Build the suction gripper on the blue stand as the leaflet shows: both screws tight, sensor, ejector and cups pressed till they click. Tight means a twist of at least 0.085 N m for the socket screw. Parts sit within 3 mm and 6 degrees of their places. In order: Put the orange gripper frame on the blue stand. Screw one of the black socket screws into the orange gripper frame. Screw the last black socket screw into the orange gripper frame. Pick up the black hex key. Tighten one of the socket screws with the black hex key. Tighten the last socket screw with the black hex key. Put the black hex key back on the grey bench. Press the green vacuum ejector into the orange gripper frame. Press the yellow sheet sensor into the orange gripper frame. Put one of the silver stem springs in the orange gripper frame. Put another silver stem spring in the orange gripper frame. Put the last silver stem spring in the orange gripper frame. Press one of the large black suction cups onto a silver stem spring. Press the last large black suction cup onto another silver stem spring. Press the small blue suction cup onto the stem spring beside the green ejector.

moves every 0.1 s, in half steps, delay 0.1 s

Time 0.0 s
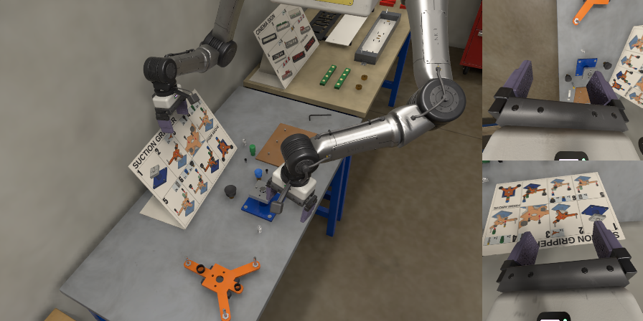C546 R433709497506599488467491406094e467690570 L515710410486599498423491563094e599654434

hold
R512504511
R528510527501500497500e504498541
R550518548501500494500e493490578
R564522565502500492500e485478605
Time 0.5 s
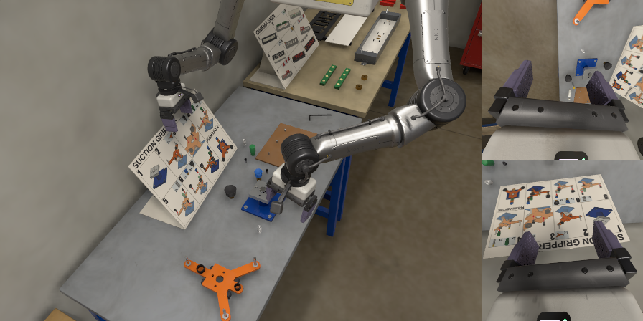C546 R440711504508599488467492406094e467689579 L515710410486599498423491563094e599654434

R577526576502498489500e505478609
R582528580502498489500e534484598
R582528577502500489500e556488588
R582528577502500489500e562486583
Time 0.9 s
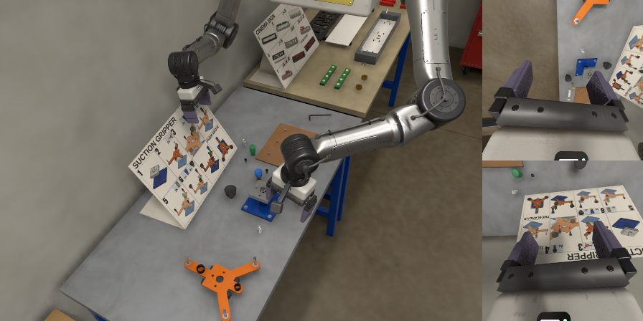C546 R457717520516598490467496406094e472686599 L515710410486599498423491563094e599654434

R581528578500498490500
R581528578500498490500
R574526573502500492500
R565522562502500492500
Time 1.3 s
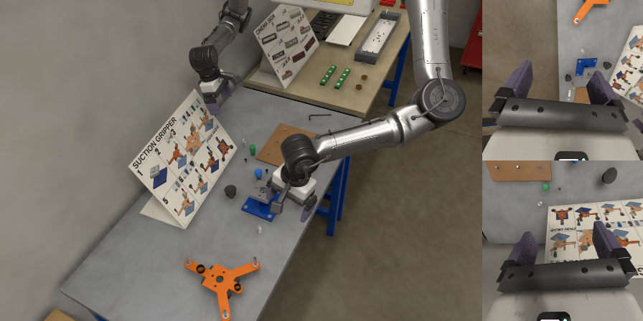C546 R472722535522597491467498406094e485680616 L515710410486599498423490563094e599654434

R549516546503500493500
R530510530
R514506513
hold
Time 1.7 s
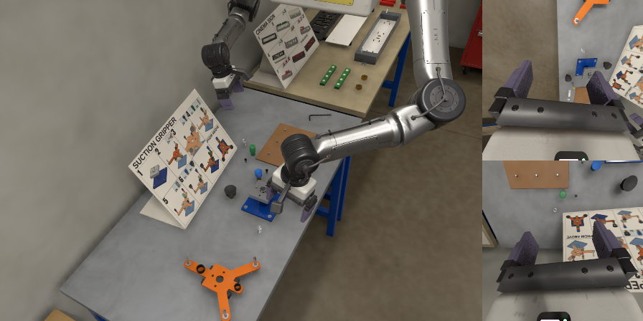C546 R478724541524597492467500406094e491677623 L515710410486599498423491563094e599654434

R500500500
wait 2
B503500500
B510500500
B520500500
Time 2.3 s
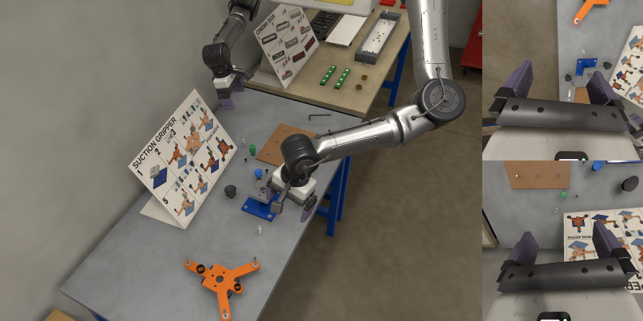C546 R478724540524597492467500406094e491677621 L515711409487599498423491563094e599654432

B530499500
B540499500
B549500499
R501500497499500498500 B557500499
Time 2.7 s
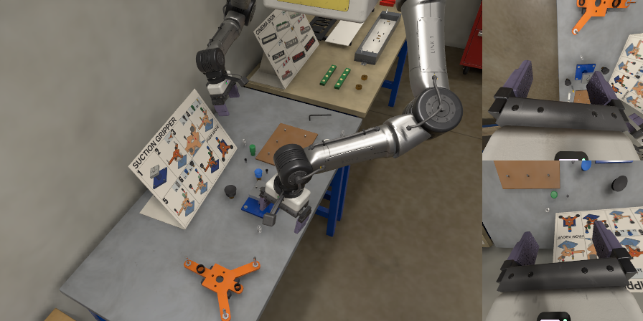C546 R470724527524597492467500406094e483677608 L507711396486599498423491563094e591654419

B562499500
B566499500
B570499499
B571499499
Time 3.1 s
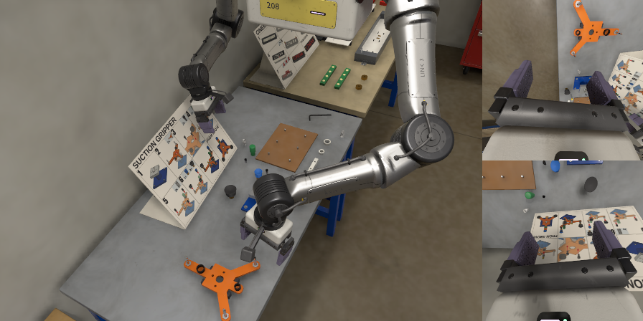C546 R457724503525597491467500406094e470676585 L494710372486599498423491563094e578654395

B572499500
B570500500
B568500499
B562499499
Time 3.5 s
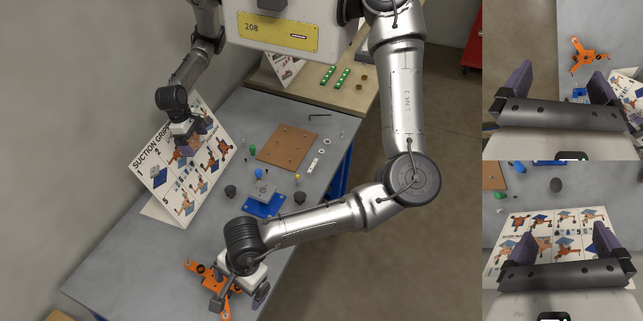C546 R444724480524597491467500406094e456676559 L481710349486599498423491563094e563654369

B556499500
B549500500
B542500500
B533499500
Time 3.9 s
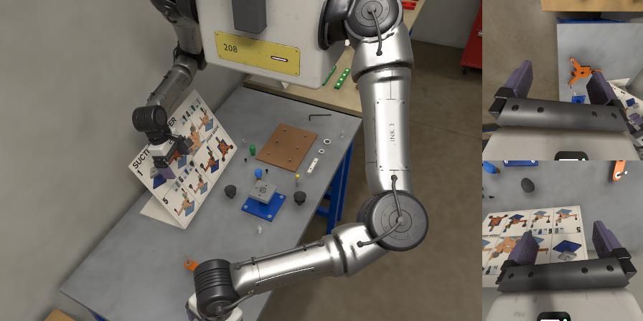C546 R432724458524597491467500406094e446677541 L469710327486599498423491563094e553654351

B523499500
B512500500
hold
hold
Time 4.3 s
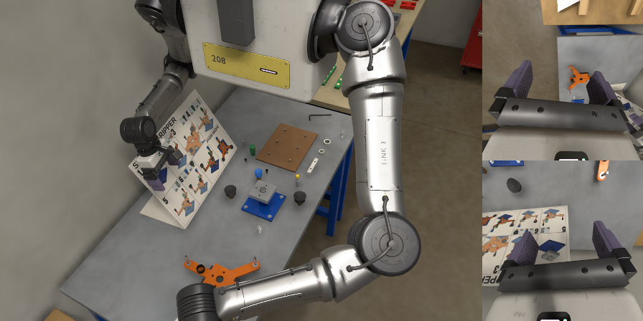C546 R429724453525597491467500406094e443677535 L466710322486599498423491563094e550654345

hold
hold
hold
L499508513497476499500
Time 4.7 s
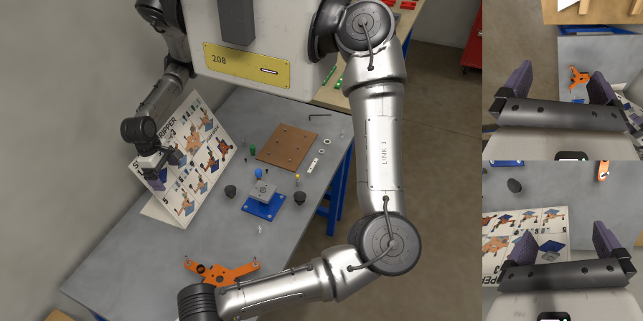C546 R429724453524597491467500406094e443676535 L466710322486599498423491563094e550654346

L498518526494450499500
L498528540494426499500
L497532546492412498500
L498536550491404497500
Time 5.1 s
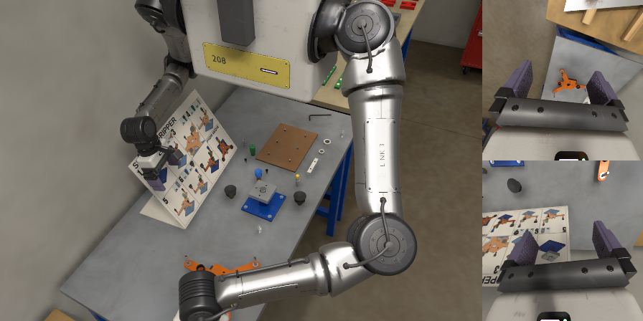C546 R429724453525597491467500406094e443677535 L465716330492599487401494513094e549661350

L498536553491402497500
L499534552492400496500
L500534553492402496500
L500534553494402495500
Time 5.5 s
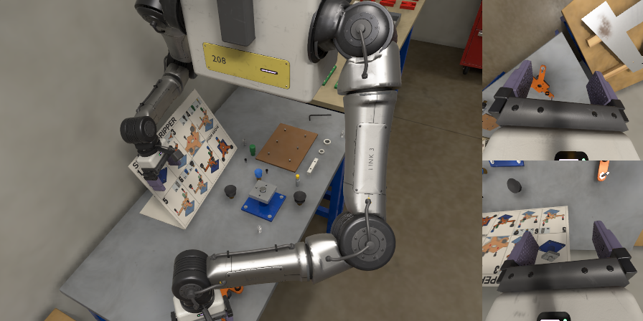C546 R429724453524597491467500406094e443677535 L465723341507598480416495446094e544671361

L500534553494402495500
L500534553494404492500
L500534556496404491500
L500534556499406491500
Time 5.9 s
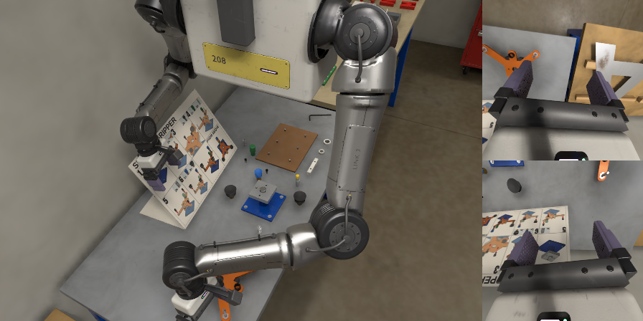C546 R429724453524597491467500406094e443677535 L465730351522597487462496407094e535679373

L500532556499406491500
L500532556502408492500
L497532558503408493500
L495532557504408492500
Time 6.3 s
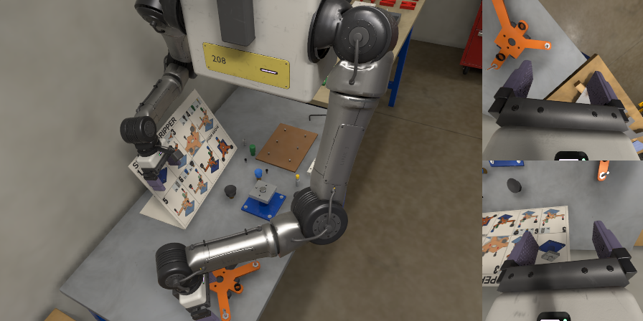C546 R429724453524597491467500406094e443677535 L465737364530595509536497407094e528684386

L495532557504410492500
L494532555505412494500
L494532555507412495500
L493530553508412497500
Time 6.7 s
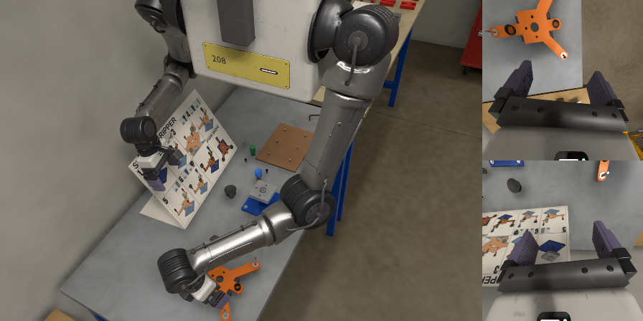C546 R429724453524597491467500406094e443677535 L463744376521593531584498446094e524688399

L490530553507412500500
L489530551507414500500
L488530550507414500500e513514569
L489530547507414503500e526514565
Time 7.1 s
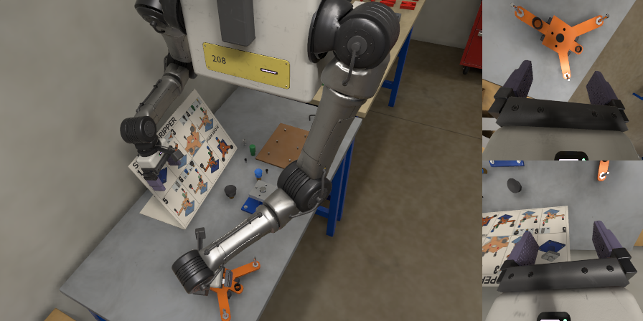C546 R429724453524597491467500406094e443677535 L461750386498591542600500506094e525691413

L490530546507416503500e537514560
L490530546507416503500e534510567
L489530544505416504500e537508567
L489534544506416505500e542504564
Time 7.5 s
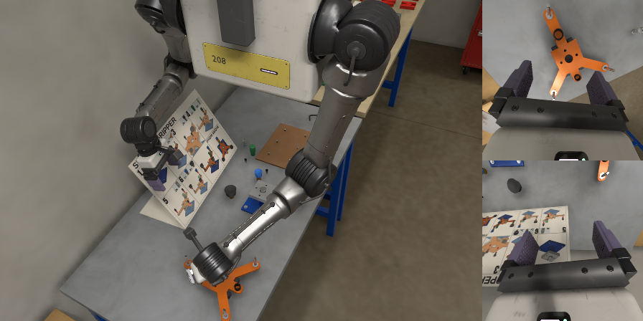C546 R429724453525597491467500406094e443677535 L459755394474589538583500556094e532693427

L491540540506420505500e535502561
L493552529503438505500e525500536
L495562521502462503500e510500510
L499552506501482502500e500500493
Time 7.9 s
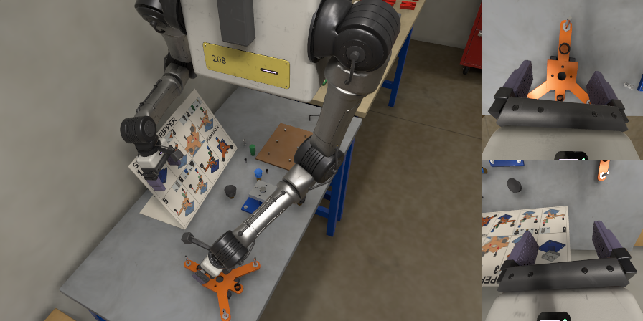C546 R429724453524597491467500406094e443676535 L457768401457587525549500587094e537693434

L500532500
L499512498
L500504500
hold
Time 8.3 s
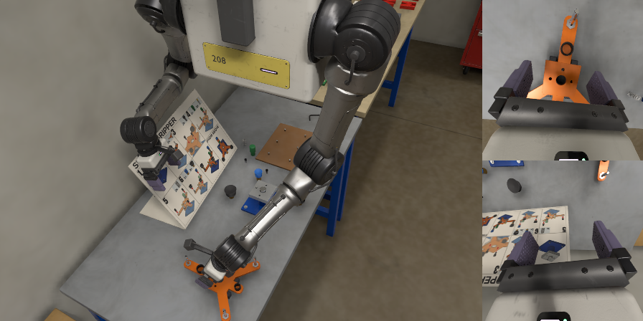C546 R429724453524597491467500406094e443676535 L457770401456586524548500588094e536693433

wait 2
L506518501
L509536503
L509546503499500498500
L506546501
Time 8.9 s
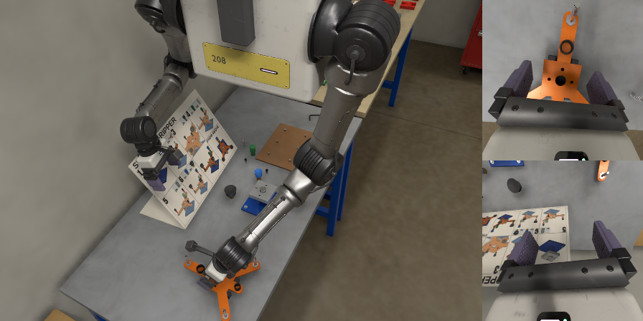C546 R429724453524597491467500406094e443676535 L459776402456587524548500588094e535693431

L502546499
L502542499
L500530500
L500518500
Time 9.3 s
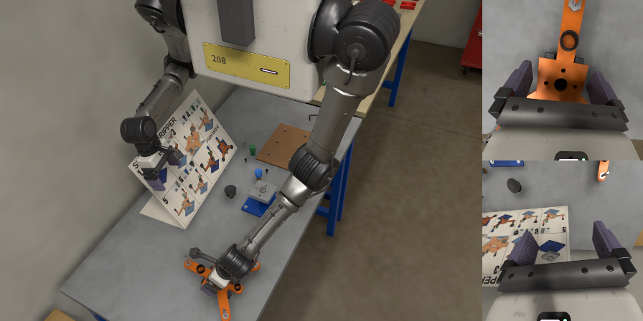C546 R429724453524597491467500406094e443676535 L459784401457587524548500588094e531693426

hold
hold
hold
hold
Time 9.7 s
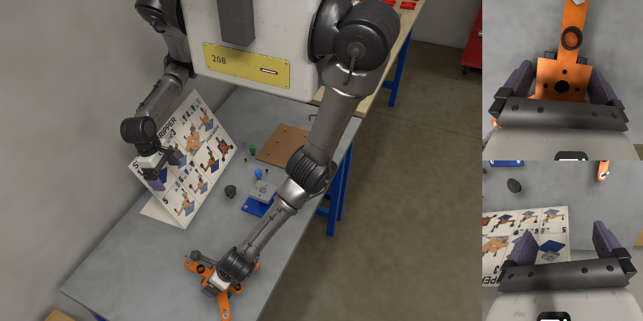C546 R429724453524597491467500406094e443676535 L459786401457587524548500588094e531693426

hold
L500500500500502500460
L500500500500502500460
L500500500500500500460
hold
L501500502500500500460
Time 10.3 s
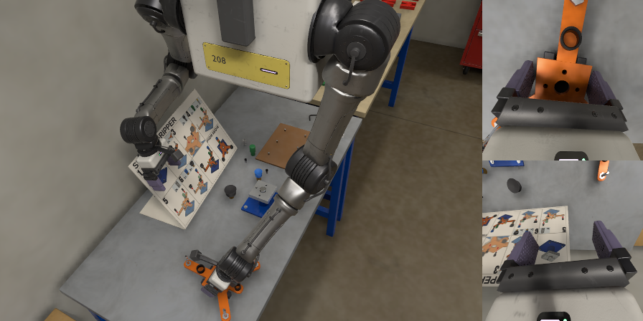C546 R429724453524597491467500406094e443676535 L459786401457587524549500587081e531693425

L500500500500500500490
L500498500500500500490
L500480500498500501490
L500456500
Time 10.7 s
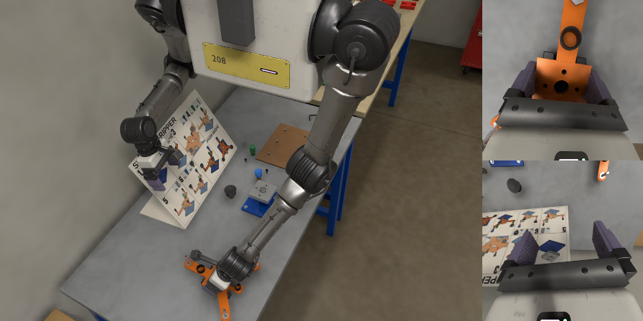C546 R429724453525597491467500406094e443676535 L459783402456587524549501587080e532693427

L500428500500500500500
L499410498
L499402498e533502538
L500402500
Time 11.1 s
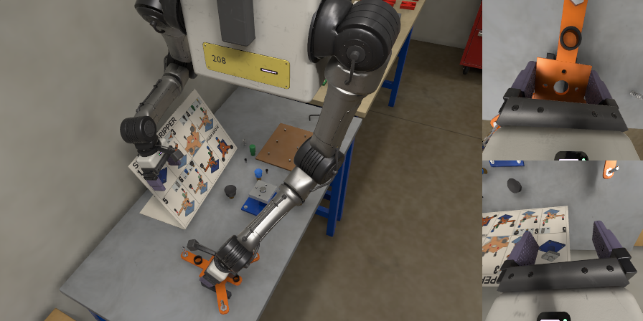C546 R429724453525597491467500406094e443676535 L459765402457587524549500587080e538693436

L500414500
L497432499
L497456499
L499474498
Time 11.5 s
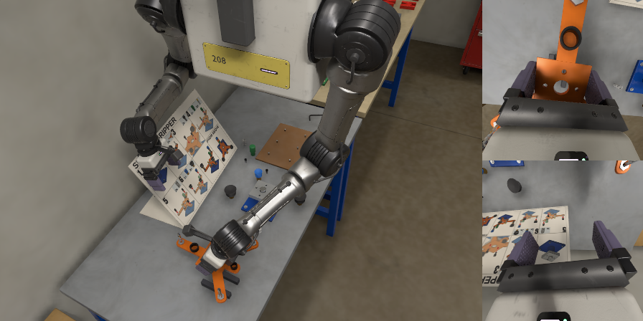C546 R429724453525597491467500406094e443677535 L459753402457587524549500587080e541693440

L500490500
hold
hold
B497500500
B491500500
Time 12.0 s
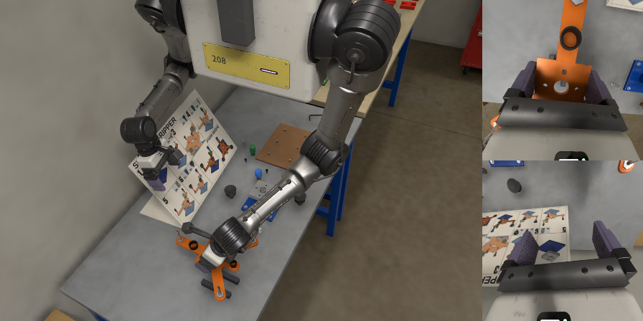C546 R429724453524597491467500406094e443677535 L459752402456587524549500587080e541693441

B481500500
B470501500
B460501500
B451500500
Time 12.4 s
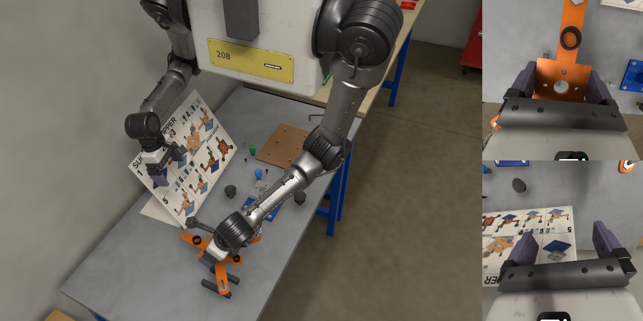C546 R435724463525597491467500406094e448677545 L465752411457587524549500587080e547693450

B444500501
B438501501
B433501501
B430500500
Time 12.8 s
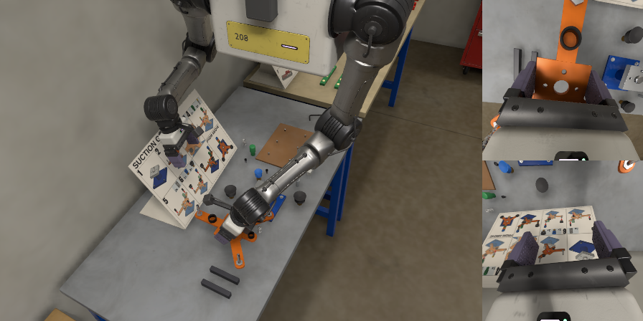C546 R445724481525597491467500406094e460677567 L475752430457587524548500587080e559693472

B428500500
B428501500
B430501501
B433501501
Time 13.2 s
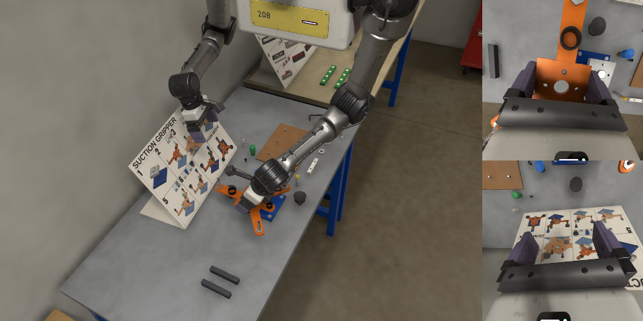C546 R461724511525597491467500406094e474677593 L492752459456587524548500588080e573693498

B437501500
B443501500
B451500500
B459500500
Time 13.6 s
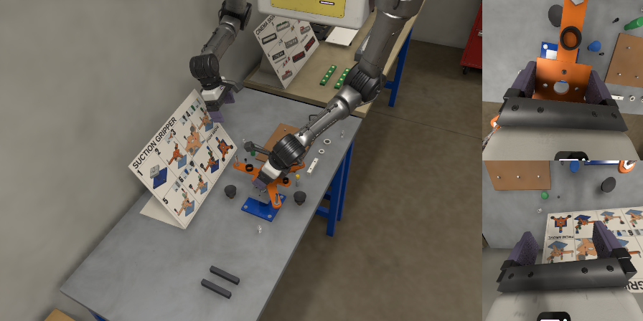C546 R473724532525597491467500406094e486677614 L503752481456587524548500588080e585693519

B468501500
B478501500
B489500500
hold
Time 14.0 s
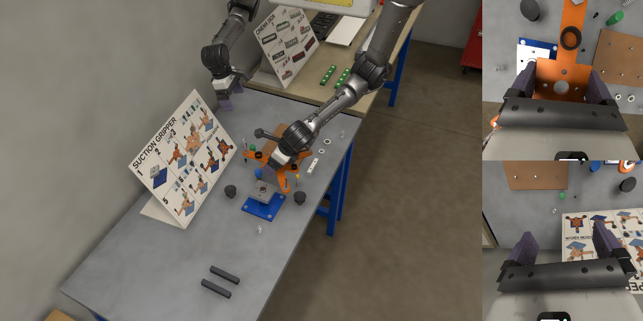C546 R478724541525597491467500406094e491677623 L508752489456587524548500588080e590693528

hold
hold
hold
L498500497
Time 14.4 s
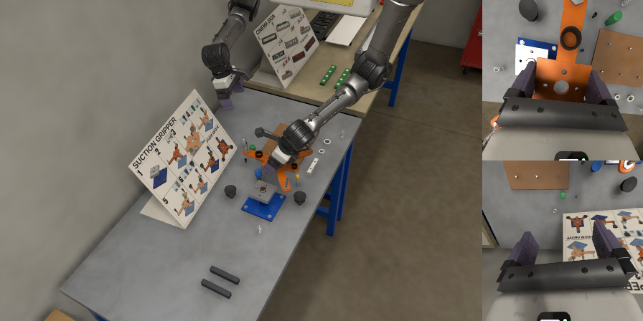C546 R478724540525597491467500406094e491677622 L508752489456587524548500588080e590693528

L484510484
L467522470
L448534453e457502430
L441542446500500500500e452498409
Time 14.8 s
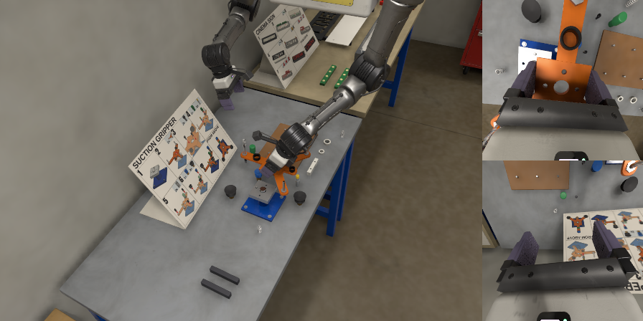C546 R478724541524597491467500406094e491677622 L503755485456587524548500588080e584693520

L455544453e455494421
L472542471e470494443
L490532490e489498464
L499518496e501500477
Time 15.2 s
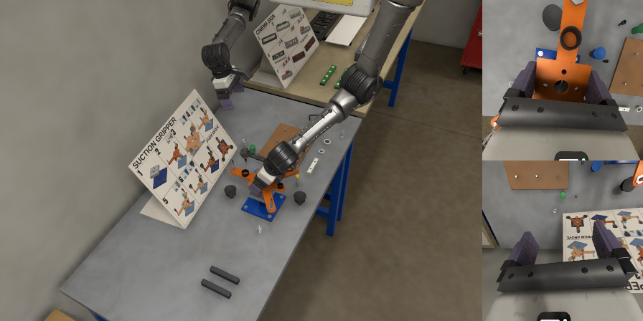C546 R478724541524597491467500406094e491677622 L495765477456587524548500587080e577692507

L502506499e503500491
Le502500496
hold
hold
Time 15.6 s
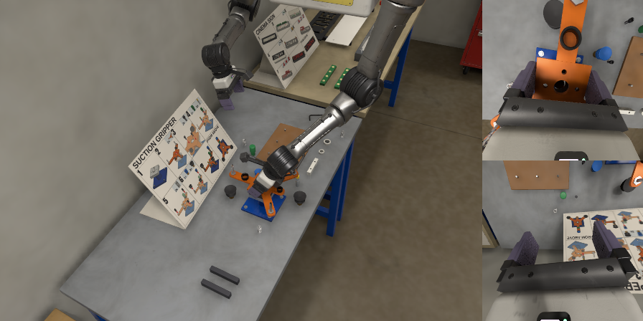C546 R478724541525597491467500406094e491676622 L495766477456587524548500588080e578692505

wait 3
L501502497
L499506496
L499508496
L499510498
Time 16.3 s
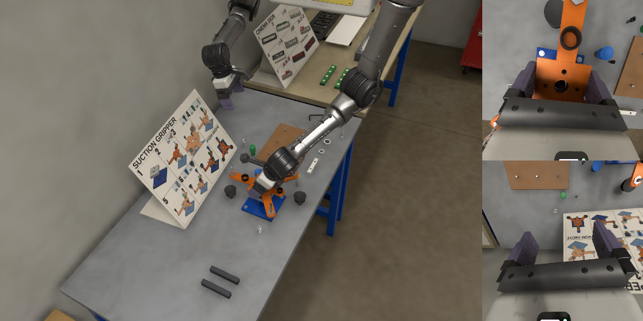C546 R478724540525597491467500406094e491676622 L495768476456587524548500588080e577692504

L500512500
L500514500
L501514497
L502514499
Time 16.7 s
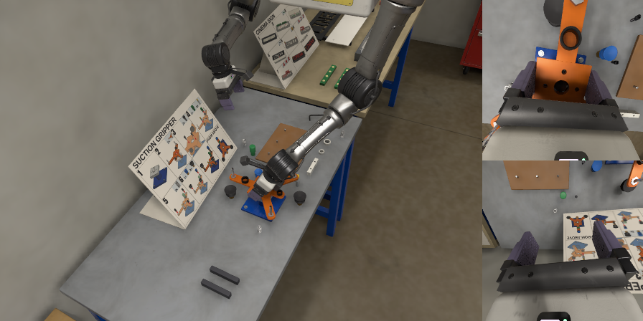C546 R478724541525597491467500406094e491676622 L495771476456587524548500587080e576691503

L500514500
L500514500
L501512502
L503508501
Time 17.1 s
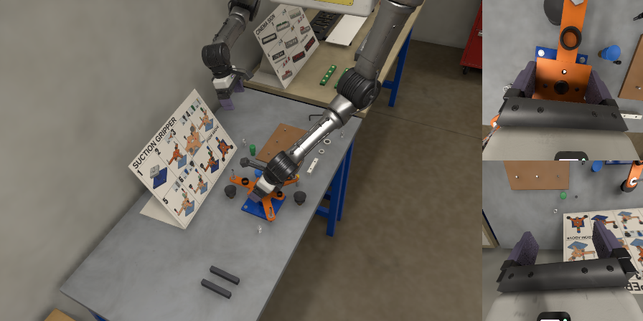C546 R478724541525597491467500406094e491676622 L495772476456587524548500588080e575691503

L503506501
L503502501
hold
hold
L503502501
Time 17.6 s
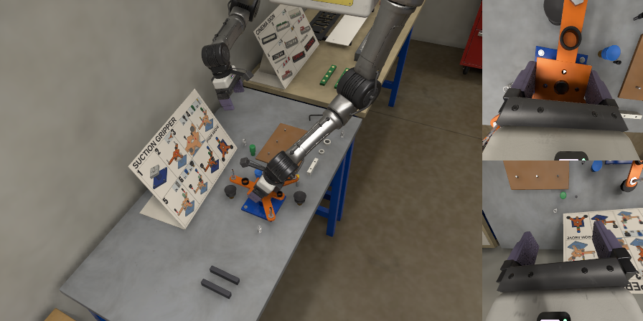C546 R478724540524597491467500406094e491676622 L495772476456587524548500587080e575691503

hold
hold
L500498500
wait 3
R500500500500500500460 L500500500500500500514
R500500500500500500460
R500500500500500500460
hold
R500500500500500500460
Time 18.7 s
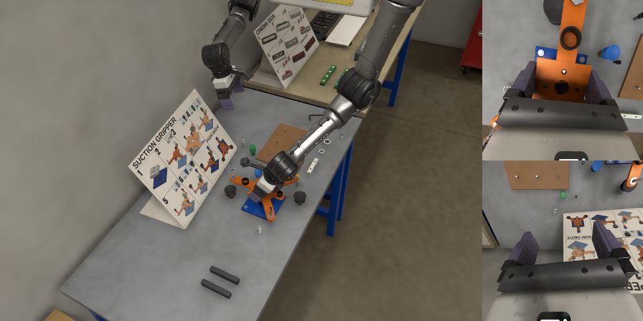C546 R478724541525597491467500406080e491676622 L495772476456587524548500588090e575691503

R500500500500500500460
R500500500500500500460
R500500500500500500466
hold
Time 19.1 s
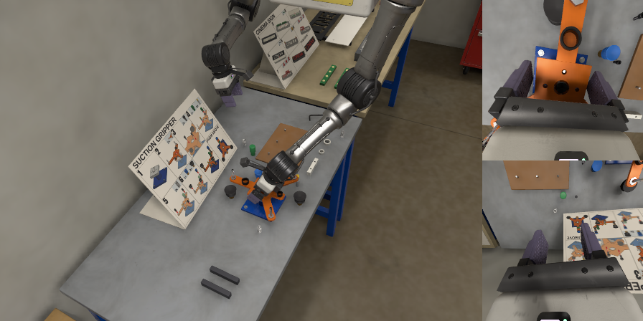C546 R478724541525597491467500406054e491676622 L495772476456587524548500588094e575691503

hold
hold
hold
hold
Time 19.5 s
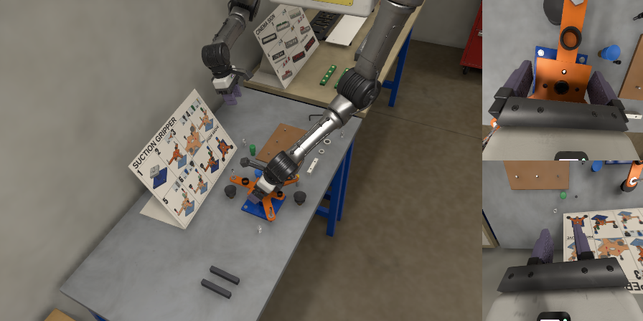C546 R478724541525597491467500406028e491676622 L495772476456587524548500588094e575691503

hold
R501508497499496503500 L500492500
R503528491499486506500 L502470499
R506552481498474508500 L507444495
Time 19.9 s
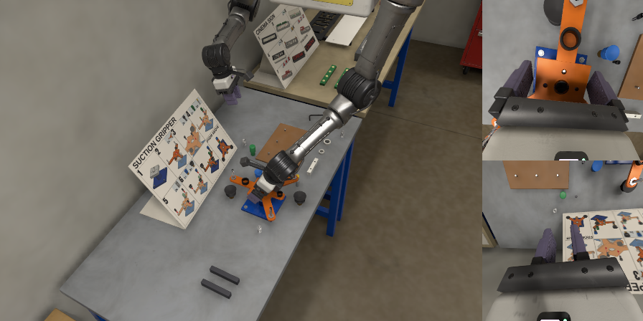C546 R478727540523597492471499404028e491677622 L495769476456587524548500588094e576692504

R511576473501462512500 L518418487
R511590470501454516500 L537412477
R512596468500450517500 L566430459
R513596466498450518500 L587452447
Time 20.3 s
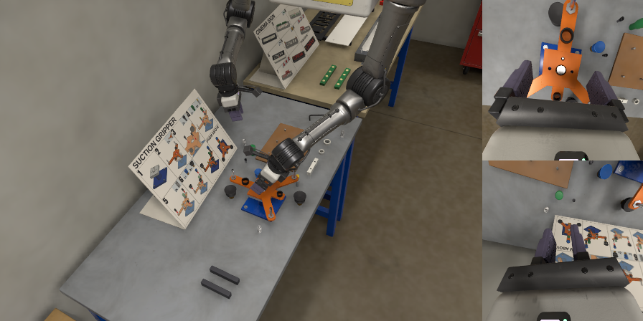C546 R480747533513599499506498400028e485681614 L505752470456587524548500588094e587694508

R513596466498450518500 L594466440e576506476
R513596469499452516500 L594468440
R509594472499458513500 L596468438
R507588478498466511500 L597468440
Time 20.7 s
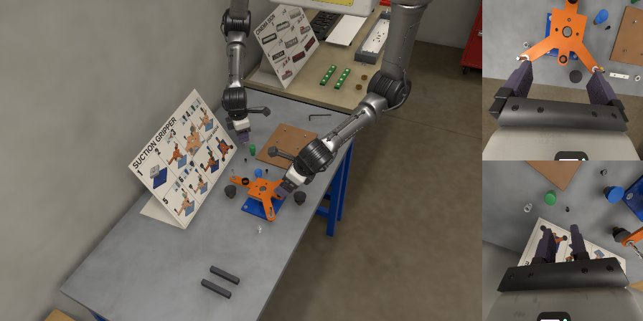C546 R483764527503600500535499406028e483687603 L522746459456587524548500588094e602695503

R505574487498480508500 L596468438
R502552496 L594468440
R500530500 L593468441
R498514501500500500500 L596470441
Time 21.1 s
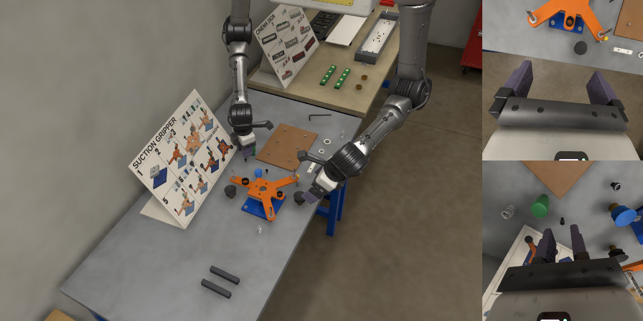C546 R483776526500600500543500410028e484689596 L542739447456587524548500588094e615693498

L596470441
L594468440
R500500500 L594466440
L594468440
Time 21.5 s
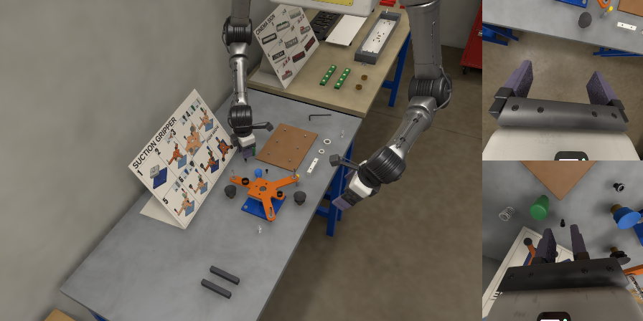C546 R483777526500600500543500410028e484689596 L562732435456587524548500588094e627689492

L596468441
L589470443
L581472449
L565478457
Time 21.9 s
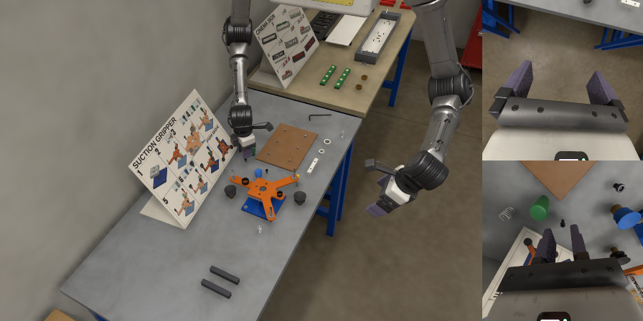C546 R483777526500600500543500410028e484689596 L581726423456587524548500587094e637684486

L542486473
L521494488
L508498497
hold
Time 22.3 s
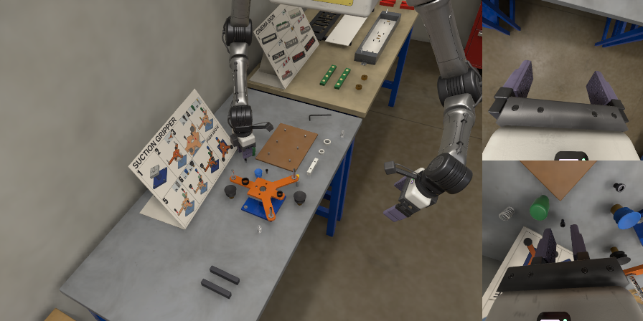C546 R483777526500600500543500410028e484689596 L587724420456587524548500587094e640682483

hold
hold
R499516498
R499530498
R499538498
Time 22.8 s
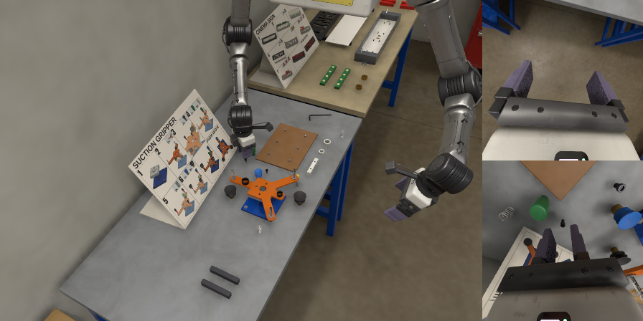C546 R483779526500600500543500410028e484690594 L587724420456587524548500587094e640682483

R500536500
R498528501
R498516501
R500506500
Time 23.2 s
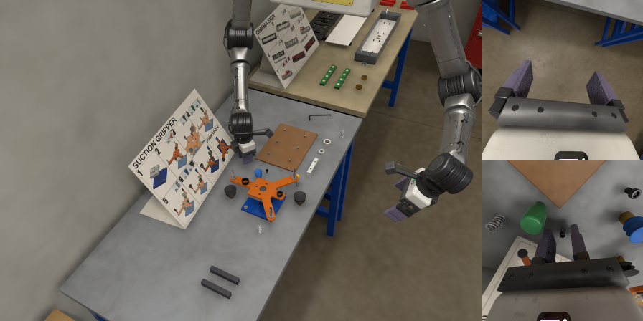C546 R483786525500600500543500410028e485691591 L587724419456587524548500588094e640682483

hold
hold
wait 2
R500500500502500499472
hold
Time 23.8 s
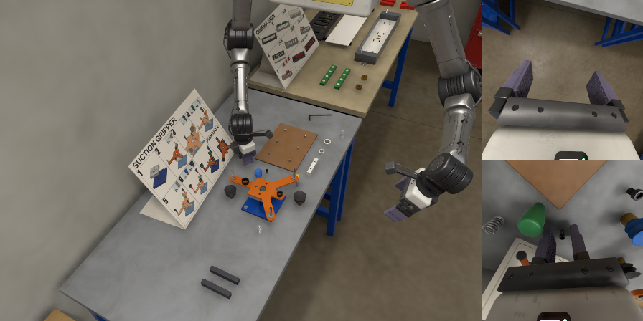C546 R483786525500600500543500410028e485691591 L587724420456587524548500588094e640682483

R500500500500500500500
R500500500
hold
hold
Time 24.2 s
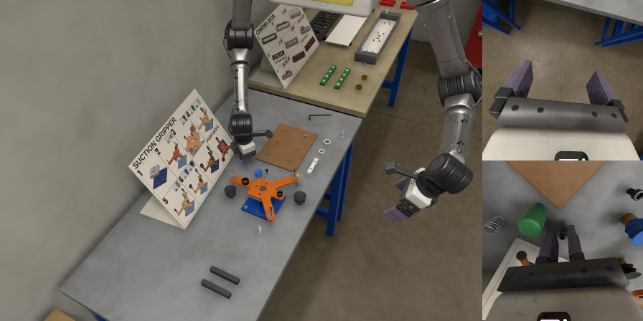C546 R483786526500600500543500410011e485691591 L587724420456587524548500588094e640682483

hold
hold
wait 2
R502478499e489496512
R504454492
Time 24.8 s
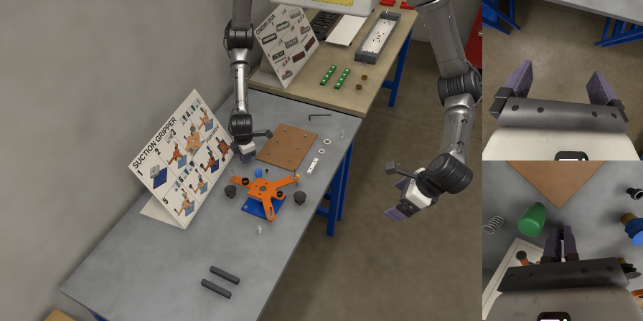C546 R483783525500600500543500410009e484691592 L587724419456587524548500588094e640682483

R512440468
R522438441500502500500
R532442417500504500500
R536450412500504500500
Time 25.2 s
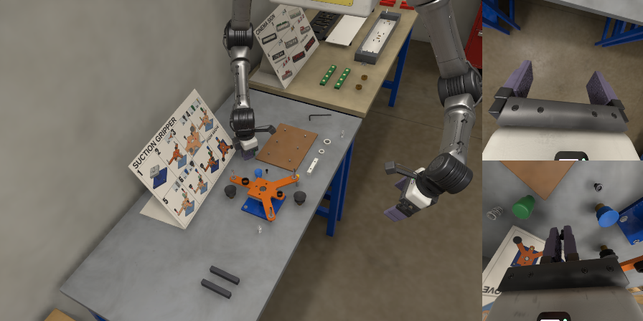C546 R488771513500600500542500409009e486692589 L587724420456587524548500588094e640682483

R538454408500504500500
R536454407500504500500
R536454407500504500500
R537456409500504500500
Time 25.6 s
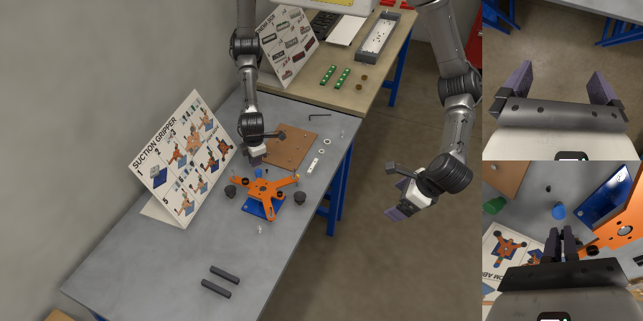C546 R496762494500600500539500408009e491695575 L587724420456587524548500588094e640682483

R538464411500504500500
R534478416500504500500e519500421
R522506444e509498443
R509532474e504496468
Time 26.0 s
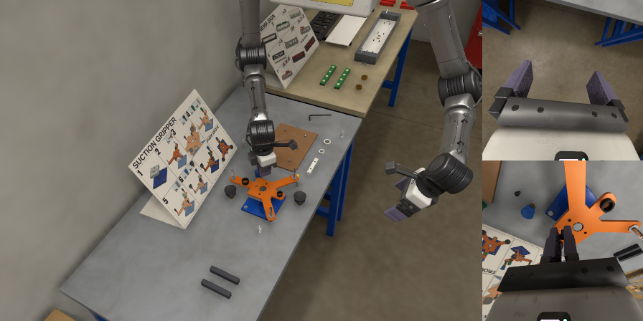C546 R501758480500600500537500407009e496695559 L587724419456587524548500588094e640682483

R502534496
R500522500
hold
R500502500
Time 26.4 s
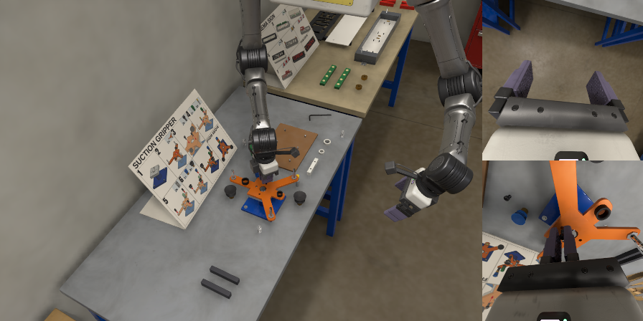C546 R502764479500600500537500407009e496695557 L587724420456587524548500588094e640682483

hold
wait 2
R501504502
R499508503
R499510503
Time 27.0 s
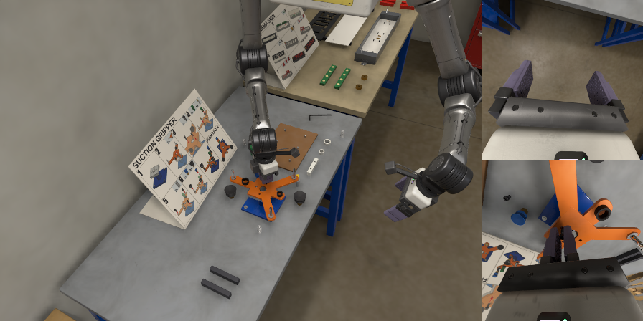C546 R502764479500600500537500407009e496695557 L587724420456587524548500588094e640682483

R498512501
R500514500
R500518500
R500516500
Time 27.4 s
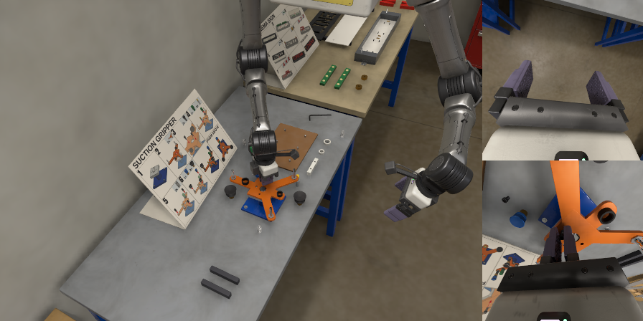C546 R502767480500600500537500407009e496695557 L587724420456587524548500588094e640682483

R500512500
hold
R501506502
R501506502499500498500
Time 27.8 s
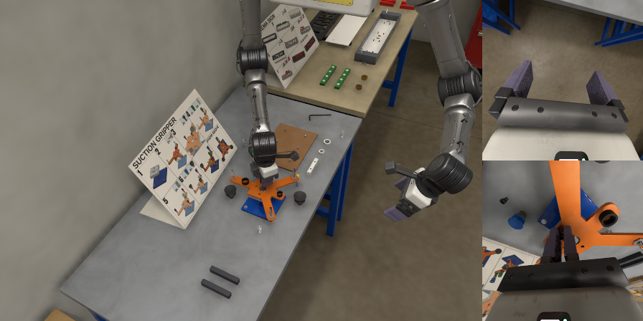C546 R502768479500600500537500407009e496695556 L587724420456587524548500588094e639682483

hold
hold
R501502502501500502514
R504500502501500502504
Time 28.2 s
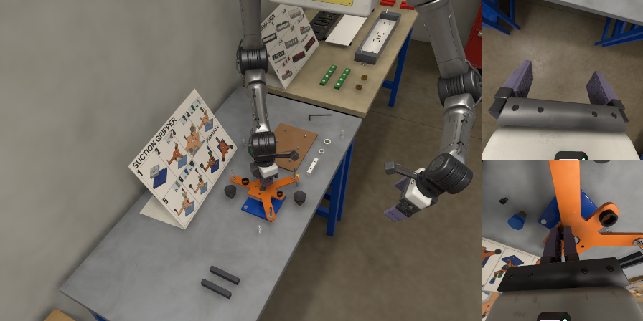C546 R502768479500600500537500407009e496695557 L587724420456587524548500588094e640682483

R517500507
R531502513
R529502517
R505502511
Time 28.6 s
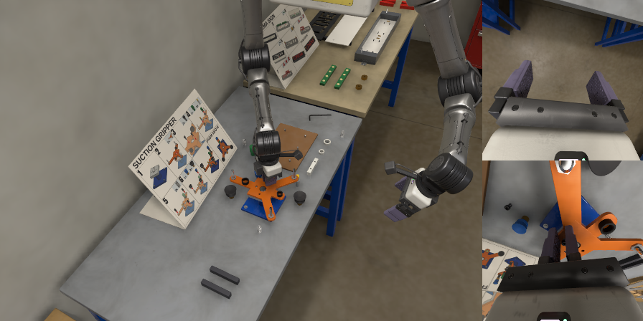C546 R506768482500600500537500407013e499695558 L587724420457587524548500588094e640682483

R478500500
R463500492
R449500486
R452500487
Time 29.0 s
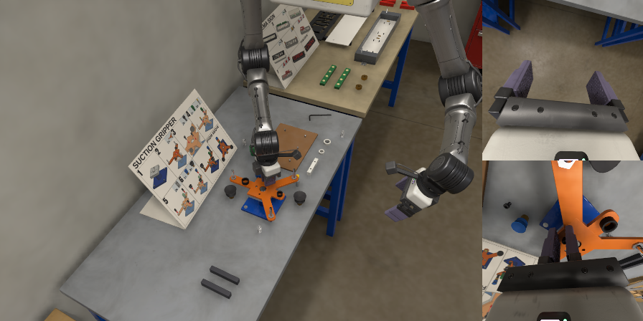C546 R501768480501600500538500407014e496695557 L587724419456587524548500588094e640682483

R471500486
R493500486
R515500494
R535500505 L502500499
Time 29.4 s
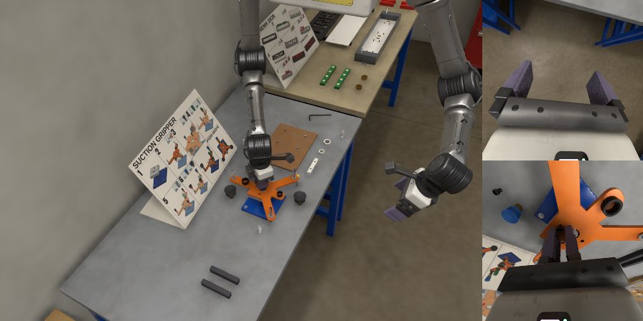C546 R498768478500600501537501407013e495694554 L587724420456587524548500587094e639682483

R545500513
R546500514
R529500517
R506500515
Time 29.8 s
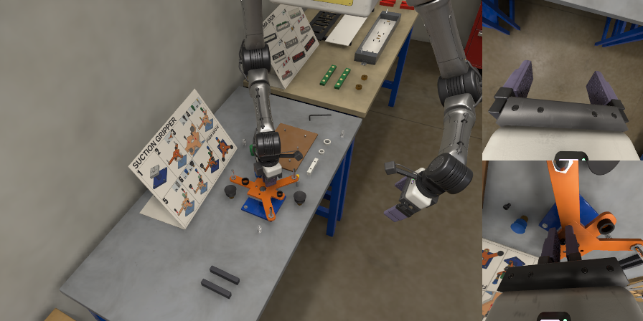C546 R506768481500600500537500407013e499695557 L587724419456587524548500588094e639682483

R482500505
R464500493
R453500489
R452500487
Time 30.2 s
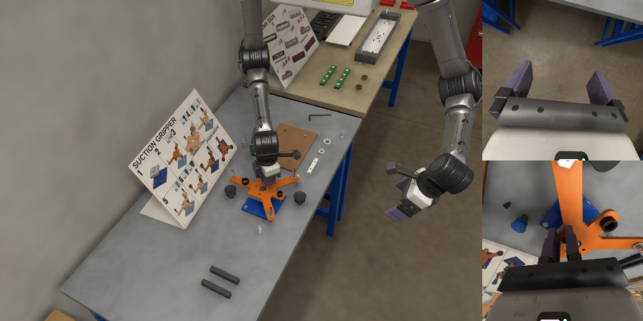C546 R501768480500600500537500407014e497695557 L587724419456587524548500588094e640682483

R470500484
R491500487
R518500495
R535500505
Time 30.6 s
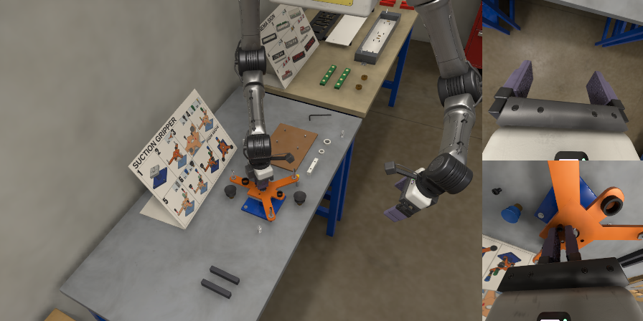C546 R498768478500600501537501407014e496694554 L587724419456587524548500587094e639682483

R545500513e516502513
R545500513
R529500517
R507500514
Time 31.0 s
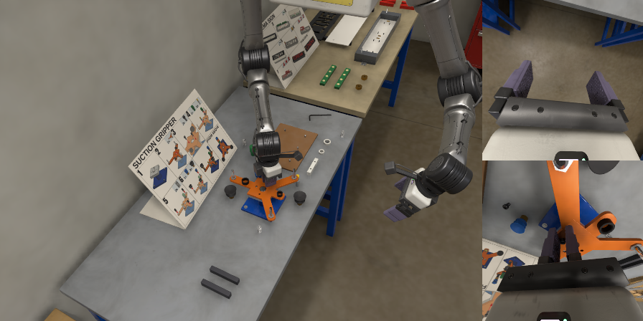C546 R506768481500600500537500407013e499695557 L587724419456587524548500588094e639682483

R480500506
R464500493
R453500489
R455500487
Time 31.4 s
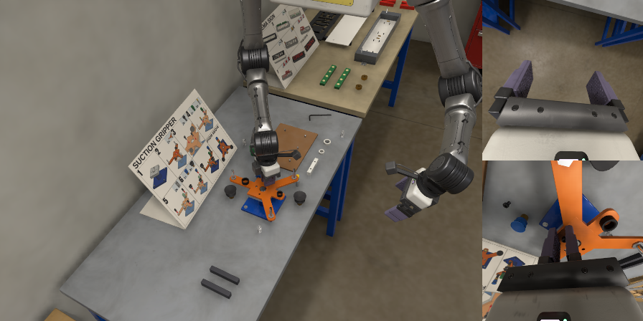C546 R501768479501600500537500407014e496695557 L587724419456587524548500588094e640682483

R468500486
R490502485
R518500495
R535500505
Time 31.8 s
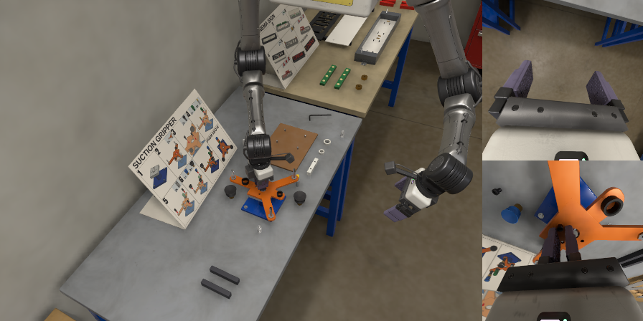C546 R498768478500600501537501407013e495694554 L587724419456587524548500587094e640682483

R545500513
R544500514
R530498516
R509498516
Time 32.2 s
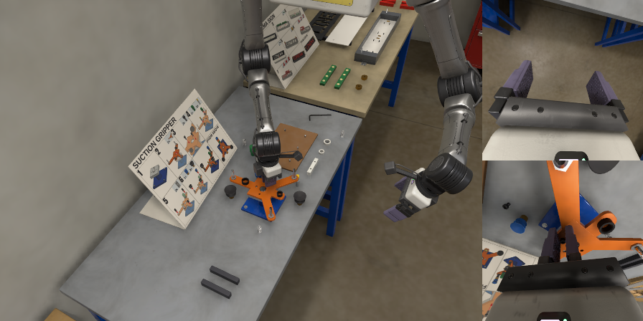C546 R506768481500600500537500407013e499695557 L587724419456587524548500588094e640682483

R480500506
R462502495
R450502488
R455500487
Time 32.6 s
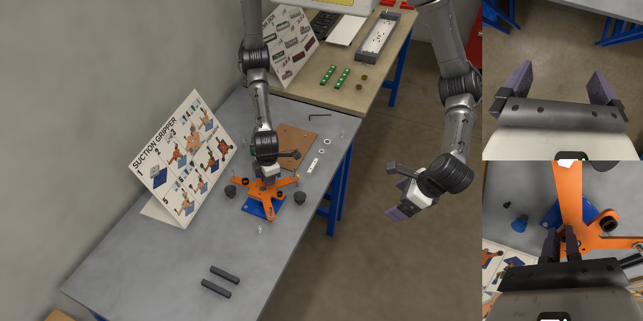C546 R501768480501600500537500407014e497695557 L587724419456587524548500588094e640682483

R471500486
R490500485
R518500495
R535500505
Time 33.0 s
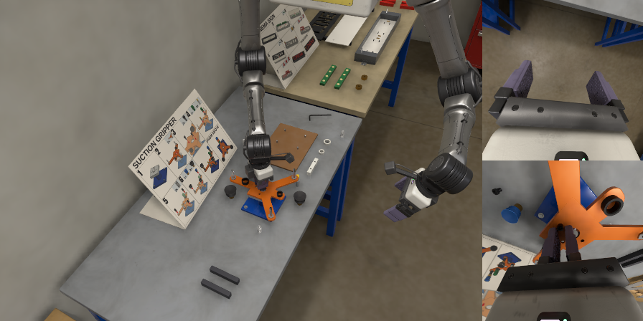C546 R499768478500600501537501407013e496694554 L587724419456587524548500587094e640682483

R545500513
R546500514e516502516
R529500517
R506500515
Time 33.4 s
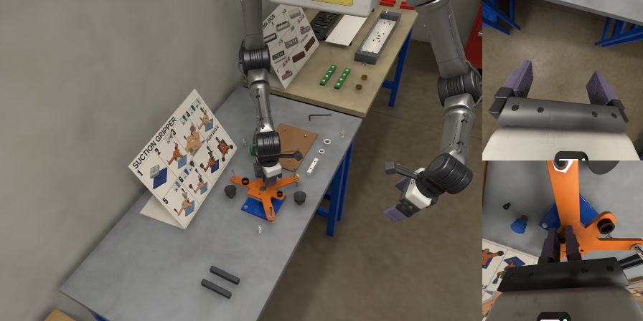C546 R506768481499600500537501407013e499695557 L587724419456587524548500587094e640682483

R482500505
R464500493
R453500489
R453500489
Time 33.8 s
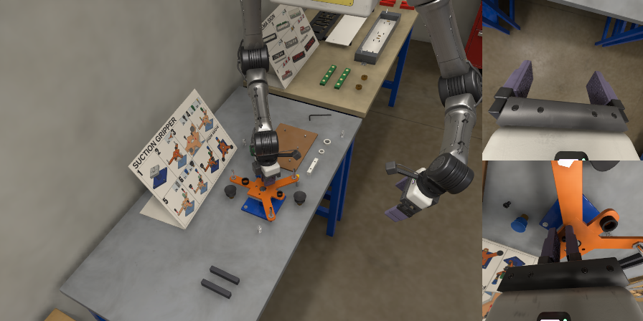C546 R501768480500600500537500407014e496695557 L587724419456587524548500588094e640682483

R469500490
R483500493
R495502496
hold
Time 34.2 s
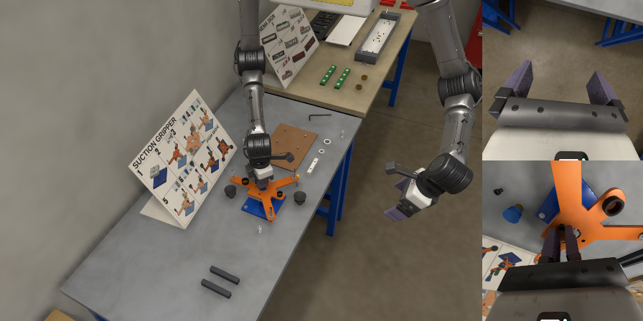C546 R498768478500600500537500407013e494694555 L587724419456587524548500587094e640682483

hold
hold
R501476502500500500515
R502458510500498500500
R507466541500490500500
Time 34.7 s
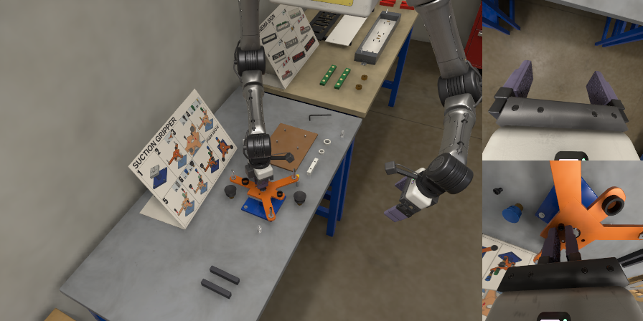C546 R498764479500600500538500407013e494695557 L587724419456587524548500588094e640682483

R514488576500482500500
R519510598500476500500
R520524603500474500500e483494592
R521536600500476500500e482490583
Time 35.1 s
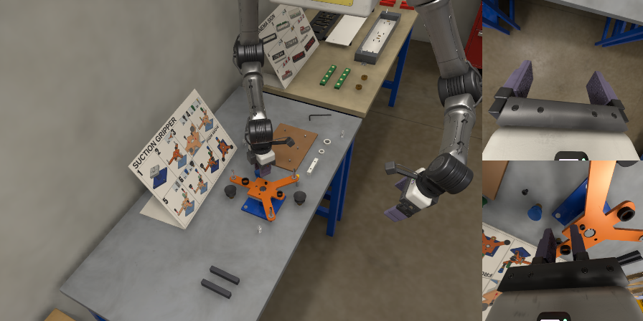C546 R501764496500600500551500414028e492695574 L587724419456587524548500587094e640682483

R518544592500478500500
R512552562500484500500
R506554530500492500500
R503540508
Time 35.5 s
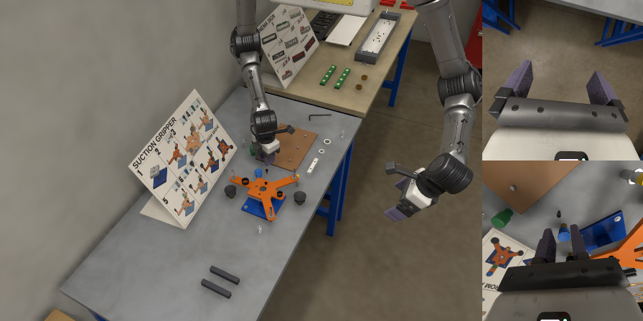C546 R503773510499600500560500420028e491693583 L587724420456587524548500588094e640682483

R501522502
hold
hold
hold
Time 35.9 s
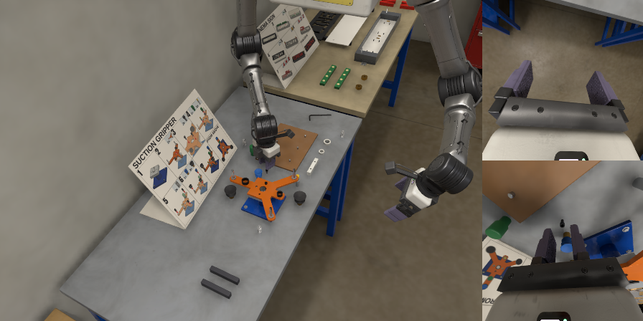C546 R503777510500600500561500421028e491694582 L587724419456587524548500588094e639682483

hold
hold
R500516500
R498530501
R497538499
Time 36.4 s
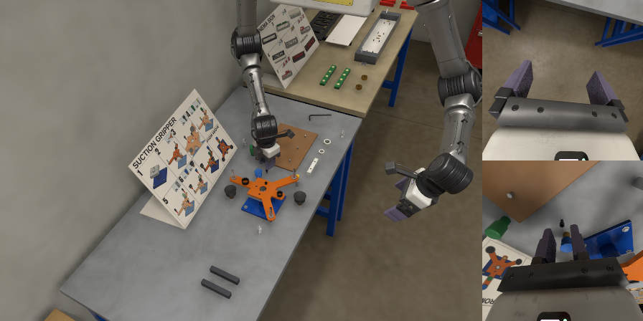C546 R503780510500600500561500421028e491694581 L587724419456587524548500588094e640682483

R497536499
R497526499
R498516501
hold
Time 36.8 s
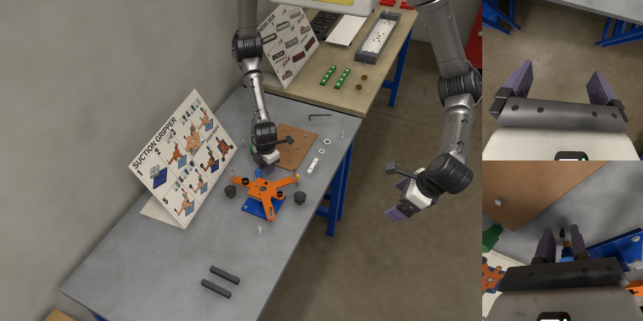C546 R503786510500600500561500421028e492694577 L587724419456587524548500588094e640682483

R502502499499498498500
hold
hold
hold
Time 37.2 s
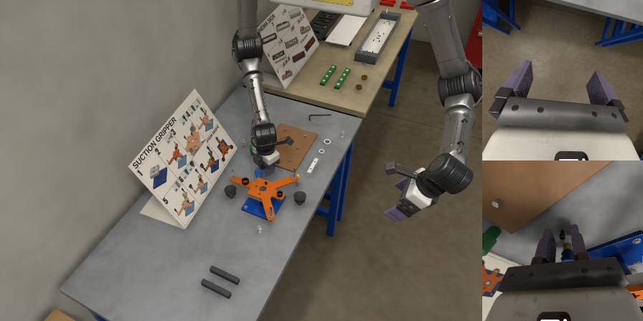C546 R503786510500600499561499421028e492694577 L587724419456587524548500588094e640682483

R500500500500500500472
hold
hold
hold
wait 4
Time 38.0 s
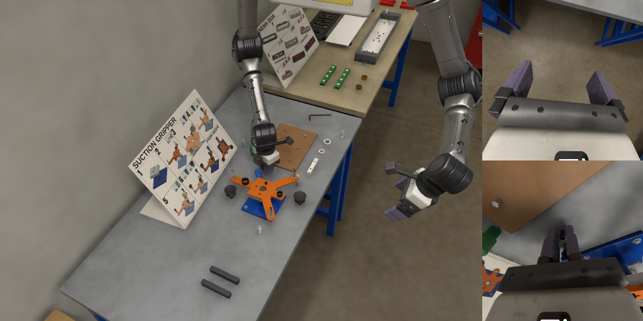C546 R503786510500600499561499421009e492694577 L587724419456587524548500588094e639682483

hold
hold
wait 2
R500478500
R498452497
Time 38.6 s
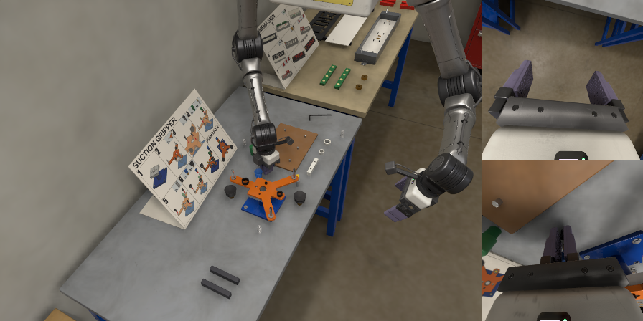C546 R503783510500600499561499421009e492694578 L587724419456587524548500588094e639682483

R496428488
R495416475e484498511
R491412452503498501500
R486422434
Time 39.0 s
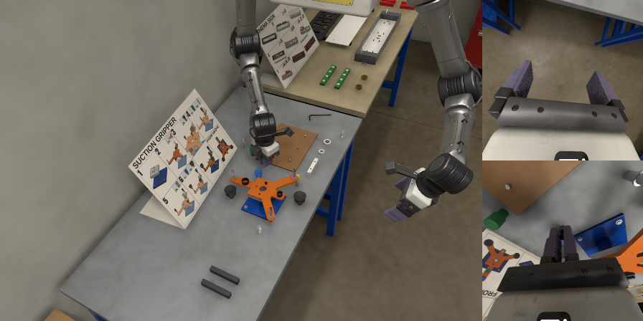C546 R502766503500600500562500422009e489694581 L587724420456587524548500588094e640682483

R485440415500496500500
R483458405500496500500
R482470400500496500500
R483476398500496500500
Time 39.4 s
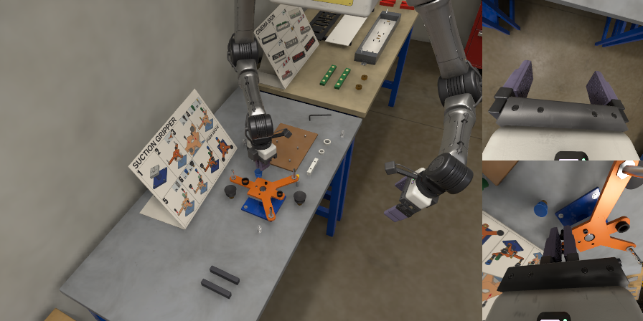C546 R498758484500600500564500423009e488695565 L587724419456587524548500588094e640682483

R483488402500496500500
R483502412500496500500
R490522444500496500500
R496536476
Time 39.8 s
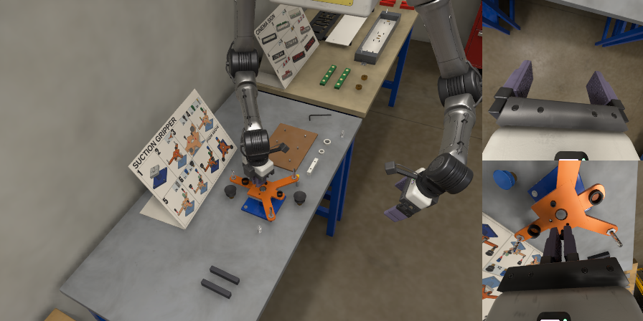C546 R496760468500600501566500425009e488693548 L587724419456587524548500588094e640682483

R501534497
R500520500
hold
R500502500
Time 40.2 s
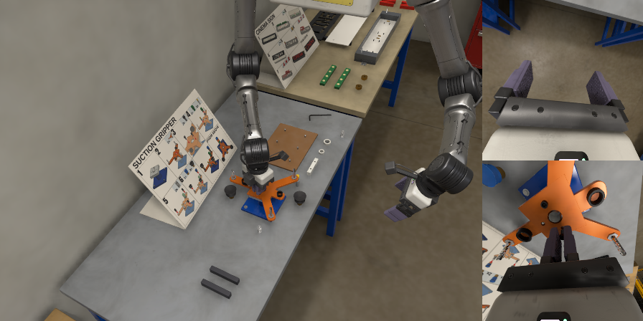C546 R496764468500600500566500425009e489692546 L587724419456587524548500588094e640682483

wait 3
R500502500
R501506502
R501510502
R501514502
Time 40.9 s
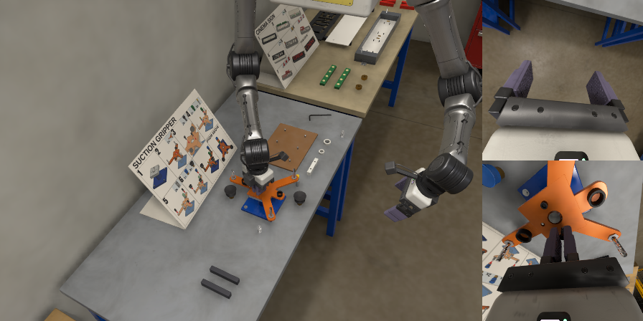C546 R496765469500600500566500425009e489692546 L587724419456587524548500588094e640682483

R500516500
R500520500
R500520500
R500514500
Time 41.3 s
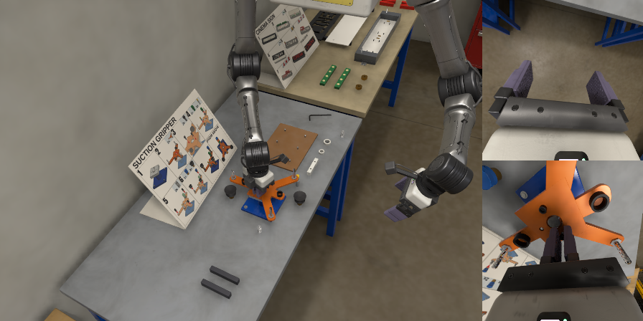C546 R496768469500600501566500425009e489692544 L587724420456587524548500587094e640682483

R500510500
R501506502
R501504502
hold
hold
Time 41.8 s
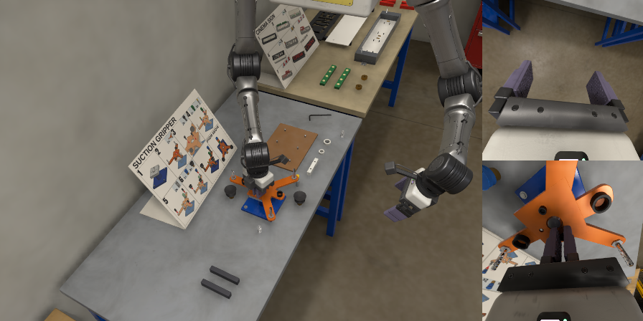C546 R496768469500600500566500425009e489692544 L587724419456587524548500588094e639682483

R501500502498500501514
R502500503498500501505
R514500513
R523500523
R519500524
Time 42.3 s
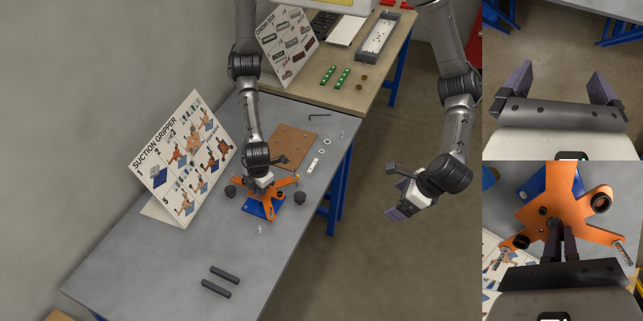C546 R497768470500600500566500425014e490693547 L587724419456587524548500588094e640682483

R499500513
R480498492
R469500480
R459500472
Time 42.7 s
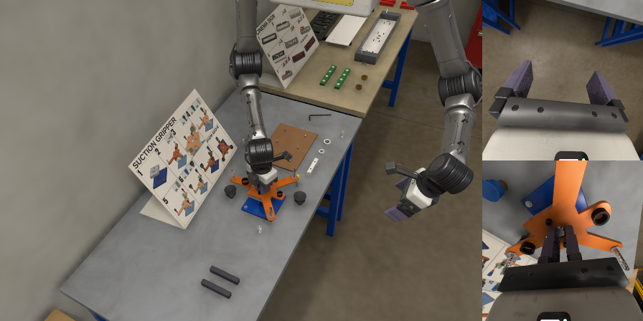C546 R497768470500600500567500425014e490693547 L587724419457587524548500588094e640682483

R461500471
R479500476
R499500484
R518500502
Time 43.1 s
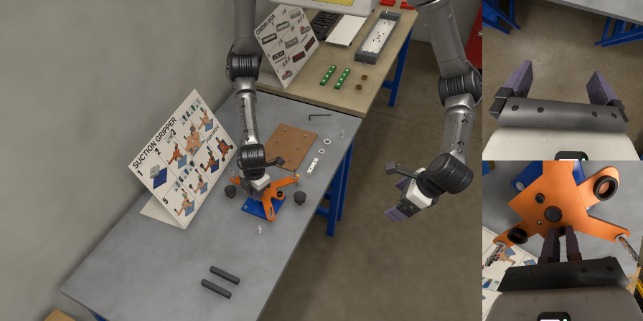C546 R492768466500600500566500425014e488691541 L587724419456587524548500588094e639682483

R531500517
R538500527
R537500528
R520500525
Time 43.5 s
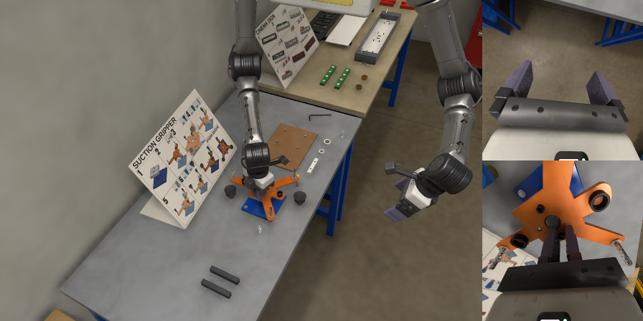C546 R497768469499600500566500425014e491693546 L587724419456587524548500587094e640682483

R500500517
R479500498
R469500483
R460500474
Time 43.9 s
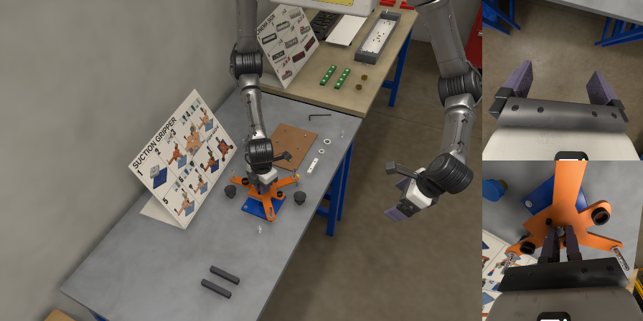C546 R498768471500600500567500425014e490693547 L587724419456587524548500588094e640682483

R461500471
R477500477
R496500483
R517500500
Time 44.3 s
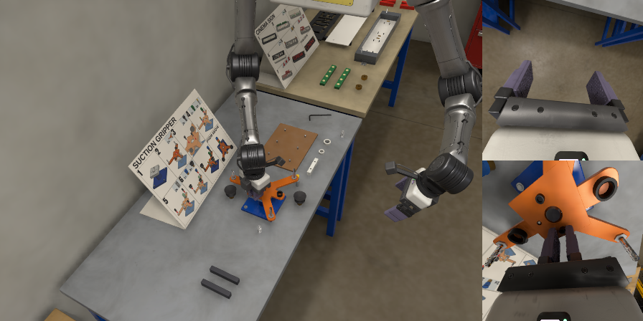C546 R492768466500600500566500425014e489691542 L587724419456587524548500588094e640682483

R531500517
R538500527
R537500528
R519500524
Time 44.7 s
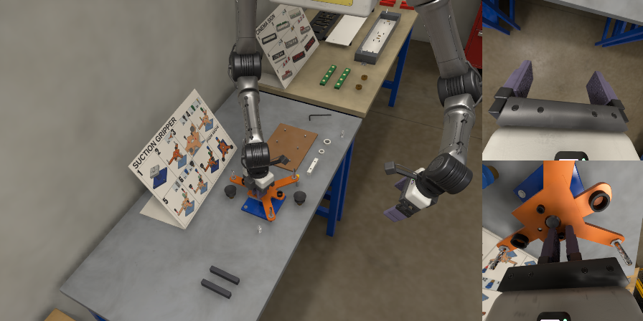C546 R497768469499600500566500425014e491693546 L587724419456587524548500587094e640682483

R500500517
R480500499e482498498
R469500483
R460500474
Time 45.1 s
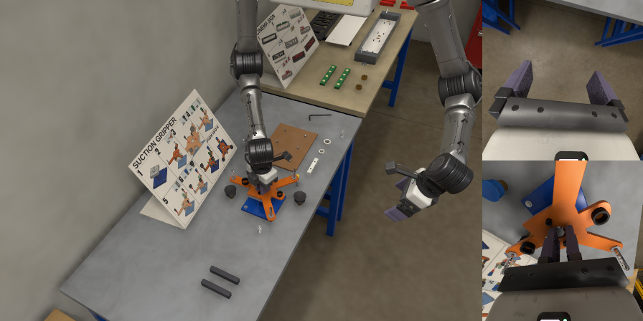C546 R497768470500600500567500425014e489693547 L587724419456587524548500588094e640682483

R462500473
R479500476
R496500483
R517500500
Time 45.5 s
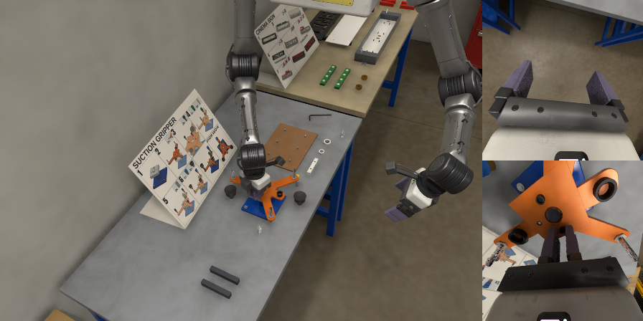C546 R492768466500600500566500425014e488691542 L587724419456587524548500588094e639682483

R530500518
R538500527
R537502528
R519502524
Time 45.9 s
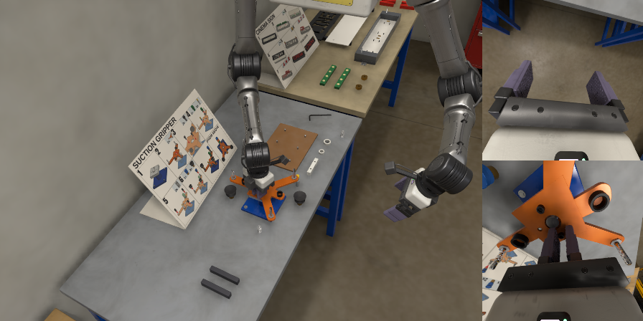C546 R498768470499600500566500425014e491693546 L587724420456587524548500587094e639682483

R500500517
R477500499
R469500483
R460500474
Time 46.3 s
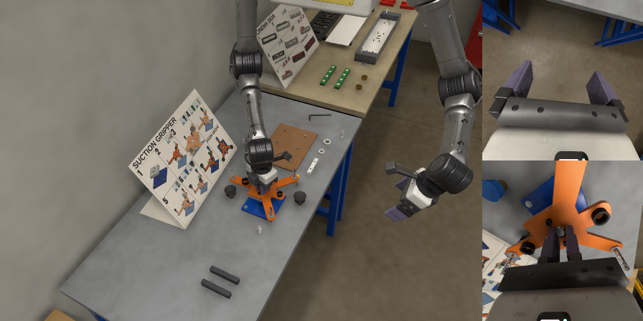C546 R498768471500600500567500425014e490693547 L587724419456587524548500588094e640682483

R462500473
R479500476
R496498483
R517498500
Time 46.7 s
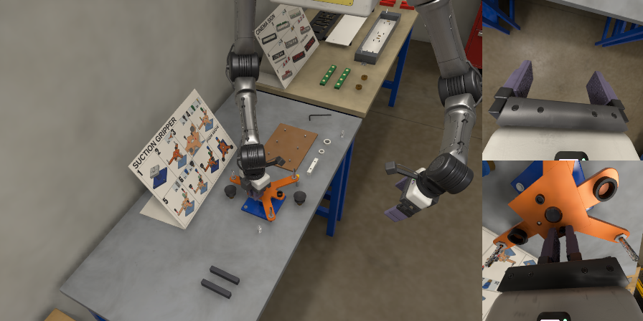C546 R492768466500600500566500425014e488691542 L587724419456587524548500587094e639682483

R531500517
R537502528
R537502528
R521500524
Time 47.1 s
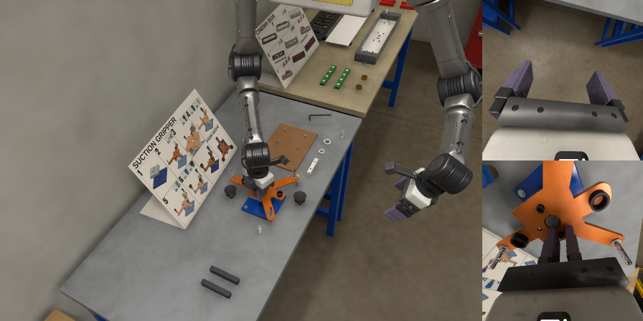C546 R498768470499600500566500425014e491693546 L587724419456587524548500587094e639682483

R500500517
R478500500
R469502483
R460500474
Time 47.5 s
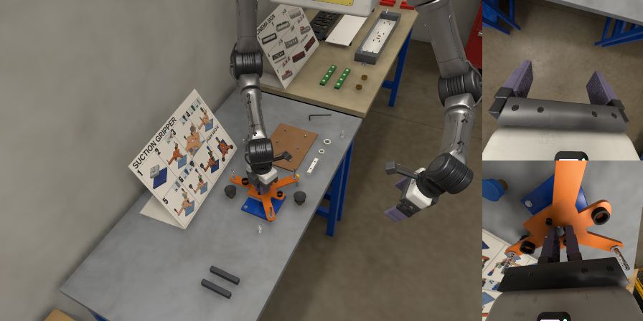C546 R498768471500600500567500425014e490693547 L587724419456587524548500588094e640682483

R459500472
R474500479
R488500486
hold
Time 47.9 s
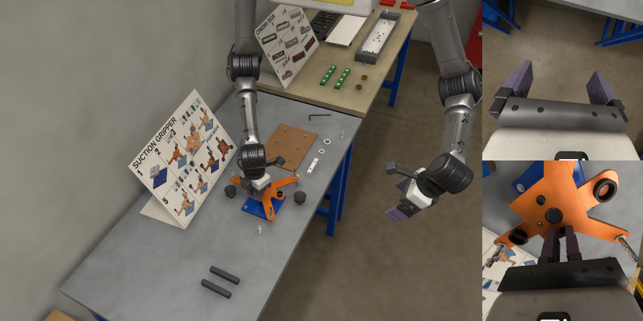C546 R492768466500600500566500425014e488691542 L587724419456587524548500588094e640682483

hold
hold
R503476501500500500511
R506456508501502497500e490506524
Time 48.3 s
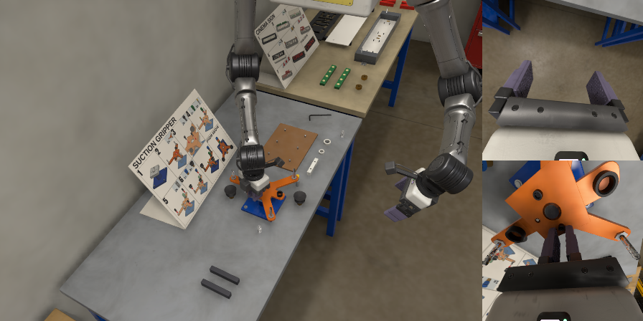C546 R492768466500600500566500425014e488692543 L587724419456587524548500588094e639682483

R521458537501506494500e496512551
R539476570504512492500e511516575
R555494593505516489500
R556506598505516489500
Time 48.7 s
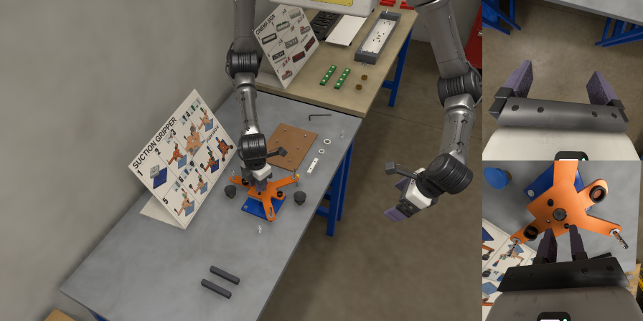C546 R499760478505600501561498421025e490694556 L587724419456587524548500587094e640682483

R557512599505516489500
R557512599504518488500
R558512598504518488500
R556512598504518488500
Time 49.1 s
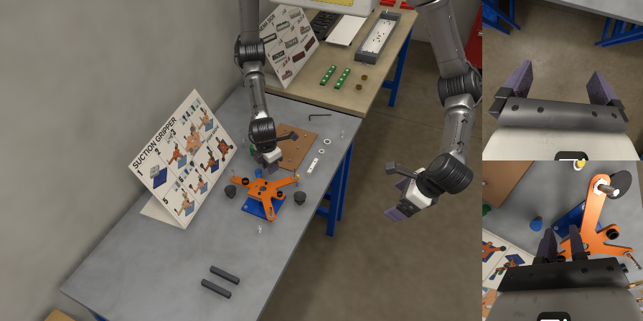C546 R511762498513599503550496414025e497695575 L587724419456587524548500587094e640682483

R557512597505516489500
R557512597506516488500e528482583
R557512597505516487500
R556510598504516488500
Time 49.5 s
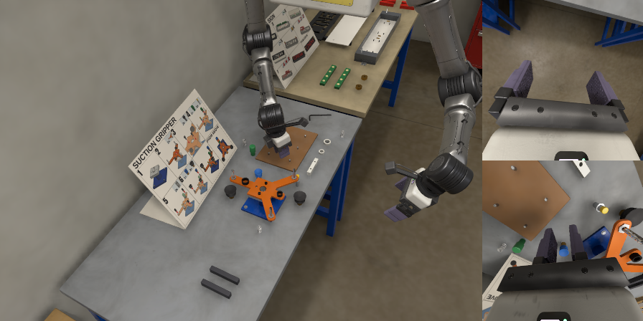C546 R521765516521598504541495409025e503691593 L587724419456587524548500588094e640682483

R557510597505516489500
R557510597505518489500
R556510595504518488500
R554510596504516488500
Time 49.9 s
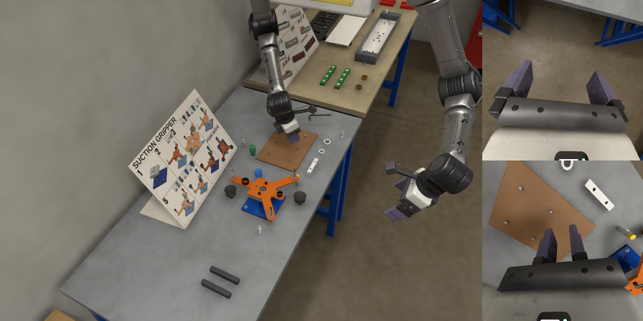C546 R534767538530595504527495404025e510684608 L587724419456587524548500587094e640682483

R557512597504516488500e520460561
R556510595505516489500e518460558
R556510598505516489500
R557510597504518488500
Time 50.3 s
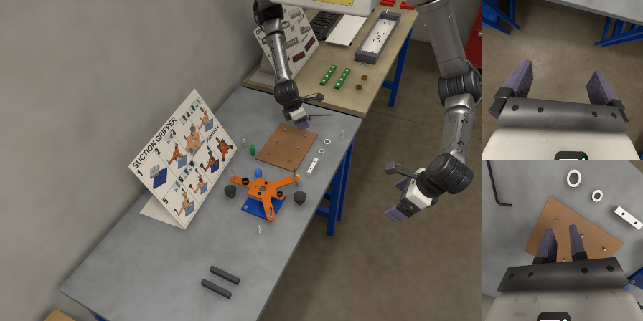C546 R545769558538592503515496401025e515676620 L587724419456587524548500587094e640682483

R557510597504518488500
R556510595505516489500
R556510595505516489500
R553510590504516488500
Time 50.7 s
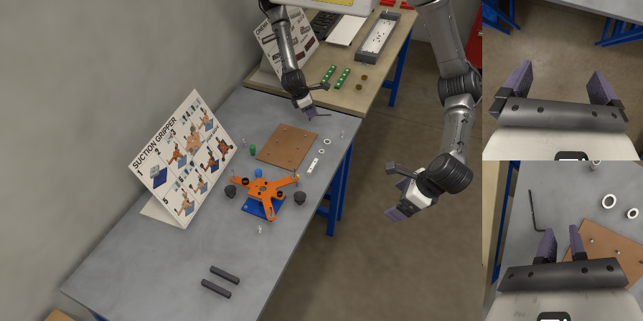C546 R555771576545589501505498400025e519668629 L587724419456587524548500587094e640682483

R540516572503512491500
R526524548501508494500
R515522521
R506516508
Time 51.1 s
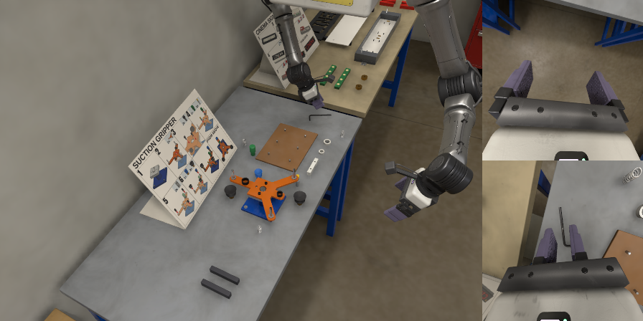C546 R563775590550587498496500400025e519667630 L587724419456587524548500588094e640682483

R500508500
hold
hold
hold
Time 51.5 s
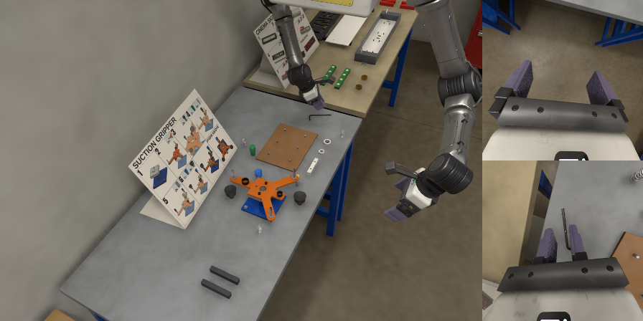C546 R563776590550587498496500400025e519667629 L587724419456587524548500588094e640682483

hold
R513510498500502500500
R525522497
R534528496500504500500
R531530496
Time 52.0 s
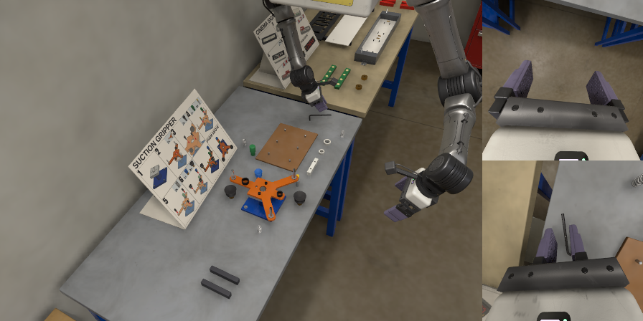C546 R568781589550587497494500400025e522670626 L587724419456587524548500588094e640682483

R527532496
R517532496500502500500
R507526500
R501516502
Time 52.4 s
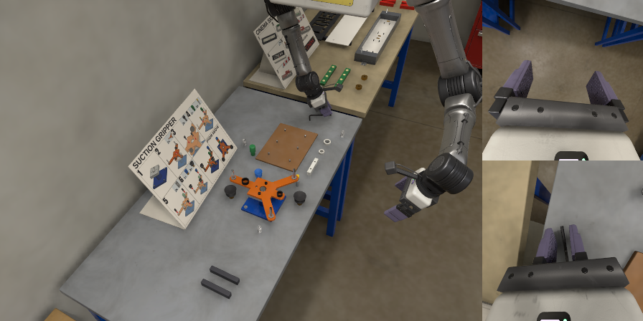C546 R571786589550587497493500400025e524674620 L587724419456587524548500588094e640682483

R500508500
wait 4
R500500500500500500476
hold
hold
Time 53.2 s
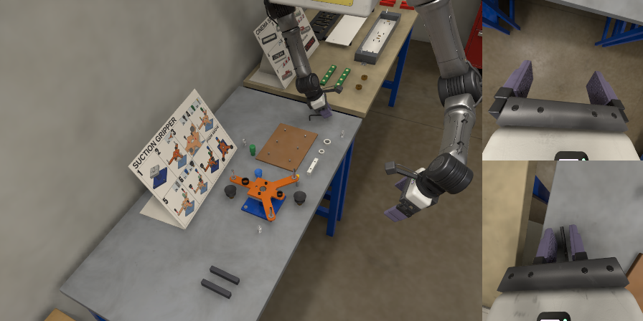C546 R571787589550587497493500400025e524675619 L587724419456587524548500588094e640682483

hold
hold
hold
hold
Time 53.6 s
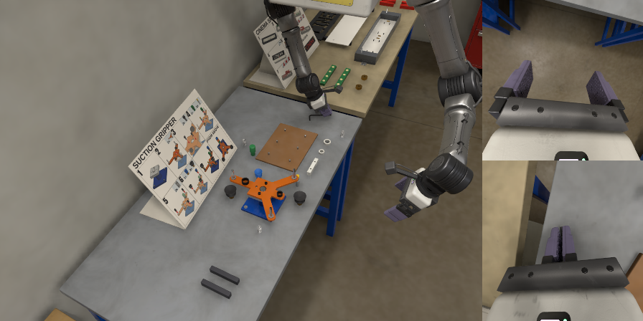C546 R571787589550587497493500400005e524675619 L587724419456587524548500588094e640682483

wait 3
R500478500e500486517 L500500500500500500460
R498456497501496502500e505472535 L498500504500500500460
R484440487502480510500 L489504522504500499460
R466442472503462518500 L477506545508498497500
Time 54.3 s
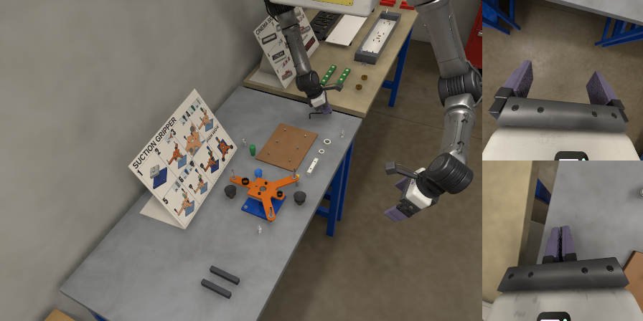C546 R570780588548588500499501400005e525670624 L586724421457586525548499588090e639683484

R451450461504450527500 L463508567511498495460
R445464455503444529500 L454510585514498493460
R441470451502442530500 L448512597519500492460
R440470449500440532500 L449510599519498492461
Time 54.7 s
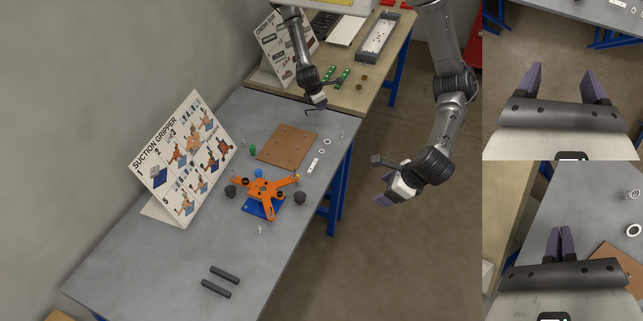C546 R561772580530594514531505405005e527669625 L579726435460586531547490588059e637686493

R440470449498440533500 L448510597518498490500
R441470446496438532500e473524482 L450512600518498490500
R440468444492438530500 L448510597517500493500
R439468443492440530500 L449510599519500492500
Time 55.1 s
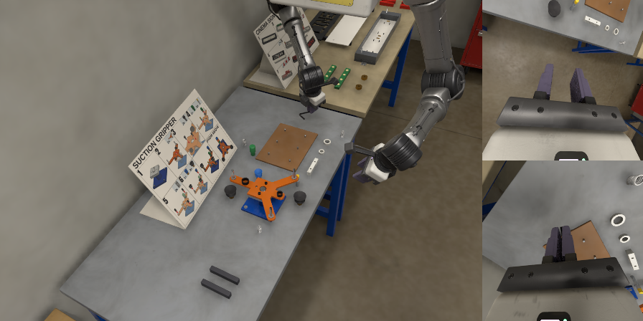C546 R547764568497598518570515430005e522673622 L566728458465583543545474586024e632689503

R444468444489440530500 L449510599519498492500e487506531
R443468439486440529500 L449510599519498492500e496502522
R445468441485440527500 L450510596517498493500e486506529
R445468441484442526500 L448510597517498493500e471510542
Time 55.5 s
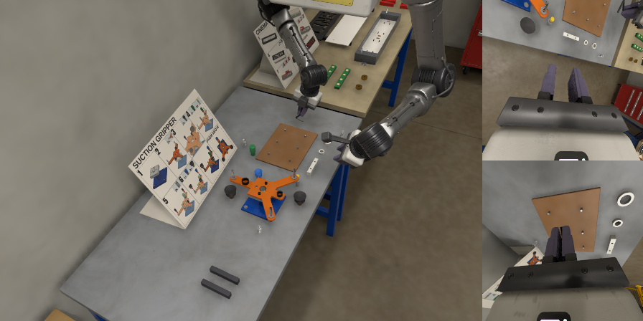C546 R536758555472596502589526463005e513677619 L556731478469579553542461582024e629691509

R450470449484446523500 L447510600519498492500
R458472454486452519500 L449510599518498490500
R471480464490466514500 L449510599518498490500
R481488479494478509500 L448510597517498493500
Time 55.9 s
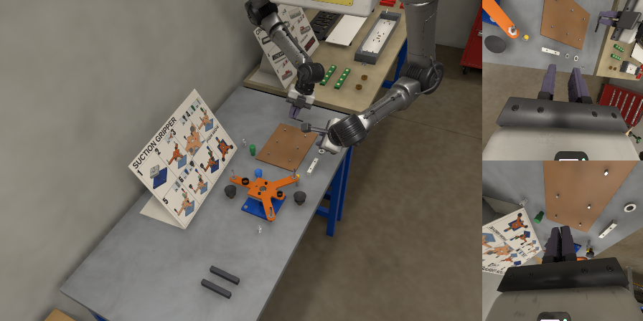C546 R528752546463591483593536489005e503680618 L546732496473574561538450578024e621692519

R492496491495490503500 L450510596517498493500
L451508595518500490500
L456508584516500491500
L463506569513498494500
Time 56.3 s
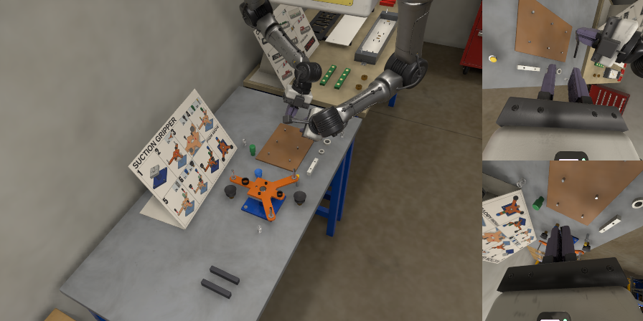C546 R526751545461590478592538494005e501680618 L534735517477567571534437570024e613693529

L477504548508498497500
L487502526504500499500
R502500499 L494500509502500499500
hold
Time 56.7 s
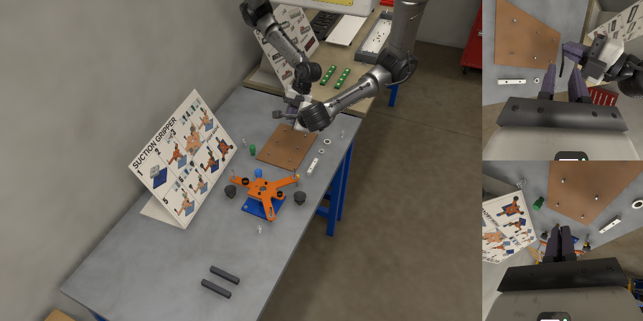C546 R526751545462590478592538494005e501680618 L531735524478564573532434568024e610692532

hold
hold
L498512511
L494524526
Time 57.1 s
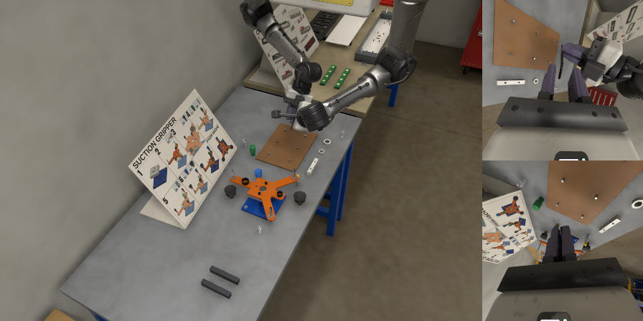C546 R526751545462590478592538494005e501680618 L531736525478564573532434568024e610692533

L492532535
L491530533
L494524523
L497514517
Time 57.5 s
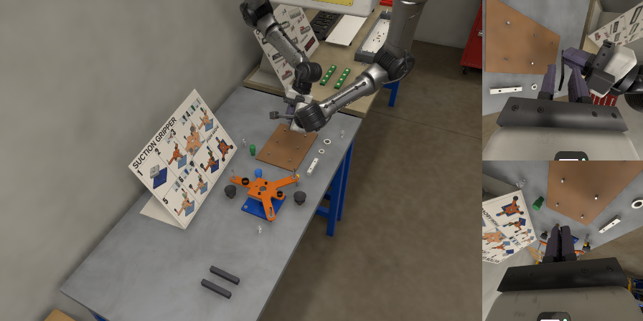C546 R526751545462590478592538494005e501680618 L529742531478564573532434568024e608692535

L498506508
L499502503
hold
hold
hold
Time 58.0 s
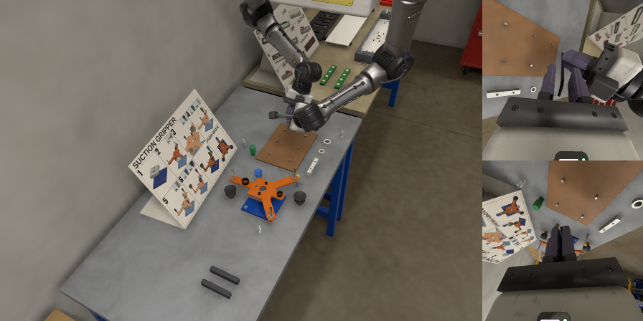C546 R526751545462590478592538494005e501680618 L529743532478564573532434568024e608691536

L500500500500500500476
hold
hold
hold
hold
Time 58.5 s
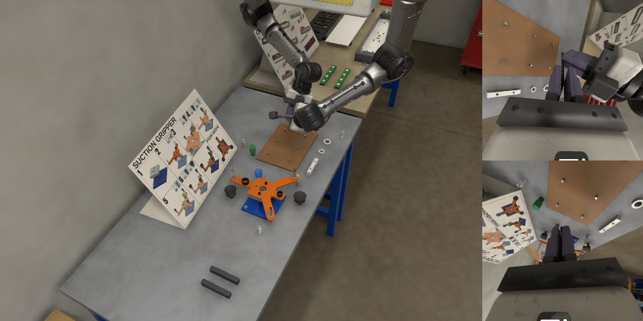C546 R526751545462590478592538494005e501680618 L529743532478564573532434568005e608691536

hold
hold
hold
R500500500500500500520
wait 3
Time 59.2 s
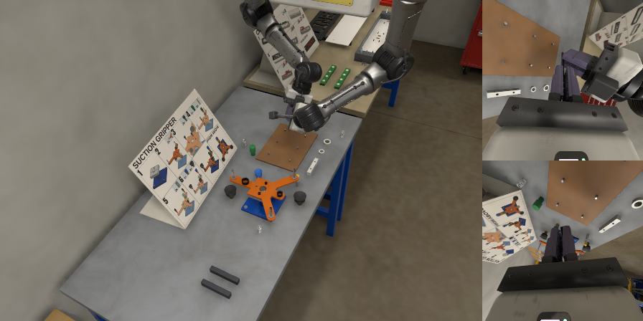C546 R526751545462590478592538494015e501680618 L529743532478564573532434568004e608691536

hold
hold
R504490502
R509476506
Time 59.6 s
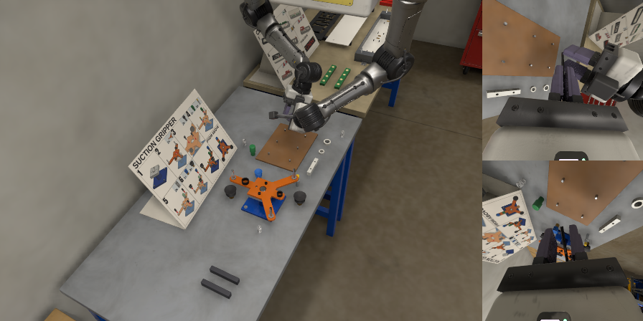C546 R526751545462590478592538494025e501680618 L529743532478564573532434568004e608691536

R517462510
R520456511
R518458509e506490513 L494500487494500499500
R515470507 L482500466485502496500
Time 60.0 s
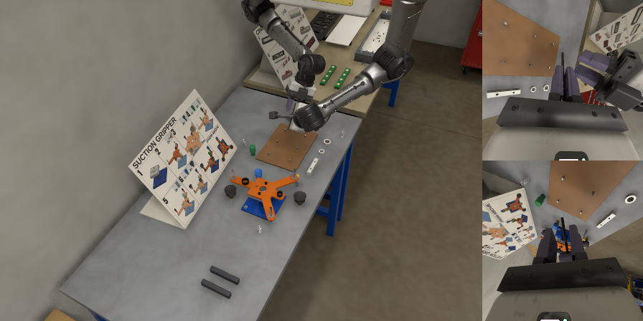C546 R530742547462590478592538494025e503677621 L529743532478565573532434569004e608691535

R507482503 L468500440473504492500
L456498419462504490500
R500498500 L448496404456504489500e455514439
L447496398453504489500e452510434
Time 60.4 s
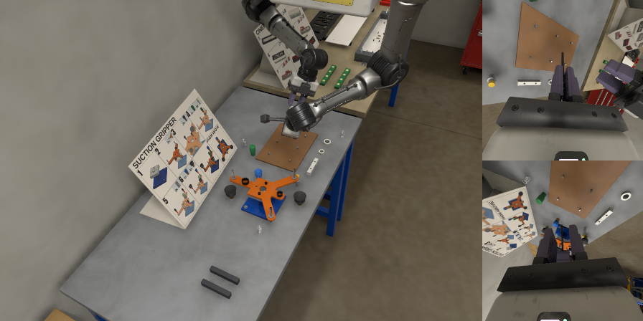C546 R531740547462590478592538494025e504677622 L519742513486585552530454584004e600694526

L448496397453504489500e447506434
L448494400453504489500e444502437
L447494398452504490500e443498435
L446492397452504490500e443492435
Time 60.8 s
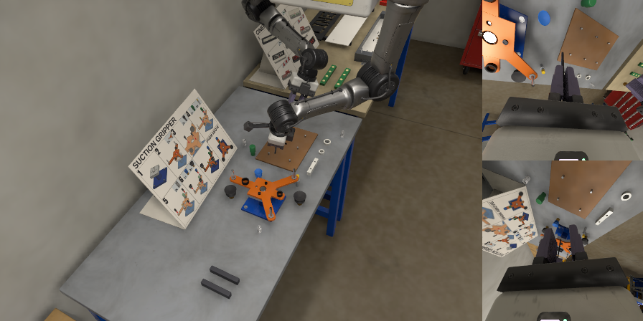C546 R531740547462590478592538494025e504677622 L510742495494597525530478593004e589695512

L453496411457504491500e449490443
L464504430468504493500
L479512456479502495500
L492516481
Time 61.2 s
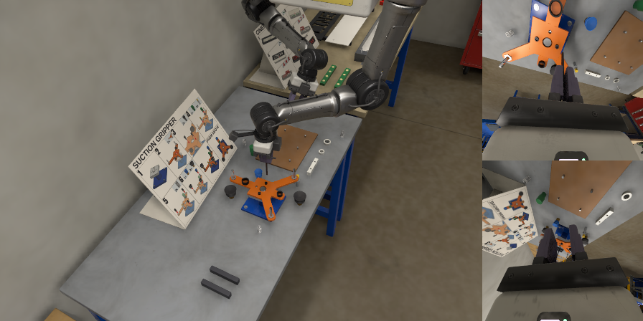C546 R531740547462590478592538494025e504677622 L502742480500600501531499595004e580693503

L498512497
L501506502
hold
hold
hold
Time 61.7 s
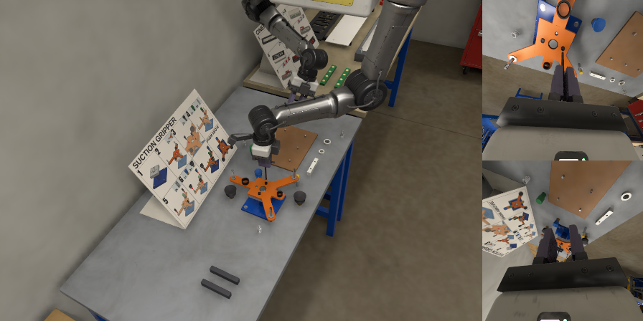C546 R531740547462590478592538494025e504677622 L502744479500600500531500595004e580693503

hold
L499506503500500500504
L501518504
L500526507
L501526504
L500522500
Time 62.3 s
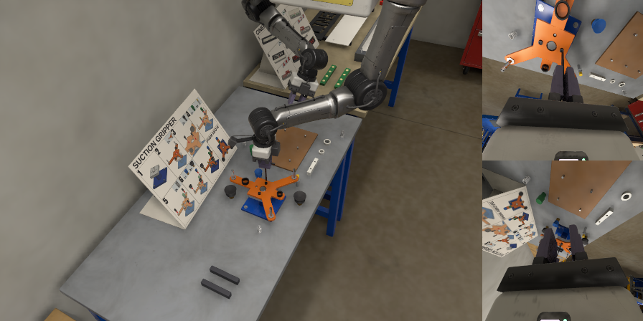C546 R531740547462590478592538494025e504677622 L502748480500600500531500595005e580693503

L501518497
L503520501
L504516502
L506510501
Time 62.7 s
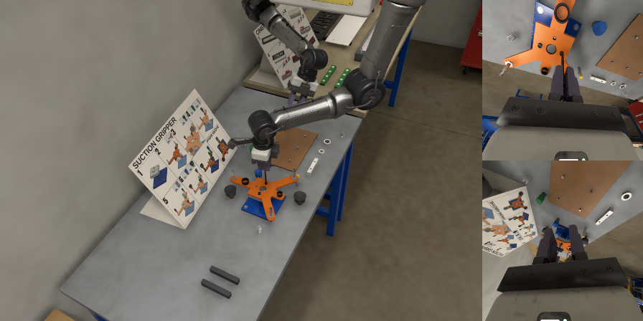C546 R531740547462590478592538494025e504677622 L501749480500600500531500595005e579692503

hold
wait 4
L507508500
L508506497499500498500
L509506496499508498500
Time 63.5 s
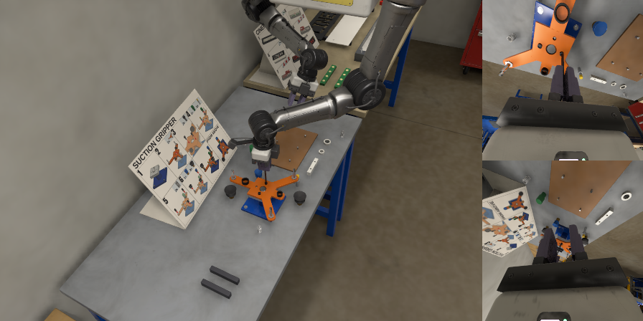C546 R531740547462590478592538494025e504677622 L501749480499600500531500595005e580693503

L508506497499522498500
L506506498499532498500
L503506501499536498500
L503506501501538497500
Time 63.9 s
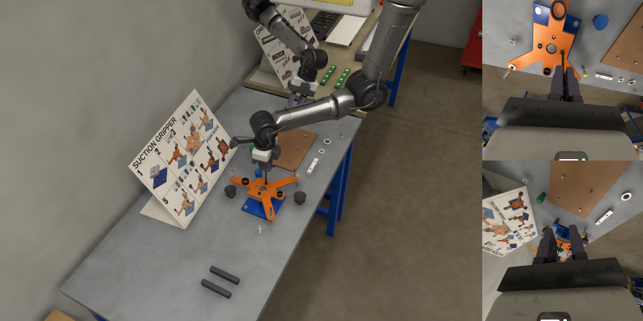C546 R531740547462590478592538494025e504677622 L502749479500600500546501589005e581692501

L503506501502538499500
L504506499502538499500
L504506499500538500500
L503506501499528498500
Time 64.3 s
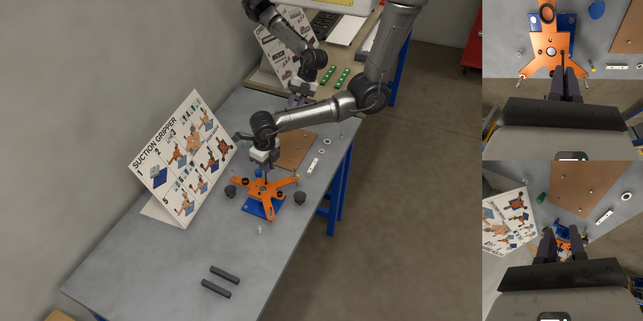C546 R531740547462590478592538494025e504677622 L502749479500600500568500574005e581692496

L503506501499514498500
hold
hold
L506506501502510499500
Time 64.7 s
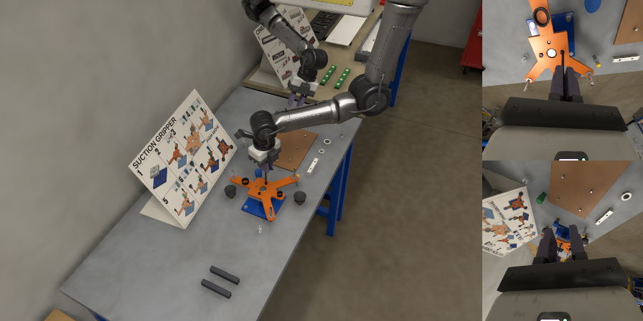C546 R531740547462590478592538494025e504677622 L502749479500600499574500567005e581692495

L504504502502522499500
L504504502502532499500
L503506501500536500500
L503506501502538499500
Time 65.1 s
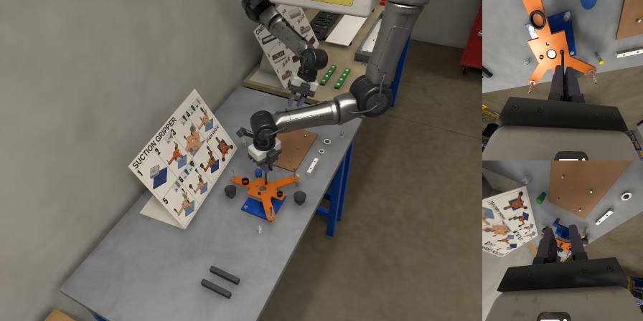C546 R531740547462590478592538494025e504677622 L502749479500600500586500551005e582692493

L503506501502538499500
L503506501500538500500
L506506501500538500500
L506506501500530500500
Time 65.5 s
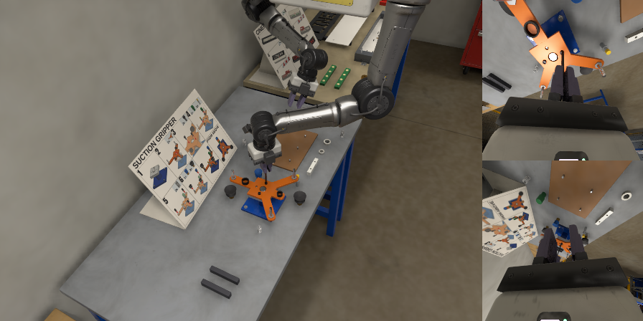C546 R531740547462590478592538494025e504677622 L502749479499600500596501527005e583691489

hold
L504506502501504497500
hold
hold
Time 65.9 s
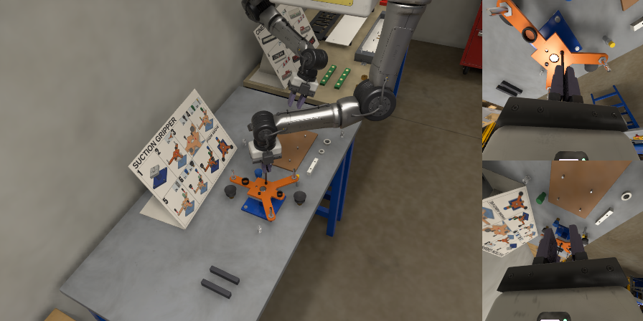C546 R531740547462590478592538494025e504677622 L502749479500600500598500521005e583691488

L504506499501508497500
L504506499501522497500
L504508499501532497500
L504508499499536498500
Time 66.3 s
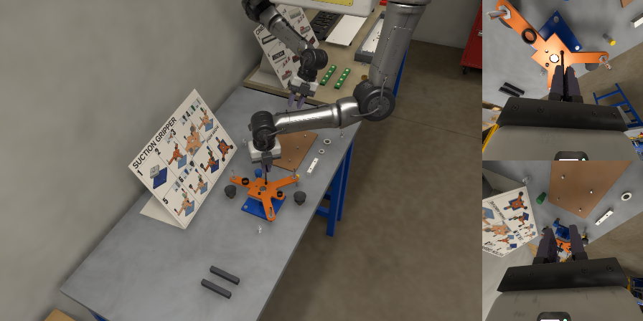C546 R531740547462590478592538494025e504677622 L502749479500600500599500511005e582690486

L504508499499538498500
L506508501501538497500
L507506500501538497500
L507506500501536497500
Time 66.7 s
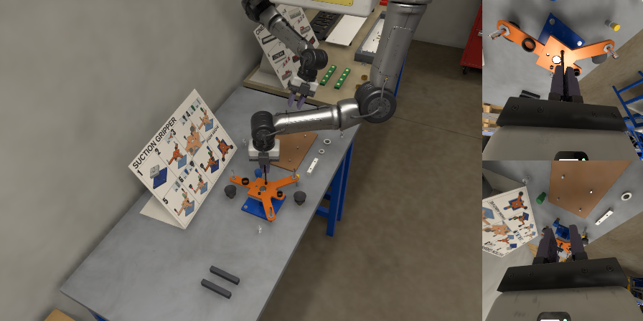C546 R531740547462590478592538494025e504677622 L502749479500600500599500485005e582689482

L504508499502528499500
L504508499502516499500
hold
hold
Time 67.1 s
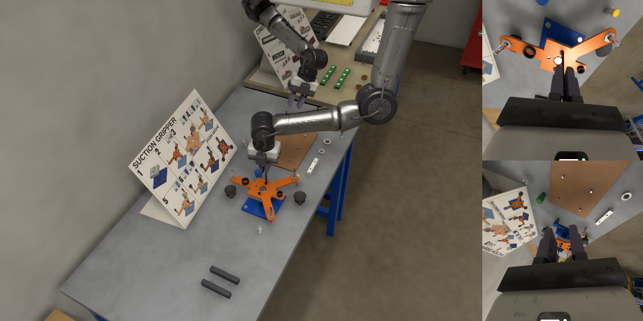C546 R531740547462590478592538494025e504677622 L502749479500600501595500469005e582688480

L506506501499500498500
hold
hold
L504508502499508498500
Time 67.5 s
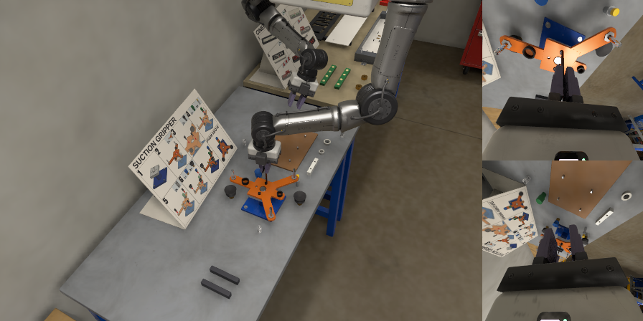C546 R531740547462590478592538494025e504677622 L502749479500600500595500469005e582688480

L504508502499522498500
L503508501499532498500
L504506499500538500500
L504506499500538500500
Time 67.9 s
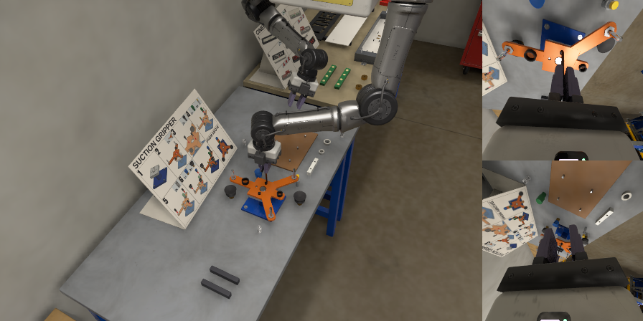C546 R531740547462590478592538494025e504677622 L502749479500600499589500454005e582687478

L506508501501538497500
L504508499501536497500
L504506499501536497500
L506506501499530498500
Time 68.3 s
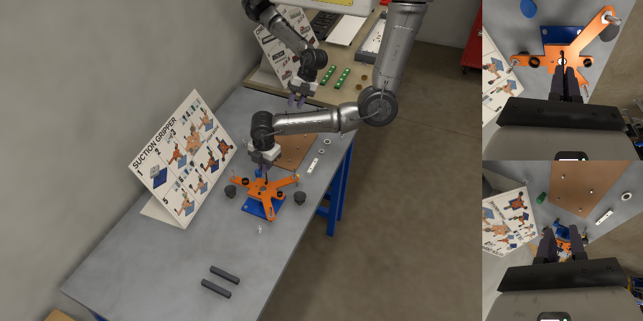C546 R531740547462590478592538494025e504677622 L502749479500600500574500433005e581686474

hold
hold
hold
L506494498502492499500
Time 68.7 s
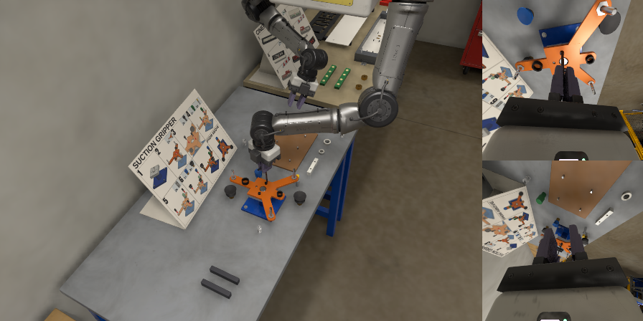C546 R531740547462590478592538494025e504677622 L502749479500600499567499426005e581685474

L506484498502482499500
L502480499500466500500
L500484500500454500500
L501494502500460500500
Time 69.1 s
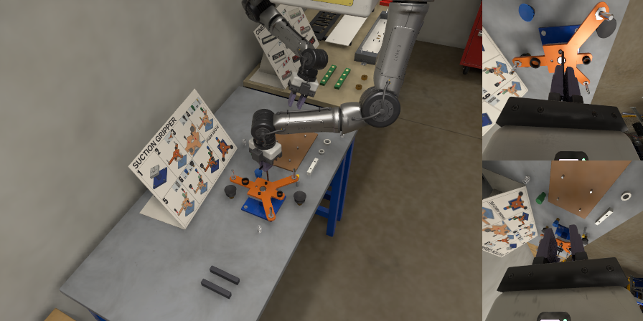C546 R531740547462590478592538494025e504677622 L502746479500600500582500442005e583687476

L502502499500474500500
L499504498
hold
hold
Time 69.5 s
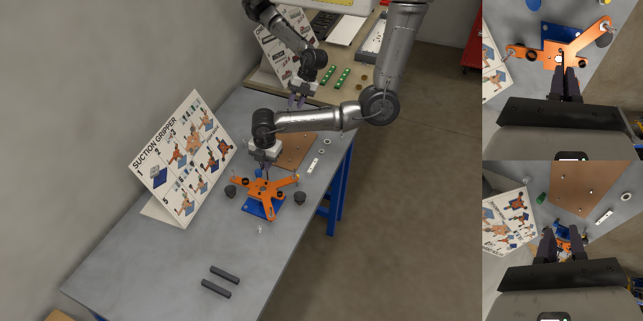C546 R531740547462590478592538494025e504677622 L503746479500600500588500452005e583687478

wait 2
L497506499
L492514498
L489518498
L494518499
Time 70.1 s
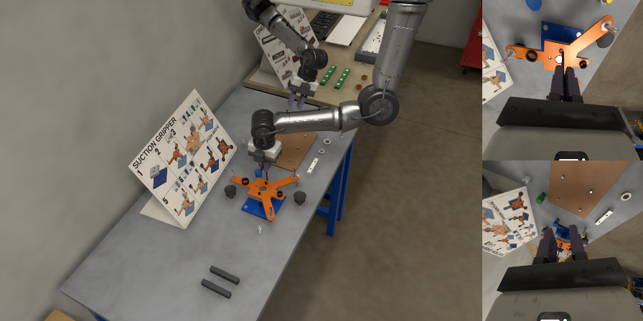C546 R531740547462590478592538494025e504677622 L502748479501600500588500452005e581687478

L498516501500508500500
L501514502500520500500
L501514502500532500500
L503512501500536500500
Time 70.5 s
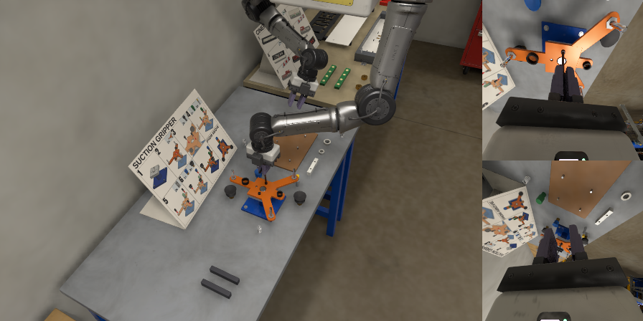C546 R531740547462590478592538494025e504677622 L500750478500600500581500441005e580687477

L504508502500538500500
L505506504500538500500
L504506502500538500500
L504506502502538499500
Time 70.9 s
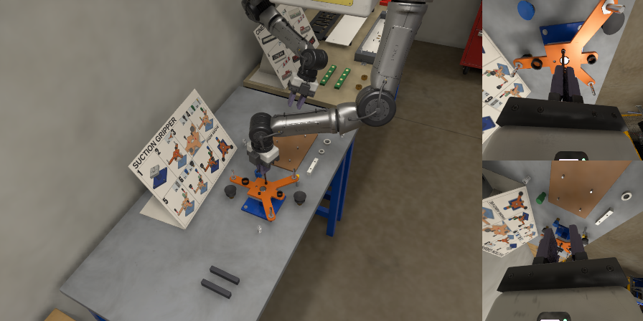C546 R531740547462590478592538494025e504677622 L500750479499600499563500422005e580685474

L504506502501530497500
hold
hold
hold
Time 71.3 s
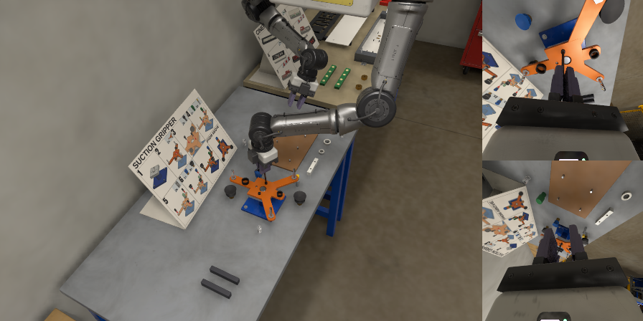C546 R531740547462590478592538494025e504677622 L500750479500600500553500415005e580685473

L503506501502510499500
L503506501502520499500
L503506501502530499500
L503506501501534497500
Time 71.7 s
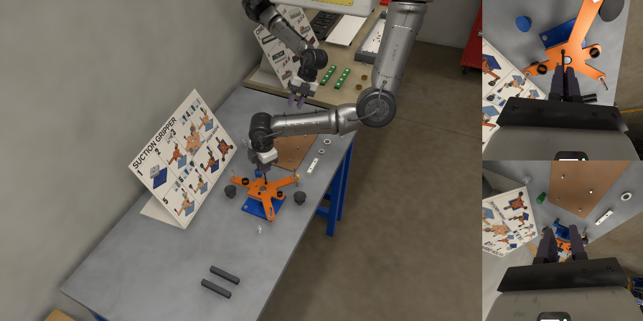C546 R531740547462590478592538494025e504677622 L500750479499600500543501410005e580684471

L503504501501534497500
L503506501499534498500
L503506501500534500500
L502506499500534500500
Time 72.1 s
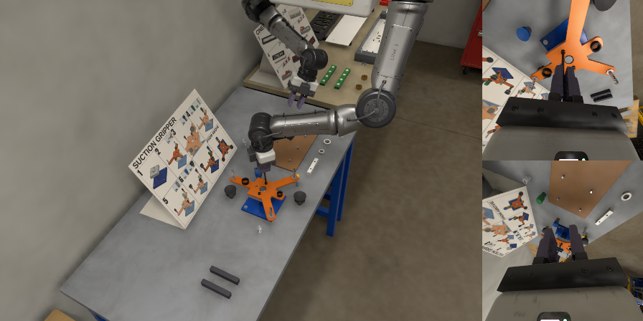C546 R531740547462590478592538494025e504677622 L500750479500600500522500403005e579682469

L503506498499528498500
L503506498499518498500
L503506498499508498504
hold
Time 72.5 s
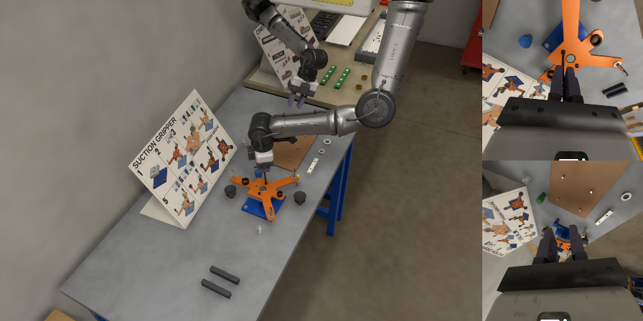C546 R531740547462590478592538494025e504677622 L500750479500600501511501401006e578682468

hold
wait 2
L502504496499484498500
L501498494499464498500
L496474488499456498500
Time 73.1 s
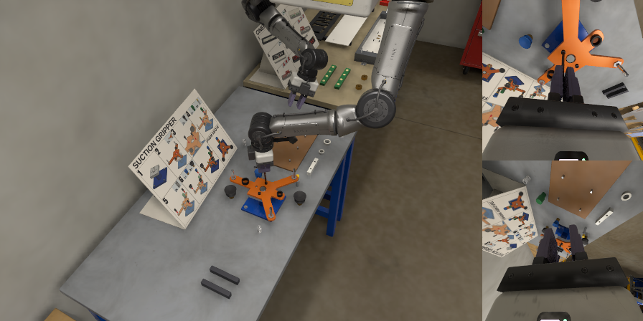C546 R531740547462590478592538494025e504677622 L501750479500600501523501403005e579683469

L492452481499452498500
L484460467497438499500
L483488461499422498500
L480506460500420500500e481504518
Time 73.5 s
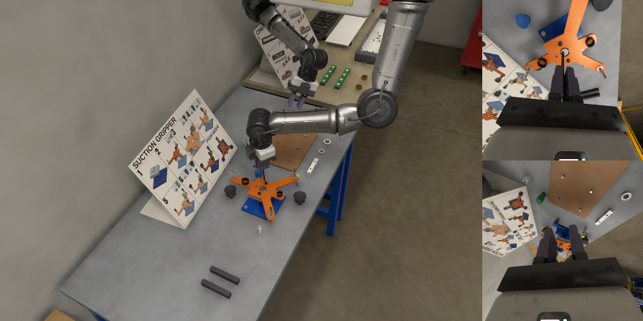C546 R531740547462590478592538494025e504677622 L499744474501600500556500417005e578683471

L482510464497430499500
L488510472497450499500
L493510486500470500500
L497508495
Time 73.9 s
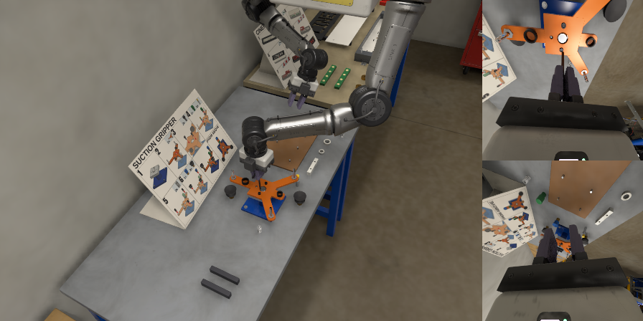C546 R531740547462590478592538494025e504677622 L495746467501600500587499450005e575684474

hold
hold
hold
L502500499
hold
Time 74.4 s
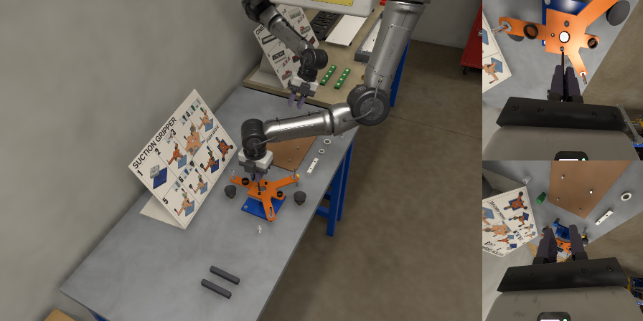C546 R531740547462590478592538494025e504677622 L495746467501600500587499451005e575684474

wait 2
L500502500
L499510503498500501500
L499518506
L501520504
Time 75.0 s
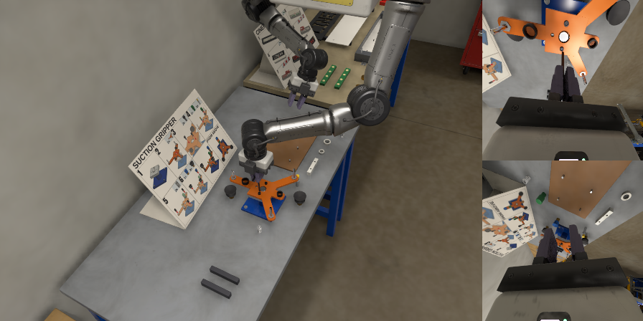C546 R531740547462590478592538494025e504677622 L495747467501600499587499451005e574684475

L500518500501502502500
L500514500501514502500
L501514502500528500500
L503510505500536500500
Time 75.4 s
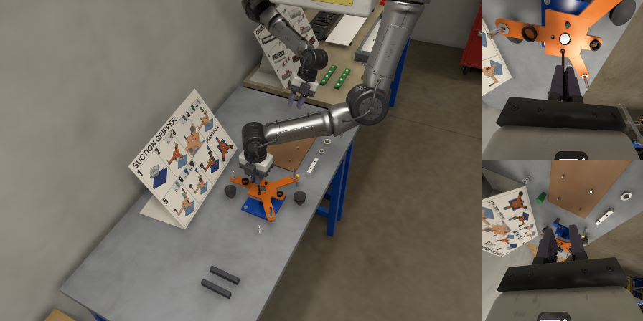C546 R531740547462590478592538494025e504677622 L495750467500600500584500446005e574684474

L504506502500536500504
L504504502502536499500
L504506502501536497500
L504504502501536497500
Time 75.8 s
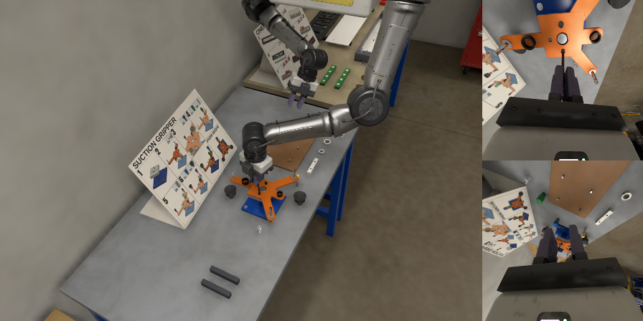C546 R531740547462590478592538494025e504677622 L495750468500600499565500424005e574682472

L506506501502534499500
L506506501500524500500
hold
hold
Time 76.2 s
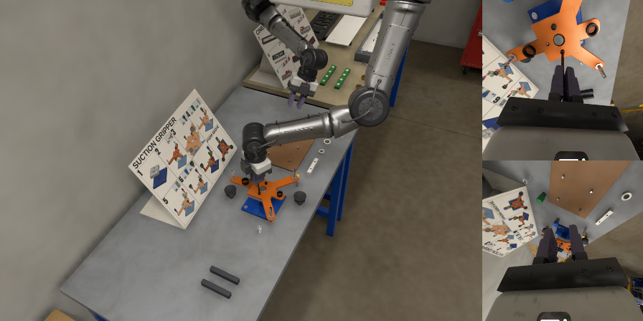C546 R531740547462590478592538494025e504677622 L495751468499600499551500414005e574682470

hold
L502500499501502497500
L500502500501512497500
L500504500502524496500
L500508500501530497500
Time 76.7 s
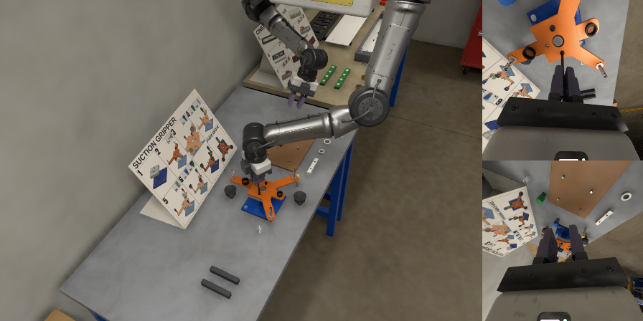C546 R531740547462590478592538494025e504677622 L495751468500600500547500412005e573681469

L502508499502532499500
L503508501500532500500
L504508499500532500500
L504508499499532498500
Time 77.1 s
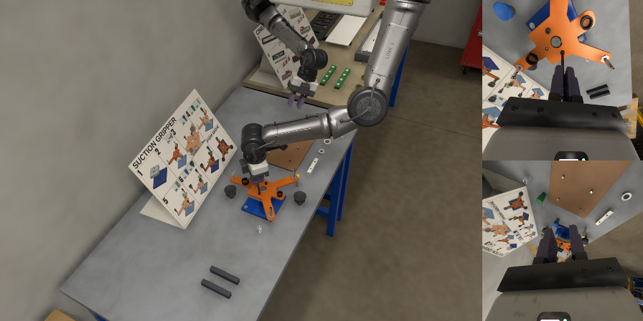C546 R531740547462590478592538494025e504677622 L495751468500600501523501403005e572680468

L504508499499532498500
L504508499499522498500
hold
hold
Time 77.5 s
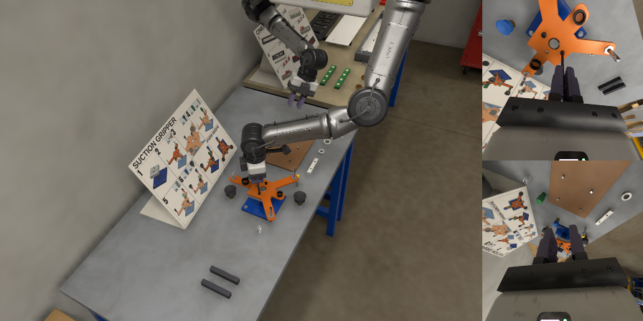C546 R531740547462590478592538494025e504677622 L495751468501600501509501400005e572679466

L504508499499502498500
L504506499498514501500
L506506501498528501500
L504506499497534499500
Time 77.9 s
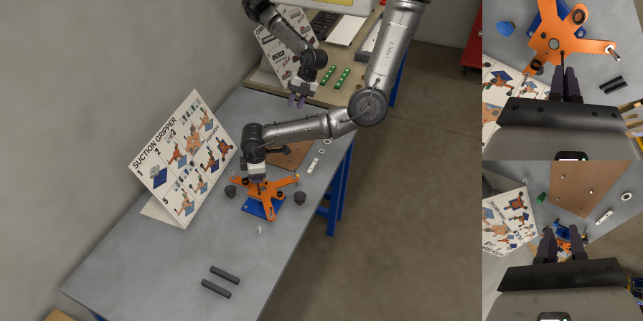C546 R531740547462590478592538494025e504677622 L495751468500600500503500400005e573679465

L504506499499534498500
L503506498499522498500
hold
hold
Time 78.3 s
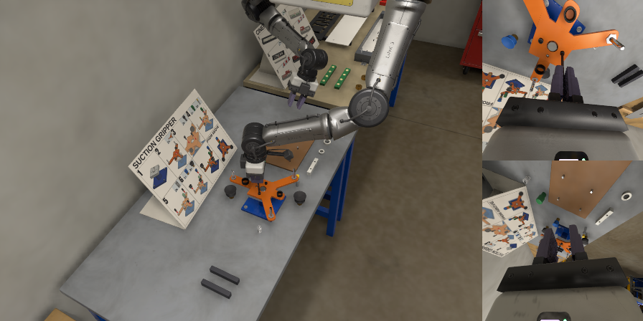C546 R531740547462590478592538494025e504677622 L495751468500600500486500401005e572678464

hold
L502494499499488498500
L504480502498470497500
L514460520494450492500
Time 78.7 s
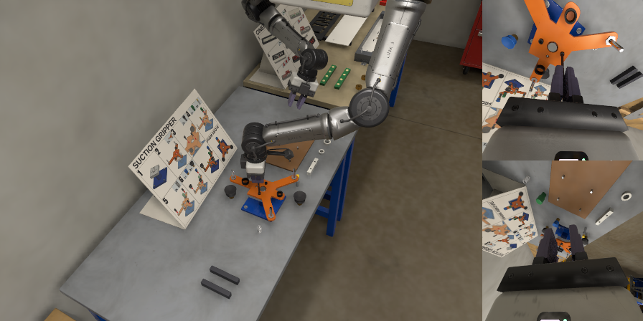C546 R531740547462590478592538494025e504677622 L496748469502600499499499400005e573678465

L527454539493436483500
L539470556493422476500
L542490564493416473500
L544500567494412470500
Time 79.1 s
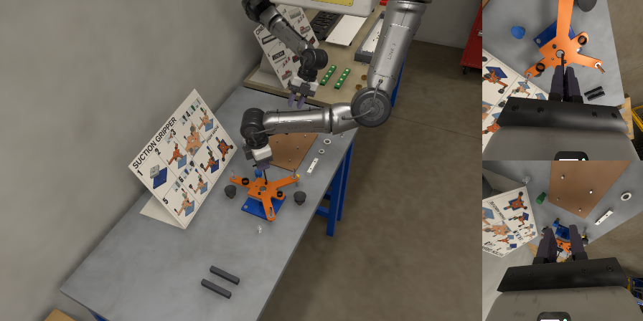C546 R531740547462590478592538494025e504677622 L502743478516599499545492411005e575683472

L544502567497414471500e505526560
L542502568500414471500
L541502566502416472500
L539502568506418474500
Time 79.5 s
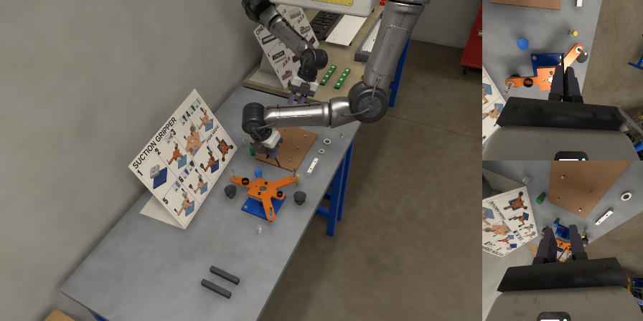C546 R531740547462590478592538494025e504677622 L512743494534593517588476459005e577689485

L538502566507418475500
L537502567510420476500
L534500567511422478500
L532500563512424479500e543514572
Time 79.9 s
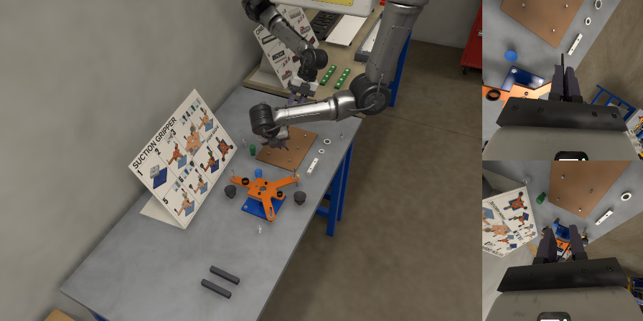C546 R531740547462590478592538494025e504677622 L519743508530585543592462510005e584693501

L530502562515424480500e547510575
L529502560516426481500
L527500559517426483500
L525500558519428485500
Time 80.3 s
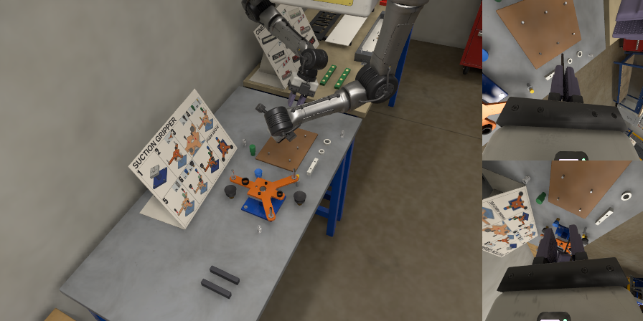C546 R531740547462590478592538494025e504677622 L525743520511575565569447549005e593695518

L524502556518430487500
L521500551518436490500
L518500544516440491500
L512500531513456494500
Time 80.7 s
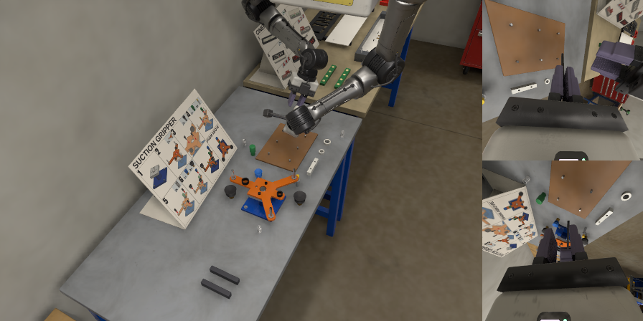C546 R531740547462590478592538494025e504677622 L529743529487567573542437566005e602691537

L509500520509474496500
L503500508504488499500
hold
hold
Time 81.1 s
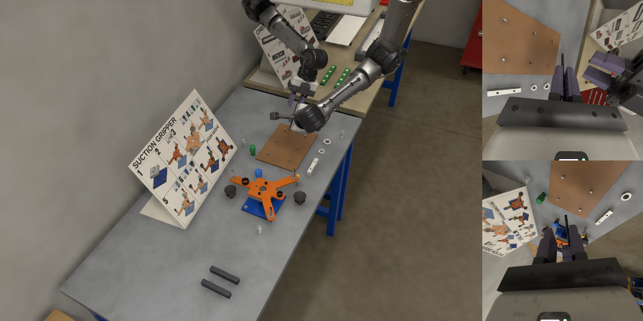C546 R531740547462590478592538494025e504677622 L530743532479565573532434567005e604690542

hold
R495514496
R493528493
R488538489
R488538489500502500500
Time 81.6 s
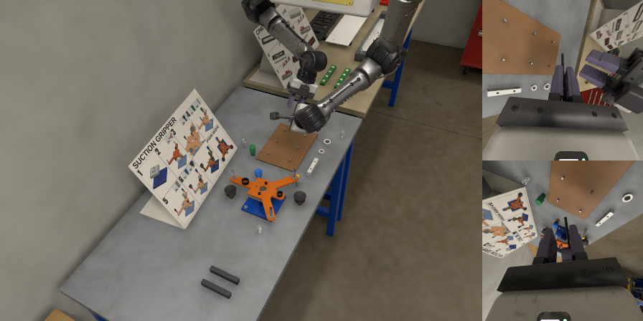C546 R529745546461590478592538494025e503678620 L530743532479565573533434567005e604690542

R488538489
R490534490
R493526493
R496516498
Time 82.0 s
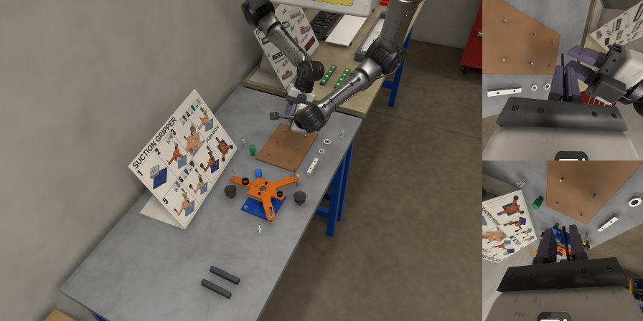C546 R527751544461590478592538493025e503680617 L530743532479565573533434567005e604690542

hold
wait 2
R500500500500500500476
hold
hold
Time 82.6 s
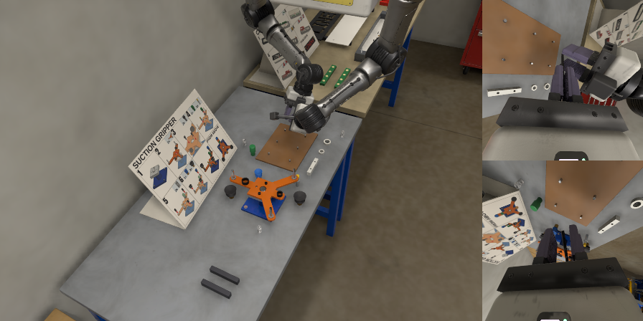C546 R527753544461590479592538493025e503680617 L530743532479565573533434567005e604690542

hold
hold
hold
hold
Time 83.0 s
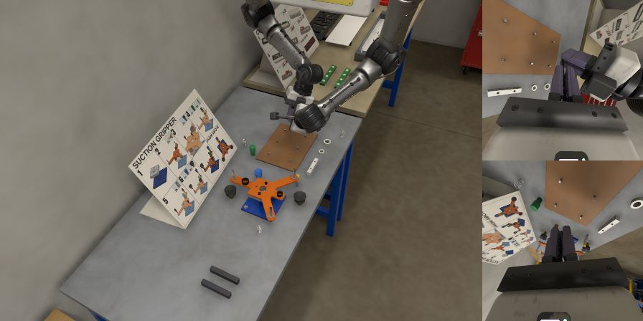C546 R527753544461590479592538493005e503680617 L530743532479565573533434567005e604690542

hold
hold
hold
L500500500500500500519
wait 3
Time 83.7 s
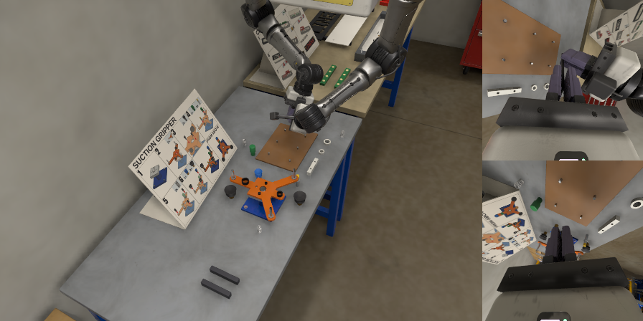C546 R527753544461590479592538493005e503680617 L530743532479565573533434567022e604690542

hold
hold
L501494494
L505482482
L508474470
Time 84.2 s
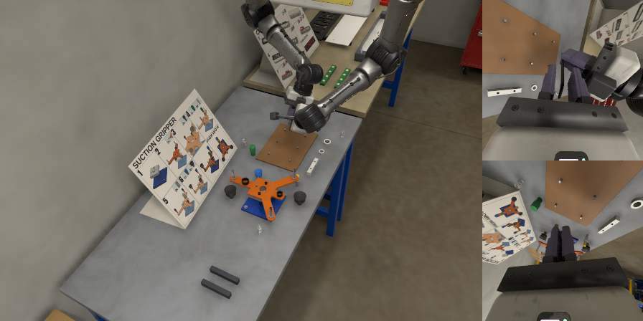C546 R527753544461590479592538493005e503680617 L530743531479565573533434567024e604690542

L511468463
R507504507502508496500 L509472467
R518512522506522491500 L506478474
R532520539511538485500 L504488485
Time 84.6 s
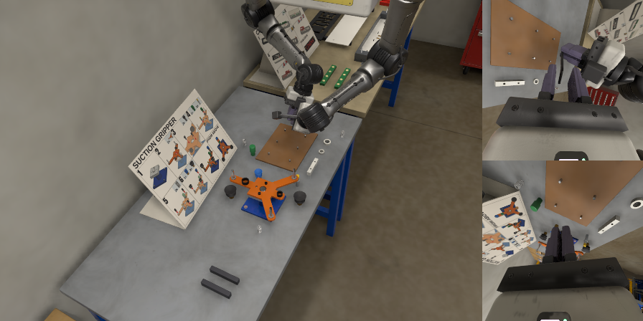C546 R528753545462591481593537490005e505680617 L532737524479565573533434568024e605690540

R545526551515550480500e551488506
R553528558516558474500
R556530563517562471500
R559530564516562470500
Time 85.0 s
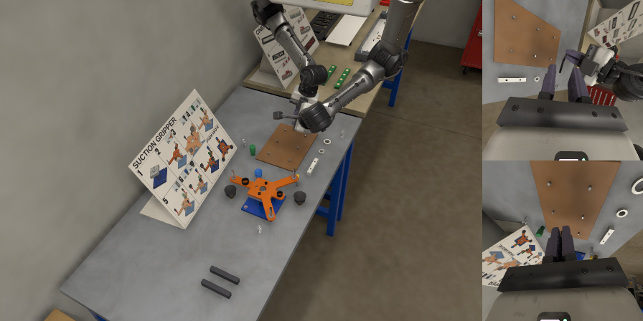C546 R537759556474596503588525460005e516677619 L532736523479565573533434567024e605691539

R559530561514562471500
R561532560511562470500
R560530558508562470500
R560530558506562467500
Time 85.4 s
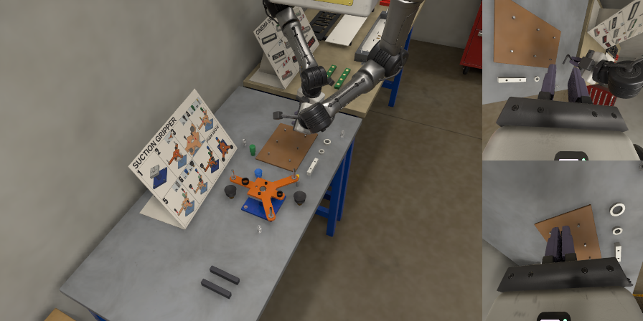C546 R549766569500598518566514426005e525672622 L532736523479565573533434567024e605691539

R559528557504562468500e512480521
R558528552502562467500
R558526552500560468500
R556532549497558468500
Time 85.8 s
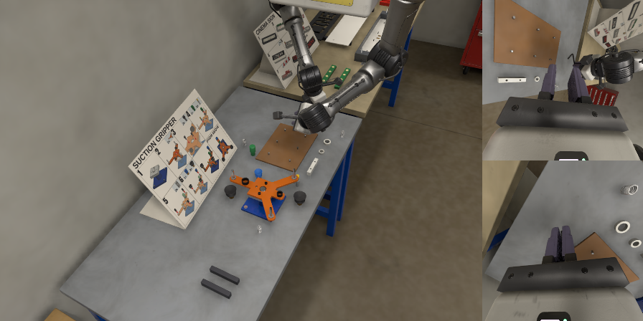C546 R563772581534593513525504403005e527668626 L532736523479565573533434567024e605691539

R553544546495556472500
R537554533495544479500
R517560517496524488500
R503552505
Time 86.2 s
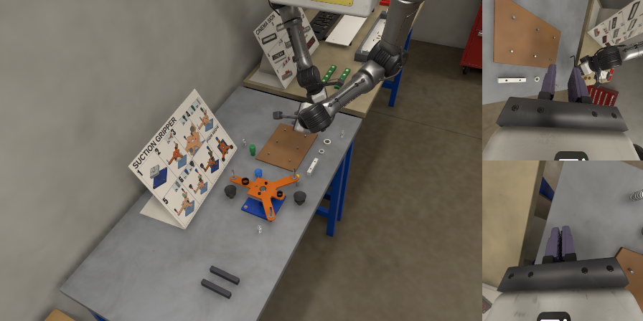C546 R571783589549587497494500400005e525671623 L532736523479565573533434567024e605691539

R498534501
R500514500500500500500
hold
hold
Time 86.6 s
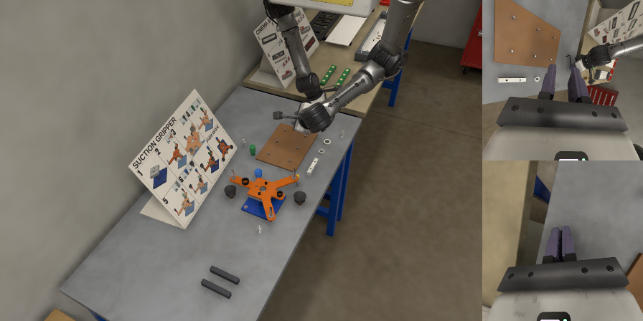C546 R571787589550587497493500400005e523675619 L532736523479565573533434567024e605691539

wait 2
R500500500500500500540
R500500500500500500540
R500500500500500500540
R500500500500498500540
R500500500500498500540
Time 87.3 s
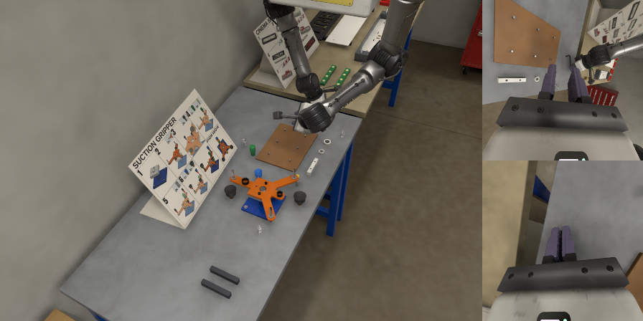C546 R571787589550587497494500400016e523675619 L532736523479565573533434567024e605691539

R500500500500500500535
hold
hold
hold
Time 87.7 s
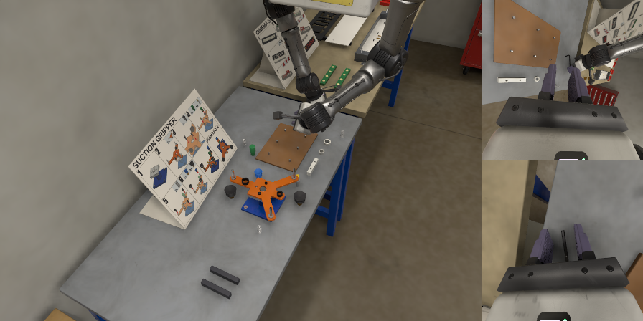C546 R571787589550587497494500400047e523675619 L532736523479565573533434567024e605691539

hold
R500488500 L512500496
R499466498 L532500490e535500488
R482452488500510500500 L559500483e566500472
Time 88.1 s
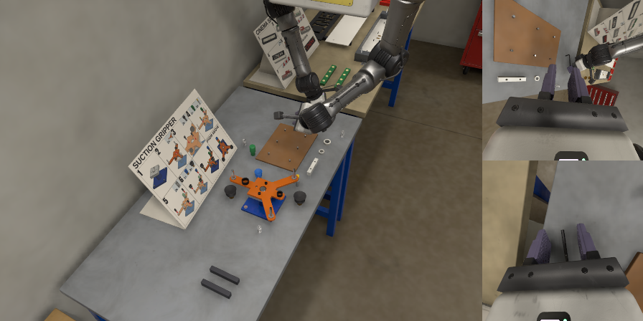C546 R571784589550587497494500400047e524673622 L535736522479565573533434567024e608691538

R454452466501524502500 L582500475e592498458
R425464447502536503500 L594500471e602492458
R412478437501544502500 L599500468e604484457
R406488434501546502500 L600500469e602476458
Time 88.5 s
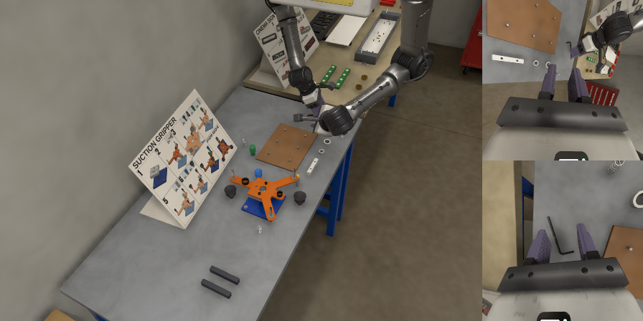C546 R555776578546587485467501405047e523667628 L556736516479565573533434568024e628689530

R405490432502546503500 L602500468e592470468
R407488433502546503500 L602500468
R407488436501546502500e500506493 L600500469
R404488435501546502500e502510489 L600500469
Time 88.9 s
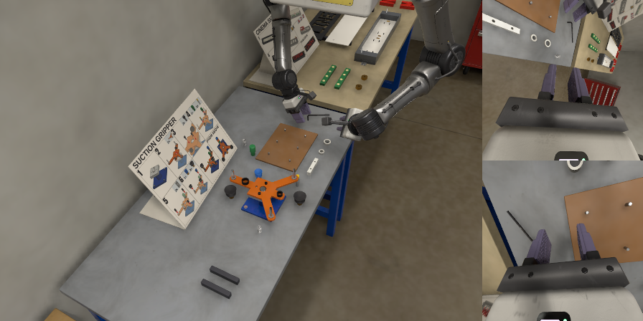C546 R536774564538588473439502421047e522668628 L577735510479565573533434568024e645682526

R403488433502548503500e511514480 L599500468
R406488434502546503500 L602500468
R405490437502546503500 L600500469
R405490437502546503500 L600500469
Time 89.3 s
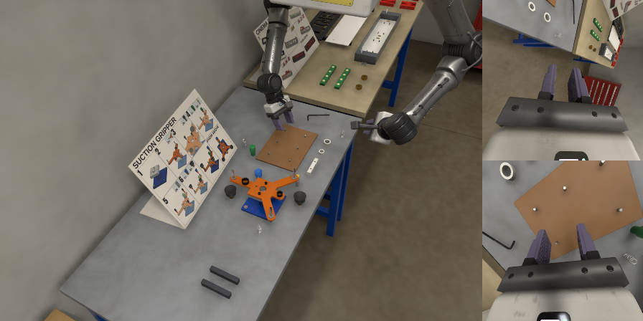C546 R516771551526590464416502446047e525672623 L598735503479564573533434567024e659674523

R405488437502546503500 L600500469
R405488437502546503500 L593500472
R404488438502546503500 L579500477
R416496446502540503500 L558500482
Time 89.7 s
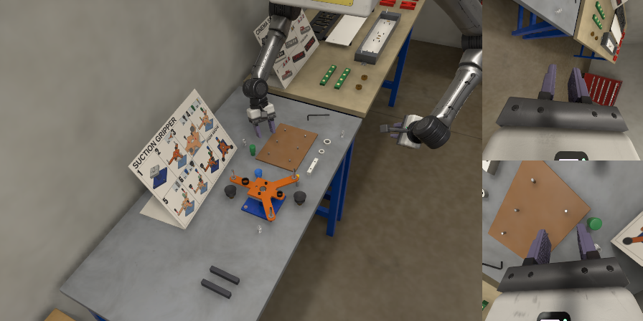C546 R497769537511590459403501476047e529677611 L616735498479564573533434567024e668666521

R439508462502528503500 L536500489
R466516479501516502500 L517500496
R484516491
R498510497e492504498
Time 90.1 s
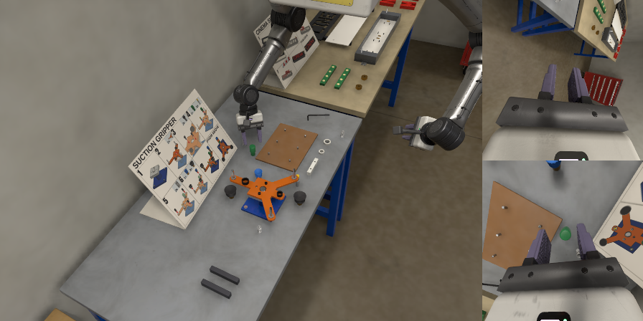C546 R490771533507591459401501486047e530681604 L620735497479565573533434567024e670663520

R500506500
hold
L500500500
hold
hold
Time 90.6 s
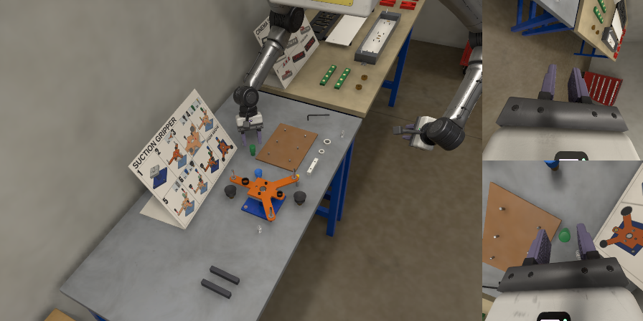C546 R490772533506591458401500486047e529682604 L619735497479565574533434567024e670664520

R501516502500502500500
R501534502
R500544500498502501500
R497542499
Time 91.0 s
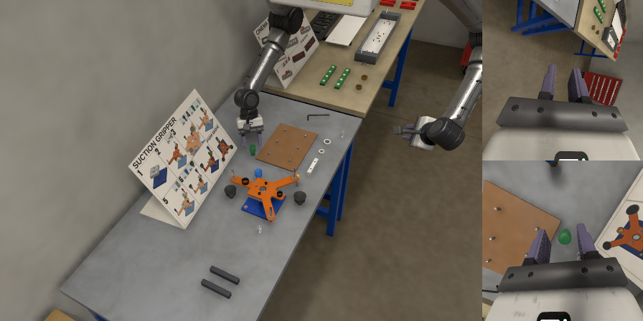C546 R490779533505590458401500487047e527683602 L619735497479565574533434567024e670664520

R499532503
R500520500
hold
R500502500
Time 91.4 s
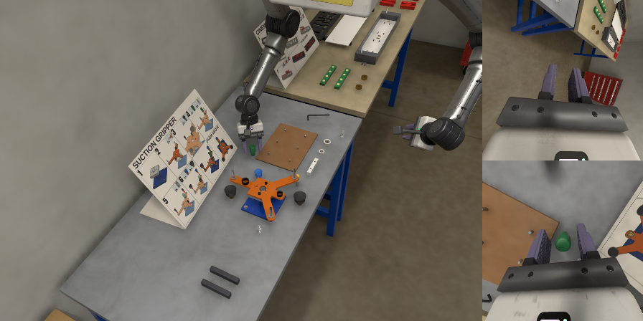C546 R490782533505590458401500487047e524685600 L619735497479565574533434567024e670664520

hold
hold
hold
R500500500500500500471
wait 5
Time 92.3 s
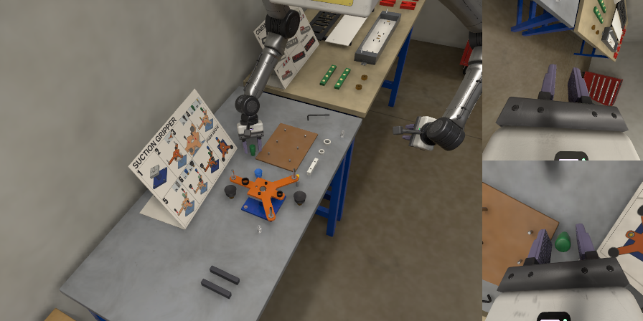C546 R490782534505590458401500487031e524685600 L619735497479565574533434567024e670664520

hold
hold
hold
R500500500500500500492
R501486497
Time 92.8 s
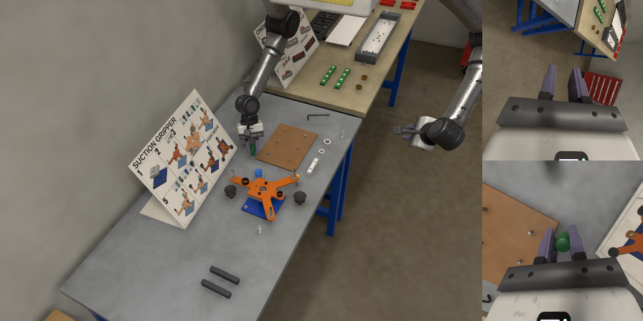C546 R490782534505590458401500487023e524685600 L619735497479565574533434567024e670664520

R499464496
R498444477500498500500
R494436446500494500500e515500487
R490436415500490500500e505512465
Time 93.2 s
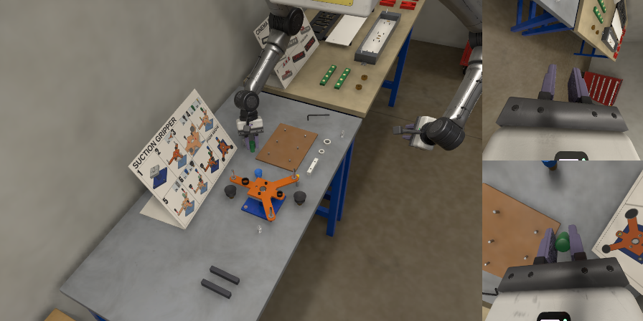C546 R490771526506591458401500484023e528683600 L620735497479564574533434567024e670664520

R489444400500488500500e495520447
R489450396500488500500e490524439
R488450394500488500500e483524434
R487450397500490500500e481522430
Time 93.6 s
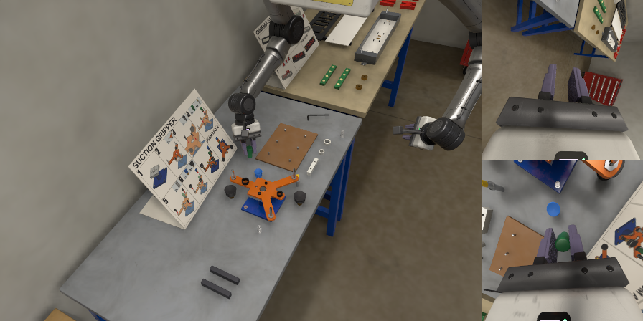C546 R488761507510591459403500477023e527688588 L619735497479565574533434567024e670664520

R488450399500490500500e472522432
R489452396500488500500e449524440
R489456396500488500500e441522436
R489482418500490500500
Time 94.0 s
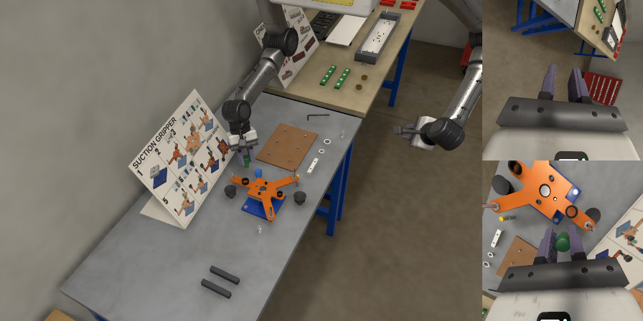C546 R485752486512591460405499469023e518692575 L619735497479565574533434567024e670663520

R495520447
R499538481
R499530496500498500500
R500516500
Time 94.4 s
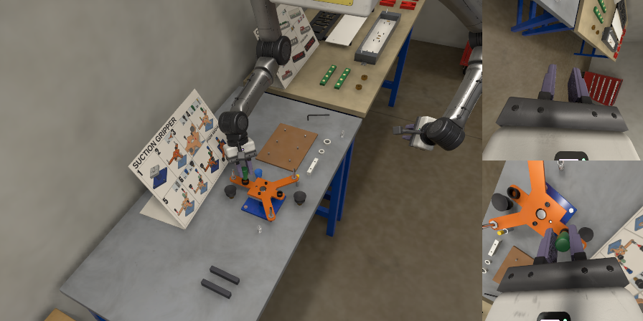C546 R485756479514591460406500466023e514693568 L619735497479565574533434567024e670663520

R500506500500500500500
hold
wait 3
R499502503
R499506506
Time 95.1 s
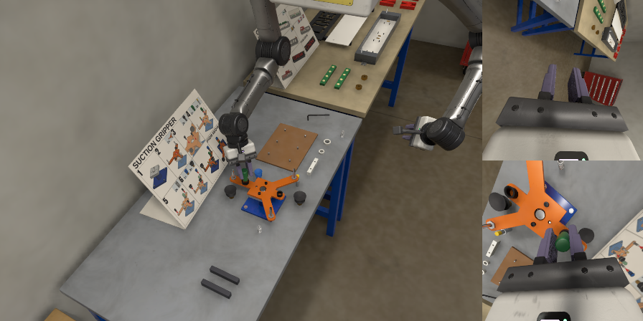C546 R485757479514591460406500466023e514693568 L619735497479565574533434567024e670663520

R499510506
R499512503
R500514500
R500516500
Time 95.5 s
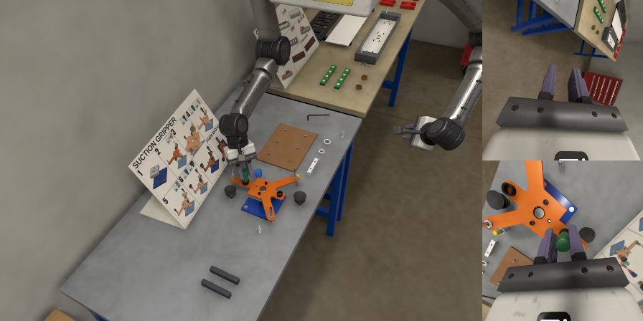C546 R485759480514591460406500466023e514694568 L619735497479565574533434567024e670663520

R500518500
R500518500
R500520500
R500520500
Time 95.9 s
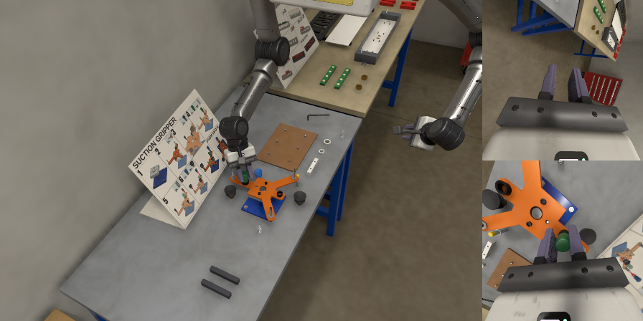C546 R485762480514591460406500466023e513693567 L619735497479564574533434567024e670663520

R501516502
R502510503
R502508503
R502506503
hold
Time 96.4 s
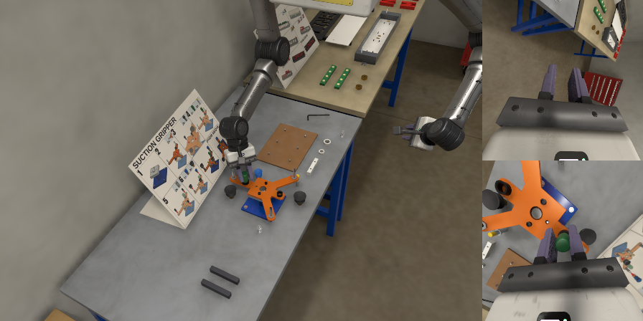C546 R485762480514590460406500467023e514694568 L619735497479565574533434567024e670663520

hold
hold
hold
R501500502500500500500
hold
hold
hold
R500500500
hold
hold
hold
R500500500500500500515 L500500500500500500514
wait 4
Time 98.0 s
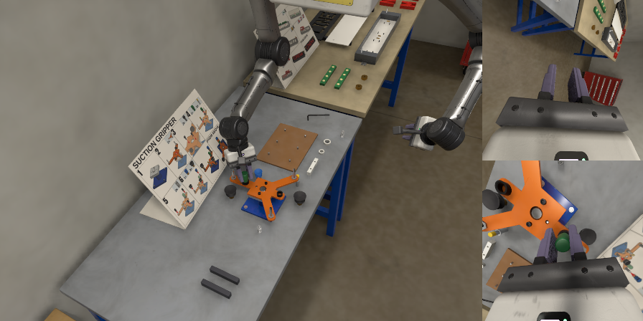C546 R485762480514590460406500467027e514694567 L619735497479565574533434567032e670663520

hold
hold
Le510490486
Le519482472
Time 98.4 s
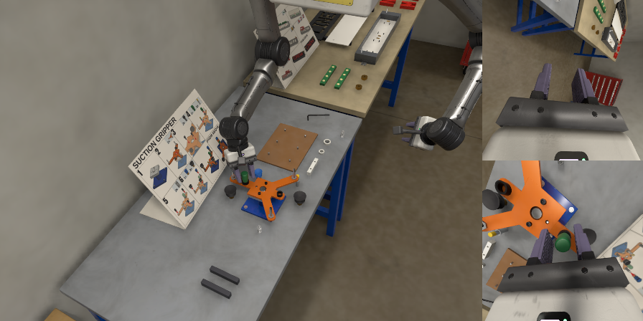C546 R485762480514590460406500466038e514694567 L619735497479565574533434567038e671663519

Le522478465
R501486502 L483506500494494499500
R502468503503500501500 L461514500490488500500
R494446509 L432526503484482499500
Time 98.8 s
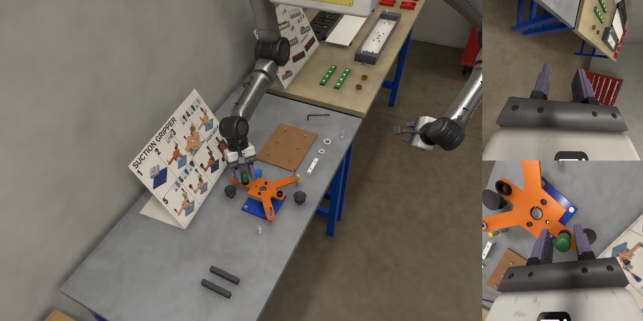C546 R485758480514591460406500466038e515694568 L616737497477567570530436571038e672662516

R484426516 L412532500479476498500
R467424533 L398538500474472498500
R449438552e477500545 L395538500472470498500
R437452563e465502551 L395538500472470498500
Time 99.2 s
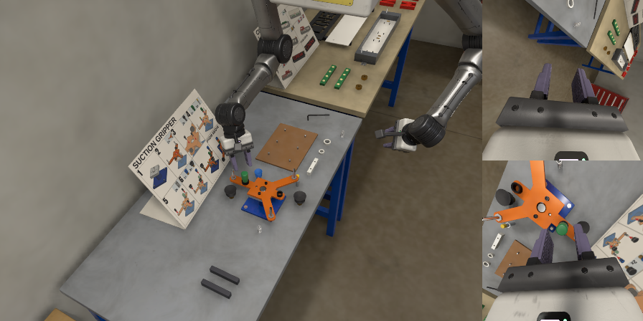C546 R479744486514591461406500467038e514693574 L597744497467578553514449585038e662670525

R432456567e462500551 L395538500473470497500
R433458566e463498548 L397538498472470498500
R433458566 L398536500472470498500e410538567
R433458568 L398536500472470498500e401534568
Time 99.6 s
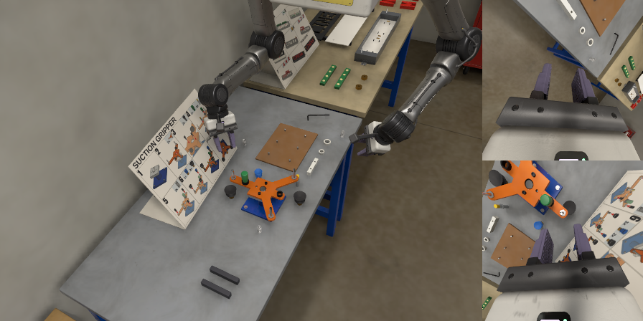C546 R465735500514591461406500467038e506693584 L575752496460587529494466594038e647679536

R432456567 L397538498473470497500
R441462558 L398536497473472497500
R453468547 L400536499473472497500
R467478533 L401536501472470498500
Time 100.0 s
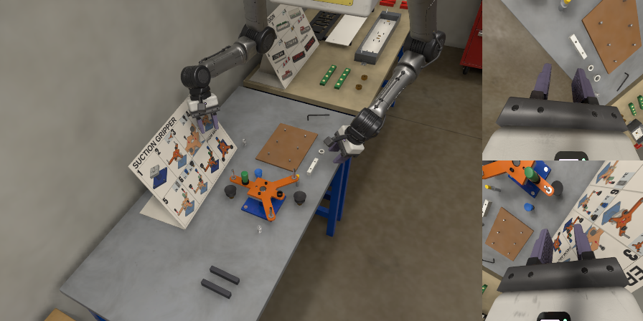C546 R453727512514591461406500466038e499691592 L554759496458591504474484595038e625684548

R479488519 L404536498472470498500
R491496508 L423534497479476498500e409500527
L447536500486484497500e448506499
L477530502492492498500e480508489
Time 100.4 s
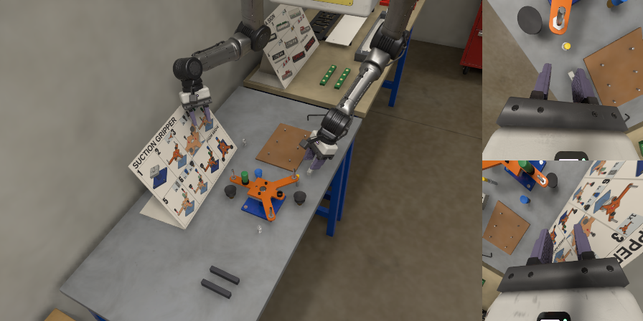C546 R450725515514591461406500466038e497691594 L537767495461590483458499591038e606684554

L493520500
L498510501
R500500500
hold
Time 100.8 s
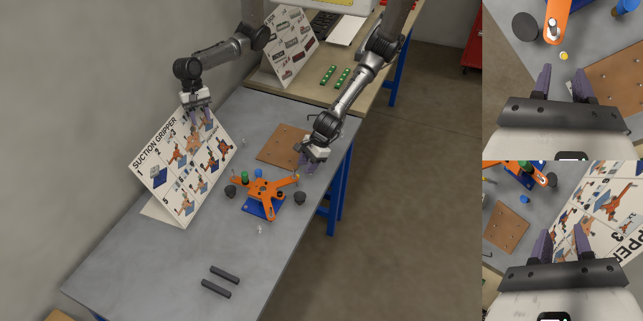C546 R450725515514591461406500466038e497691594 L536769495461590481456500590038e605685553

hold
L502518499
L500536500
L496546498
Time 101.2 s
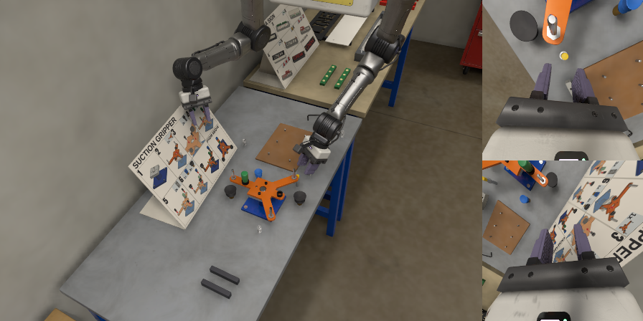C546 R450725515514591461406500467038e497691594 L536773495461590481457500590038e604686551

L491542497
L478528489
L468510486e480512470
L468500486
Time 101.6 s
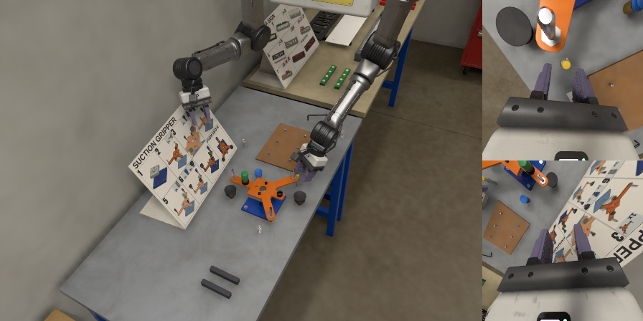C546 R450725515514591461406500467038e497691594 L532779494461590481457500590038e599688546

L483500490
hold
L497500499
hold
hold
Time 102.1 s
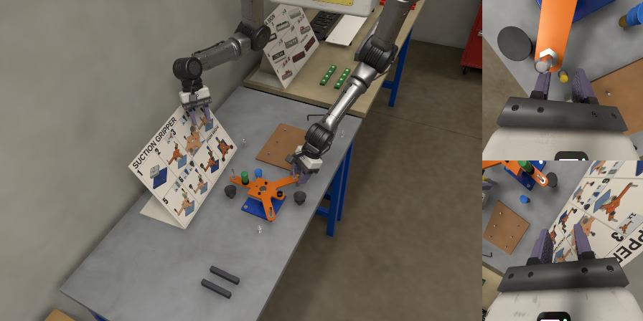C546 R450725515514591461406500467038e497691594 L530779492461590481457500590038e598689544

hold
L500500500500500500471
hold
hold
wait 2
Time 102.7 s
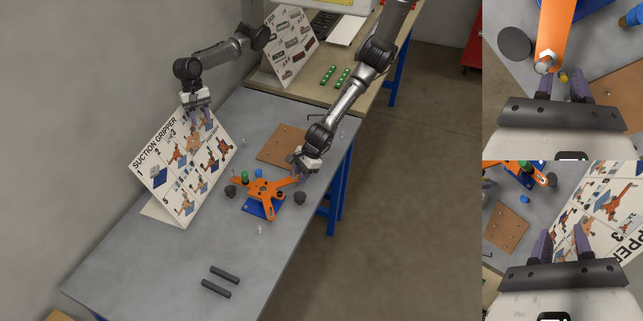C546 R450725515514591461406500466038e497691594 L530779492461590481457500590022e598689544

hold
L500500500500500500495
hold
L504500502
L518496509500500500504
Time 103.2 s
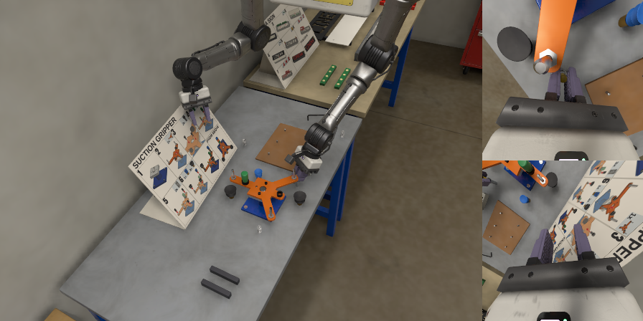C546 R450725515514591461406500466038e497691594 L530779493461590481457500590011e598689544

L532488514
L532456512
L520420501e541482538
L509400482500504500500
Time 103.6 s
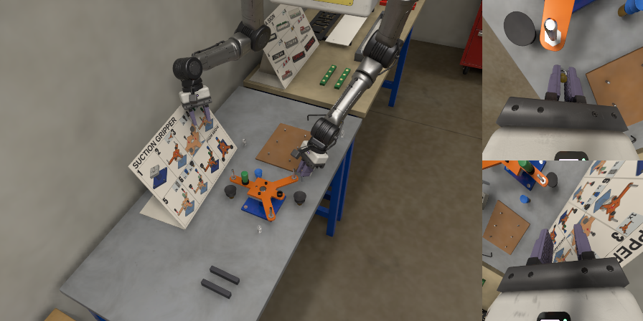C546 R450725515514591461406500466038e497691594 L535767494461590481457500590011e605686550

L508402458500506500500
L503424427501510502500
L494450407501514502500e514530425
L464468403500516500500e488536406
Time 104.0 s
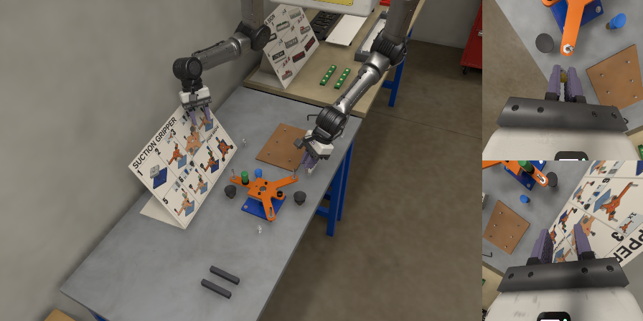C546 R450725515514591461406500466038e497691594 L536754482459590484463500593011e610688545

L431476419500516500500e456532409
L404480442500516500500
L400486457500514500500
L420500475500510500500
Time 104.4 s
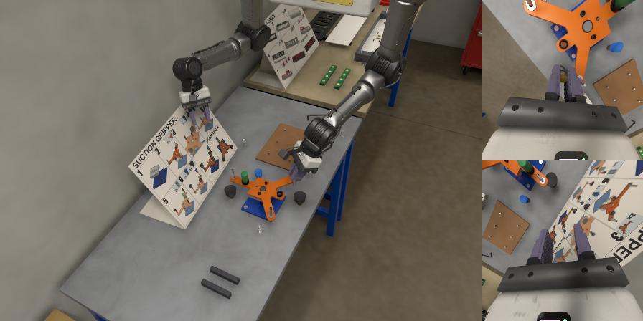C546 R450725515514591461406500467038e497691594 L517750467458590489474500597011e597693528

L446514486500506500500
L477518494500504500500
L493514497
L500508500
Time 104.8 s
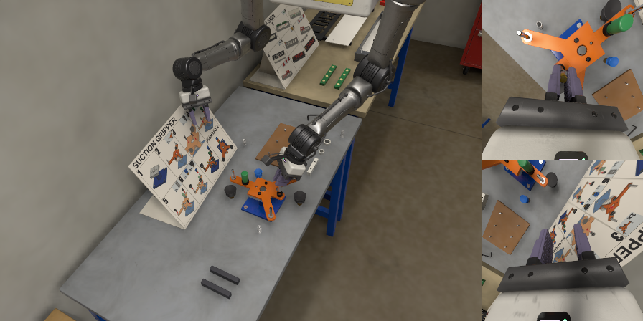C546 R450725515514591461406500467038e497691594 L512753466458590490477500597011e591694524

hold
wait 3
L500502500
L500508500
L500514500
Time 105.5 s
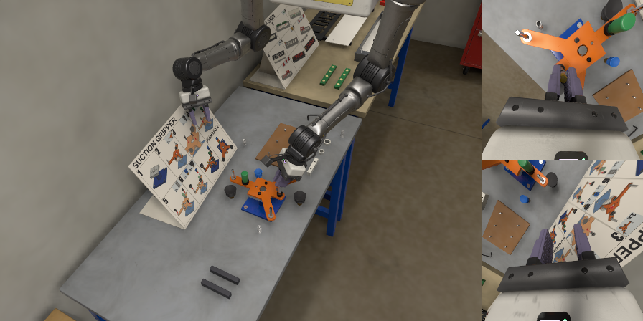C546 R450725515514591461406500466038e497691594 L512754466458590490477500597011e591694524

L500516500
L500518500498500501500
L501520502
L501520502
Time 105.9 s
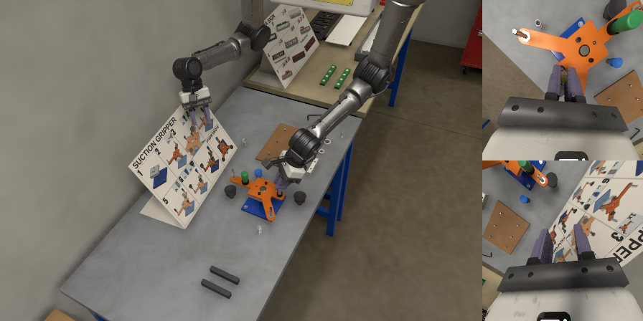C546 R450725515514591461406500466038e497691594 L512757466457590490477500597011e591694523

L502520499
hold
L503512501
L503504501
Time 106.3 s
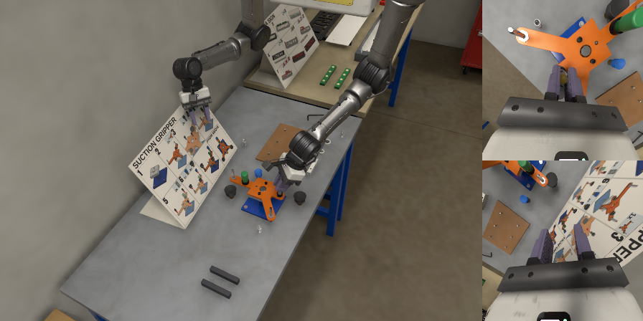C546 R450725515514591461406500467038e497691594 L512759466457589489477500597011e591694523

hold
L503506501
hold
L503508501
hold
hold
L500500500500500500500
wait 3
L500500500500500500527
hold
hold
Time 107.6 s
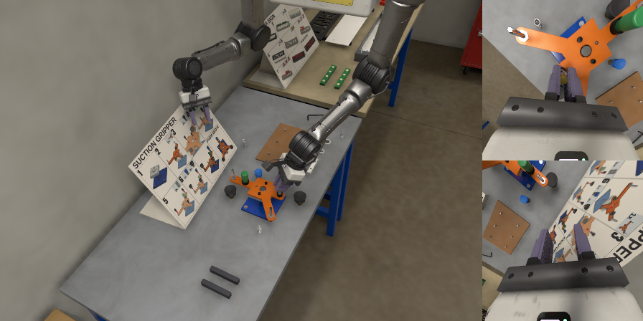C546 R450725515514591461406500466038e497691594 L512759466457589489477500597016e591694523

hold
hold
hold
hold
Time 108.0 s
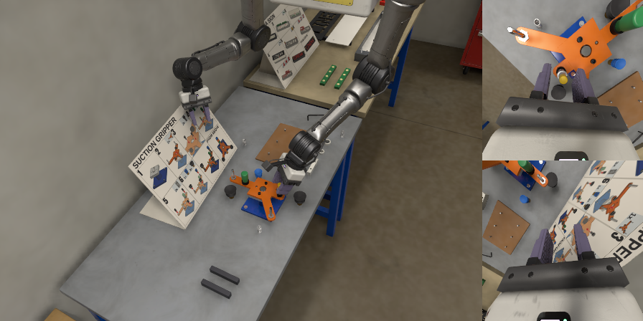C546 R450725515514591461406500466038e497691594 L512759466457589489477500597038e591694523

hold
L500492500
L503474501
L508458509500502500500
L524450532502510499500
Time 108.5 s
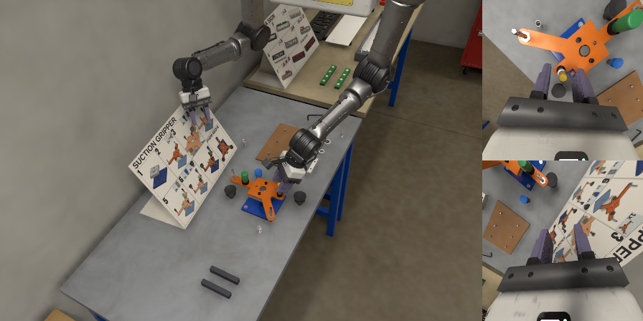C546 R450725515514591461406500466038e497691594 L513754467456589490477500597038e592694525

L541460556502520499500e558496535
L556486578500526500500e578494536
L565510587500528500500e586490533
L567522590500530500500e586486533
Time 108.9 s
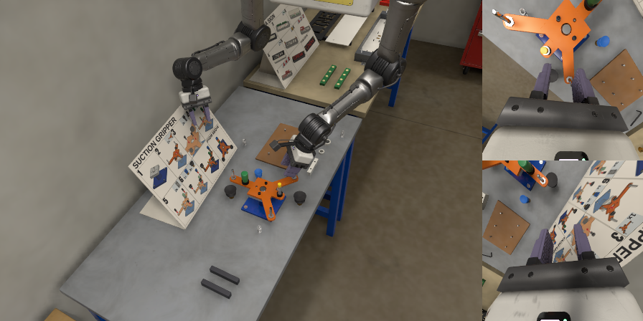C546 R450725515514591461406500466038e497691594 L523750481456590497493500600038e606692532

L566522588500530500500e583484528
L567522590499530498500e582480524
L567520590502530499500
L567520590502530499500
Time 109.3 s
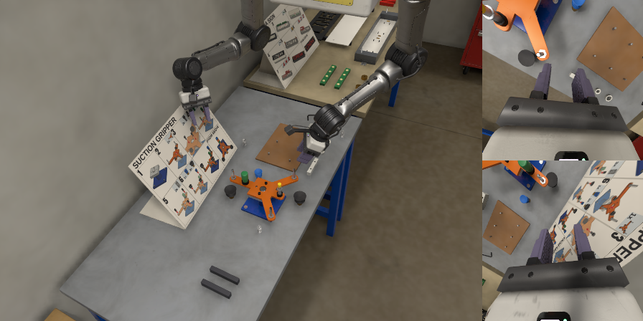C546 R450725515514591461406500466038e497691594 L537754500457590506515500599038e623688538

L566520588500530500500
L569520589500530500500e571472512
L569520589500530500500e567472505
L568520587502530499500e561470504
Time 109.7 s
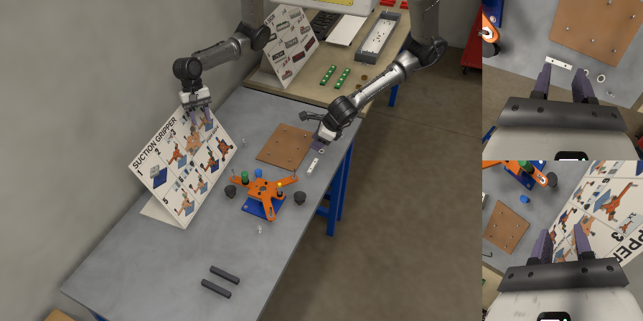C546 R450725515514591461406500466038e497691594 L552759520460590516538500592038e637682541

L567520590502530499500e554470504
L566520588499528498500e549472505
L569520589499528498500
L567520590502530499500
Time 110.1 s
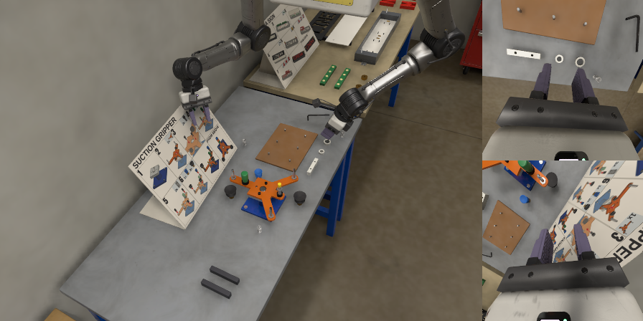C546 R450725515514591461406500466038e497691594 L566763539465590524556500583038e647676542

L568522587502530499500
L565526584500528500500
L557536572500524500500
L534548545500516500500e495508489
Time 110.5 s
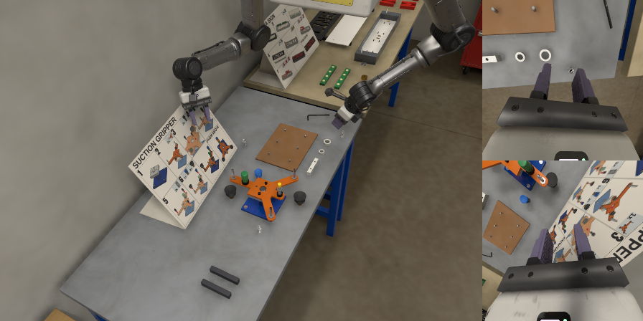C546 R450725515514591461406500466038e497691594 L577768554470591530570500572038e652672544

L513550518e481518484
L502534503500502500500
L502516503
L502506499
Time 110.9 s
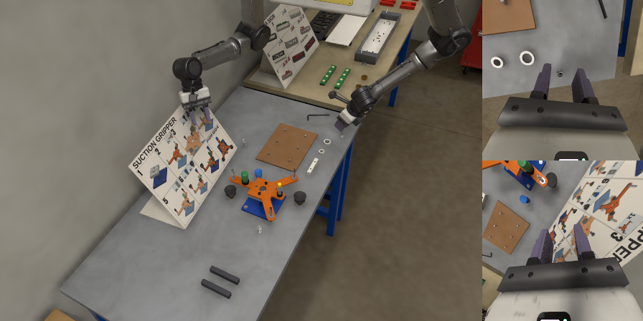C546 R450725515514591461406500467038e497691594 L579776557471591531572500569038e650675541

hold
hold
hold
hold
L500516500
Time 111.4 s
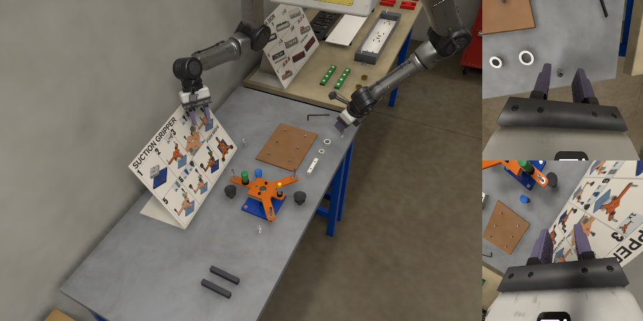C546 R450725515514591461406500466038e497691594 L579776556471591531572500569038e649675541

L500532500
L498540501
L498538501
L498528501
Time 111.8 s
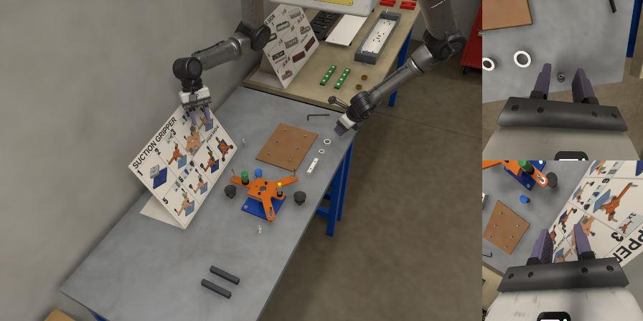C546 R450725515514591461406500467038e497691594 L579784557471591531572500569038e645679540

L499516498
L502506499
hold
hold
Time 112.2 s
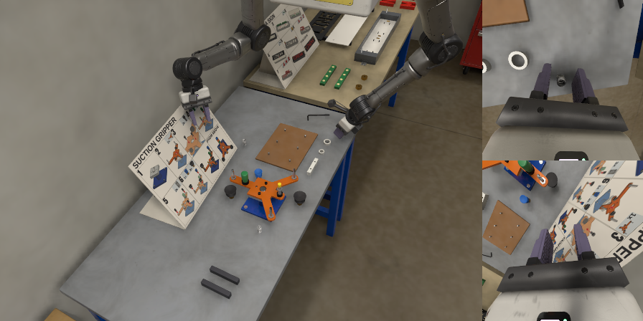C546 R450725515514591461406500467038e497691594 L579785556471591531572500569038e643680539

L500500500500500500472
hold
hold
hold
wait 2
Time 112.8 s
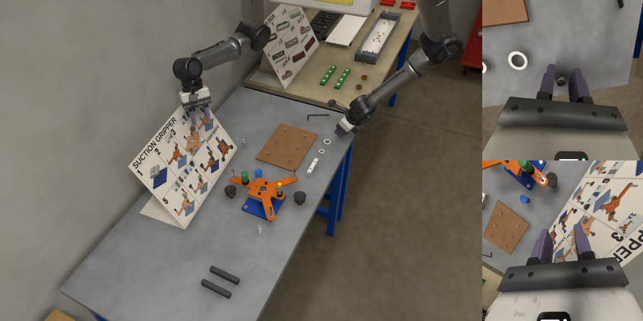C546 R450725515514591461406500467038e497691594 L579785556471591531572500569017e643680539

hold
L500500500500500500494
L500496500
L498476497500500500494
L494456492500498500500
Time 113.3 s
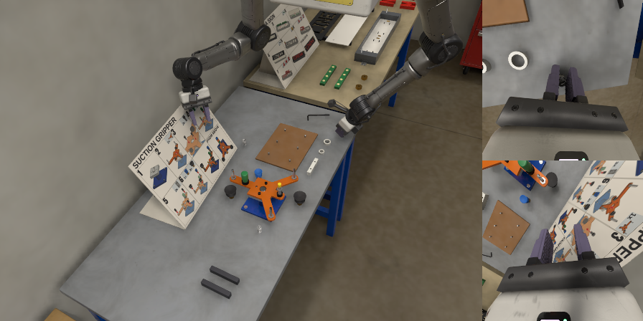C546 R450725515514591461406500466038e497691594 L579783556471590531572500569014e645679539

L477446470500490500500
L454446444500480500504e511492505
L436454425500474500500e496504501
L433460417500472500500e483512500
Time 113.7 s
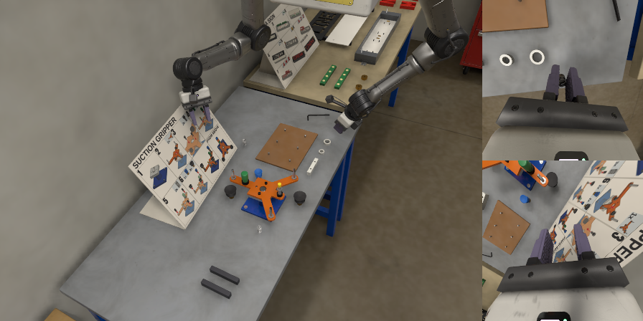C546 R450725515514591461406500466038e497691594 L571773546467591527563500577015e647677541

L433464417500472500500e472516502
L432466416498472501500e468518503
L432466416498472501500e461520503
L432466416500472500500e456522499
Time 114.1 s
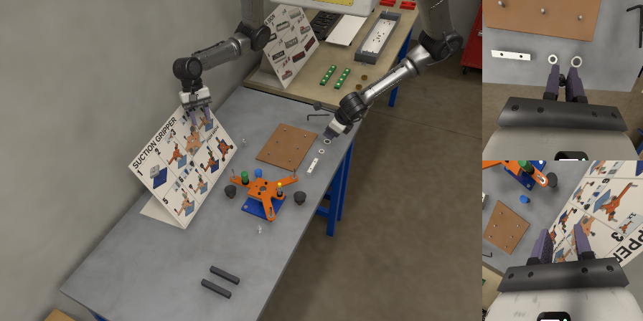C546 R450725515514591461406500467038e497691594 L557765529462591520547500588015e641681541

L432464416500472500500e450522498
L434466415499472498500e446524499
L435464416499472498500e442524497
L434464415500472500500e437524493
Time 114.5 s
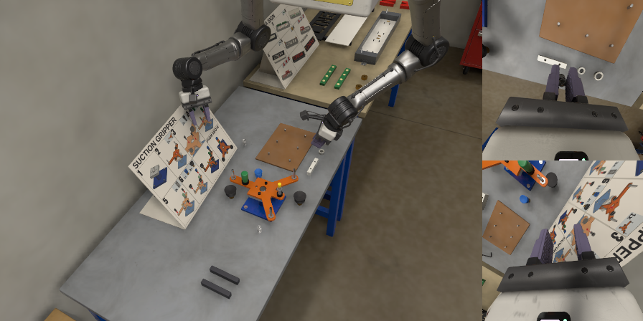C546 R450725515514591461406500467038e497691594 L544758511460591512528500596015e630685540

L434464415498472501500e432522489
L434466415498472501500e428522487
L433466417500472500500e425520484
L438470421500472500500e426518481
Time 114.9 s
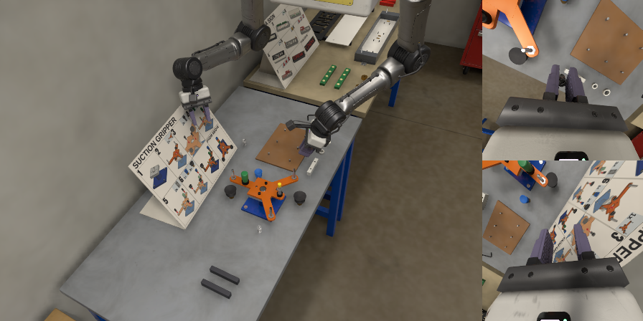C546 R450725515514591461406500467038e497691594 L532752496458591504511500599015e615690537

L453488440499480498500e441512482
L472506463500488500500e463508485
L490516485500494500500e484504491
L497514495
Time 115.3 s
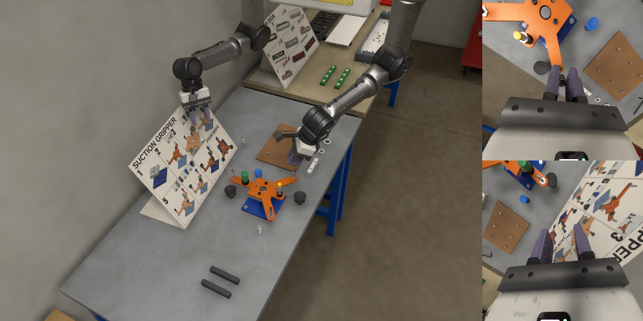C546 R450725515514591461406500467038e497691594 L524750485458591499498500600015e606692534

L498508501
hold
hold
hold
hold
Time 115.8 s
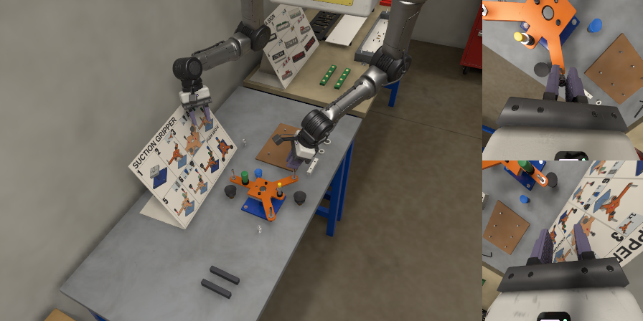C546 R450725515514591461406500466038e497691594 L523752485458591499497500600015e606692534

L501508497
L501518497498500501500
L501528497
L500534500
L499542498
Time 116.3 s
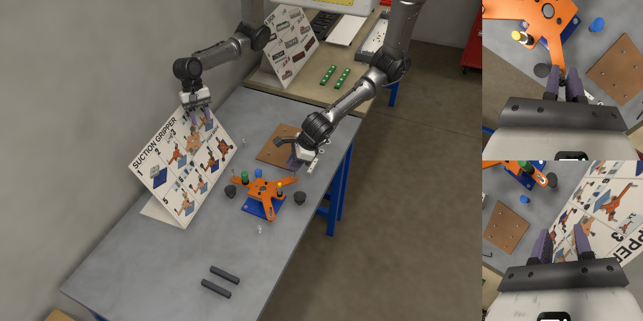C546 R450725515514591461406500466038e497691594 L523756484458591498497500600015e605692533

L499540498
L499530498
L499518498
hold
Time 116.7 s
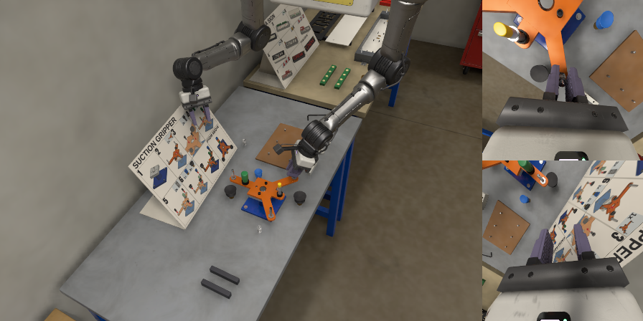C546 R450725515514591461406500467038e497691594 L523763484457590498497501600015e604693531

hold
hold
L499500498500500500515
hold
hold
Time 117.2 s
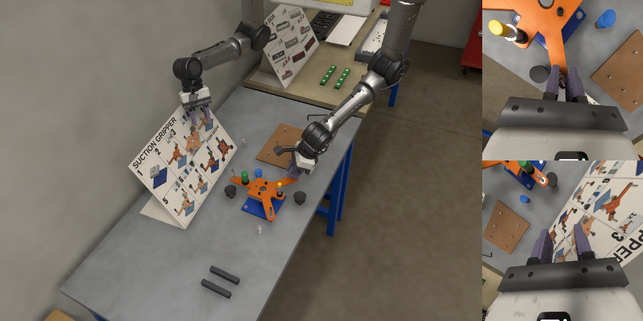C546 R450725515514591461406500466038e497691594 L523764484457591498497500600015e604693531

hold
hold
hold
R507508507500502500500 L500486500
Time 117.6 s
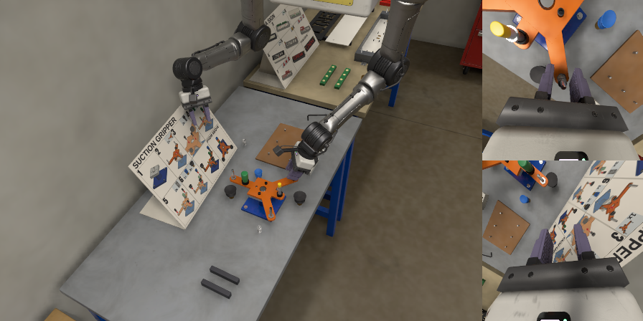C546 R450725515514591461406500467038e497691594 L523763484457590498497501600030e604693531

R518524519500506500500 L500464500e511498505
R534544535500512500500 L513442501e522496511
R545560547500516500500 L533428499e539492517
R553570556500520500500 L562440498e557490519
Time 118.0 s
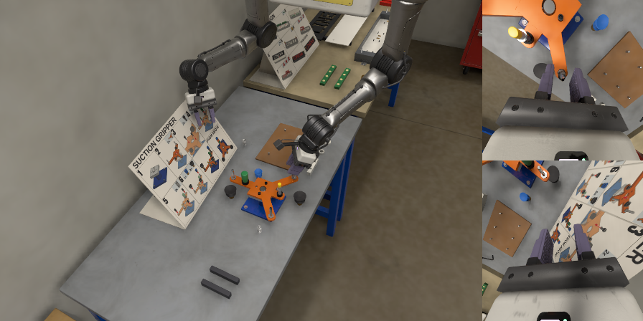C546 R457735523510591460403500475038e507689599 L527751484457590498497501600030e608692534

R555574559498520501500 L587470496e577486513
R558574559498522501500 L606496495e591482508
R555574559500522500500 L613506495e594476503
R555572559500520500500 L613508495e593470501
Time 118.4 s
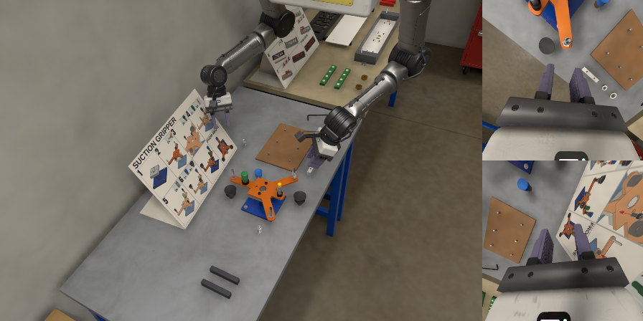C546 R467749533505591458401500489038e524683604 L546749483458591498497500600030e626688536

R554574560500520500500 L612508493e592466500
R554576557500520500500 L611508496e590462496
R549578554500520500500 L610506494e588458493
R538574542500516500500e501492516 L610506494e585454492
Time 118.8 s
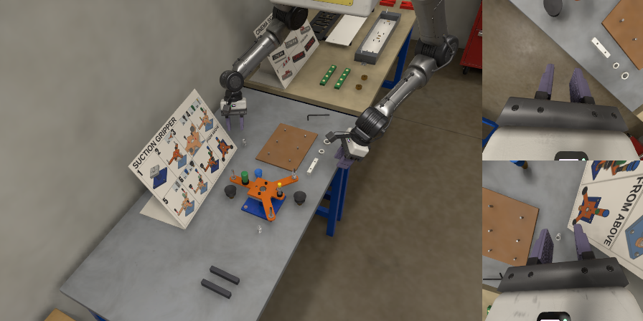C546 R478765545499591458400500503038e534678606 L569751482457590498497500600030e645680535

R521570524e476504514 L612508493e581450490
R507552510e472510502 L609508495e579448487
R503532501500502500500e484508494 L612506493e575444482
R502514499e495504496 L606506495e567446481
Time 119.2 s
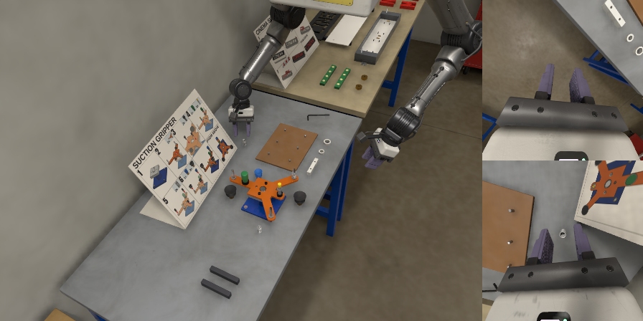C546 R481776548497590458400500507038e529680607 L595752481457590498497501600030e661669533

R498504501 L590506496
L567504495
L542502498
R500500500 L522502500
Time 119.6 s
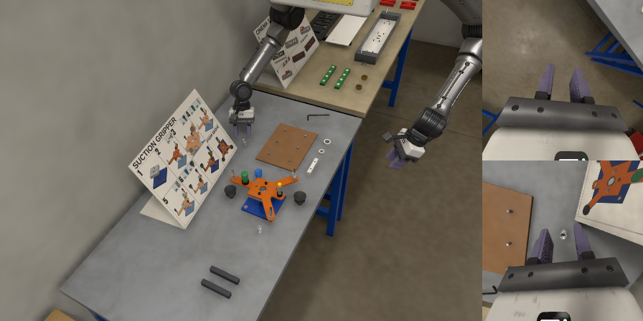C546 R481776548497591458400500507038e529680607 L607753481457590498497500600030e670662530

hold
hold
hold
hold
hold
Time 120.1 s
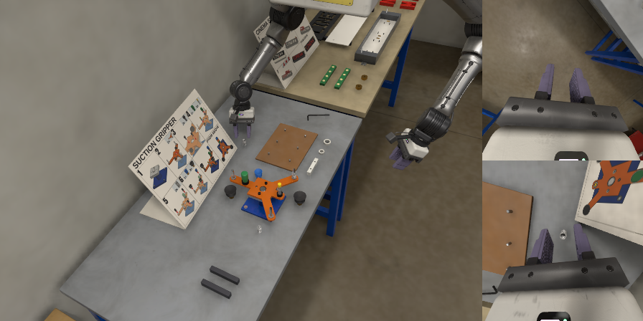C546 R481776548497591458400500507038e529680607 L608753481457590498497500600030e670661530

R500516500
R502530499
R502538499
R502536499
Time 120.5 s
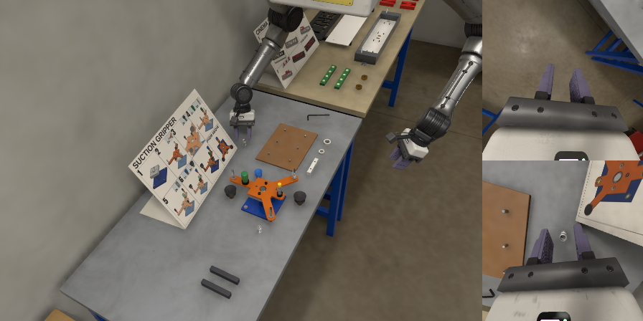C546 R481782548497591458400500507038e527682605 L608753481457590498497500600030e670661530

R502526499
R501514497
R502506499
hold
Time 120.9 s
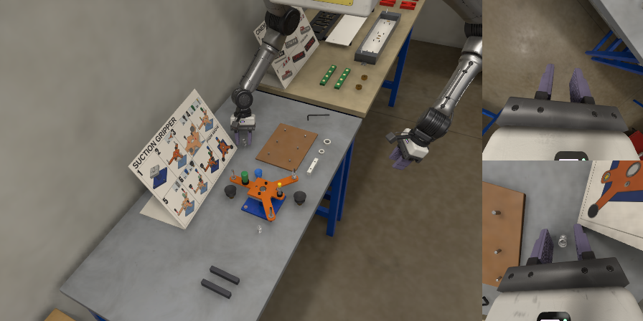C546 R481785548497591458400500507038e525683604 L608753481457590498497500600030e670661530

hold
hold
R500500500500500500472
hold
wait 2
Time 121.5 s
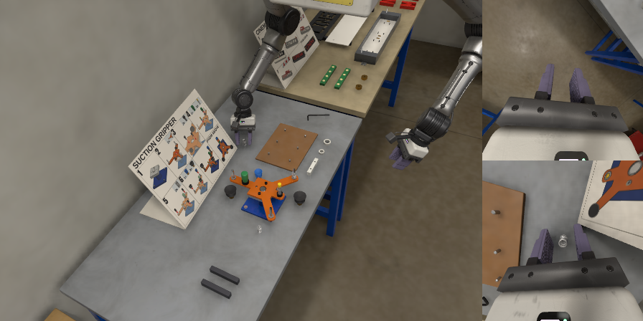C546 R481785548497591458400500507033e525683604 L608753481457590498497500600030e670661530

hold
hold
hold
hold
R500488500500500500494
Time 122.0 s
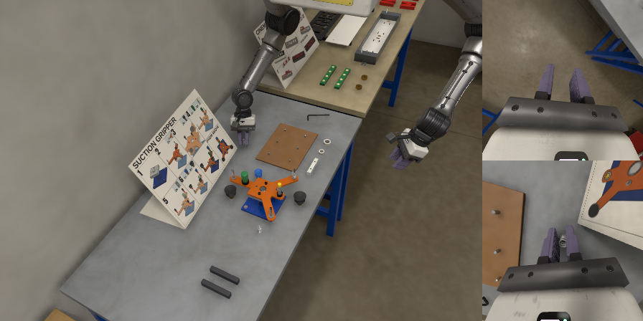C546 R481785548497591458400500507015e525683604 L608753481457590498497500600030e670661530

R501466497500498500500
R498448480500492500500
R495438450500480500500
R491440421500470500504 L499500498
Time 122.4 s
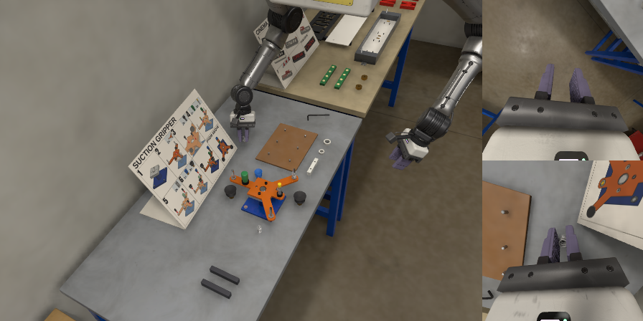C546 R481778546498591458400500503015e528681605 L608753481457591498497500600030e670661530

R488446406500466500500
R489452400500464500500e458526471
R489454400500462500500
R489454403500460500500
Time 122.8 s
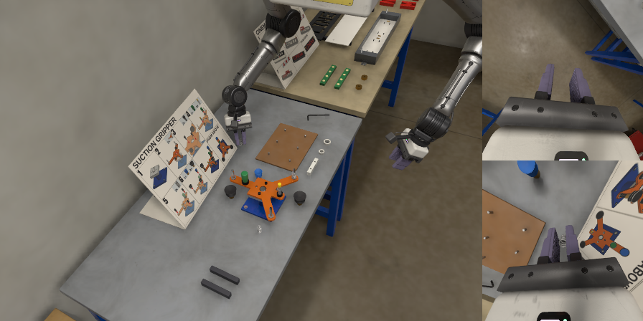C546 R479766524510591459403500475015e521686599 L608753481457590498497500600030e670661530

R489454400499462498500
R491454402501462497500
R488452401500462500500
R486452403500462500500
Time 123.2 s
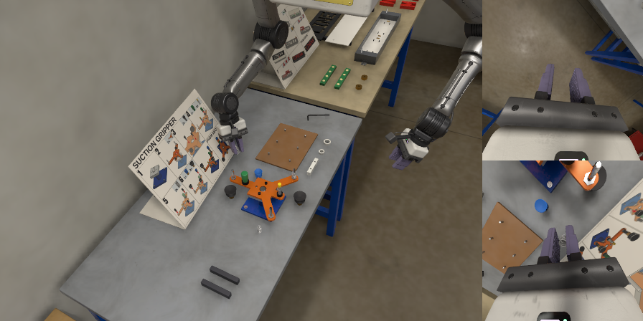C546 R477756503521591464414500450015e509692587 L608753481457590498497501600030e670661530

R488454406500464500500
R490468419500470500500
R494494446500478500500
R498510472499488498500
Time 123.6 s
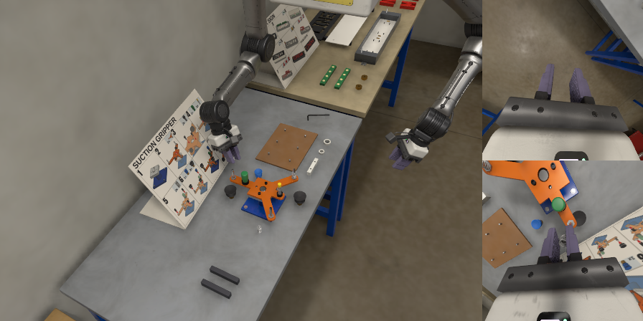C546 R475750487528591469426500432015e498695574 L608753480457590498497501600030e670661530

R500514490
R501510497
R500506500500500500500e494500502
Re492500503
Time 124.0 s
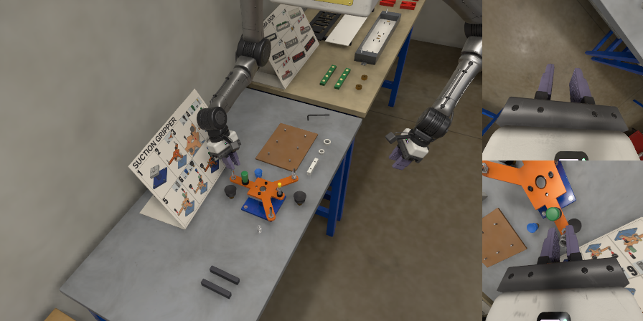C546 R475752486530591470428500431015e497695572 L608753481457590498497500600030e670661530

hold
hold
hold
R502508499
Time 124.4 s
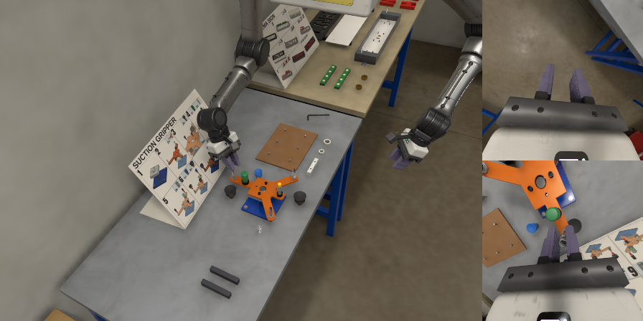C546 R475752486530591470428500431015e496695572 L608753481457590498497500600030e670661530

R503516501
R503528501
R500536500
R502542499
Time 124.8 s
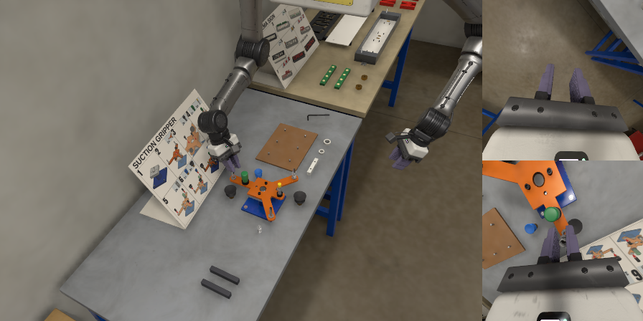C546 R475757486529591470428500431015e496695571 L608753481457590498497500600030e670661530

R502538499
R502528499
R502516499
hold
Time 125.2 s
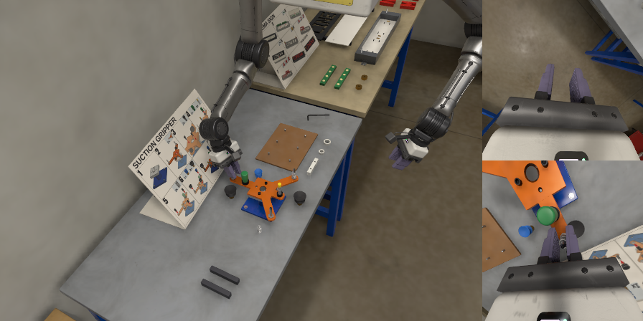C546 R475763486529591470428500431015e496695569 L608753481457590498497500600030e670661530

R502502499
hold
hold
R502500499500500500515
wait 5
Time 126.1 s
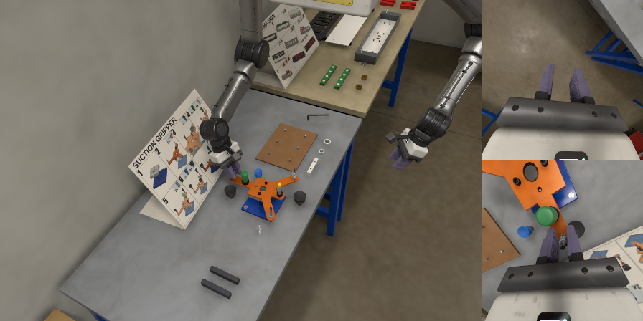C546 R476763486529591470428500431026e496695569 L608753481457590498497500600030e670661530

hold
hold
R500490500
R500470500
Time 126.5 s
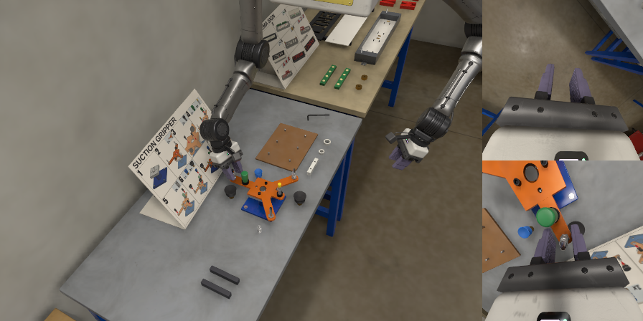C546 R476762486529591470428500431030e496695569 L608753481457590498497500600030e670661530

R501444504
R504422512
R509416528
R515420546
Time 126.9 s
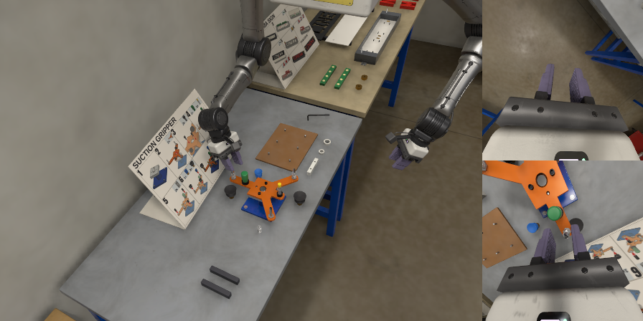C546 R477746489529591470428500431030e499695575 L608753480457590498497500600030e670661530

R518432558500500500500e516492565
R518448554
R513464540
R509480523
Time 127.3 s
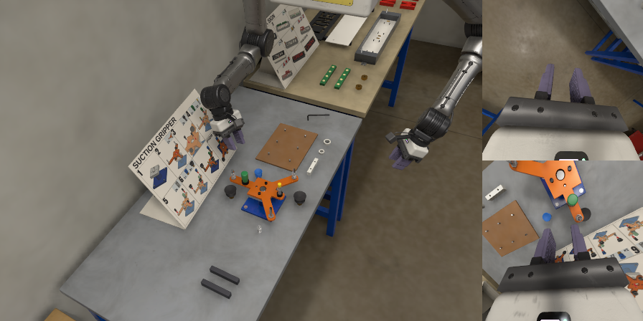C546 R480736499529591469428500431030e502693586 L608753481457590498497500600030e670661530

R504490512
hold
R501500502
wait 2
B502500500
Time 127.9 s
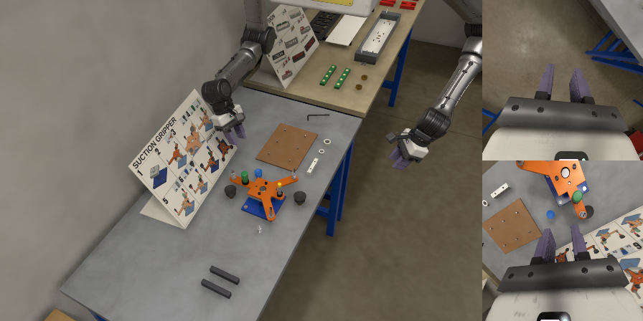C546 R480736500529591469428500431030e502693588 L608753481457590498497500600030e670661530

B509500500
B519500500
B530499500
B540499501
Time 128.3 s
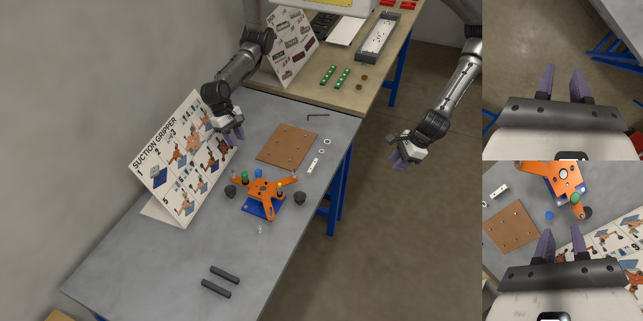C546 R477736495529591469428500431030e499693582 L605753475458591498497500600030e667661524

B549500501
B557500501
B563499500
B567498501
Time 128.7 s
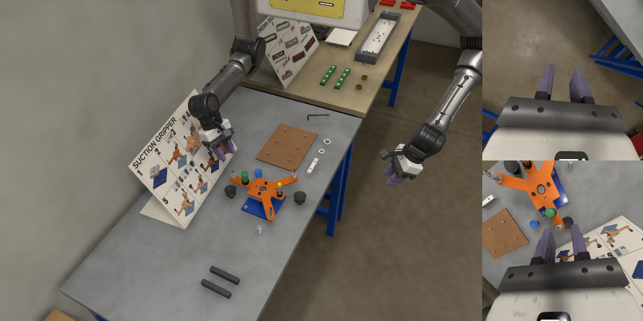C546 R466736474529591469428500431030e488693562 L594753455457590498497501600030e656661504

B570499501
B571499501
B571499500
B570499501
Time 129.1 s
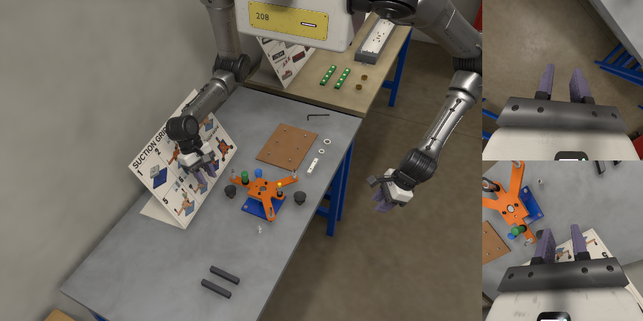C546 R454736452529591469428500431030e474693536 L581753433458591498497501600030e642661479

B567499501
B562499501
B556499500
B548499500
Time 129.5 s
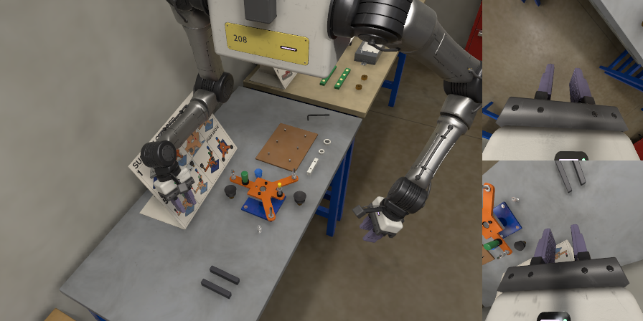C546 R440736428529591470428500430030e461693513 L568753409457590498497501600030e629661456

B539499501
B530499501
B520500500
B510500500
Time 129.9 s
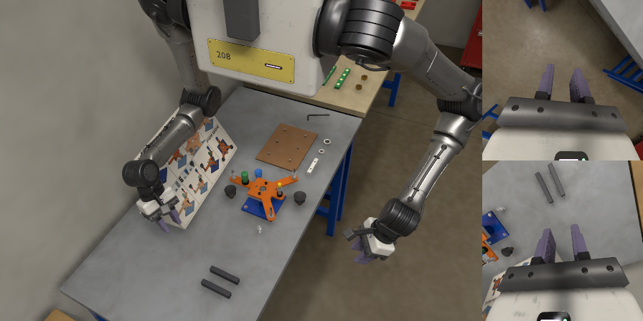C546 R432736413529591470428500430030e454693502 L560753395457590498496500600030e623661445

B502500504
B499500514
B499500526
B500500538
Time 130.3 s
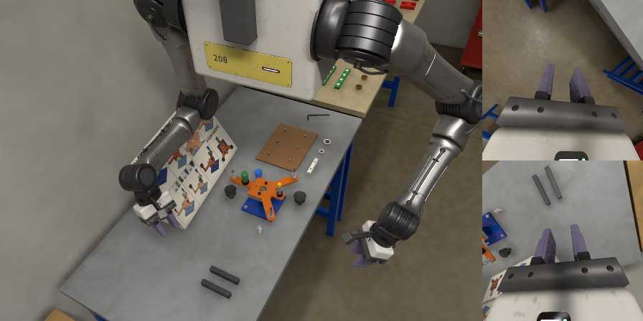C546 R434736411530591471431500428030e453693499 L563753397458591497493500600030e623661449

B501500549
B501500559
B500500567
B500500573
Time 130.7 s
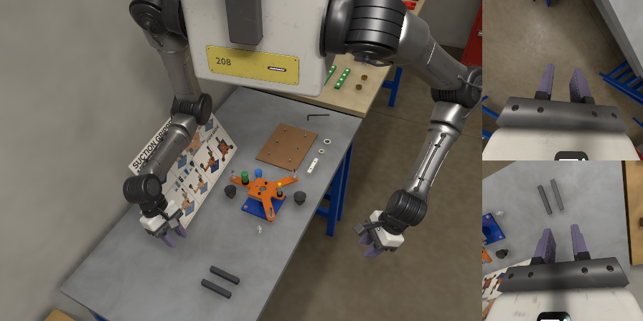C546 R442736401534591475441500419030e447693490 L571753405458590491479500598030e624661468

B500500577
B500500581
B500500582
B500500582
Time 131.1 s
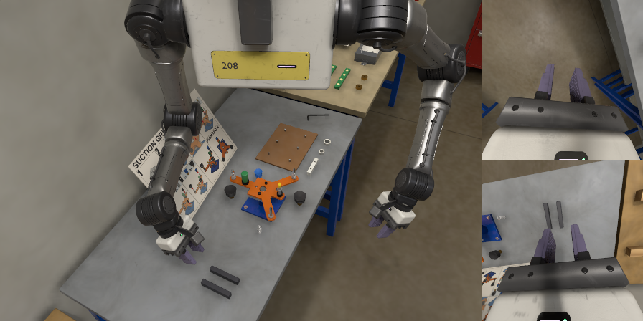C546 R457736389539591483461500408030e442693476 L582753421461590482458500591030e619661494

B500500578
B500500574
B500500567
B500500559
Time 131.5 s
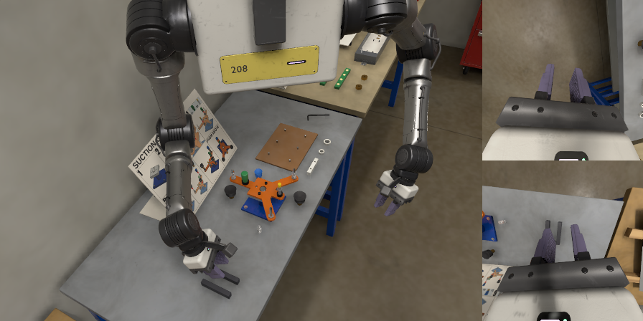C546 R476736379542591493484500401030e440693462 L589753441467590473437500578030e609661518

B500500550
B500500540
B500500528
B500500516
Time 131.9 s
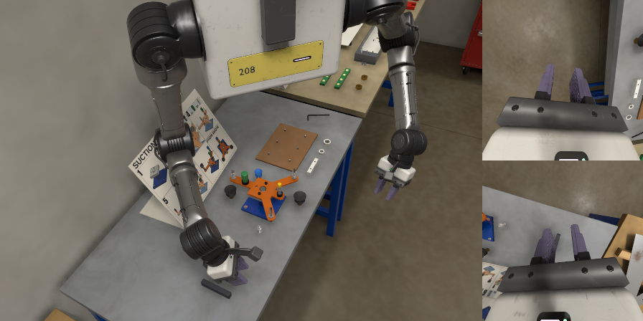C546 R486736376542591498496500400030e441693454 L591753451471590469428500570030e602661530

hold
hold
hold
hold
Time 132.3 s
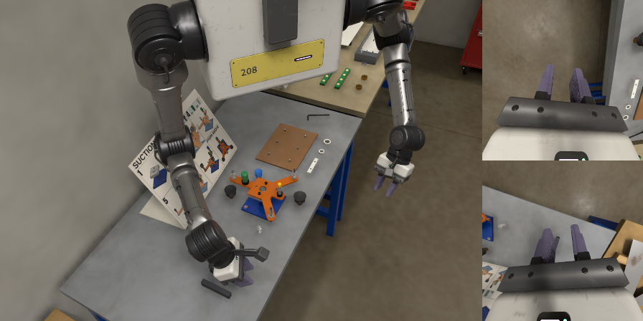C546 R487736376542591499497500400030e441693454 L591753452471590469428500569030e601661531

R504502524501498497509
R508506550501494494500
R511510580502492492500
R514512595500490490500
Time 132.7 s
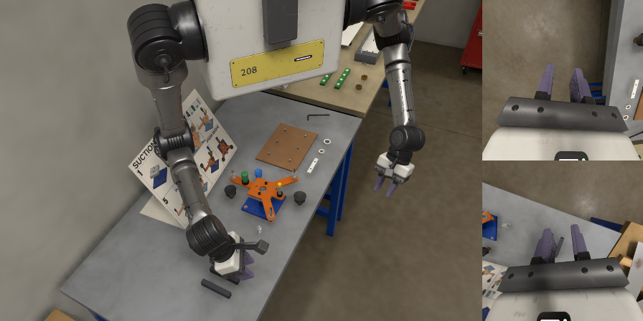C546 R488737387546589501502501400039e439690461 L591753452471590469428500569030e601661531

R515512606501488487500
R515512609501488487500
R516512608502488489500
R516512608502488489500
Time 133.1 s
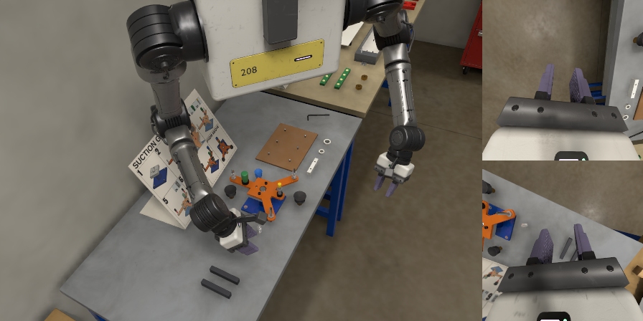C546 R492740410553585506510501401039e436683478 L591753452471590469428500569030e601661531

R516514608501488487500
R514516607501488487500e475456559
R514526605502488489500e474460547
R512538599502490489500
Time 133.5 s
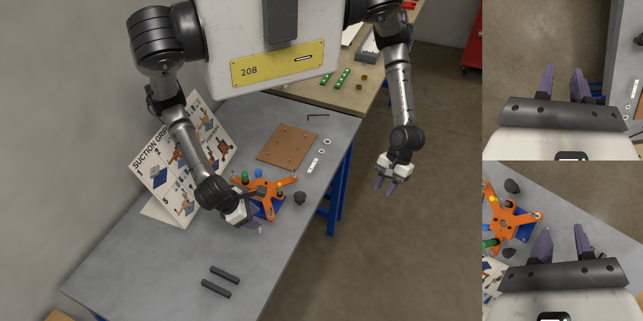C546 R494744432559580512519500402039e432674490 L591753452471590469428500569030e601661531

R513558586502492492500
R510574571502492492500
R507590546
R501598526501496497500
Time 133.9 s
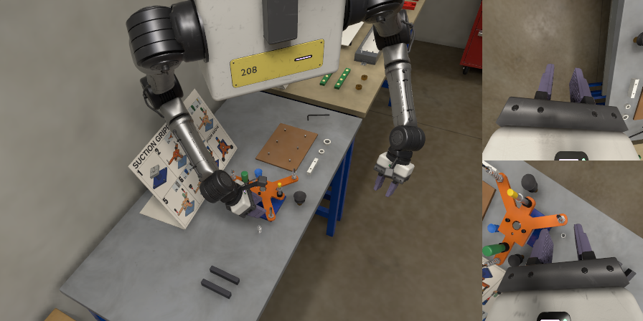C546 R496761445562577515523500403039e431673491 L591753452471590469428500569030e601661531

R501592512
R498576501500500500500
R500550500
R500528500
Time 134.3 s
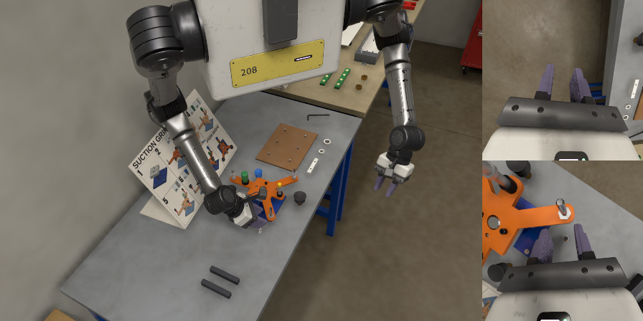C546 R496774445563576515524500403039e434679484 L591753452471590469428501569030e601661531

R500512500
hold
hold
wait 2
R498514501
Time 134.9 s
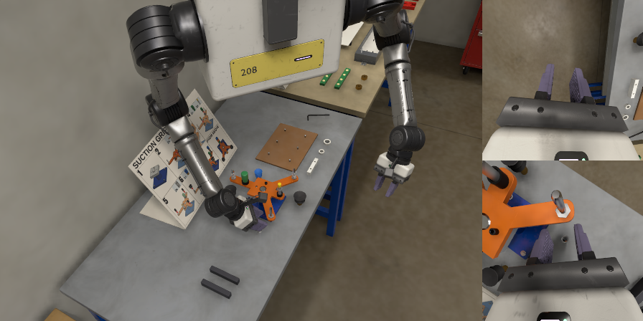C546 R496775445562577515524500403039e434680483 L591753452471590469428500569030e601661531

R498530501
R499538498
R499536498
R497526499
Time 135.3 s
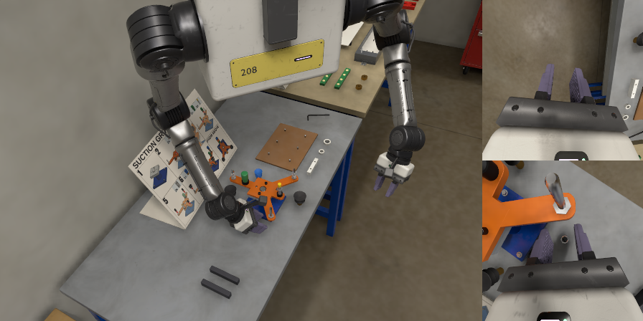C546 R496782445563577515524500403039e436683479 L591753452471590469428501569030e601661531

R498516501
hold
R500502500
hold
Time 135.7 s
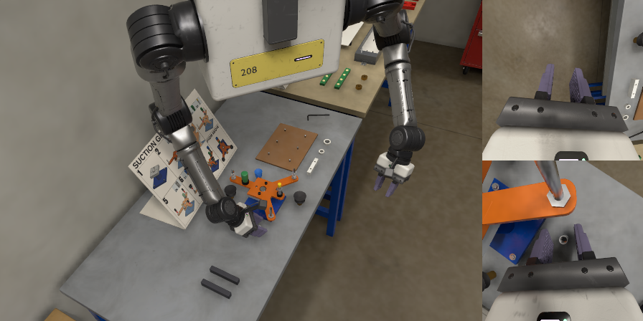C546 R496784445562577515524500403039e437684477 L591753452471590469428500569030e601661531

hold
R500500500500500500471
hold
hold
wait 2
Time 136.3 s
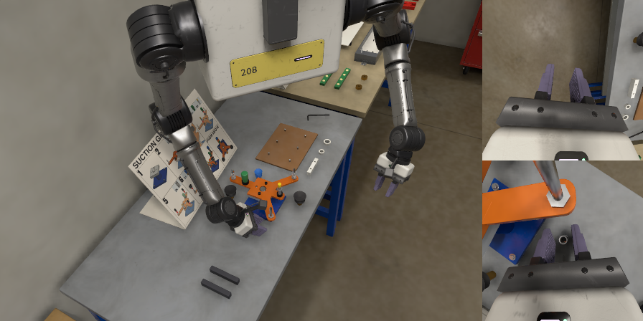C546 R496784445562577515524500403022e437684477 L591753452471590469428500569030e601661531

hold
hold
hold
R500488500500500500494
R500466500
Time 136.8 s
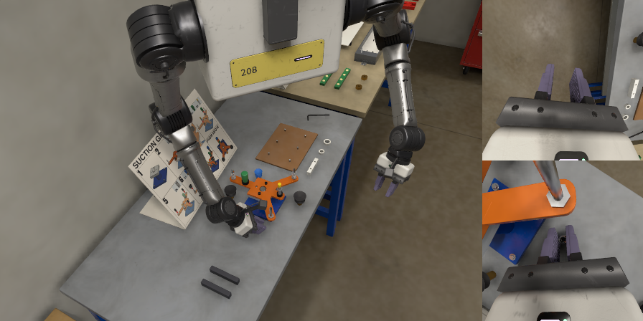C546 R496783445562577515524500403015e436683478 L591753452471590469428500569030e601661531

R500438500
R501414502
R507402500500500500504
R514396500
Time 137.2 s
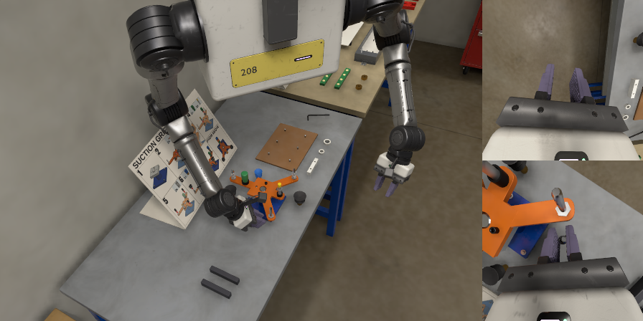C546 R496770445562577515524500403015e432677487 L591753452471590469428500569030e601661531

R529400500499502498500
R544406501499504498500
R549434500500504500500
R539474500500504500500
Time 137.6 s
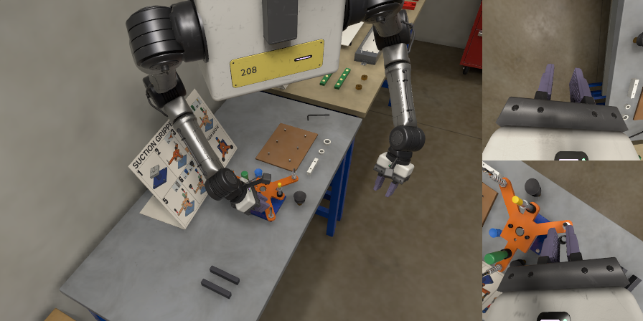C546 R502750446562577514522500402015e435670496 L591753452471590469428500569030e601661531

R523502498
R509512499
R502510499
hold
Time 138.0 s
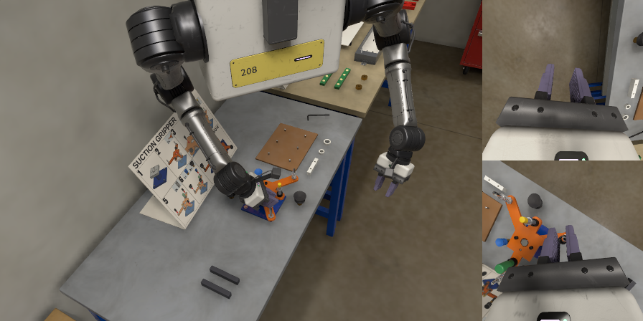C546 R506750445563577513521500402015e438671496 L591753452471590469428500569030e601661531

hold
hold
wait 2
R498508501502500499500
R497518502
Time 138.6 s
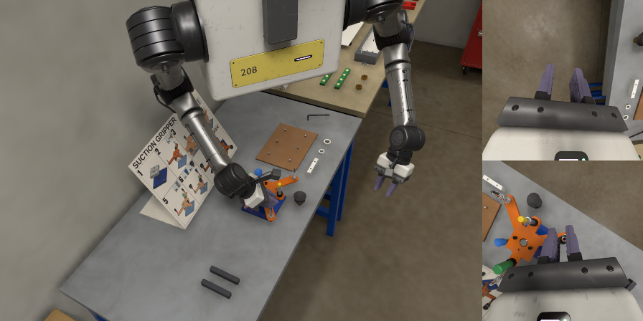C546 R506752446563576513521500402015e438671496 L591753452471590469428500569030e601661531

R497528499
R500534500
R500540500
R500542500
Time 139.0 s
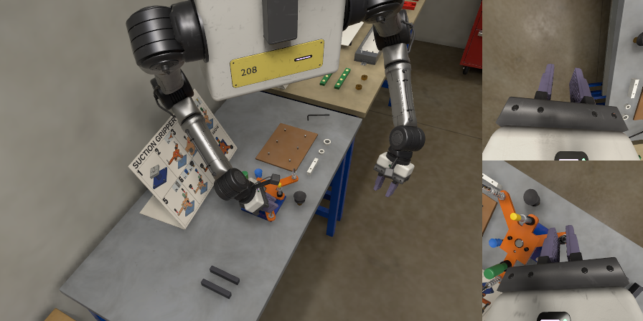C546 R506758446563576513521500402015e438674493 L591753452471590469428500569030e601661531

R500532500
R500518500
hold
R500502500
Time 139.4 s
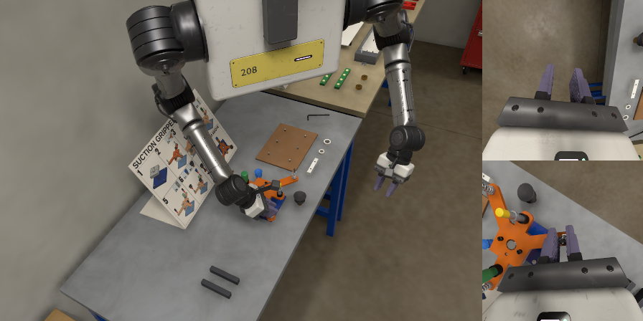C546 R506762446563576513521500402015e439676490 L591753452471590469428500569030e601661531

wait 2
R500500500500502500540
R500500500500502500540
R500500500500500500540
R500500500500500500540
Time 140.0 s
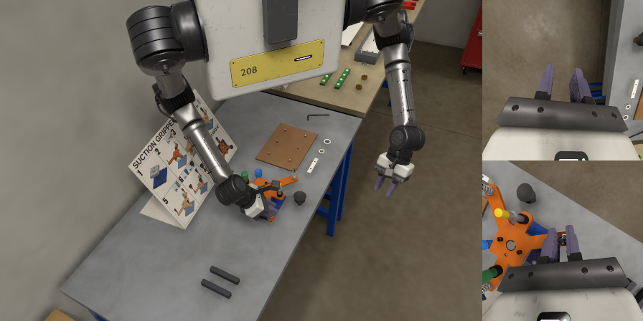C546 R506762446563576513520500402026e439676491 L591753452471590469428500569030e601661531

R500500500500500500540
R500500500500500500533
hold
hold
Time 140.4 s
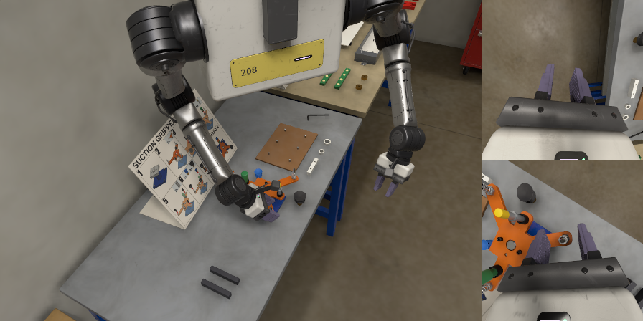C546 R506762446563576513520500402058e439676491 L591753452471590469428500569030e601661531

hold
hold
R500488500
R500466500
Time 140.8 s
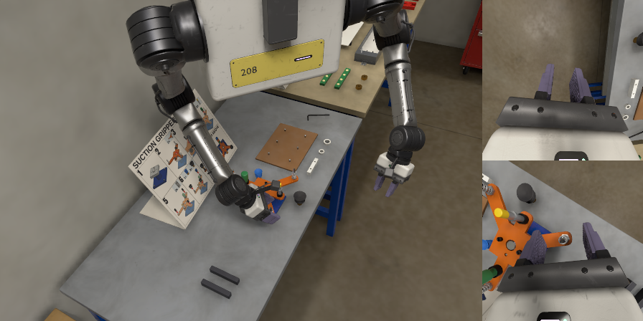C546 R506761445563576513520500402064e439675491 L591753452471590469428500569030e601661531

R490446510502494499500
R477434526505484494500
R456452545508470490500
R438490565511456485500
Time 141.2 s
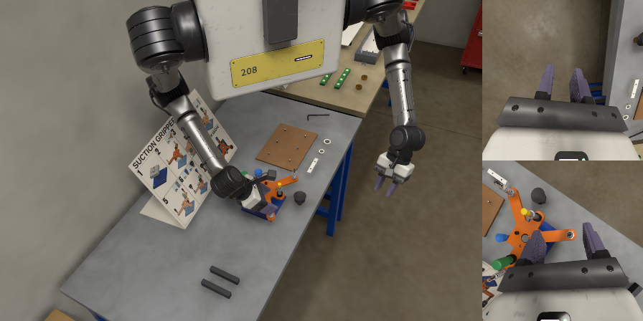C546 R501750450564574522530502405064e431671494 L591753452471590469428500569030e601661531

R426520576512448482500
R421530576514446481500
R420532577514446481500
R420532577515446483500
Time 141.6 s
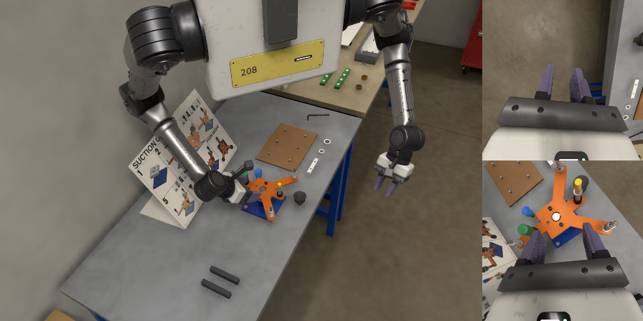C546 R484756468557561555567503426064e414672484 L591753452471590469428500569030e601661531

R419536576515448483500
R424540572513450484500
R438548555510462486500
R466554531506478491500
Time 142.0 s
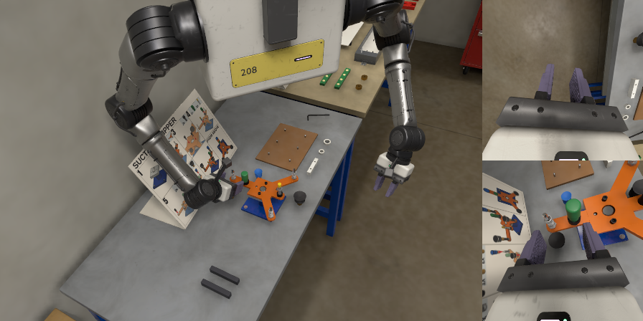C546 R469765481543550575586500450064e409675474 L591753452471591469428500569030e601661531

R486548512503490498500
R498530504
R498514501
hold
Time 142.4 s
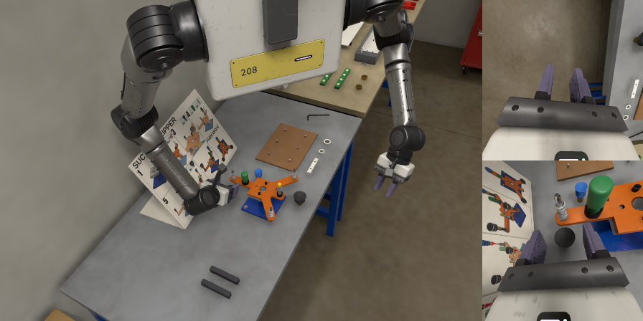C546 R469771482542549576588500452064e413679471 L591753452471590469428500569030e601661531

hold
hold
hold
R499520498
R499540498
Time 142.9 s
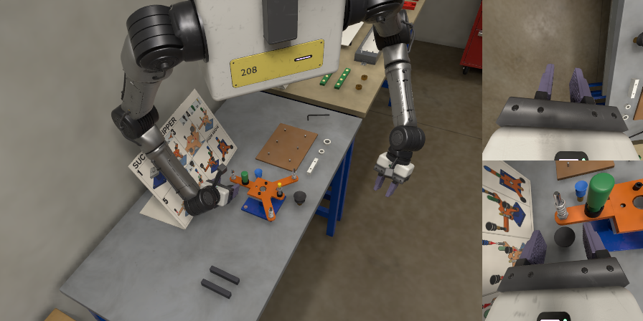C546 R468772482541550576588501452064e414679470 L591753452471590469428500569030e601661531

R501550497499498498500
R502548503
R510534518
R518516534498500501500
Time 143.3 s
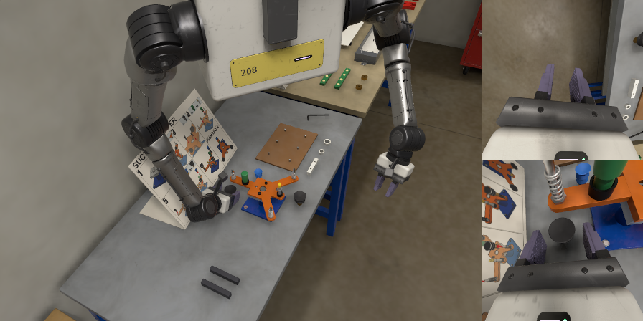C546 R469781482541550576588500453064e422684466 L591753452471590469428501569030e601661531

R516504533
R510502522
R506500508
hold
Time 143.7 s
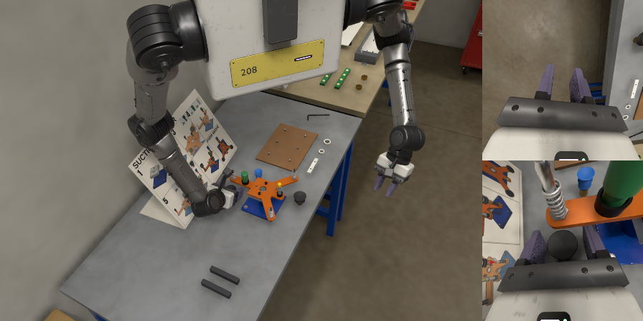C546 R472782488541550576588500453064e424684468 L591753452471590469428500569030e601661531

hold
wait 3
R500500500500500500471
hold
hold
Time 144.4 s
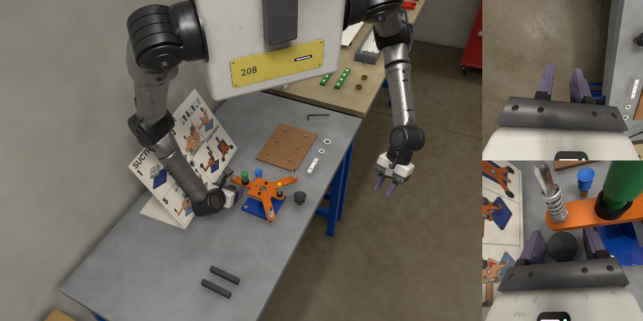C546 R472782488541550576588500453064e424684469 L591753452471590469428500569030e601661531

hold
hold
hold
hold
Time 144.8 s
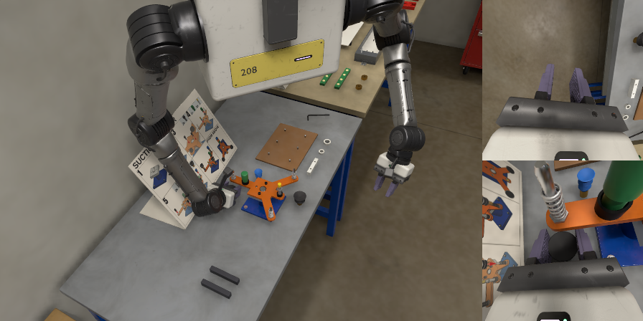C546 R472782488541550576588500453040e424684469 L591753452471590469428500569030e601661531

hold
R496498491500500500493
R486496476
R483478468
R489446474500502500500
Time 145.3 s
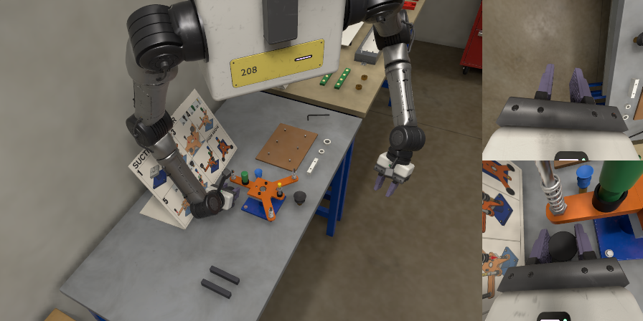C546 R470780483541550576588500453040e421683468 L591753452471590469428500569030e601661531

R504418478500506500500
R520404476502514499500
R540408463502524499500
R559420452502534499500
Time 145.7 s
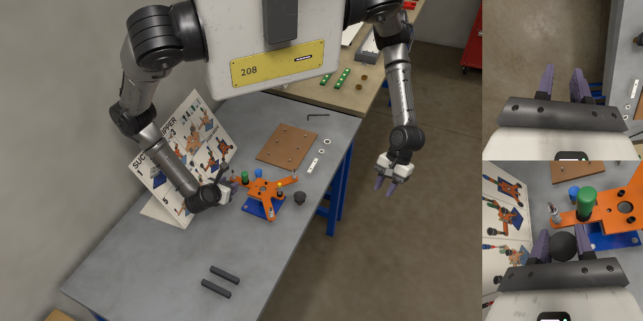C546 R475760477550551571582500443040e410675475 L591753452471590469428500569030e601661531

R573436440502540499500
R580452430502544499500
R584462425500548500500
R584466425499550498500
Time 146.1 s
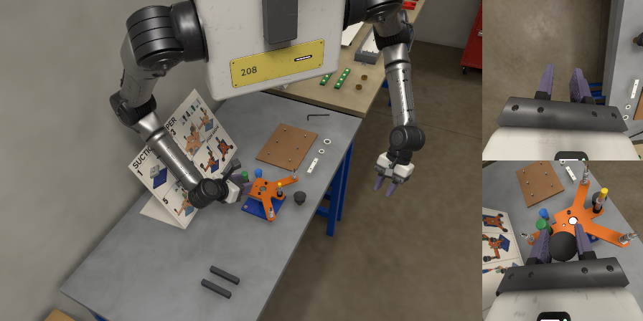C546 R489752464567550555563500423040e414674480 L591753452471590469428500569030e601661531

R584466425499550498500
R583468423500548500500e564506533
R569480435500540500500
R546500458500526500500
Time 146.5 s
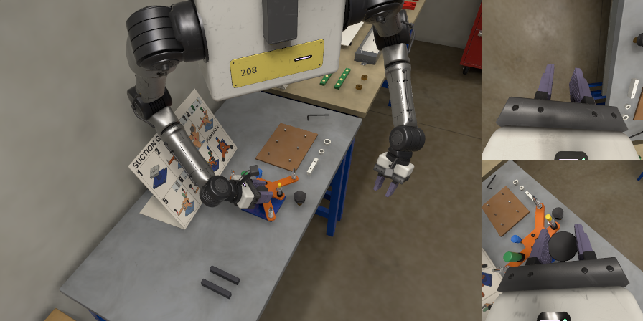C546 R507745448582550528533500405040e426675487 L591753452471591469428501569030e601661531

R523514477500514500500
R508516490500506500500
R501512497
hold
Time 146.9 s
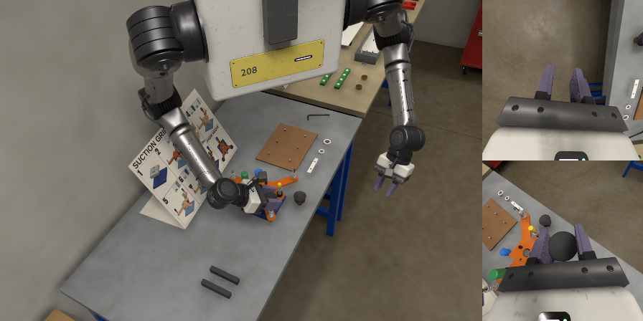C546 R509748446583550525529500404040e429677486 L591753452471590469428500569030e601661531

hold
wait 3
R501502502
R501508502
R501512502
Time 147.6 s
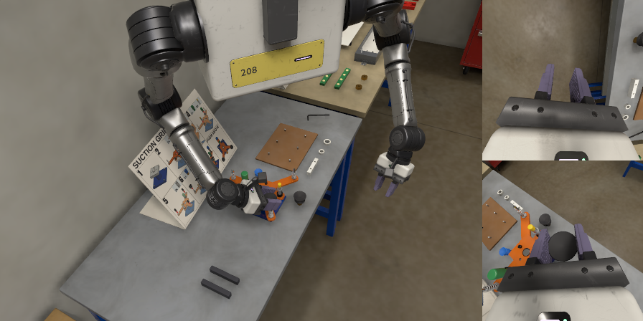C546 R509749447583550525529500404040e429677486 L591753452471590469428500569030e601661531

R500512500
R500514500
R500516500
R500514500
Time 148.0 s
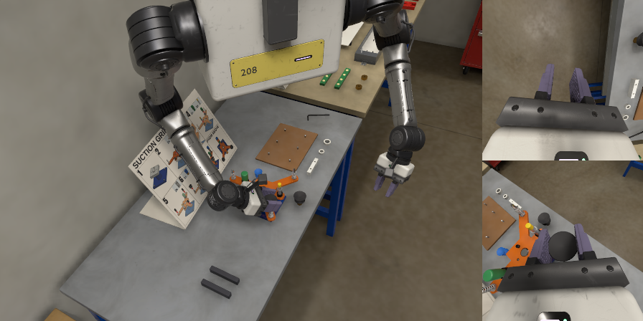C546 R509752447583550525529500404040e430678485 L591753452471590469428500569030e601661531

R498510501
R498510501
R499510503
R499508503
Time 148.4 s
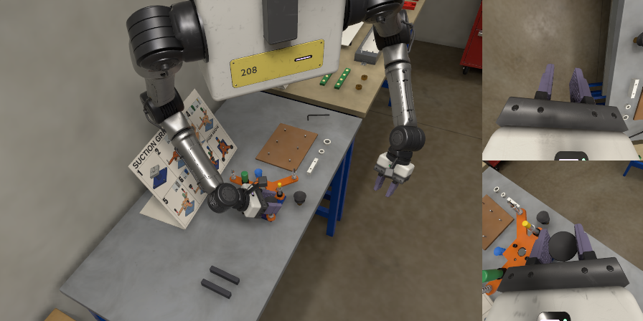C546 R509753447583549525529500404040e431678484 L591753452471590469428500569030e601661531

R498506501
hold
R498504501500500500500
hold
hold
R500500500
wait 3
R500500500500500500516 L500500500500500500534
hold
hold
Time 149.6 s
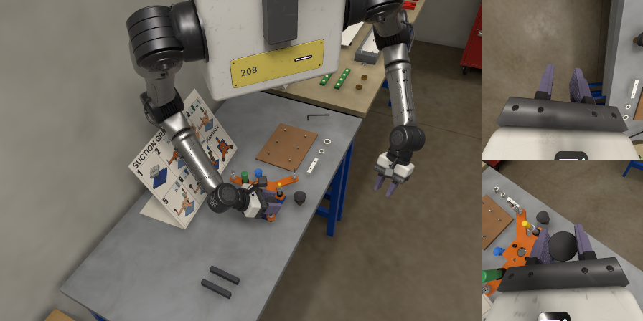C546 R509753447583549525529499404040e431678484 L591753452471590469428500569030e601661531

hold
hold
hold
hold
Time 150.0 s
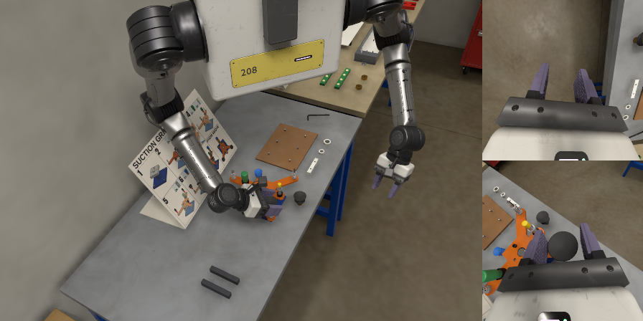C546 R509753447583549525529499404056e431678484 L591753452471590469428500569054e601661531

hold
R500498500 L498500501
R500484500 L480504506500514500500
R498462501 L454512515500532500500
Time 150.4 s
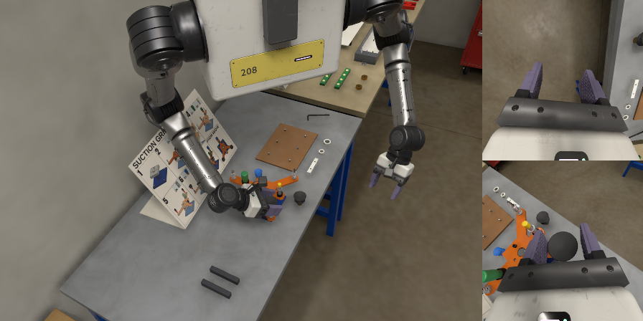C546 R509752446583549525529500404056e430678485 L590753452470590470430500571064e601661531

R488440489 L427518524500552500500
R475426474 L407524535500566500500
R456438450 L399526536500574500500
R441460432 L397526537500576500500
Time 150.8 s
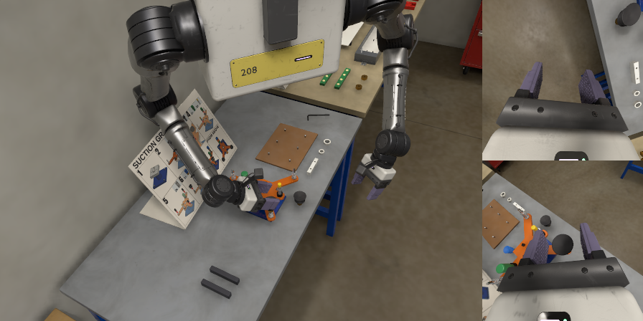C546 R504739442583550525529500404056e423674486 L572758458460591485466501594064e603664527

R431476419 L397524537501578502500
R429480418 L395524538501576502500
R430480420 L398526539502576499500
R430482420e463508453 L398526539502576499500
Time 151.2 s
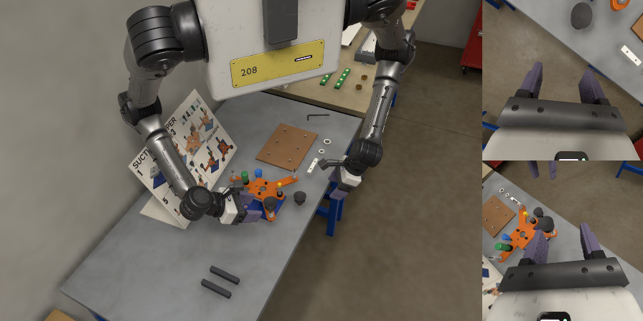C546 R488734423583550525529499404056e413676477 L548764467460591511528500596064e600671520

R430482420 L401526537500576500500
R433482420 L407524535500574500500
R430482420 L423528529501560502500
R430482420 L446530518501540502500
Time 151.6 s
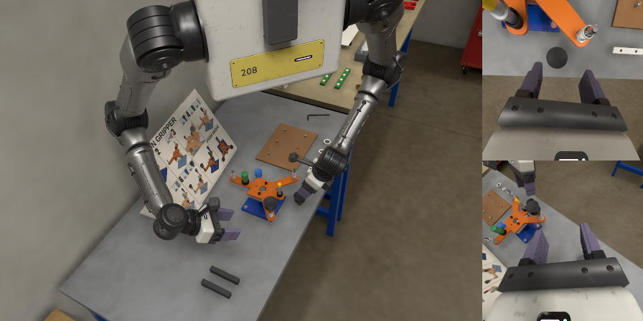C546 R475730408583550525529500404056e406677466 L532769473468591527566501575064e592681511

R431482421 L477526509502520499500
R431482421 L492518503
R430482420 L498510501
R433482420
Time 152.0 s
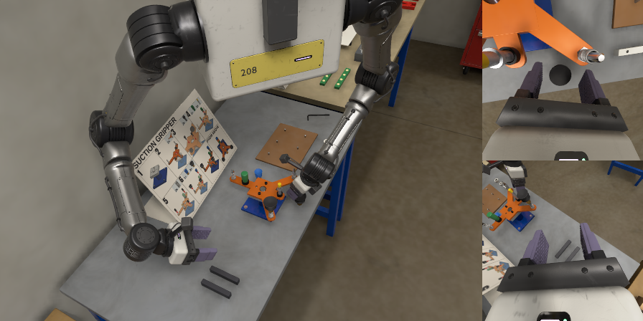C546 R461727391583549525529499404056e399676453 L529773474471591531573500569064e588683508

R431482421e481496440
R431482421e482496439
R439484430
R449486440
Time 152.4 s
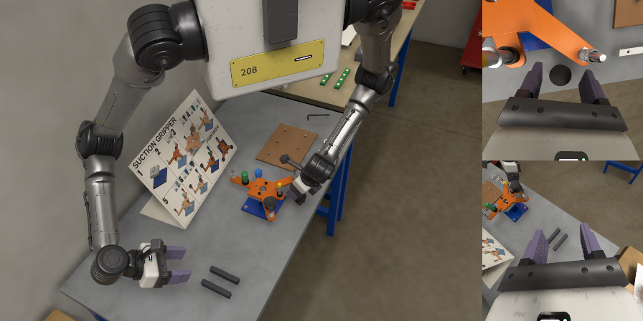C546 R447723375583549525529499404056e395675441 L529773474471591530572500569064e588683508

R464490459
R479494476
R492498491
R496500498
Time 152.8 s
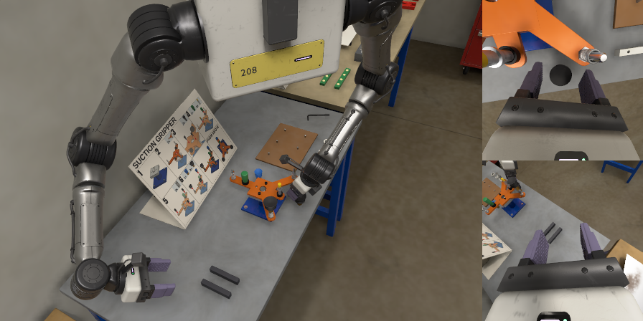C546 R442721369583549525529500404056e393674435 L529773474471591531572500569064e588683508

hold
hold
L500518500
L500536500
L499544498e488514476
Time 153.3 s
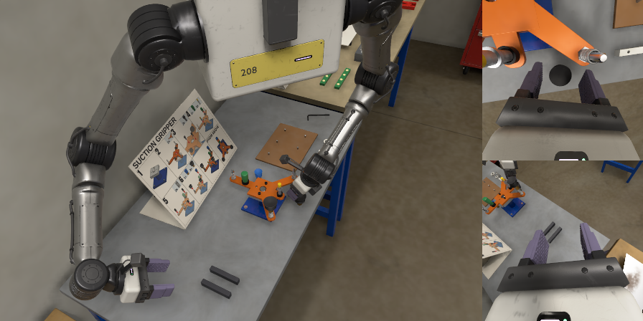C546 R442721369583549525529499404056e393674435 L529775474471591531572500569064e587684506

L499542498
L502534499
L500522500
hold
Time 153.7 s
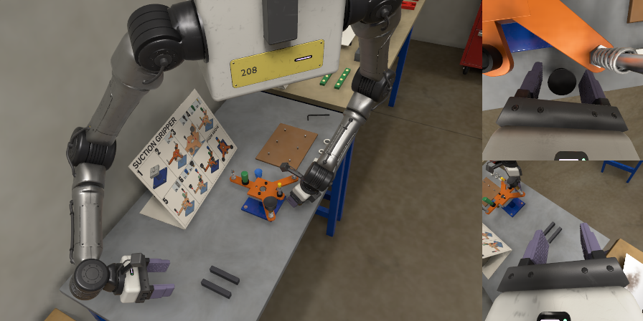C546 R442721369583549525529499404056e393674435 L529784474471591531572500569064e584686503

L500502500
hold
hold
L500500500500500500471
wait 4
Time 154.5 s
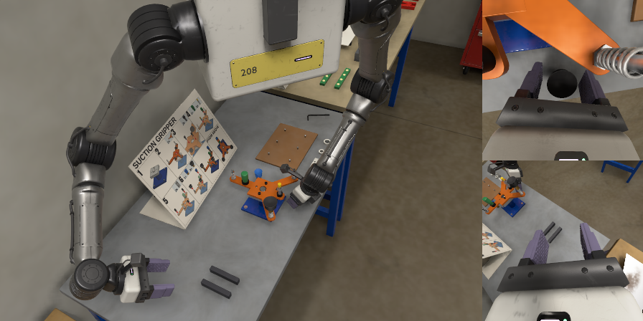C546 R442721369583549525529499404056e393674435 L529784474471591531572500569061e584687503

hold
hold
hold
hold
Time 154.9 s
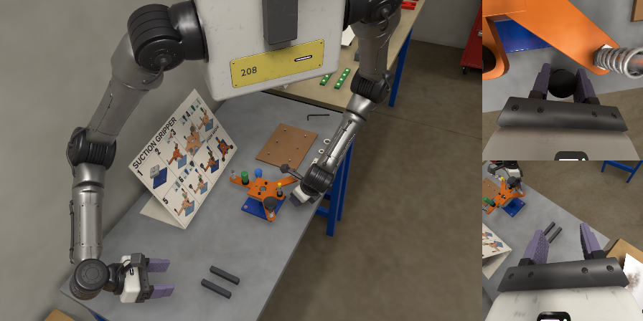C546 R442721369583549525529499404056e393674435 L529784474471591531572500569040e584687503

L500500500498500501492
L500488500
L500464500
L501436502
L501412504
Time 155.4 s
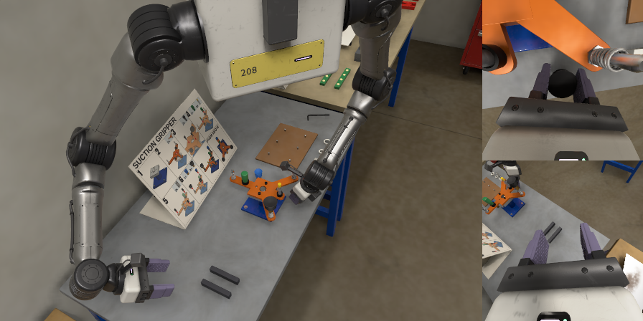C546 R442721369583549525529499404056e393674435 L529777474470591530572501569040e587684506

L497400509502496499500
L494396519503492501500
L488400532501484502500e526458555
L483410549500476500500
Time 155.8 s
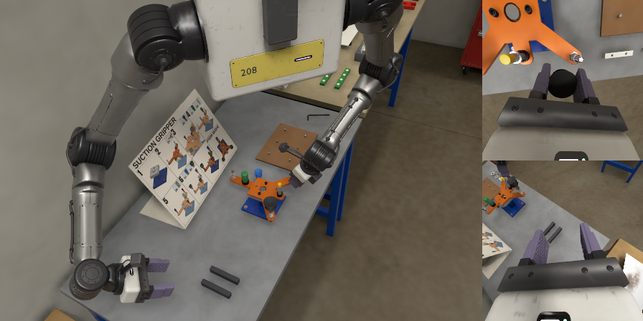C546 R442721369583549525529499404056e393674435 L527756478468590529568501573040e593677516

L479438551500476500500
L482476541500480500500
L492504523500488500500
R502500499 L495512511
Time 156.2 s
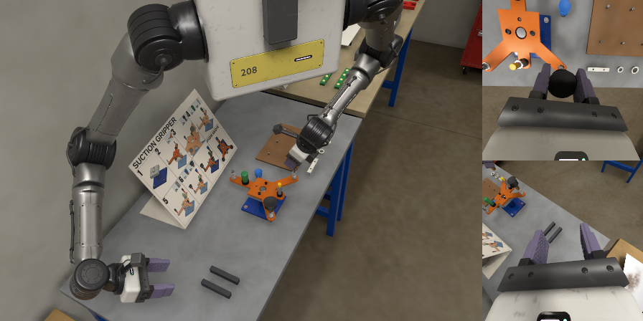C546 R442721369583549525529499404056e393674435 L524749486465591524557500582040e593670526

L498510504
hold
hold
hold
hold
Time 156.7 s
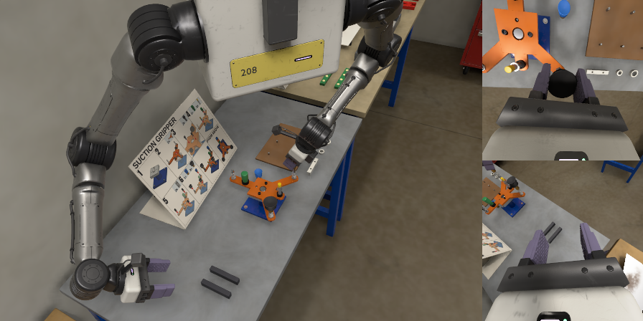C546 R442721369583549525529499404056e393674435 L524750486465590524557500582040e592670526

hold
L501502497
L502504496499498498500
L501508494
L501512497
L501514497
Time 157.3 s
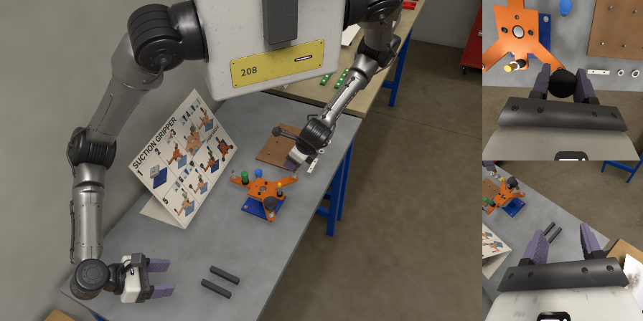C546 R442721369583549525529499404056e393674435 L524752486465591523556500583040e591671525

L502514499
L500516500500500500500
L500512500
L500510500
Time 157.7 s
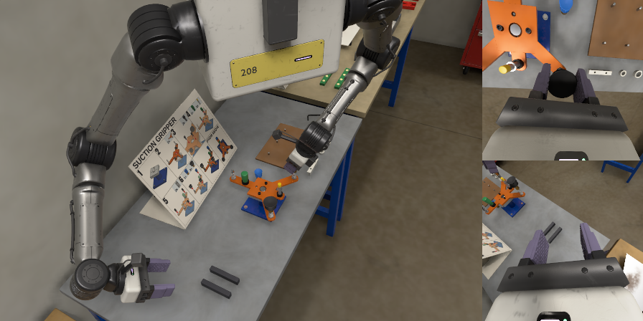C546 R442721369583549525529499404056e393674435 L524755486465591524556500583040e591672524

L500514500
L500516500
hold
L500510500
L502508499
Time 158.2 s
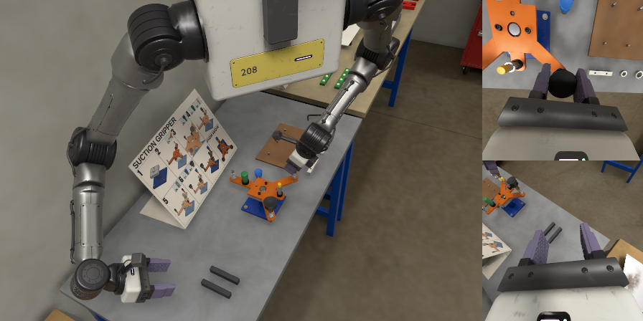C546 R442721369583549525529500404056e393674435 L524755486465591524556500583040e591672524

L502506499
hold
hold
hold
L500500500500500500500
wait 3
L500500500500500500516
hold
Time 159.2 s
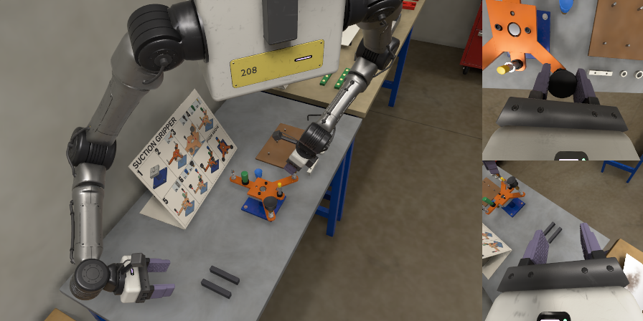C546 R442721369583549525529499404056e393674435 L524755486465591524556500583040e591672524

hold
hold
hold
hold
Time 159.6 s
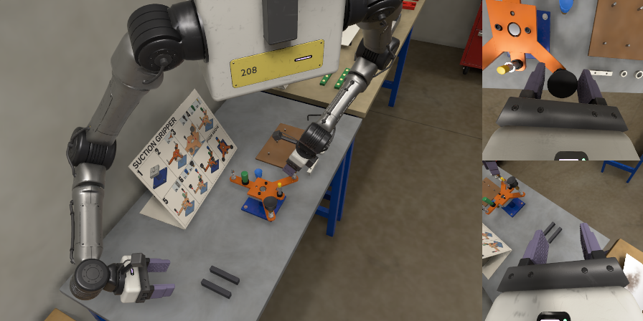C546 R442721369583549525529499404056e393674435 L524755486465591524556500583056e591672524

L500492500
L500470500
L492454506500494500500
L468452520500482500500
L439472535500468500500
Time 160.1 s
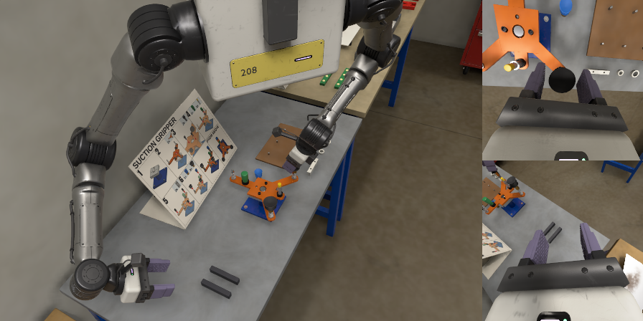C546 R442721369583549525529499404056e393674435 L522748487464591522551500586056e590669529

L417504545501456502500
L412534549501450502500
L412548549498450501500
L417554548498452501500
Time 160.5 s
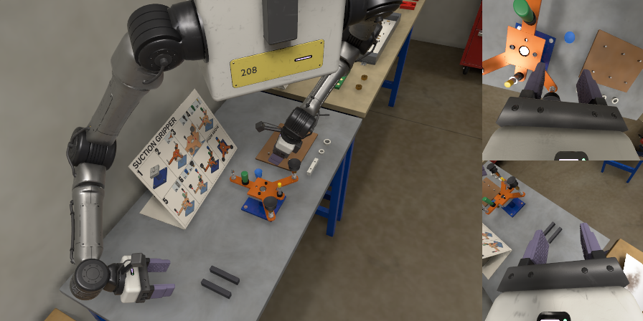C546 R442721369583549525529499404056e393674435 L507751495458590511525500597056e571663539

L428570540500460500500e410498504
L449580528500470500500
L475576513498484501500
L490560507500492500500
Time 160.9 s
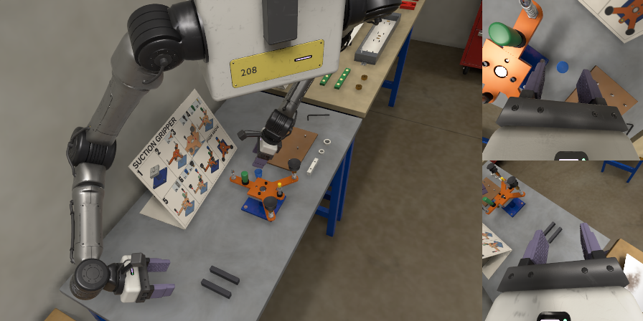C546 R442721369583549525529499404056e393674435 L493766502456590499499500600056e556665537

L500540500500498500500
L500520500
hold
hold
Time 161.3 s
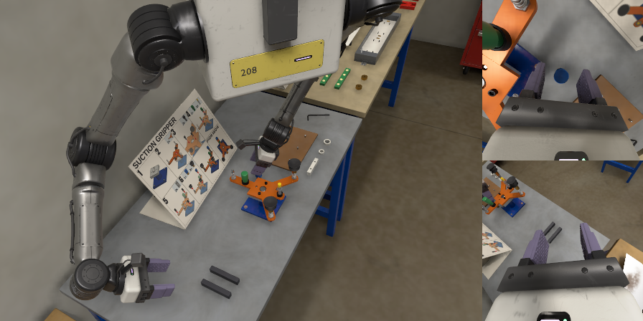C546 R442721369583549525529499404056e393674435 L493773503456590498497501600056e555668534

hold
L500518500
L502536499
L502546499
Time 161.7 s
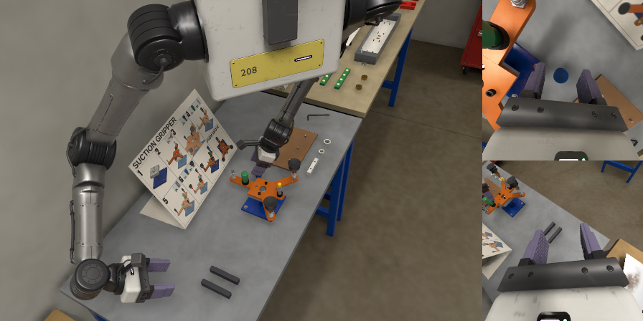C546 R442721369583549525529500404056e393674435 L493777503456590498497500600056e554670531

L503544501502500499500
L501532502
L500520500
hold
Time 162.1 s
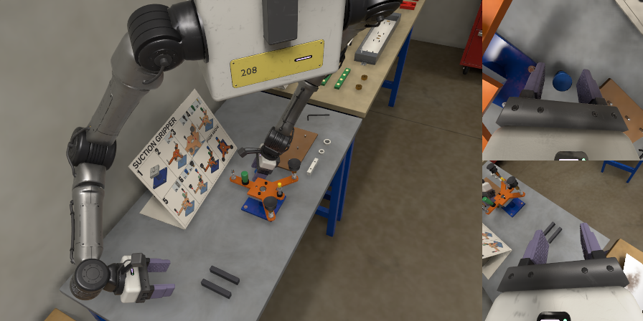C546 R442721369583549525529499404056e393674435 L493784503457590499497500600056e553674526

hold
hold
L500500500500500500466
hold
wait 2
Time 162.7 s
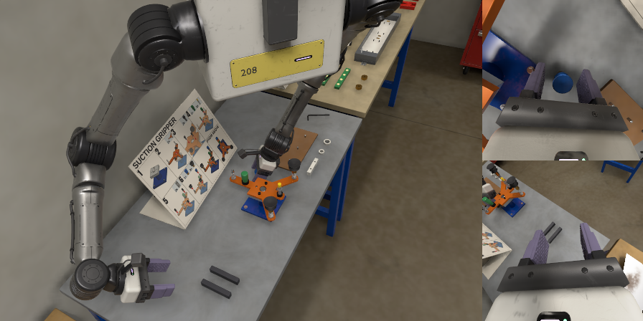C546 R442721369583549525529499404056e393674435 L493784503457590499497500600050e553674526

hold
hold
hold
hold
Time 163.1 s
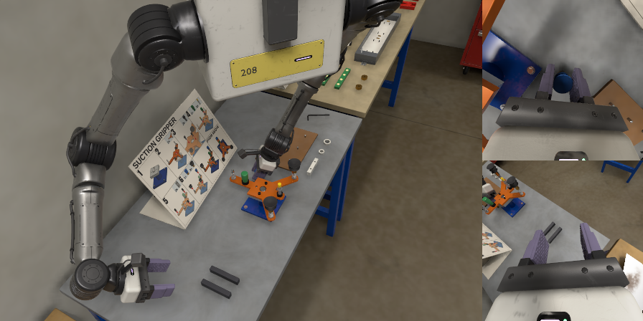C546 R442721369583549525529499404056e393674435 L493784503457590499497500600027e553674526

L500488500
L500466500500500500492
L496438498e512464543
L490412492e509452552
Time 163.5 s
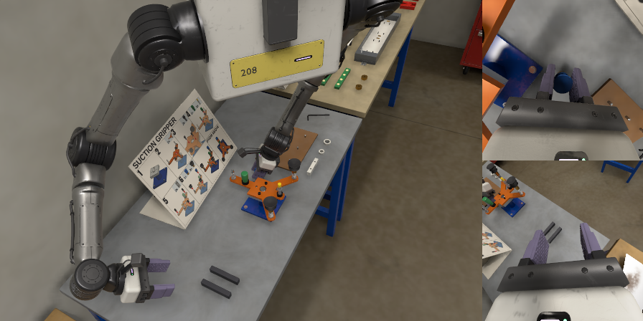C546 R442721369583549525529500404056e393674435 L493777503457590499497500600027e554671531

L477400484
L464400476
L452408465
L442416458e454468517
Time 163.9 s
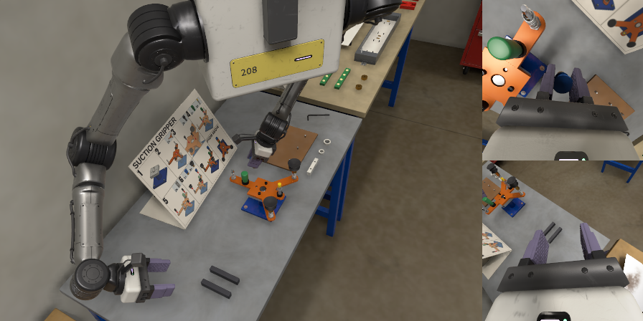C546 R442721369583549525529499404056e393674435 L486757498457590499497500600027e550660540

L434426453499500503504e446478506
L429438450e442488494
L440466456e462510480
L465510473e488530472
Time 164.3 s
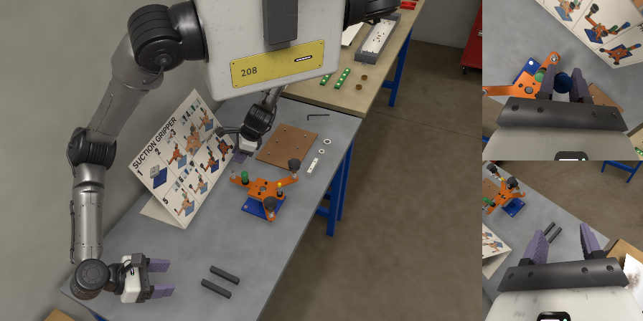C546 R442721369583549525529500404056e393674435 L473744488456590499497500600027e540658539

L489534491e502532474
L497530499e503520483
L497514499e502508492
Le501502497
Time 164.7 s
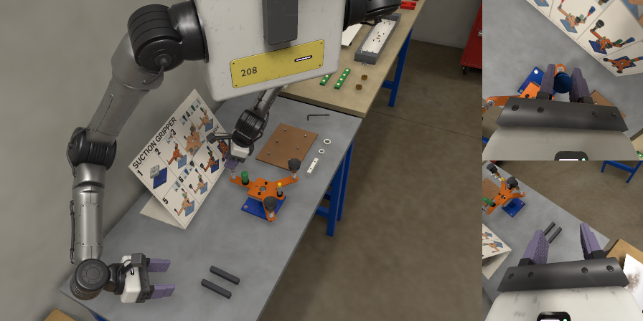C546 R442721369583549525529499404056e393674435 L471750487456590499497500600027e540662535

hold
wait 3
L501504502
L501510502501500497500
L501516502
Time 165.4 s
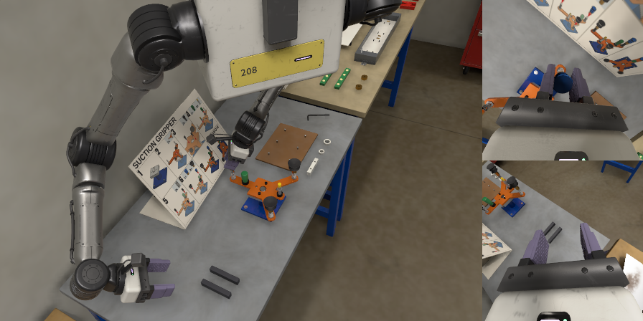C546 R442721369583549525529499404056e393674435 L471751487456590499497500600027e540663535

L501518502
L503518501
L500520500
L500520500
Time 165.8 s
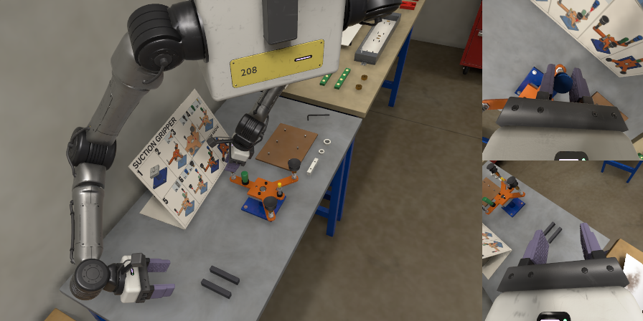C546 R442721369583549525529499404056e393674435 L472755488457590499497500600027e539664533

L500522500
hold
L503514501
L504508499
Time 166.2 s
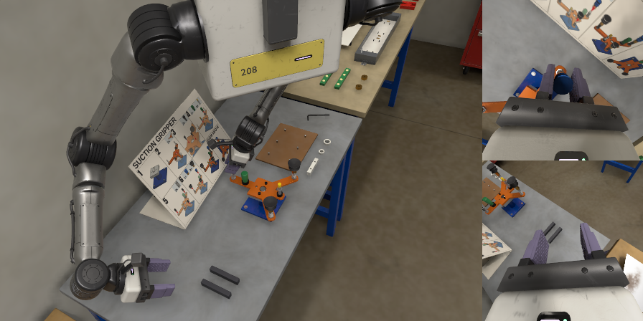C546 R442721369583549525529500404056e393674435 L471756488456590499497500600027e539665533

L504506499
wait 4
L502500499500500500500
hold
hold
hold
L502500499500500500533
hold
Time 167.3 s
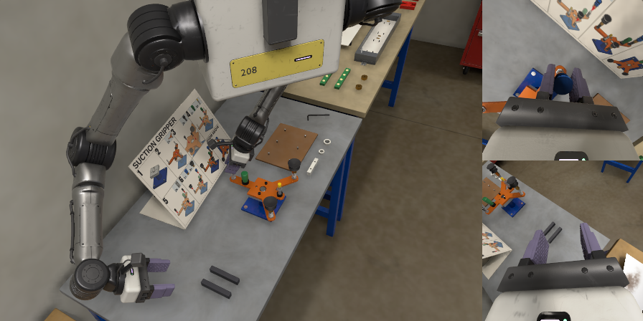C546 R442721369583549525529500404056e393674435 L471756488456590499497500600027e539665533

hold
hold
hold
hold
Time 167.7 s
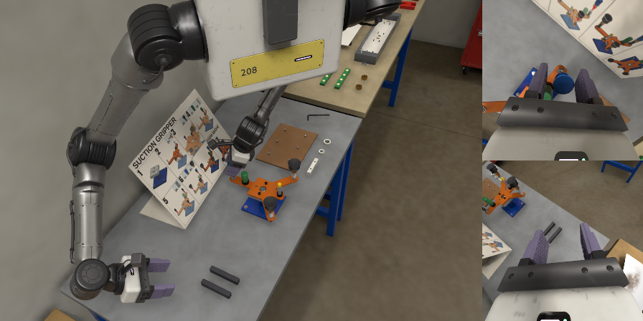C546 R442721369583549525529499404056e393674435 L472756487456590499497500600060e539665533

hold
hold
L500492500
L501476502
L507452500
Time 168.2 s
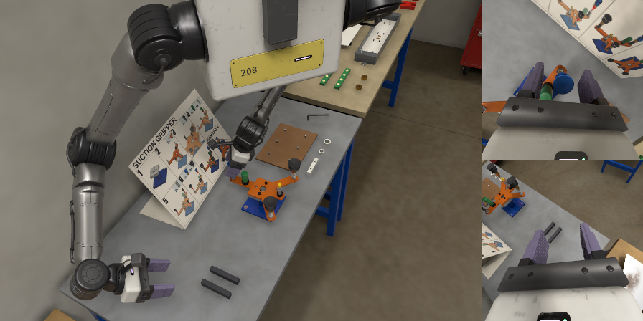C546 R442721369583549525529499404056e393674435 L472754487456590499497500600060e539663534

L519430496
L540422492e539472536
L567434485e576494525
L587450481e590504518
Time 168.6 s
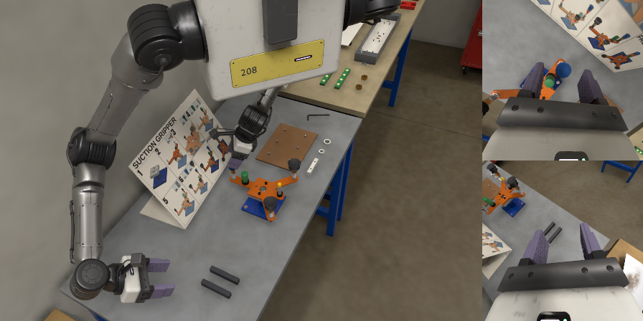C546 R442721369583549525529500404056e393674435 L477741487456590499497500600060e547658541

L596460477e587500513
L591464481e577494513
L580468481e566494508
L561476487e549496505
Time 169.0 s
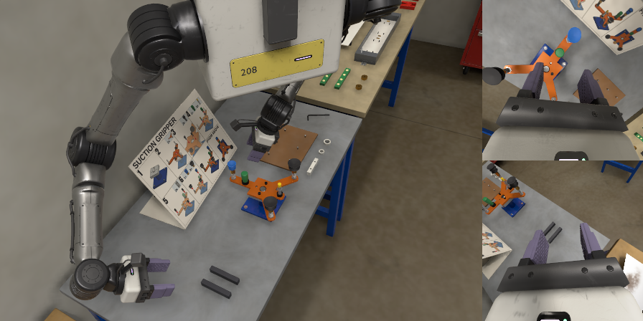C546 R442721369583549525529499404056e393674435 L496732482456590499497500600060e563658543

L538484491e531496503
L519492496e516498501
Le507500500
hold
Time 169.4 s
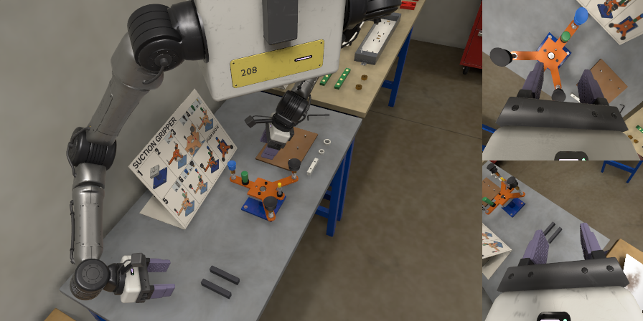C546 R442721369583549525529499404056e393674435 L504729481456590499497500600060e568657544

hold
hold
hold
hold
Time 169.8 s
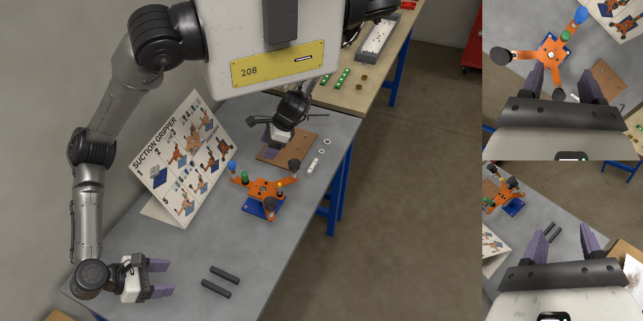C546 R442721369583549525529499404056e393674435 L504729481456590499497500600060e568657544

hold
hold
hold
hold
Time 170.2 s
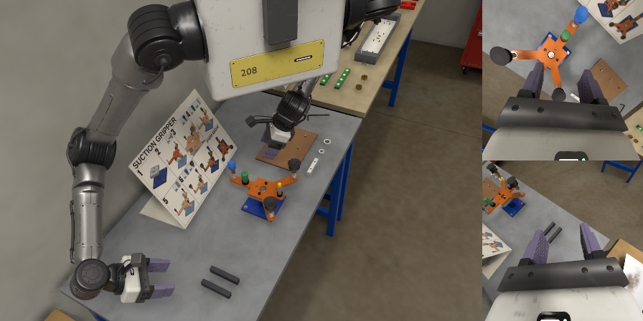C546 R442721369583549525529499404056e393674435 L504729481456590499497500600060e568657543

done
